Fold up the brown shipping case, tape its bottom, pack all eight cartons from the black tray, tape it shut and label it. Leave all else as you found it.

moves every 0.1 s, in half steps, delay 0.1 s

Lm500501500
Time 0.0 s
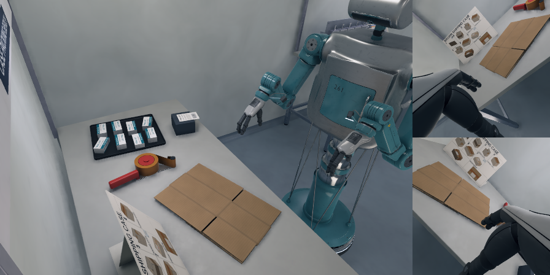C536 R554672510500600500419500442096t515488623i521606624m504606625e606666573 L626666439500600500581500558096t515512623i521394624m504394625e695669459

R494502489500498500500t500506501i500494501m500494500 L495510493503498505500t500494501i500506501m500506500e517500496
R483506471500492500500t500511501i500489501m500488500 L486524482507496514500t500489501i500511501m500512500e540500490
R467512444500484500500t500511501i500488501m500488500 L483546461510486525500t500488501i500512501m500512500e574498483
R448516417500476500500t500512500i500488500m500488500 L483564437514476536500t500487500i500512500m500512500e593498494
R435520395500472500500t500502500i500499500m500499500 L503566418514468539500t500498500i500501500m500501500e592496517
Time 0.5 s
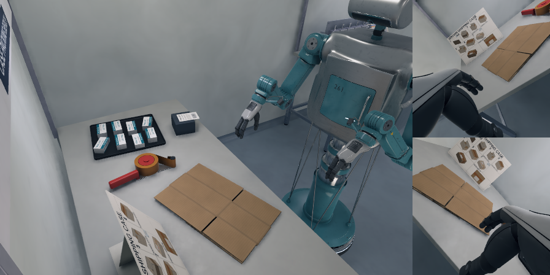C536 R549674502500600500424501435079t515499624i521593626m504594625e602665569 L622672434488599505577506564079t515500624i521407626m504406625e702669457

R430522385499470502500t500511500i500494500m500497500e432456435 L532554406512460532500t500489500i500507500m500504500
R430522385497468500500t500503500i500498500m500497500e428444439 L564534410516464527500t500497500i500502500m500503500
R431522391497470500500t500504500i500496500m500495500e425430442 L587516425524478524500t500496500i500504500m500505500
R443516410499474502500t500501500i500498500m500495500e439434449 L587502446524490521500t500496500i500502500m500502500
R459510437497482503500t500512500i500493500e456446462 L569494467521498516500t501483499i500510500m500505500
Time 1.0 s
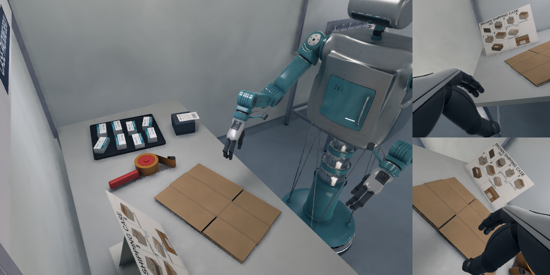C536 R532680473501600501444501417065t515507625i521587626m504588625e584652552 L635682413461591515555510583064t515492625i521413626m504412625e725666460

R476508463496490502500t500501500i500499500e476468479 L539494486513500509500t500501500i500501500m500502500
Rt500507500i500495500m500496500 L515496495t500505500
Rt500495500i500502500m500499500 L503500500502500501500t499509500
Rm500501500
R500498500500500500500m500502500 L500500500
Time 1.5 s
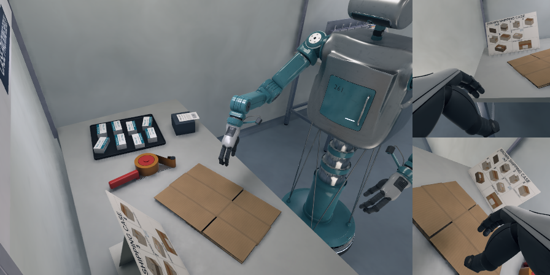C536 R527681466500600500449500414057t515512625i521583626m504584625e578644546 L642681411455586522554507584061t515491625i521415626m504415625e735662459

hold
B501500499
B508500495
B520500489
R497504497 B534499481
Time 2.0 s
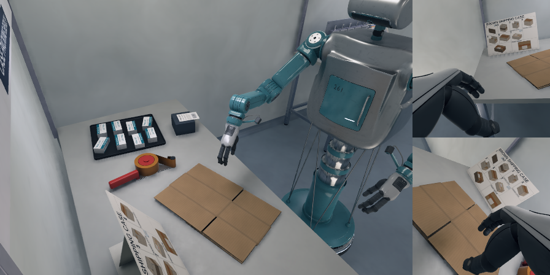C536 R525680467500600500448500414061t515509625i521585626m504586625e577644546 L639680410455586522555507583062t515492624i521415626m504415625e733662458

B546499474
B554498469
B559498466
B562498465
B561498465
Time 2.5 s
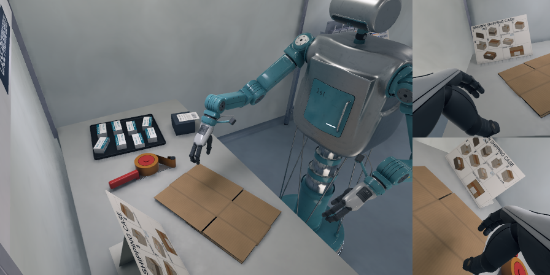C536 R496681469500600500439500421061t515509625i521585626m504586625e559644543 L603681400458587527564507577062t515492624i521415626m504415625e705662439

B557498467
B550498471
B540498477
B528499484
B515500491
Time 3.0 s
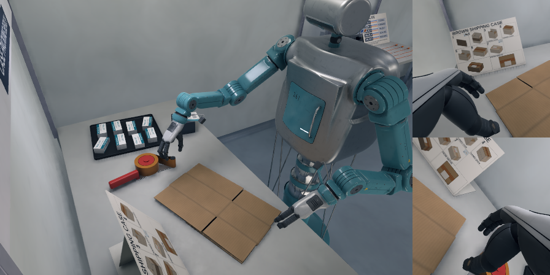C536 R467681474500600500431500428061t515509625i521585626m504586625e536644541 L566681394461587532572507569062t515492624i521415626m504415625e670662421

hold
hold
hold
hold
hold
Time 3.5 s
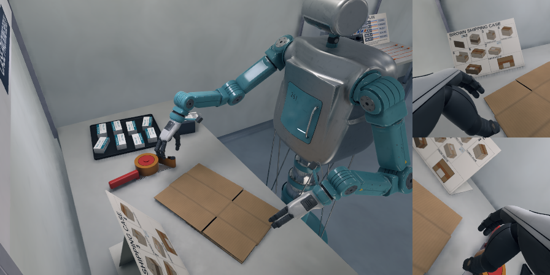C536 R465681475500600500430500428061t515509625i521585626m504586625e534644541 L563681394461587532572507569062t515492624i521415626m504415625e665662419

hold
hold
R500506500 L500506500
R500520500e500522497 L500520500e504514493
R500538500e500544497 L500536500e505528488
R500554500e498556499 L500550500e506536490
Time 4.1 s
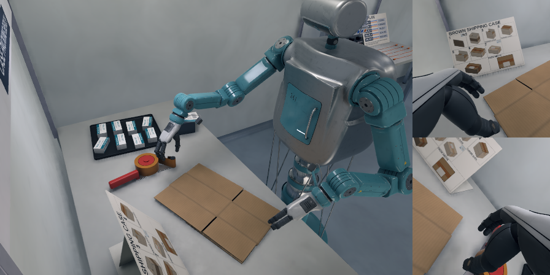C536 R465684475500600500430500428061t515509625i521585626m504586625e534645541 L563684394462587532572507569062t515492624i521415626m504415625e665663419

R497554500e498554499 L498552499e505536494
R500548500e497552500 L500548500e505536494
R501536498e496552502 L500538500e504534493
R500522500e493546502 L500524500e502530489
Le502516491
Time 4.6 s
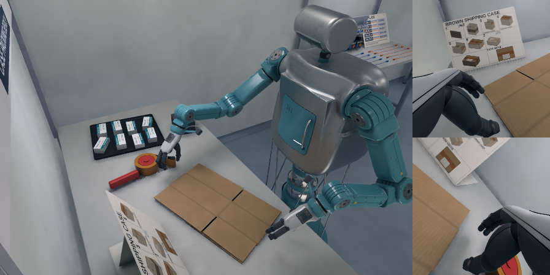C536 R465696475500600500430500428061t515509625i521585626m504586625e533660541 L563696394461587532572507569062t515492624i521415626m504415625e667672417

hold
hold
R502502501
hold
L500500500
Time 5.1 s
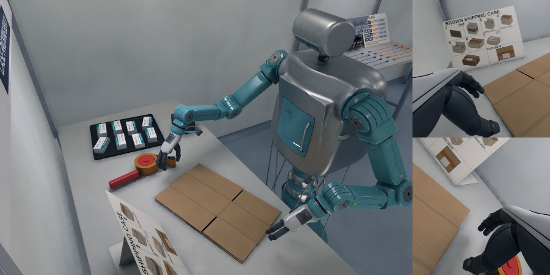C536 R465696475500600500430500428061t515509625i521585626m504586625e533663541 L563696394461587532572507569062t515492624i521415626m504415625e667674416

Le491510516
Le480520535
Le472526547
Le472524544
hold
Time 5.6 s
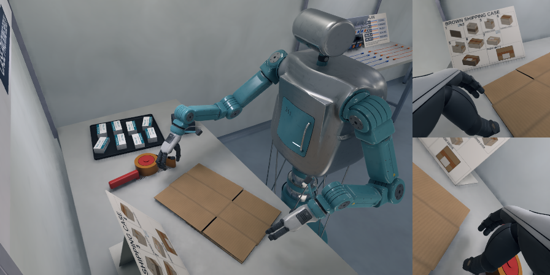C536 R465696475500600500430500428061t515509625i521585626m504586625e533663541 L563696394461586532572507569062t515492624i521415626m504415625e664677422

hold
hold
Re495494506
Re483484522
R500500500e472474534
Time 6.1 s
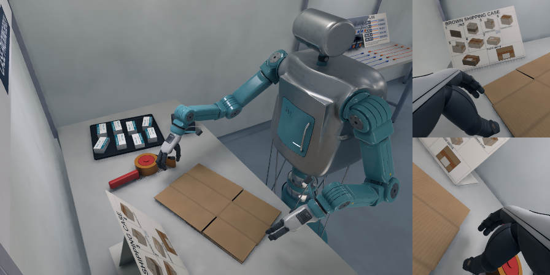C536 R465696475500600500430500428061t515509625i521585626m504586625e532662541 L563696394461587532572507569062t515492624i521415626m504415625e662679425

R500500500e470468537
Re470464535
Re472462532
Re473460527
Re475458523
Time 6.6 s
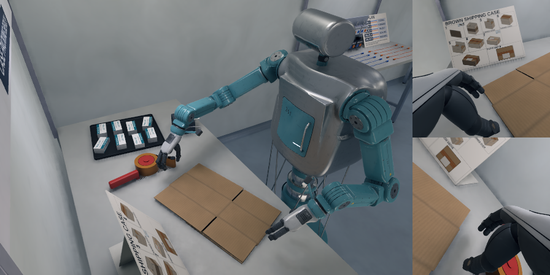C536 R465696475500600500430500428061t515509625i521585626m504586625e525654550 L563696394461587532572507569062t515492624i521415626m504415625e662679425

Re474456520
Re477456517
Re482468511
R500500500
hold
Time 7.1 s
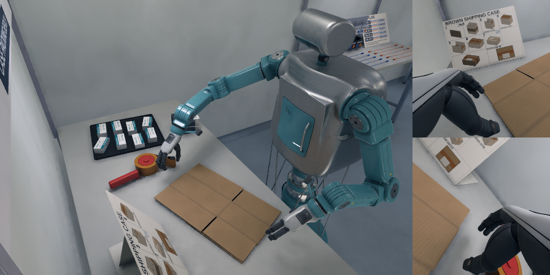C536 R465696475500600500430500428061t515509625i521585626m504586625e519644555 L563696394461587532572507569062t515492624i521415626m504415625e662679425

hold
R502512501 L499510502502500501500
R503526500 L496524505503500503500
R504544498 L493542508505500507500
R505556497 L492554509506500508500
R505558497 L494558510506500508500
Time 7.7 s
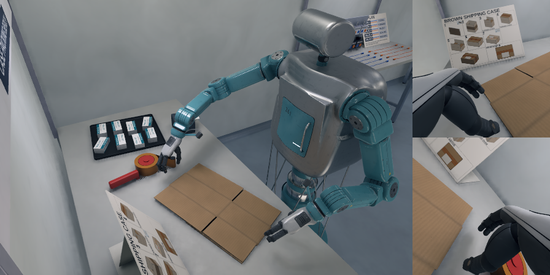C536 R466701475500600500430500428061t515509625i521585626m504586625e520646554 L562701395460585534572507569062t515492624i521415626m504415625e662679427

R504554498 L495552506505500507500
R503542500 L497542503
R502532501 L500532500
R499522502 L500522500
R500516500 L499514502
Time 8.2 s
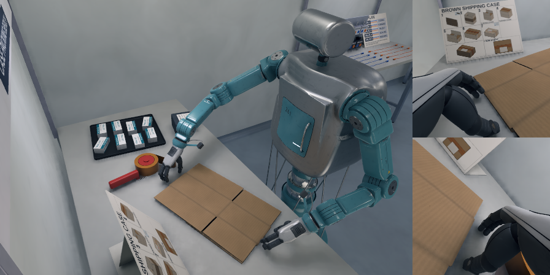C536 R467713475500600500430500428061t515509625i521585626m504586625e522651551 L561713396456582537572508569062t515492624i521415626m504415625e663679430

hold
L499508502
hold
Ri500501499
Lt498500500
R504508498 L497506503
R508506497 L493504508
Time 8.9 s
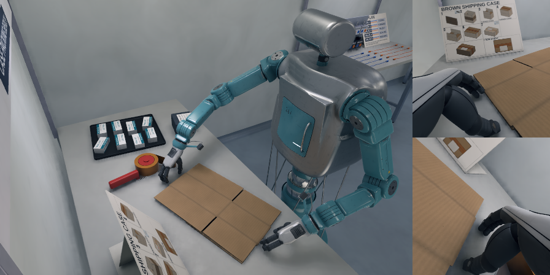C536 R466714474500600500430500428062t515508625i521585625m504585625e523651551 L561714396456582537572508569062t516492624i521415626m504415625e663679430

R518504492m500501500 L491502513e499500502
R523502489t501500500i500500501 L488500516t498500500e500498497
R525500484 L490500515t498500500m499500500e500498497
R522500484t502500499 L492500509
R518496486 L496500505
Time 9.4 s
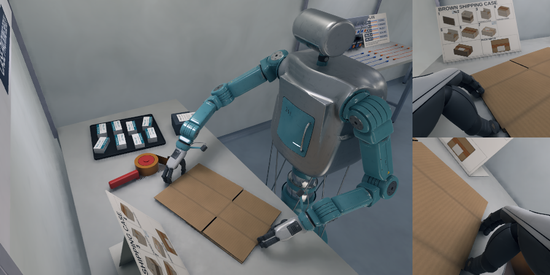C536 R471714472500600500430500428063t515508625i521586626m504586625e523652551 L559714399456582537572508569062t515492624i521415626m504415625e663679430

R513490488 Lm501500500
R512480489 L497500503502500501500
R509468489t504499501 L497502503503500503500
R511460488i502499500e488482505 L497502503505502507500m503499500
R513452488t505499501 L497502503508502512500t501499501m503499501
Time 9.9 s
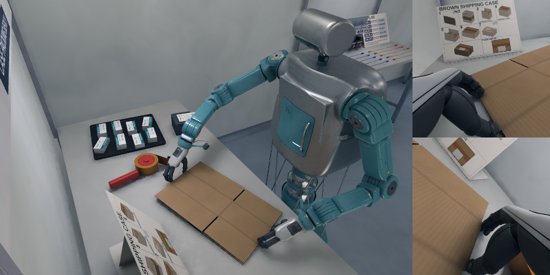C536 R472710471500600500430500429063t512508624i519586626m504586625e523651552 L559713399455581537572508569062t513492624i521415626m502415625e663679430

R516446485t506500500i503499499 L497502503512502516500t501499500
R521438479t507500500 L499504504515502519500t501499500
R529432473 L499504504519502524500
R535424469i503500500 L499504504520502526500t501495500i500503500m501501500e517486475
R542426465498498496500t507501501i503500501 L500504503522502527500t501493500i500505500m501502500e512490481
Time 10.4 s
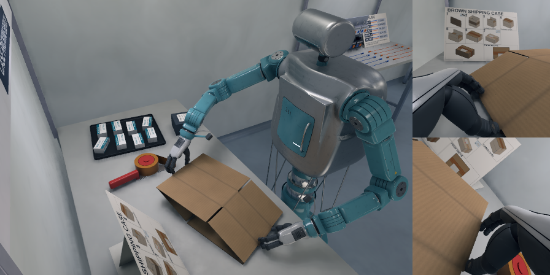C536 R476694468499600500430500429063t513507624i520585625m504586625e520646553 L560713398444568547571510570062t514492624i521415626m503415625e668676425

R548430460495498493500t507501501 L502506504522502527500t501494500i500504500
R552438456491498486500t507501501 L503506505520500526500t501496500i500503500m501500500
R558448452485498481500 L506506508518502522500t501498500i500502500
R562464451478498473500 L509504511514502518500t501500500i500501500
R562474448475500468500 L512502511511502512500t501502500
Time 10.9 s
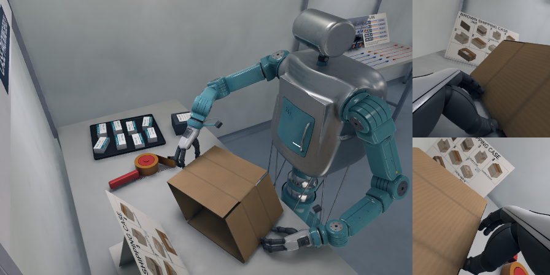C536 R488678457509599492431501428062t517508625i523585625m504586625e518642549 L561714399432546556568512572057t515488624i521416625m503416625e668676425

R563482446472500465500i499500500e510518485 L515500510506502508500t500504500i500499500m501499500
R563494446469500465500t502501500i498500500e515526489 L515500508
R565506448469500465500t500499500 L516500503
R563516449472502465500t498504500i499497500m500498500 L517500499
R562522448474502469500t498508500i499494500m500497500 L519498493
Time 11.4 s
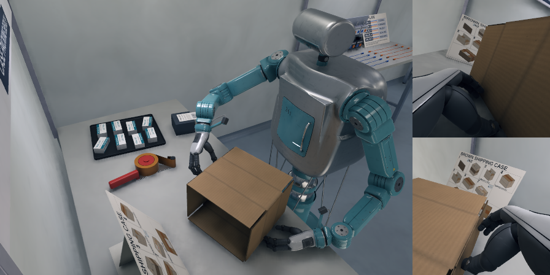C536 R506675443539586468432504427063t517507625i521585625m504586625e521648546 L565714400430541558567513573062t515491624i521413625m504415625e668677431

R561530449477500472500t499511499i500493500m500496500 L523498486i501502500
R559540451480500477500t500507499i500496500m500498500 L528498477
R557548454483500480500t499495500i501504500m500501500 L534500471
R543544466486500482500t499490500i501509500m500504500 L534500471t500505500i501494500m500495500
R519526485485500484500t499487500i501514499m500508500 L528498477t500506500i501492500m500494500
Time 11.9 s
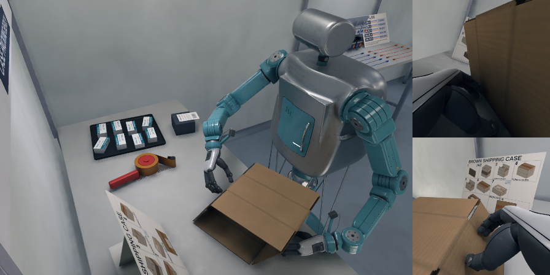C536 R522684430557568454433506426054t516514625i521582625m504583625e530660540 L573714395430541558568513572061t515492624i521416625m504415625e671675430

R485502511485502481500i500512499 L515496486503500500500
R454476537486502477500i500506500 L501494496507498498500
R431468557489504467500t500497500i499499500 L487486502519496493500i499500500
R419478565494508455500i500496500 L479476506539492489500e523478459
R426500563499510443500i500497500 L473468506554488484500e529466437
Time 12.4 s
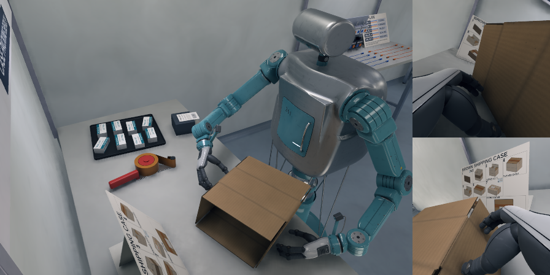C536 R514681437569547445433514427074t515503624i521593625m504591625e532662544 L574711393430537561567503575073t515497624i521408625m504409625e673673428

R440520556506512439500t501501500 L475462507564486482500i500501500
R462538544512512438500 L478458513568486480500
R482554532519512439500 L481456518571486480500
R500562521521512443500 L483456520568486480500
R507556514520510451500 L481460521560488483500
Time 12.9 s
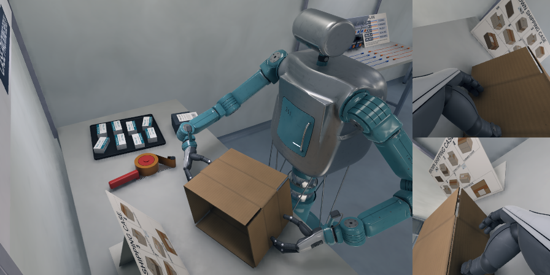C536 R503688448579511439444555438073t515503624i521591625m504591625e531661544 L568700397426511566553449568073t515497624i521409625m504409625e680661408

R514540502515506465500 L479472521543492487500
R519520490507504483500 L476486521522496493500
R520508486 L478494518
R516502488t500501500 L485498514503500500500m500501500
R511500491 L489498509
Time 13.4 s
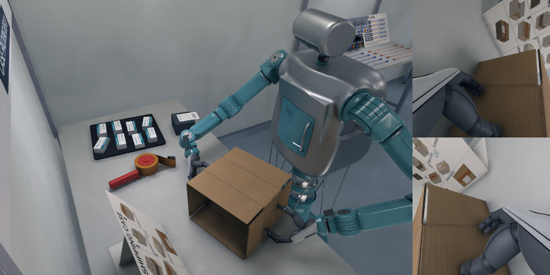C536 R506694448577500436454571446073t516502624i522591625m504591625e533663541 L563695401423501564545429555073t515497624i521409625m504409625e678651392

Lm500501501
R514500491 Lt501499500
Ri499500501
Rt499501501m500501501 Lm500501502
R514500491501498498500 L493496508t501498501
R515490492505498494500 L490486505505502497500t502497501
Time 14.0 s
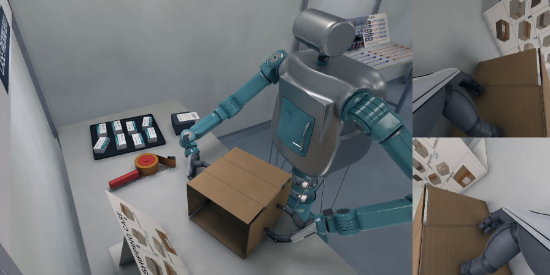C536 R506694448576500435454571446073t515503625i521591626m504591625e533663542 L562695401423501564544429555074t514499624i521409625m504410625e677650390

R516476490513500488500i499501500m500500501 L486472498514506491500
R518454492524504479500t500506500i500498500m500498500e480480523 L481454491526510480500
R519440493531508471500t501512500i500493500m500495500e472470526 L477440487535512472500m501500501
R521436494535510464500t501520499i500487500m500492500 L472436486538512466500t502497500
R521440494537510461500 L472440486540514463500t502496500
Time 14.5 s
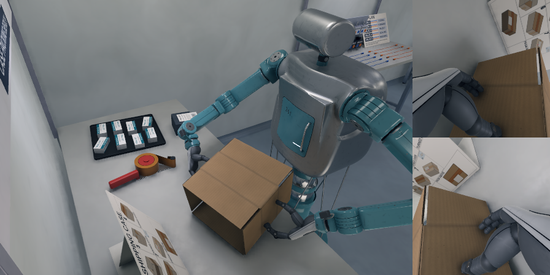C536 R506683449571500429467589468065t516509625i521588626m504589625e527657548 L559683397428501570531411533074t515498625i521409625m504410625e669634375

R522450493536510462500t500511499i500492500m500496500 L474450487537514464500m500500501e440448453
R521460492532510464500t499500500i500498500m501500500 L475458489533512465500m500500501e442462463
R521468492529508464500t499494500i500501500m500502500 L477466490532512467500e449500479
R521474492527508463500t499492500i500502500m500503500 L477472490529512467500e453538493
R521482492527508463500t499491500i500503500 L477480490530512465500t500497500
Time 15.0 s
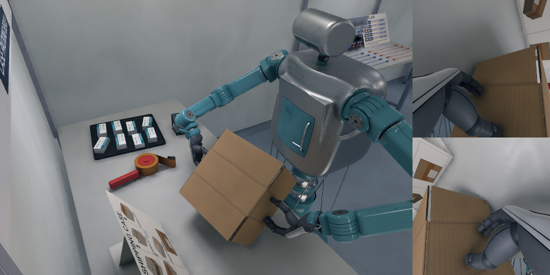C536 R507675450563501423494600496053t516517624i521584626m504586625e523651548 L555675393435501576505400505073t516497624i521409625m504409625e658628368

R519490490527510460500t500491501i500503500 L474488490532514461500t500497500
R518494492528512456500i500503500m500502501 L471496490534514458500
R518504495531512453500t500494500 L470506492534516455500t499497501
R517514493530512451500t500495500 L470516495534516455500m499502501
R515524492527510452500i500502500 L473524497533512457500m499503500
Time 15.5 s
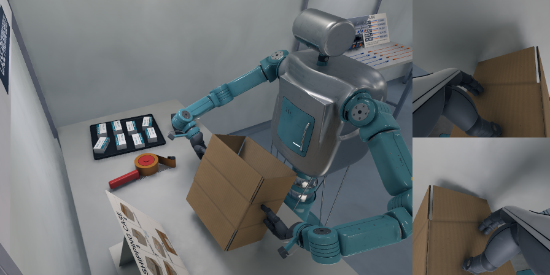C536 R510674450554501416532592522065t515508625i521588626m504589625e521648543 L550675388445502583467408480072t516496625i521409625m504408626e639642368

R514530491526508456500 L477530501529510459500t499499500
R511530491520504465500t500498500 L483530507525506466500
R508528491513502474500 L489526509518504476500
R504518495 L496516507
R499508504500500500500 L501506498502502501500m501502501
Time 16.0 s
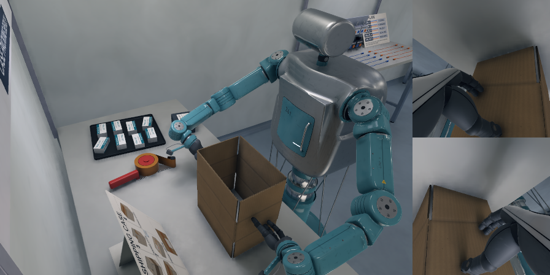C536 R511682450550500413560572535068t516505625i521589626m504587625e523648533 L548682386450501587439429466073t515497625i521409625m504409625e618647372

R490498518494500510500t499498500i500502500m500504501 L509496484495500512500m501502501
R479486532487502521500 L516484469490500523500t500501500m501500500
R476468540477502538500m500501500 L522468463480500538500m500499500
R478452540468500554500e492500603 L520450465470500556500
R482436535460500569500 L521434468460500569500
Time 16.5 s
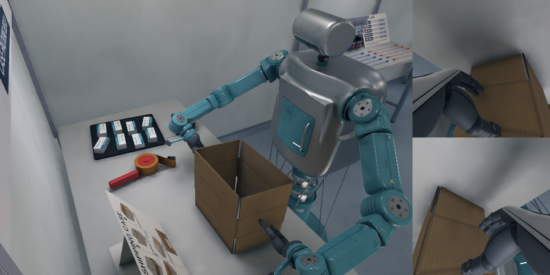C536 R507678457550500413544586525073t515503625i521590626m504591626e522649542 L551678380450500587455414475071t515496625i521409625m504410626e623645370

R484424531455498578500t500495500i500505500m500505500 L519426469455500578500t500498500i500503500m500503500
R486420525454494582500t500489500i500511500m500511500 L511424472453504581500t500492500i500509500m500509500e593456491
R493422517457488582500t500486498i500513499m500514500 L500426476450510578500t500490500i500512500m500512500e566464497
R500424506462476579500i500509498 L480432483445520572500t500490500i500512500m500512499
R507424492471466578500 L462438488439526563500t500490500i500510500m500506499
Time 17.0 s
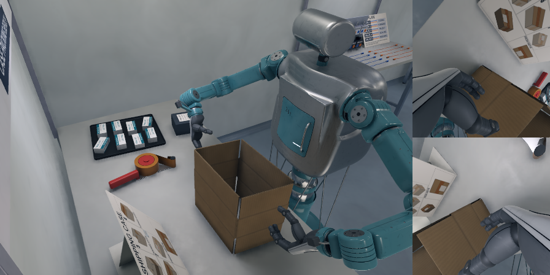C536 R504659463554504416475596488096t515491624i521603625m504603626e523648566 L554659373454504589523404516054t515489625i521419625m504420626e647635367

R513426482477460581500 L449442495434532559500t500492500i500505500m500506500
R520426477481456582500 L445444499433534555500t500499500m500502500
R523426477484456582500 L443444501433536555500t501488497i500510498m500507498
R521428476484456582500 L445444502433536555500t500499500i500501500m500501500
R518436471484452579500 L446448503434534554500t501489498i500506499m500504499
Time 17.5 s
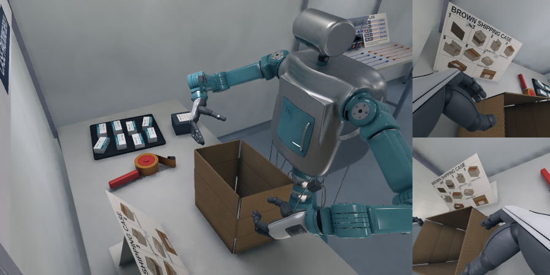C536 R509640459568538437428552453096t515488623i521602626m504606626e519641564 L541645372472539587574451546031t515477624i521431625m504429624e640636366

R516444464486446576500 L452452503439530548500t500503501i500496501m500498501
R513458455489442573500e479460442 L463464502454522537500
R508470448489440573500 L476476503470516525500
R507482450486438570500 L489488501485508514500
R507490453482436569500
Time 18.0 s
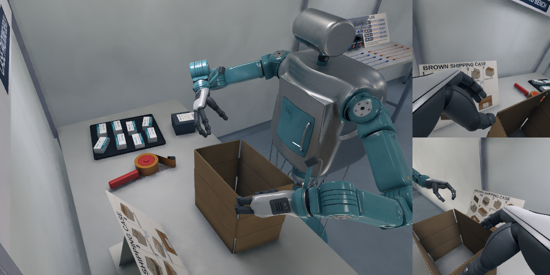C536 R512630449554575463447497416096t515488623i521602626m504606626e514632551 L531636372472564571593499538035t515478624i521428625m504427625e629638367

R509498457474436565500
R510502461470436564500
R509506465468438560500
R508506470471444554500
R506506478477458541500
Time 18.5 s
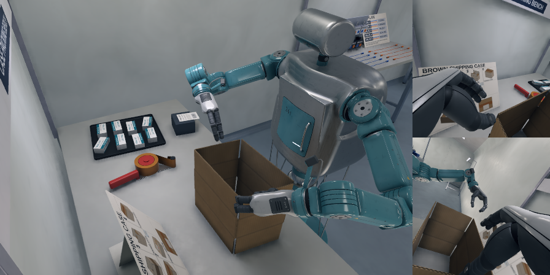C536 R513631438523591465518460410096t515488623i521602626m504606626e515631535 L531636372471564571593500538035t515478624i521428625m504427625e629638367

R505504486486472528500
R501502493494486513500
R500500497
hold
hold
B499498502
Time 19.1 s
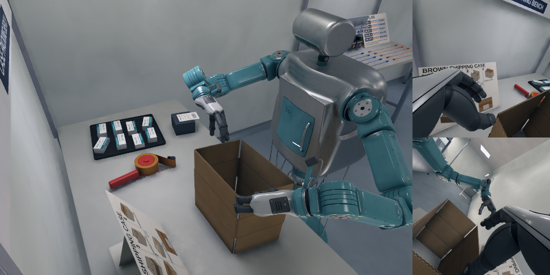C536 R513631436516591461534458416096t515488623i521602626m504606626e516632532 L531636372471564571593500538035t515478624i521428625m504427625e629638367

B496490513
B492476530
B490465542
B490464543
B492473532
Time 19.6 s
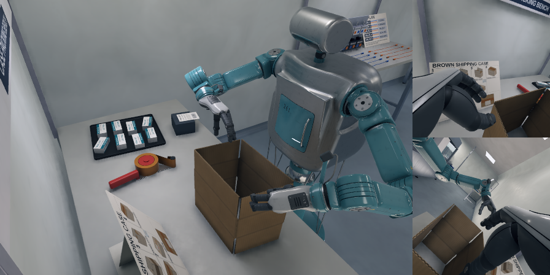C536 R519631437520591463542458420096t515488623i521602626m504606626e513632533 L542636375464564568589500546035t515478624i521428625m504427625e639638377

B496488515
hold
hold
hold
hold
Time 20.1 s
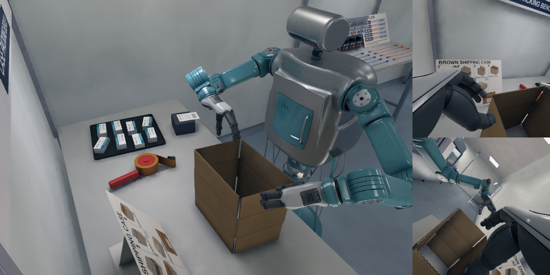C536 R521631438521591464545458421096t515488623i521602626m504606626e510632534 L547636376462564566586500550036t515478624i521428625m504427625e645638385

hold
hold
hold
Rt500496499i500509497m500503499
Rt500489495i500517492m500510495
Rt500482489i500522487m500514491
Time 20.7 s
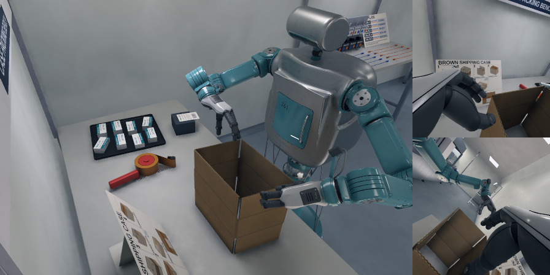C536 R521631438521591464545458421096t515485622i521606624m504607625e510632534 L547636377462564566587500550036t515478624i521428625m504427625e645638385

Rt500481487i500520486m500520485
Rt500487488i500513489
Rt504493493i500507493m500510492
Rt502497496i500503496
Rt499499498
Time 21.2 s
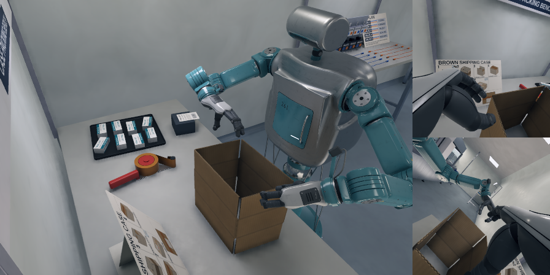C536 R521631438521591464545458421096t517464607i521629609m504630609e510632534 L547636377462564566587500550036t515478624i521428625m504427625e645638385

R500506500 L500506500
R503526500500502500500t498500500 L497526503500502500500
R505550497 L492550506
R509572492500504500500 L488572511500504500500
R515580486500506500500 L484580518500506500500
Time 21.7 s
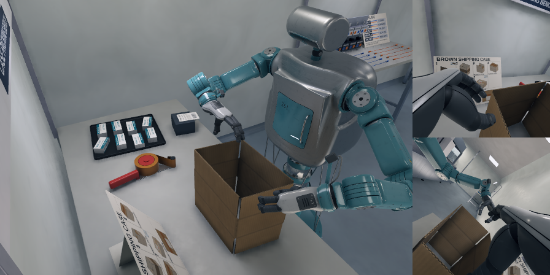C536 R522641437521591463544458421096t515464606i521630607m504630609e512637535 L546646378463564567587500549036t515478624i521428625m504427625e645642387

R522556472 L478556531
R526526459 L474524544
R528512450 L473508548
R529512449 L472510553
R528522453499502504500 L472520553
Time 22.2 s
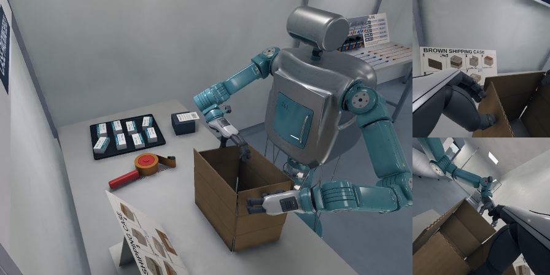C536 R527649428520591463543458420096t515464606i521630607m504630609e516641530 L540653387464564568588500547036t514479624i521428625m504427625e644647389

R530532460501504508500t501500500 L475530550t502500500
R531542471504506517500 L477538544
R533548481509506524500 L481544537t503500500
R532554491513506530500 L486544528t503501500
R530558497518506534500t500501501 L491540519
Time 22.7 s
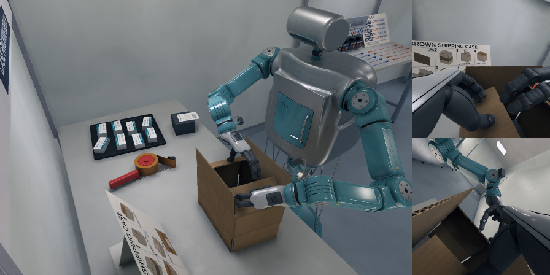C536 R534659421505595468545469416096t515463605i521630607m504630609e519641524 L535661397464564568588500547035t515478624i521428625m504428624e641652392

R524560500525504535500 L495532512t500501500
R517554502526502531500 Lt499504500i500496500m499495501
R509546502521502521500t501501502m501500500e507484477 L503498497t502509501i500492500m499489502
R502534501515502510500t503501502 L509472484500502497500t506511501m498488501
L517442462494506500500t503509500m499489501
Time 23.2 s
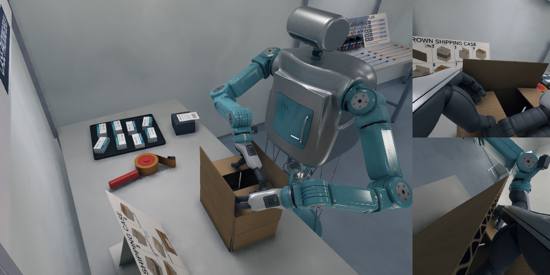C536 R538671422479597487547498412096t513464606i520631606m505631608e521637517 L535663398464564568589500546049t515485625i521421625m504421626e642653393

R499508502503502500500t504501501 L520418451485518505500t502507500m499493500
Rt505500500 L513414452467540511500t500501500m500501500
L503416460449562516500t499497500m501504500
Ri501498502 L496418465440574519500
Rt505501500 L490424472436578521500
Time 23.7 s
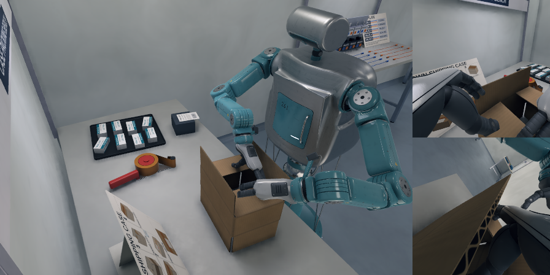C536 R538671422479597487547499412096t514464606i520631606m504631608e522637517 L538645387479579557598518512054t516488625i521420625m504418626e633644387

Ri502498502 L467440492433580521500
Ri502497502 L437460517433580521500
Rt504501501 L406480540433580521500
Ri501497502 L389496554435580523500
Rt503501502i501497503 L387508558438574522500
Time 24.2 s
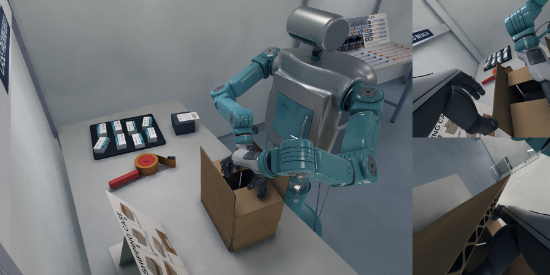C536 R538671421479597487547498412096t516463605i521630606m504631608e522637517 L523634389488598514572518433052t515487624i521420625m504419626e604625389

R500510503 L403524553446562519500
R500514503 L436554542465540512500
R499516502 L469572532483518507500
R499518502t502501501 L506560527496506502500
R499518502 L533532529501502496500
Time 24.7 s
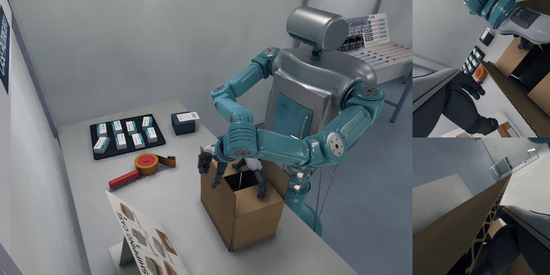C536 R538672422479597487547498412096t516464606i521630607m504631608e522637517 L506645400478597488539498408052t515487624i521420625m504419626e585619402

R499518502i501497502 L550516531506500487500
R499516502 L554516529512498481500e530524481
R499516502 L553524525514500475500
R496516502 L548538524514500475500
Rt501501501i500496503 L540554522511500478500
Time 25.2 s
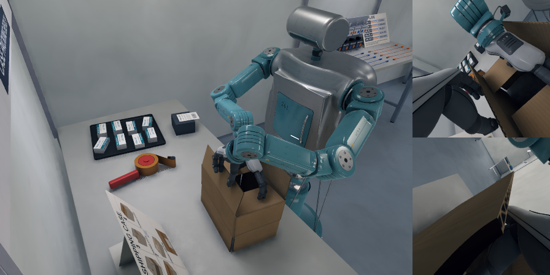C536 R539673422480597487547498412096t517463606i523630607m504631608e522638517 L519650407491600495539499408052t515487624i520421625m504419626e592628397

R493506502t499501501i499496503 L532564515508502485500i502498500
R496478502 L520568507
R499442504t498501501i498495503 L507566501501502496500i503498501
R503404508502500501500 L501550498
R511380515500500503500t499500500i499501499 L498532499
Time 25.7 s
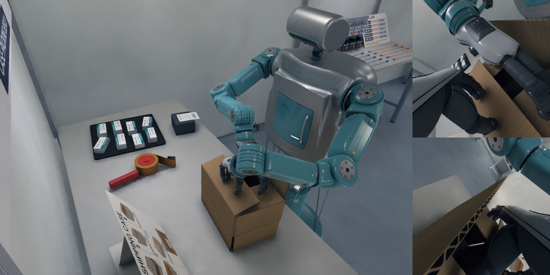C536 R539666423479597488547499412096t516464607i522627609m504631608e521636517 L524664411499600501539501408052t515487624i522420625m504419626e597636397

R520378526498500506500t499500499i500503498 L498516499496500502500i500499500
R532392536494500513500t499499499i500503498 L498512499495500506500t499500500
R545426542482500532500 L501510498491498513500
R556464539471502551500i500501499 L504510501488498519500m500501500
R559502533464502562500 L504512501486500525500i499499500
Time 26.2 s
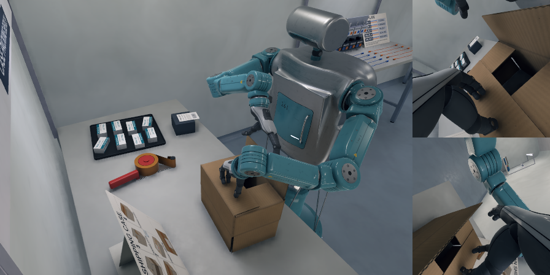C536 R548639431458587476547498412096t515464606i521629607m504631608e516622517 L524666411491599496539500408052t515487624i522420625m504419626e601640396

R548528527466502560500 L503514500486500525500i499498500
R525556514473500548500 L501516498488500519500
R498570499481500534500e505530504 L501516498491500511500
R469552484491500519500 L498516499493500505500
R449526473496500507500
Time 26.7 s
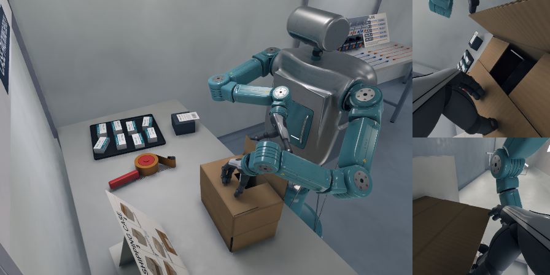C536 R552649434429559461547497412096t515463606i521630607m504631608e517626517 L525666411475596489539499408051t515487624i520421625m504420626e608644394

R438516467 Li501497501
R437522466 L500514497
R440534468500498500500t500501501
R447546472 Li503496501
R457556476t499502501
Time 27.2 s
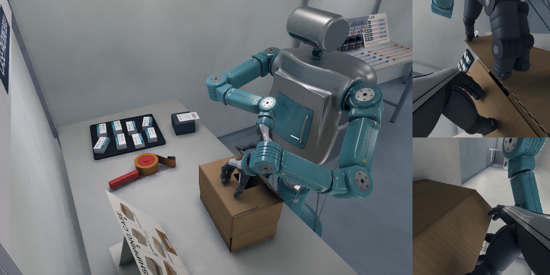C536 R538655426428557461546498411096t516463605i521630607m504631608e515628521 L524666411474596488539499408051t515487624i519421625m504420626e608644394

R466560481
R479558487t499502502e504526511 Li504496501
R488548492
R494528498 L500512497i504496501
R497504500t502502502 L497502497
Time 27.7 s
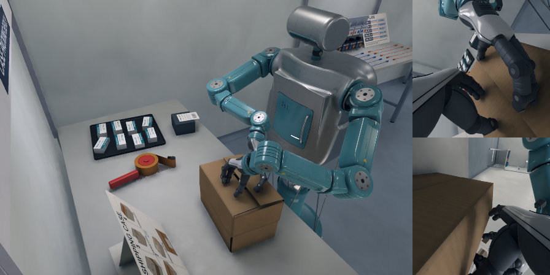C536 R533668423428557461546498411096t514463606i520630606m504631608e516634523 L525666411474596488540499408051t515487624i521420626m504420626e609644394

R502474501 L493474496i503496500
R507446504i501499501 L491440495
R512418505 L491406495
R513402506t502501501e489440491 L493394496i500499500
R513408506e492442491 L496404499i498502500
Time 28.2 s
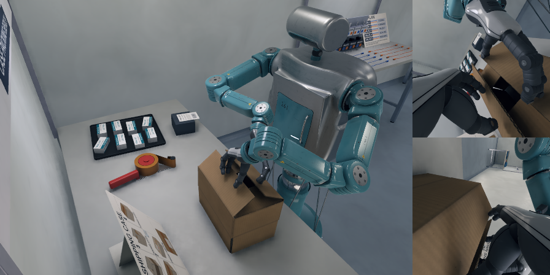C536 R534655424428557460547497412096t515464607i521629607m504631608e515630523 L523651410475596487539498408054t515487624i524416626m504420626e604638393

R512430505t500499500e497456492 L500430500i498503500
R506464502t499499499 L500464500
L498488499i499502500
hold
R500500500
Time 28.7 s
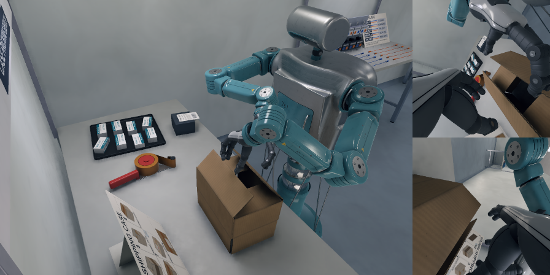C536 R536643425428557460547497412096t515464606i521629607m504631608e514620521 L523639410476596487539498408052t515487624i521419626m504420626e600629393

hold
R495500512501500496500t500501500 L509498492502494501500
R486500528504500493500t500505504i500496502m500497501 L523494480506486502500
R474500554508500485500t500502503i500498503m500497503 L543490460510470506500
R461500583513500477500t500504503i500497502m500498501 L566484441515454510500
R450502605516500469500t500511507i499492504m500496502 L576488426520440517500
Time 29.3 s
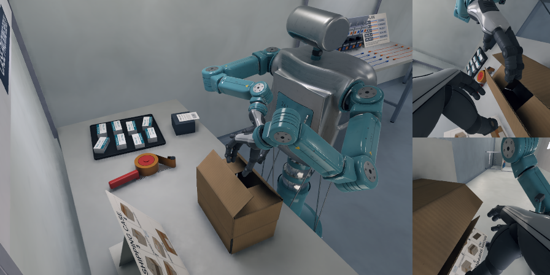C536 R533643433433564462547497412096t515467609i521627609m504628610e511620527 L529637404474596488553504415052t515487624i521420626m504420626e606631390

R445500614518500468500t500501500i500498501m500499500 L573496417521430521500
R444500618519500466500t500505503i500496503m500498502e474482632 L564516418523422523500
R442502620519500466500t500494496i500505498m500501500e487480633 L558538425525416520500
R442504620518502465500m500501500e500486633 L552560441529420515500
R444506621516502466500t500495497i500504498m500501500 L547578456535426509500
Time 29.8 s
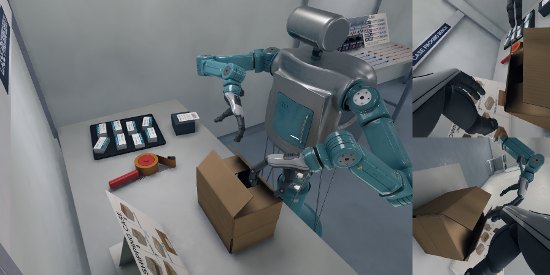C536 R519644464455585474546497411096t515470611i521624611m504626611e503617559 L546641383465593487591530471052t515487624i521420626m504420626e642639385

R451510622515502468500 L538580469534440503500
R455516623515502471500 L528564480526458501500
R460522624514502472500 L516538490516476500500
R463524624511504472500 L505518497
R464526626510504474500
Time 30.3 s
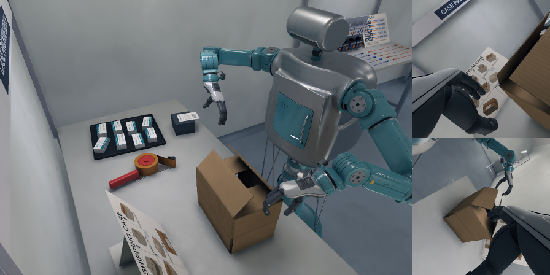C536 R509648497479597485544495410096t515467609i521627610m504627611e510617591 L554656378466594494592535516052t515487624i521420626m504420626e659645391

R464526626511504475500 L500502500
R464526626513502474500
R464526626511502472500
R464530626511502475500
R467534625511502478500
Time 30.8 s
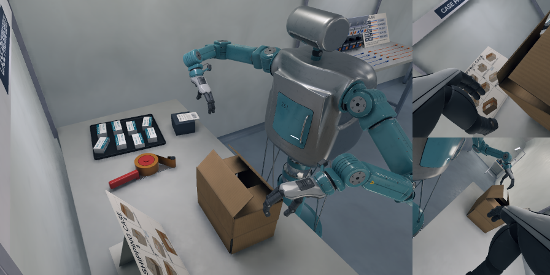C536 R500655529502600493540493409096t515467609i521627610m504627611e524615611 L554656378466594494593535516052t515487624i521420626m504420626e660645391

R470540625512498481500
R472546622510496485500
R475550622511494488500
R475550622511492488500
R476550618511492488500
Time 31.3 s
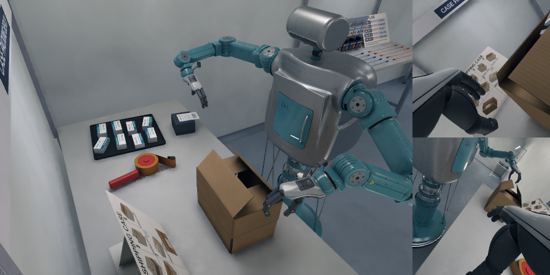C536 R494666562516599501541494409096t515467609i521627610m504627611e531613618 L554656378466594494593534516052t515487624i521420626m504420626e659645391

R479550612511494488500
R482540593508494491500
R489528567505496494500
R494518537505498497500
R497510516
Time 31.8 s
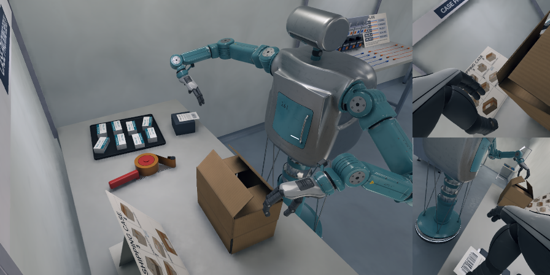C536 R490675585524597507545495411096t515467609i521627610m504627611e530616617 L554656378466594494593534516052t515487624i521420626m504420626e659645391

hold
hold
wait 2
B501497506
B502493517
B504488529
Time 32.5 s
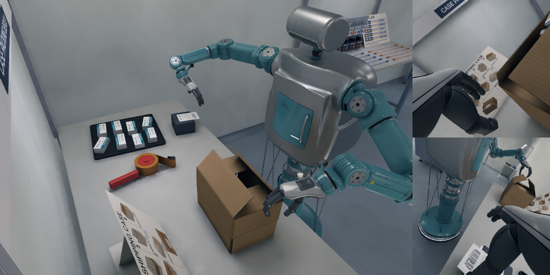C536 R489676586524597509546497411096t515467609i521627610m504627611e529616617 L555656378466594494592534516052t515487624i521420626m504420626e660645392

B505483540
B506478550
B508474558
B509472565
B510470571
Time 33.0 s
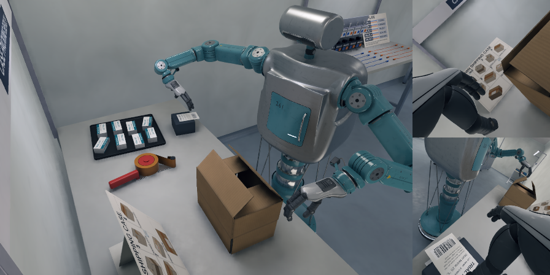C536 R472676570522597513560497420096t515467609i521627610m504627611e506616607 L570656375467594489589535531052t515487624i521420626m504420626e672645406

B511468575
B511467577
B511467578
B511467576
B510469573
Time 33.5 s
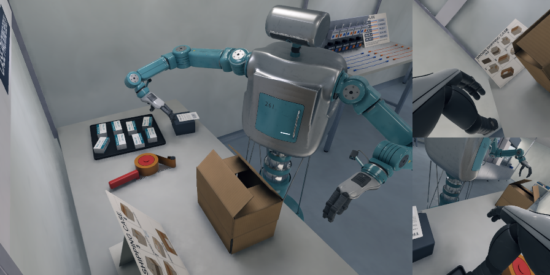C536 R448676536518597519580497440096t515467609i521627610m504627611e470616581 L597656377472594480576535555052t515487624i521420626m504420626e686645435

R500500500 B509471568
B509473562
B508477555
B506481546
B504485535
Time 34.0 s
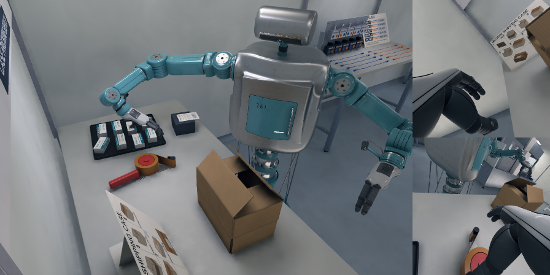C536 R435676499513596523593497463096t515467609i521627610m504627611e444616547 L621656385478594473559534573052t515487624i521420626m504420626e692645467

B503489524
B501494513
hold
hold
hold
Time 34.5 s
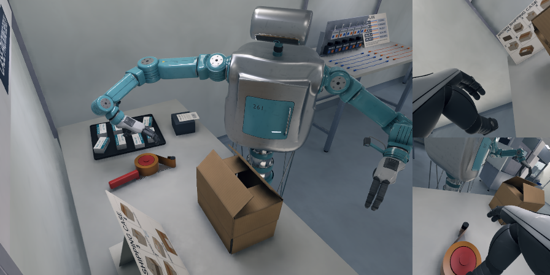C536 R433676490511597524595497469096t515467609i521627610m504627611e440616541 L626656388480594472554534577052t515487624i521420626m504420626e692645473

hold
hold
hold
R500512500
R500530500
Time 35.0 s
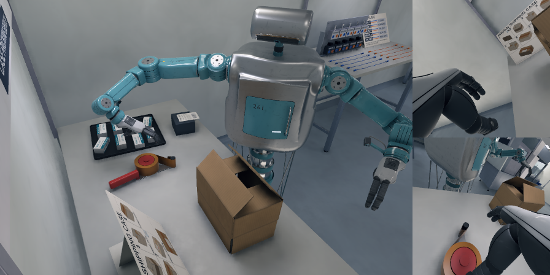C536 R434676491511597524595497469096t515467609i521627610m504627611e440616541 L626656388480594472555534576052t515487624i521420626m504420626e692645472

R498554499
R500570497
R500580497
R498582499
R500576500
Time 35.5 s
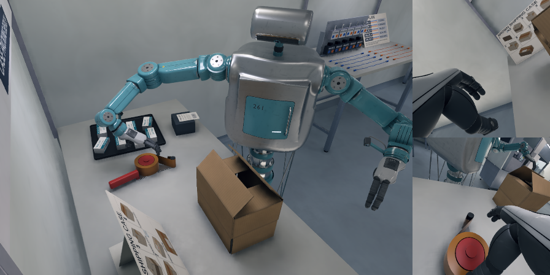C536 R433695490511596524595496469096t515467609i521627610m504627611e441624535 L626656388480594472555534576052t515487624i521420626m504420626e692645472

R500564500
R500550500
R500538500
R501526498
R500518500
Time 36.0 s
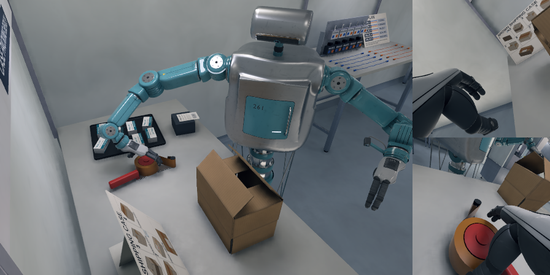C536 R433707490511597524595497469096t515467609i521627610m504627611e442630531 L626656388480594472555534576052t515487624i521420626m504420626e692645472

hold
hold
R498500499
Rt500504504i500494505m500495504
hold
Rt500504503i500493505m500495504
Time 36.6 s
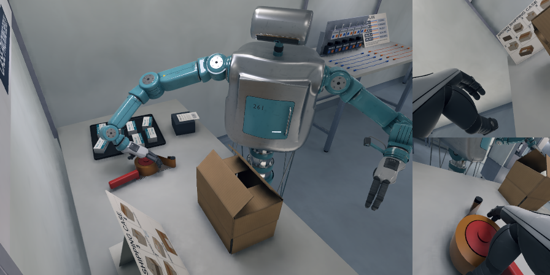C536 R433708490511597524595497469096t515468610i521626611m504626612e443631530 L626656388480594472555534576052t515487624i521420626m504420626e692645472

Rt500503502i500493505m500496504
Ri500494504m500496503
Rt500502501i500494504m500495504
Rt500502501i500499500m500495503
Rt500503502m500495503
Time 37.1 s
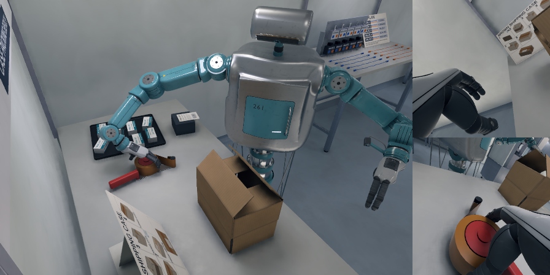C536 R434708490511597524595497469096t515473614i521617618m504618618e443631530 L626656388480594472554534576052t515487624i521420626m504420626e692645472

Rt500504503m500495503
Rt500504503m500495503
Rt500505503m500495503
Rt500504502m500499500
Rm500500499
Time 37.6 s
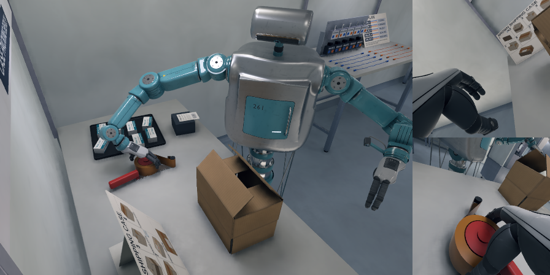C536 R433708490511597524595497469096t515479618i521617617m504612623e443631530 L626656388480594472554534576052t515487624i521420626m504420626e692645472

Rt500502501
Rt500502501
Rt500504502m500501500
Rt500504502
Rt500504502
Rt500503502
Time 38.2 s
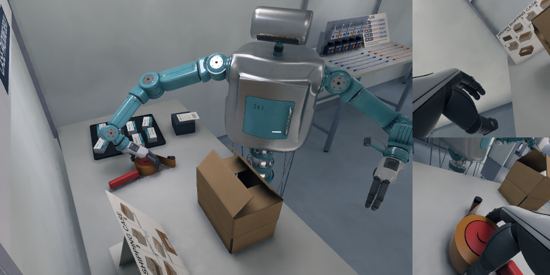C536 R433708490511597524595497469096t515485621i521617617m504613622e443631530 L626656388480594472555534576052t515487624i521420626m504420626e692645472

hold
Rt500503501
Rt500507502i500497502m500497501
Rt501520504i500488504m500492501
Rt501533504i499480506m500487502
Rt501535503i499478506m500487502
Rm500487502
Rt500530502m500486502
Rt499529502
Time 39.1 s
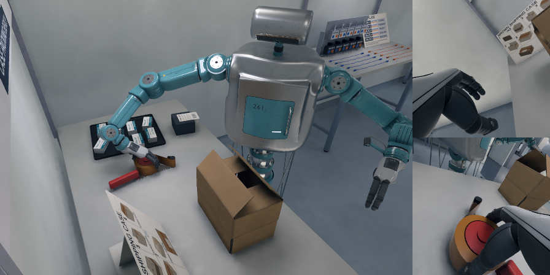C536 R433708490511597524595497469096t516495624i521614618m504611622e443631530 L626656388480594472555534576052t515487624i521420626m504420626e692645472

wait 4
Lt505498500i500496500m500499500
Lt530482498i501485499m500488501
Lt550460486i503459488m500465500
Lt548440469i504451480m500444489
Lt519432456i504457475m500444477
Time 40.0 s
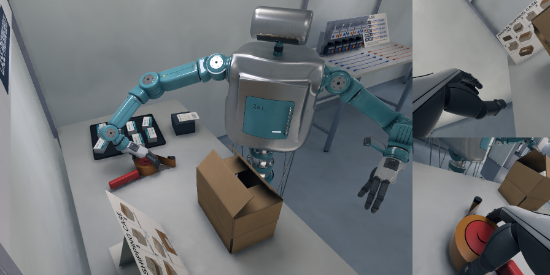C536 R433708490511597523595497469096t515494624i521614618m504611622e443631530 L626656388480594472554534576054t556462619i523391621m504395627e692645472

Lt493446462m500463477
Li502490490
Lt492490493i501500499m500496495
Lt497498499i499517511m500509507
Lt502502502i497541514m500534516
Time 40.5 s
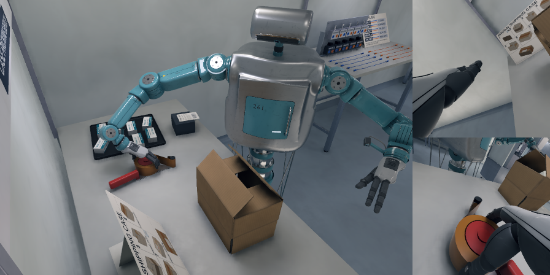C536 R433708490511597523595497469096t515494624i521614618m504611622e443631530 L626656388480594472554534576029t561399575i527360600m504349604e692645472

Lt502504504i497549505m501553511
Lt503505504i498540495m501550501
Lt503504502i499520494m500531495
Rt498530502i501480506m501485502 Li500508496
Li500503498m500507496
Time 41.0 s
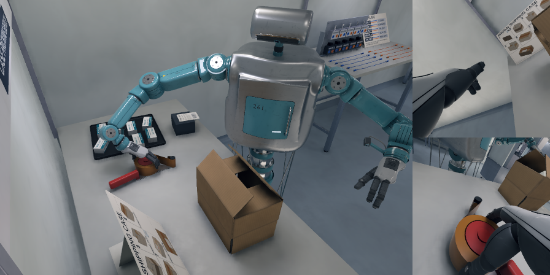C536 R433708490511597523595497469096t515494624i521614618m504611622e443631530 L626656388480594472555534576000t563404580i523417607m505411614e692645472

hold
R500498500500498500500 L492496503502502501500
R500492500 L478488510506506505500
R500476500t501529502 L453474520513512509500
R500456500 L428458530518520513500
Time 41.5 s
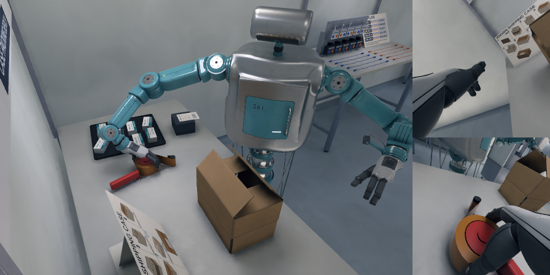C536 R433707490511597524595497469096t512495624i522614618m505611622e443631530 L623654390477594475556533576000t565405579i523419605m505416611e691645471

R500436500 L409446540524524516500
R500416497500502500500t503529502i499480505m499484502 L399444545528526519500
R502408489502510501500 L397442545530528521500
R506414478506522502500 L395442543530528521500
R510428464510536504500 L394442545528528519500
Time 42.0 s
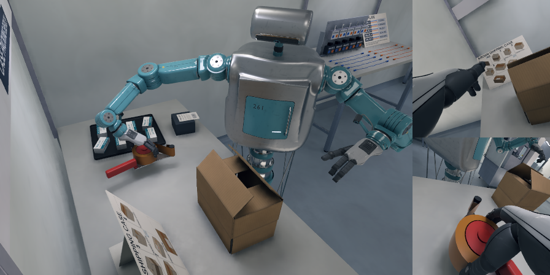C536 R434687488511596525593499462096t514494624i521613618m505611622e441621538 L595639403459591508569525568000t565405579i523419605m505416611e676644452

R512440450513548506500 L394442545527528521500
R515448441515556508500 L394444545527528521500
R516450437515558508500 L394444545527528521500
R516450437515560508500 L394444545528528519500
R515450438515560508500 L394444545530528521500
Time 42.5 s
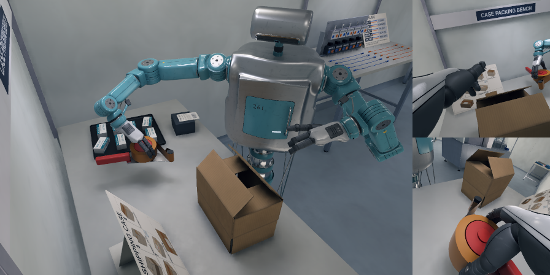C536 R437674475517594530568511428096t514494624i521613618m504611622e440618539 L569625415451579538580523556000t565405579i523419605m505416611e658643440

R517450438516560506500 L394444545530528521500
R523450438517560505500t503529502m499485502e497490479 L391446545527526521500
R534448437520558499500e498492469 L399450542525524520500
R548444436524554491500e500496457 L414458537522520517500
R560442435526552486500 L439468527516514512500e446486498
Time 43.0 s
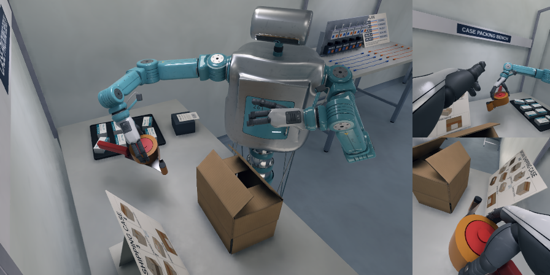C536 R444661459532589534522527406096t515494624i521613618m504611622e440616534 L541610428452557567588525541000t565405579i523419605m505416611e631640433

R567442436527552481500 L468482515508508507500e479486497
R571442437527552478500 L489494504503502503500e498492496
R574442437527552478500 L497500500502500501500e501498498
R571442437527552478500 L500500500
R571440437527552478500
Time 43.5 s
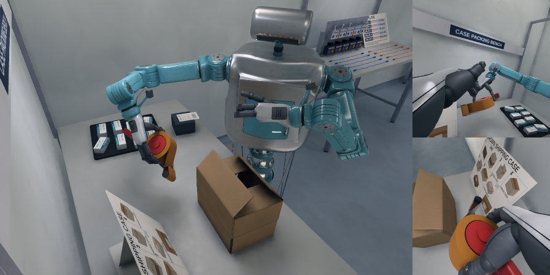C536 R464646442562572532486550414096t516495624i521613618m504611622e441615520 L535607431454551573589526538000t565405579i523419605m505416611e624638432

R573442439528552477500t500528502m500484502
R574442440528552477500
R576442441528550477500
R577440443529548473500
R580438443532544470500
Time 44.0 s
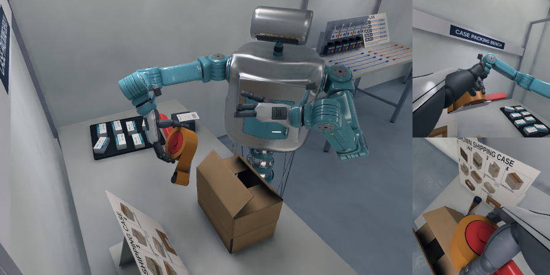C536 R484630425585550514466574442096t514495624i521614618m504611622e446612504 L535607431454551573589526538000t565405579i523419605m505416611e624638433

R583434442535540467500e537474437
R586434442535538464500e540472439
R587434443535538464500
R584436446532538464500
R583436448530536465500
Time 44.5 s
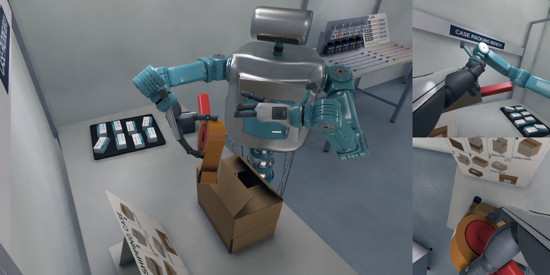C536 R507612409598520491479596480096t514495624i521614618m504611622e456606488 L535607431454551573589527538000t565405579i523419605m505416611e624638433

R570446457526530470500t503528503i499480506
R551460470520520477500
R531476482512512486500
Rt502527502m500481503 Lm499498500
R506496500
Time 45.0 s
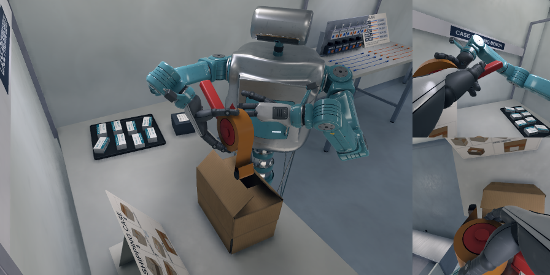C536 R520601400597503474497600500096t516496625i523613619m503613622e465603479 L535607431453551572588527538000t565405579i523419605m505417611e625638433

R503498503
hold
B500500499
Rt500526502i497480505m502480503 Lm499498501 B498502493
B495505481
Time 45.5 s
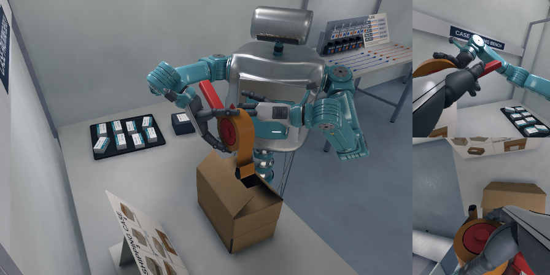C536 R520601400596503474497600500096t516496625i523613619m503612622e465603479 L535606431453551572588527538000t565405579i523419605m505417611e625638433

B492508466
B488510453
B486513443
Lm499498499 B484515435
B483517430
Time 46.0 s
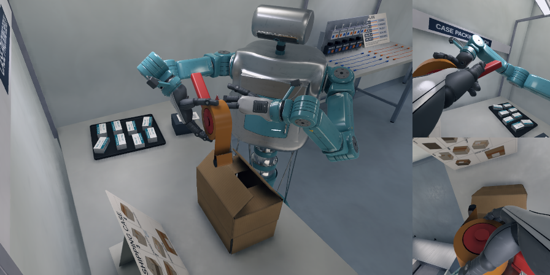C536 R503601418590503456497600501096t516496625i523613619m503612622e464603506 L524606445468551580594527520000t565405579i523419605m505416612e612638430

B482518427
B482517426
B483516429
Rt499526502i496481505m502480503 B485515436
B487514444
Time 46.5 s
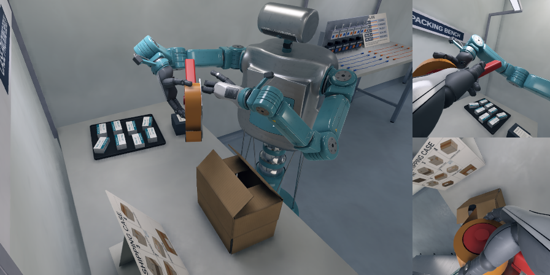C536 R487601445576503435497600501096t516496625i523613619m503612622e470603537 L514606467488551585596527497000t565405579i523419605m505416611e598638430

Lm499499500 B489511454
B491507466
B495504480
hold
Rt500525502i495481505m503479503
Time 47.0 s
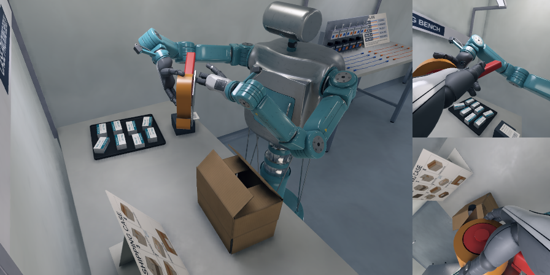C536 R482601462567503426497600502096t515496625i523613619m504613622e478603557 L511606480500551586595527484000t565405579i523419605m505416611e588638432

hold
hold
R502498501 L506484502499494502500
R500498500500500500500 L510466504497486500500
L508450509494478500500
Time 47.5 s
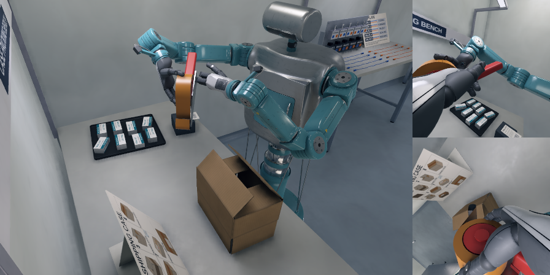C536 R482601461567503426498600502096t515495625i521613619m504612622e478603557 L512605479496551586595528487000t565405579i523419605m504416611e588638432

L498446520493472502500
L481454531492466503500m501500500
L464466541492464503500m501501500
L456472547492464503500
L452474548493464502500e469450510
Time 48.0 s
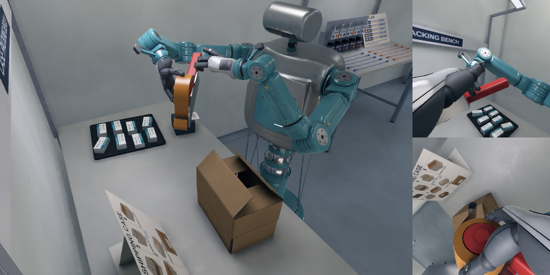C536 R482601461567503426497600502096t515495625i521613619m504612623e478603557 L506593486472557578595529512000t565405579i523419605m505415611e587629429

L448478547495472503500e471436509
L442482542496480502500e472434513
L437490538e466452526
L439498536e461474535
L451516529
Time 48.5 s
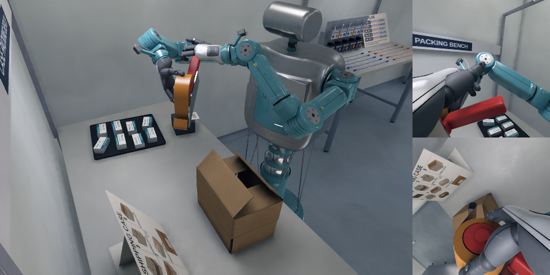C536 R482601461567503426497600502096t515495625i521613619m504612623e478603557 L491589497458559569591531528000t565405579i523419605m505416611e579615433

L467530519
L482542511
R503498500 L492546509
L499544507
L502536507
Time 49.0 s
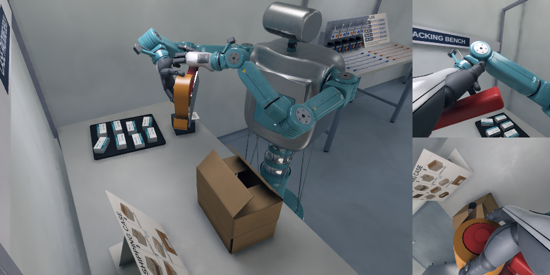C536 R482601461567503426497600502096t515495625i521613619m504612623e478603557 L484598501458559569591531528000t565405579i523419605m505416611e575619438

L505526507
L505516507
hold
Rt501525502i497481505m501478503
Li500508496m500509496
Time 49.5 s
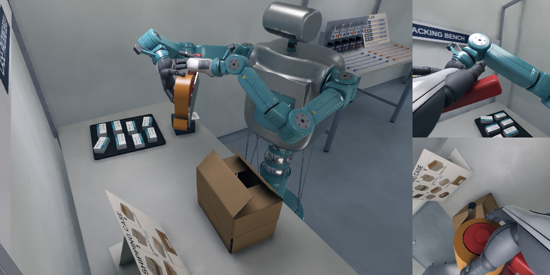C536 R482601461567503426497600501096t513495624i521613619m505612623e478603557 L485603502458559569591531528000t565405579i523419605m505416611e575623438

Li499513493m500514492
Li499513493m500514492
Li500511492m500512491
Rt503525502 Li500510491m500511490
Li500508490m500509489
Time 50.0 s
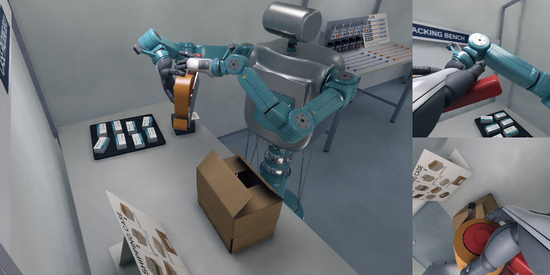C536 R482601461567503426497600501096t513495624i521613619m504612623e478603557 L485603502458559569591531528000t565405579i523438593m505436598e575623438

Li500507490m500508489
Li500506490m500507489
Li500506490m500507488
Rt504525503 Li500500501m500507488
Li500498503m500506488
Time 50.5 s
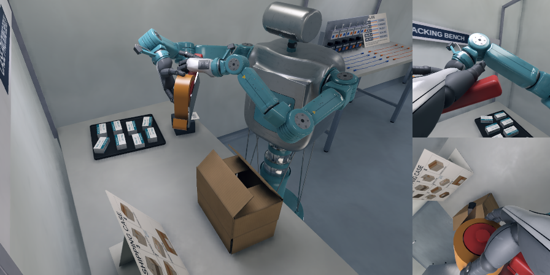C536 R482601461567503426497600501096t513495624i521613619m504612623e478603557 L485603502459559569591531528000t565405579i522447581m505447581e575623438

Li500500499m500500499
Li500501498m500500499
Li500501497m500500498
Rt505526502i497483504m500479502 Li500502496
Li500502495m500501495
hold
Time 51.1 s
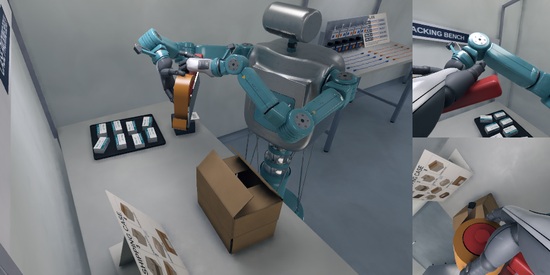C536 R482601461567503426497600501096t514495624i521612619m504611623e478603557 L485603502459559569591530528000t565405579i522447580m505450578e575623438

Li500502495m500501495
Rt506525503i497482505 Lm500501495
Lm500501495
Li500502495m500501495
Lm500501495
Lm500501495
Lm500501495
Li500502495m500501495
hold
Lm500501495
hold
Li500501498m500500499
Li500494511m500492517
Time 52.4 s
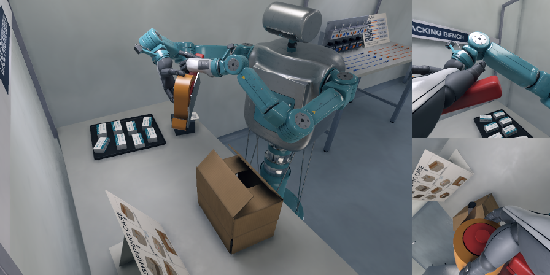C536 R482601461567503426496600501096t514494624i521612619m504611623e478603557 L485603502460559570591530527000t565405579i522449579m505454575e575623438

Li501478523m500477530
Li501472524m499464531
hold
Rt507526502m500479502 Li500488504m501483507
Li500496501m501494502
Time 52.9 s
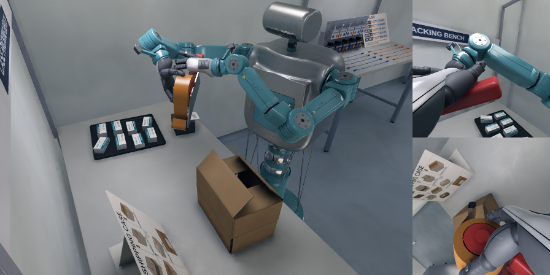C536 R482601461567503426497600501096t514495624i521612619m504611623e478603557 L485603502459559569591531528000t565405579i523422604m504420610e575623438

hold
L503500500t499499501m500499500
L507498498
L510494495
L511492494t498499500
L508494494t496498500
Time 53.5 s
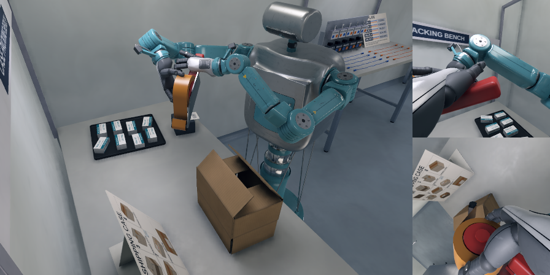C536 R482601461567503426497600501096t517495624i520613619m504611623e478603558 L486602502459560569591531528000t564404580i523420605m505416611e576622437

Rt502525502i498482505
hold
Rt500525502 Lt500500499
Lt501501500
Rt499525502i499482505 L503500500t503502500
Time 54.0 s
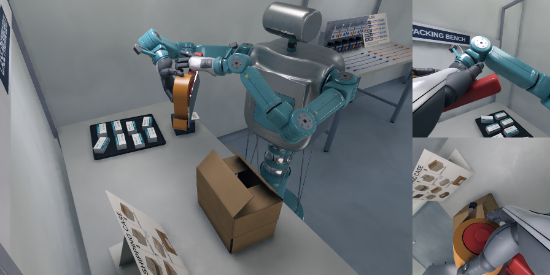C536 R482601461567503426497600501096t518495624i520613619m503611623e478603557 L487601501458559569591531528000t560402580i523420605m505416611e577622436

L504500501499506502500t503502500
L506500500500514500500t504503500
Rt498525502 L510500498500524500500
R500498500501500498500 L513500498500532497500t501500500
L514502499500534497500
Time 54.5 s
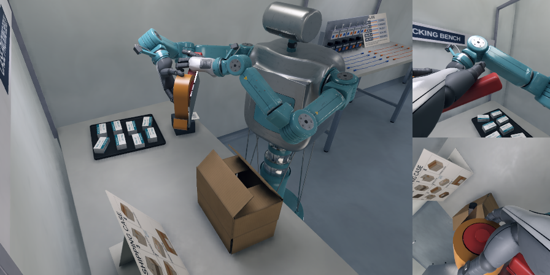C536 R482601461567503426497600502096t517495624i520613619m503611623e478603557 L489602501465560572593531519000t565405580i523420605m505416611e577622436

L513502501501530498500
L509504502500520500500e499500502
L506504502500510500500
L503504503500504500500
Rt498525502i499482505m502479502
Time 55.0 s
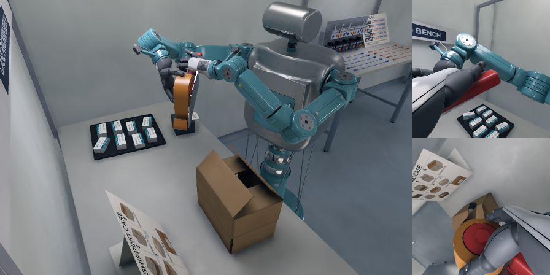C536 R482601461567503426498600502096t515495624i520613619m503611623e478603557 L492602501482560578595530498000t565404580i523420605m505416611e577622436

L500500500
Li500508496m500508496
Li500513493m500514492
Li499512492m500514492
Li499511491m500513491
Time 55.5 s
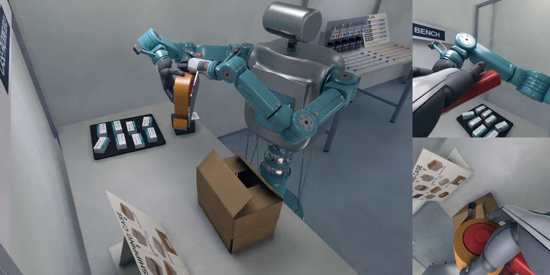C536 R482601461567503426498600502096t514495624i521613619m504611623e478603557 L492603501483560578595530498000t565404580i523427601m505424607e577623436

Li500509491m500511490
Li500509490m500509489
Li500499502m500508489
Lm500507489
Rt501525502m500479502 Lm500507488
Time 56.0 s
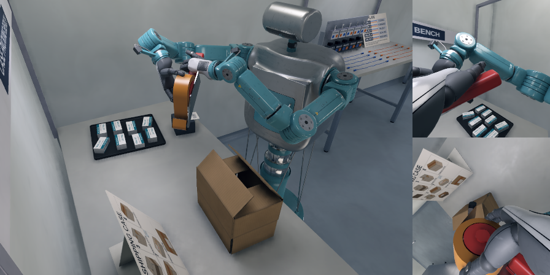C536 R482601461567503426498600502096t514495624i521613619m504611623e478603557 L492603501483560578595530498000t565404580i522441589m505441591e577623436

Lm500506488
Li500501499m500505490
Lt499500500i500502498m500500499
Li500503497m500500499
Li500504496m500500498
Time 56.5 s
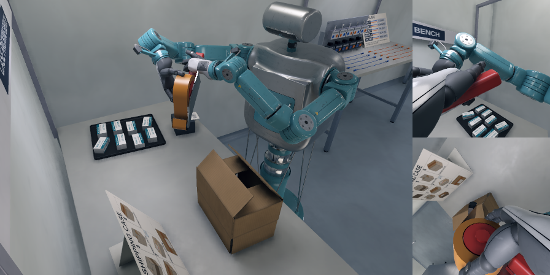C536 R482601461567503426498600502096t515495624i521613619m504611623e478603557 L492603501483560578595530498000t564404580i522438593m505450577e577623436

Lt501501500i500504495
Li500504495m500501496
Li500504495m500501496
Li500503496m500501495
Li500503496m500501495
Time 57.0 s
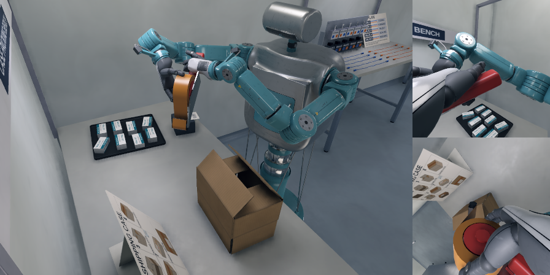C536 R482601461567503426498600502096t515495624i521613619m504611623e478603557 L492603501483560579595530498000t564404579i522444587m505451576e577623436

Li500503495m500501495
Lm500501495
Li500503495m500501495
R500500503 Lm500501495
Li500502495
Li500502495m500501495
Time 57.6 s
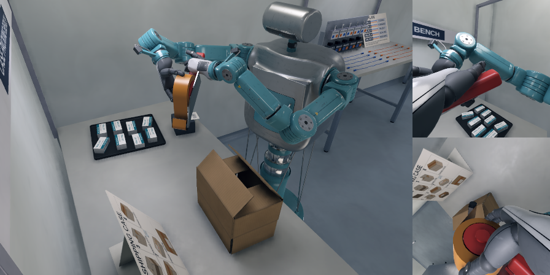C536 R482601461567503426498600502096t515495624i521612619m504611624e478603557 L492603502483559579595530498000t565405579i522448582m505453573e577623436

Li500502495
Li500502495m500501495
Li500502495
Rt499513502i500492503m500490502 Li500502495m500500495
Rt500501500i500500501m500500501 Li500502495
Rt500499500i500501499m500501499 Li500502495m500500495
Rt500499500i500501499m500501498
Rt500498500i500501498m500501498 Li500502495
Rt500498500i500502498m500502498
Rt500491497i500510493m500507495 Li500502495m500500495
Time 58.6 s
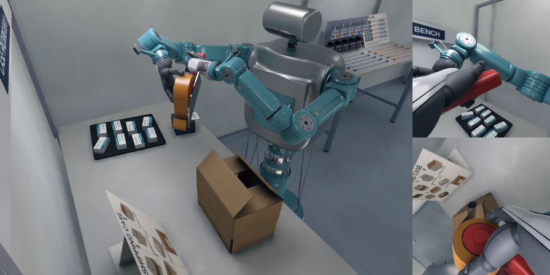C536 R482601461567503426498600502096t515492624i521615618m504614622e478603557 L492603501483559579595530498000t566405579i522451580m505454572e577623436

Rt500485493i500513491m500509492
Rt502483491m500511491 Lt499500501i500502495
Rt499488493m500505496 Lm500500494
Rt497495496i500502498m500500501 Li500502495
Rt499498498i500500501m500497503
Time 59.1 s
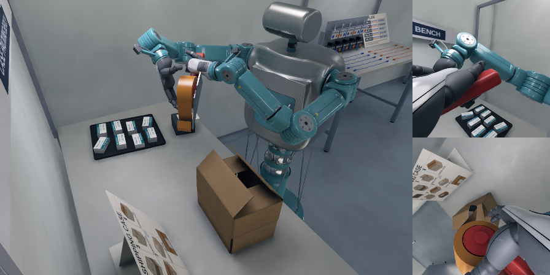C536 R482601461567503426498600502096t516474616i521628608m504625612e478603557 L492603501483558579595530498000t565404578i522453579m505455572e577623436

Ri500498502m500497502 Li500502495
Ri500496503 Lm500500494
Ri500496503 Li500502495
Ri500496503
Ri500496504 Li500501494
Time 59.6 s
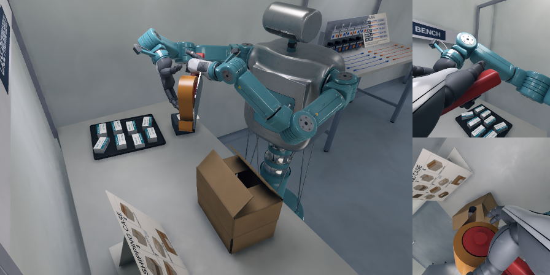C536 R482601461567503426498600502096t515471613i521626610m504622615e478603557 L492603501483558579595530498000t565404578i522454579m505456571e577624436

R499500502 Li500501494
R489500504
R473500506 Lm500499494
R454498510 L501498496
R437498514499500502500t500501501i500495503m500497502 L505494488i501501494
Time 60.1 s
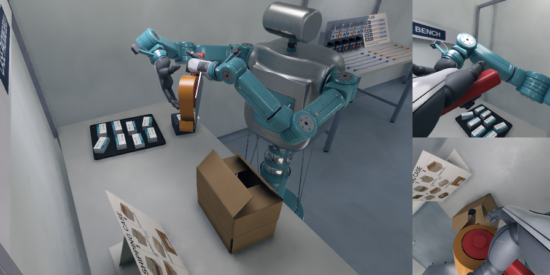C536 R479601462567503426498600502096t515472614i521622614m504622615e478603556 L492603501483558579595530498000t565404578i522455578m505456571e577624436

R439500515494494510500t500506504i500490507m500492506 L512484465496498505500
R451504510487488521500t500511506i500488508m500488508 L522474439496496507500
R482510500477476538500t500510506i500493504 L532462409493494508500
R508514491467466553500t500507504i500495502 L540452391494494510500
R526518488460458563500t500503502i500497501m501500500 L544450384494492513500
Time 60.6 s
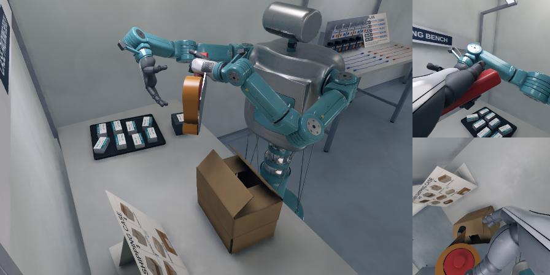C536 R467603464575509435479597488096t515482620i521610622m504610623e480601552 L497597486478558578594534501000t565404578i522455578m505457571e585623428

R533516487456456568500t500503500i500493502m500496501e489522528 L544454384496492510500i500501494
R537518485455454569500t500502501i500499501m500499501e490520526 L546462384502490510500
R539518486455454569500 L552474383511486509500
R544518486455452569500i500503499m500501500 L559490381520482507500
R547518486453452568500 L562502381527480505500
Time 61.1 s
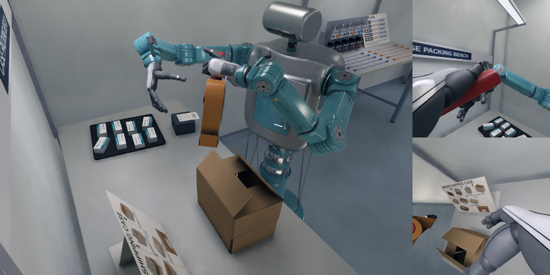C536 R476608462583535457445562443096t515485622i521608623m504609624e478606557 L507588459466552579590542512000t565404578i522455578m505457571e597624421

R553520482452450564500 L565506384532478507500e587544480
R556522482450448563500 L565508384533476505500i500501494e586540487
R558522482451446561500 L568508384533476505500e580536493
R561524482451446561500 L566510385533478505500m500499494e572532500
R561526482451446561500 L564514385536480505500e563528505
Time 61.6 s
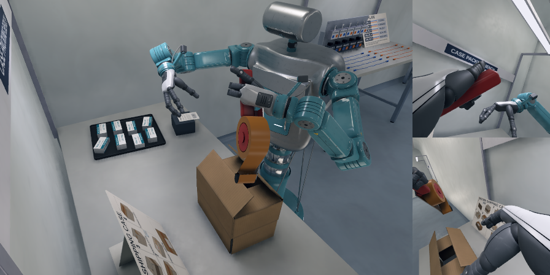C536 R489614458569567471463497407096t515486622i521604625m504609624e478616558 L524588427446524581582539543000t565404578i522455578m505457570e619636417

R561526482451446561500 L559518384539482505500e552526508
R559526485453446562500 L555530386544486504500
R556528485450446563500 L551542388549490505500
R549530484450446563500 L547550389553494507500
R544534486450446563500 L543554391554496508500
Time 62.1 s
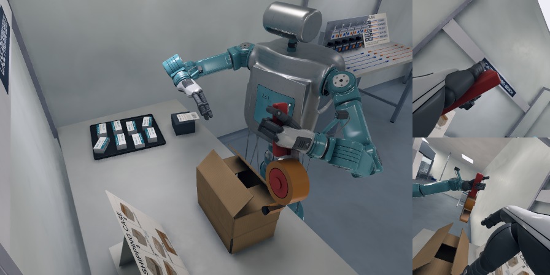C536 R503622453540584464525452416096t515486622i521604625m504609624e481626553 L539593397434489574572520567000t565404578i522455577m505457570e631644420

R540536488450446563500e517526478 L542554395554496508500m501499494
R537536488450446563500 L539548404550498507500
R535536488450446563500 L529536427539498505500
R533538489450446560500 L517524454524498503500
R531538490451448558500 L507510477513498501500i501501494m500499494
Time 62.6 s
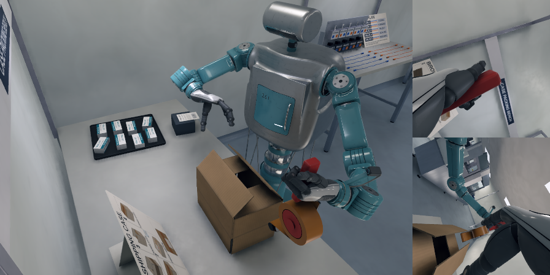C536 R513631448516578439583456466096t515486622i521604625m504609624e485634547 L550605370434452558569493572000t566405578i522456577m505457569e630648422

R529534488454454555500
R522526490464464543500
R515516495478476528500 Li500501494
R507508498490488515500
hold
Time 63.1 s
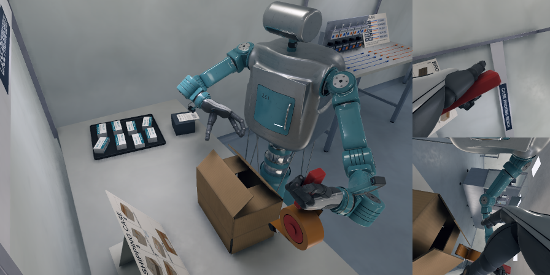C536 R520638445513558419599493512096t515486622i521604625m504609624e490638542 L551606367434448555568489572000t566405578i522456577m505458569e629648422

hold
hold
R499516502 L502516501502500501500
R499534502t500503501i500497501m500497501 L503536503508500507500
R499554502t500508502i500491501m500491501e504524514 L502560504515498513500
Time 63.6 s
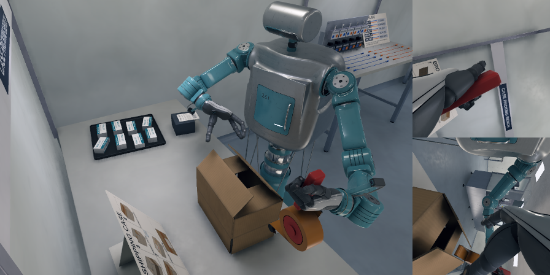C536 R520641445513558419599495512096t515486622i521604625m504609624e490639542 L551609367435447554568489572000t566405579i522456577m505458569e629649422

R499560502t500512502i500489500m500488501e505526515 L502568504517498517500
R499554502i501491499m500489500e507526514 L502560504514498515500
R499542502t500507500i501498499m500494500 L503536503508498509500
R500534500t500505500i500499500m500495500 L502516501503500505500
R500534500t500503500i500497500m500499500
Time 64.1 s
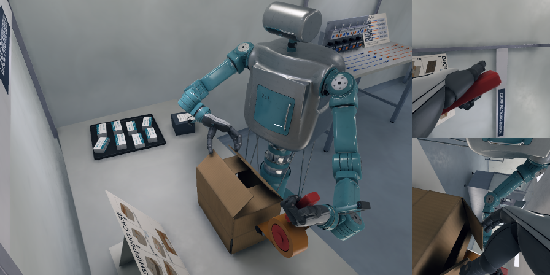C536 R519654445513558419599494512080t515499624i521592625m504595625e491645545 L552622367441433546568489572000t566405579i522456577m505458569e626658429

R500534500t501506501i500493500m500498500
R500536500
R502536501t502507501i500493501m500496501 L499498502501500498500
R500538500m500496500 L497496503504500501500
R500540500t502505500i501499501 L495496509512500505500
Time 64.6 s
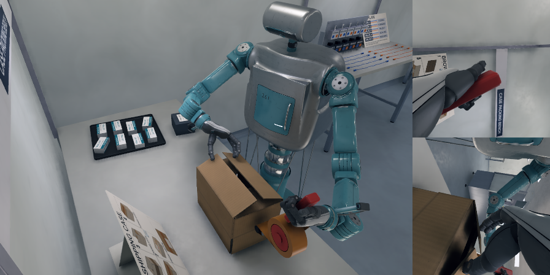C536 R519661445513557419599494512068t513506625i519586625m504591625e493649546 L552622367442433545569489572000t566405579i522456577m505458569e625659429

R500540500t502505500m500497500 L491494513519500509500
R500536500t503501500i502503500m500499500 L492494512516500509500
R502530501t503498500i502504500 L494494510513500506500m501499494e505512512
Rt504496500m500501500 Li501500493e506508508
Ri503505500
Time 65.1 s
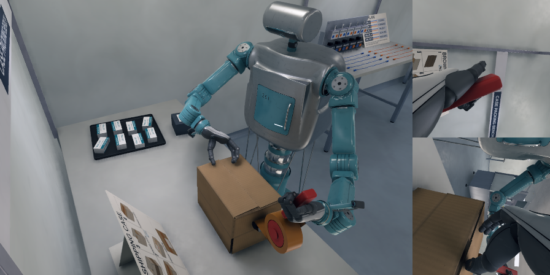C536 R519667445513557419599494512061t511510624i518584626m504588625e495652547 L551621369444427539569486571000t566405579i521458578m504459568e626662433

Rt504495500m500502500 Li501500492m501498494
Ri503506500
Rt504495500
R501516498 L493492505509502505500
Rt504495500 L492482506507502504500
L491468511506500502500
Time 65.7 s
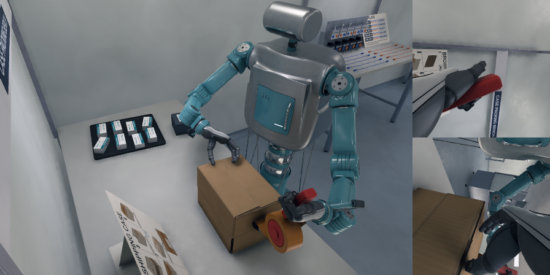C536 R519667445514556419599494512064t511508624i518585625m504590625e495652547 L551621370444427540569486571000t566405579i521459577m505459568e627662432

L488458516503500500500
L484456524498500499500
L482456529497502497500
L478460534495502496500
L478460537493500496500
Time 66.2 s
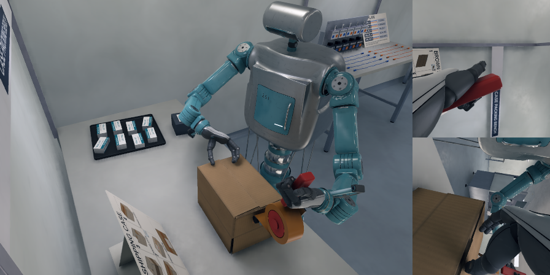C536 R519667445514556419599494513065t510507624i518585625m504590625e495652547 L548611375441434546569489572000t566405579i521459577m505459568e629660430

L476464543490500494500
L471466554482500490500
L462472570474502485500e522486487
L454480585463502481500m501498493e523480483
L449494594459500477500e523478483
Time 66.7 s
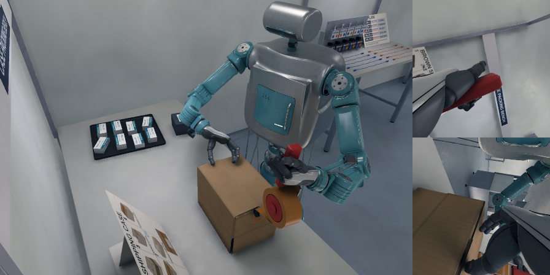C536 R519667445514556419599494513065t510507624i518585625m504590625e495652547 L542604387436450558568497573000t566405579i521459577m505459568e633657428

L449506597456500477500e522476484
L449520597458500479500e519474485
L449528594460500478500e517472483
L452532591466500481500e512472484
L455532588474500485500e503472484
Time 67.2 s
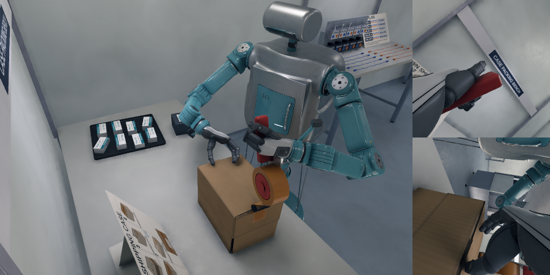C536 R519667445514556419599494513066t510507624i518585625m504590625e495652547 L529608413430489570569512571000t566405579i521458577m505459568e637651424

L457528582481500488500e496476486
L461522575487500494500e487486491
L463518569491500495500
L462516568494500495500
R503514500502504507500 L462516568494500495500
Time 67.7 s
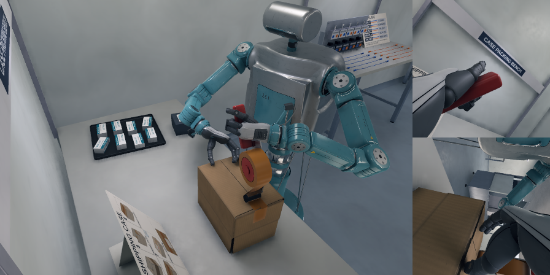C536 R519667445514557419599494512067t511506624i518586625m504590625e495652547 L518615435430509570571519568000t566405579i521458577m505459568e635646421

R503510503498512514500 L463514566495500496500
R508506507493524523500 L466512566497500497500
R512504513489538530500 L467510564498500499500
R517506517486548528500t501499500i504503500 L466508563500500500500
R520510517484554518500i505504500 L466510560500498500500
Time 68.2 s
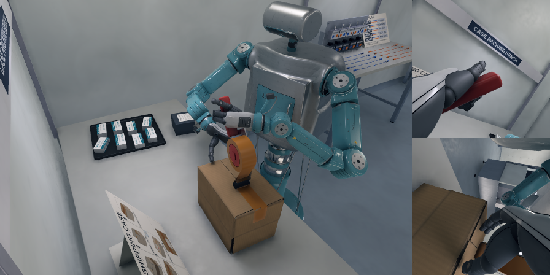C536 R520666447493553415600507496070t514504624i517588625m504590625e493653554 L509618453430517570571521567000t566405579i521458577m505459568e621654426

R522514517482556511500i505505500 L467510559498500499500
R522514517481558510500i506506500 L471510554498500499500
R521514516481560510500i507507500e611600513 L472510550500500500500
R518514516479562508500i507508500e641598507 L475512550500500500500
R517516515479564508500i506508500 L473512551498500499500
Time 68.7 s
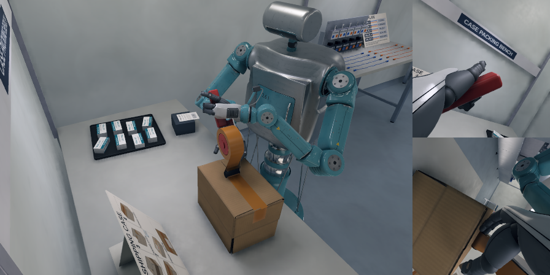C536 R523665451447535423584512447070t515503624i518587625m504590625e507670562 L501620468430521569572522566000t566405579i521458577m505459568e608660435

R517518515478562507500i507508500 L472512553498500499500
R516522512479554506500 L468516557497500497500
R515520508485538505500 L466520563495500496500
R510518504492522503500i506502500 L463520566495500496500
R504516501499510502500 L464522565493498496500e460508545
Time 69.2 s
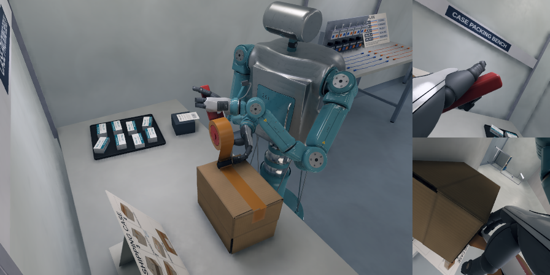C536 R526667456414518452549499413074t515503624i521594625m504590625e544685564 L493624483431528567573524564000t566405579i521458577m505459568e597662444

Ri506500500 L468522560491498495500
Ri506499499 L472522553490500494500
L476524543490500494500
Ri506498500 L484530531487500494500
Ri506497500 L490536520484500494500
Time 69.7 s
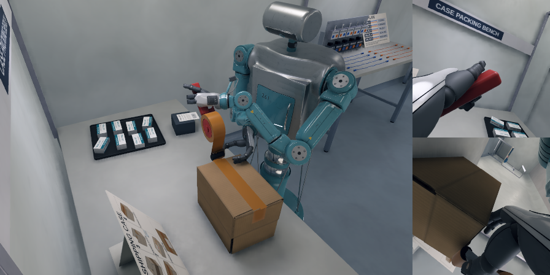C536 R526667456412517455545496411074t515503624i521594625m504590625e547685564 L485631498433539563574526562000t565404578i522458576m505459569e588662454

Ri506497501 L492538509483500493500
Ri506497501 L493536502480500490500
Ri506496501 L495526490475500486500
L497520482474500485500
L497514479477500487500e490470472
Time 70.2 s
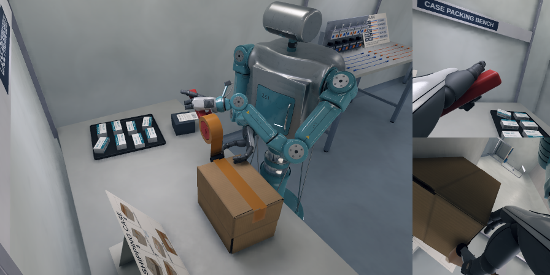C536 R527667456412517454546496411073t515503624i521593625m504590625e547685564 L483641500436552556576530558000t565404578i522458576m505459569e586662455

Ri505495500 L499516480481500488500m500498492e494478476
L500524484e502490486
Ri505494501 L502532486e509502489
L503534484e515508492
L507524480498500499500e518508489
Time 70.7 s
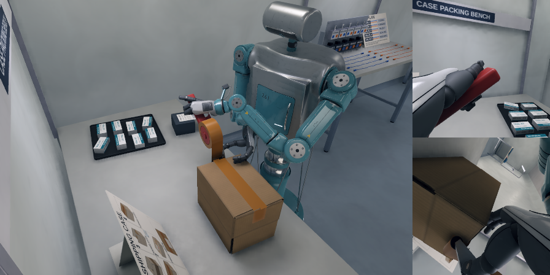C536 R527667456413517454546496411073t515503624i522593625m504590625e547685564 L483646498439560551577532555000t563402577i522458577m505461572e587660452

Ri504494501 L512494471507500504500e523506480
L519468461515500508500e525502474
Ri504493500 L521454458519500509500e527500473
L523452456520500510500e528500474
L524452455522500511500e528500474
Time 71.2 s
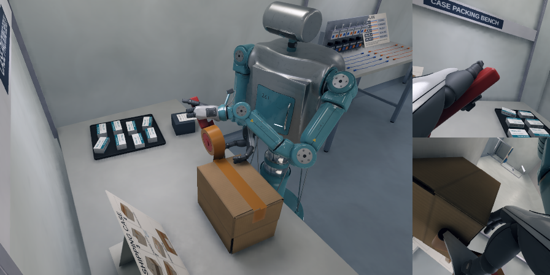C536 R527667456413517454546496411073t515503624i521592626m504590625e547685564 L486643492435547559575529560000t563402577i522458577m505461572e594664450

L524456455522502511500
L520464459517500507500
Ri504493501 L512474471512500505500
L502480501512500505500
L493478529513500506500
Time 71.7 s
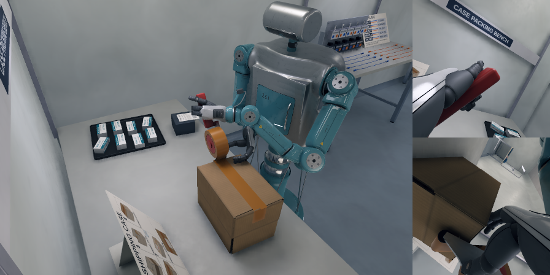C536 R527667456413517454546496411072t515503624i521591625m504590625e547685564 L491633484431525568572523566000t563402577i522458577m505461572e600666447

L486464549509500505500
R496510502 L481446555
R496500502 L475424555490500494500e427458513
R496486502 L478416550482500490500e421424481
R496478502e483496485 L485434535482500490500e440426468
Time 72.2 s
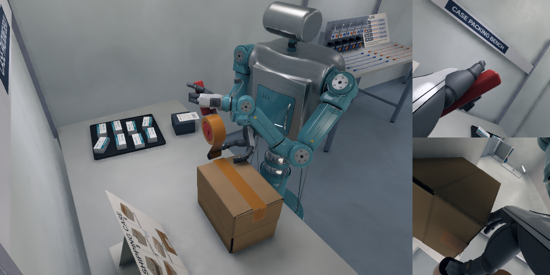C536 R527666456413517455546497411071t515503624i522589626m504590625e547685564 L487621495430517569571521567000t565404578i522458576m505460569e590666457

R499474502i502498500e479496484 L493464517488500492500e466450475
R500484500i497504499e485498490 L496486507e486476485
Ri496505499 L499494502e497490492
Le500496494
Ri498502500
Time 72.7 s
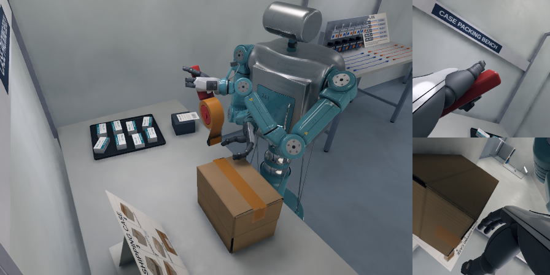C536 R526662456412518455545499411071t515503624i523588625m504590625e544684561 L485612500431525568572523565000t565404578i522458576m505460569e581655453

hold
R495502509495498493500t500495500i500506500m500505500 L501500498494504498500
R486504525489492485500t500489500i500511500m500511500 L505500497491512498500e510486471
R468512552483484471500t500485499i500512500m500515500 L511502496489526498500e518472446
R451518577472474456500t500484495i500515495m500517496 L518502495486540498500e526452422
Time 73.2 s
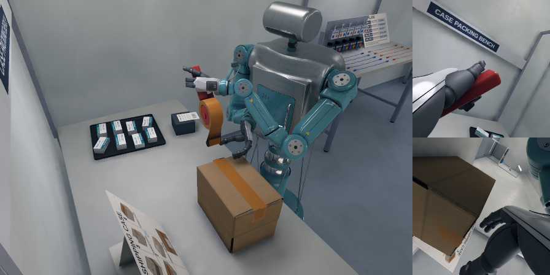C536 R524663459416522451548491413088t515495624i521599625m504598625e543685564 L486612500435526571576525560000t565404578i522458576m505460569e582654451

R442520587467470447500t500484493i500516492m500516493 L522504493484546497500e528432410
R442516587467472444500t500483490i500518488m500518489 L524502491483548498500e527418415
R441510579471476442500t500484489i500516489m500516489 L524500491483548498500e520422435
R443500562479482439500i500511492 L521498489484546500500e509440460
R443492543489488437500t500495495 L519500490484546500500e495466488
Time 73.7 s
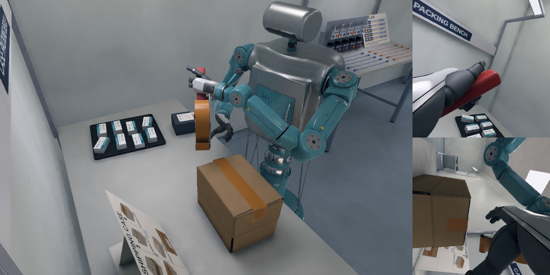C536 R511668480446540425550444434096t515470612i521623612m504625613e524677599 L492614499468536588593530522000t565404578i522458576m505460569e588639433

R441480525501494429500 L521500492483548498500e481486510
R436470513511498421500 L525498496482554500500e466486523
R432466507516500415500 L525500498482554503500e463480526
R431466503517498411500 L523500499483550504500e462470525
R439468502515498420500 L517500499486536501500e473472519
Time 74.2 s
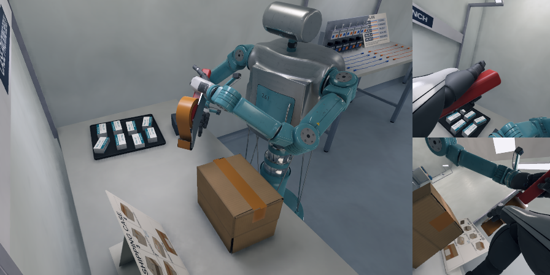C536 R496662485488567427505427432096t515467609i521627610m504627611e504661607 L500615497507546589592531477000t565404578i522458576m505460569e582635435

R448474505514500433500 L508500499489520501500e485480511
R455478503512500441500 L506498500493510502500
R452480503512500441500 L503498500495506503500
R451478502512500438500e486488482
R451474502510498437500e497518473 L500498500495500503500
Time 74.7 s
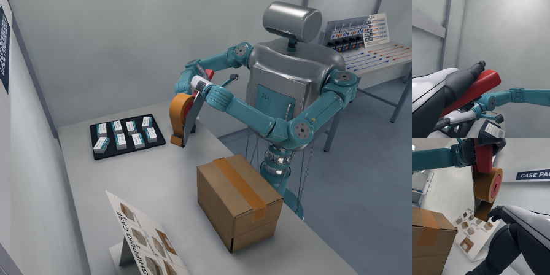C536 R484656486530570436466445424096t515467609i521627610m504627611e488641606 L502615497520549585587530462000t565404578i522458576m505460569e577631439

R451460495505496437500
R448440483498494442500
R451420470490492451500
R458406463482490463500
R462402458478492470500
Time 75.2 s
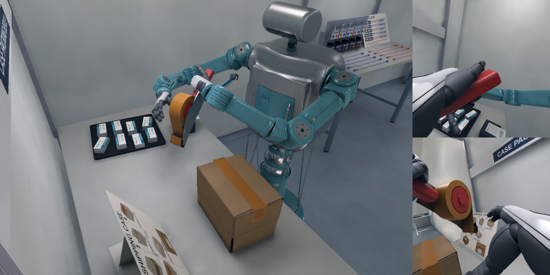C536 R471637481566542438448467422096t515467609i521627610m504627611e485645590 L502615497520550584587530462000t565404578i522458576m505460569e577631439

R465408461480492474500
R473430471485494481500 L500498500496500505500
R482452478489498488500
R491476489492500493500
R497492497497500497500
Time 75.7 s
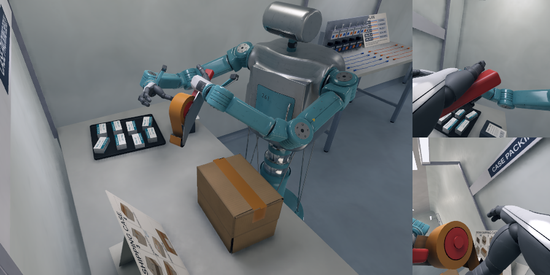C536 R465621474574524437446465423096t515467609i521627610m504627611e482643577 L502615497519550584587531462000t565404578i522458576m505460569e577631439

hold
hold
hold
R511500494
R523500486498500499500e500502503
R541498475497500497500
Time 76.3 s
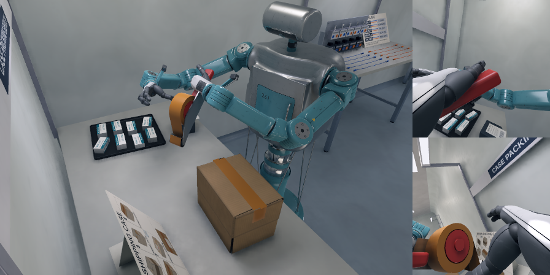C536 R466620473574523437446465423096t515467609i521627610m504627611e483643576 L502615497519550585587531462000t565404578i522458576m505460569e577631439

R553498467497500497500
R556500467497500497500
R551500470
R541498475
R531498480
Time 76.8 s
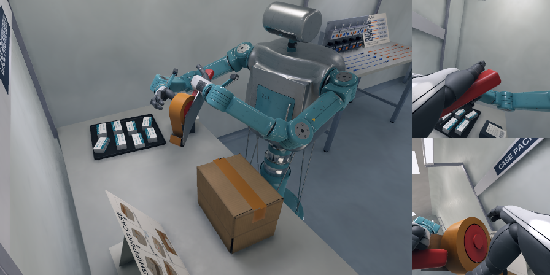C536 R480620464575520437445464424096t515467609i521627610m504627611e484646574 L502615497519550584587531462000t565404578i522458576m505460569e577631439

R523498486
R515500492
R507500495
hold
hold
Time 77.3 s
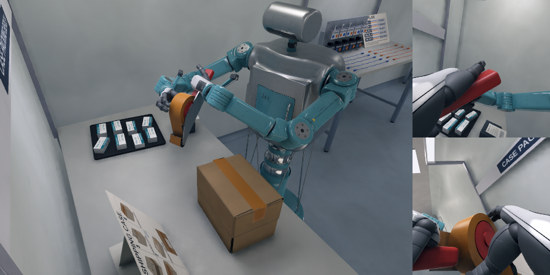C536 R483620462575520437445464424096t515467609i521627610m504627611e484646573 L502615497519550584587531462000t565404578i522458576m505460569e577631439

Rt500501502i500497503m500497503
R502498501t500503503i500495504m500495504
Rt500504503i500494504m500495504
Rt500504503i500494504m500494504
Ri500495504m500495504
Rt500502502i500496503m500495504
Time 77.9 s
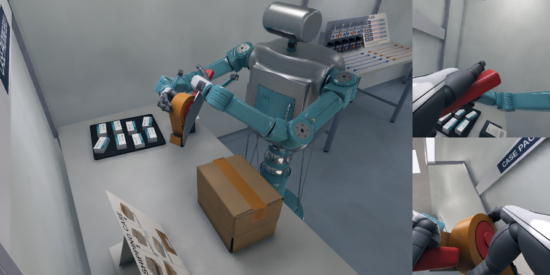C536 R483620462575520437445464424096t515471613i521620615m504620616e484646573 L502615497519550585587531462000t565404578i522458576m505460569e577631439

Rt500502501i500495503m500495503
Rt500502501i500495503m500495503
Rt500503502i500501500m500495503
Rt500504503i500501499m500495503
Rt500504503i500501499m500499500
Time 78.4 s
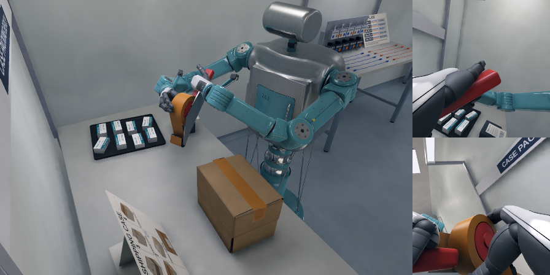C536 R483620462575520437445464424096t515476616i521617618m504614622e484646573 L502615497519550585587531462000t565404578i522458576m505460569e577631439

Rt500505503m500500499
Rt500504502
Rt500504502
hold
Rm500499500
Rt500504502m500499500
Rt500504502m500500501
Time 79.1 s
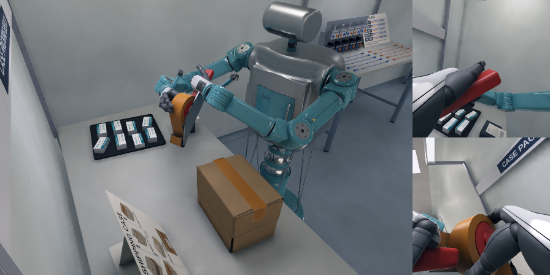C536 R483620462575520437445464424096t515482620i521617617m504615620e484646573 L502615497519550585587531462000t565404578i522458576m505460569e577631439

Rm500500501
Rt500503502m500499500
Rm500499499
Rt500504502
Rt500505502
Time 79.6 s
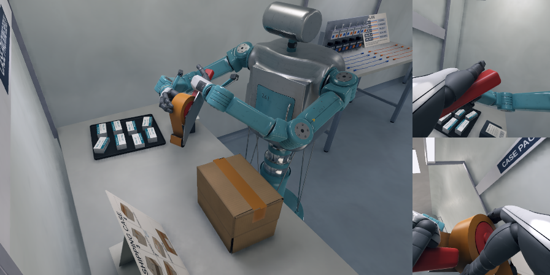C536 R483620462575520437445464424096t515487623i521617617m504615620e484646573 L502615497519550585587531462000t565404578i522458576m505460569e577631439

Rt500501500
Rt500512503i500492503m500495501
Rt501527504i500484505m500490502
R500500500t501537503i499479506m500487502
Ri499481506m500486503
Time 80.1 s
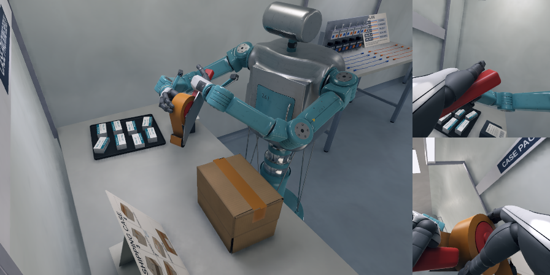C536 R483620462575520437445464424096t516497625i521613618m504614620e484646573 L502615497519550585587531462000t565404578i522458576m505460569e577631439

Rt500529502i499481506m500486503
hold
Rt499529502m501486502
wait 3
L500500500498500499500i500499497m500498498
Li500490512m500491519
Li501475524m500469538
Li503468525m500459537
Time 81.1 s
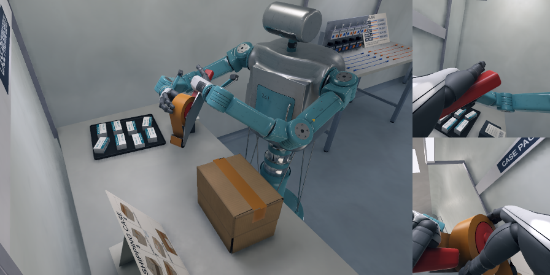C536 R483620462575520437445465424096t514495625i521612619m504613621e484646574 L502615497519549585588531463000t565404579i520453583m505456580e577632439

L502500501i502469516m500465522
Li500483506m500483507
Rt504531502i499483504 Lm500494502
hold
L498498499
Rt505530502 L497492495
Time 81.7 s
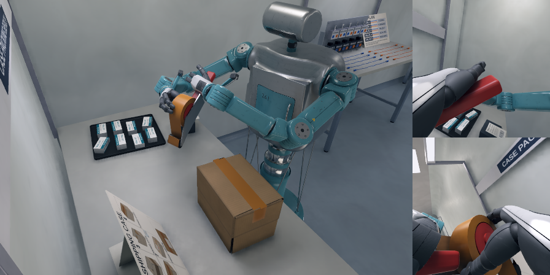C536 R483620462575520437445464424096t512495625i521611619m503614621e484646573 L502615497519550584587530462000t564405579i523420605m505417611e577631439

L492480491
L488470484e489468501
R499498502499500502500 L489462477e489460501
R499500502 L493458472e492462501
R495510503501496508500 L508460464e504472490
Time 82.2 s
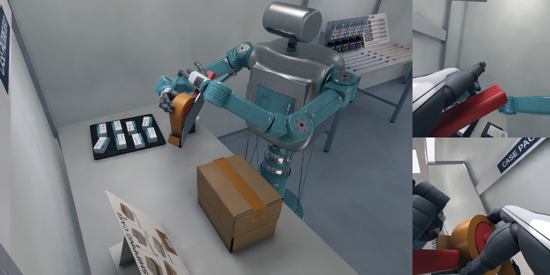C536 R483620462575520437446464424096t514495625i521611619m503613621e484646573 L500609494519550584587530462000t564405579i523420605m505417611e575625439

R489524506503492518500t505530502i498484504m501486502 L528466453e521484473
R479540508505488531500 L550480437496496502500
R472554510507482543500 L565498426490490502500
R467564513508478552500 L571522416482482500500
R467568516509478553500 L570540412476474500500
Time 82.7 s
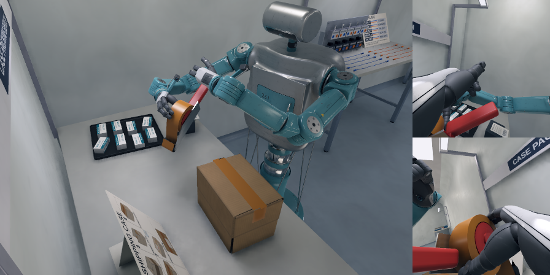C536 R479629464574538444461456419096t516495625i520611619m503613621e484645570 L508603480516553583588530464000t564405579i523420605m505416611e583622430

R467568516509478553500 L565552411470470500500
R466568518508478555500t501530502i499484505e489470479 L564556410469468502500e613508450
R467570516509478556500 L564558410469468502500
R469570518509478556500 L564558410467468501500
R470570516509478556500 L564558410467468501500
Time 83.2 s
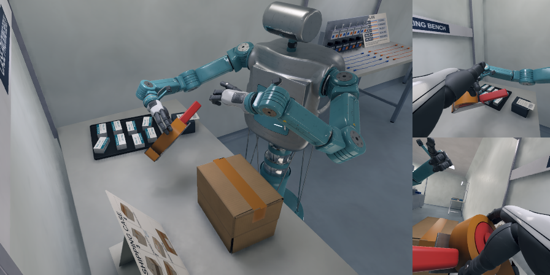C536 R469649469555574462502453412096t516495625i520612619m503613621e482639564 L525617455494573568596524483000t564405579i523420605m505416611e611626416

R469570518508478555500 L564558410467468501500
R470572516508478555500t500530502m502485503 L562558411469468502500
R471572517508478555500 L561558413469468502500
R471572517508478555500 L561560413469468499500e604486512
R471572517509480553500 L561558413467468501500
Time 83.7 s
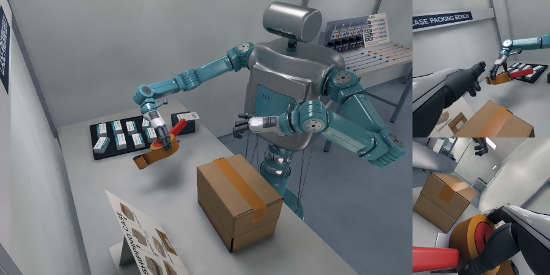C536 R460670474518595476540470413096t516495625i521612619m503613621e482637560 L541633431476588540597524505000t564405579i523420605m505416611e641627414

R475564516507482549500 L561558413469468502500
R480552514507484541500 L561562413469466502500
R486534509505488528500 L560560414470468500500
R493516505 L556556419470470500500
L547546432475474502500
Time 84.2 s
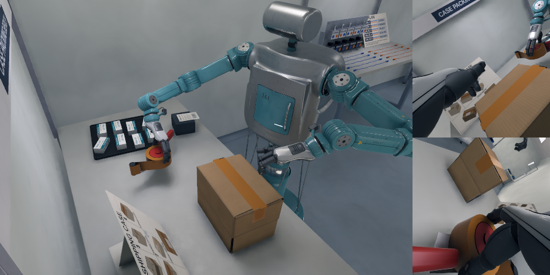C536 R453686478483597482560495420096t516495625i521612619m504613621e483640562 L556649406468595506592529526000t564405579i523420605m505416611e664621420

R500498500500500500500 L534534453482482500500
L519520472490490499500
hold
L503502497497498500500
R502496501 L500500500
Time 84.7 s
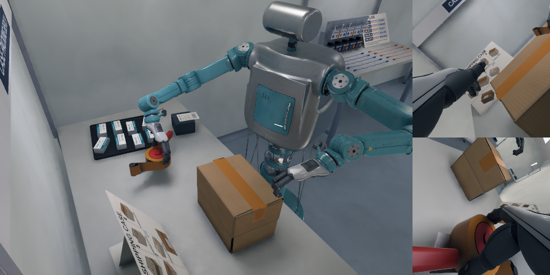C536 R452686478482597482561496421096t516495625i521612619m504613621e483640562 L564657394468594488587534535000t564405579i523420605m505416611e671618423

Rt499530502m502485502
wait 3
R500496500
R500494500
hold
hold
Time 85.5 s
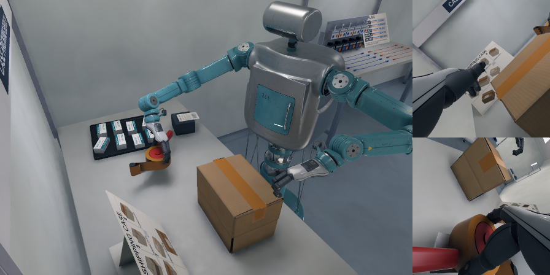C536 R452686478482597482561496421096t516495625i521612619m504613621e483640563 L564657394468594487587534535000t564405579i523420605m505416611e671618423

hold
Lt502502502i500499502m500499500
Lt511522515i499494511m500497503
Lt506553533i498484518m500492507
Lt478580541i498475514m499486510
Lt443586528i499483507m499481510
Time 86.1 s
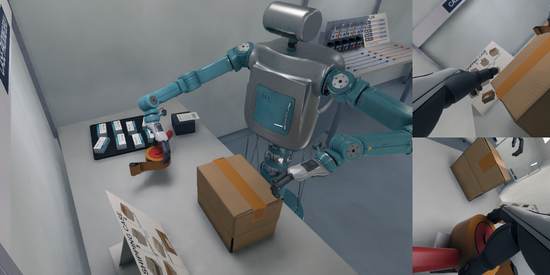C536 R452686478482597482561496421096t516495625i521612619m504613621e483640563 L564657394468594487587534535033t571452612i522401623m505407619e671618423

Lt447557512
Rt498530502 Lt469530500
Lt491512497
Lt495505498
hold
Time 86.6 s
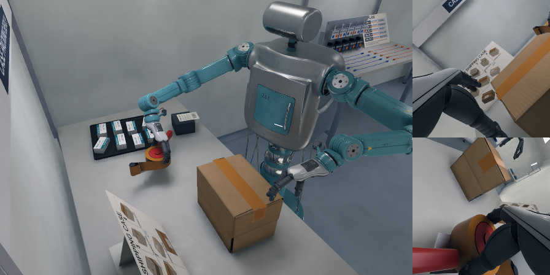C536 R452686478482597482561496421096t515495625i521612619m504613621e483640563 L564657394468594487587534535096t519511623i521394624m504393625e671618423

Lt497500500
hold
R500502500
R502512501
R503528500
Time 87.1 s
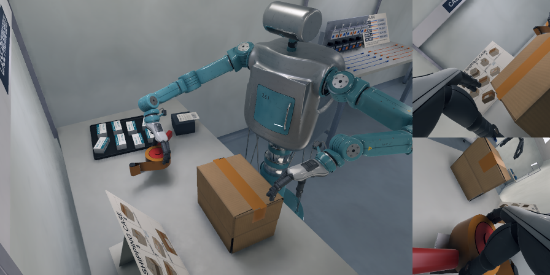C536 R452687478482597482561496421096t515495625i521612619m504613621e483640562 L564657394468594487587534535096t515512623i521394624m504393625e671618423

R503546500503498500500
R502558501
R503558500
R500550500500498500500
R503540500
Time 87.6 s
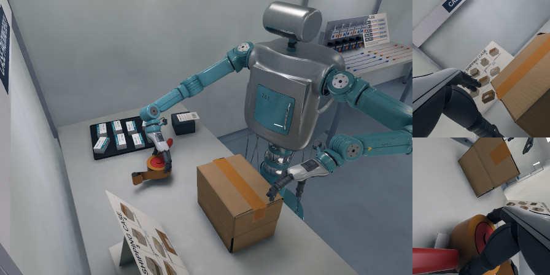C536 R453701478483597483562497422096t515495625i521612619m504613621e486645558 L564657394468594487587534535096t515512623i521394624m504393625e671618423

R500530500500500500500
R500524500
R500516500
R502510501t500529502m501484502
R500504500t500515502i499492502m501492501
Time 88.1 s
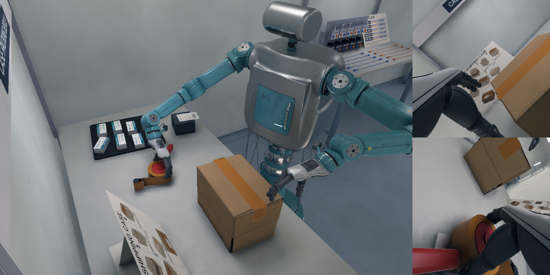C536 R453707478483597483562497422096t515495625i521612619m504613621e488647556 L564657394468594487587534535096t515512623i521394624m504393625e671618423

Rt499500500i500500501m500500501
Rt500499500i500501499m500501499
Rt500499500i500501499m500502499
Rt500499500i500502498m500502498
Rt500499500i500503498m500503498
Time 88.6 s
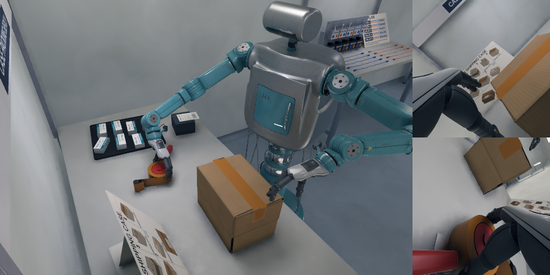C536 R453708478483597482562497422096t515491624i521614618m504616620e488647556 L564657394468594487587534535096t515512623i521394624m504393625e671618423

Rt500490495i500511493m500508494
Rt500480489i500513491m500511491
Rt500479487i500511492m500508493
Rt499488492m500503498
R500498500t500497498i500501500m500498502
R500490500t500501501i500499502m500497503e492492509
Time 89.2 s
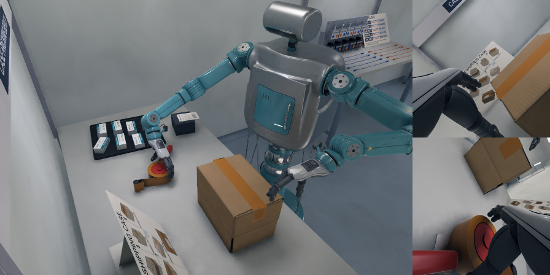C536 R453708478483597483562497422096t515470612i522628608m504626611e488647556 L564657394468594487587534535096t515512623i521394624m504393625e671618423

R500476500i500497503m500497502
R500460500i500496503
R499444502i500496503
R500430500i500497503
R500422500
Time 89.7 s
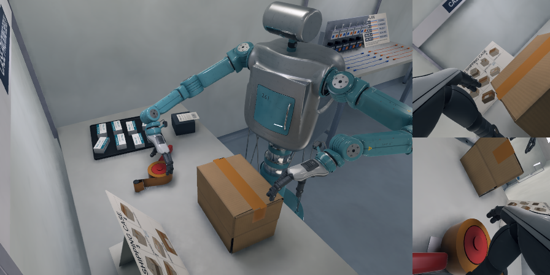C536 R453698478483597483562497422096t515471613i521624612m504623614e484643560 L564657394468594487587534535096t515512623i521394624m504393625e671618423

R500420500
R502432501
R500450500
R500472500
hold
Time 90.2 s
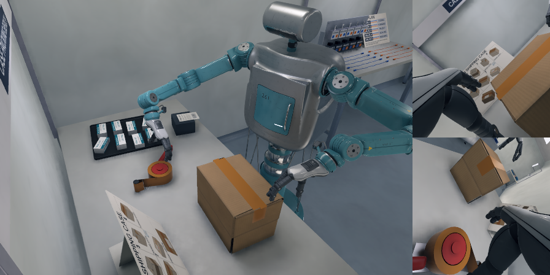C536 R453682478483597483562497422096t515471613i521623614m504623614e482638562 L564657394468594487587534535096t515512623i521394624m504393625e671618423

R500498500
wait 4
R500502500
R500504500
hold
hold
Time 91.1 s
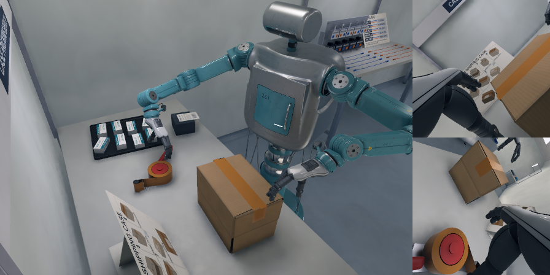C536 R453681478483597483562497422096t515471613i521623614m504623614e482637562 L564657394468594487587534535096t515512623i521394624m504393625e671618423

hold
R498498499498508490500t500505502i500493505m500495504 L490496505513498501500t500492501i500508501m500506500
R498494499499516477500t500510506i500487509m500489508 L478490513527494503500t500487501i500514501m500512500
R497490497496530459500t500510506i500486509m500488508 L460484521547490507500t500486501i500514500m500513500
R495488496494540447500i500485507m500488507 L447478530564486512500i500511500m500513501
R496488499493548435500t500504502i500485504m500488504 L443476538574488522500i500512500m500513500
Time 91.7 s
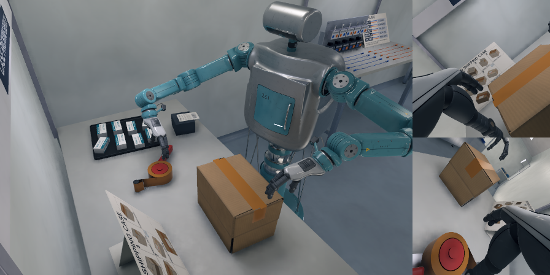C536 R453679478497598482551486415096t515479618i521612621m504614621e482638561 L559655397466594504585529544080t515501624i521408625m504404625e667621421

R497486500491552431500t500504502i500487502m500488502 L446478540574490534500i500506500m500512500e476524494
R503486505490550427500t500506503i500491500m500489500 L452478540570494548500t500498498i500505500m500505500
R512484511487544424500t500508504i500490500m500488500e510534540 L457480540566496558500t500492499i500502500m500504500
R521486516484538425500t500511503i500488500m500487500 L467482538560502559500t500497500i500504500m500502500
R530484521480532426500t500511502i500488500m500487500 L478484534555508559500i500501500m500501500
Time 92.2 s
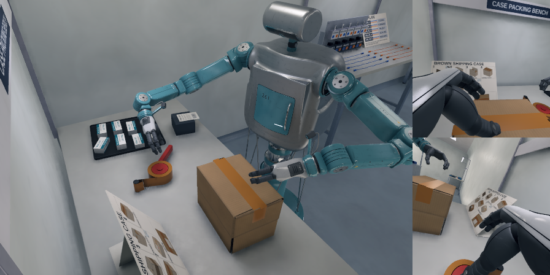C536 R456675478549578462488463408088t515488623i521590625m504593625e485646568 L543647411435552556573519566057t516491624i521419625m504419625e661635422

R536482532475530425500t500511501i500495500m500489500 L489486530546514554500t500496500
R544480541474530424500t500509499i500496500m500495500 L500488527538518547500t500486499i500507499m500504499
R546478557471528427500t500508499i500498500m500497500 L503490521526514534500t500499500i500499500m500501500
R545478569467526434500t500509499e572560600 L501496511514508520500t499500500i500498500
R537482564471520451500t500502500i500498500e570548581 L500498506t500503500m500498500
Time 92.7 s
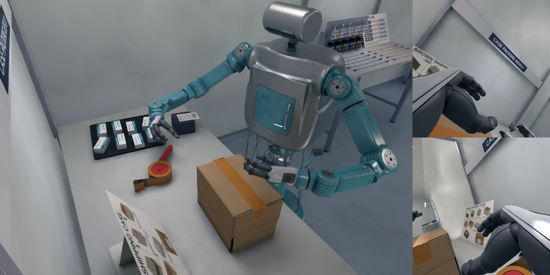C536 R466668486571530436444468424063t515503624i521581625m504581625e494660586 L541642418432504573572525565046t515483624i521424625m504422625e654657432

R527486548479514466500t501511500i500492499m500495499e562540547
R516492527487508481500t500504500i500501500m500499500e541526520 Lm500499500
Rt500501500i500502500e519512506
Rt500501500m500502501
hold
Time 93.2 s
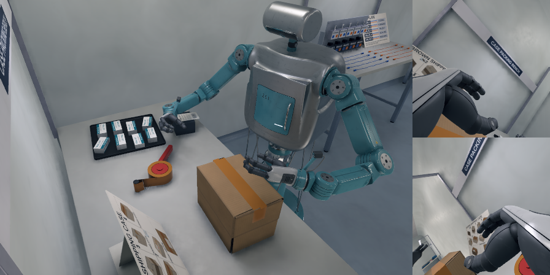C536 R472664496566500425428474436052t515512624i521579625m504579625e507668598 L542641419433500574572526565051t515486624i521420625m504420625e652659434

Ri500501500
B500502499
B500509496
B501520491
B501531485
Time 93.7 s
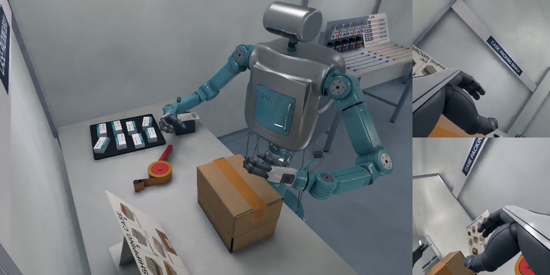C536 R472664496566500425427474436052t515513624i521580625m504580625e508668597 L542641418433500575572526564051t515486624i521420625m504419625e653659432

B501542480
B501551476
B502558472
B503562470
B503565468
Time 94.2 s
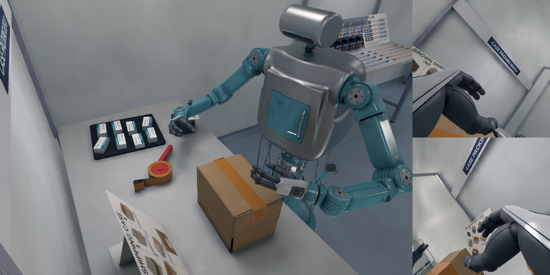C536 R484664488560500420423474442052t515513624i521580625m504580625e528668586 L547641405440500580577526558051t515486624i521420625m504419625e659659410

B502565468
B502563469
B502559472
B502553474
B502546478
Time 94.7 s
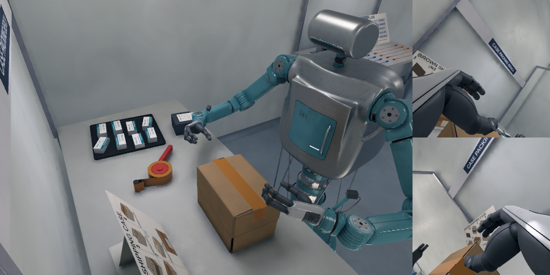C536 R500664475550500414416474452052t515513624i521580625m504580625e555668567 L553641385449500586583526549051t515486624i521420625m504419625e664659377

B501536482
B501526487
B500514493
hold
hold
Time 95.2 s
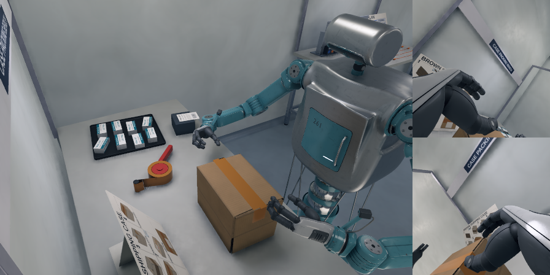C536 R508664467545500411414474457052t515513624i521580625m504580625e568668557 L555641374455500589586526544051t515486624i521420625m504419625e665659360

hold
hold
hold
hold
hold
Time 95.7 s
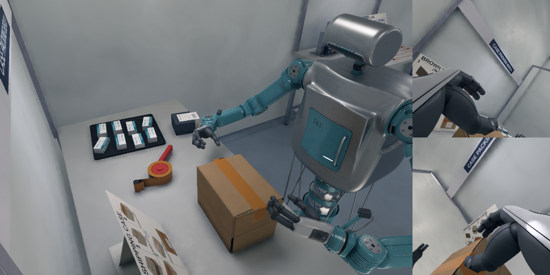C536 R507664468545500411414474457052t515513624i521580625m504580625e568668557 L555641375455500589586526544051t515486624i521420625m504419625e665659361

R500506500 L500516500
R500512500499500502500 L499538502499500502500
R500520497498500506500 L497566503498500506500
R500526497496500507500 L495588503496500507500
R500532497496500507500 L496604505496500507500
R500536494496500510500 L493608508495500509500e469540547
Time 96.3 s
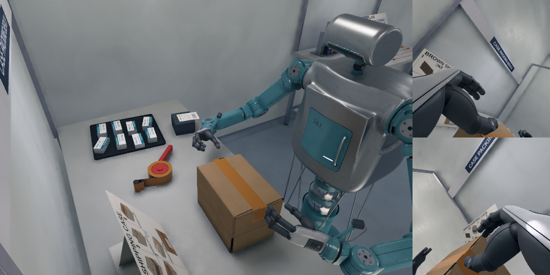C536 R507668467545500411415471457052t515513624i521580625m504580625e568670554 L554654375455500589585529543051t515486624i521420625m504419625e663666367

R505536486494500516500 L491598513492500515500e460534545
R510536477490500520500 L486580522490500520500e450528544
R515538468487500526500 L482562532486500528500
R517538462484500531500 L478546540484500531500
R519536461485500529500 L480536541483500528500
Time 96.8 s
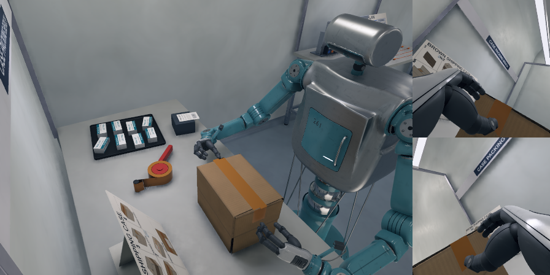C536 R509677463545500411421454460052t515513624i521580625m504580625e569675542 L551677380455499589579546541052t515486624i521420625m504419625e651675380

R519528463487500526500 L481528537486500525500
R516518469493498517500 L485518529490500518500
R513510477495498509500 L487510523495500509500
R509502484 L492502515
R508496488 L494496513
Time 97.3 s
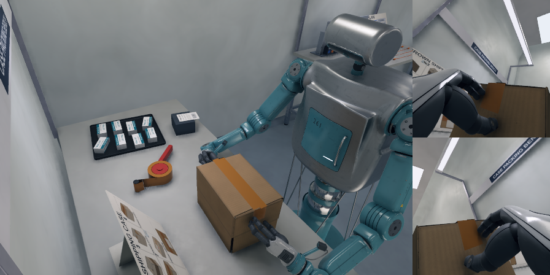C536 R513684454545500411431436466052t515513624i521580625m504580625e567676529 L547684388454500589568564535052t516487624i521420625m504419625e640676386

R509486489505498494500 L497484513504500493500t498499500
R511472491509498484500 L497472513509500484500
R515462492518498468500e527506561 L501462514516500469500
R518458492524498455500m500500501e523498579 L504456517523500456500t498497500
R521464494526498446500e513484588 L505462518528500447500t498497501e579484455
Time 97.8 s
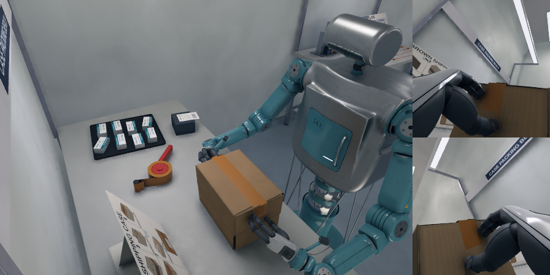C536 R514678454545500411425446462052t515513624i521580625m504580625e571677536 L547679389455500589575554538053t516488624i521420625m504420625e647677385

R521472494527498442500 L507472519532500443500
R521484494530498439500 L507484519532500440500
R522494493530498439500 L506494521532500440500t500496501i500499501
R522504493530498439500 L506504521532500440500t500496500
R524512491529498437500 L506512521532500440500
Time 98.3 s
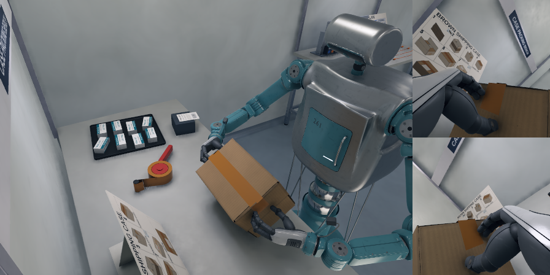C536 R516673456545501411411506455052t514513624i521580625m504581625e565663562 L550673390455501589589493545053t514488625i521420625m504420625e664663364

R524518491529498437500t502501501e436410537 L507518522532498440500i500499500e490406424
R525522493529498437500i500500501e436412521 L507522522532500440500e477406435
R525522493530498439500t503501500 L508524521532500440500e468414448
R525522493530498439500t503500500 L508524521530500439500t501497500
R525522493530498439500 L508524521530500439500
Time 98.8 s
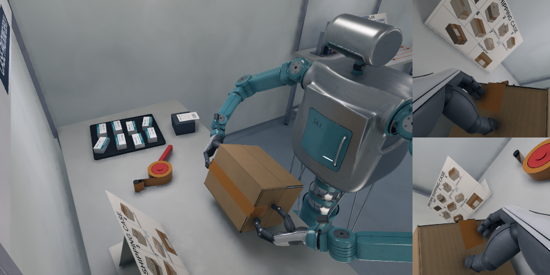C536 R518678457545500411426557463052t514514625i521581626m504581625e553645568 L552677391455499589573443537052t514486625i521419625m504419625e661645351

R522520493530498439500m499498501 L508522521530500439500
R521518492530498439500i499499500 L507522519530500439500i501501500
R521516492530498439500 L507520519530502439500
R521516492530498436500i500499499 L507520519530502439500i501502500
R521516492530500436500 L506518521530502439500t498498499
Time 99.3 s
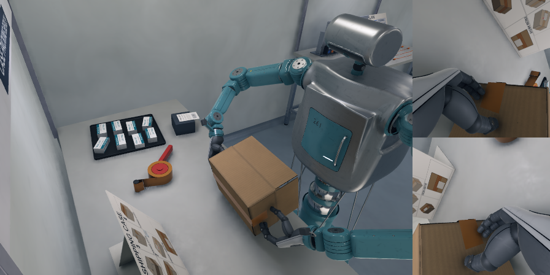C536 R521683458545501411468593485052t515514624i520581626m503581626e545636564 L555683392454500589531406516052t516486625i521418625m504419625e653635347

R521516492529500437500i500499499m501499500e473496455 L506518521530502439500i500502500e449494506
R521516492530498439500t501499500 L507520519530502439500e445498511
R518520492530498439500i500501500 L507522519532500440500t498498500i500503500e444506515
R518526492530500439500t501500500 L506528521532500440500
R518534492530500439500m500500501 L506534521532502440500
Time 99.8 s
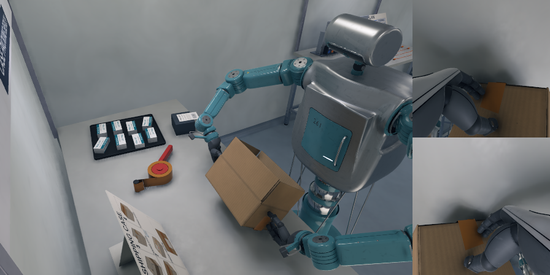C536 R524689460546501411521597512052t516512624i521580625m504580625e539636553 L557689394454500589478403489052t515487624i521419625m504419625e641634348

R518540492529500440500 L504540520530502441500t498498500
R518542492526500446500t501501500 L504540520527502449500i500503500m500500501
R515538492521500455500i501500501 L503538518524502457500e449548549
R512530489514500469500 L501530517517502472500e464544543
R511524488507502483500e510528461 L498524517509500484500i499503500e477532533
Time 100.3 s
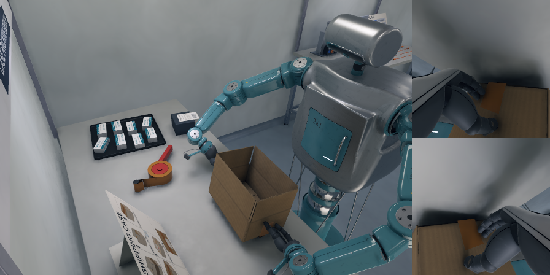C536 R526699461546500411563571533053t516512624i521581625m505580625e537643536 L560699395454501589437429468052t515487624i521419625m504420625e627643357

R511516488m499500502e510522480 L495516514e484518521
R509512489t500501501e506514487 L497512513t499498501e489512509
R501506496 L498506506503500500500
R497500503i500500499m499501501 L503502497
R491496516 L510498482500500503500m501498500
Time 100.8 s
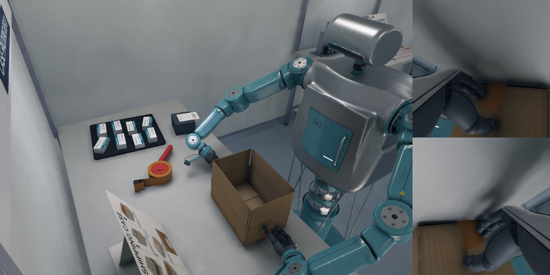C536 R527703461546500411568565535052t516513625i522580626m504580626e539647530 L560703395455501589432436466050t515486625i521421625m504421625e624647362

R486494531497500503500t499500499 L516492469498500506500t500500499i500499500
R484482534495500512500m501500499 L518480468494500510500t501501499i501498500
R486468528491500519500 L513468474490500518500t501502500m499500500
R490452520486502528500 L510454480486500528500m499501500
R491444516482500532500 L509444484484500534500
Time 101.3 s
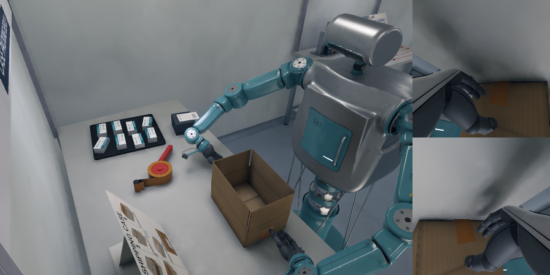C536 R524699467546500411563571532052t515514624i521580625m504581626e538644538 L563699389455500589437429468051t515486624i521420625m505419625e630644357

R492440515482500535500 L509440487482500535500
R492442515482500535500 L509442487482500535500
R492442515482500535500 L508440485482500535500
R492440515481500534500 L508440485482500535500
R492440515481500534500 L508442485482500535500e551462481
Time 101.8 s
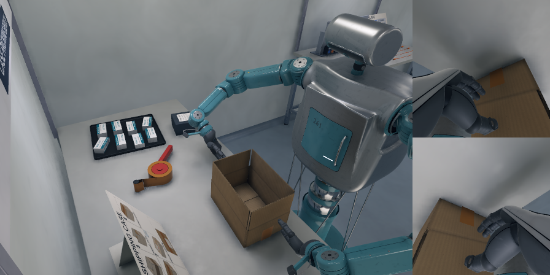C536 R521682472545501411534592518052t515514624i521580625m504581626e541633560 L566682385455500589466408483052t515487625i521420625m504420626e649633347

R492442515482500535500 L508442485484500534500
R494444513484500534500 L508444485484500534500
R495448512484500531500e517470539 L506448487485500532500
R496460510486500522500 L505460491489500525500
R496474507491500513500 L502474494494500516500
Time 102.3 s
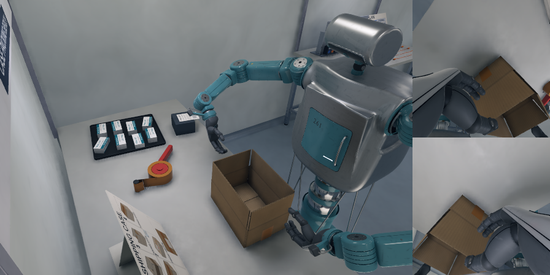C536 R520669475545501411507600504052t515514624i521580625m504581626e545627569 L568669381455501589493400497052t515487625i521420625m504420626e659627344

R497488503496500507500 L501488496
L500496497499500502500
R500500500
hold
hold
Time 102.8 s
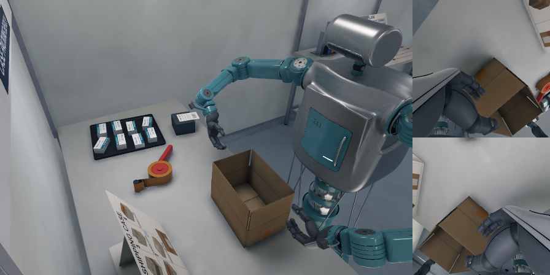C536 R519665476545500411500600500052t515514624i521580625m504581626e547625572 L568665380455500589500400500052t515487625i521420625m504420626e662625344

hold
hold
hold
R499500502
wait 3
R497498500501494511500 L487496491492508503500t500502500i500497500m500497500
R492494501503486524500 L472494478479516508500
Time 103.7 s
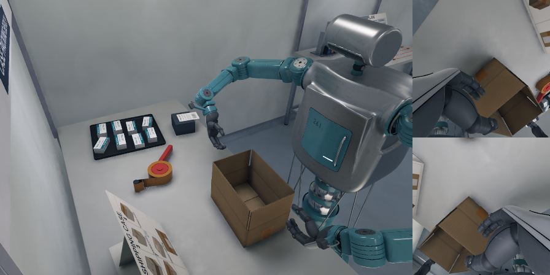C536 R519665476546501411499600500052t515514624i521580625m504581626e547625572 L568666380455501589500400501052t515487625i521420625m504420626e662625344

R484490500506474542500 L448488462463530515500
R477486499508466560500 L430486452449542522500
R474482499510458573500 L414490456439550524500e383478517
R474478499510456576500 L405498469432554526500e377472528
R477478499512456577500 L394510490429556526500e376474540
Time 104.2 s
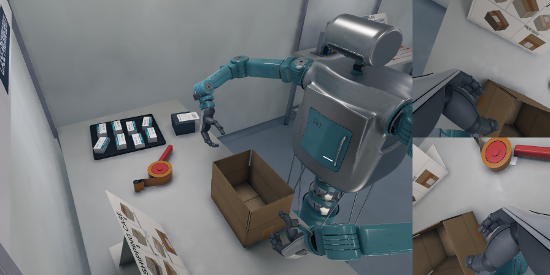C536 R515663477561533428452588500052t515514624i521580625m504581626e544622569 L552664370484534593523410537056t515489625i521417625m504417625e642624346

R479480500511456579500 L391524508431556524500e383478551
R480482498511454579500 L395534528429554523500
R482482500511454579500 L402540542428554519500
R484482500511456579500 L412544561427554513500
R485482502509456577500 L425546573431552509500
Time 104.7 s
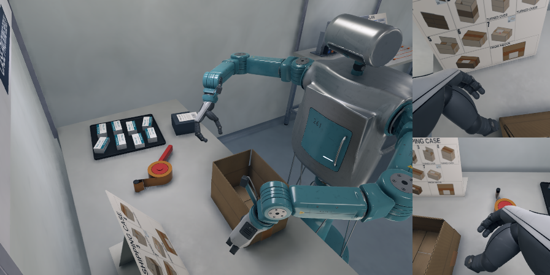C536 R509660477544579457410536476052t515514624i521580625m504581626e543618569 L527674374513582556563450559056t515489625i521417625m504417625e612618359

R486484501510456576500 L442540569441542507500
R486486501512456577500 L460532555454532504500
R489490501510458573500 L478520534473518503500
R490492502510460567500 L490510515489508501500
R493492502508470552500 L497504503
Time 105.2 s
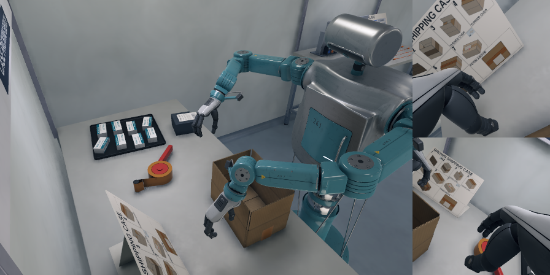C536 R503657479494596474422480441052t515514624i521580625m504581626e548618574 L516682386520597514581476553056t515489625i521417625m504417625e597618375

R493494502504480535500
R496500502501490517500
hold
R500500500
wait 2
B500498499
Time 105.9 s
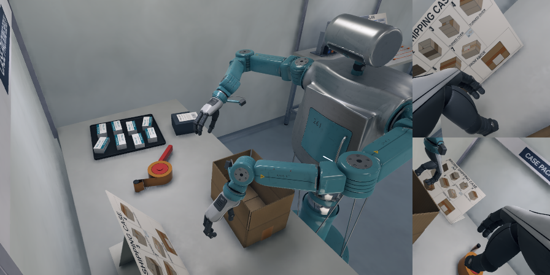C536 R502656479476594475436466431052t515514624i521580625m504581626e550618578 L516682386520597513581476553056t515489625i521417625m504417625e597619376

B502493497
B504486493
B506478490
B507471486
B509464483
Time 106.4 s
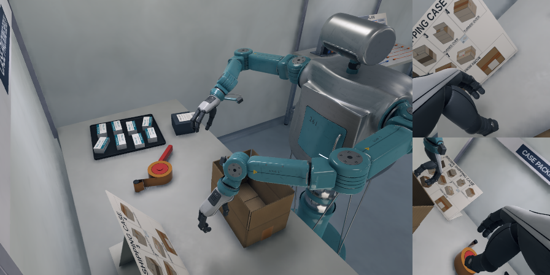C536 R498656486476594476435466432052t515514624i521580625m504581626e548618584 L510682392521597513582476551056t515489625i521417625m504417625e591619381

B510458480
B512453477
B513448474
B514443472
B515439470
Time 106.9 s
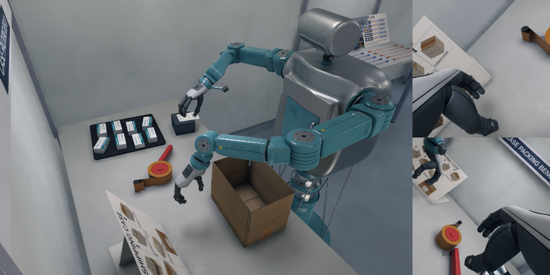C536 R483656517474594478429466438052t515514624i521580625m504581626e541618610 L488682423522597511586476544056t515489625i521417625m504417625e568619405

B515436469
B515433468
B516431467
B517431466
B516431466
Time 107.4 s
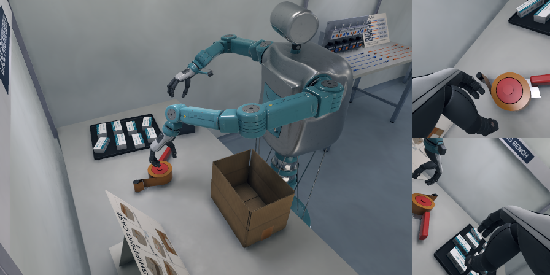C536 R466656565472594481423466447052t515514624i521580625m504581626e535618650 L460682471523597508591476534056t515489625i521417625m504417625e537618443

B516432467
B516434468
B515436469
B514439470
B514443472
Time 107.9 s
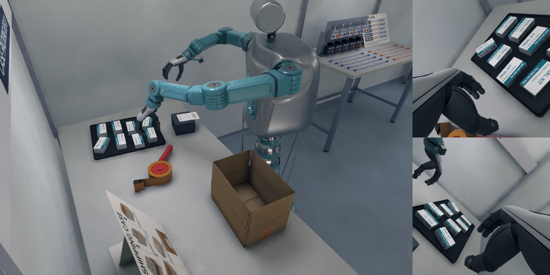C536 R454656616469594484417466457052t515514624i521580625m504581626e534618693 L436682524524597505594476522056t515489625i521417625m504417625e509618487

B513448474
B512453477
B510459480
L501500498 B509465483
B507472486
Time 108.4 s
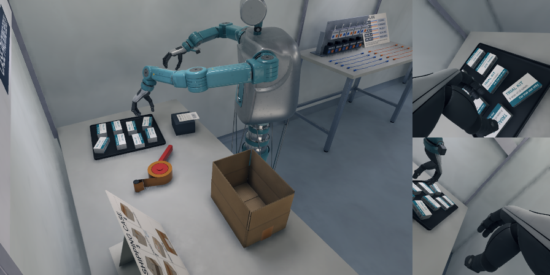C536 R450656656468594487413466465052t515514624i521580625m504581626e536618724 L423682566524597503596476513056t515489625i521417625m504417625e493618522

B506479489
B504486493
B502493497
hold
hold
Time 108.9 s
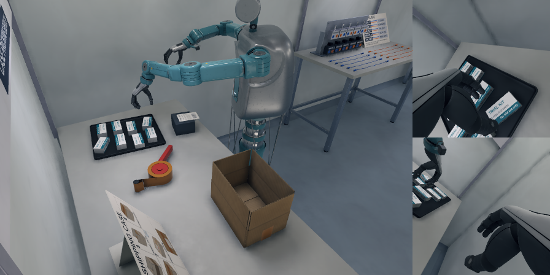C536 R449656671468594488412466468052t515514624i521580625m504581626e538618736 L419682582524597502597476510056t515489625i521417625m504417625e487619536

hold
hold
L500510500
L501524496
L499546492
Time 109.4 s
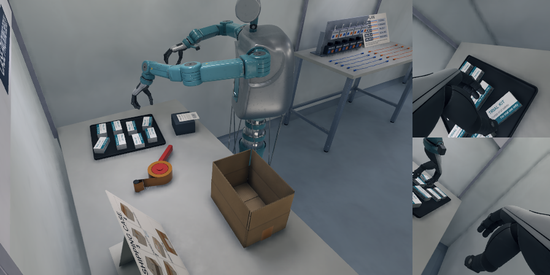C536 R449656671468594488412466468052t515514624i521580625m504581626e538618736 L419683581524597502597476510056t515489625i521417625m504417625e487619535

L498560490
L499570492
L501570493
L500564494
L500556497
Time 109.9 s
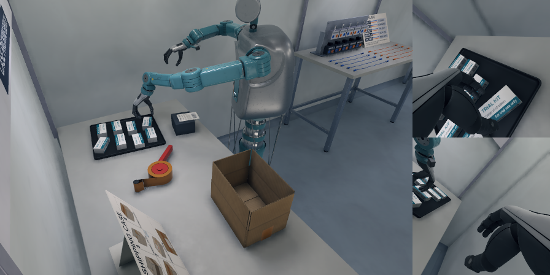C536 R449656671468594489412466468052t515514624i521580625m504581626e538618736 L419698579524597502596475510056t515489625i521417625m504417625e488627537

L500546497
L500540500
L500528500
L500520500
hold
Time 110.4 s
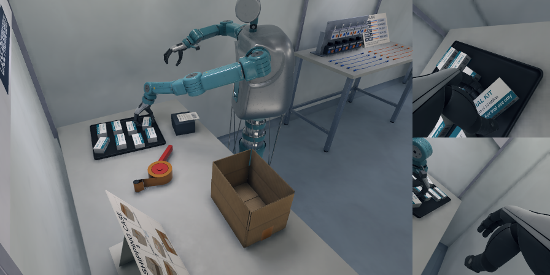C536 R449656671468594489412466468052t515514624i521580625m504581626e538618736 L419710579524597502596476510056t515489625i521417625m504417625e490634542

hold
hold
Lt500495500i500505500m500505500
L500500500
Li500505500m500505500
Lt500496500i500505500m500505500
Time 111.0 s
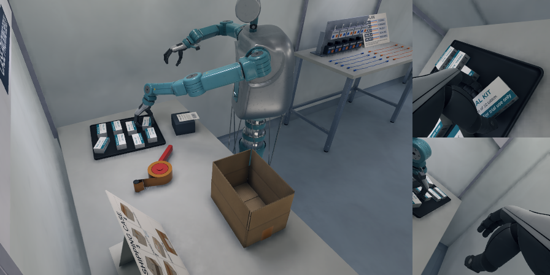C536 R449656671468594489412466468052t515514624i521580625m504581626e538618736 L419711579524597502597476510050t515486625i521421625m504420626e490635543

Lt500501500i499500500m500505500
Lt501493499i500504499m500502499
Lt502479496i499512498m500505498
Lt503466491i499520496m501509497
Lt503465490i499522495m501511497
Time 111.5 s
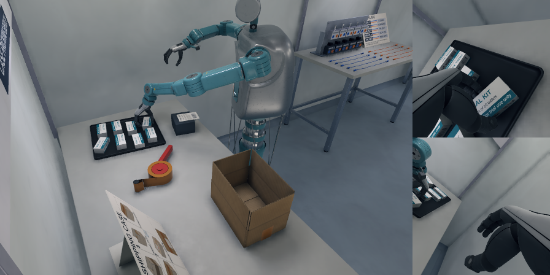C536 R449656671468594489412466468052t515514624i521580625m504581626e538618736 L419711579524597502597476510045t515483624i521424625m504423625e490635543

Lt503465489i500524494m501514496
hold
hold
hold
L500492500
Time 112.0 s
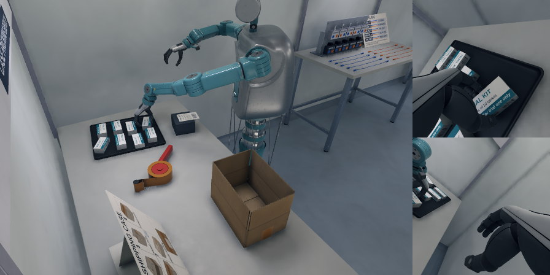C536 R449656671468594489412466468052t515514624i521580625m504581626e538618736 L419711579524597502597476510042t515481624i522424625m505424625e490635543

L500478500
L500452500e491468476
L503432497e489456467
L512420484501498498500e494452447
L525420469503496497500e501454426
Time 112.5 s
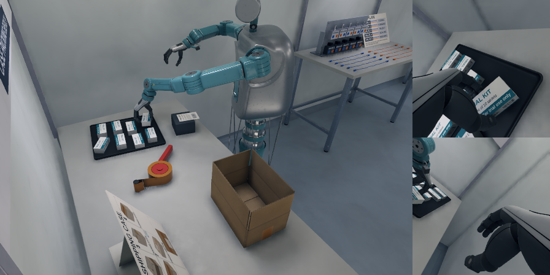C536 R449656671468594488412466468052t515514624i521580625m504581626e538618736 L420702579524597502597476510042t515481624i522424625m505424625e489629538

L542430444505496494500e514458403
L559442424505496491500e527464388
L569450409506494490500e542470383
L573456405508492488500e552474386
L575456403509492489500e563476393
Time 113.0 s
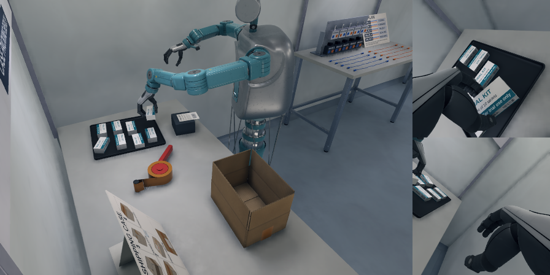C536 R449656671468594488412466468052t515514624i521580625m504581626e538618736 L432685563528596507595472513042t515481624i522424625m505424625e494619512

L575458403508494488500e572478401
L575454403506494490500e576478410
L575456403506492490500e584480417
L575460403506494490500e586484427
L575460403505494491500e594484433
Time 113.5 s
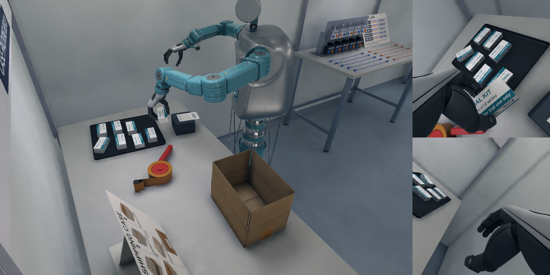C536 R449656671468594488412466468052t515514624i521580625m504581626e538618736 L453672536535592516591463517042t515481624i522424625m505424625e517612483

L576464402502494494500
L577466400501494496500
L577468400501496496500
L576468402501496496500
L576468402503496497500
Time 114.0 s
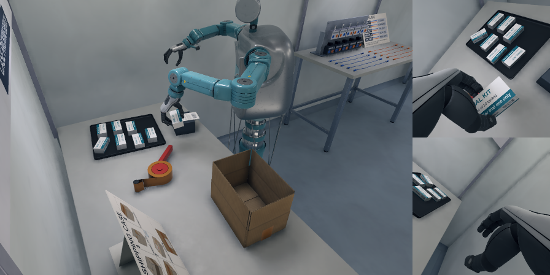C536 R449656671468594488412466468052t515514624i521580625m504581626e538618736 L471664513537591520589459520042t515481624i522424625m505424625e539610472

L577468400503494497500
L577470400501494496500
L576470402
L579474404498496499500
L582482407496494499500e583512509
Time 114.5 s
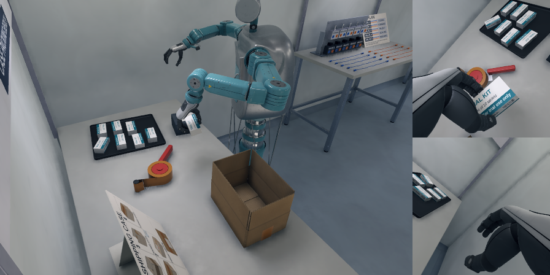C536 R449656671468594488412466468052t515514624i521580625m504581626e538618736 L491656488538590523587457523042t515481624i522424625m505424625e566610469

L586490411494492500500e585514516
L591496412493492502500
L595500413492494501500
L594502415492494501500t504466489
L594502415490492502500e563512529
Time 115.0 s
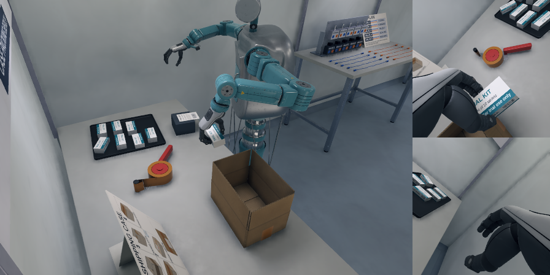C536 R449656671468594488412466468052t515514624i521580625m504581626e538618736 L515653464535591521586460531042t515481624i522424625m505424625e588612473

L594502415492492503500
L590502419492494503500
L582502425493494502500
L563502444493494502500
L540500463494496500500
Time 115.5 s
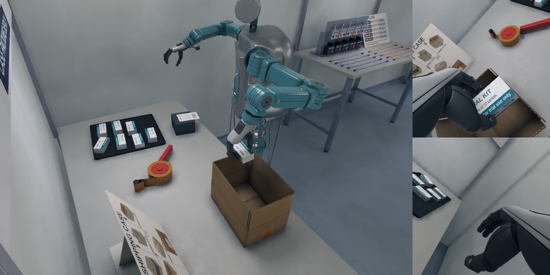C536 R449656671468594488412466468052t515514624i521580625m504581626e538618736 L538654442531593517585464539042t516481624i522424625m505424625e602614481

L519500482
hold
hold
hold
L500520503501500498500
L503548505501500496500e503516503
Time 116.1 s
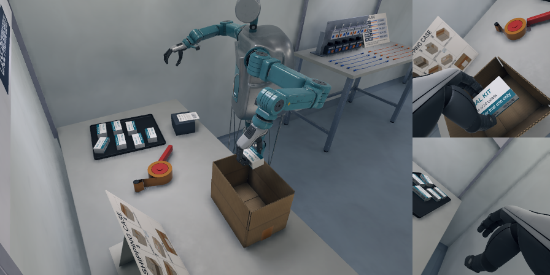C536 R449656671468594489412466468052t515514624i521580625m504581626e538618736 L544654437531594515584466541042t516481624i522424625m505424625e604614482

L506586508502500494500e508522507
L508616512504502493500e503530505
L511636515
L510640516501500496500
L511632515
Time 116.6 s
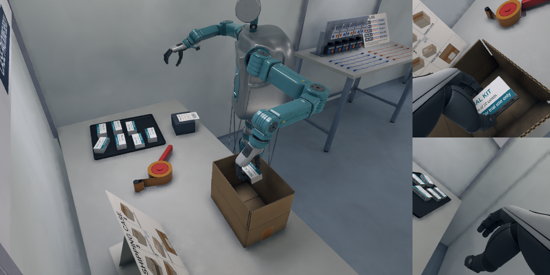C536 R449656671468594488412466468052t515514624i521580625m504581626e538618736 L546682440536592517583460539042t516481624i522424625m505424625e605622483

L509618514e493538505
L506592508
L503564505
L502540501
L500524500t503474494i499519496m499510498
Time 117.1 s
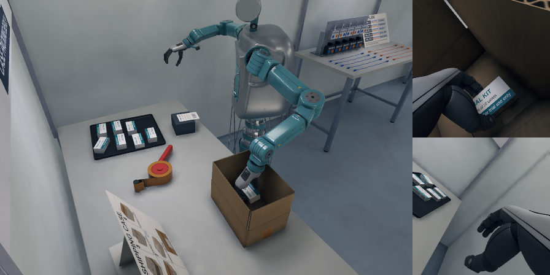C536 R449656671468594489412466468052t515514624i521580625m504581626e538617736 L548706443537591518582459539042t516481624i522424625m505424625e603628484

L500510500t501491498i499506499m500504499
Lt500501500i500499500m500499500
Li500499500m501499500
L500500500t500501500i500498500m500498500
Lt500501500i500498500m500498500
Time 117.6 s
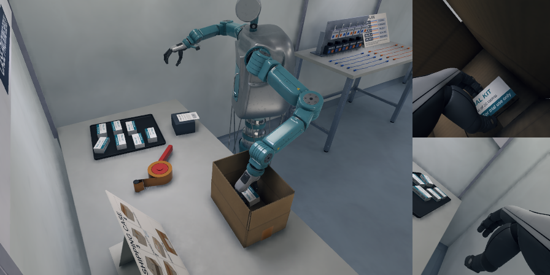C536 R449656671468594489412466468052t515514624i521580625m504581626e538617736 L548709443537591517582459540047t516484624i522422625m505422625e603629483

Lt500506500i500495500m500494500
Lt500507500i500494500
Lt499504500i500497500m500497500
Li499500500m499501500
Lt500499500
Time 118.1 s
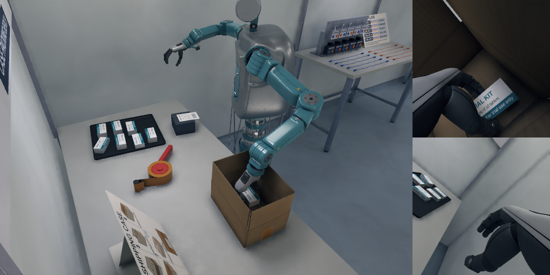C536 R449656671468594489412466468052t515514624i521580625m504581626e538617736 L548709443537591517582459540057t515489624i521417625m504418625e603629484

Lt500499500
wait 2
L500484500
L500464500t500503500i500498500m500497500
L498434499500500503500t500506500i500494500m500494500e514484505
L497408495499500504500m500494500e519478506
L491388486496500510500e522476509
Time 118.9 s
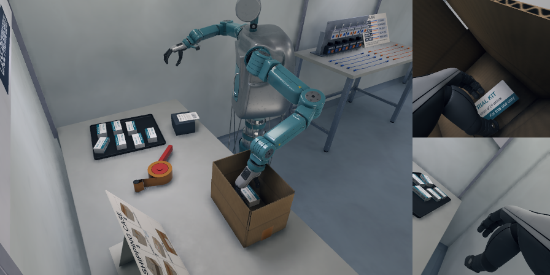C536 R449656671468594488412466468052t515514624i521580625m504581626e538618736 L547699442535592517583461540064t515493624i521413625m504414625e606625485

Re500498500 L486378480494500513500t500496500i500503500m500504500e516474506
L481372473494500513500i500505500e506474500
L476374473495500512500
L458388481493500505500t500492500i500504500
L436410494493500499500t500499500i500501500
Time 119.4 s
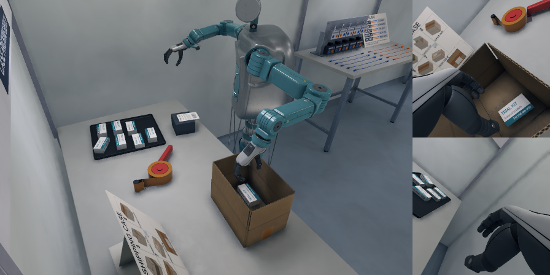C536 R449656671468594489412466468052t515514624i521580625m504581626e538617736 L543670437526596512586471542059t515490624i521416625m504416625e607620484

L411436510490498494500
L394458524487498491500e429480459
L386480538485498492500
L385492548490498496500
L392506559496500499500
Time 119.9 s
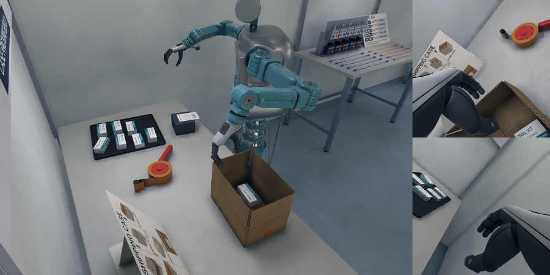C536 R449656671468594489412466468052t515514624i521580625m504581626e538618736 L520655440530595503584472546057t515489624i521417625m504417625e592613475

L397518569502502501500
L400524574505504504500
L401526576506502505500
L403526577506502505500
L403526577506502505500
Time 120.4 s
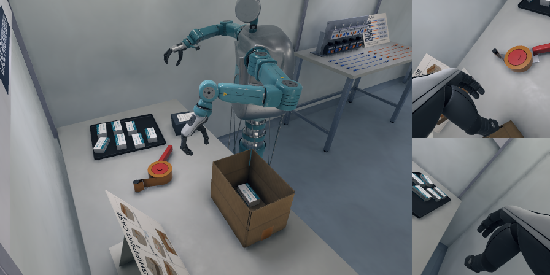C536 R449656671468594489412466468052t515514624i521580625m504581626e538618736 L493659458529596503585472544057t515489624i521417625m504417625e572610469

L404526576506504505500
L404528576505504507500
L406528580503502505500
L410530584503502505500e408502517
L415532588502502507500e409500524
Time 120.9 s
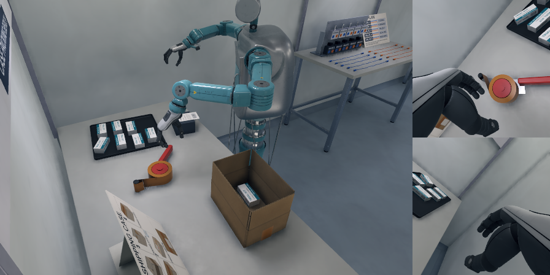C536 R449656671468594489412466468052t515514624i521580625m504581626e538618736 L467666478526596507587474541057t515489624i521417625m504417625e548611470

L419534589499502507500
L422538591499502507500
L421536593499502507500
L421534593499502507500
L421536593499502507500
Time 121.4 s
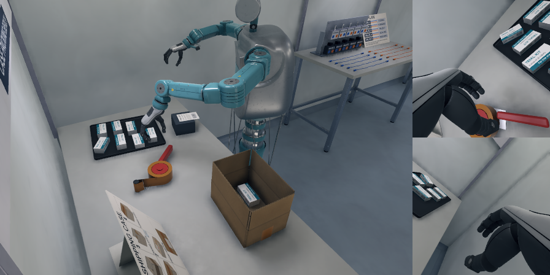C536 R449656671468594489412466468052t515514624i521580625m504581626e538618736 L443676504520598506589479539057t515489624i521417625m504417625e519614482

L421538593499502507500
L422536591499502507500e423518576
L426534587499502507500e430516580
L430530580499500507500
L447524560500500506500
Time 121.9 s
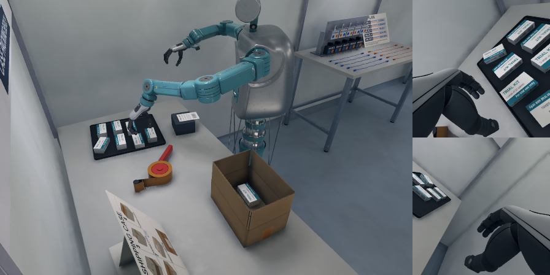C536 R449656671468594489412466468052t515514624i521580625m504581626e538618736 L425685526516599506591483538057t515489624i521417625m504417625e503618498

L466516539
L484506518499500504500
hold
hold
L500500497
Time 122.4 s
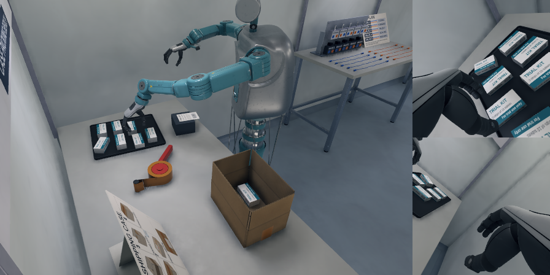C536 R449656671468594489412466468052t515514624i521580625m504581626e538618736 L417689536513599505591486538057t515489624i521417625m504417625e496621508

hold
L500506500t500503500i500497500m500498500
L500518500500502500500
L499534502
L497550500500502500500
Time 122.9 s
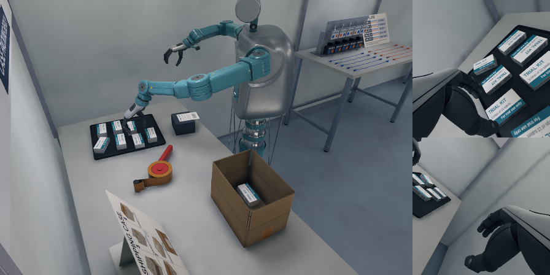C536 R449656671468594489412466468052t515514624i521580625m504581626e538618736 L416691536513599505592486537061t515491624i521415625m504415625e496622508

L497558500500502500500
L500558500500502500500
L499552502
L500546500
L500536500
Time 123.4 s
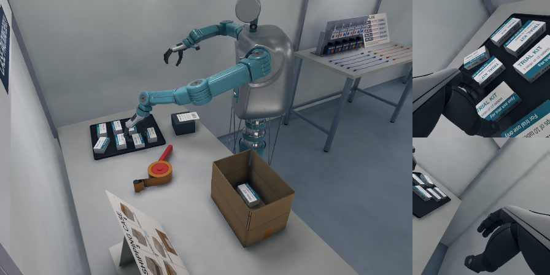C536 R449656671468594489412466468052t515514624i521580625m504581626e538618736 L416705536513599505592486536062t515492624i521414625m504415625e496630513

L500524500
L499512502
L500506500
hold
hold
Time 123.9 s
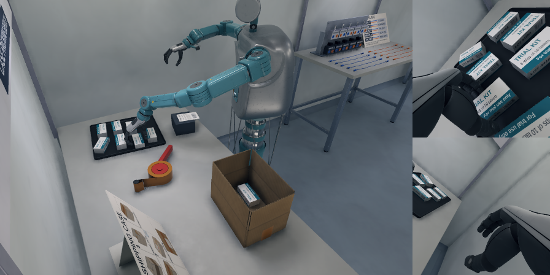C536 R449656671468594489412466468052t515514624i521580625m504581626e538618736 L416710536513599505592486536062t515492624i521414625m504415625e496633515

Lt500495500i500505500m500505500
hold
Lt500495500i500505500m500505500
Lt500496500i500505500m500505500
Lt500496500i500505500m500505500
Lt500496500i500505500m500505500
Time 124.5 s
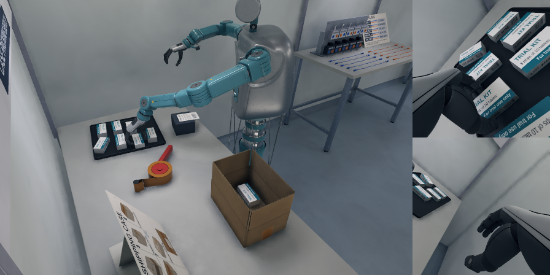C536 R449656671468594489412466468052t515514624i521580625m504581626e538618736 L416710536513599505592486536051t515486624i521420625m504421626e496633515

Lt500496500i500505500m500505500
Lt500495499m500502499
Lt501481497i500511498m500506498
Lt502468492i500519495m500510497
Lt503465490i499522494m501511497
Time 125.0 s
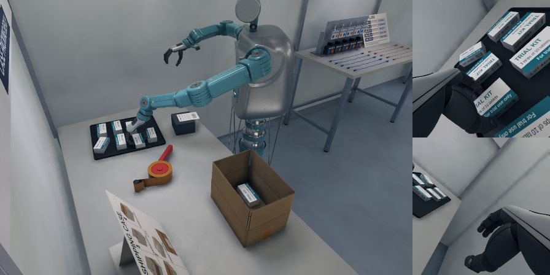C536 R449656671468594489412466468052t515514624i521580625m504581626e538618736 L416710536513599505592486536044t515484624i521425626m504425625e496633515

Lt503465489i499523493m501514496
hold
Li500524493
hold
L500498500
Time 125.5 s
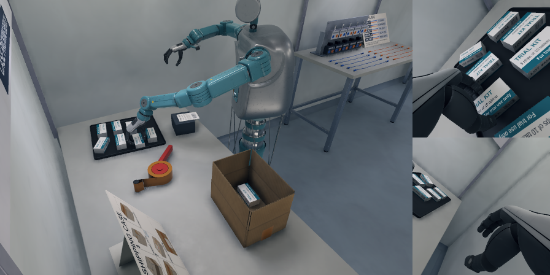C536 R449656671468594489412466468052t515514624i521580625m504581626e538618736 L416710536513599505592486536041t515482624i521426625m504425625e496633515

L500490500e497488497
L500476500
L500450500
L503428497501500498500
L516416482503500497500
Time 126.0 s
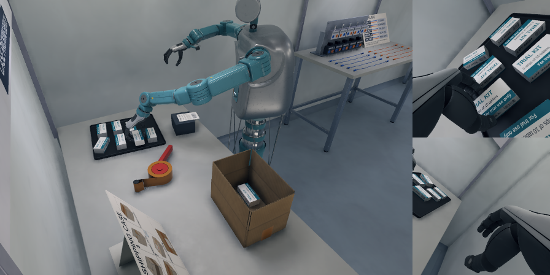C536 R449656671468594489412466468052t515514624i521580625m504581626e538618736 L416703536513599505592486536041t515482624i522426625m505425625e496629513

L535418467504500495500
L559428445507498492500e544454419
L576440429509498489500t504465489
L587450417511498488500
L589452414509498487500
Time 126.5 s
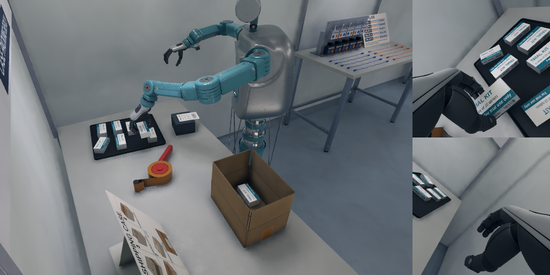C536 R449656671468594488412466468052t515514624i521580625m504581626e538617736 L430684523518598510591480536041t515482624i522426625m505425625e505618495

L591452412509498487500
L592452413511498488500
L592454413511498488500
L591456412508498488500
L592458411506500490500
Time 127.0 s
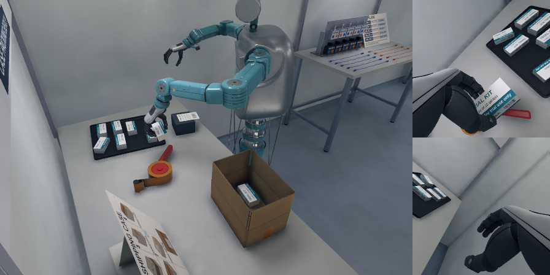C536 R449656671468594488412466468052t515514624i521580625m504581626e538618736 L456670499528594519587467536041t515482624i522426625m505425625e533612474

L593462409507500492500
L593464409505500494500
L593466409502502494500
L592466411502502494500
L592466411
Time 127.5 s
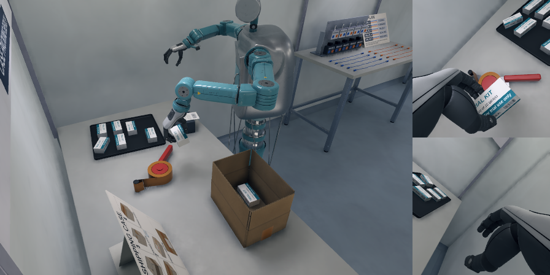C536 R449656671468594488412466468052t515514624i521580625m504581626e538618736 L478661478532592522586462534041t515482624i522426625m505425625e554610469

L593466409503500497500t505465489e575504499
L595468410504502495500e565510504
L597476415501500496500
L600484417
L604492421494498500500
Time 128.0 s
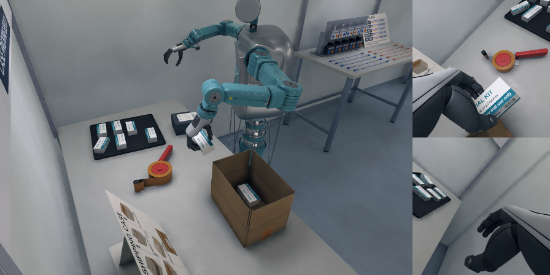C536 R449656671468594488412466468052t515514624i521580625m504581626e538618736 L503653455534591524585459533041t517482624i522426625m505426625e574611470

L607498424492498501500
L608502422492498501500e564506521
L608504422492498501500e554510521
L609504425493498502500e548508521
L606508428492498501500e538506517
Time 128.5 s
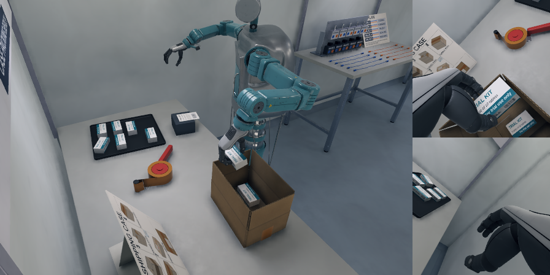C536 R449656671468594488412466468052t515514624i521580625m504581626e538617736 L532653434532593519585463537041t517482624i522426625m505426625e591612475

L594526436493498499500e526508513
L579552447495498496500e516512509
L559586464500498494500e509524508
L542614476501498493500
L530632487501500493500
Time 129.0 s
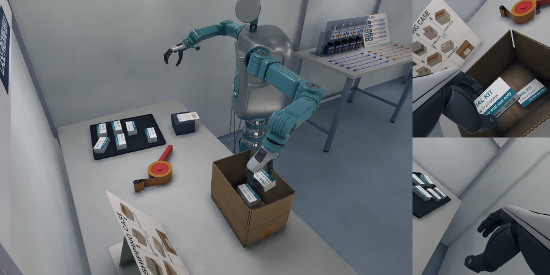C536 R449656671468594488412466468052t515514624i521580625m504581626e538618736 L553667420534593517584462540041t517482624i522426625m505426625e598616478

L526636491
L521626494500500497500
L517610496
L510584498
L504560498t502465489
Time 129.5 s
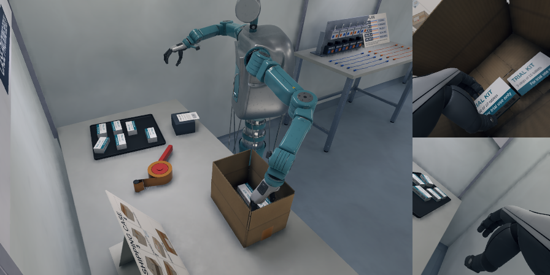C536 R449656671468594489412466468052t515514624i521580625m504581626e538618736 L559701418537591518582459539041t517482624i522426625m505426625e593627477

L501538498
L501522498t501473493i499518496m500510498
L500510500t500491499i499506499m500503499
Lt500501500i500499500m500499500
Li500499500
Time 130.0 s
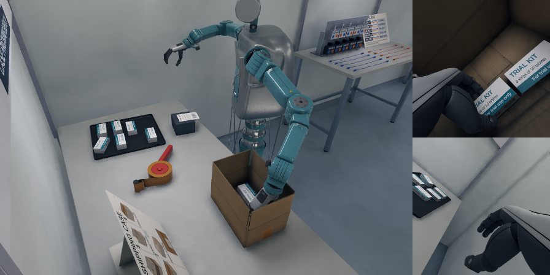C536 R449656671468594489412466468052t515514624i521580625m504581626e538618736 L559707418537591517582459539044t516484625i521425625m505425625e591630477

Lt501501500i500498500m500498500
Lt500501500i500498500m500498500
Lt500505500i500495500m500495500
Lt499506500i500494500m500494500
Lt499504500i500496500m500496500
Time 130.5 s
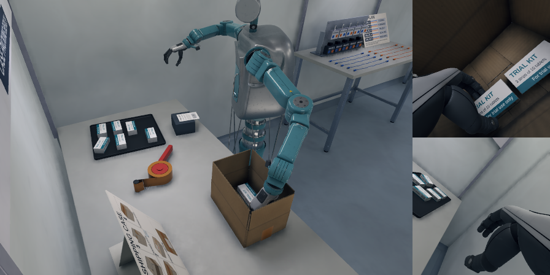C536 R449656671468594489412466468052t515514624i521580625m504581626e538618736 L559707418537591517582459539052t517487625i522420625m505420626e591630477

Lt499501500
Lt499499500
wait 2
L500484500
L500462500t500503500i499497500m500497500
L496430502500500503500t500506500i499494500m500494500
L490404505498500506500
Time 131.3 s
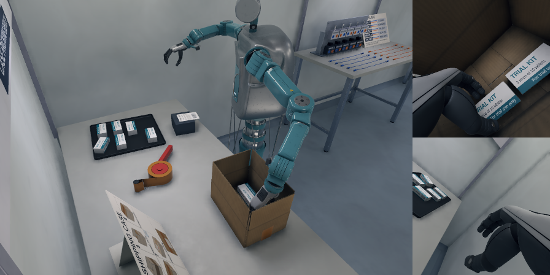C536 R449656671468594489412466468052t515514624i521580625m504581626e538618736 L559703418537591517582459540057t515490625i521417625m504417626e592628477

L481384507495500512500i500497500e538468512
L471376509494500516500
L460372510495500514500
L453374514495500509500
L439390527
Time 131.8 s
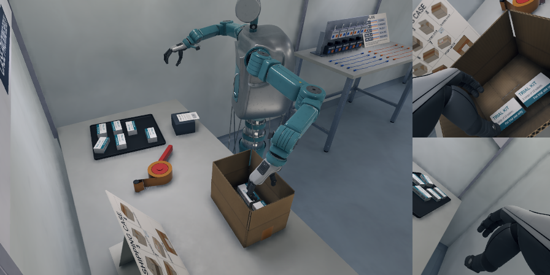C536 R449656671468594489412466468052t515514624i521580625m504581626e538618736 L553674420527595513586470541068t515495625i521412625m504412625e601619480

L428412543498500499500
L413436559498502496500e481480488
L405454571497500495500e474486485
L400460577497500495500e463486481
L399462579498500493500e449484476
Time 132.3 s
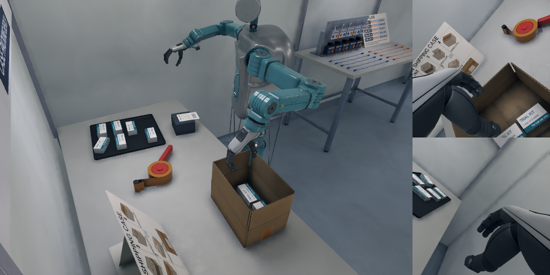C536 R449656671468594489412466468052t515514624i521580625m504581626e538617736 L533653432528595509586470542068t515495625i521412625m504412625e597612477

L400464580497500492500e437486474
L400464580497500492500e425488474
L400464580497500495500e411492474
L400468580497502495500
L403482583495502496500
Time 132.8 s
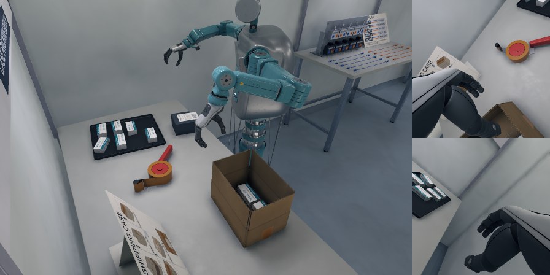C536 R449656671468594489412466468052t515514624i521580625m504581626e538618736 L507643453535594506584466543068t515495625i521412625m504412625e579608471

L408498587496500499500
L412514591496500502500
L415524593496500505500
L415532596495500506500
L415532596495502506500
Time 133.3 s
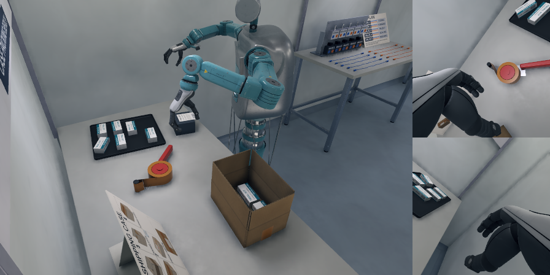C536 R449656671468594489412466468052t515514624i521580625m504581626e538618736 L483643475535594502584468544068t515495625i521412625m504412625e555608469

L415534596495502506500e406504522
L418536596495502506500e403506532
L424542596496502507500
L432554595501502508500
L438562592504504511500
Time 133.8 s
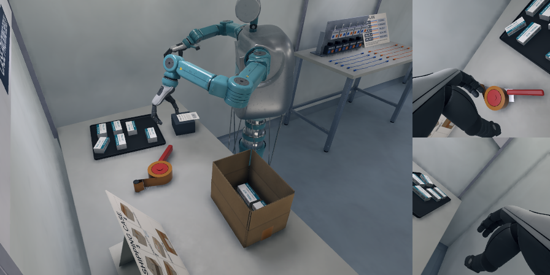C536 R449656671468594489412466468052t515514624i521580625m504581626e538618736 L461653501531595497586474544068t515495625i521412625m504412625e530611476

L443568591506506511500
L445570593506506511500
L445572593505506512500
L445572593507506514500e447534552
L446572591508506512500e450534557
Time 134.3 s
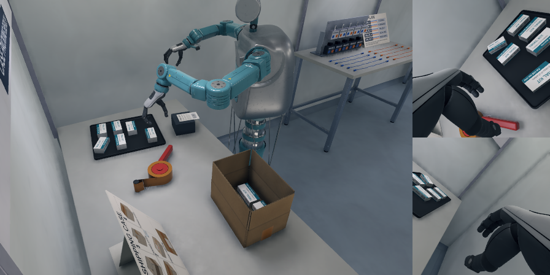C536 R449656671468594489412466468052t515514624i521580625m504581626e538618736 L445670525522598499590480540068t515495625i521412625m504412625e513620487

L447568587506506511500e453536560
L453564581506506511500e460538561
L461550562505504510500e472530547
L476532540502502507500
L488516519
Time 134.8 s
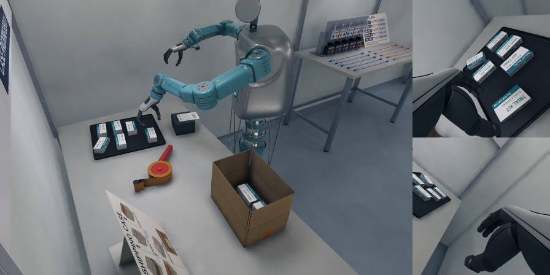C536 R449656671468594489412466468052t515514624i521580625m504581626e538618736 L431688548513599504593486534068t515495625i521412625m504412625e501629504

hold
L498500499502500501500
hold
hold
L500512500
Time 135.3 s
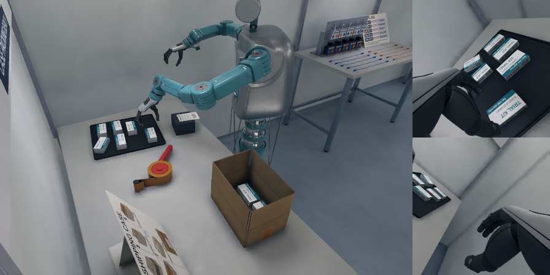C536 R449656671468594489412466468052t515514624i521580625m504581626e538618736 L430689550512599504593488534068t515495625i521412625m504412625e500630504

L500526500
L499542502500502500500
L499554502
L499560502
L499556502
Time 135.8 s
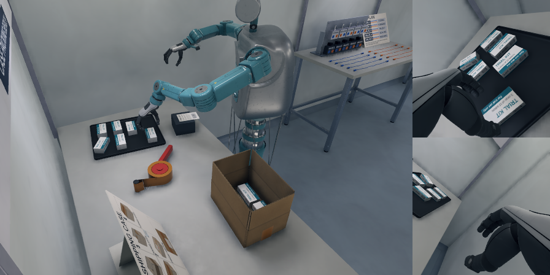C536 R449656671468594489412466468052t515514624i521580625m504581626e538618736 L430699550512599504593487533068t515495625i521412625m504412625e501635507

L500548500
L500542500
L500530500e499506507
L500520500
hold
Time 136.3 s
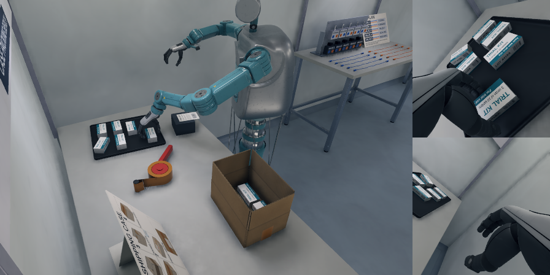C536 R449656671468594489412466468052t515514624i521580625m504581626e538618736 L430710550512599504593487533068t515495625i521412625m504412625e501639509

hold
hold
Lt500495500i500504500m500505500
hold
Lt500495500i500505500m500505500
Lt500496500i500505500m500505500
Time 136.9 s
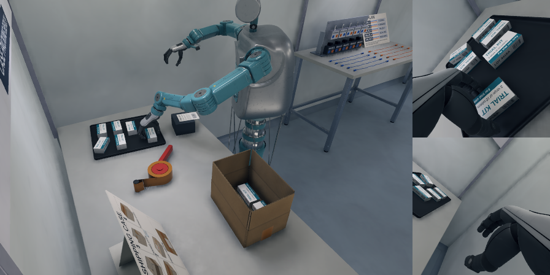C536 R449656671468594489412466468052t515514624i521580625m504581626e538618736 L430710550512599504593488533062t516492625i521415625m504416626e501639509

Lt500496500i500505500m500505500
Lt499496500i500505500m500505500
L500502500t499496500i500505500m500505500
Lt500496500i500505500m500506500
Lt500496500i500505500m500505500
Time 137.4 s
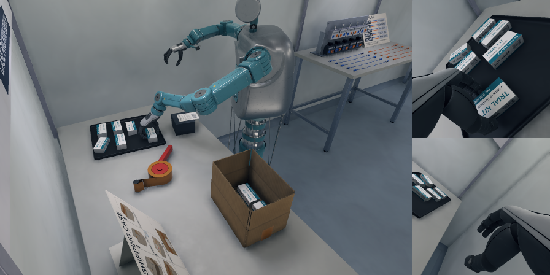C536 R449656671468594489412466468052t515514624i521580625m504581626e538618736 L430711550512599504593488533047t515486625i521423626m505423626e501639509

Lt500501500i500505500m499500500
Lt500493499i500504499m500502499
Lt501478496i500511498m500507498
Lt503466491i500519495m500511497
Lt503465490i499521494m500512496
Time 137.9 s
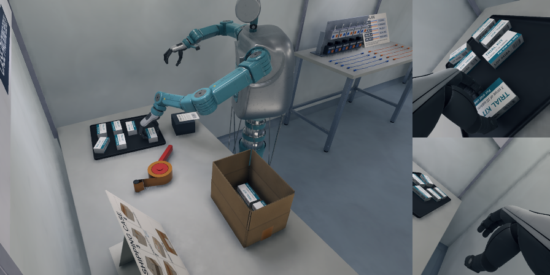C536 R449656671468594489412466468052t515514624i521580625m504581626e538618736 L430711550512599504593488533044t515484624i521426625m504425625e501639509

Lt503465490i499524494m500515496
Li499524493
hold
Lt503464489
hold
L500498500
L500488500
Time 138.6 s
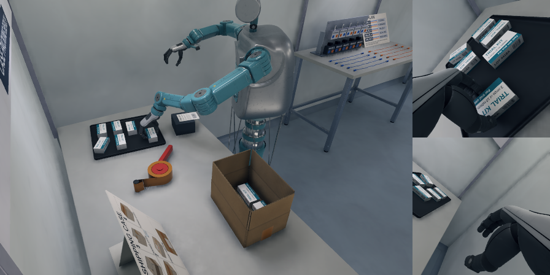C536 R449656671468594489412466468052t515514624i521580625m504581626e538618736 L430711550512599504593488533041t515483624i520427625m504427625e501639509

L500474500
L501452498
L504430495
L516416485
L533416468
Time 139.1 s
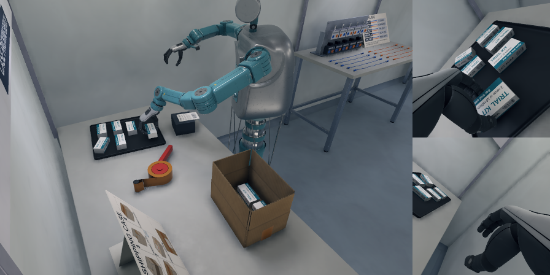C536 R449656671468594488412466468052t515514624i521580625m504581626e538618736 L430701550511599505593488533041t515483624i520427625m504427625e501635506

L555426447e541458429
L572440427498500499500
L584448417
L589450414
L589450414
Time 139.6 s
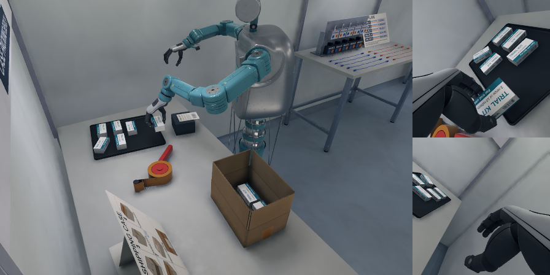C536 R449656671468594488412466468052t515514624i521580625m504581626e538617736 L445683535511599504594488533041t515483624i520427625m504427625e514625488

L589450414498500499500
L586452411
L585456407498498499500
L585460404498496499500
L583462403497496497500
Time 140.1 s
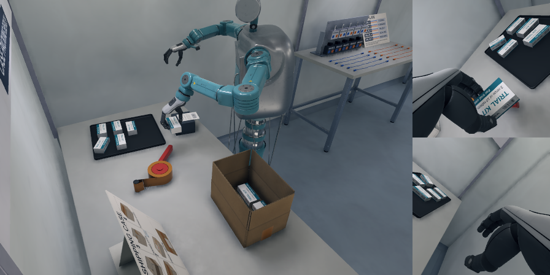C536 R449656671468594488412466468052t515514624i521580625m504581626e538617736 L468670512511599503593489534041t515483624i520427625m504427625e543615471

L583464403497496497500
L580464403496494499500e628468503
L580462403
L580464403497496497500
L583466403497496497500
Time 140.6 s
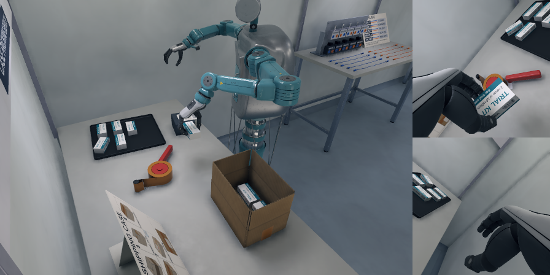C536 R449656671468594488412466468052t515514624i521580625m504581626e538617736 L492659484511599500592490538041t515483624i520427625m504427625e582604472

L583468403497496497500
L586474402500496497500e583490539
L587484404503496497500e570498538
L589496405505496497500e556502533
L592502405507498495500e543506527
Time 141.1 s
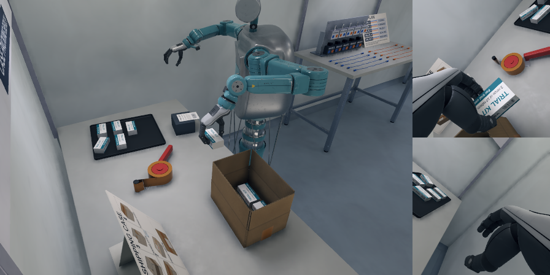C536 R449656671468594488412466468052t515514624i521580625m504581626e538618736 L512653461513599500590488541041t515483624i520427625m504427625e600601480

L592506405507498495500e532512521
L586512411507498495500
L571534429
L548560449502498501500
L520594475498498506500
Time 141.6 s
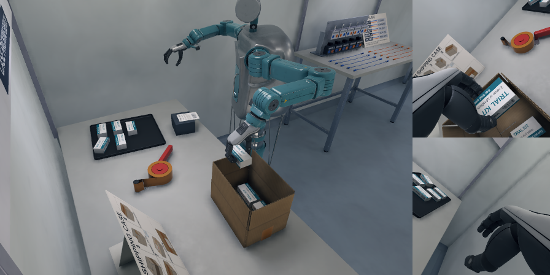C536 R449656671468594488412466468052t515514624i521580625m504581626e538618736 L535656438516599507589483542041t515483624i520427625m504427625e608604485

L500620494496500507500
L488636505495500506500e497548497
L485638508495500506500e482554490
L486626507
L490610505
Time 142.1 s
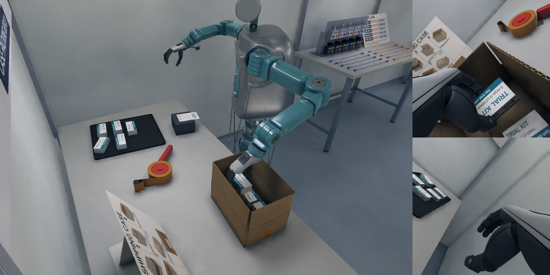C536 R449656671468594488412466468052t515514624i521580625m504581626e538618736 L536687435510599505590489543041t515483624i520427625m504427625e607615484

L492584503
L497562503
L499538502
L500522500t502473493i500517496m501510497
L500510500t500491499i500506499m500504499
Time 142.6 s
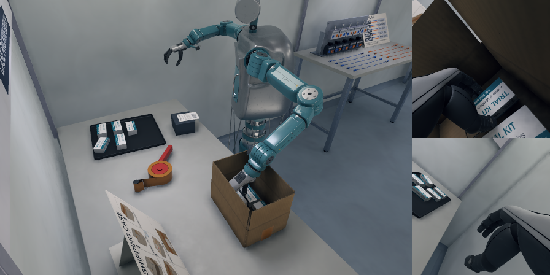C536 R449656671468594489412466468052t515514624i521580625m504581626e538618736 L534708436510599505590489543041t515483624i520427625m504427625e601622481

Lt500501500i500499500m500499500
Lt500501500i500499500
Lt500501500i500498500m500498500
Lt500501500i500498500m500498500
Lt500504500i500495500m500494500
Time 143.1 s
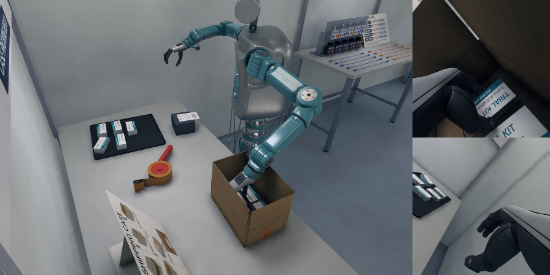C536 R449656671468594489412466468052t515514624i521580625m504581626e538618736 L534709436509599504590490543046t515486624i521424625m504425626e601623481

Lt501506500i500493500m500493500
Lt501503500i500495500m500495500
hold
Lt500499500
hold
Lt500499500
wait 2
R503500500 L500484500
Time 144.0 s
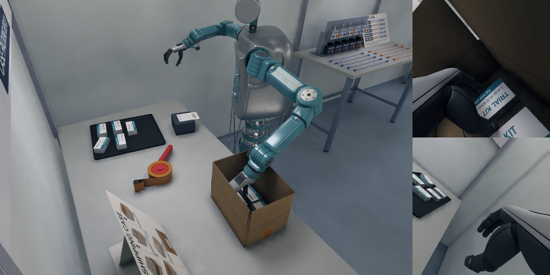C536 R449656671468594489412466468052t515514624i521580625m504581626e538618736 L534709436510599504590490543056t515489624i521418625m504417626e601623481

R506500500 L500464500t500502500i500497500m500497500
R507500498 L501432498503500497500t500506500i500494500m500494500e516476506
R506500500 L503406497504500493500e516466506
R504500498 L510386495506500487500
L514378493509500481500
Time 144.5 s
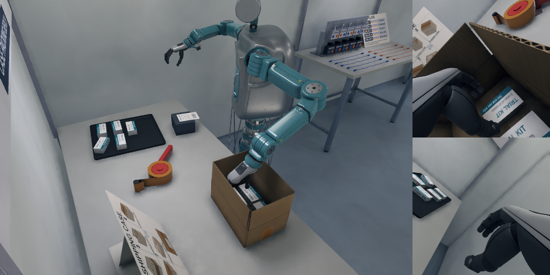C536 R451656670468594489412466468052t515514624i521580625m504581626e538617736 L535693436513599506589486543067t515494625i521412625m504412626e604618482

L517370493510500482500
L514372496509502487500
L499388510508502494500e498472499
L475410529507502501500
L445440550508504507500
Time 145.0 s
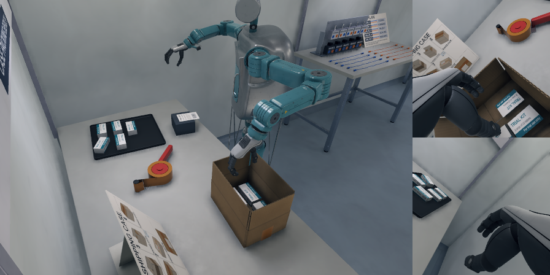C536 R451656670468594489412466468052t515514624i521580625m504581626e539618736 L537662436523596513587474541068t515495624i521412625m504412626e604606482

L421464569509506511500
L406476577511506512500
L404478578512504513500
R500500500 L406480580512504513500
L405482581511506512500e455510476
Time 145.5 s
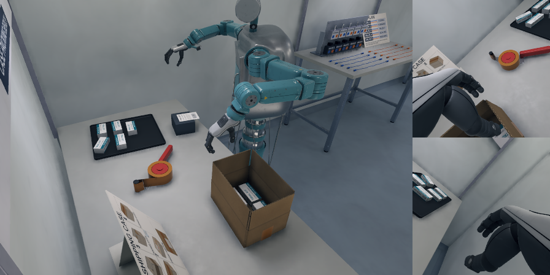C536 R451656670468594489412466468052t515514624i521580625m504581626e538617736 L513652457514597521592480534068t515495624i521412625m504412626e597604478

L406488582508508509500e447508475
L408494587506508508500e437508474
L411504592503506503500
L414512595501508498500
L415516596500508497500
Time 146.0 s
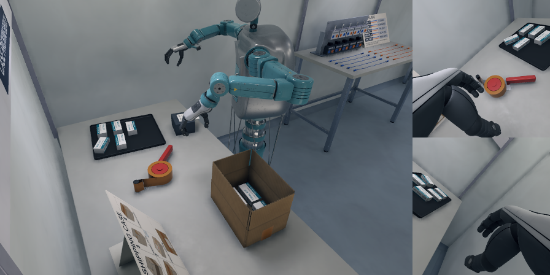C536 R451656670468594489412466468052t515514624i521580625m504581626e538617736 L491651478511596524594482528068t515495624i521412625m504412626e584606472

L415516596497508497500
L415518596497508497500
L415518596498510496500
L415518596498508496500
L417516597497508497500
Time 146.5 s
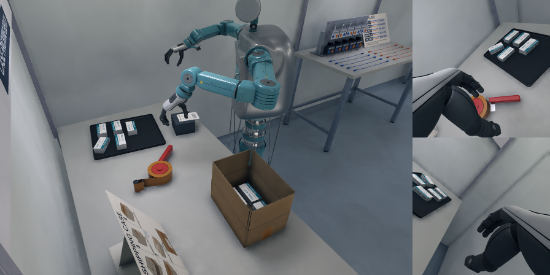C536 R451656670468594489412466468052t515514624i521580625m504581626e538617736 L469656503517596522596479521068t515495624i521412625m504412626e555609469

L418518599498508499500
L421524599498508499500e387516544
L427532598494508500500
L433538601492506503500
L440548602493506505500
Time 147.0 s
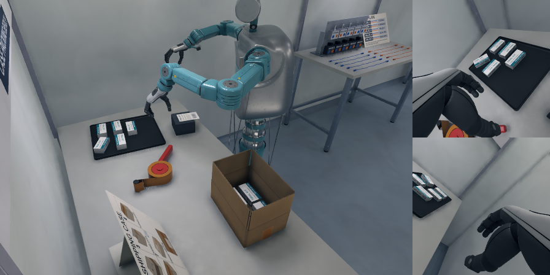C536 R451656670468594489412466468052t515514624i521580625m504581626e538618736 L447664532520597516597478514068t515495624i521412625m504412626e519616482

L444554603492506506500
L444556603492506506500
L446556604492504506500
L446556604492504506500e435522595
L445556601491506508500e441518600
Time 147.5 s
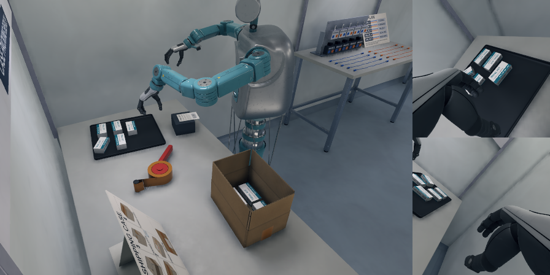C536 R451656670468594489412466468052t515514624i521580625m504581626e538618736 L433676556517598509598482511068t515495624i521412625m504412626e502623499

L447554597492506506500
L452550588492504506500
L463538566493504505500
L476524543
L488512519
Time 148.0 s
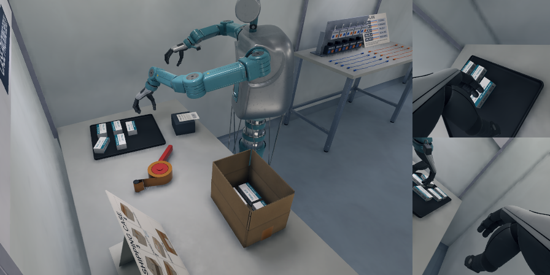C536 R451656670468594489412466468052t515514624i521580625m504581626e538618736 L421689579513599501599487508068t515495624i521412625m504412626e490628528

L496506505500500503500
L498502499
hold
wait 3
L500500497
hold
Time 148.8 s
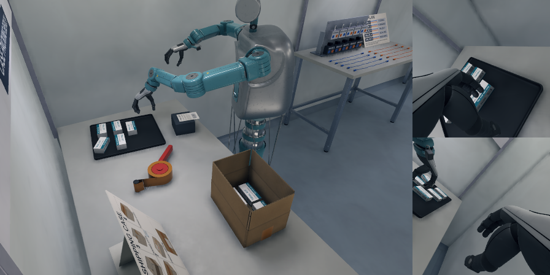C536 R451656670468594489412466468052t515514624i521580625m504581626e538618736 L420689580512599501599488508068t515495624i521412625m504412626e490629529

hold
hold
B504500504
B515500515
R497500497 B530499531
B543499544
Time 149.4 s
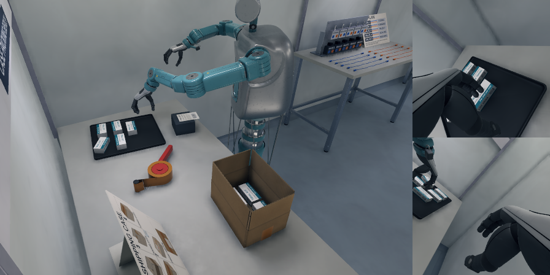C536 R448656668467594488412465467052t515514624i521580625m504581626e534617736 L419689577512599501599488510068t515495624i521412625m504412626e489629527

L496506499 B552499553
B556499557
B554498555
B547498548
B535499536
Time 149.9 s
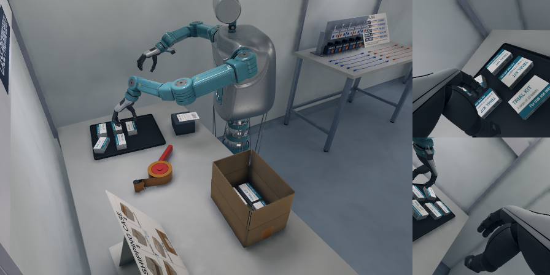C536 R410656640471594482420466450052t515514624i521580625m504581626e482618724 L399690545512599504595488529068t515495624i521412625m504412626e479629510

B519500520
hold
hold
hold
hold
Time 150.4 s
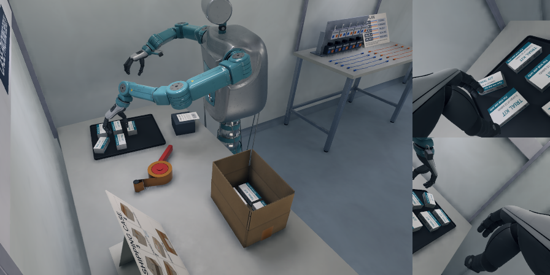C536 R398656629472594480424466445052t515514624i521580625m504581626e464618717 L395689533511599505593488535068t515495624i521412625m504412626e476629503

hold
hold
R502500501
hold
hold
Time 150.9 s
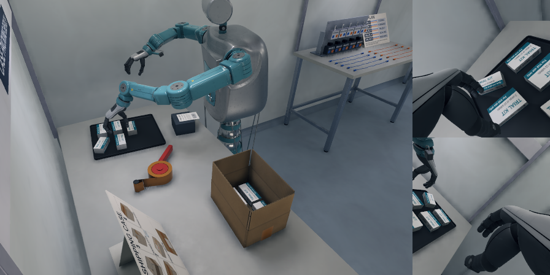C536 R399656629472594480424466445052t515514624i521580625m504581626e464618717 L395689533511599505593488535068t515495624i521412625m504412626e476629504

hold
L499512502t500497500i500502500m500502500
L497526503t500496500
L496544505500502500500t500488500i500507500m501504499
L495554503t500497500i500502500m500501499
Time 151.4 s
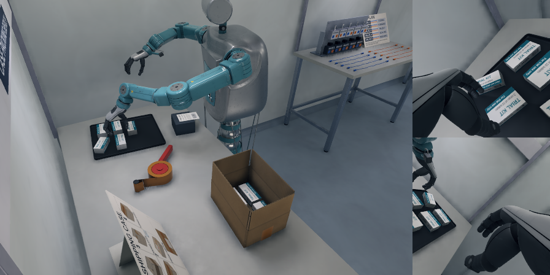C536 R398656629472594480424466445052t515514624i521580625m504581626e464618717 L394693534511599505593488535063t515492624i521414625m504413626e475630505

L497558503t500502500
L497554503i500498500
L499550502
L499542502
L498530499m500500501
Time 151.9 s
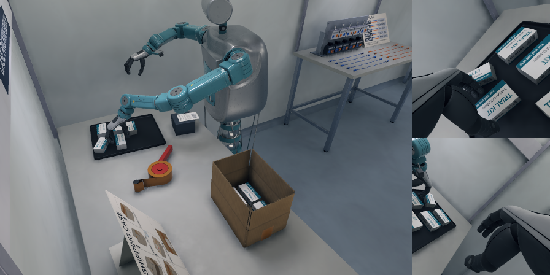C536 R398656629472594480424466445052t515514624i521580625m504581626e464618717 L394707534512599505593487534062t515492625i521415625m504414625e475637510

L500518500
L500510500
hold
L500500500
Lt500498500i500503500m500503500
Lt500495500i500505500m500505500
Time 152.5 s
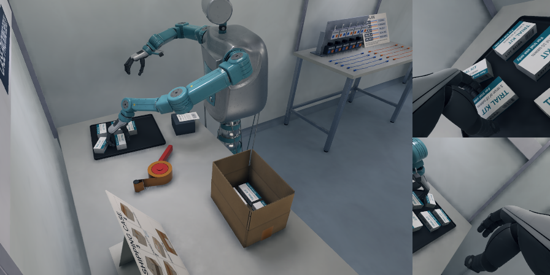C536 R398656629472594480424466445052t515514624i521580625m504581626e464618717 L393711534511599505593488534062t515492625i521415625m504414626e475639512

Lm500505500
Lt500496500i500505500m500505500
Lt500496500i500505500m500506500
Lt500496500i500505500m500506500
Lt500496500i500505500m500506500
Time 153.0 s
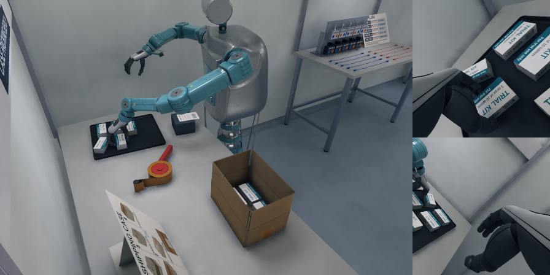C536 R398656629472594480424466445052t515514624i521580625m504581626e464618717 L393711534511599505593488534048t515486625i521423625m504422626e476639512

Lt500501500i500505500m500506500
Lt500488499i500507499m500504499
Lt502473494i500514496m501507497
Lt503462489i500520494m501510496
hold
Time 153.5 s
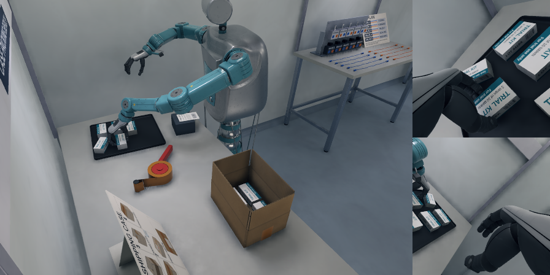C536 R398656629472594480424466445052t515514624i521580625m504581626e464618717 L393711534511599505593488534042t515483624i521426625m504426625e476639512

Lt503465489i499524494m500514496
hold
hold
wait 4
L499500502
hold
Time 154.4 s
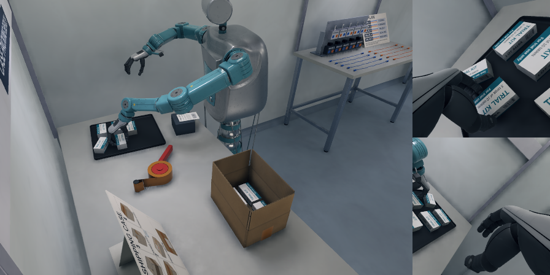C536 R398656629472594480424466445052t515514624i521580625m504581626e464618717 L393711534511599505593488534041t516482624i521426625m504426625e476639512

hold
hold
L500490500
L500476500
L501452498e497472479
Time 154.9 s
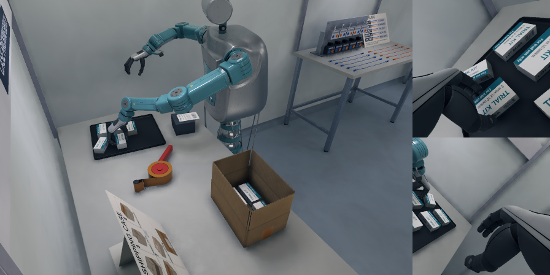C536 R398656629472594480424466445052t515514624i521580625m504581626e464618717 L393708534511599505593488534041t516482624i521426625m504426625e475638511

L504432495
L513420485
L529420470
L550430443504498501500
L567444423506496502500e563472401
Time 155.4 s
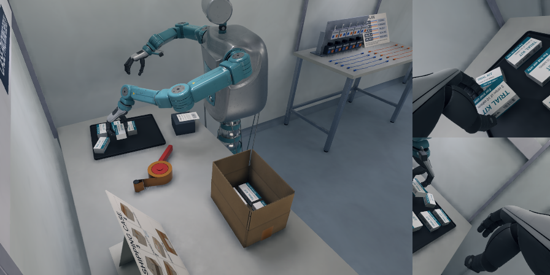C536 R398656629472594480424466445052t515514624i521580625m504581626e464618717 L397691530511599505593488535041t516482624i521426625m504426625e477631502

L578452411507496501500e579472401
L582456410506496500500e588474409
L583456408506496500500e597474417
L585458407507496501500e600474428
L583456405507496501500
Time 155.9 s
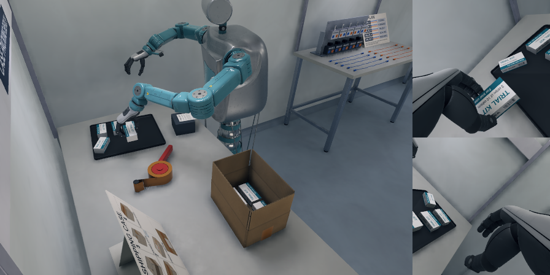C536 R398656629472594480424466445052t515514624i521580625m504581626e464618717 L418679507508599510592489537041t516482624i521426625m504426625e498624477

L585458407506496502500
L585458410504496501500
L588460412504496501500
L593462419
L599466424498500499500
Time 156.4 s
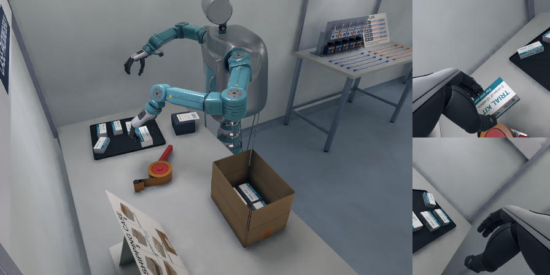C536 R398656629472594480424466445052t515514624i521580625m504581626e464618717 L440667484505599515591489540041t516482624i521426625m504426625e527617465

L600468428497500497500
L603470431494500498500
L605470432494500498500
L606470431494500498500
L606470431494500498500e597480532
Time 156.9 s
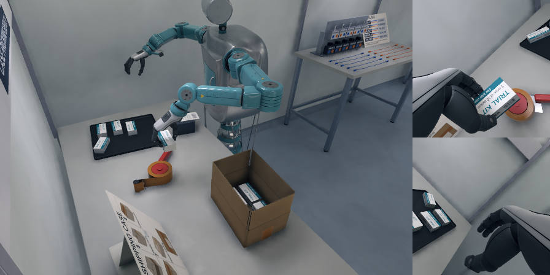C536 R398656629472594480424466445052t515514624i521580625m504581626e464618717 L467659465506599511591490541041t516482624i521426625m504426625e557610465

L605472432494500498500e590488537
L606476434497500497500
L608482435498500496500
L609490434498500496500
L611496435498500493500
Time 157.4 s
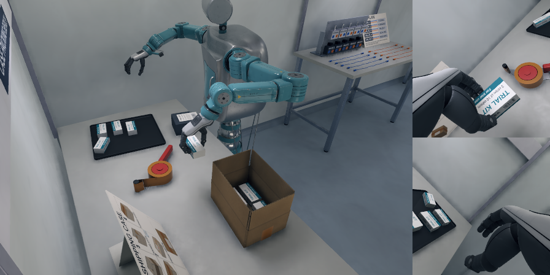C536 R398656629472594480424466445052t515514624i521580625m504581626e464617717 L496653447508599507591490541041t516482624i521426625m504426625e581605475

L612500436501498493500
L611502438501498493500e535504530
L611504438501498493500e527510524
L611504438501500493500
L607504439501500493500
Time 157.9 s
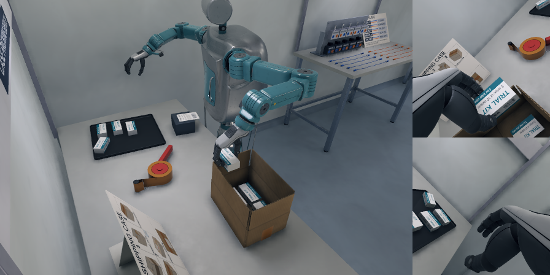C536 R398656629472594480424466445052t515514624i521580625m504581626e464618717 L525653431513599508590485542041t516482624i521426625m504426625e592605484

L600506444
L574502458500498494500
L548500473
L523500486498500496500t502466490i500524493
hold
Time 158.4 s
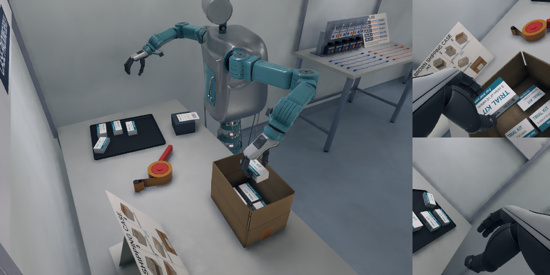C536 R398656629472594480424466445052t515514624i521580625m504581626e464617717 L545654420516598509589482542041t516482624i521426625m504426625e594606486

hold
hold
hold
L501522496499500502500
L501548490499500504500
L500586484496500507500
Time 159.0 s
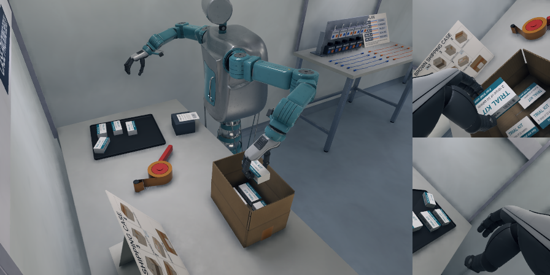C536 R398656629472594480424466445052t515514624i521580625m504581626e464617717 L546657419517598508589482542041t515482624i522426625m504426625e593608485

L500616479495500509500
L501636477495500509500
L501640477496500507500
L499634480
L498620485
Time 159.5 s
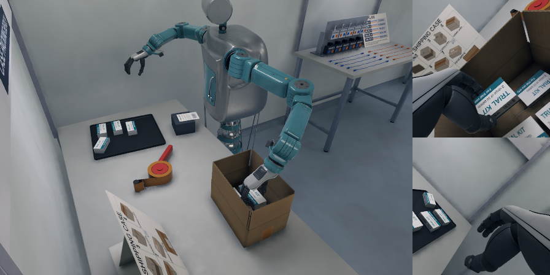C536 R398656629472594480424466445052t515514624i521580625m504581626e464618717 L546685414510599505590489543041t515482624i522426625m504426625e590618483

L498594490
L498566496
L500542500
L500524500t502473493i499518495m500511497
L500512500t500491499i500506499m500504499
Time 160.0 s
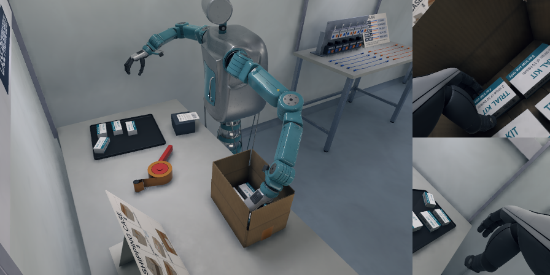C536 R398656629472594480424466445052t515514624i521580625m504581626e464617717 L545708412510599505590489543041t515482624i522426625m504426625e582628479

Lt500501500i500499500m500499500
Lt500501500
Lt500501500i500498500m500498500
Lt500501500i500498500m500498500
Lt500504500i500495500m500494500
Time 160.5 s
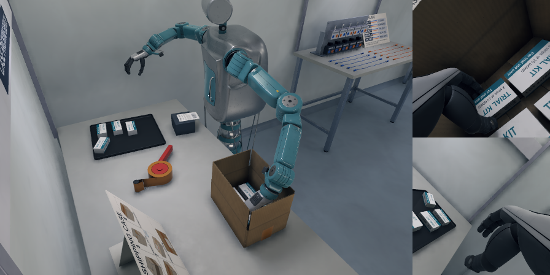C536 R398656629472594480424466445052t515514624i521580625m504581626e464617717 L545709412510599504590489543046t515486625i522424626m504424626e582629479

Lt500506500i500493500m500493500
Lt500504500i500495500m500496500
Lt500501500
Lt500499500
hold
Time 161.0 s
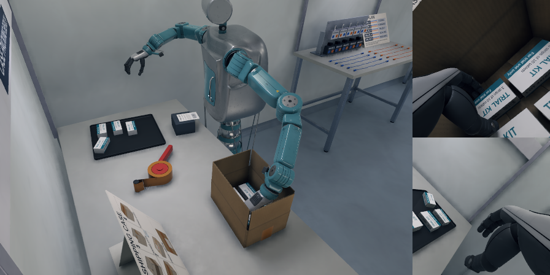C536 R398656629472594480424466445052t515514624i521580625m504581626e464618717 L545709412510599504590489543057t515489625i521417626m504417626e582629479

Li499500500
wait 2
R505500483 L500484500
R510500461 L500462500t500503500i500497500m500497500
R518500428 L500432503501500498500t500506500i500494500m500494500
R526500403 L499408507502500494500
R532500385 L501388514506500487500
R533500377e423532400 L500376521510500482500t500498500i500502500m500502500e519440509
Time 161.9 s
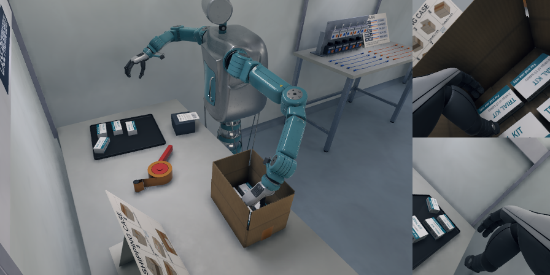C536 R403656612472594480424466445052t515514624i521580625m504581626e451624704 L546693413513599505589486543067t515494625i521412626m504412626e588618480

R535500376e428526388 L500370527510500482500t500493500i500504500m500503499e518448510
R532498382e440522386 L498372533509502484500t501483499i500510500m500506499e514454512
R526500403 L483388541508512491500t500499500i500501500m500501500
R520500429 L461408548507526498500t500505500
R510500461 L433436558506542502500m500498500
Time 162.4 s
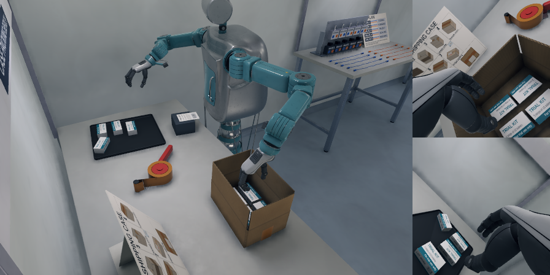C536 R410656585472594480424466445052t515514624i521580625m504581626e439629681 L545664420525596511588473538051t515484624i521419626m504417625e591608483

R503500484 L411456565507554504500
R500500497 L397470569510562504500t500501500
R500500500 L392478568509564505500
L391490566508564507500
L392504565505564507500
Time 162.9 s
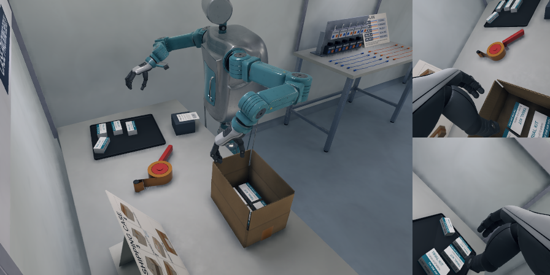C536 R412656580472594480424466445052t515514624i521580625m504581626e437630676 L522652436526597504596475491062t515492625i521415626m504415625e584607477

L391516564503564505500
L391526564502564507500
L392530562501564508500
L392530562499562507500
L390532561499562507500
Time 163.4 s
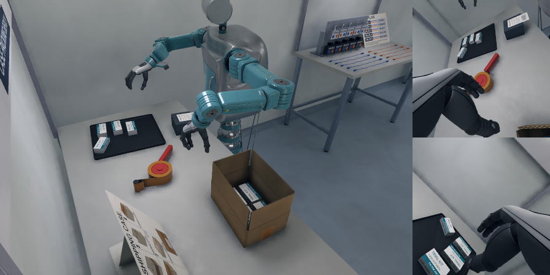C536 R412656580472594480424466445052t515514624i521580625m504581626e437630676 L493657453519598493576480438062t515492625i521415626m504415625e564609467

L392534559499564507500
L396540558499562507500
L399546557498560506500e382516500
L400554556496560505500
L401560554495560503500
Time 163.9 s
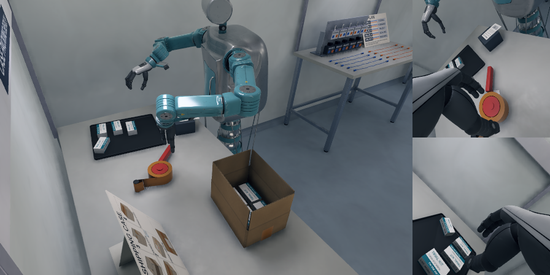C536 R412656580472594480424466445052t515514624i521580625m504581626e437630676 L465667468507598484532483407062t515492625i521415626m504415625e535613464

L404566554493558502500
L406564556493558502500
L408562553493556502500
L415556548495552503500
L437544535496540502500
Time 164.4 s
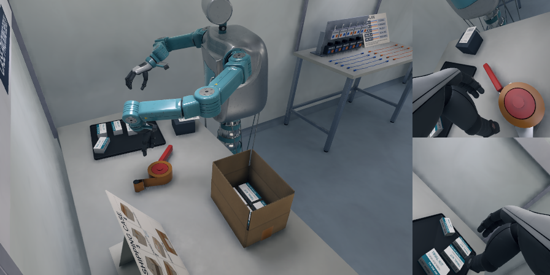C536 R412656580472594480424466445052t515514624i521580625m504581626e437630676 L439683482496598479480478404062t515492625i521415626m504415625e501621475

L460528524496526502500
L479514511497512503500
L492504503499504502500
hold
hold
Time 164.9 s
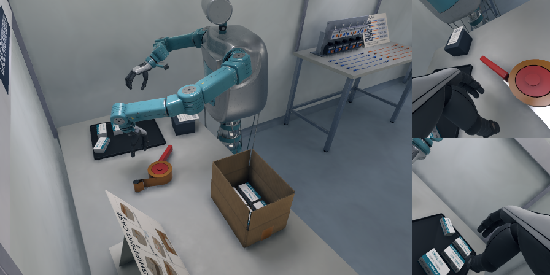C536 R412656580472594480424466445052t515514624i521580625m504581626e437630676 L429690488490597478460476411062t515492625i521415626m504415625e488624485

hold
B499501497
B498503490
B496505478
B494508466
B492511456
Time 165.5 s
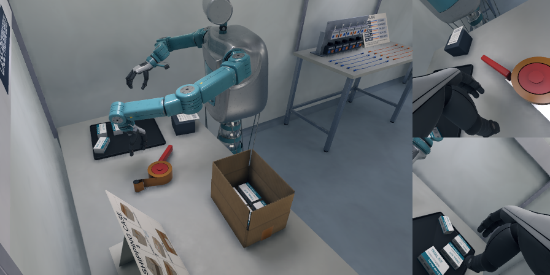C536 R412656583471594481422466447052t515514624i521580625m504581626e440630678 L426690490489597478458476413062t515492625i521415626m504415625e486624486

B490514447
L501500498 B489516439
B488518432
B487519427
B487520423
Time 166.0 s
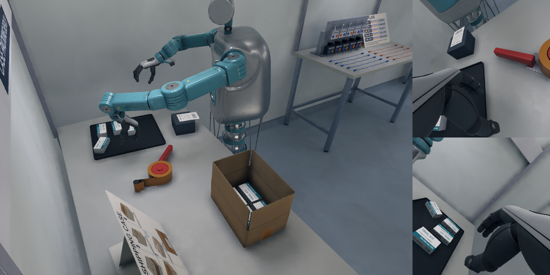C536 R419656607468594488412466467052t515514624i521580625m504581626e473630694 L411690513485597481438476425062t515492625i521415626m504415625e466624496

B487520422
B487520423
B487520425
B487519429
B488517435
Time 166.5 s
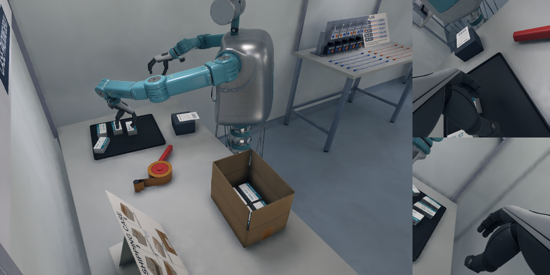C536 R433656630466594497407466491052t515514624i521580625m504581626e504630700 L401690542480597486421476444062t515492625i521415626m504415625e451624510

B490515442
B492512450
B493510460
B494507471
B496504482
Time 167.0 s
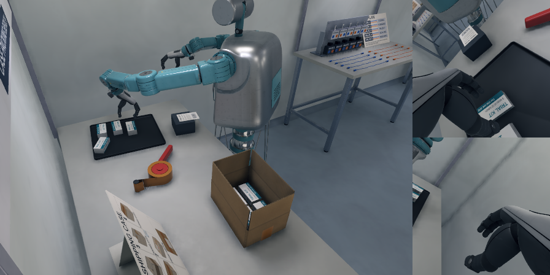C536 R448656645466594504407466511052t515514624i521580625m504581626e532630699 L399690566478597490411476462062t515492625i521415626m504415625e441624524

hold
hold
hold
hold
hold
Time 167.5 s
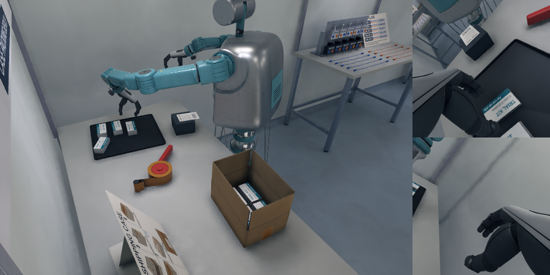C536 R451656647466594505407466514052t515514624i521580625m504581626e536630698 L399690569477597491410476465062t515492625i521415626m504415625e440624526

hold
L499512502
L499526504500502500500
L499542507
L498554509500504500500
L498558506
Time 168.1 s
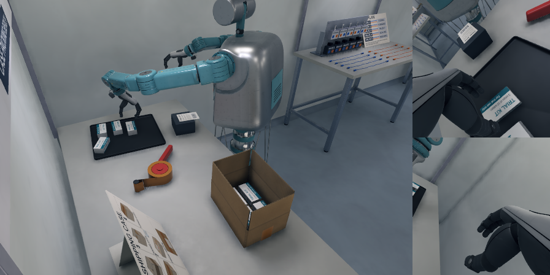C536 R451656647466594505407466514052t515514624i521580625m504581626e536630698 L399695570477597491409476465062t515492625i521415626m504415625e440627529

L499558504
L500550503
L499542502
L500530500
L500520500
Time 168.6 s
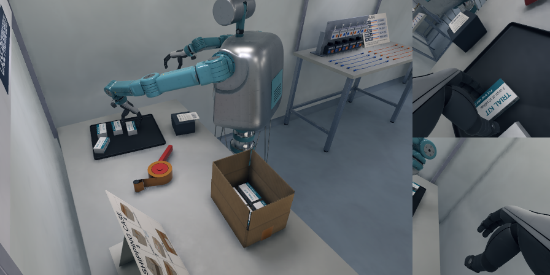C536 R451656647466594505407466514052t515514624i521580625m504581626e536630698 L398709571478597492409476467062t515492625i521415626m504415625e443634538

hold
hold
L499500502
Lt500495500i500505500m500505500
hold
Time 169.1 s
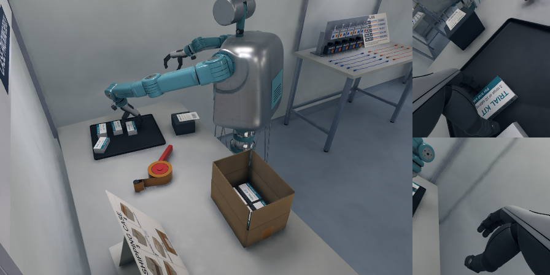C536 R451656647466594505407466514052t515514624i521580625m504581626e536630698 L398711571477597492409476467062t515492625i521415626m504415625e443635540

Lm500505500
Lt500496500i500505500m500505500
Lt500496500i500505500m500505500
Lt500496500i500505500m500505500
Lt500501500i500501500m500505500
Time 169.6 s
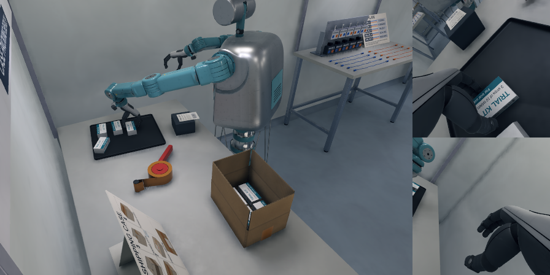C536 R451656647466594505407466514052t515514624i521580625m504581626e536630698 L398711571477597492409476467048t515486625i521422626m504422625e443635540

Lt500494499i500504499m500501500
Lt501479496i500512497m500505498
Lt503466491i500520495m500508497
Lt503465490i500522495m500511497
Lt503465490i499524494m500513497
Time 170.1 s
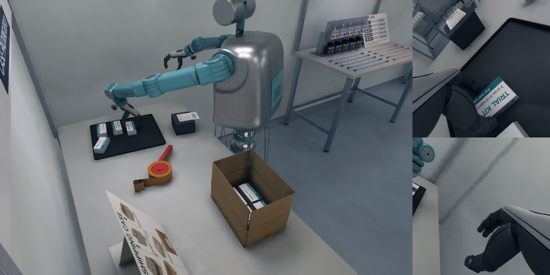C536 R451656647466594505407466514052t515514624i521580625m504581626e536630698 L398711571477597492409476467043t515483624i521425625m504424625e443635540

hold
hold
hold
R510500516 L500490500
R521500540 L500476500
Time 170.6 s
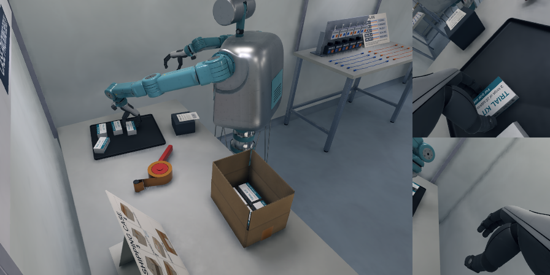C536 R452656648466594505407466514052t515514624i521580625m504581626e538630699 L398711571477597492409476467042t515483624i521426625m503425625e443635539

R539500571 L500448500
R551500596 L501426496500496500500
R559500611e624468540 L506414481500482500500e484454425
R564500615 L510418464498466499500e491454407
R564500618 L516432439497444497500e504462386
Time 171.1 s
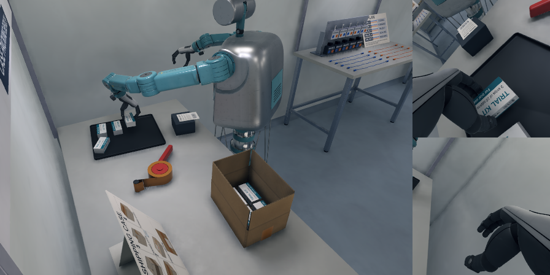C536 R463656670466594505407465514052t515514624i521580625m504581626e558626707 L399695569477597489412475459042t515483624i521426625m503425625e440628528

R564500618 L520444419496426499500e519470370
R563498619 L523450411496416499500e534474367
R563500616 L523452408496412499500e543470375
R555500601 L523454408497412497500
R542500580 L523454408497412497500
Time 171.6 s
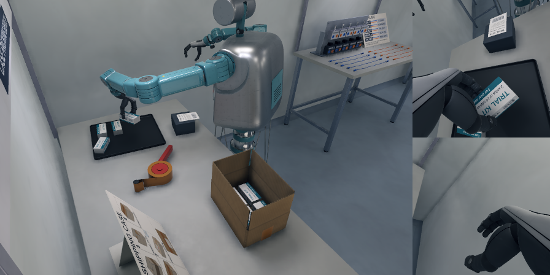C536 R481656703466594505407465514052t515514624i521580625m504581626e592615707 L406679544493596473466472410042t515483624i521426625m503425625e449617490

R524498548 L521452407496412499500
R511500521 L522452405496412499500
R503502505 L522454405496412499500
L521454404494412498500
L521454404494412498500
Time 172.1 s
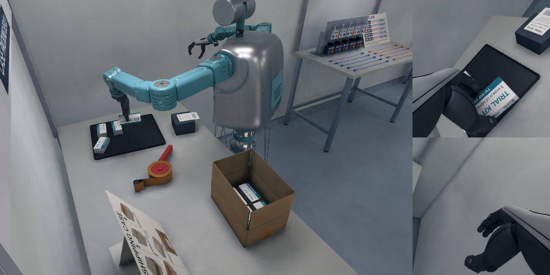C536 R485656709466594505407465514052t515514624i521580625m504581626e596614706 L411668522513595472533469411042t515483624i521426625m503425625e464612471

L522452405496414499500
R500500500 L523454408496416499500
L522458415496422499500
L516470434496440499500
L510480455498460499500
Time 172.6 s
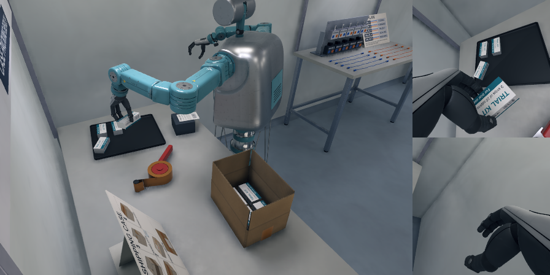C536 R485656709466594505407466514052t515514624i521580625m504581626e596614706 L418656499530594486584466458042t515483624i521426625m503425625e483608459

L506490478498480499500
hold
L500500500
hold
hold
B499499503
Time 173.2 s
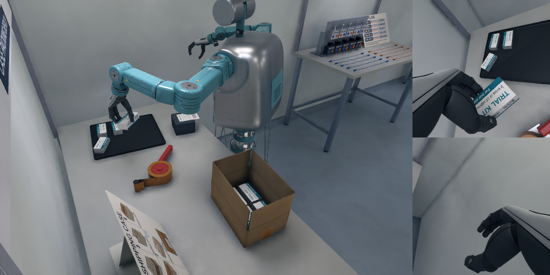C536 R485656709466594505407466514052t515514624i521580625m504581626e596614706 L419654495533594489589466470042t515483624i521426625m503425625e487608457

B497498511
B495496522
B492494534
B489492544
B486490554
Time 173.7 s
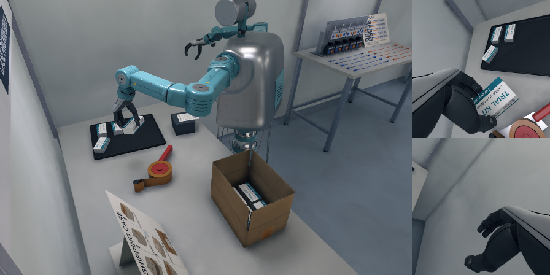C536 R477656704466594503406466506052t515514624i521580625m504581626e590614708 L429654484534594491591465477042t515483624i521426625m503425625e497608454

B485488562
B483487568
B482486573
B482485577
B481484578
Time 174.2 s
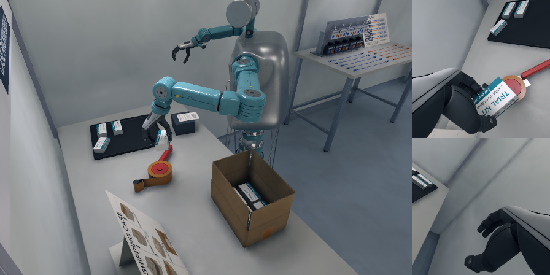C536 R458656682466594494408466483052t515514624i521580625m504581626e567614714 L466654457534594500594466500042t515483624i521426625m503425625e538608445

B481485577
B482486574
B483487570
B485488564
B486489557
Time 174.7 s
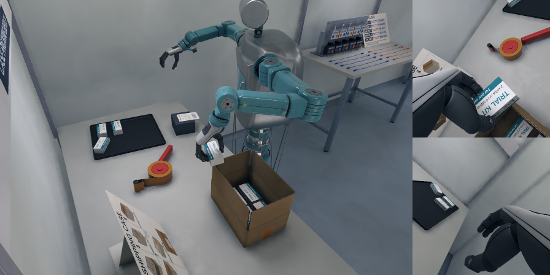C536 R444656653469594485416466458052t515514624i521580625m504581626e539614714 L514654439533594510590466526042t515483624i521426625m503425625e587608448

B488490548
B491493538
Lm501513496 B494495527
B496497516
hold
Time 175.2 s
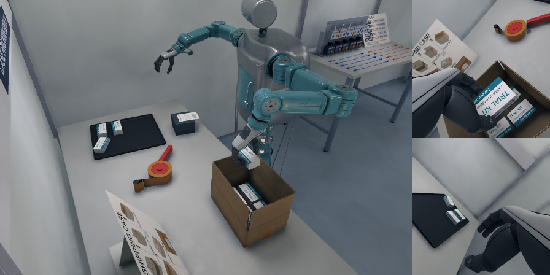C536 R440656636472594480423466446052t515514624i521580625m504581626e523614710 L541654436531594515585466539042t515483624i521426625m504425625e615608456

hold
hold
hold
hold
L503518503501500498500
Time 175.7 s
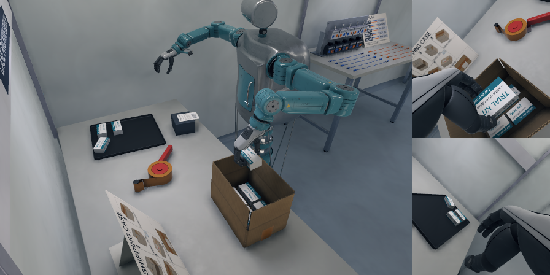C536 R440656636472594480424466445052t515514624i521580625m504581626e522614710 L541654436531594515585466540042t515483624i521426625m504425625e616608456

L506542505
L512574511501500496500
L517600515502498494500
L518620519504498493500
L517626520502500494500
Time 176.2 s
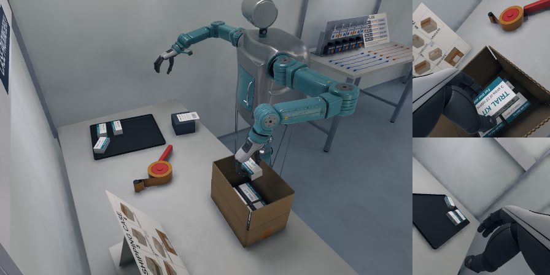C536 R440656636472594480424466445052t515514624i521580625m504581626e522614710 L544672438535592517583461540042t515483624i521426625m504425625e617607457

L515616519
L514598515
L508574509
L503554505
L500534503
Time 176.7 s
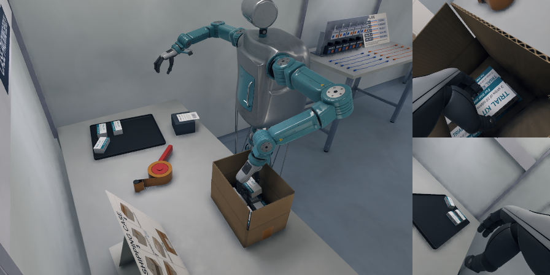C536 R440656636472594480424466445052t515514624i521580625m504581626e522614710 L548697442537591517583459539042t515483624i521426625m504425625e613609455

L500520500t502473494i500517496m501510497
Lt500491499i500506499m500503499
Lt500501500i500499500m500499500
L500500500t500501500
Lt500501500i500498500m500498500
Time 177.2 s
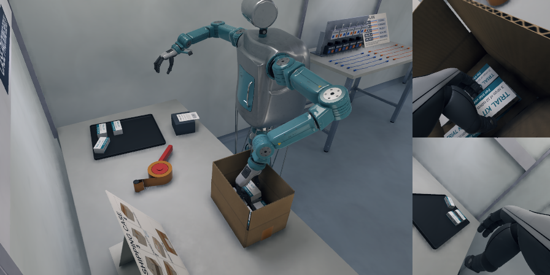C536 R440656636472594480424466445052t515514624i521580625m504581626e522614710 L548701442537591517583460539046t515485624i521424625m504424625e611610454

Lt500501500i500498500m500498500
Lt500505500i500495500m500494500
Li500494500
Lt500503500i500496500
Lt501500500
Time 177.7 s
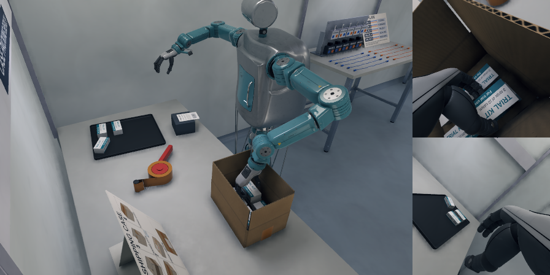C536 R440656636472594480424466445052t515514624i521580625m504581626e522614710 L548701442537592517583460539057t515490624i521418625m504418625e611610454

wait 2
R506500481 L500482500t500499500
R511500457 L498460499t500502500i500497500m500497500e519498506
R521500422 L495428493499500504500t500506500i500494500m500494500
R529500395 L492402488495500509500
R533500377 L487382478494500513500
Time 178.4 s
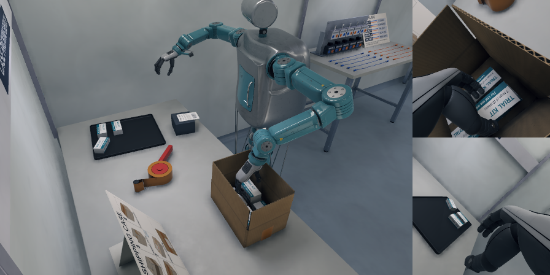C536 R442656627472594480424466445052t515514624i521580625m504581626e518616708 L547693442535592517583461539061t515491624i521415625m504415625e615609456

R534500370 L477372469494498516500
R534500367e414538416 L462376467494494510500
R534498367e416534402 L446390474493488502500
R534500370e422532389 L420424482493476496500
R533500375e433530382 L396458488493468496500
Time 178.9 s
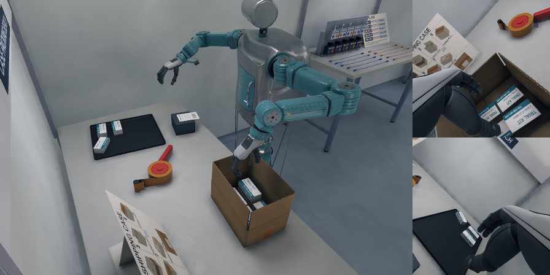C536 R452656590472594480423466446052t515514624i521580625m504581626e493627683 L537660434526596512583472547068t515495624i521412625m504412625e613608455

R527500393e451522395 L378492494492466501500
R522500421e469512420 L372516497491466508500
R513500455 L372532500491468511500
R505500483 L374542501491468511500
R501500496 L378558505496468507500
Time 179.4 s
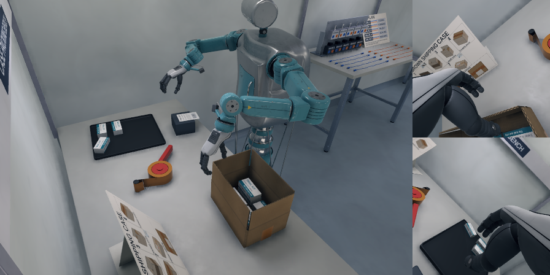C536 R457656569472594480423466446052t515514624i521580625m504581626e485630665 L508660433520597513568477570068t515495624i521412625m504412625e588612450

L386570509502468507500e382526519
L396578509505468504500
L406574510506470502500
L427562510506476502500
L451542507504484501500
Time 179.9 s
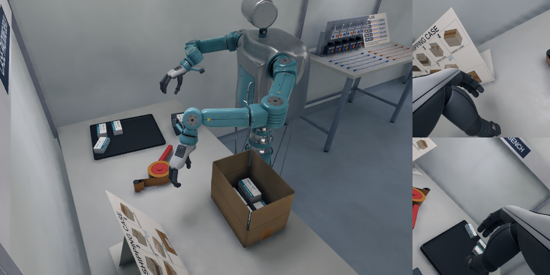C536 R457656569472594480424466445052t515514624i521580625m504581626e485631665 L479677435512597520546477586068t515495624i521412625m504412625e558620456

L477522501
hold
L500502500
hold
L500502500
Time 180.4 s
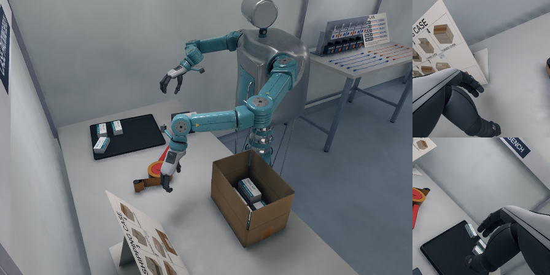C536 R457656569472594480424466445052t515514624i521580625m504581626e485631665 L473682436510597522540475588068t515495624i521412625m504412625e550623461

hold
hold
L498500499
hold
hold
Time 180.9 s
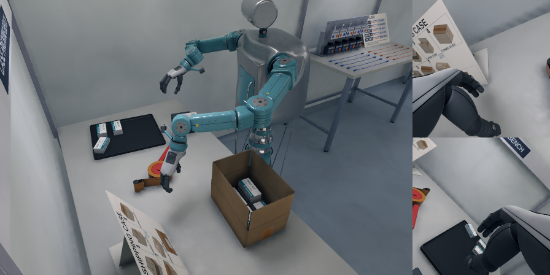C536 R457656569472594480424466445052t515514624i521580625m504581626e485631665 L473682436510597522540476588068t515495624i521412625m504412625e550623461

L500500500
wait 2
B501500497
B504501489
B508501478
B511502467
B515502456
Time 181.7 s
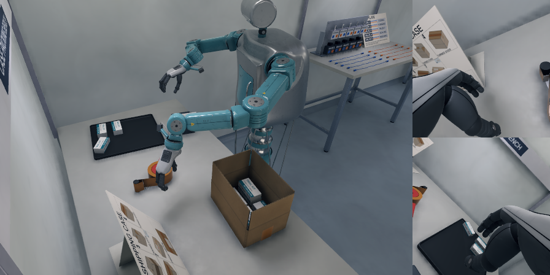C536 R455656572471594481422466448052t515514624i521580625m504581626e486631667 L466682439511597522543476587068t515495624i521412625m504412625e544623461

B518502446
B521503439
B523503432
B525503427
B526503424
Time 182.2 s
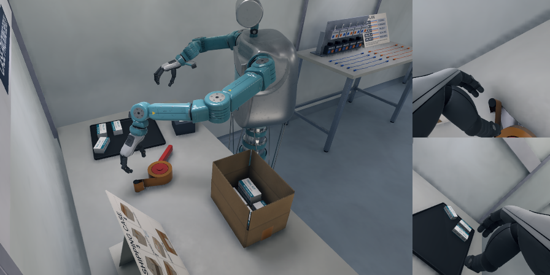C536 R445656597468594488413466465052t515514624i521580625m504581626e495631683 L428682464515597519560476576068t515495624i521412625m504412625e509623470

B526503423
B526502423
B525502425
B524503429
B522503435
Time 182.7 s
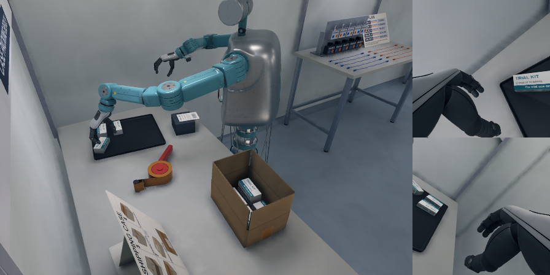C536 R440656633466594497406466492052t515514624i521580625m504581626e513631702 L385682511520597514579475556068t515495624i521412625m504412625e464623493

B520503442
B517502450
B513502460
B509501471
B506501483
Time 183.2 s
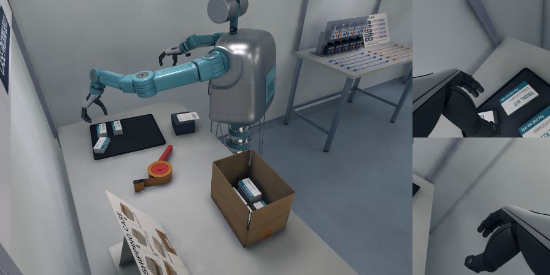C536 R443656660466594504407466512052t515514624i521580625m504581626e528631711 L364683552523597509589476538068t515495624i521412625m504412625e438623517

B502500493
hold
hold
hold
hold
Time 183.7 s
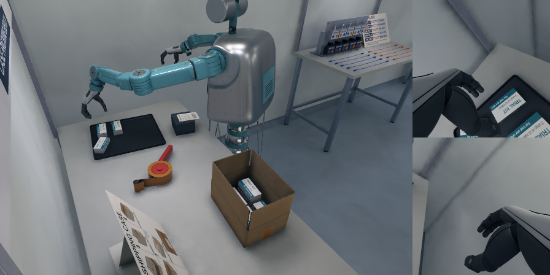C536 R444656663466594505407466515052t515514624i521580625m504581626e531631712 L362682558523597509590476535068t515495624i521412625m504412625e434623521

L500512500
L502524501500502500500
L500544503
L499560504500504500500
L499570504
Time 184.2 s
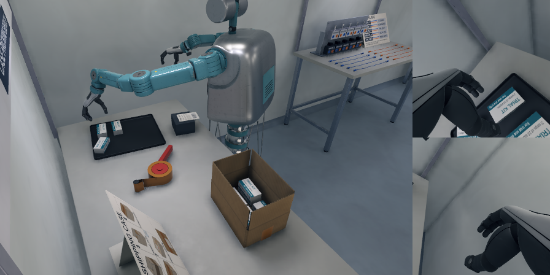C536 R444656663466594506407466515052t515514624i521580625m504581626e531631712 L362687558523597508591476534068t515495624i521412625m504412625e434625522

L499570504500504500500
L500564503
L500556500
L500548500
L500540500
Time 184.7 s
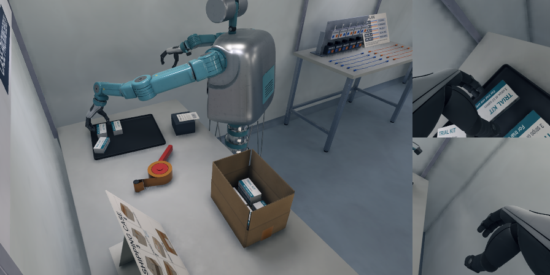C536 R444656663466594506407466515052t515514624i521580625m504581626e531631712 L362704559524597508591475532068t515495624i521412625m504412625e435633528

L499528502
L500518500
L500510500
hold
L501504498500500500500
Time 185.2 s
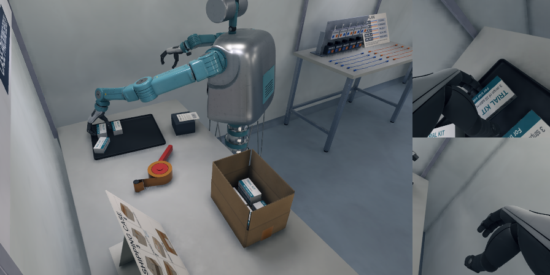C536 R444656663466594506407466515052t515514624i521580625m504581626e531630712 L362711559523597508592476532068t515495624i521412625m504412625e436636531

Lt500496500i500503500m500502500
Lt500494500i500505500m500505500
Li500505500m500505500
Lt500495500i500505500m500505500
Lt500496500i500505500m500505500
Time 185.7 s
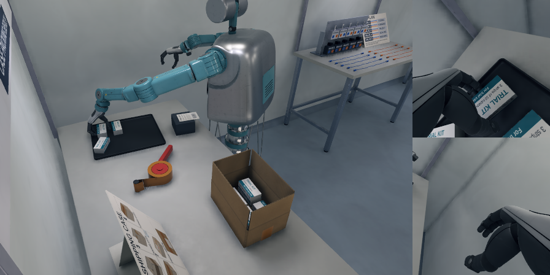C536 R444656663466594506407466515052t515514624i521580625m504581626e531631712 L362711559523597508592476532059t515490624i521416625m504416625e436636531

Lt500496500i500505500m500505500
Lt500496500i500505500m500505500
Lt500496500i500505500m500505500
Lt500501500i500505500m500505500
Lt500494500i500503500m500501500
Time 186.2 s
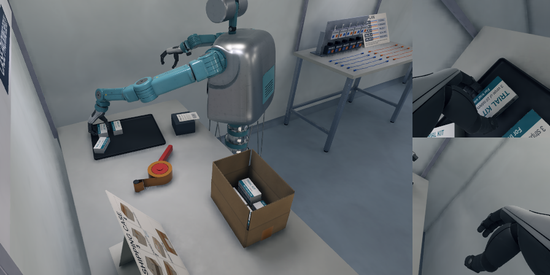C536 R444656663466594506407466515052t515514624i521580625m504581626e531631712 L362711559523597508592476532048t515486624i521423625m504423625e436636531

Lt501479496i500511498m500504498
Lt502466491i499518495m500508497
Lt503465490i499521495m500511497
Lt503465490i499524494m500514497
hold
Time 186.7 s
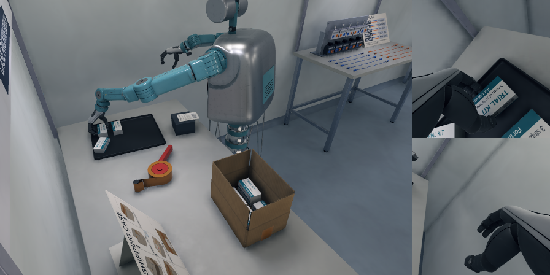C536 R444656663466594506407466515052t515514624i521580625m504581626e531631712 L362711559523597508592476532042t515482624i521424625m504424625e436636531

Lm501514496
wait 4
L502500501
hold
hold
hold
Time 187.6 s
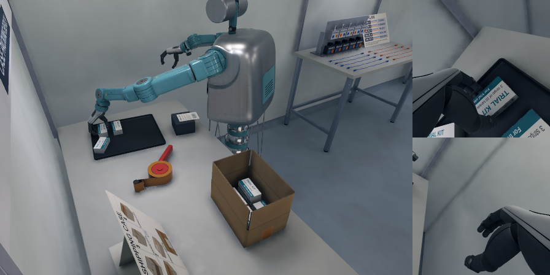C536 R444656663466594506407466515052t515514624i521580625m504581626e531631712 L362711559523597508592476532042t515482624i521425625m504425625e436636531

R508500515 L501490498
R519500533 L501478498
R535500560 L500454500
R546500584 L501434498e495464472
R556502600 L506420487500504500500
R561500607 L515420468500508497500
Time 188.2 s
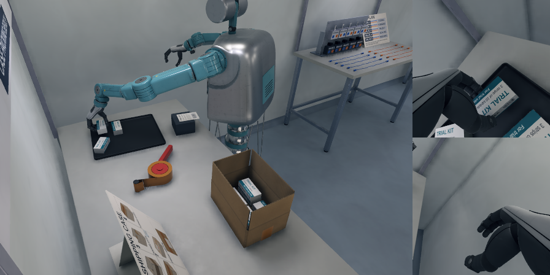C536 R450656675466594506407466515052t515514624i521580625m504581626e543629718 L362703559523597508592476532042t515482624i521425625m504425625e435632526

R563500607 L526428443500514497500
R562500608 L538438421501518496500
R561502610 L545444406501522496500
R561502607 L548448401501526496500
R557500601 L550452398500526494500
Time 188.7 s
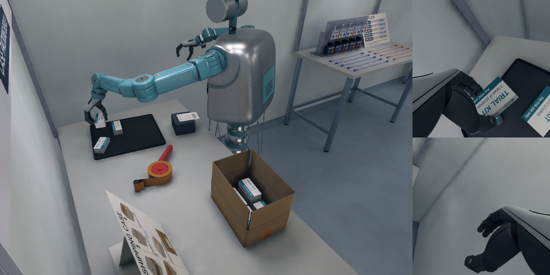C536 R466656703466594505407466514052t515514624i521580625m504581626e574621722 L370685543525597505595474520042t515482624i521425625m504425625e441623505

R551498590 L550452398500526494500
R538500568 L549452396500526494500
R524502545 L549452396500526494500
R510502522 L547452398500526494500
L549450399501524496500
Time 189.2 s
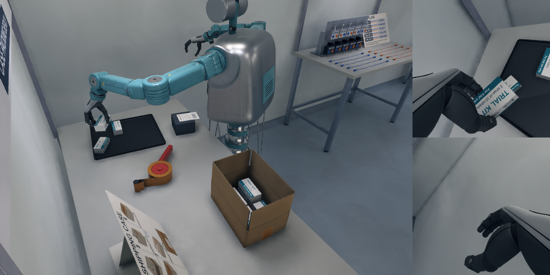C536 R478656723466594505407465514052t515514624i521580625m504581626e589614719 L383672516529596498596471497042t515482624i521425625m504425625e458614484

R500500500 L549450399501524496500
L549452399500524494500
L546454402500524494500e544492475
L543458412500522494500e537498482
L531470434500518497500e526498488
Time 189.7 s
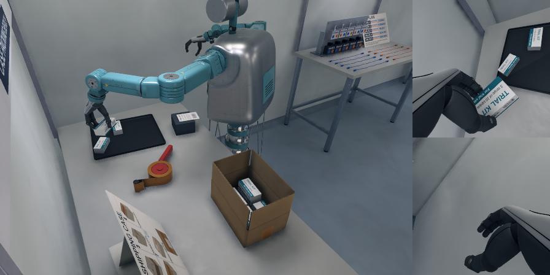C536 R479656724466594505407466515052t515514624i521580625m504581626e590614719 L396659489531594491591467476042t515482624i521425625m504425625e473608474

L521480458500512497500e512490495
L510490480e504496498
hold
hold
L500500500
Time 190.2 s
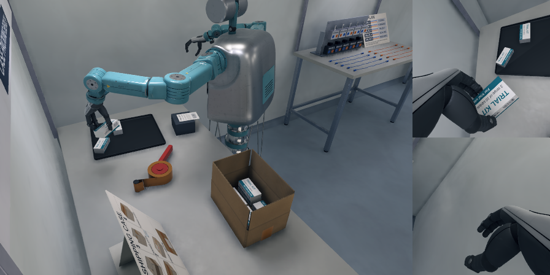C536 R478656724466594505407466515052t515514624i521580625m504581626e589614719 L401654479532594489588466467042t515482624i521425625m504425625e477607473

hold
Lt504465489m500513496 B499499503
B497498511
B495496522
B492494533
B490491544
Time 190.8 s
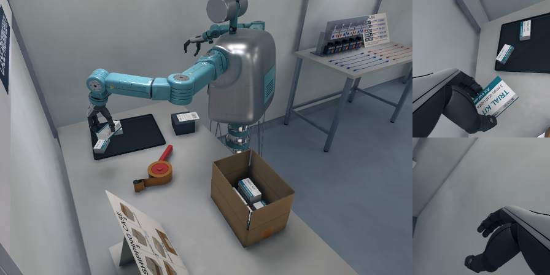C536 R475656722466594504407466512052t515514624i521580625m504581626e587614720 L406654474533594489589466471042t516482624i521425625m504425625e482607470

B488489554
B486488562
B485487568
B484485573
B483484576
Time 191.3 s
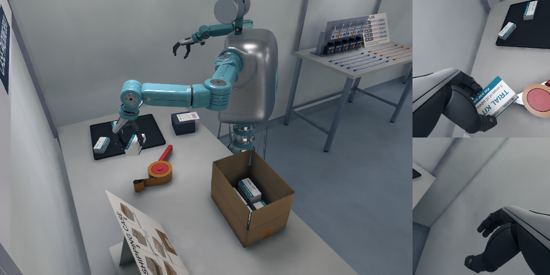C536 R457656705466594497406466492052t515514624i521580625m504581626e566614727 L441654449534594497593466490042t516482624i520425625m504425625e516607461

B483484577
B483485577
B483485575
B484486571
B486487566
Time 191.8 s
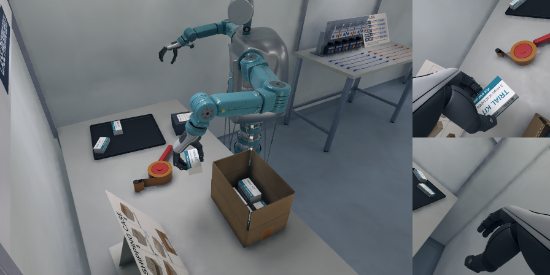C536 R439656677468594487413466465052t515514624i521580625m504581626e537614730 L497654427534594507592466517042t516482624i520425625m504425625e566607460

B487488559
B489490550
B491493539
B494495529
Lt502466490 B496497518
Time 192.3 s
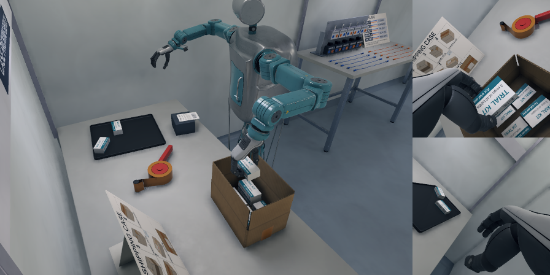C536 R431656655471594481422466448052t515514624i521580625m504581626e516614726 L541654422531594513587466536042t516482624i520425625m504425625e600607468

hold
hold
hold
hold
hold
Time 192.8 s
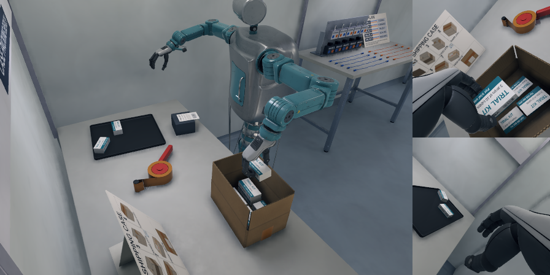C536 R430656651472594480424466445052t515514624i521580625m504581626e513614725 L547654422531594514586466539042t516482624i520425625m504425625e605607470

L500502500
L507518498501500498500
L512540495
L524572491501498496500
L532600488502498494500
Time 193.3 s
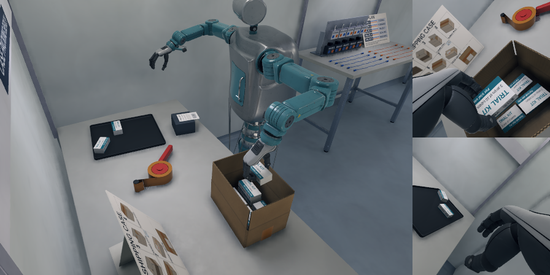C536 R430656651472594480424466445052t515514624i521580625m504581626e513614725 L549660421532594515585465539042t516482624i520425625m504425625e606607470

L539618486504498493500
L537624488502498494500
L532616491
L524602494498500499500
L515578495
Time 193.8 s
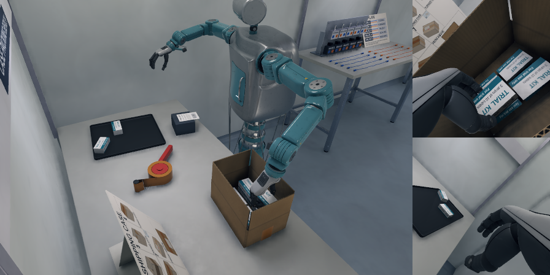C536 R430656651472594480424466445052t515514624i521580625m504581626e513614725 L558690418536591518583459539042t516482624i520425625m504425625e603609469

L507556498
L503534500
L502520501t501474494i500518496m500510497
Lt500491499i500506499m500503499
Lt500501500i500499500m500499500
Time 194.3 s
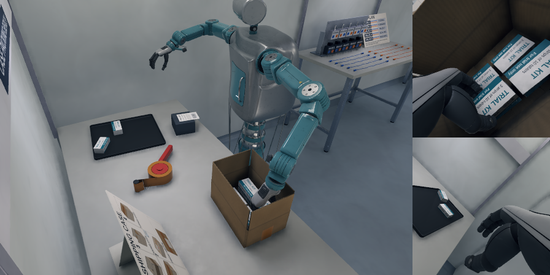C536 R430656651472594480424466445052t515514624i521580625m504581626e513614725 L559701418537591517583460539042t515483624i521425625m504425625e598612468

L498500499m500499500
Lt500501500i500498500m500498500
Lt500501500i500498500m500498500
Lt500505500i500495500m500495500
Lt500506500i500494500m500494500
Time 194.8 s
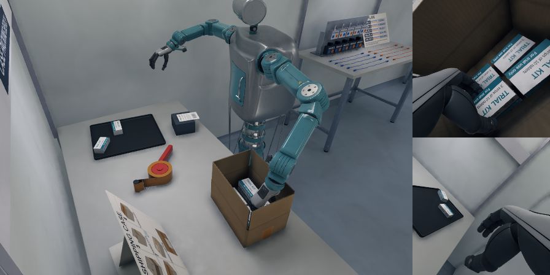C536 R430656651472594480424466445052t515514624i521580625m504581626e513614725 L559701418537591517583460539049t515486624i521421625m503422625e598612468

Lt500503500i500496500m501496500
Li500499500m501499500
Lt500499500
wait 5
L499500502
hold
hold
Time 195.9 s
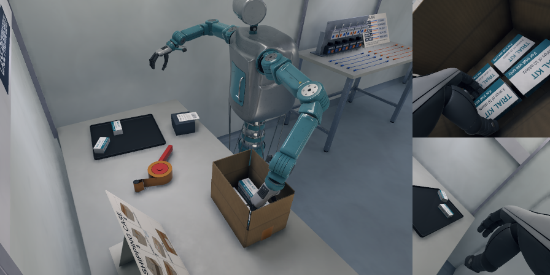C536 R430656651472594480424466445052t515514624i521580625m504581626e513614725 L559701418537591517583460539057t515489624i521417625m504417625e598612468

hold
R506500481 L501482498
R511500457 L498460499t500503500i500497500m500497500
R521500425 L493430502499500504500t500506500i500494500m500494500
R528500399 L485406505498500509500
R534500380 L472386507494500513500e547478520
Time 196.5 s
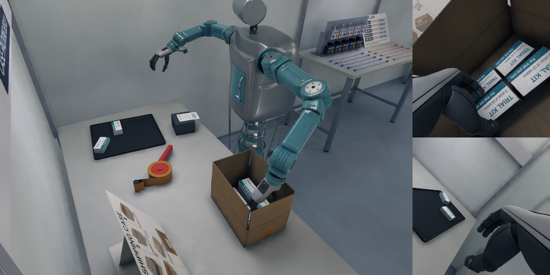C536 R432656642472594480424466445052t515514624i521580625m504581626e509616723 L558693418536592517583461539062t515492625i521414626m504415625e602610469

R534498373 L458378511493500517500e541486517
R534498370 L449380516494498513500
R537498370 L440390522498494509500
R537502370e422538392 L426418536500486506500
R534500373e430528385 L410442551502480504500
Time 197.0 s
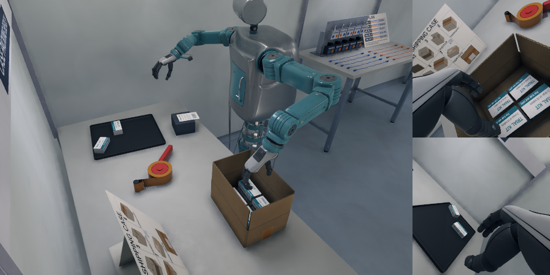C536 R442656610472594480423466445052t515514624i521580625m504581626e489628704 L547663421525596512586473543068t515495624i521411625m504412625e609606472

R530500390 L398464562502476504500
R526500411 L392480568499474504500
R515500444 L393500571499474504500
R508500473 L392518568496476505500
R502500491 L392534565495480503500
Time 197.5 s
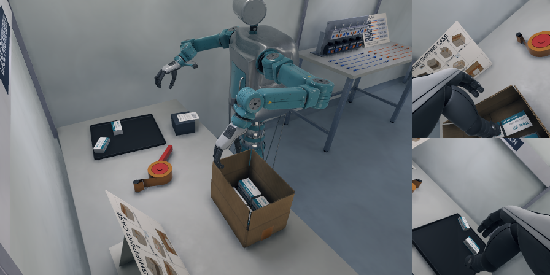C536 R449656584472594480423466445052t515514624i521580625m504581626e477634679 L520655437518597516576476560068t515495624i521411625m504412625e599608468

L392544565493482505500
L393550563492482503500
L393552563492482503500
L395554562495480503500
L396558560495478503500e389536517
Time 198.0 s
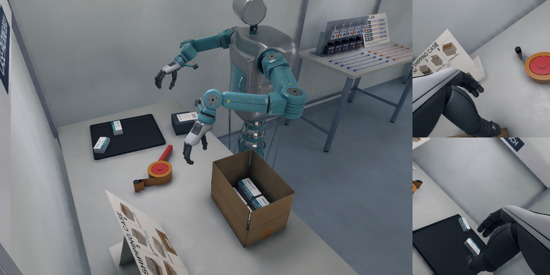C536 R449656583472594480424466445052t515514624i521580625m504581626e476634678 L492666454513598512565483574068t515495624i521411625m504412625e575616465

L396562558495474503500
L399564555496472505500
L404566551499472504500
L414562547499474504500
L433548537499478504500
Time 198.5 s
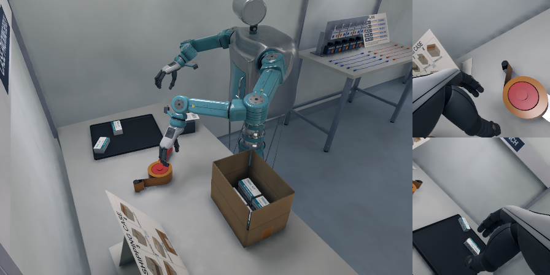C536 R449656583472594480424466445052t515514624i521580625m504581626e476634678 L465682469508599512546486588068t515495624i521411625m504412625e546627474

L456532523497486503500
L478516510499492502500
hold
hold
hold
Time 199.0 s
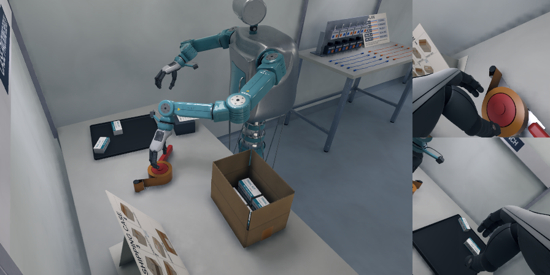C536 R449656583472594480424466445052t515514624i521580625m504581626e476634678 L454689474505599512536488593068t515495624i521411625m504412625e534632482

hold
hold
hold
R499500502
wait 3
B501501497
B502504489
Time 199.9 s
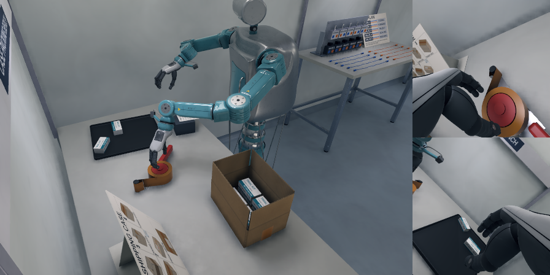C536 R449656583472594480424466445052t515514624i521580625m504581626e476634678 L454689474505599511536488592068t515495624i521411625m504412625e534632482

L500500500 B503507477
B505511465
B507514455
B509517446
B511520437
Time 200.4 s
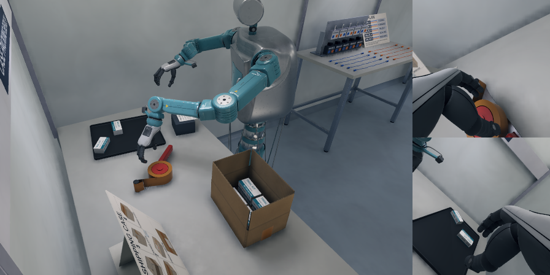C536 R446656593470594484418466455052t515514624i521580625m504581626e483634683 L439689484506599511547488587068t515495624i521411625m504412625e521632482

B512522431
B513523426
B513523424
B513524423
B513523425
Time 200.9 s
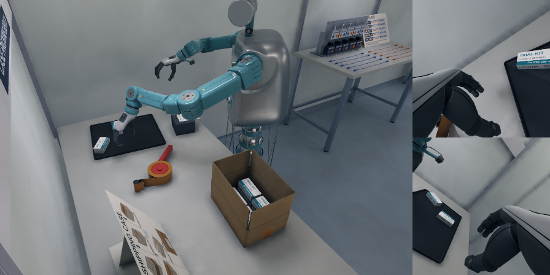C536 R444656616466594492408466479052t515514624i521580625m504581626e504634692 L407689513509599509569488572068t515495624i521411625m504412625e487631488

B512522428
B511521433
B510519439
B509516448
B507513458
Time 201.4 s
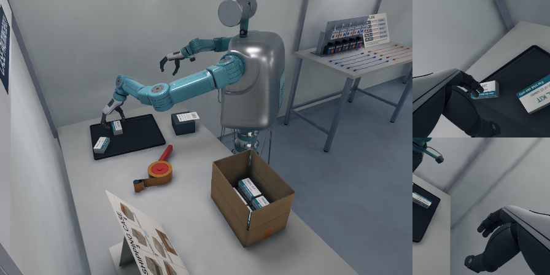C536 R448656638466594502406466505052t515514624i521580625m504581626e529634696 L385689550511599506586488550068t515495624i521411625m504412625e452631506

B505510469
B503506481
B501502492
hold
hold
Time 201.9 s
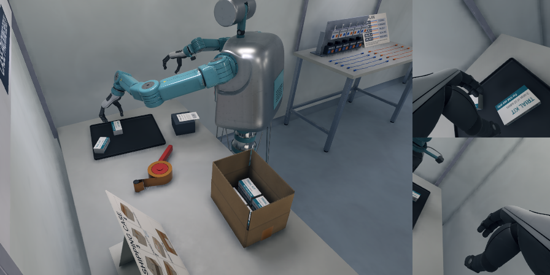C536 R450656644466594504407466511052t515514624i521580625m504581626e535634696 L382689559511599505589488545068t515495624i521411625m504412625e446631511

hold
hold
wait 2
L498506509500502500500
L496512520500506500500
L493522532500510500500
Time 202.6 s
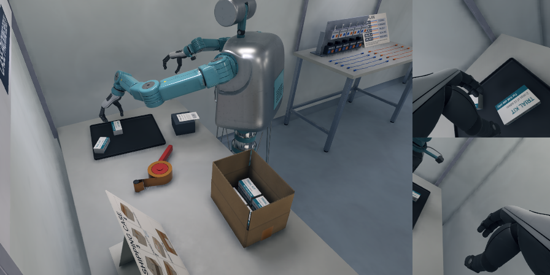C536 R450656644466594504407466511052t515514624i521580625m504581626e535634696 L382690560511599506589488544068t515495624i521411625m504412625e446632512

L492532533500510500500
L493542526
L497546516500504500500
L500546506
L500546500
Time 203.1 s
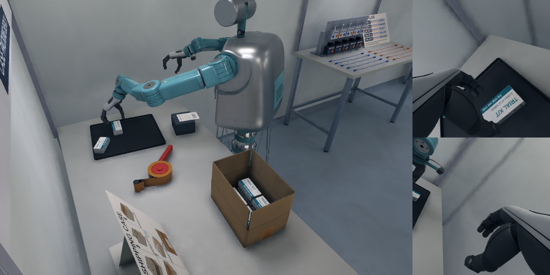C536 R450656644466594504407466511052t515514624i521580625m504581626e535634696 L380699567512599505592487538068t515495624i521411625m504412625e446636520

L500546500
L499542502
L500532500
L500520500
hold
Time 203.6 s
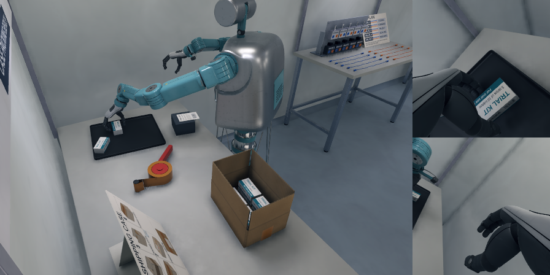C536 R450656644466594504407466511052t515514624i521580625m504581626e535634696 L380709567512599505592487538068t515495624i521411625m504412625e448640523

hold
hold
L500500500t500495500i500504500m500505500
hold
Lt500495500i500504500m500505500
Lt500496500i500505500m500505500
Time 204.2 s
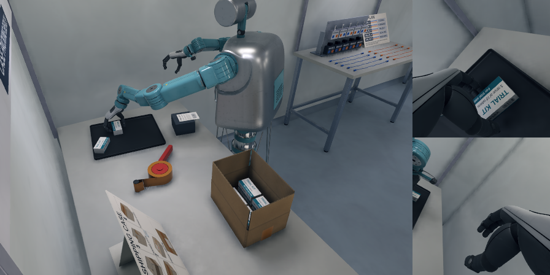C536 R450656644466594504407466511052t515514624i521580625m504581626e535634696 L380711567512599505592487538061t515491624i521415625m504416625e448641523

Lt500496500m500505500
Lt500496500i500505500m500505500
Lt500496500i500505500m500505500
Lt500496500i500505500m500505500
Lt500496500i500505500m500505500
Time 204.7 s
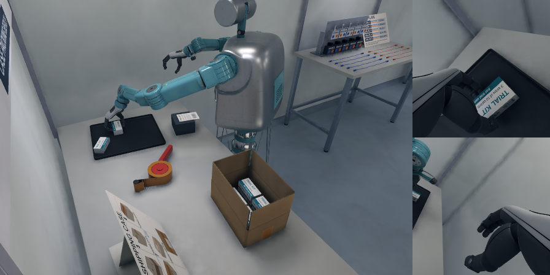C536 R450656644466594504407466511052t515514624i521580625m504581626e535634696 L380711567512599505592487538049t515486625i521421625m504422625e448641523

Lt500501500i500505500m499500500
Lt500499500i500501500m500501500
Lt501485498i500508499m500505499
Lt502471493i500515496m500510497
Lt503464489i500522494m500512496
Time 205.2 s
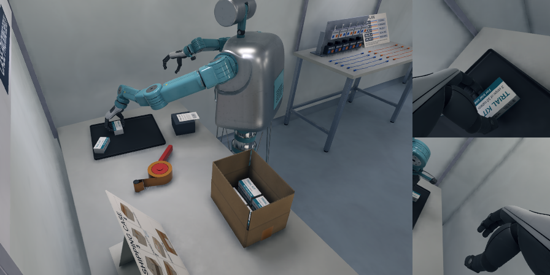C536 R450656644466594504407466511052t515514624i521580625m504581626e535634696 L380711567512599505592487538045t515485625i521425626m504425626e448641523

Lt502466490m500512496
Lt502465490i499524494m501515496
hold
hold
hold
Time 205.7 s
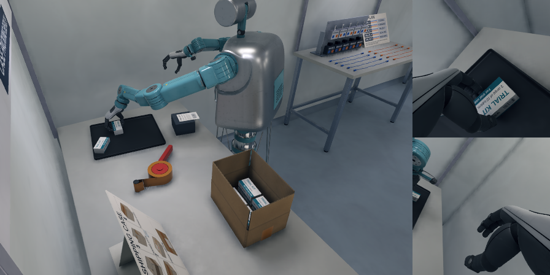C536 R450656644466594504407466511052t515514624i521580625m504581626e535634696 L380711567512599505592487538041t515482624i521426625m505426626e448641523

R510500516 L500490500
R519500538 L500476500
R536500569 L500448500
R548500593 L504428495e488464471
R557500611 L510414480500506500500
R560500617 L521416458500512500500
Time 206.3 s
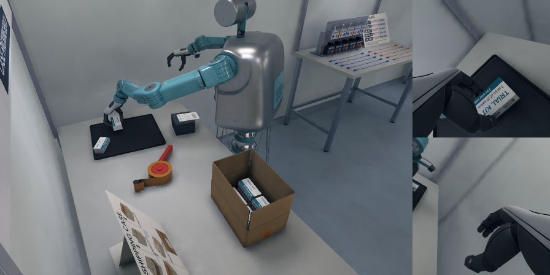C536 R458656660466594504407466511052t515514624i521580625m504581626e555630705 L380699566511599505592488537041t515482624i521426626m505426626e446634516

R560500617e628452525 L534426431500518497500
R560500617 L545436409501524496500
R560500619 L554442396500528494500
R560500617 L557446390500528494500
R552498602 L555446392500528494500
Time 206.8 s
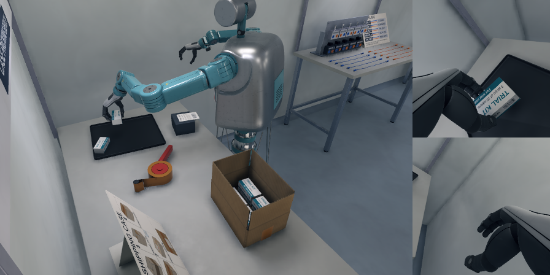C536 R474656691466594504407466510052t515514624i521580625m504581626e586618707 L391681545513599502597486519041t515482624i521426626m505426626e454625486

R542500582 L555446392501528496500
R526502552 L555448392501530496500
R513502525 L557446390500530497500
R503500508 L554444390498530496500
L554446390500528494500
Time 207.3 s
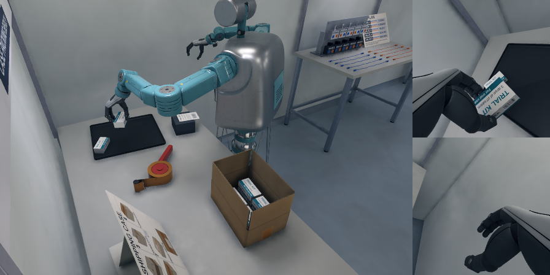C536 R482656706466594504407465511052t515514624i521580625m504581626e593615706 L404668519516599499599484496041t515482624i521426626m505426626e472615465

R500500500 L552448396501528496500
L549452405501526496500e588468463
L538462427500520497500
L525474450500512497500t504465489i500523493
L511488475500506497500
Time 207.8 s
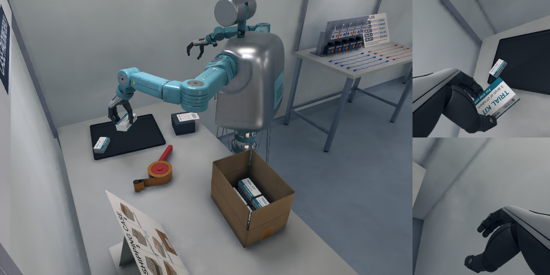C536 R482656706466594504407465511052t515514624i521580625m504581626e593614706 L417655494517598495595482473041t515482624i521426626m505426626e494604454

hold
hold
hold
B499499503
B497498511
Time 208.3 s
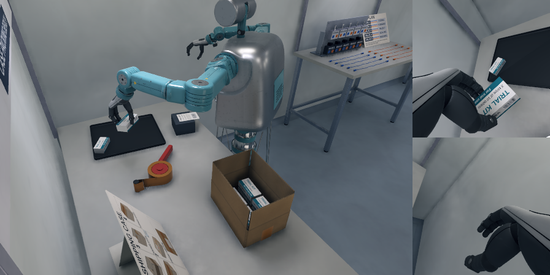C536 R482656706466594504407466511052t515514624i521580625m504581626e593614706 L419654491518598494594481470041t516482624i522426625m505426626e497603453

B495496523
L501500498 B492493535
B489491545
B487489554
B485488562
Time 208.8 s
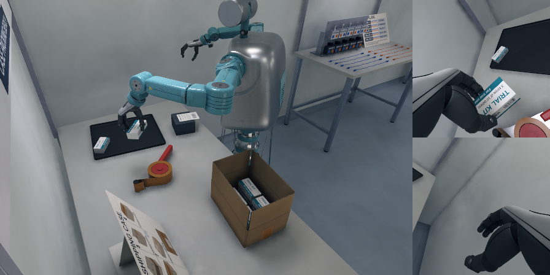C536 R472656697466594500406466499052t515514624i521580625m504581626e584614710 L435654476519598496596481482041t516482624i522426625m505426626e513603449

B483486569
B483485574
B482485577
B482485577
B482485575
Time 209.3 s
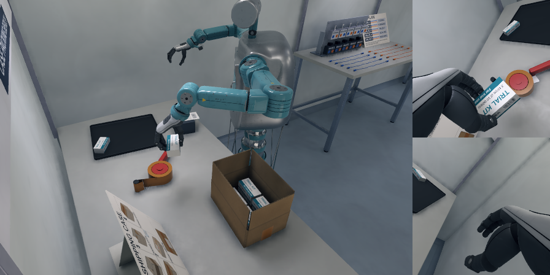C536 R453656672467594491410466474052t515514624i521580625m504581626e558614715 L477654449519598502598481509041t516482624i522426625m505426626e558603444

B483485572
B485486568
B486488561
B488490553
B490492543
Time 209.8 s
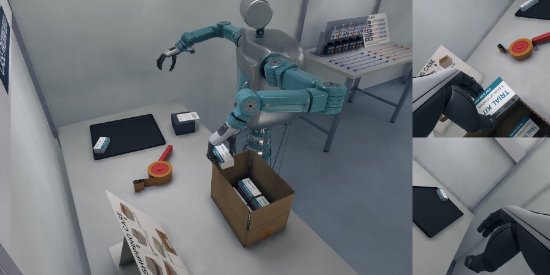C536 R441656645471594483419466452052t515514624i521580625m504581626e532614713 L522654436518598507592481533041t516482624i522426625m505426626e603603452

B492494532
B495496520
B498498509
hold
hold
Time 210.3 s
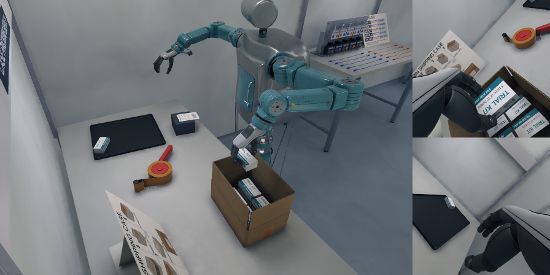C536 R439656635472594480424466445052t515514624i521580625m504581626e521614710 L538654434517598508589481541041t516482624i522426625m505426626e620603459

hold
hold
L499518502499500502500
L499542502499500504500
L497576503496500507500
L497602503495498509500
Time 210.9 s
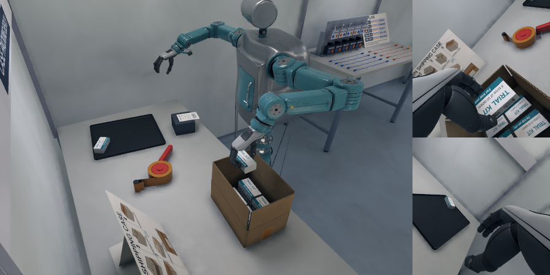C536 R439656635472594480424466445052t515514624i521580625m504581626e522614710 L537658434516598508589482541041t516482624i522426625m505426626e621603459

L493622505495498509500
L489628506496500507500
L489618506498500506500
L489602506
L492576503
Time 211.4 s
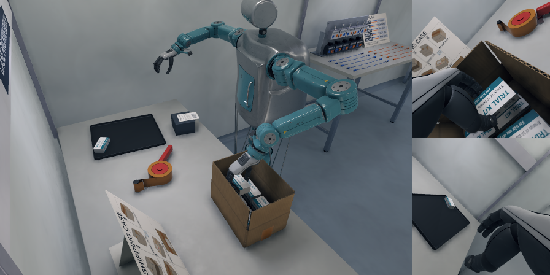C536 R439656635472594480424466445052t515514624i521580625m504581626e522614710 L535688435510599505590489542041t516482624i522427625m505426626e616606456

L496554502
L500534500
L500522500t502473493i499517496m500510497
Lt501490499i500506499m500504499
Lt500501500i500499500m500499500
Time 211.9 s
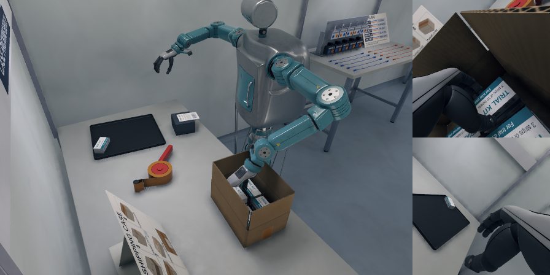C536 R439656635472594480424466445052t515514624i521580625m504581626e522614710 L534701436509599504590490543041t516483624i521426625m505426626e610610454

Lt500501500i500499500m500499500
Lt500501500i500498500m500498500
Lt500501500i500498500m500498500
Lt500504500i500495500m500495500
Lt499505500i500493500m500493500
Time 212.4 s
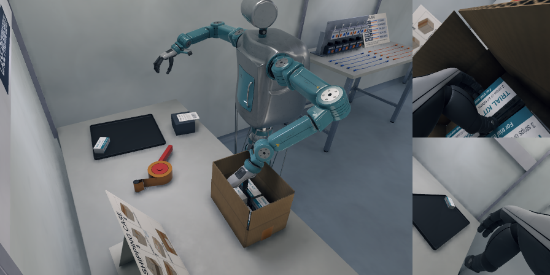C536 R439656635472594480424466445052t515514624i521580625m504581626e522614710 L534702436509599504590490543047t516486625i522423626m505424626e610610454

Lt499503500i500495500m500495500
hold
Lt499499500
Lm499500500
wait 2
R504500480 L500482500
R511500457 L501460498t500503500i499497500m500497500
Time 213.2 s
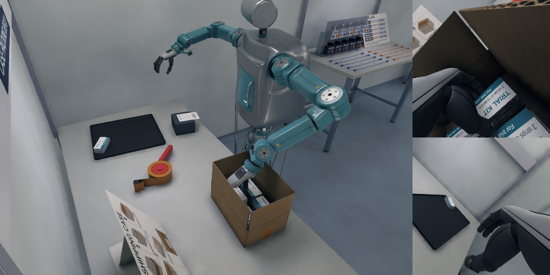C536 R439656635472594480424466445052t515514624i521580625m504581626e522614710 L534702436509599504590490543056t515489625i522417626m504418626e610610454

R521500422 L504428495502500494500t500506500i499494500m500494500e526488510
R529500395 L508400494506500487500i500495500
R532498376 L515378492509500481500
R534500370 L519370490511500478500m500497500
R536500369 L511372488509498484500m500499500
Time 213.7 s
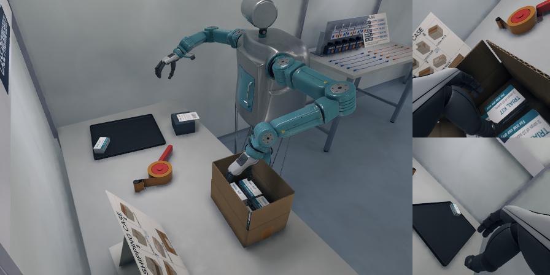C536 R445656614472594480424466445052t515514624i521580625m504581626e510622702 L536681434517598507589482543067t515494625i521412626m504412626e616606456

R536500369e418542399 L492382482504494493500
R536498369e423536384 L454406473500488497500
R533500372e434532378 L420436467497482503500
R530502390e452524391 L396476473495480509500
R523500416500500500500 L385508482492482512500
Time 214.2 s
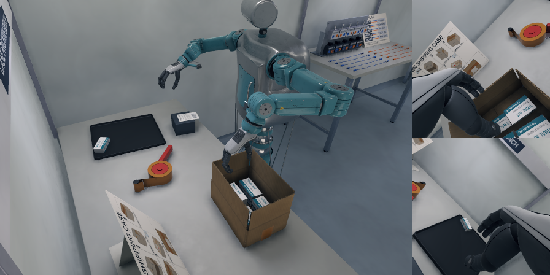C536 R454656580472594480424466445052t515514624i521580625m504581626e489633675 L529654429522597512584475549068t515495625i521412626m504411626e608608453

R515498452 L383536493490482515500
R506500478 L385556497490484518500
L398578498488486516500
L413594496488488514500
L429606493488490514500
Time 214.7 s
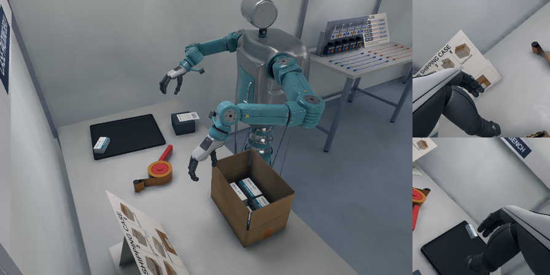C536 R457656567472594480424466445052t515514624i521580625m504581626e485635662 L499664426508599507577489563068t515495625i521412626m504411626e586616450

L443608492489492512500e452538509
L460588494493494508500
L474560496495496506500
L489532498
hold
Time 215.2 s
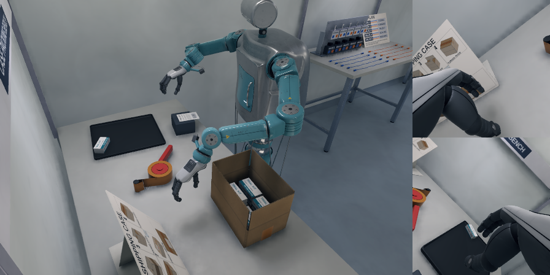C536 R457656567472594480424466445052t515514624i521580625m504581626e485635662 L485686424500600501573499568068t515495625i521412626m504411626e575625452

hold
hold
B501501497
B503502489
B505504478
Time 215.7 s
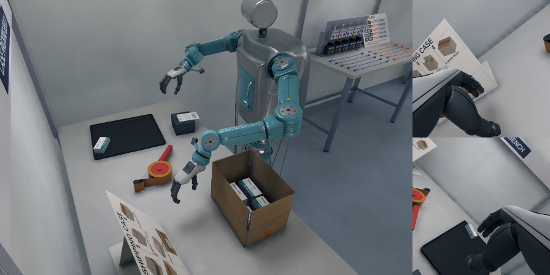C536 R457656569472594481423466446052t515514624i521580625m504581626e486635663 L483688425500600500574500567068t515495625i521412626m504411626e572626452

B508505467
B511507456
B513509447
B515510439
B517511432
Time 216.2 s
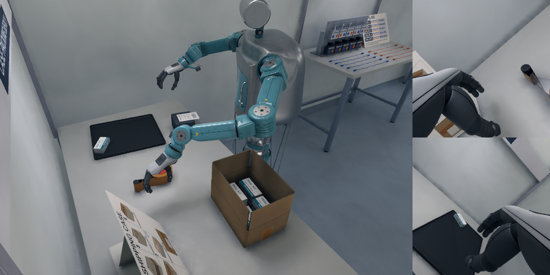C536 R451656584469594485416466458052t515514624i521580625m504581626e492635672 L455688438500600500583500555068t515495625i521412626m504411626e551626451

B518512427
B519512424
B519512422
B519512422
B519512425
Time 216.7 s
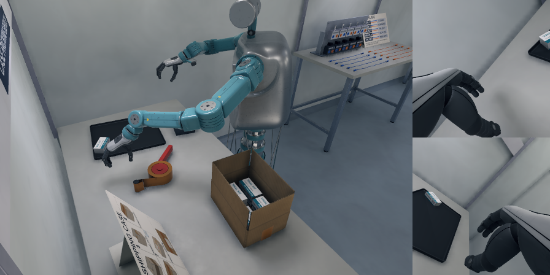C536 R447656614466594494407466484052t515514624i521580625m504581626e511635686 L409688473500600500595500530068t515495625i521412626m504411626e507626458

B518512429
B516511434
B514510441
B512508450
B510506460
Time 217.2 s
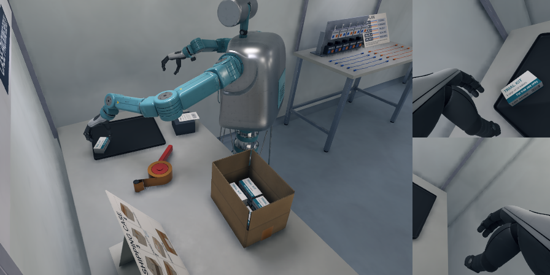C536 R450656640466594503406466507052t515514624i521580625m504581626e531635695 L379688513500600500600500505068t515495625i521412626m504411626e468626476

B507505470
B505503481
hold
L500500500
hold
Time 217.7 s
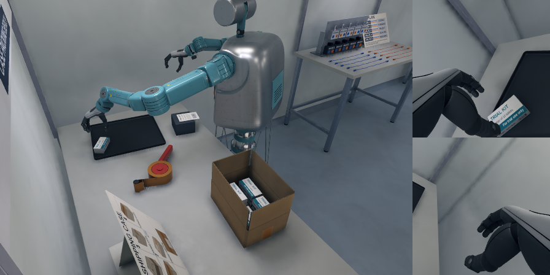C536 R452656649466594505407466515052t515514624i521580625m504581626e539635697 L371688528500600500600500497068t515495625i521412626m504411626e454626485

hold
hold
hold
L500512497
L500524497
L500542494
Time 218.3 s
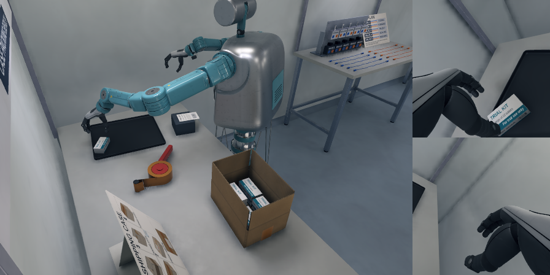C536 R452656649466594505407466515052t515514624i521580625m504581626e539635697 L371690527500600500600500497068t515495625i521412626m504411626e455626485

L500556494
L500560494500498500500
L500556497
L500550500
L500542500
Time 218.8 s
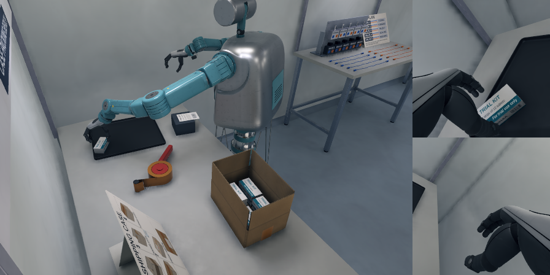C536 R452656649466594505407466515052t515514624i521580625m504581626e539635697 L371703526500600500600500498068t515495625i521412626m504411626e454631488

L500530500
L500518500
L500510500
hold
hold
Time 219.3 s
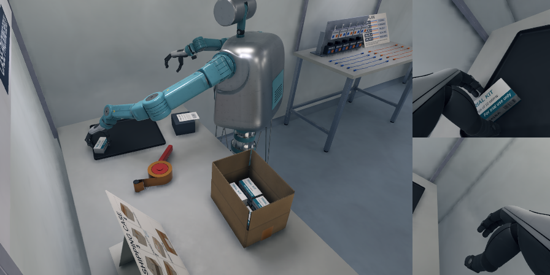C536 R452656649466594505407466515052t515514624i521580625m504581626e539635697 L371709526500600500600500498068t515495625i521412626m504411626e454635490

Lt500498500i500502500m500503500
Lt500496500i500504500m500505500
Li500504500
Lt500497500i500504500m500505500
Lt500497500i500504500m500505500
Lt500497500i500504500m500506500
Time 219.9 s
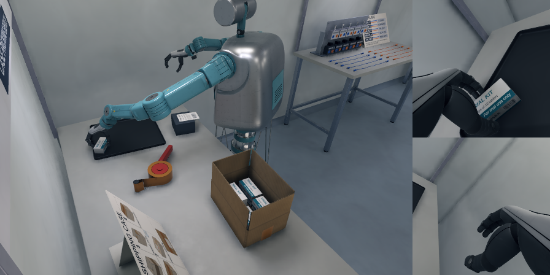C536 R452656649466594505407466515052t515514624i521580625m504581626e539635697 L371709526500600500600500498059t515491625i521417626m504417626e454635490

Lt500496500i500505500m500506500
Li500505500m500506500
Lt500496500i500505500m500506500
Lt500496500i500506500m500506500
Lt500501500i500506500m500503500
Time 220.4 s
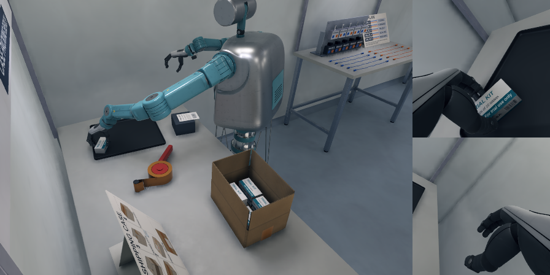C536 R452656649466594505407466515052t515514624i521580625m504581626e539635697 L371709526500600500600500498046t515486625i521424626m504426626e454635490

Lt500501500i500506500m500501499
Lt500492499i500504499m500504499
Lt501476496i499511497m500508497
Lt503464491i499518494m501511496
Lt503463490i499521494m501513496
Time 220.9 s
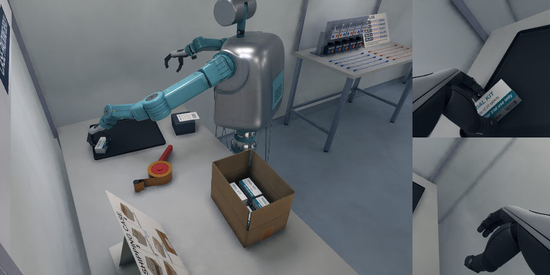C536 R452656649466594505407466515052t515514624i521580625m504581626e539635697 L371709526500600500600500498042t515485624i521428625m504428625e454635490

Lt503463489i499522493m501514495
Lm500514496
hold
hold
hold
hold
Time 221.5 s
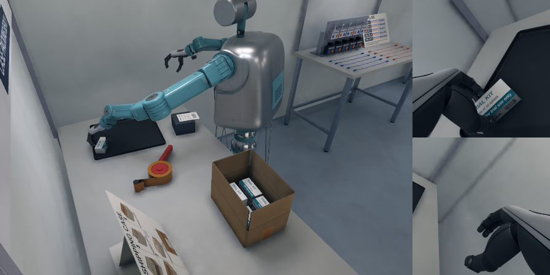C536 R452656649466594505407466515052t515514624i521580625m504581626e539635697 L371709526500600500600500498040t515484624i520428625m504429625e454635490

hold
hold
L501500498
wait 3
R510500516t500494500i500505500m500505499 L500490500
R521500537t500489500i500511500m500511499 L500474500
R538500566t500484500i500515500m500515500 L500450500
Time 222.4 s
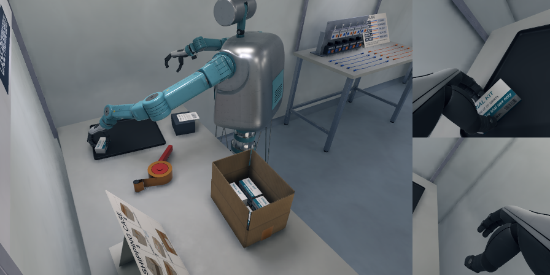C536 R453656650466594506407466515054t515513624i521581625m504582625e540635697 L371709526500600500600500498040t515484624i520428625m504429625e454634490

R552500589t500483500i500517500m500517500 L503430503498502499500
R562500605t500482498i500517498m500517499 L514416518498504499500
R564500612t500483494i500516495m500517496e630458534 L526416534500506497500
R565500613t500484492i500516491m500516493e627450522 L543426560500512494500e499468489
R565500613t502484490i500516489m500516490e622450509 L557438580498516493500
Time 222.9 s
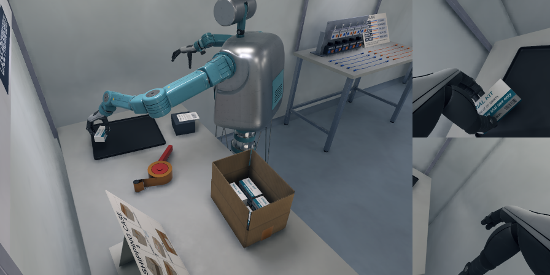C536 R466656673466594506407466515096t515486622i522607623m504607624e566629707 L374691529500600500600500495040t515484624i520428625m504429625e455628485

R564500615t503484488i499515489m500513490 L567444591497518492500
R562500611500498500500t502487490i500512490m500512491 L571448595498520490500t501464489
R554500596m500509493 L573448599498522490500
R543500575t496497497i500504497 L571448598498520490500
R526502547t498499499m500502498 L572448600498520490500
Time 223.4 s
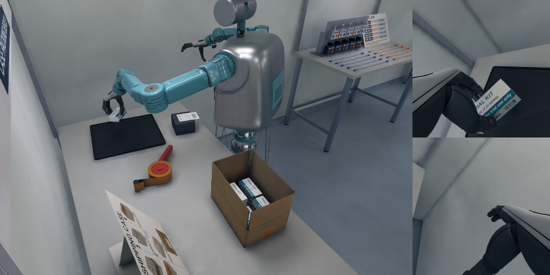C536 R484656703466594505407465514096t517464607i521629607m504629609e596616706 L393674555507600497597492477040t514484624i520428625m504428626e451624489

R511502523t499500499 L570448599498520490500e471490551
L571448598499520492500e470486559
R502500501 L571448595498520493500e469486566
L570450593497520492500e471488573
L562454587497518492500e475486571
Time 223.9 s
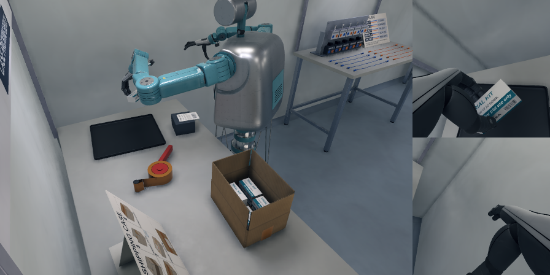C536 R486656708466594505407466514096t515464606i521630607m504630608e597615705 L410662577513599494591486462040t514484624i520428625m503428626e445621501

L548464566500512494500
L532478542501508496500
L514488520
L503496505
hold
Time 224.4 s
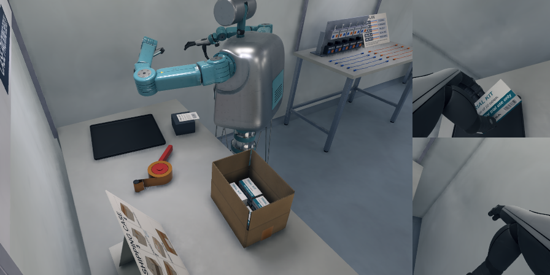C536 R486656708466594505407466514096t515464606i521630607m504630608e597615705 L421654592516598491586481453040t514484624i520428625m503428626e441619514

hold
B498501503
B494503509
B487507519
B480511530
L501498496500500500500 B473515539
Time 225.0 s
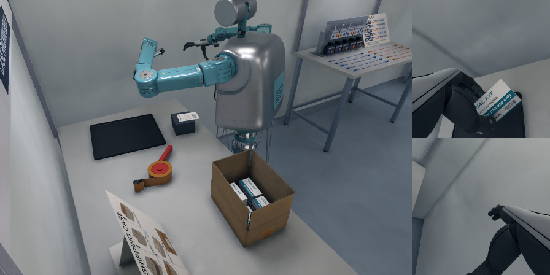C536 R484656703466594504407466511096t515464606i521630607m504630608e595615704 L422654586517598492588481456040t514484624i520428625m504428626e444619508

B467518548
B462520556
B457522563
B452524568
B449525573
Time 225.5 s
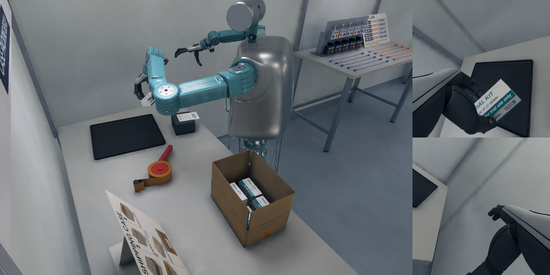C536 R473656669466594498406466493096t515464606i521630607m504630608e582615691 L435654543518598495594481473040t514484624i520428625m503428626e471619470

Lt504464490i501522494m501515495 B447526577
B445527579
L500500503 B445527580
B445527579
B446527577
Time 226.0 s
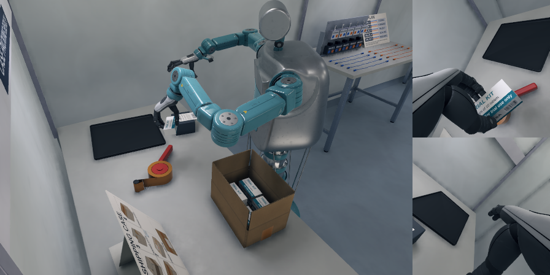C536 R469656615468594488412466466096t515464606i521630607m504630608e567615667 L469654483519598501598481501040t515484624i522429625m504428626e525619424

B448526574
B452524570
B456522565
L499500502 B461520558
B466518550
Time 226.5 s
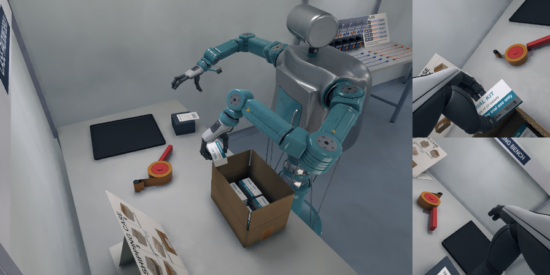C536 R480656565472594480425466444096t515464606i521630607m504630608e560615642 L517654438518598506594481528040t514484624i523429625m504428626e586619396

B472515541
B478512532
B485508523
B492505513
Lt505464489
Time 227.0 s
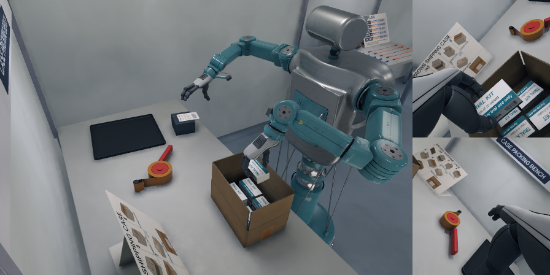C536 R492656540476594476434466433096t515464606i521630607m504630608e559615628 L546654420517598508589481542040t514484624i523429625m504428626e621619389

hold
hold
hold
hold
hold
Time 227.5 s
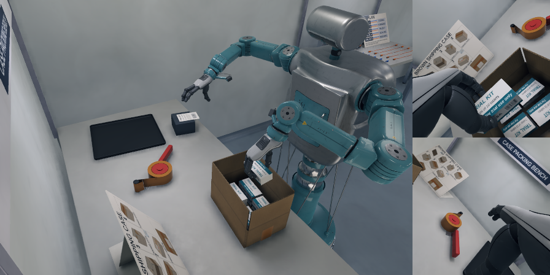C536 R492656539476594476434466433096t515464606i521630607m504630608e559615628 L547654419517598508589481542040t516484624i523429625m504429626e622619389

hold
L500518497499500502500
L499540492497500503500
L498572485498500506500
L496598480498500509500
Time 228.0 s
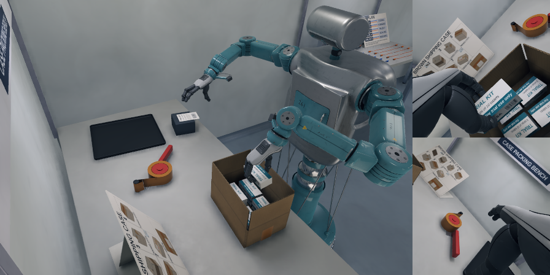C536 R492656539476594476434466433096t515464606i521630607m504630608e559615628 L547660418515599507589483542040t516484624i523429625m504429626e623621388

L497618476496500507500
L496622475496500507500
L496614478498500506500e517540505
L497596482
L499572489
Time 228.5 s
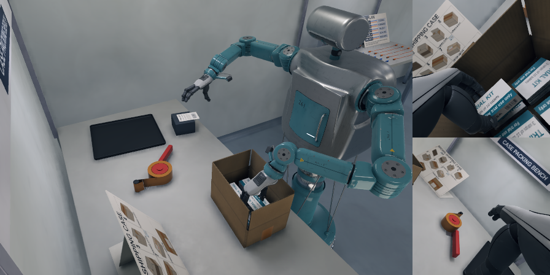C536 R492656539476594476434466433096t515464606i521630607m504630608e559615628 L546689412510599505590489543040t516484624i523429625m504429626e629633389

L500552497
L500534500
L500520500t502472493i498517495m500511496
Lt500490499i499506499m500504499
L500502500t500501500i500499500m500499500
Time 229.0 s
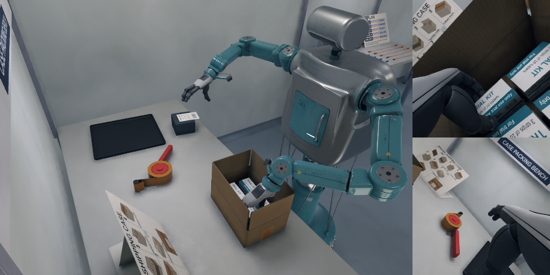C536 R492656539476594476434466433096t515464606i521630607m504630608e559615628 L546700411510599505590489543041t516484624i522428625m504429625e630638390

Lt500501500i501499500
Lt500501500i501498500m500498500
Lt500501500i501498500m500498500
Lt500503500i500495500m500494500
Lt500505500i499492500m500491500
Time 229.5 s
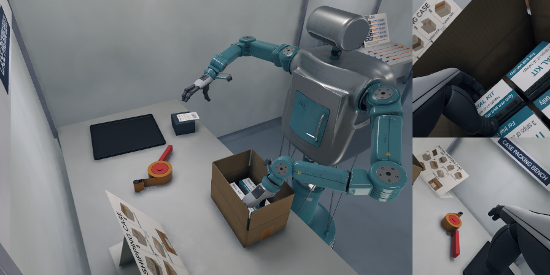C536 R492656539476594476434466433096t515464606i521630607m504630608e559615628 L546700411510599505590489543047t516488625i523425626m504425626e630638390

Lt499504500
Lt499501500i499496500
Lt499499500m500499500
hold
Lt500498500
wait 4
L497500500
hold
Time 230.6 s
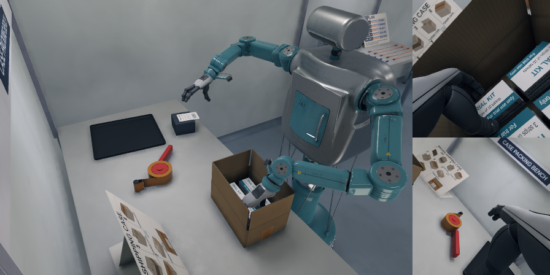C536 R492656539476594476434466433096t515464606i521630607m504630608e559615628 L546700411510599505590489543057t515489625i522418626m504417626e630638390

hold
hold
R509500484500494500500 L500484500
R518498465500486500500 L500464500t500503500i500497500m500497500
R531498434497474500500 L500434503501500496500t500506500i500494500m500494500
R541498411497466500500 L501410511505500488500
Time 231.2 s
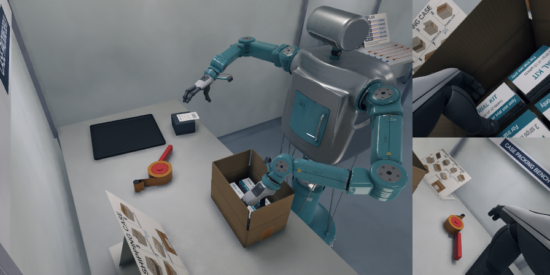C536 R494656536477594474438466430096t515464606i521630607m504630608e558616626 L545696411510599505590489543057t515490625i522417626m504417626e630637390

R550498395497460500500 L501390523507500483500e469446496
R552496389497456500500 L502380531513502479500t500497500i500502500m500503500
R555496386496456502500 L507382519516502488500t500491500i500509500m500510500
R555498386494456500500 L511394496524500500500t500489500i500511500m500512500
R555496383496456499500e446524416 L521424455537496519500t500489500i500511500m500512500
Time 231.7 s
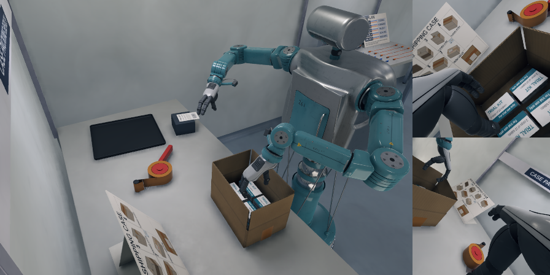C536 R507655509487593466466463413096t515464606i521630607m504630608e546624614 L546669416521597513588475541061t515491625i522415626m504416626e624625389

R554496385497454500500e449520407 L529454416552494535500t500492500i500505500m500506500
R555496383496454502500e454520398 L537484389561490551500t500497500i500505500m500504500
R555496383496456502500 L542500380563486558500t500497500
R554496385497456500500 L541510390554484553500t500496499i499505499m500503499
R552496386496456499500 L535514411542484543500t500498500i500501500m500500499
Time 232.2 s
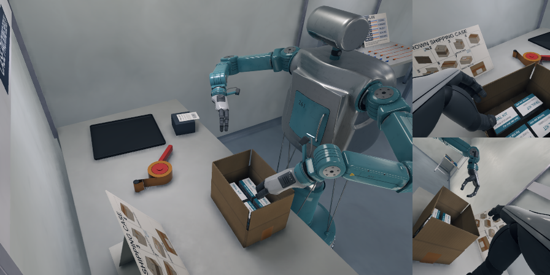C536 R522654478503592461504461408096t515464606i521630607m504630608e533630588 L553657397489583555592488537038t515480625i522427626m504427626e653625382

R550496392496458499500 L522512445526490528500
R548498401496462502500 L511508472512494513500t500501500m500499500
R536498423496472502500 Li500499500
R524498449497482500500
R510498477 L499500502500500500500
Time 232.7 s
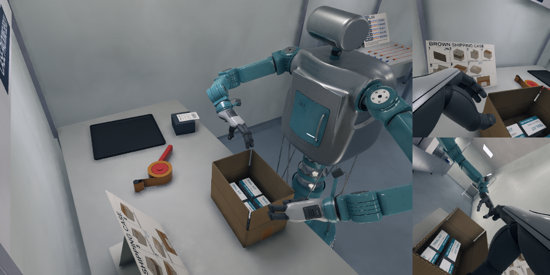C536 R535654451517591461535458416096t515464606i521630607m504630608e531634557 L557659385467564569590500543036t515479624i522428626m504428625e664627384

R504500493500498500500
L500500500
hold
hold
R500524500e502506501 L499524504
R500550497500498500500e507518501 L498550511
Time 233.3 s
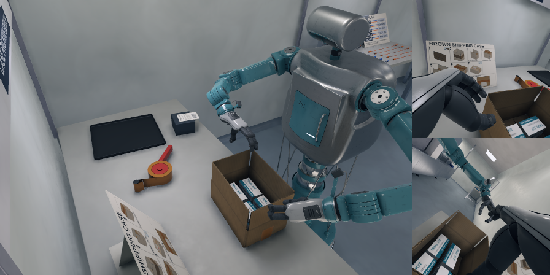C536 R536653448518591462538458418096t515464606i521630607m504630608e532634553 L557659385467564569590500543036t515479624i521427626m504428625e664627384

R501574493 L495574517500498500500
R503580487500498500500 L492580525e495524506
R513560474 L487558536500498500500
R520528459 L479526545
R524512449 L475510553
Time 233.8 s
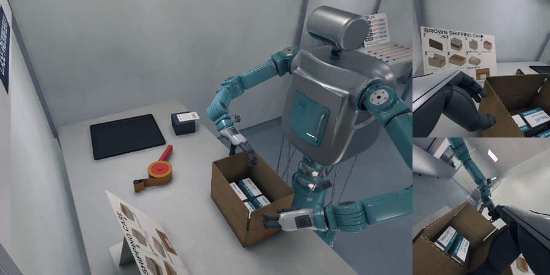C536 R538670445519591462539458418096t515464606i521630607m504630608e535641550 L555674390466564569590500544036t515479624i521427626m504428625e662633385

R526512446 L474508554
R527520452499500504500 L474518554
R529530459501502508500t499501501 L475528553
R531542471505504515500 L479536548i500501500
R533548481509506524500e502492489 L481542539
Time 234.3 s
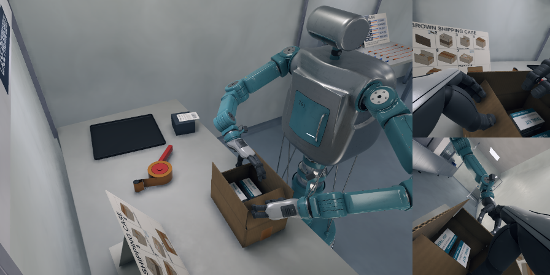C536 R544675433516591463540459418096t515463606i521630607m504630608e539642539 L549679403466564568590500545036t515479624i521427625m504428625e658635385

R531554490513506530500e496480489 L488544529m500499501
R530558497521506534500 L491540522
R526560501526506534500 L497532513m500498502
R519556503526504531500t503501501 Lt500503500i500497500m500494502
R510544504520502520500t505501502 L504494495t502509500i500492500m500488501
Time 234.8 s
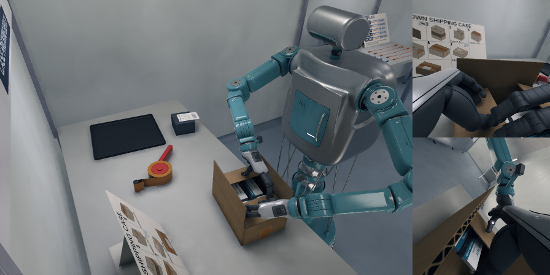C536 R550688431489597478544485412096t512464606i521630607m504631607e540636533 L546687409466565568590501544035t513478624i521428625m504429625e655640387

R503528500512502511500 L509474484t503511500m499487501
R500518503506502502500t507501502 L513446464494506500500t501508500m499489500
Rt508501501 L517422451486516504500m499496500
Rt509501501 L512412450469538510500t499500500m500502500
Ri501498501 L504416459453560517500m500504500e467480492
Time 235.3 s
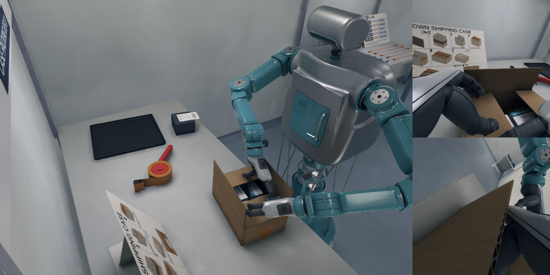C536 R551693431478597488545499411096t512464606i521631606m504630608e542635528 L549676401470569566593505536056t516489624i521420625m504415626e657635385

Rt509501501 L496418465440576522500t500498500m500504500e443482495
L490422472436580524500e425480498
Rt509501502i501497502 L468438493436580524500e401480506
R500510503 L441460515435580523500e381476517
Rt508502502 L410482541435580523500
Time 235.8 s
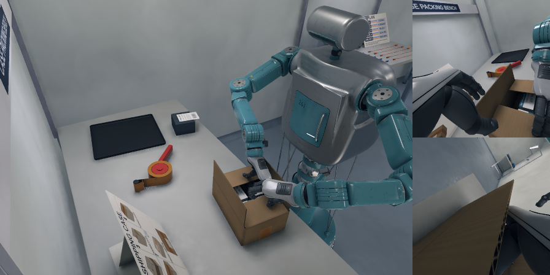C536 R551693431478597488545499411096t514463605i521631606m504630608e542635528 L548658394488591539592525470052t515487624i521420625m504419626e642631385

L392496556435580523500
L389508562438574522500
R500512503i501497503 L400520559445564521500
R500514503 L432550547464542514500
R502518501 L467572535483520507500
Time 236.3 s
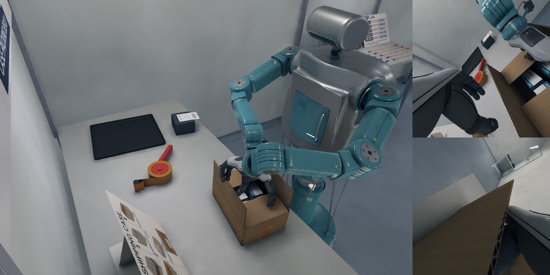C536 R551693431479597488545499411096t515463606i521631606m504630608e542635528 L522658406481598494545504411052t515487624i521420625m504420626e607624399

R502520501i502496503 L506564527494506500500
R500522503t508503502 L532536528500502497500e537528476
R500522503 L550518528505500491500e539518471
R500520503t505503502 L557514529510500482500e531512480
R500518503 L556524528514500475500
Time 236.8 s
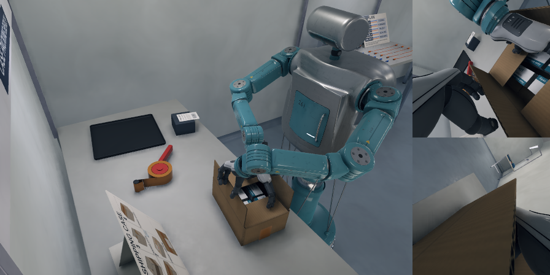C536 R551695431479597488545499411096t518463606i521630607m504630608e542636528 L523670414480597490536498407052t515487624i521420625m504420626e608630399

R499516504t501503502 L551536524514500472500i501500500
R497516503 L542552519510500477500
R497508503t499503502 L532564515506502484500i502498500
R499480504t498503502 L520570510i503498500
R500444506t497502502 L509566502
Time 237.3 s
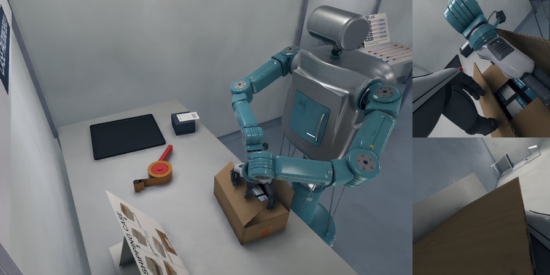C536 R551696431479597488544498410096t521464606i521630607m504630608e542637528 L536679420498600499537500407051t515487624i520421625m504420626e612635398

R506408508502500501500t496501501 L501550498
R511382512t496499500i499501499e474434512 L497530497i500498501
R519378524499500504500t498498499i499502498e472428520 L497516497
R529390536494500513500t499498499i499502498 L498510499496500505500
R545424540485502532500 L501510498492498515500t498500500i499499500
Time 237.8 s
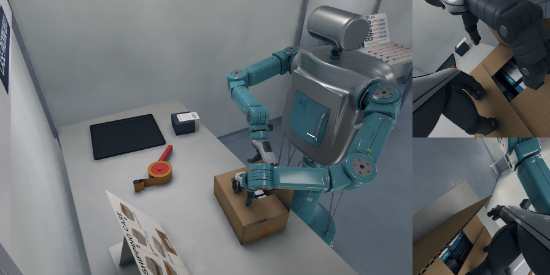C536 R554672435477597488544499410096t516465607i522628608m504630608e537624531 L537688421500600500536500407052t516487624i523420626m504420625e613639400

R558462537473502551500 L503510500489498522500t499500500
R562498533470500561500 L504512498486498525500i498498500
R551524527467500562500 L501514498486500525500e543508479
R526552513472502550500 L500516497487500521500
R501568498480500535500 L498516496490498515500
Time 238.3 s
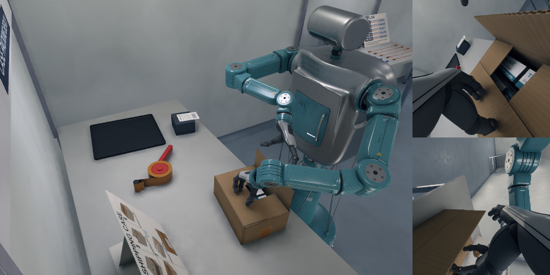C536 R566663444439573469544498410096t515464607i522629607m504630608e535621533 L538688421482598492536500407052t515487624i522420625m504420626e622641395

R471554485489500522500 Li498498501
R450528475
R437516469e494494510
R437518469e495492509
R441530470500498500500e498504509 L500516497i501498500
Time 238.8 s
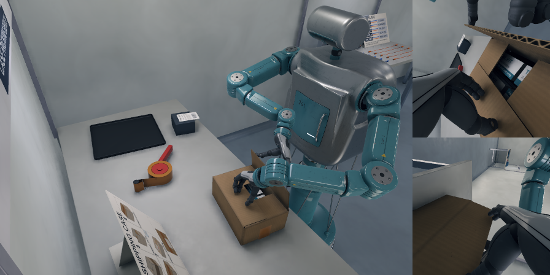C536 R559673440427558463543497410096t516463606i522629607m504630608e537629533 L537688421474596489537499407052t515487624i519420626m504420626e625641394

R444544472t498501501e502516507
R453556477e506528505
R465560482e509534505
R478558489t499502501e510536504 Li502497501
R488550492e510532504 L500514497
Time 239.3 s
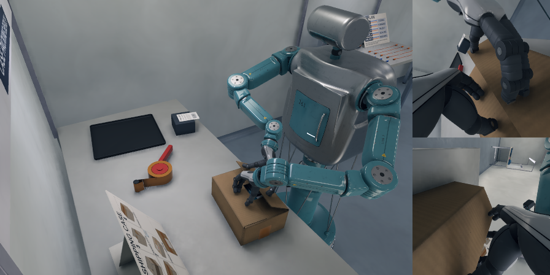C536 R547684434426557464543498410096t514463605i522629607m504630608e538634534 L537688421474596489537499407052t515487624i518420625m504420626e625641394

R495532496t502502501e506520502 L500510497i503498501
R498508499t503502502i502500500 L500502497
R504478501 L495476496i503498500
R509450502t503501502 L491442495i504498500
R513418506t504501502 L490408494
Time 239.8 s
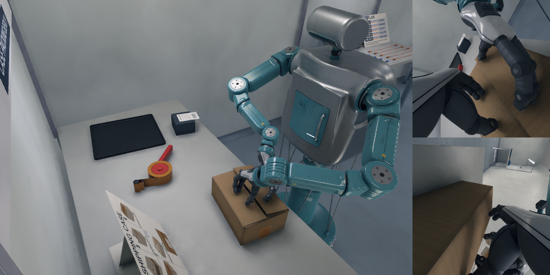C536 R546688434427557463544497410096t513464606i521629607m504630608e539636534 L537686421475596489537499407053t515487624i521418626m504420626e625640393

R515402508e482434500 L493394496i502500500
R513406506e484434500 L497402497i499501500
R510426504t499500500e490448499 L498426499i498502500
R506460502t499499499 L498460499
R502486501
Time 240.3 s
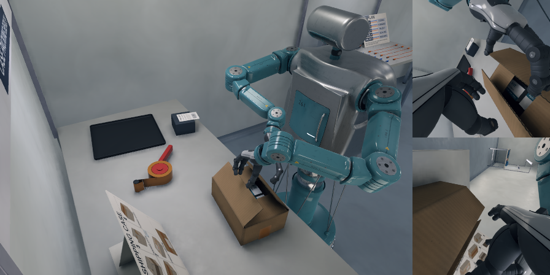C536 R550666435427557462544497410096t516464607i522629607m504630608e535621534 L535662420475596488537498407052t515487624i522419626m504420626e621630391

Rt499499499 L500500500
hold
hold
R489498512504502495500t500501500 L509498489504490501500
R476496530508504488500t500505504i499496503m500498501 L520496475510474504500
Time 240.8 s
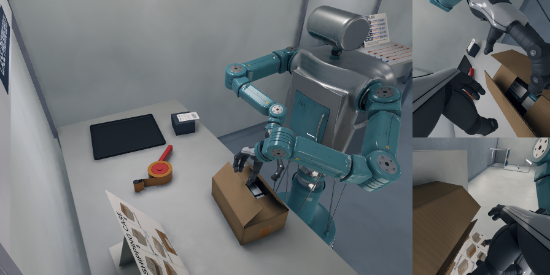C536 R549665435427558463544497410096t515464606i522629607m504630608e535621534 L536661420475596488537498407052t515487624i522419626m504420626e621630391

R457490555514508481500t500502502i500498502m500498502 L538494454517452507500
R441486576521510473500t500504503i500498502m500498501e472444571 L553492437523436510500
R429484590526512467500t500510506i500493504m500495502 L565490424529424512500
R425484597528512466500t499500500i500501500m500500501 L569490419532418512500e642472475
R423488600523510467500t500505503i500497502m500498501 L569490419532416512500
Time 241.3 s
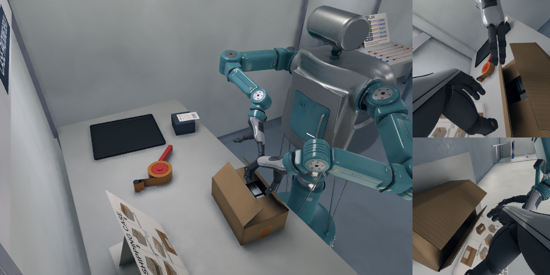C536 R536663454440577480537504407096t515471612i521624611m504626610e529611549 L548659405473596493578518441052t515487624i522419626m504420626e644630384

R420496600516508469500t500495497i500503499m500501501 L566490422532418512500
R419504602511506472500 L557488433528428511500
R419510602506504476500 L546492447522442509500
R419514602503502479500e512508593 L529496467514464505500
R419516602502500480500 L515498483507482504500
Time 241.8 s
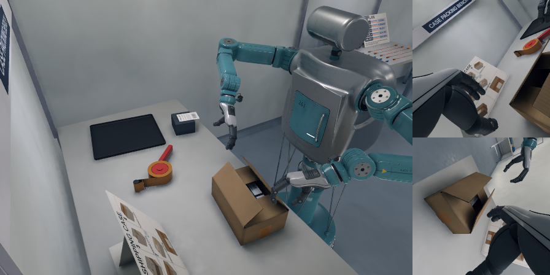C536 R516663481460591491533505406096t515467609i521627610m504627611e528605575 L563656388467594496594534504052t515487624i522419626m504420626e672619384

R420516600502500480500 L504500493
R424518601502500480500
R430518604500502484500 L498500499501500498500
R437522607499502489500e522520554 L500500500
R446526613e525516554
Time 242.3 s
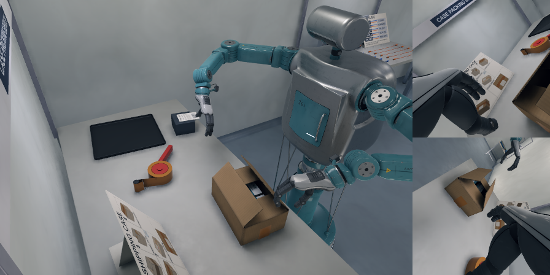C536 R497668508475597491533500406096t515467609i521627610m504627611e532611593 L563656386466594497594534509052t515487624i522419626m504420626e675617384

R453528613498500499500e529516555
R459528610497500500500e527516548
R464526601497500500500
R472520577
R482514551500502500500
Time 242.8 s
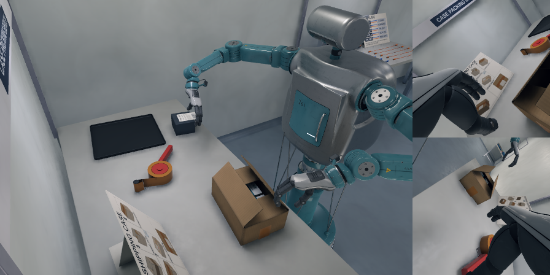C536 R486675536477597489533497406096t515467609i521627610m504627611e539616606 L564656386466594497594534509052t515487624i522419626m504420626e675617384

R492506525
hold
hold
hold
B503499504
B511495516
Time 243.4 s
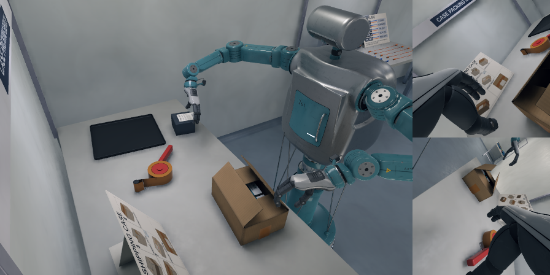C536 R485676540477597489532497405096t515467609i521627610m504627611e541617608 L564656386466594497594534509052t515487624i522419626m504420626e675617384

B523491534
B533488549
B541485560
B544484565
B544484565
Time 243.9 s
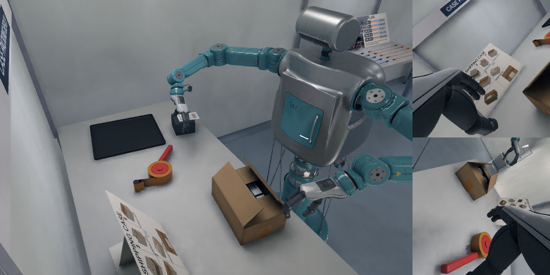C536 R469676516479597486545497411096t515467609i521627610m504627611e515617592 L568656375467594492591534522052t515487624i522419626m504420626e679617388

B540486559
B532488548
R502498501499500502500 B521492533
B510497515
R503498503
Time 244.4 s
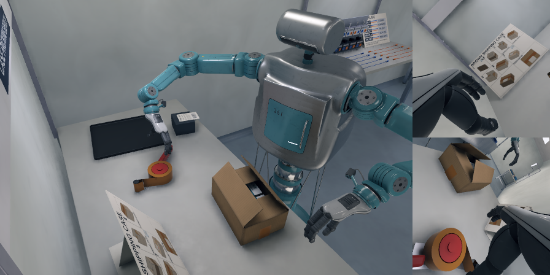C536 R452676477482597481562497422096t515467609i521627610m504627611e482617560 L578656359469594486585534540052t515487624i522419626m504420626e684617395

hold
hold
hold
hold
hold
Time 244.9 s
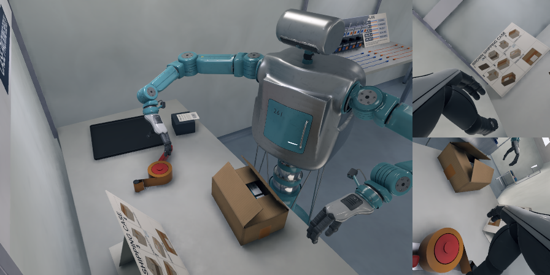C536 R452676478482596481562497422096t515467609i521627610m504627611e482617561 L579656359469594486585534540052t515487624i522419626m504420626e684617395

R500512500
R500530500
R500552500
R500570500
R500582500
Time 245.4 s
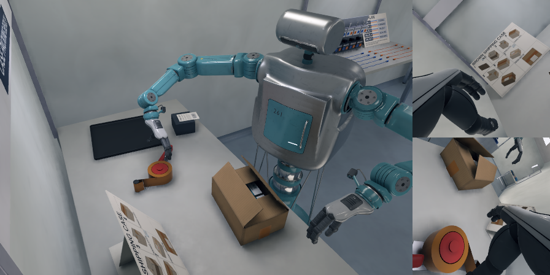C536 R452684478482597481562497422096t515467609i521627610m504627611e482619560 L579656359469594486585534540052t515487624i522419626m504420626e684617395

R500584500
R500574500
R500562500e502524480
R498550499
R500540500
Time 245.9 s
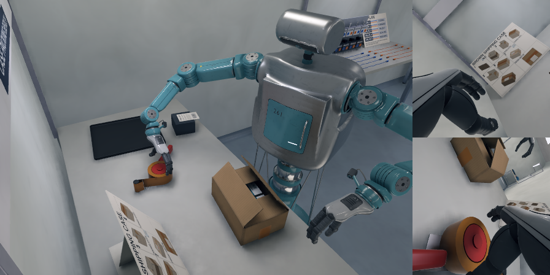C536 R452703477482597481562496422096t515467609i521627610m504627611e482628555 L579656359469594486585534540052t515487624i522419626m504420626e684617395

R500528500
R500516500
R500508500
hold
hold
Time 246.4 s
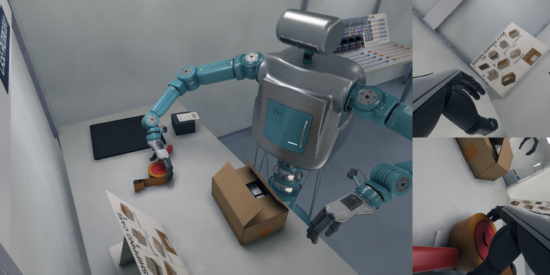C536 R452708477482596481562497422096t515467609i521627610m504627611e483631553 L579656359469594486585534540052t515487624i522419626m504420626e684617395

Rt500502502i500497502m500497502
Rt500504504i500495504m500495504
Rt500504504i500495504m500495504
Rt500503503i500495504m500495504
Rt500502502i500495504m500495504
Rt500502501i500495504m500495504
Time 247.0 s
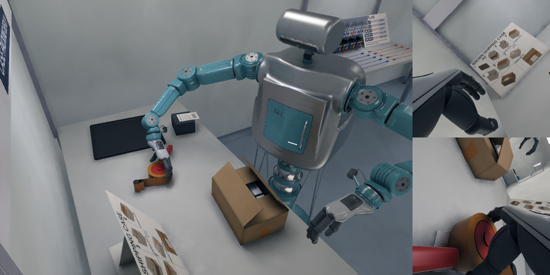C536 R452708477482596481562497422096t515472614i521620615m504621616e483631553 L579656359469594486585534540052t515487624i522419626m504420626e684616395

Rt500502501i500495504m500495504
Rt500503501i500498501m500494503
Rt500504502i500499500m500494503
Rt500504502m500494503
Rt500504503m499500500
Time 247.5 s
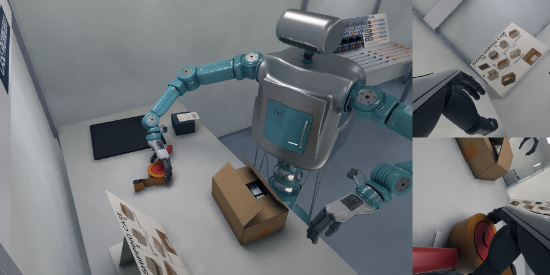C536 R452708477482596481562497422096t515476616i521617618m504613622e483631553 L579656359469594486585534540052t515487624i522419626m504420626e684616395

Rt500504503m500501499
Rt500504502
Rt500503502
Rt500502501
Rt500504502
Rt500505503
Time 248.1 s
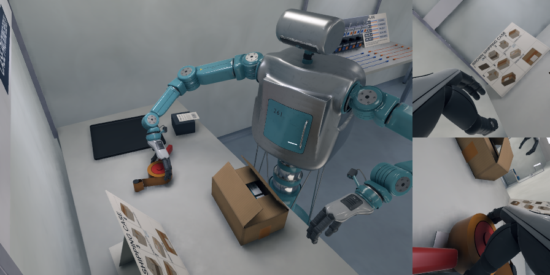C536 R452708477482596481562497422096t515482620i521617618m504614621e483631553 L579656359469594486585534540052t515487624i522419626m504420626e684616395

hold
Rt501504502
Rt501502501
Rt500514504i500492503m500496501
Rt500528505i500484506m500491502
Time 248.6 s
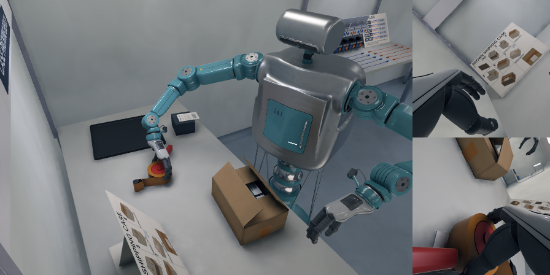C536 R452708478482596481562497422096t515486623i521617618m504614621e483631553 L579656359469594486585534540052t515487624i522419626m504420626e684616395

Rt501539503i499478506m500487502
Rt501535503m500486502
Rt500530502i499479506m500485502
Rm501485502
Rm501486502
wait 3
Lt505498501i500497500m500499500
Lt529484499i501482498m500489501
Lt549461487i503458488m500465500
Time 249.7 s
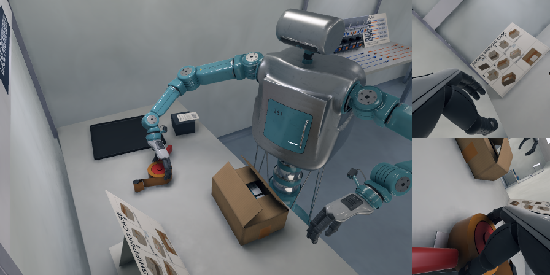C536 R452708478482596481562496422096t515495625i521612619m504612621e483631553 L579656359469594486585534540052t516487624i522419626m504420626e684616395

Lt548440469i504452480m500444489
Lt521432456i504459476m501443477
Lt493445462i502477483m501463477
Lt485468477i501489489
Lt492489492i500499498m500496495
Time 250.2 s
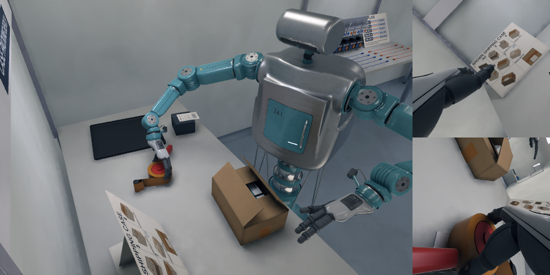C536 R452708478482596481562496422096t515495625i521612619m504612621e483631553 L579656359469594486585534540039t570410583i526360602m504352608e684617395

Lt497498499i499517511m500509507
Rt499530502i499481505m501485502 Lt501502502i498540513m500534516
Lt501504503i497551504m500555511
Lt504504503i498541494m500551500
Lt504503501i499520493m500531494
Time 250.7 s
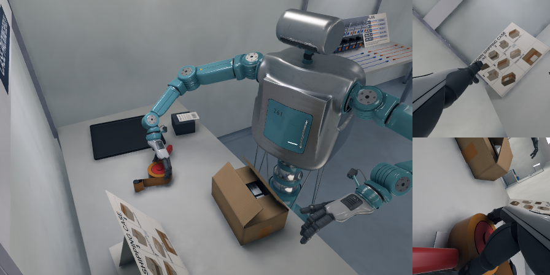C536 R452708477482596481562496422096t515495625i521612619m504612621e483631553 L579656359469594486585534540000t561400577i524398613m504383619e684616395

Li500508496
Lt501502501m500506497
Li500501499
R500498500 L493498508t500501501
R500492500 L481492521501502498500
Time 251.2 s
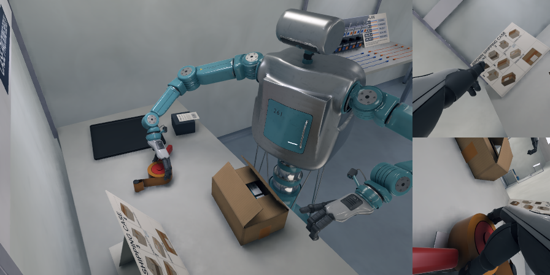C536 R452708477482596481562496422096t515495625i521612619m504612621e483631553 L579656359469594486585534540000t564404579i523420605m504416612e684616395

R500478500 L463484542504502495500
R498456499 L442476566505504491500
R498434499 L427470583508506491500
R500414497501502498500 L421462590508508491500
R501400493501508496500e493450517 L422456591511508491500
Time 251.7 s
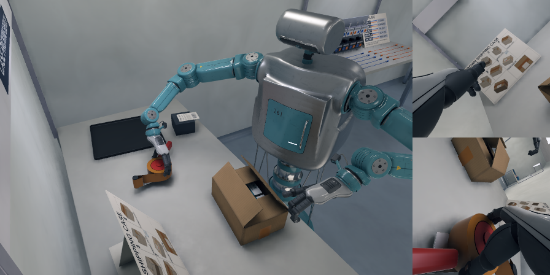C536 R452698478482597481562497422096t515495625i521612619m504612622e482625557 L565651374474596491588527538000t564405579i523419605m504416611e668626388

R499392483504518493500 L425446591514512493500
R497386473509530487500 L429440590517514496500e388496476
R495382461512544481500 L432434587518516497500e390482483
R494382455514552478500 L433430585521516497500
R494382452514554475500 L433430585524518500500
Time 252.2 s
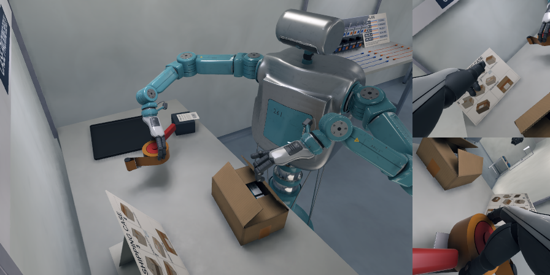C536 R451673472487599490544497410096t515495625i521612619m504612621e481615557 L548637396478598505593519532000t564405579i523419605m504416611e644626382

R501386448510552474500t499529502m501484502e494448455 L434428584530522502500
R512396441502548470500e499452459 L437426581540528506500
R528412432491544468500e499466467 L441426579552536511500
R544426419479538463500e500484476 L444426579563542516500
R557438411471534461500e499498483 L445428577568544517500
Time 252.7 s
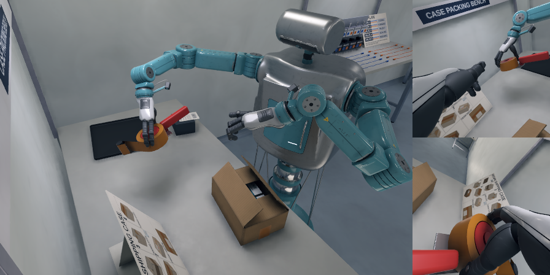C536 R454646458510599496500496400096t513495624i522612619m504612622e480603547 L531618420481590540598514514000t564405579i523419605m504416611e619622384

R561442410465532461500e499500489 L447432573568544517500
R562444411463530460500e499504489 L454444561556536515500
R565444411463530460500e501498487 L469460544540524512500
R563450419465526458500t503529503i498482505m501484503e501500487 L483478525523514507500
R560456435465518458500 L494492510
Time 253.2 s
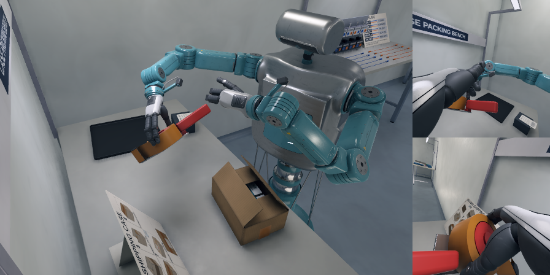C536 R471630433538584462466474410096t512494624i522612619m504612621e480602542 L519600438494555584596525490000t564405579i523419605m504416611e600628394

R554468457466506454500 L497500503503500500500
R547476480467494452500 L500502500
R541482493467486452500 L500500500500500500500
R538484499467484455500
R531488501472486462500e512598489
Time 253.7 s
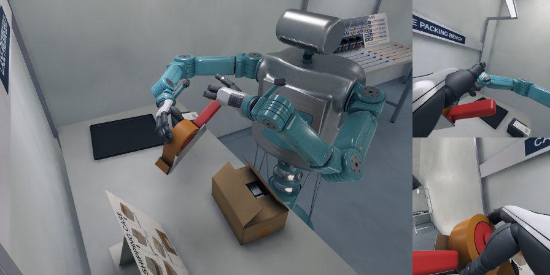C536 R486621422564548441451467419096t513493624i521611619m503612622e479614540 L518599440496551586596527489000t564405579i523419605m504416611e598629396

R523490501480490472500t504530503e515582486
R513494501486494482500e512552489
R507494501494496492500e507522495
hold
hold
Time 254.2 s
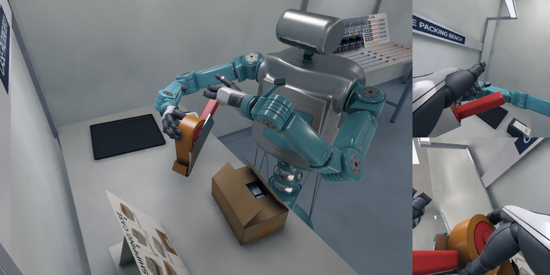C536 R491618422577523441450465421096t514493624i521611619m503611622e482631538 L518599440496551586596527489000t564405579i523419605m504416611e598629396

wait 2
R500498500
L502500501
hold
L503500500
hold
Rt504530503i497483505 L502500501
hold
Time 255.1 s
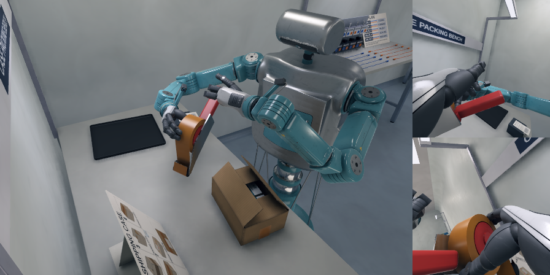C536 R491618422577523441450465421096t514493624i521611619m503611622e482631538 L519599440496551586596527489000t564405579i523419605m504416611e599629396

B499500499
B492497496
B479492490
B465486483
B455481478
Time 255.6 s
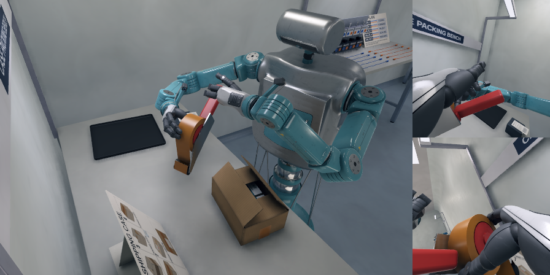C536 R492618426577523440449465421096t515493624i520611619m503611622e484631543 L519600444497550586596527488000t564405579i523419605m504416611e599629400

B449479475
B448479475
B452481477
Rt502530502m503484502 B460484481
B472488486
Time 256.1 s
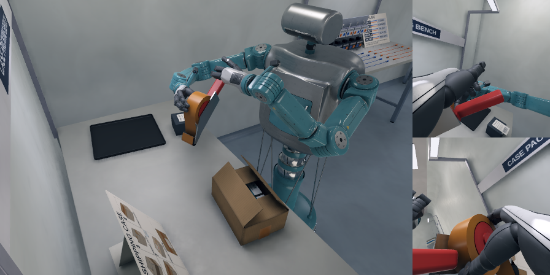C536 R497618465571523433442465426096t515493624i520611620m503611622e499631580 L526599480505551586594527479000t564405579i523419605m504416611e600629427

B486494493
hold
hold
hold
hold
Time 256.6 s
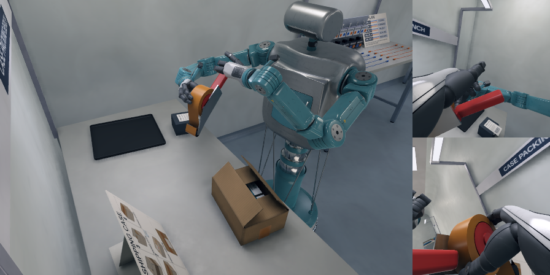C536 R499618475569523432440465428096t514494624i520611620m503611622e504631591 L528599489507551586593527477000t564405579i523419605m504416611e602629435

hold
hold
Rt501530503i499484504
R500506500e504528493 L500508500e495514506
R500522500e510570482 L498524499e485538511
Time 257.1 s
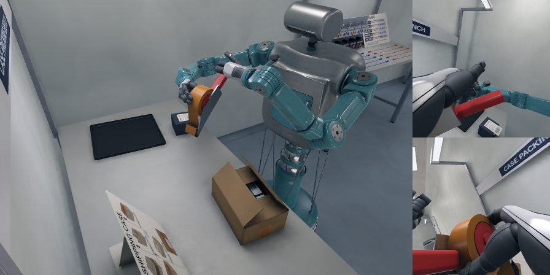C536 R498618475569523432440465428096t514493624i520611620m503611622e504631591 L528599489507551586593527477000t564405579i523419605m504416611e601629435

R498542499e514600475 L497542497501500498500e482560511
R497550497e515606471 L497548497e482566508
R498546499e515600471 L500546500e483564507
R502532501e512588471 L503536503e482554503
R503516503e511568472 L505520504499500502500e483538501
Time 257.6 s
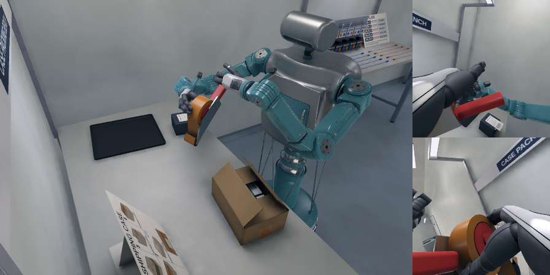C536 R498629475569523432440465428096t513493624i521610620m503611622e508654585 L527610489507550586594526477000t564405579i523419605m504416611e598643437

R503502503e510538480 L505504504
Rt504531503e506512490
hold
L498502499
R498500499
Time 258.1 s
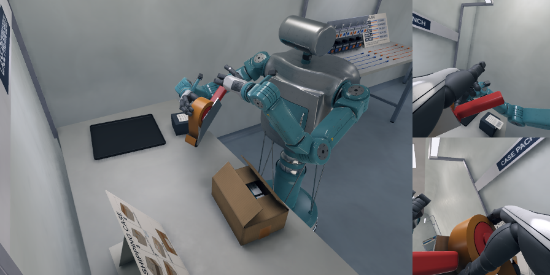C536 R499630475569523432440465428096t513493624i521610620m503611622e510664581 L528612489507551586593527477000t564405579i523419605m504416611e596648437

hold
Re487480518
Re477460533
R499498502e474450538
Re477448533
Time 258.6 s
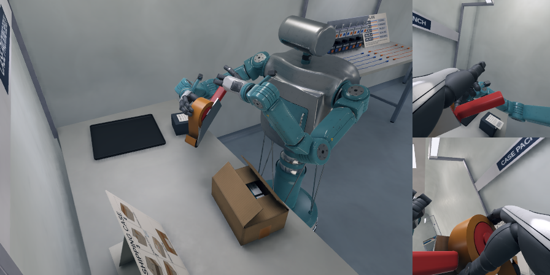C536 R499630475569523432440465428096t513493624i521610620m503611622e507660584 L528612489507551586593527477000t564405579i523419605m504416611e596648437

Rt505531503i497485504e481450528
Re483452522
Re486454519
Re487456515
Re489458512
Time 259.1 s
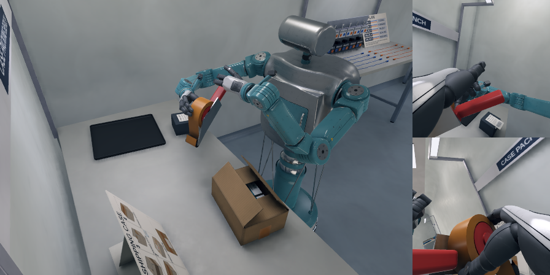C536 R499630475569523432440465428096t515493624i520611620m503611622e502647591 L528612489507551586593527477000t564405579i523419605m504416611e596648437

hold
Rt502531503i498485504
hold
hold
L499500502
L488500511502502501500e494494500
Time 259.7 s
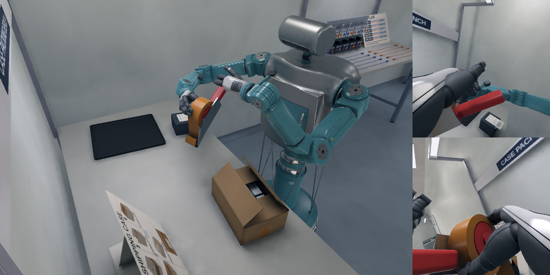C536 R498630475569523432440465428096t515493624i520611620m503611622e501642592 L528612489507551586593527477000t564405579i523419605m504416611e596648437

Re499494502 L473500522503502503500e492486501
L458502532503502505500e486478504
Rt501530502i499485504 L452506540503502505500e481482515
L464518541
L483530538503500503500
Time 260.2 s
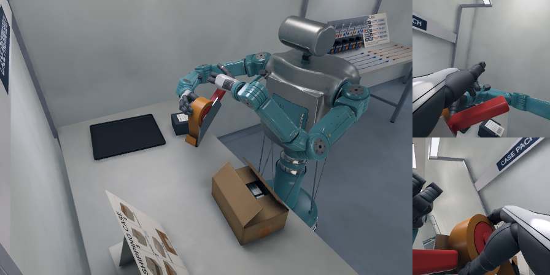C536 R499630475569523432440465428096t514493624i520611620m503611622e501641592 L520612495507549587592530476000t564405579i523419605m504416611e593644439

L502540534
L513544530
L519542524
L518536519e521522489
L512524511e517508483
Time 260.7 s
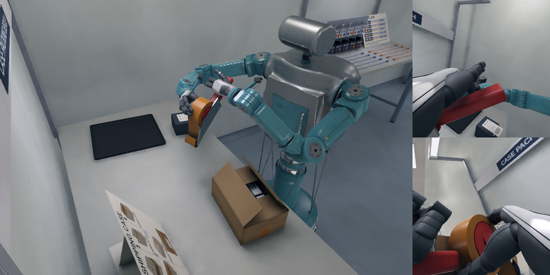C536 R499630475569523432440465428096t513494624i521611620m503611622e501641592 L520622504506548587592531476000t564405579i523419605m504416611e594652442

L509514505e512500486
hold
hold
Rt504530503i498485504m502483502
R500500500 Li500513493m500514492
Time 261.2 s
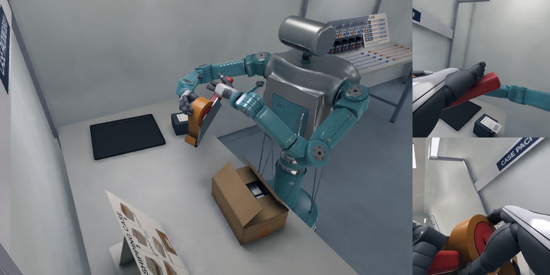C536 R499630475569523432440465428096t513494624i521611620m503611622e501641592 L522626505506548587592531476000t564405579i523419605m504416611e597653439

hold
Li499512492m500513492
Li499510491m501512490
Li500507494m501510490
Li500498502m500509489
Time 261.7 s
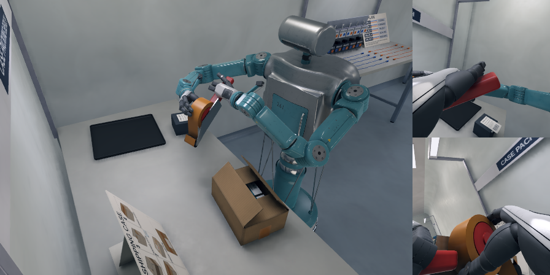C536 R499630475569523431440465428096t515493624i520611620m503611622e501642592 L522626506507548587592531476000t564405579i522437594m505436598e597653439

Lm500507489
Lm500507489
Li500503498m500501498
Rt501530503m504483503 Lt498499500m500501498
Lt496498500i500504496m500501497
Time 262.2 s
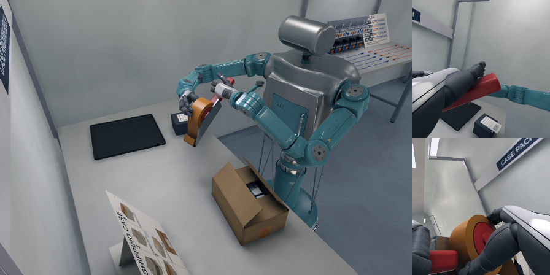C536 R499630475569523431440465428096t515494624i520611620m503611622e501641592 L522626505507548587592531476000t564405579i522435596m505445586e597653439

Lt494497499i500505495
Lt494497499i500505495m500502495
L501500498t495498499i500505495m500502496
Li500504494m500502495
Lt497499499i500504494m500501495
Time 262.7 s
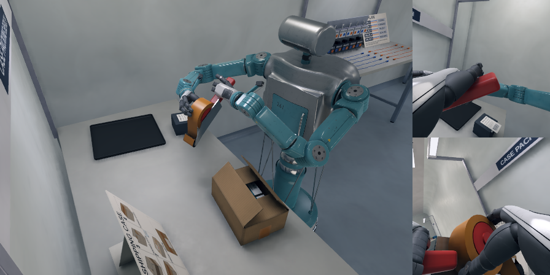C536 R499630475569523431440466428096t515494625i520611619m503612623e501641592 L522626506507548587592531476000t557401578i522442589m505447581e597653439

Lm500501495
Rt499529502m504481502 Lt499500500i500503495m500501495
Lt503501501i500503495m500501495
Lt506502501m500501495
L500498497t508503502i500503495m500501495
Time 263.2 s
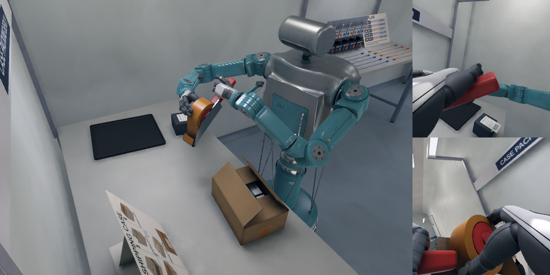C536 R499630475569523431439466428096t516495625i520611619m503612623e501641593 L522626506507548587592531475000t557401578i522446584m505449576e597653439

Lt506503501m500501495
Rt497528502 Li500502495m500501495
R500500503t498521502i498488503m503486502 Li500502495m500501495
Rt499507501i499496501m501495501 Li500502495m500501495
Rt500499500i500501500m500501500 Li500502495m500501495
Rt500499500i500501499m500501499 Li500502495
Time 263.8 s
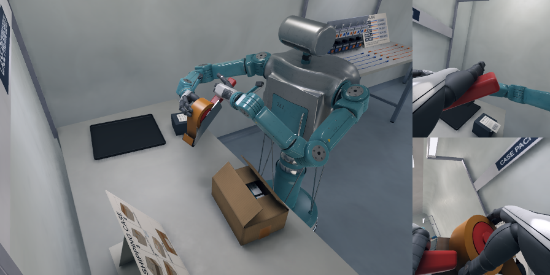C536 R499630475568523431439466428096t516494624i520612619m502613622e501641593 L522626506507548588592531475000t564404579i522449582m505451574e596653440

Rt500499500i500501499m501501499 Li500502495m500501495
Rt500499500i500502498m501501498 Li500502495
Rt500495499i500507496m501505497 Li500502495m500500494
Rt500487494i500514491m501510493 Li500502495m500499494
Rt502480490i501513492m501511492 Lm500499494
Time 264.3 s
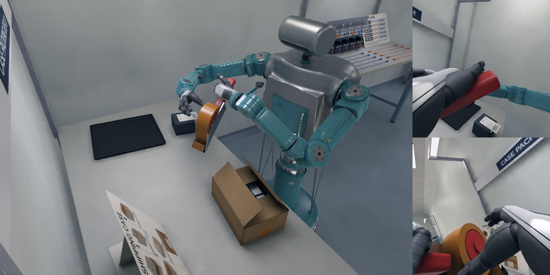C536 R499630475569523431440465428096t516491624i520616616m503616620e501641592 L522626505507547588592531477000t564403578i522452580m505454573e597654439

Rt499484491i501509494m501506495 Li500502495
Rt499490494i501504497m501500499 Lm500499494
Rt497497497i500500499 Li500502495
R499500502t500499498i500498501 Lm500499494
R491500508t500500499i500497503 Li500502495m500499494
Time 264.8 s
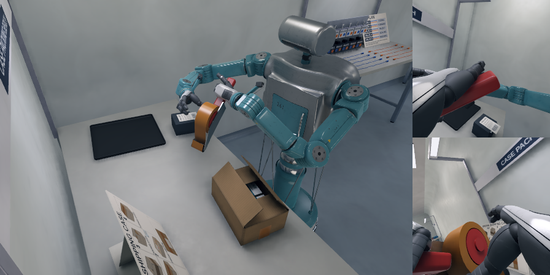C536 R499630475569523432440465428096t515471614i521629608m504624614e501642592 L522626505507546588592531477000t564404578i522453579m505455571e597654440

R480498517i500496504
R465496531i500496504e505514510 Lm500499494
R453496538i500496503e508522509 Li500501495
R445498545e508524507
R446498543e506516505 Lm500499494
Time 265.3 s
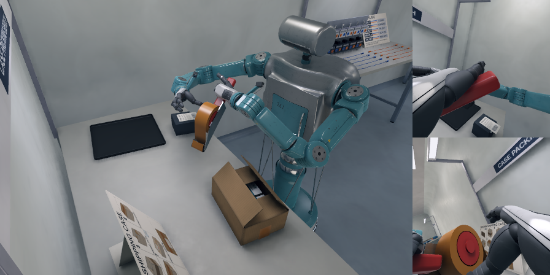C536 R492630481569523432440465428096t515471613i521624613m504623614e502644594 L522626505507546588592531477000t564404578i522454578m505456571e597654440

R457498534e503508503
R472496523e501504498
R488498511
hold
hold
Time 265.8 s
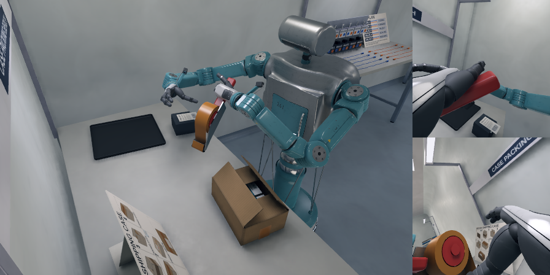C536 R482629488569523432440465428096t515471613i521622613m504623614e503647595 L522626505507546588592531477000t564404578i522454578m505456571e597654440

hold
hold
hold
R501498498
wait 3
R515506498497500513500t500504502i500494504m500495504 L503492484495496503500
R538512493495500530500t500508506i500489508m500489508 L506482463496494505500
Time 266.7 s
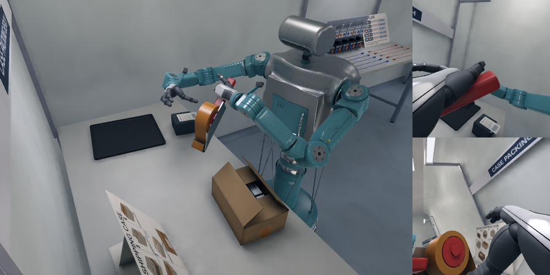C536 R482629488569524431441464428096t515471613i521622614m504623614e503646595 L522626505507546588592531477000t564404578i522454578m505456571e597654440

R569522486492500552500t500509506i500488508m500489508 L513468431496490507500
R594530481486500570500t500507504i500495503 L517456405495486509500
R608534480483498583500t500505502i500495503m500495503 L518448388494482510500
R609534476483494589500t500504502e506512511 L520448384494482510500
R596532470486488589500t501500500i500495502m500497501e498504487 L521452382496482507500m500499494
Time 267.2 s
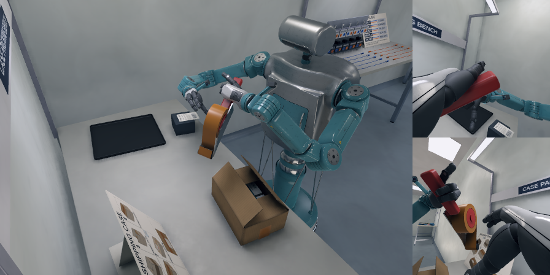C536 R503637483547550428472430434096t515482620i521611622m504610623e506652599 L525616483493547588592536488000t564404578i522454578m505457571e604651432

R577524464489482589500t500509502i500488503m500493501 L522456381500480506500
R557518457491476588500t500502501i500499500m500499500 L525468381507478501500i500501495
R544514453494470588500t500511503i500496501m500497501 L529484379512476495500
R538514451496468587500t500497500i500506498m500503500e488480426 L535500376522474487500m500499494
R538518451495466584500e490474427 L539510374527472484500
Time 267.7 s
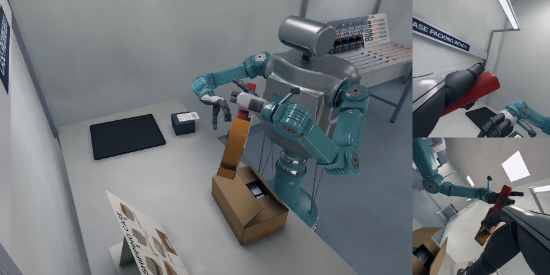C536 R519644473512568428545431443096t515490623i521603624m504606625e504652589 L531608452476539589593536510000t564404578i522454578m505457570e615647423

R541528453491460580500 L542514377531472482500
R544542453488452574500 L540516378531474482500e564504482
R544554453484444566500 L541522381533474487500e560508486
R544560456484440558500 L544528384538476491500i501501495e555516495
R536552465486450543500 L545538385544478499500m500499494e547530504
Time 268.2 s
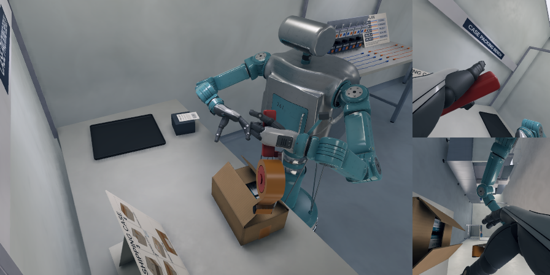C536 R529654460499562422595477480096t515485622i521608623m504608624e504650569 L541612419457514589590514541000t565404578i522454578m505457570e632650418

R525536474490464529500 L545544388549480505500e539538513
R513520488495480514500 L547552392550480510500i500501494
R504506495 L547550395552480511500
R500502500500500503500 L543548399550480510500m501499494
R499500502 L538542408547482510500i500501494
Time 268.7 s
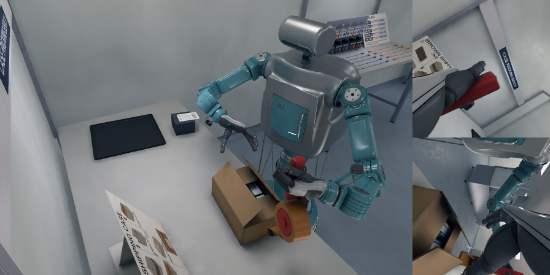C536 R534661455507558419600494504096t515485622i521608623m504608624e508652558 L553623389442470576580495559000t565404578i522455577m505457570e642660421

L530532430536486508500
L520522456523492504500m500499494
L510508480
hold
L499496502
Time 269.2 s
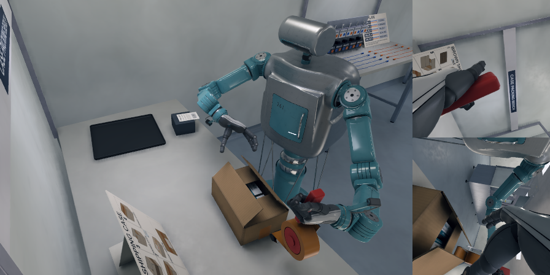C536 R534661455506558419600495504096t515485622i521608623m504608624e508652558 L558629375438450561576484564000t565404578i522455577m505458569e642664423

Lm500499494
L499498502501500498500
hold
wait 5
L497496500
hold
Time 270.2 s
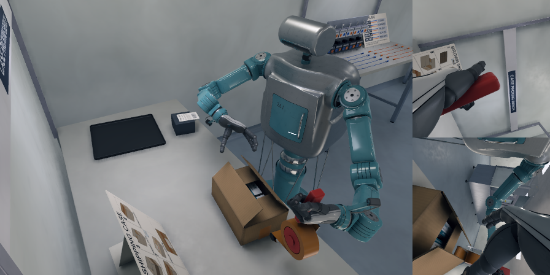C536 R534661455506558419600495504096t515485622i521608623m504608624e508652558 L558629375438450561576483563000t565404578i522455577m505458569e642664423

L499498502
hold
hold
R500516500 L500514500503498500500
R501534498t500504502i500499501m500497501 L501534498507498504500
R501552498t500509503i500494503m500492501 L501558498513496506500
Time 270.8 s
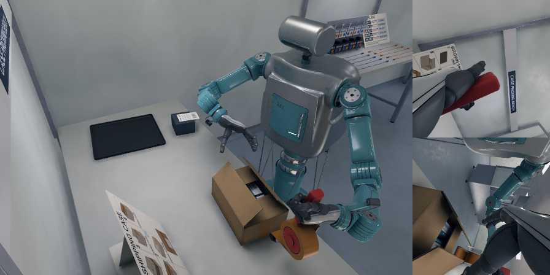C536 R534662455506558419600495504096t515485622i521608623m504608624e508652558 L558630375438449560575483564000t565404578i522455577m505458569e642665424

R500562497t500512503i500489503m500488501 L500570500516496509500
R500556500t500510501i500489501m500488500 L500560500513496506500
R500542500i500490500m500495500 L500538500509498505500
R502534501t500504500i500497500m500495500 L500516500
R502534501t500505500i500501500m500496500
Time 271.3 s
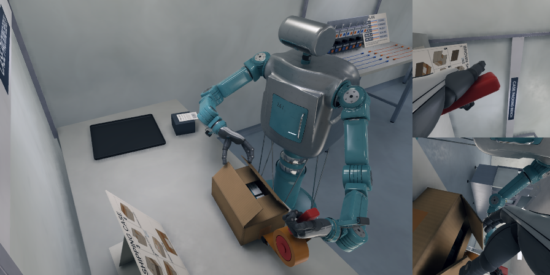C536 R534675454506558419600495504082t515498624i521595625m504595625e511659559 L558644374440439551574480564000t565404579i522455577m505458569e639672429

R500534500t500507501i500495501m500498500e506510502
R500534500500500500500t502505501i500493501e504508501
R500536500t502506501i501492501m500499500 L499498502501500498500
R500538500 L499498504506500500500
R500540500 L496496510513500503500
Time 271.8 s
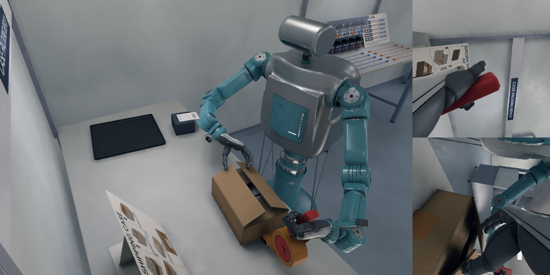C536 R534683454506557418600495504072t513504625i519590626m504592625e513662560 L558645374440438551575480564000t565404579i522455577m505458569e639672430

R499540502t502504500i501497500m500498500 L494492513517500507500e510520516
R499536502t503504500i502497500m500497500 L495494512517500507500m500499494e508518515
R500530500t503506500i502496500m500496500 L495496509512500505500i501501494m501499494e504512511
Rt504507500 L493498508510500504500e501510508
Li501500493m501498493
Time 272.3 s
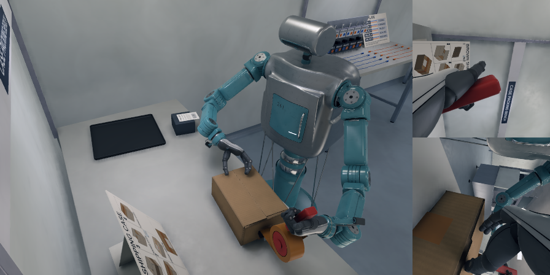C536 R534689454506557418600494504064t511509625i518586626m505588625e515665560 L558643376442432544575477562000t565405579i521457578m504459569e641675433

R500516500t505503500i503499500m500501500
Rt505500500i503500500 Li501500492
Rt505498500i503501500m500502500
Rt505496500i503502500 L495492506509502502500
Rt505496500m500502500 L495482509507502504500
Rt505495500i503503500 L494470513506500502500
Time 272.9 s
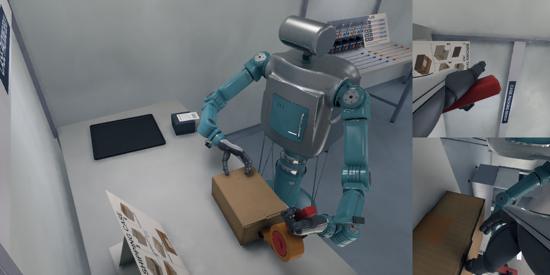C536 R534689454507556418600494504063t510510624i518586625m504589625e515665560 L558643377442432545575477562000t565405579i521458578m505459568e641675432

L493460520503500500500
L490456526498502499500
L487458533496502499500
L482460535494500498500
Rt505496500 L481460539493500496500
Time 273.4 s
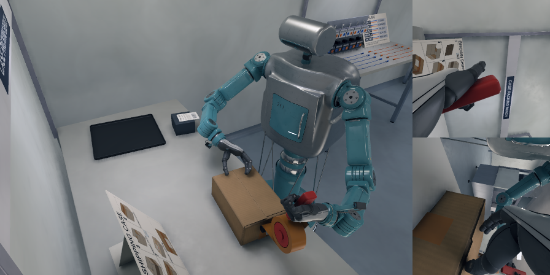C536 R534689454507556418600494504065t510508624i518587625m504590625e515665560 L557634382440438550575480563000t565405579i521458578m505459568e645674431

L479462545487500494500
L474466557481500491500
Rt505496501 L466472572472500489500
L460480588462500485500e523480483
L455494599456500480500e526472480
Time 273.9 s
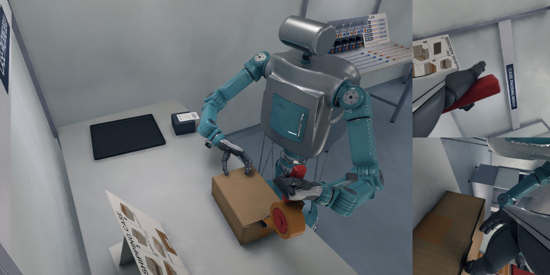C536 R534689454507556418600494504066t510507624i518587625m504590625e515665560 L551626395435455562573487567000t565405579i522458577m505459568e649672429

L457506603455500479500e524470479
L458518602456500480500e519468479
Ri503503500 L457528601459500483500e513466479
L458532596465500485500m500498493e504466480
L462530592474502487500e492474485
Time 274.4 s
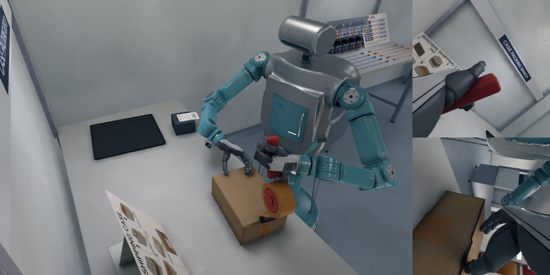C536 R534689454507556418600494504067t510507625i518587625m504590625e515665560 L539631424431499572572505569000t565404579i522457577m505459568e654662422

L463528585480500490500
L467522577487500494500
L468518573491500495500
L468518570493500496500
R500512503503502505500 L468516570493500496500
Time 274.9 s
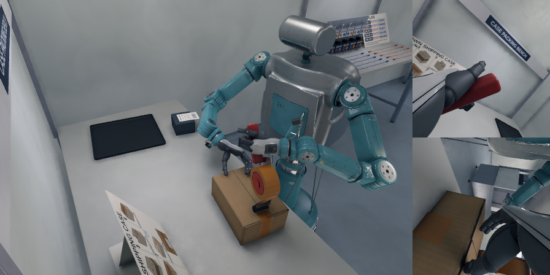C536 R534689454506556418600494504067t511506625i518587625m504590625e515665560 L531637444432515572573510567000t565404579i522457577m505459568e648663423

R503508505501508514500 L469514571494500498500
R506506511496522523500 L470510570497500497500
R512504516492536527500 L470510567498500499500
R517506517489544528500t500499500i504503501 L471508563500500500500
R520508517487546521500i505503501 L475508555500500500500
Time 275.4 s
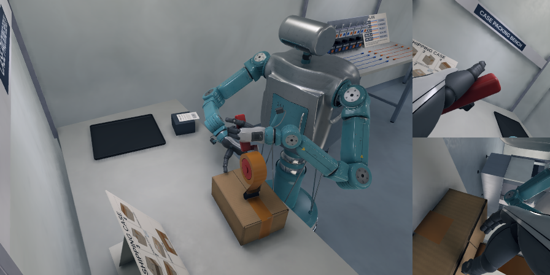C536 R534688456487553416599507488070t515504625i517589625m504590625e512665567 L523641463432522570574513566000t565404579i522457577m505459568e634672431

R519510514485546511500e544568531 L478508552500500500500
R521512513485548508500i506505500e584600523 L478510550500500500500
R519514514484552510500i507506500 L478510550498500499500
R518514516482558511500i506507500 L478510550
R518514516481564510500i506507500 L478510552500500500500
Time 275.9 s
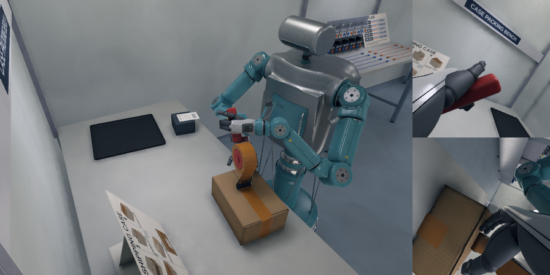C536 R538688460447537424584512447070t515503625i518587626m504590625e526682575 L517643477433526569574515566000t565404579i522457577m505459568e623677440

R517516515481564510500i507507500 L476512554498500499500
R516520512479560508500i507506499 L474514557497500497500e467510538
R513522509481550507500 L473516561497500497500e466500526
R510522506488534505500i506502499e610510496 L472518566494500498500e463498526
R506518502495520503500i506500500e551502497 L470522567493498496500e461502538
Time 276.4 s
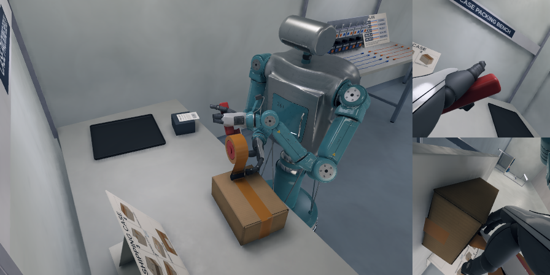C536 R541689464413520455546500411074t515503625i521594625m504590625e569699575 L511646492434532568574517565000t565404579i522457577m505459568e614679448

R502516501i506498501 L469522569493500496500e462504546
R499514502 L471522563491500495500e466502545
Ri505497501 L478524552488500495500e471498536
Ri505496500 L483526541486500495500
Ri505495500 L486532528486500495500
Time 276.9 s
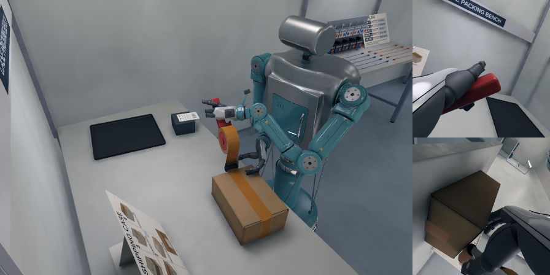C536 R542689465409517461539496408074t515503625i521595625m504590625e576699575 L504652508435542564575520563000t565404579i522457577m505459569e603678458

L490536518484500494500
Ri505495501 L494538510481500491500
Ri505494501 L494534498477500490500
L493526486474500487500
Ri505493501 L494518479474500487500
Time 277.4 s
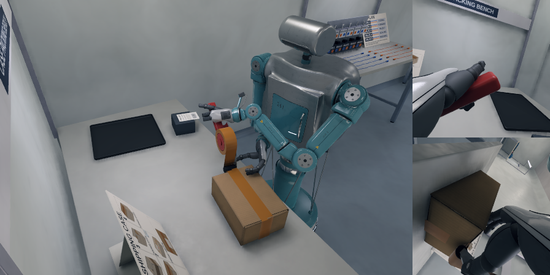C536 R542689465410517461539496408074t515503625i521594625m504590625e576699575 L502662513438554557576525560000t565404578i522457577m505459569e602678461

Ri505493501 L497514482477500490500
Ri505492501 L499518483481500491500e493484483
L499528486e501494487
Ri505491501 L502532486e509502489
L505532483495500496500e515508489
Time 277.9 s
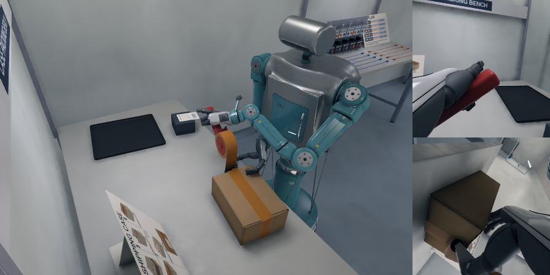C536 R542689465410517461539496408073t515503625i521593625m504590625e576699575 L501667510441563550577528557000t562402577i522457577m505460572e601676458

L507516477500500500500e517506483
Ri504491501 L512488465509500502500e522504474
Ri504490501 L516462458516500506500e525500469
Ri504490500 L518452455522500509500e525498466
L520452453523500507500e528500466
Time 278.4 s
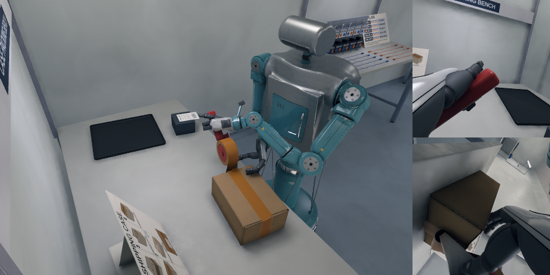C536 R542689465410517461539496408073t515503625i521592625m504590625e576699574 L503667505438554556576525560000t562401577i522457578m505461573e607679456

L521452452523502507500e528500468
L520458456520502507500e526498470
Ri504491501 L515468462516500506500e521496473
L509476481512500505500e512500489
L502482510513500503500e499508513
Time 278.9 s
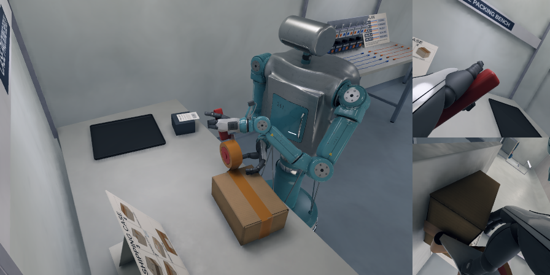C536 R542689465410517461539496408072t515503625i521591625m504590625e576699574 L507655495433530568573517566000t562402577i522457578m505461572e615682451

L495474536513502503500e482510532
L488458553507502501500e463500539
R495508503 L482438559498500499500e441480533
R495496503 L479418557487500494500e420452518
R495484503504502501500e475500492 L482420548481500491500e419434495
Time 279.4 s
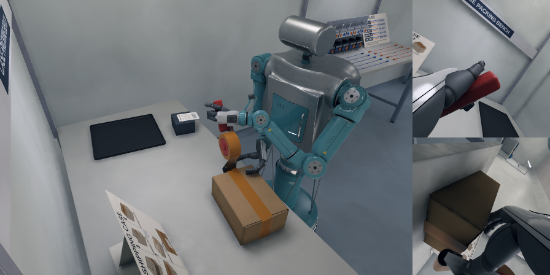C536 R542689465410517461539496408072t515503625i522590625m504590625e576699574 L505646505432521570573513567000t565404578i522457576m505459569e609683460

R497476503i502495500e467500489 L489444530483500493500e439438484
R499476502i499500500e474498490 L495472514490500494500e468460485
R500486500i497506500 L499488504e487480491
Ri497507500 L499496502494500498500e495492493
Ri498506499 Le498496496
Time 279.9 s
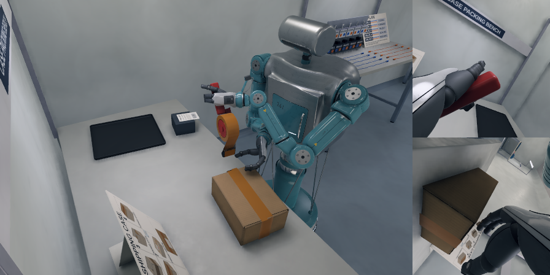C536 R542685465409518462538498408069t515503625i524585626m504590625e571699573 L503634512433529568574516566000t565404578i522457576m505459569e596672459

hold
R500498500t500496500i499505500m500504500 L503498500497502497500
R487492502501492508500t500491500i499509500m500509500 L504496498494508498500
R469484508500480518500t500486498i500513499m500514500 L507492495491518498500e505482461
R443474514500462537500t501484495i500515496m500517497 L514490493489532498500e510464434
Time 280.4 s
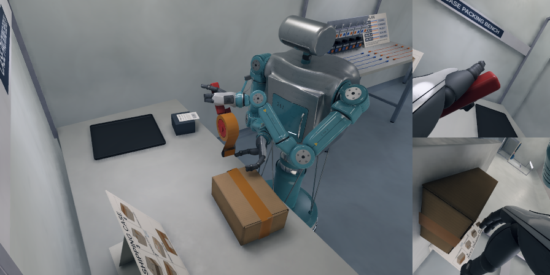C536 R541684465410516460540499408081t515499625i521595626m504594625e569698573 L503634512434530569575517564000t565404578i522457576m505459569e596671458

R421462521498448551500t500483493i500516493m500517494 L521486492486546498500e514442411
R405452523498440560500t502483491i500516490m500514492 L525482490483554498500e515422404
R400448526497436564500t500483490i500515490m500516489 L525480490482558500500e514408411
R398450531494440567500t499489492i500512491m500512491 L526478488482558500500e507416437
R402450536492444570500t499494494m500508494 L525476487482558500500e495436466
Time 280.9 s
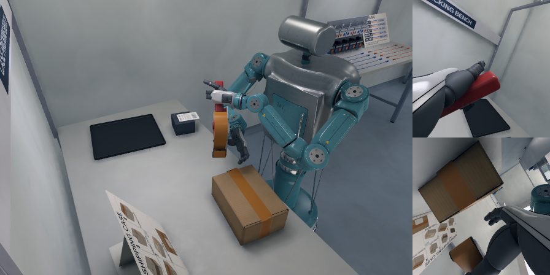C536 R522672469438479425571524434096t516473615i521619615m504619617e525681591 L509631511466538586594522527000t565404578i522457576m505459569e599657439

R407452538488446574500 L526476491482558500500e481456494
R408452541485448577500 L525476493483558501500e468464515
R409450543484448579500 L524476497485552502500e467468522
R412446542484450579500 L520482499487542502500e472470520
R419436535492450578500 L511490499489526501500e480478514
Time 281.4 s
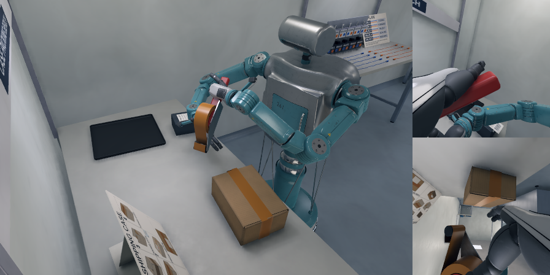C536 R500658479505449414565567464096t515467609i521626610m504627611e507657597 L517626509509549587594523477000t565404578i522457576m505459569e594646438

R425420525506452578500 L504494498492512501500e492486506
R436404513519456575500 L501496498495504503500
R446392503530462572500
R460406497531474559500
R474430496524482542500
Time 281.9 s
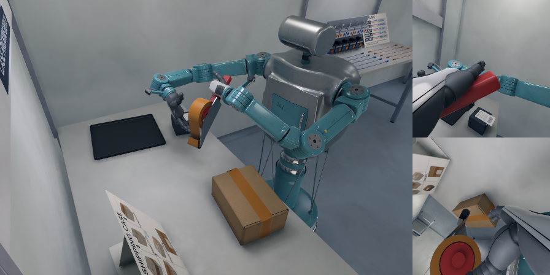C536 R484638485566481427517598490096t515467609i521626610m504627611e499631575 L519625509519551584591523465000t565404578i522457576m505459569e591643441

R489462498514490523500 L500500500495500503500
hold
hold
hold
hold
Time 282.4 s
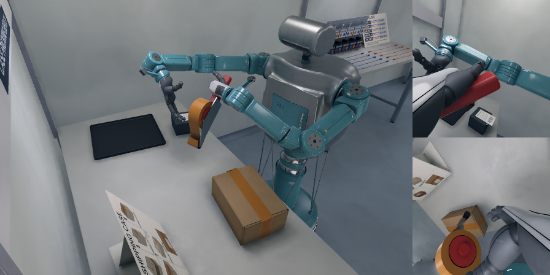C536 R480629486574503432498600502096t515467609i521626610m504627611e501617563 L519625508519552583590523464000t565404578i522457576m505459569e591643441

hold
R511502491500500497500
R522504482497502495500
R536506471494504492500
R546508463495504490500
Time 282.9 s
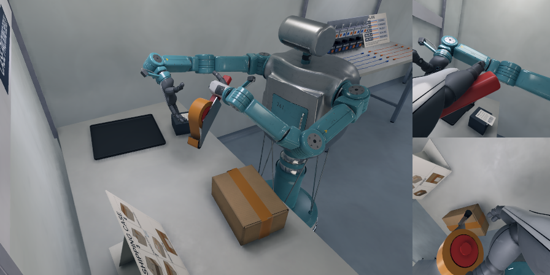C536 R483629483573501432499600501096t515467609i521626610m504627611e501618564 L519625508519552583590523465000t565404578i522457576m505459569e591643441

R550506461495502490500
R546502463495502493500
R536500471
R528498477
R522498484
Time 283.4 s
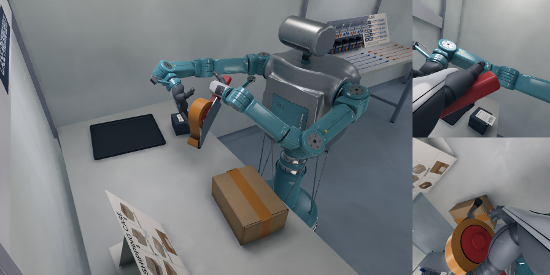C536 R495630474572494430506600497096t515467609i521626610m504627611e500624566 L519625508519552583591523465000t565404578i522457576m505459569e591643441

R515498489
R507500495
hold
hold
Rt500501502i500498502m500498502
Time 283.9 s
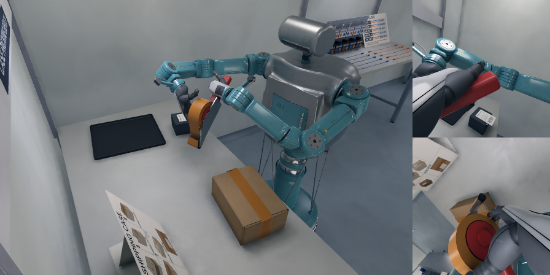C536 R497630471572494430506600497096t515467609i521626610m504627611e500624566 L519625508519552583591523465000t565404578i522457576m505459569e591643441

Rt500504504i500496504m500495504
Ri500496504
Rt500504502i500495504m500495504
Ri500494505m500496504
Rt500502501i500493504m500495503
Ri500493505m500495504
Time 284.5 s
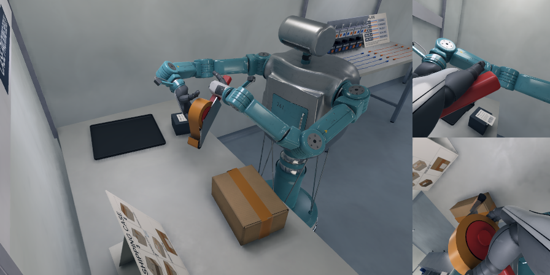C536 R497630471572494430506600497096t515472613i521620616m504621616e500624566 L519625508519552583591523465000t565404578i522457576m505459569e591643441

Ri500493504m500495503
Rt500501501i500499500m500495503
Rt500501501i500501499m500495503 L500498500497500503500
Rt500503503m500495503
Rt500504503m500495503
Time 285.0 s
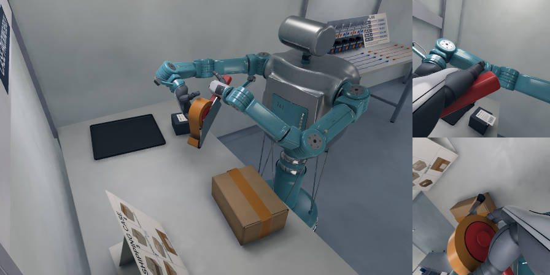C536 R497630472572494430506600497096t515474615i521615619m504613621e500624566 L519625508519552583590524465000t565404578i522457576m505459569e591643440

Rt500505503m500495503
Rt500505502m499500500
Rt500505502m500501499
hold
Rt500504503
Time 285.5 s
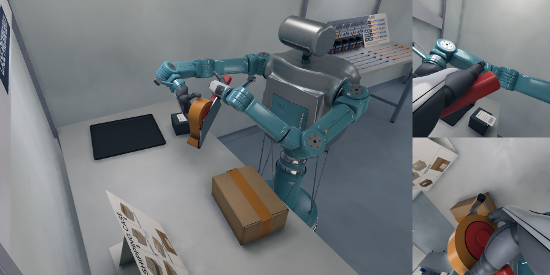C536 R497630472572494430506600497096t515482619i521616618m504611623e500624566 L519625508519552583590524465000t565404578i522457576m505459569e591643441

Rt500504502
Rt500505503
Rt500506502
Rt500505502
Rt500507502i500494503m500497501
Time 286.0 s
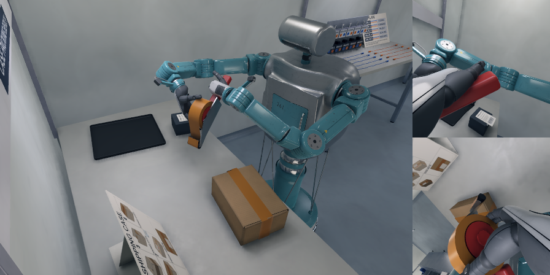C536 R497630472572494430506600497096t515486622i521617618m504611623e500624566 L519625508519552584590524465000t565404578i522457576m505459569e591643441

Rt500520504i499485505m500491501
Rt501533504i499477507m500486502
Rt501535503i499477506m500485502
hold
Rt500532502
Rm501485501
hold
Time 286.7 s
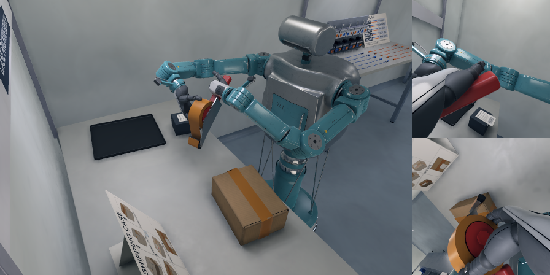C536 R497630472572494430506600497096t516493624i522611620m504609624e500624566 L519625508519552584590524465000t565404578i522457576m505460569e591643440

hold
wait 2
L502500501500500500500i500499498m501498498
Li500490513m500491519
Li501472526m500470537
Li501468524m500459537
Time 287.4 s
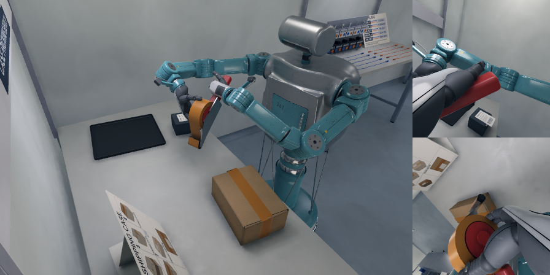C536 R497630472572494430506600498096t515492624i522611620m504609623e500624566 L519625508519551584591524465000t564404579i522453584m504456580e591644440

R500496500 Li501476514m500466522
Li500486505m500482507
Li500493501m500493502
hold
L500496497
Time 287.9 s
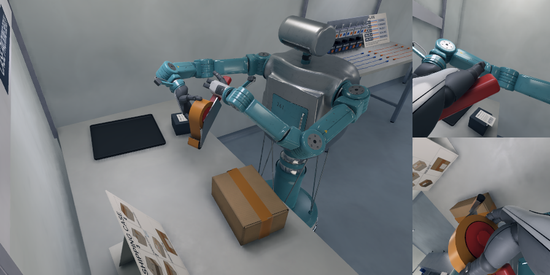C536 R497630471572494430506600497096t514492624i522611620m504610623e500624566 L519625509519552584590524465000t564404579i523421605m505417611e591643440

L497490495
L489480491
L483470485e489468504
Ri498481505m501484502 L483462480e487462502
L488458474e487462502
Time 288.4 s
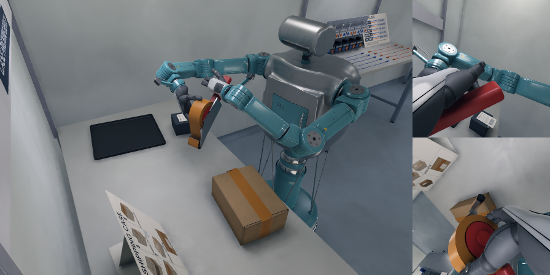C536 R497630471572494430506600497096t514492624i522611620m504610623e500624566 L517621506519552584591524465000t564404579i523420604m505416611e590640441

L503460463e499472492
L524464449e518480473
L544478432494496500500
L559494418487490502500
R500500503501502498500 L565516411482482503500
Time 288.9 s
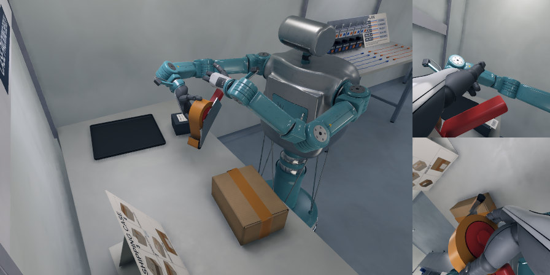C536 R497630472572494430506600497096t514493624i522612620m504610623e500624566 L520612495518553583591524465000t564404579i523420604m505416611e592633436

R499502507504506495500t502532502i497480505m501483502 L566536407476478503500
R495508517512514489500 L563548404470474503500
R492514530520522483500 L562550403468472503500
R487520542527532478500 L563552404468472503500e609502452
R485524548531538474500 L562552405468472503500
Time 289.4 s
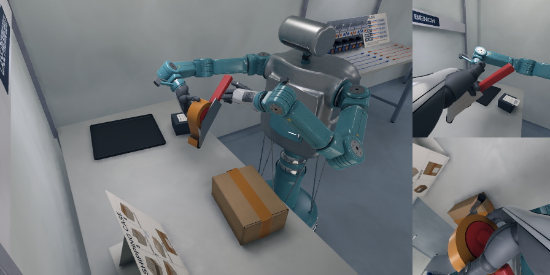C536 R496632475564495423512599504096t515493624i521612620m504610623e499625571 L536622470499571571596521481000t564404579i523420604m505416611e616637419

R485526551535540472500 L562552405468472503500
R485526551536538471500e501490557 L561552404468472503500
R483522549534538471500e502486552 L561552404468472503500
R483522549534540471500 L562552405468472503500
R483524549535540472500 L562554405468472503500
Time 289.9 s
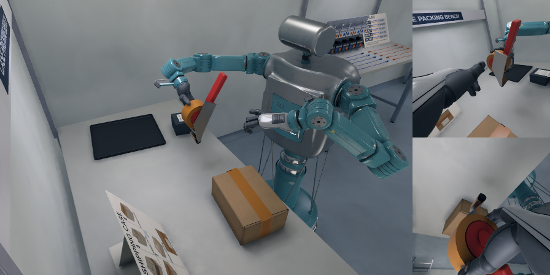C536 R490639487534509406541588524096t516493624i521612620m504610623e498624588 L552636443480587545598522501000t564404579i523420604m505416611e646637413

R485524548535540472500 L561554407468470503500
R483524546536540471500 L559554406468470503500
R483522546536540471500t499531502m501483502 L559556406468472503500
R482522545535540472500 L558552410470472503500
R483522544534540471500 L553548419473474503500
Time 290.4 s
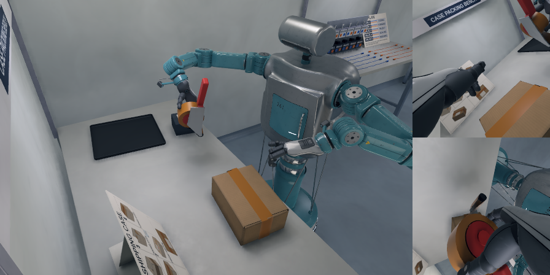C536 R485647499504535407571565527096t517493624i521612620m505610624e500622598 L567651417469595511594528519000t564404579i523420604m505416611e674633417

R483522544534540471500 L540538437477480501500
R483524544535540472500 L526526459486488501500
R480522544535540472500 L513512479492494501500
R479522542535540472500 L507504492
R479522542534540471500t497531503i499481506m500483502
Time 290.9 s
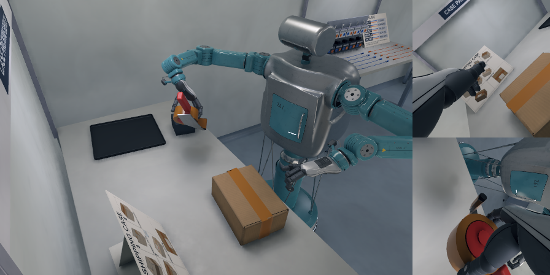C536 R479654511485564425592537513096t517493624i521612620m505609624e501620601 L576660402467594490590534528000t564404579i523420604m505416611e685626422

R480522541534540471500 L500500500
R480524541535540472500
R480524541535540472500e499488492
R477524541535540472500
R476522543534540474500
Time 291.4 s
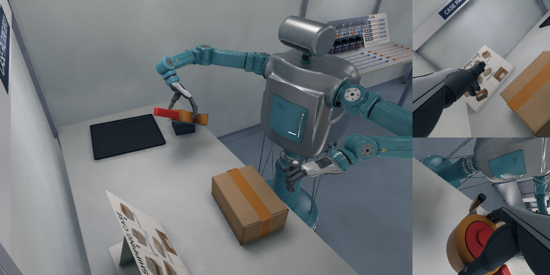C536 R473662524483588456598512485096t515491624i521611620m505609624e500618600 L576660402468594490590534528000t564404579i523420604m505416611e686626422

R477526541535540472500
R477526541535540472500
R476526540534540474500
R477524538532538475500
R481520531527532478500
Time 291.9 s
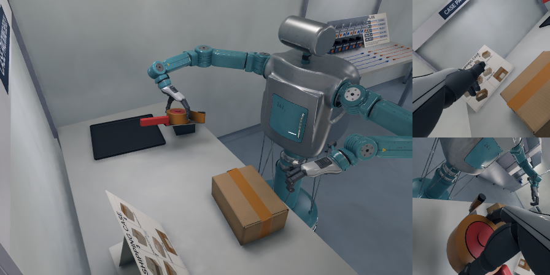C536 R467670536497599490587498451096t514491624i521611620m505609624e499619594 L576660402468594490590534528000t564404579i523420604m505416611e686626422

R486514522519522485500
R491506513509512492500t500533502i499482504
R496500505504504498500
hold
hold
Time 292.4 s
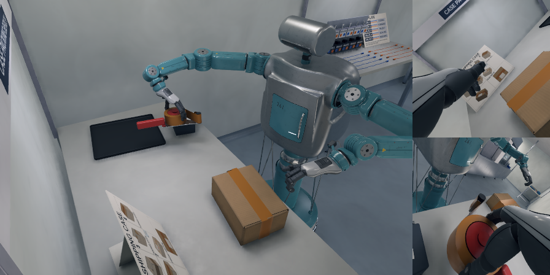C536 R465673542509600504577496436096t514491624i521610620m505609624e498621589 L576660402468594490590534528000t564404579i523420604m505416611e686626422

hold
Rt501533503
hold
R499496502
hold
R500496500
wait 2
B501500501
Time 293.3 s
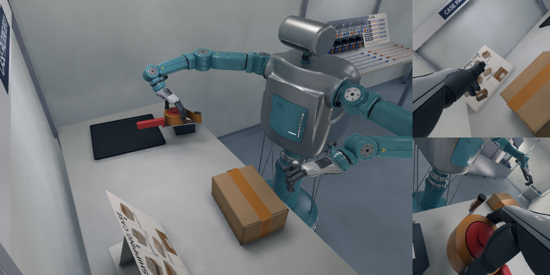C536 R464673542508600505577497436096t514491624i521610620m505609624e498621588 L576660402468594490590534528000t564404579i523420604m505416611e686626422

B504494509
B510483523
B517471540
B523462553
B528456562
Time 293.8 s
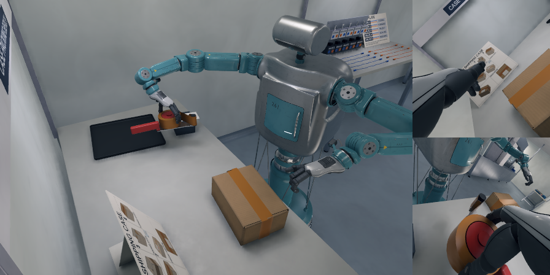C536 R456673531508600505582497443096t515491624i521610620m505609624e489621583 L580660401469594487587534536000t564404579i523420604m505416611e687626429

B530454567
B530454567
B527457562
Rt502533503i499484505m499484502 B523463553
B517473540
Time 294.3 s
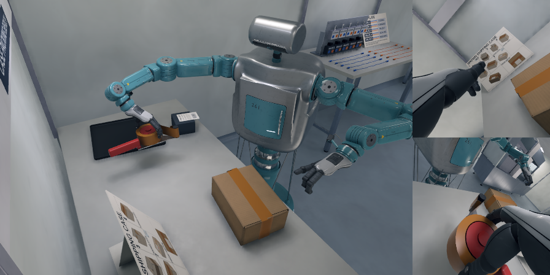C536 R437673499507600507593496464096t515491624i521610620m504609624e457621556 L588660402473594480576534555000t564404579i523420604m505416611e686626455

B510484524
hold
hold
hold
Rt499533503i500483505m501483501
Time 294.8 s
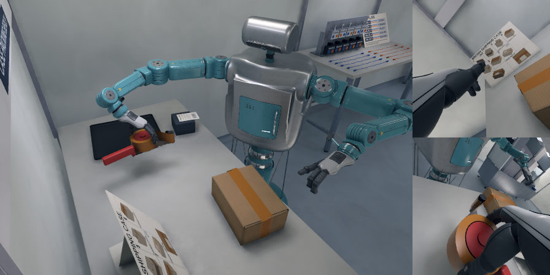C536 R434673490506600508595497470096t516492624i521611620m503609625e448621545 L591660403474594478572534560000t564404579i523420604m505416611e684626463

hold
hold
R502496501
hold
hold
R500502500 L500502500
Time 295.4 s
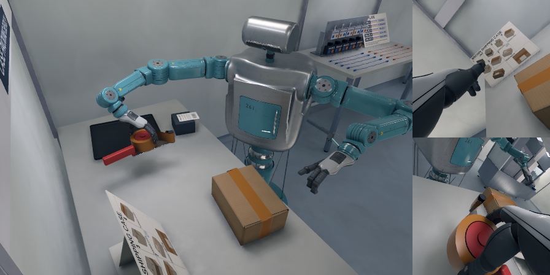C536 R434673490506600508595497470096t516491624i521611620m504609625e448621546 L591660403474594478573534560000t564404579i523420604m505416611e684626463

R500516500e496526502 L500516500e498514499
R501534498501500498500t498533502e492550503 L498534499e500524497
R498546499e486564507 L498550499501500498500e500530497
R498546499e485568511 L500548497e500528497
R500538500e485564514 L502542501e501520498
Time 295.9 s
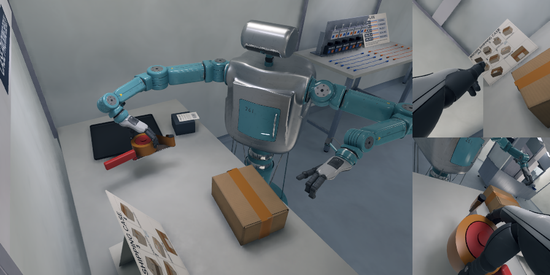C536 R434680490506599508595496470096t515492624i521611620m504609625e447630546 L591666402474594478573534560000t564404579i523420604m505416611e684630462

R502524501499500502500e485556514 L503526503e502508501
R502506501e492536509
L500498500499500502500
hold
hold
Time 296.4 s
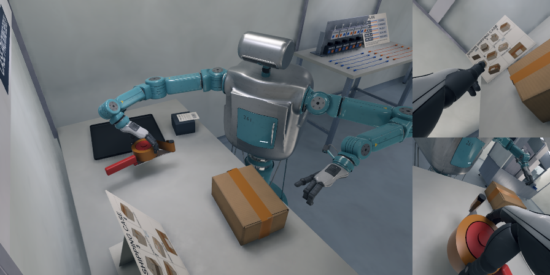C536 R434685490506600508595497470096t514492624i521611620m504609624e444641549 L591672402474594478573534560000t564404579i523420604m505416611e685632462

hold
Rt501532503
L502500501t502502502i500499503
Lt512522515i500494512m500497503
Lt506553534i499485519m500492508
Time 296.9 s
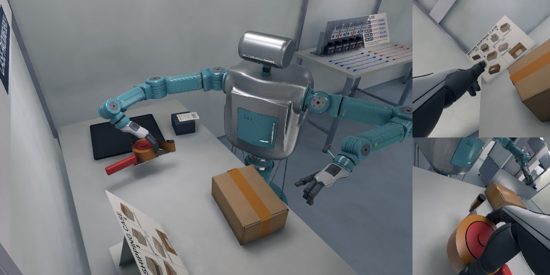C536 R434686490506599508595497470096t514491624i521611620m504609624e444641549 L591672403474594478573534560000t565405580i523419605m505416611e685632462

Lt478580542i499475514m499487511
Lt443586529i499483507m499482510
Lt451558512
Lt467531499
Lt486512497
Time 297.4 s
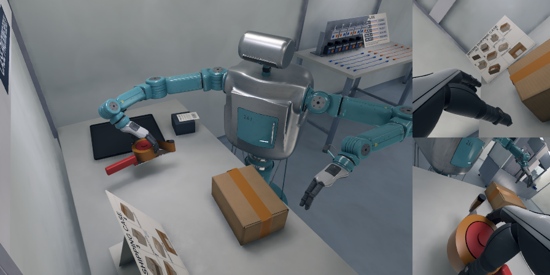C536 R434686490506599508595497470096t514491624i521611620m504609624e444641549 L591672403474594478573534560091t529501626i522394624m504395625e685632462

hold
hold
R500508500499500502500
R501520498
R501538498497500503500
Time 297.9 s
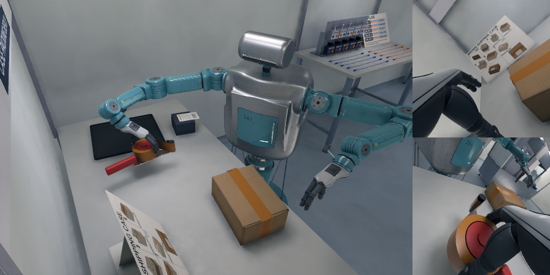C536 R434687490505600508595497470096t514491624i521611620m504609624e444642549 L591672402474594478573534560096t515512623i522394624m504394625e685632462

R501552498496498505500
R501558498496498505500
R501556498496500505500
R501546498497500503500
R500534500
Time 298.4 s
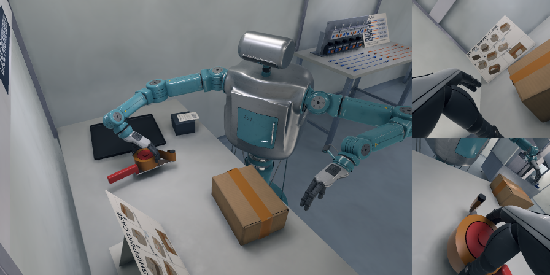C536 R435701489502600505596500471096t514491624i521611620m504609624e444648550 L591672402474594478573534560096t515513623i522394624m504394625e685632462

R500524500499500502500
R500520500
R500514500
R501506498t501525503i499488503m500487501
R501502498t500508502i500496502m500496501
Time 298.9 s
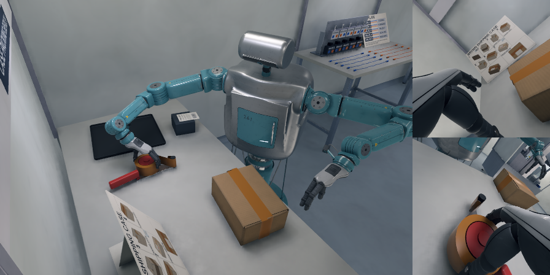C536 R435707489501600505596500471096t515491624i521611620m504609624e445650549 L591672403474594478573534560096t515513623i522394624m504394625e685632462

Rt500499500i500501500m500501500
Ri500501499m500501499
Rt499500500i500501499m500502498
R499500502t499500500i500502498m500502498
Rt500496499i500506496m500505497
Rt501486493i500513490m500510493
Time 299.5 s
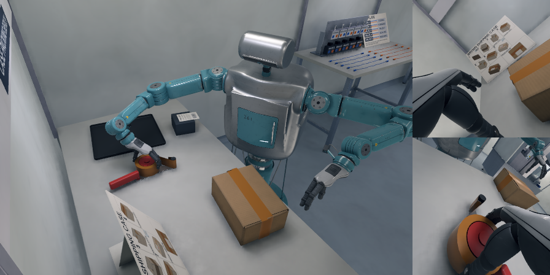C536 R435707489501600505596501471096t514488623i522614618m504612623e445650550 L591672403474594478573534560096t515513623i522394624m504394625e685632462

Rt501481488i500514490m500513490
Rt502486491m500508494
Rt499495496i500503498m500502498
Rt499500499i500499501
Rt499501500i500497503
Ri500496503
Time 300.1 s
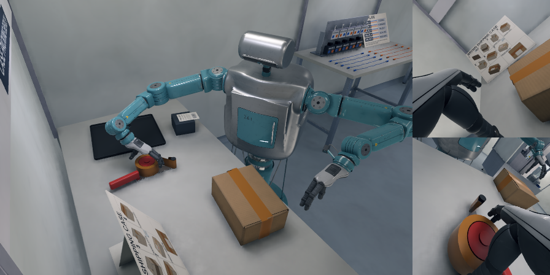C536 R435707489501600505596500471096t515470613i522628609m504623614e445650550 L591672403474594478573534560096t515513623i522394624m504394625e685632462

Ri500495503
Ri500496503
hold
hold
hold
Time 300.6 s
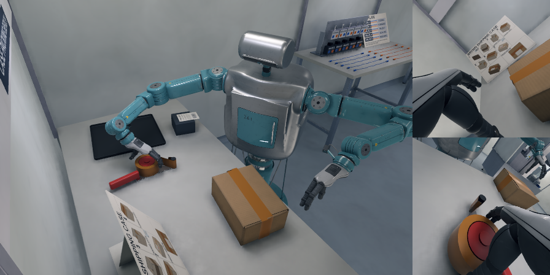C536 R435707489501600505596500471096t515471613i521623613m504623614e445650550 L591672403474594478573534560096t515513623i522394624m504394625e685632462

R500492500
R500482500
R500468500
R500454500
R500436500
R500424500
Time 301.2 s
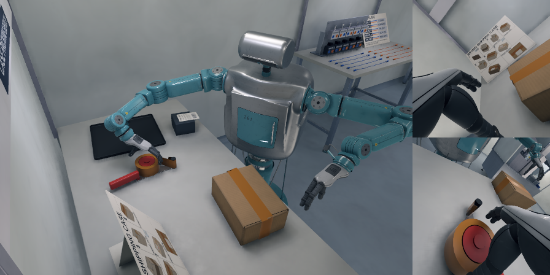C536 R435701489501600505596500471096t515471613i521622613m504623614e444647550 L591672403474594478573534560096t515513623i522394624m504394625e685632462

R500420500
R500424500
R500442500
R500462500
R500482500
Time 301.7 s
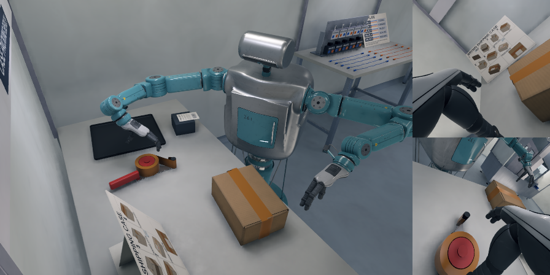C536 R435682489501600505596500471096t515471613i521622613m504623614e443640551 L591672403474594478573534560096t515513623i522394624m504394625e685632462

R500494500
hold
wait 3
R502502501
R502504501
hold
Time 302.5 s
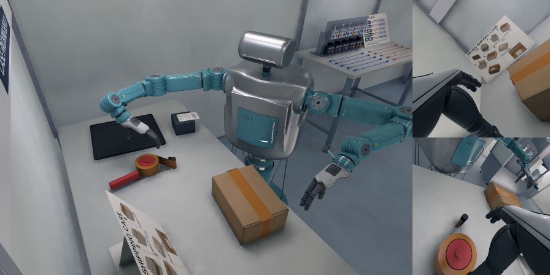C536 R435680489501600505596500471096t515471613i521622613m504623614e443640551 L591672403474594478573534560096t515513623i522394624m504394625e685632462

hold
hold
R508500491494510498500t500504503i500495504m500495504 L503482500t500495501i499510501m500506500
R516502479484522494500t500509506i500489508m500489508 L504464501t500489501i499516501m500512500
R529504464471538488500t500510506i500488508m500488508 L507448501t500485501i500514500m500513500
R541504451459552483500t500508504i500487507m500488507 L506444500t500486500i500512500m500513500
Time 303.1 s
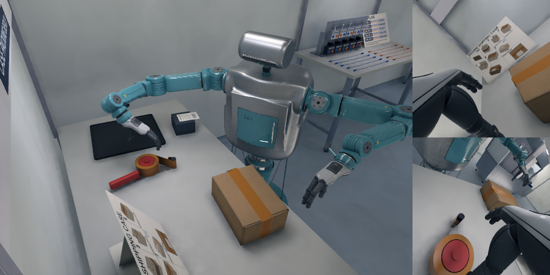C536 R437681486504600497592495461096t515477617i521616619m504616620e443642557 L592667403474594478572534560085t515505624i521407625m504402625e685630463

R547504443449562479500t500505503i500487505m500488504 L506458500502498501500t500487500i500513500m500512500
R550502440446568476500t500504502i500489503m500488502 L503478500t500487500i500513500m500512500
R550500443445568475500t500505503i500492502m500489501 L503490500t500487500i500506500m500512500
R548498446445566475500t500508503i500491500m500488500 L500498500i500505500m500510500
R545496449446564474500t500511503i500488500m500488500 Lt500497500m500505500
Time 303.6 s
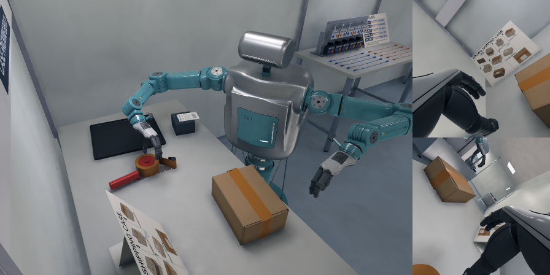C536 R448681471508589455559460430096t515485621i521599625m504599625e444646576 L593660403474594478572534561049t515486624i521423625m504420625e685629464

R544496450449562473500t500511502i500488500m500488500 Lt500498500m500503500
R541496453450562472500t500510501i500487500m500488500 Lt500497500i500503500
R540492458451560470500t500512500i500487500m500488500 Lt500501500i500500501m500500501
R533492468460548476500t500511500i500488500m500488500 Lt500497500i500502500m500501500
R524494479472534483500t500510500i500490500m500490500 Lt499500500i500499500
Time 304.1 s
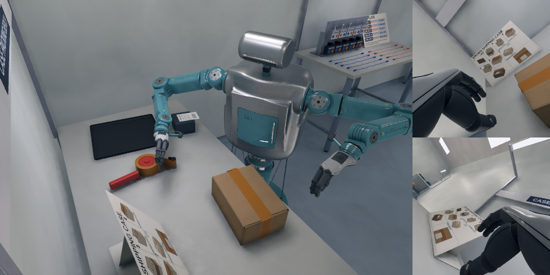C536 R459679457491560421505421439064t515501625i521580625m504580625e447659580 L593660403474594478572534561039t515481624i521427625m504426625e685629464

R513496488484520491500t500510500i500495500m500495500 Lt500499500
Rt500510500i500497500m500497500
Rt500511500
Rt500501500i500499500 Lm500499500
Rt501510498i499492499m500496499
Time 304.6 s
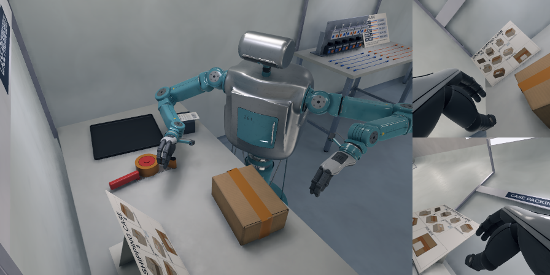C536 R462677454481550416490414451037t515519625i521570625m504570625e450669575 L593660403474594478572534561039t515480624i521426625m504426625e685629464

R500498500t500504500i500499500m500499500 L500496500
R502484501499500502500t501508499i500497500m500498500e522522509 L502484501499500502500e502490501
R502464501t500501501i500504501m500502501e546538514 L502466501e502484501
R500452503m500502500e559536512 L503452503e500488497
R499452502e558526506 L502452501e495500493
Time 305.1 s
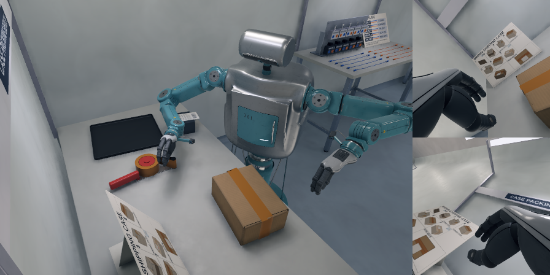C536 R462674454481550415490413451027t516525624i521567625m504568625e454673577 L593656403473594478572535561039t515480624i521426625m504425625e685627464

R498460499t500499500i500501500e555518501 L498458499e492506491
R498472499e554514497 L500474497501500498500e491506492
R500490497500500500500e542520494 L498488496e492508493
Re522518496 Le495508496
hold
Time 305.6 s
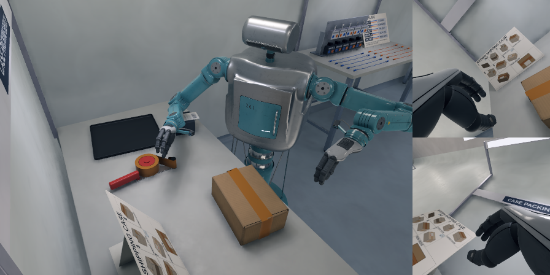C536 R462665454481550415490413451031t515524625i521570626m504570625e468677577 L593647403473594478572534561039t515480624i521426625m504425625e684628462

hold
hold
hold
R500500500 B499501498
B497504491
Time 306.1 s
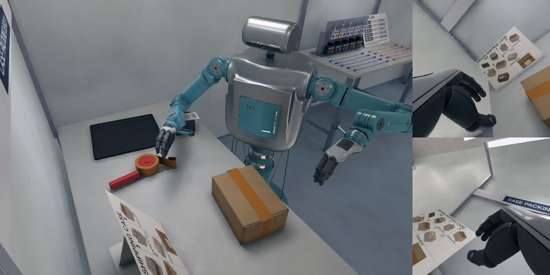C536 R462665454481550415490413451031t515523625i521570626m504570625e469679577 L593647402473594478572534561039t515480624i521426625m504425625e684628462

B494507482
B491511473
B488515464
B486519455
B483522448
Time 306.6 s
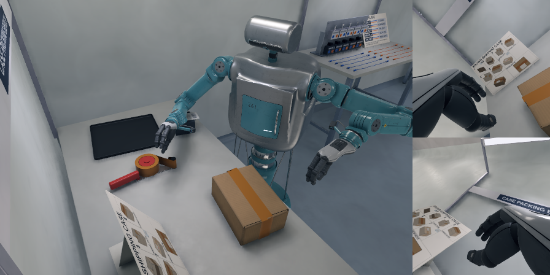C536 R460665465475550417486413452031t515523625i521570626m504570625e476679587 L586647403472594480576534555039t515480624i521426625m504425625e682628455

B481524441
B479527435
B478530429
B477532425
B476533422
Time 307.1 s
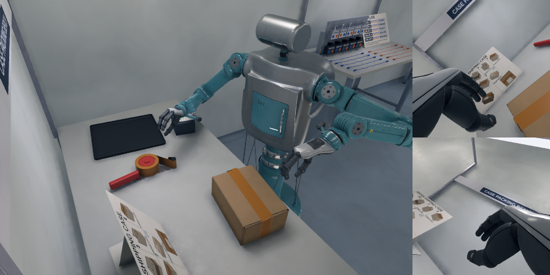C536 R459665497456550425476413457031t515523625i521570626m504570625e503679612 L568647408468594487587534536039t515480624i521426625m504425625e673629436

B475533420
B475534419
B476534420
B476533421
B476532423
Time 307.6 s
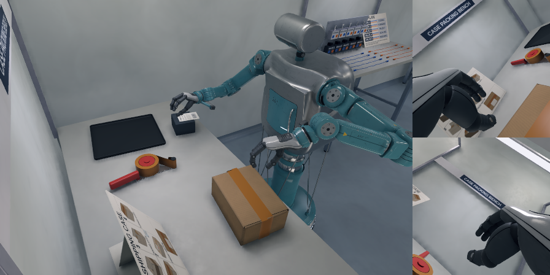C536 R469665537436550441464413466031t515523625i521570626m504570625e546678634 L546647420466594497594534508039t515480624i521426625m504425625e655629416

B477531426
B479529431
B480527437
B482524443
B484520450
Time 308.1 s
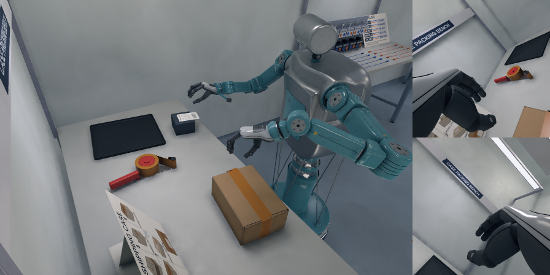C536 R488665569423550461456413477031t515523625i521570626m504570625e588679642 L531647435467594507592534482039t515480624i521426625m504425625e634629402

B487517458
B489513467
L500500500 B492510475
B495506485
B498502494
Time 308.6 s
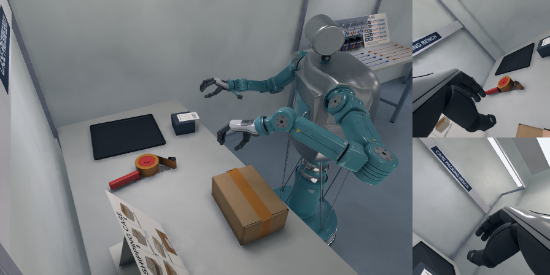C536 R502665585418550473453413484031t515523625i521570626m504570625e612679641 L524647446468594512589534469039t515480624i521426625m504425625e622628398

hold
hold
hold
hold
R500518500
R502538501
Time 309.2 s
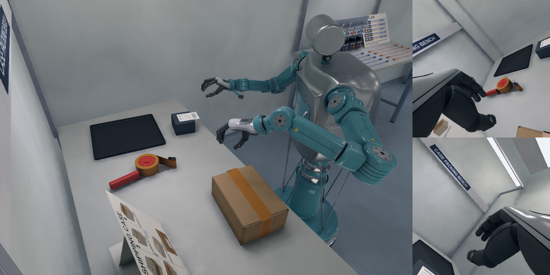C536 R503665586417550474453413484031t515523625i521570626m504570625e613679641 L524647447468594512588534468039t515480624i521426625m504425625e621628397

R501566498
R498584499
R494596498498500499500
R490594496
R484582494
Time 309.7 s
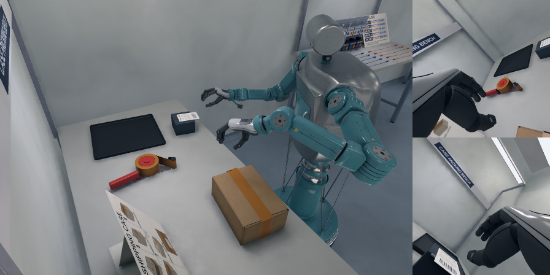C536 R503682586417550473453413485031t515523625i521570626m504570625e619688630 L524647447468594512588534468039t515480624i521426625m504425625e621628397

R478564491
R471538490
R467518489
R465506491
R467502489
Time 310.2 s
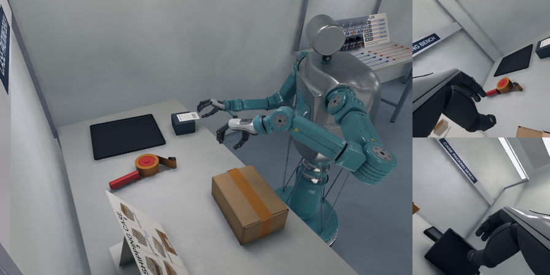C536 R496697583417550473453413485031t515523625i521570626m504570625e616693618 L524647447468594512588534468039t515480624i521426625m504425625e621628397

R475502492
R484502494
hold
hold
hold
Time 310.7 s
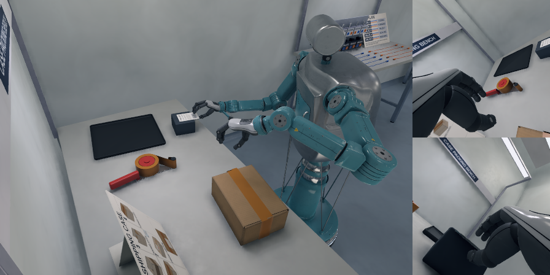C536 R491697582418550473452413485031t515523625i521570626m504570625e611693615 L524647447468594512588534468039t515480624i521426625m504425625e621628397

R500500500t500506500i500494500m500495500
hold
Rt500506500i500494500m500495500
Rt500505500i500494500m500495500
Rt500505500i500494500m500495500
Rt500505500i500494500m500495500
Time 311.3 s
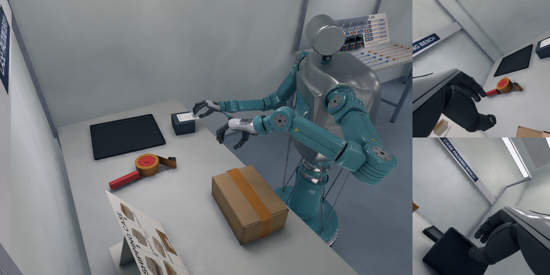C536 R491697582418550473452413485018t515530625i521563626m504564625e611693615 L524647447468594512588534468039t515480624i521426625m504425625e621628397

Rt500505500i500493500m500495500
Rt500505500i500493500m500495500
Rt499505500i500493499m500495500
Rt499505500m500495500
Rt500501499i500498499m500495500
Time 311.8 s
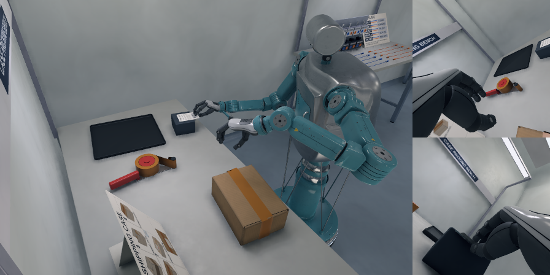C536 R491697582418550473452413485002t515537625i521553626m504556625e611693615 L524647447468594512588534468039t515480624i521426625m504425625e621628397

Rt501507498i500494498m500498499
R500498500t502520492i499485494m501495497
R500494500t504531485i498478490m501492495
R500490500t504533482i496476487m501490494
R501486498t504532483i496476487
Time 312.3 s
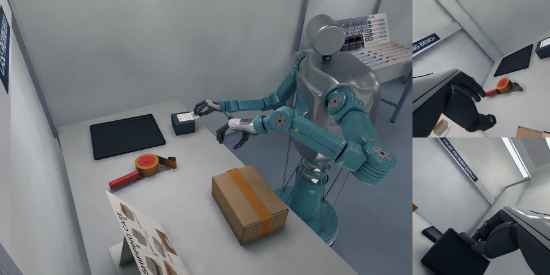C536 R491697582417550474452413485000t516541624i523551626m505552624e611692616 L524647447468594512588534468039t515480624i521426625m504425625e621628397

R502482501t504531484i497475487
R502476501
R498470499
R494466498
R493460496
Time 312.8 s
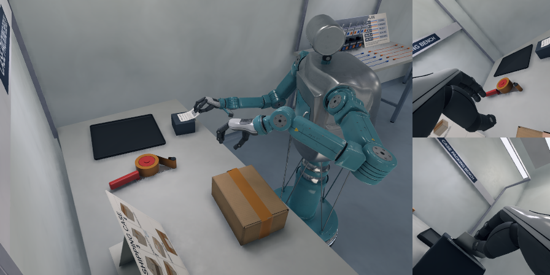C536 R490691582418550474452413485000t515542623i521550625m506553624e610691619 L524647447468594512588534468039t515480624i521426625m504425625e621628397

R491454498
R493448499
R494438498
R497432497
R498428499
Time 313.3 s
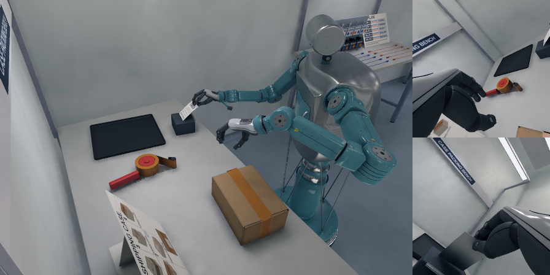C536 R488677581418550474452413485000t515542623i521550625m506553624e603683629 L524647447468594512588534468039t515480624i521426625m504425625e621628397

R500436500e476458543
R502452501t506530484e482466532
R502472501
hold
hold
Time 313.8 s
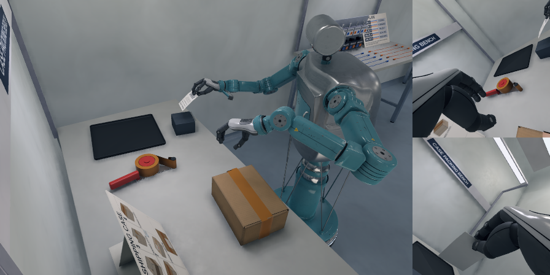C536 R489664581418550474452413485000t515542623i521550625m506553624e599677635 L524647447468594512588534468039t515480624i521426625m504425625e621628397

hold
R508482497500498497500 L491506516504500495500
R521460492499498492500 L481512537508500488500
R539430486499498483500 L466522569514500478500
R556408482500498476500 L455528594519500469500
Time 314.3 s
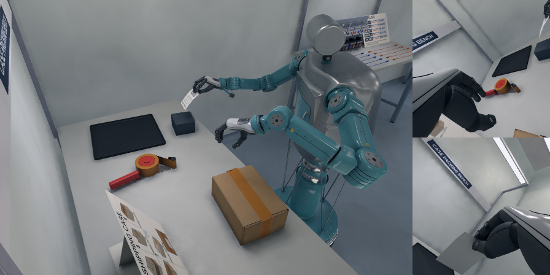C536 R491660580419552473450415485000t515542623i521550625m506553624e598673639 L522648450471595515590532469039t515480624i521426625m504425625e615636399

R565394480501498472500 L448532611522500466500
R568392477502494470500 L446534615522500466500
R566406476503484473500 L448534611522500466500
R562428475504472477500 L452532599521498470500
R555458471507456483500 L465524573516498479500
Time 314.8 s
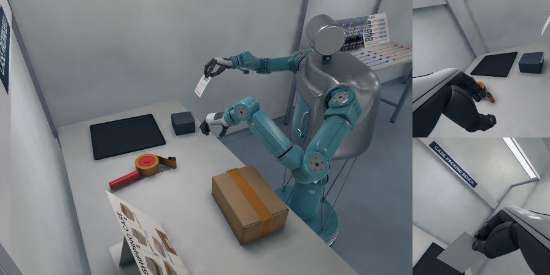C536 R507635574435569470433428481000t515542623i521550625m506553624e591650650 L510657478501594533596509473039t515480624i521426625m504425625e585650419

R549480466508442485500 L479516545509500487500
R540498461504436493500 L491508519505500494500
R533512457498436499500 L498502506
R518540446489440509500t507530484
R504566435478446518500e483586459
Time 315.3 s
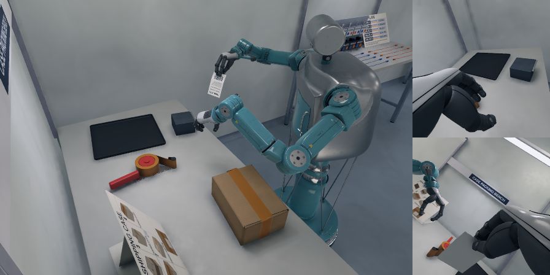C536 R521631564462577449444437446000t515542623i521550625m506553624e592638655 L506660490512591541596500473039t515480624i521426625m504425625e577652429

R491588431472454523500e484638427
R489592431468460525500
R491576444473470522500
R493552462481480515500
R497526482492490509500
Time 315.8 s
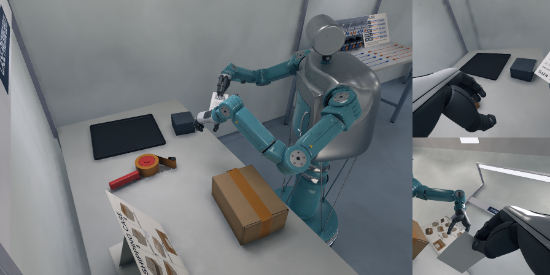C536 R521650547476557421480418447000t515542623i521550626m506553624e589668637 L506660490511591541596500474039t515480624i521426625m504425625e577652428

R498510493497496503500
hold
R500500500
hold
B500500503
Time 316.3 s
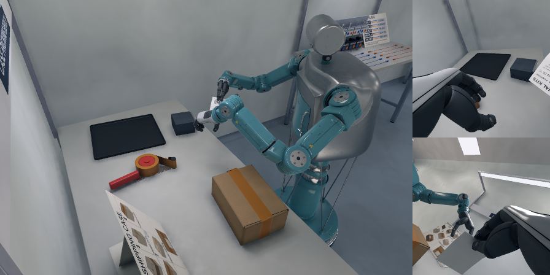C536 R521653544478553418486415449000t515542623i521550626m506553624e589672631 L506660490511591541596500474039t515480624i521426625m504425625e577652428

B500501511
B499504523
B499506535
B498507547
B498508557
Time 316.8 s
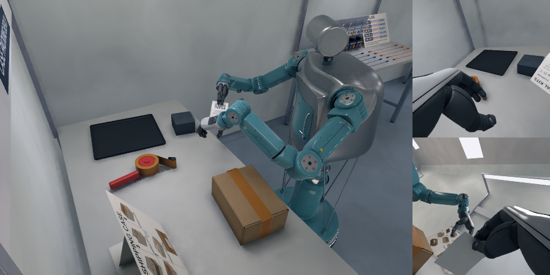C536 R520653528486553416491415448000t515542623i521550626m506553624e580672622 L511660473507591542599500484039t515480624i521426625m504425625e589652419

Rt508530485i497476487 B497510565
B497511571
R501500498 B497512574
B497511575
B497511574
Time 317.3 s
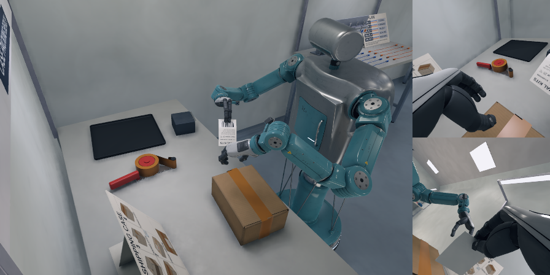C536 R527653491506553415504415447000t516542624i521550626m506553624e564672600 L531660435497591542600500508039t515480624i521426625m504425625e615652403

B497511571
B497510565
B498508557
B498507548
B499506537
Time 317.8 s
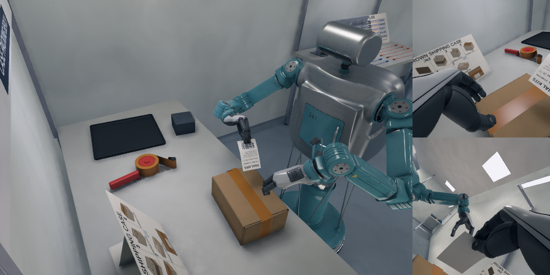C536 R543653456527553420517415450000t516542624i521550626m506553624e551672569 L561660403486590540595500532039t515480624i521426625m504425625e651652392

B499504525
B500502512
hold
hold
hold
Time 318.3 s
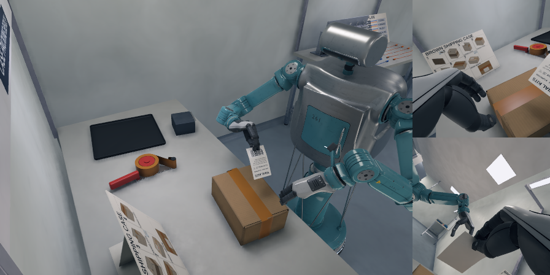C536 R548653448532553421520415451000t516542624i521550626m506553624e549672559 L569660396484591539593500538039t515480624i521426625m504425625e663652391

hold
R501514498
R504530498
R508546494
R509554489
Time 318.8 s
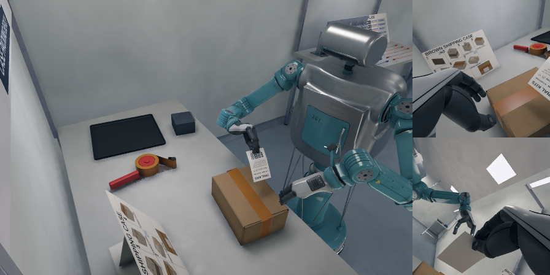C536 R549657448532553421520415451000t516542624i521550626m506553624e550673559 L569660396484591539593500538039t515480624i521426625m504425625e663652391

R510550482 L499502504
R510540477 L494508513
R513532474 L484524539
R513530474 L474540565
R506532484502502501500 L466550584
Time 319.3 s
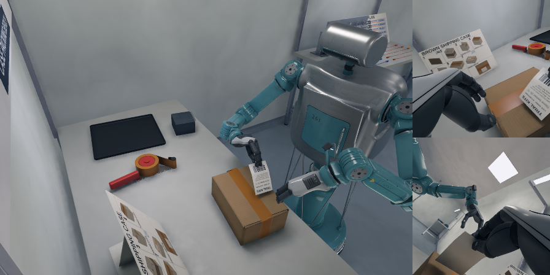C536 R552669442532553421520415451000t516542624i521550626m506553624e556679555 L567664401484591539593500538039t515480624i521426625m504425625e662653392

R500534497 L463552590
R496536507 L466550584
R495538514e511510509 L472542571
R494540516e512510511 L482530545
R494540513e512510508 L491520522
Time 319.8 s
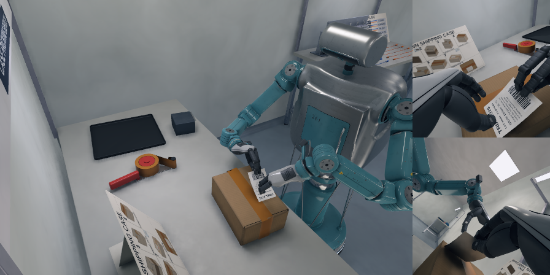C536 R551678443531553421520415451000t516542624i521550626m506553624e559682554 L559676422484591539593500538039t515480624i521426625m504425625e655662398

R496538510t509529485i497475486m499490495e513510503 L494528516
R498536509e513508501 L493544517
R498524506e508506499 L493548517
R499512502m501492496e503504500 L495544514
Re500502500 L496532507
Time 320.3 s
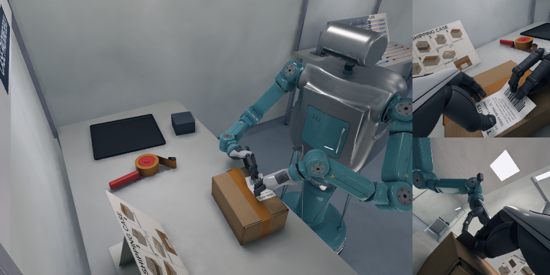C536 R550686445531553421520415451000t516542624i521551626m504553624e562685555 L557686427484591539593500538039t515480624i521426625m504425625e655668403

R500504500500500500500t506523489i498481490m500494497 L499520502
Rt502508497i499493497m500498499 L502514501
Rt500499500i500501500m499500500
Rt500498500m500501500 Lm499499502
Rt500498500i500501500m500502500 Lm499498502
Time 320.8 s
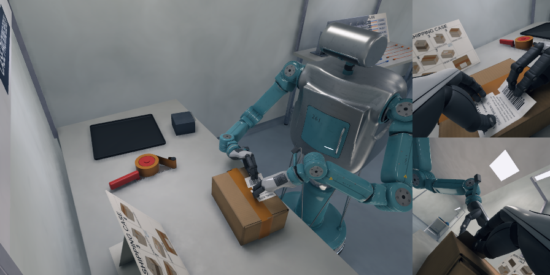C536 R550687445531553421520415451000t515541624i521553626m504554625e563685555 L556687427483591539593502538038t515480624i521426625m504427624e655668403

Rt501498500i500502500m500503500 Lm499498503
Rt501494500i500507499m500506500
Rt501486500i500515500m500511500 Lm499497503
Rt501480500i500515500m500513500
Rt501479500
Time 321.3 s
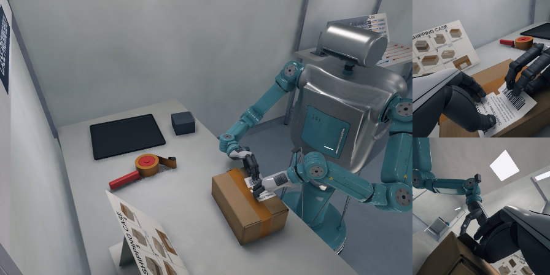C536 R550686445531553421520415451013t514535623i521563625m504562625e563685555 L556687427482591539593502538038t515480624i521426625m504427625e655668403

Rt502479501 Lm499496502
Rt502479502
Rt502479502
R496508505t502479502 Lm499496502
R496506505t502478502 L500514500
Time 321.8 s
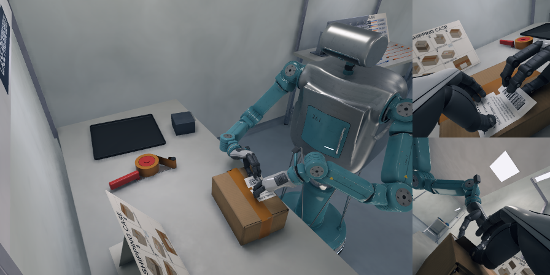C536 R551685445531552421520415452026t515528622i521570626m504570625e562685554 L556687427482590539593502538039t515480624i521426625m504427625e655668403

R496502507t502478502 Lm499495502
R495496509t502478502
R494490510
R492484512t503482501 Lm499494502
R492476515
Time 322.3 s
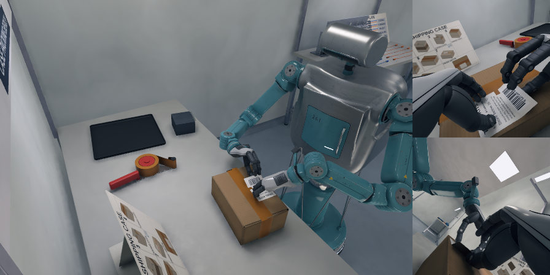C536 R551682445531553421520415451038t515516625i521570626m504570625e561684555 L556687428482590539593502537038t515480624i521426625m505427625e655669403

R490470520t502491500
R483468538t501498500 Lm498494502
R475476553t498513500e486484546
R466486574t498516500e492482560 Lm498494502
R462494586t499514499e498484565
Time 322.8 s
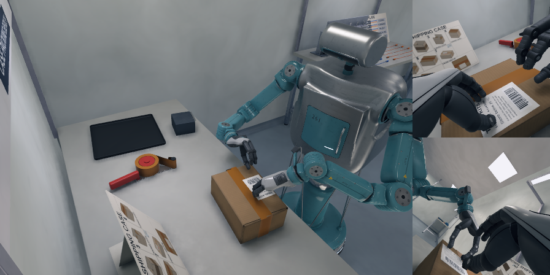C536 R546676455531553421520415451042t516513625i521570626m504570625e559681563 L556687428482590539593502537039t515480624i521426625m505426625e655669403

R468498576 Lm498493502
R476500554
R486498528
R495500509t499501500
hold
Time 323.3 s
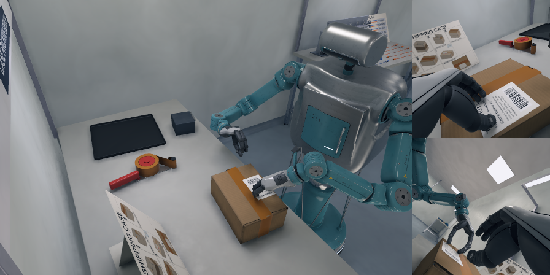C536 R540675470531553421520415451031t516523624i521570626m504570625e559679575 L556687428482590539593502537039t515480624i521426625m504426625e655669403

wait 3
Lm498493502
R497502497
Lm497493502
hold
hold
R492512509504512501500 L502506494
R486524519510524501500 L504498493500498494500
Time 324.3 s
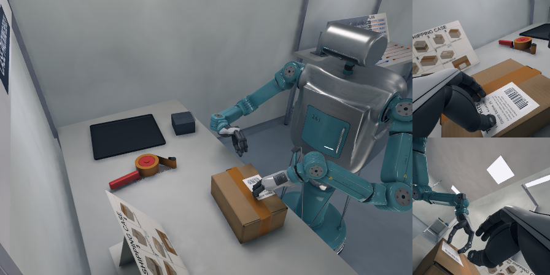C536 R540675470531553421519415451031t515524624i521570626m504570625e559679574 L556687428482590539593502537039t515480624i521426625m504425625e655668403

R478538531516538503500 L504492490492498493500
R475552534519544503500 L505488488488498492500m500497502
R482572527513534503500e534500546 L505492491490498494500m501502500
R492586512509520502500e535520509 L504498493493498496500m502505498
R504582490e531532480 L501510496m502505498
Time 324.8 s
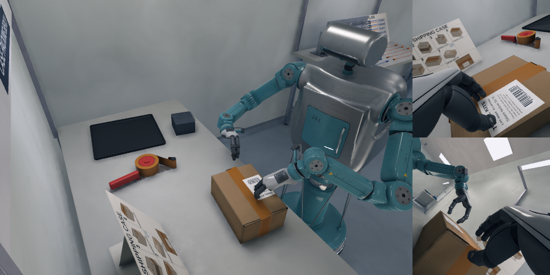C536 R534689477505563423504423437031t515524624i521570626m504570625e566677588 L558685425486594532592500539041t515480624i521426625m503421627e653666402

R508566475e523532467 L500516500
R511538475e511520472 L498514506m500502500
R509516481e502510486 L494510513497500500500
R504502490 L489508528496500499500
L487508539495502496500
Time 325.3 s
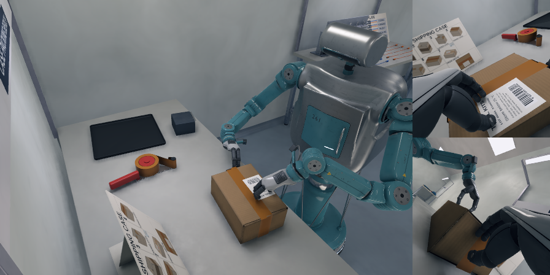C536 R536701472504564423503423436030t515524624i521567625m504570625e571684582 L556687427486595530592501539038t515480624i521426625m504427625e652667403

Ri500503500 L483508544494502495500
Ri500504501 L482508545494500495500
L483508546495500496500m501497501
Ri501505501 L483506546495500496500
Ri501506501 L482506545494500495500
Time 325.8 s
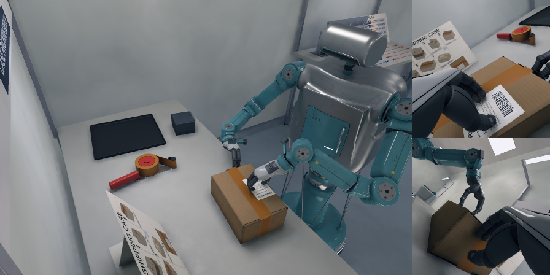C536 R536701472504564423503423436030t515524624i521567625m504570625e571684582 L552688437488596525592501539038t515480624i521426625m504427624e645667407

L482506545494500495500m500497502
Ri501506501 L483502544495500496500
R501496498i501507501 L484496539495502496500m500497502
R496478510 L489480528
R491458522 L495460514498500499500e477474501
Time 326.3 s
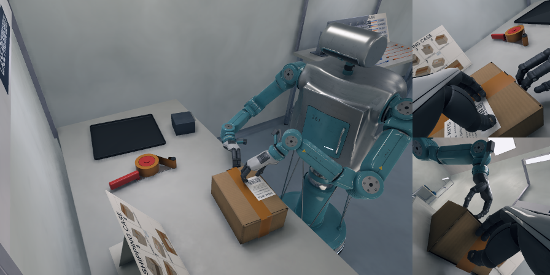C536 R536700472504564424503423436032t515524624i522571625m504570625e570684583 L548687447492598519592500539040t515480624i521426625m504424626e636666414

R489452528i499500500 L499454507m500501499
R490458523i499497500 L499464502m500502499
R494476513i499496499 L498482499
L500494500
Ri500498500 L500498500
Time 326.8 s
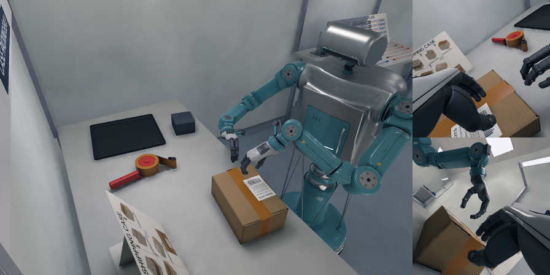C536 R534691478504564424503424436031t515524624i521571625m504570625e568678589 L548679449492598519592500539039t515480624i521426625m504426626e632661414

R500500500
hold
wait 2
R500500503
hold
hold
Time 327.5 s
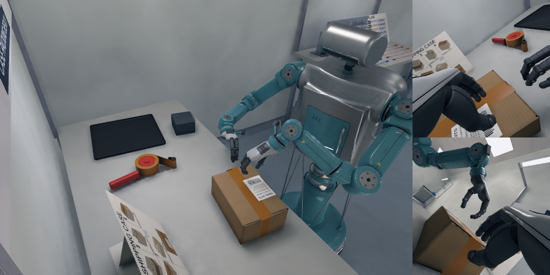C536 R534691478504564424503423436031t515524624i521570626m504570625e568678589 L548678449492598519592500539039t515480624i521426625m504426626e632661414

hold
R501486508t500494500i500506500m500506501 L512492492t500506500i500495500m500495500
R503470518t500489500i500512500m500512501 L524482481t500512500i500489500m500489500
R505448534t500484500i500516500m500516500e491462543 L543468469t500516500i500485500m500485500
R506428545t500482500i500517500m500517500e491448556 L558456458t500518500i500483500m500483500
R506416553t500482500i500517500m500517500e494440561 L570446447t500518500i500483500m500482500
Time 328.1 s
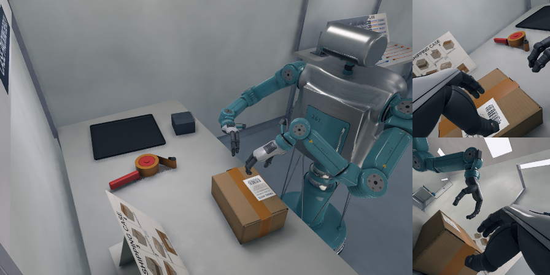C536 R534683483504564424503424436057t515511624i521583626m504583626e567674594 L554673444491598519592500539065t515493625i521413626m504413626e635661411

R508414555t501484500i500516500m500517500e499438558 L576442444t500516498i500485498m500483499
R507426546t501485498i500511499m500515499e503448548 L577440443t500510498i500491498
R506444535i500508498e505462534 L576440444
R504468520i500504499 L573444447m500499500e554470457
R501486508 L568448450e559454454
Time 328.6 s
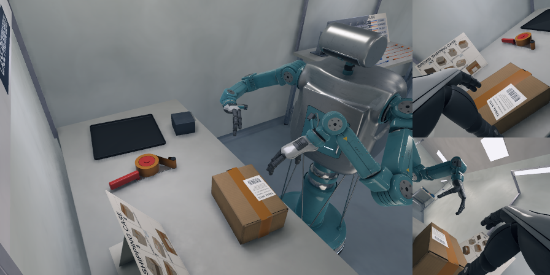C536 R536664495504565424503424436096t516489623i521604625m504606625e567660607 L574658430491598519592501539096t515512623i521395624m504394625e648656398

L551462463e550458461
L532474475
L516488488
hold
hold
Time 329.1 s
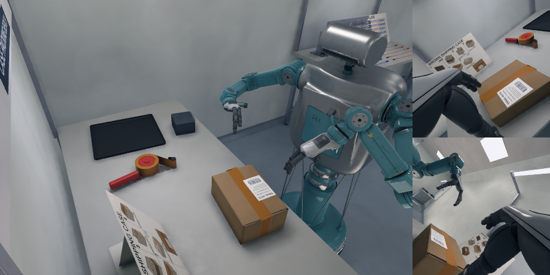C536 R536663495504564424503423436096t516487623i521606624m504606625e567659608 L583651422492598519592500539096t515512623i521394624m504394625e658649391

R500500500
hold
hold
hold
hold
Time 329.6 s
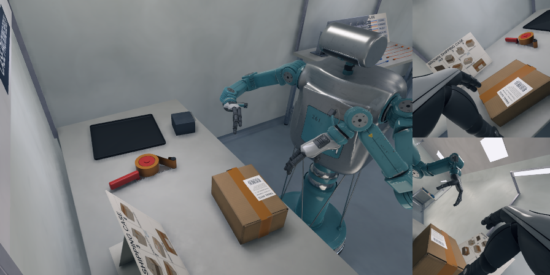C536 R536663495504564424503423436096t516487623i521606624m504606625e567659608 L583651422492598519592500539096t515512623i521394624m504394625e658649391

hold
hold
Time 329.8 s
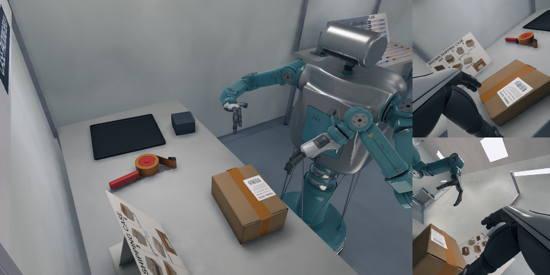C536 R536663495504564424503423436096t516487623i521606624m504606625e567659608 L583651422492598519592500539096t515512623i521394624m504394625e658649391

hold
hold
hold
hold
hold
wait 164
done
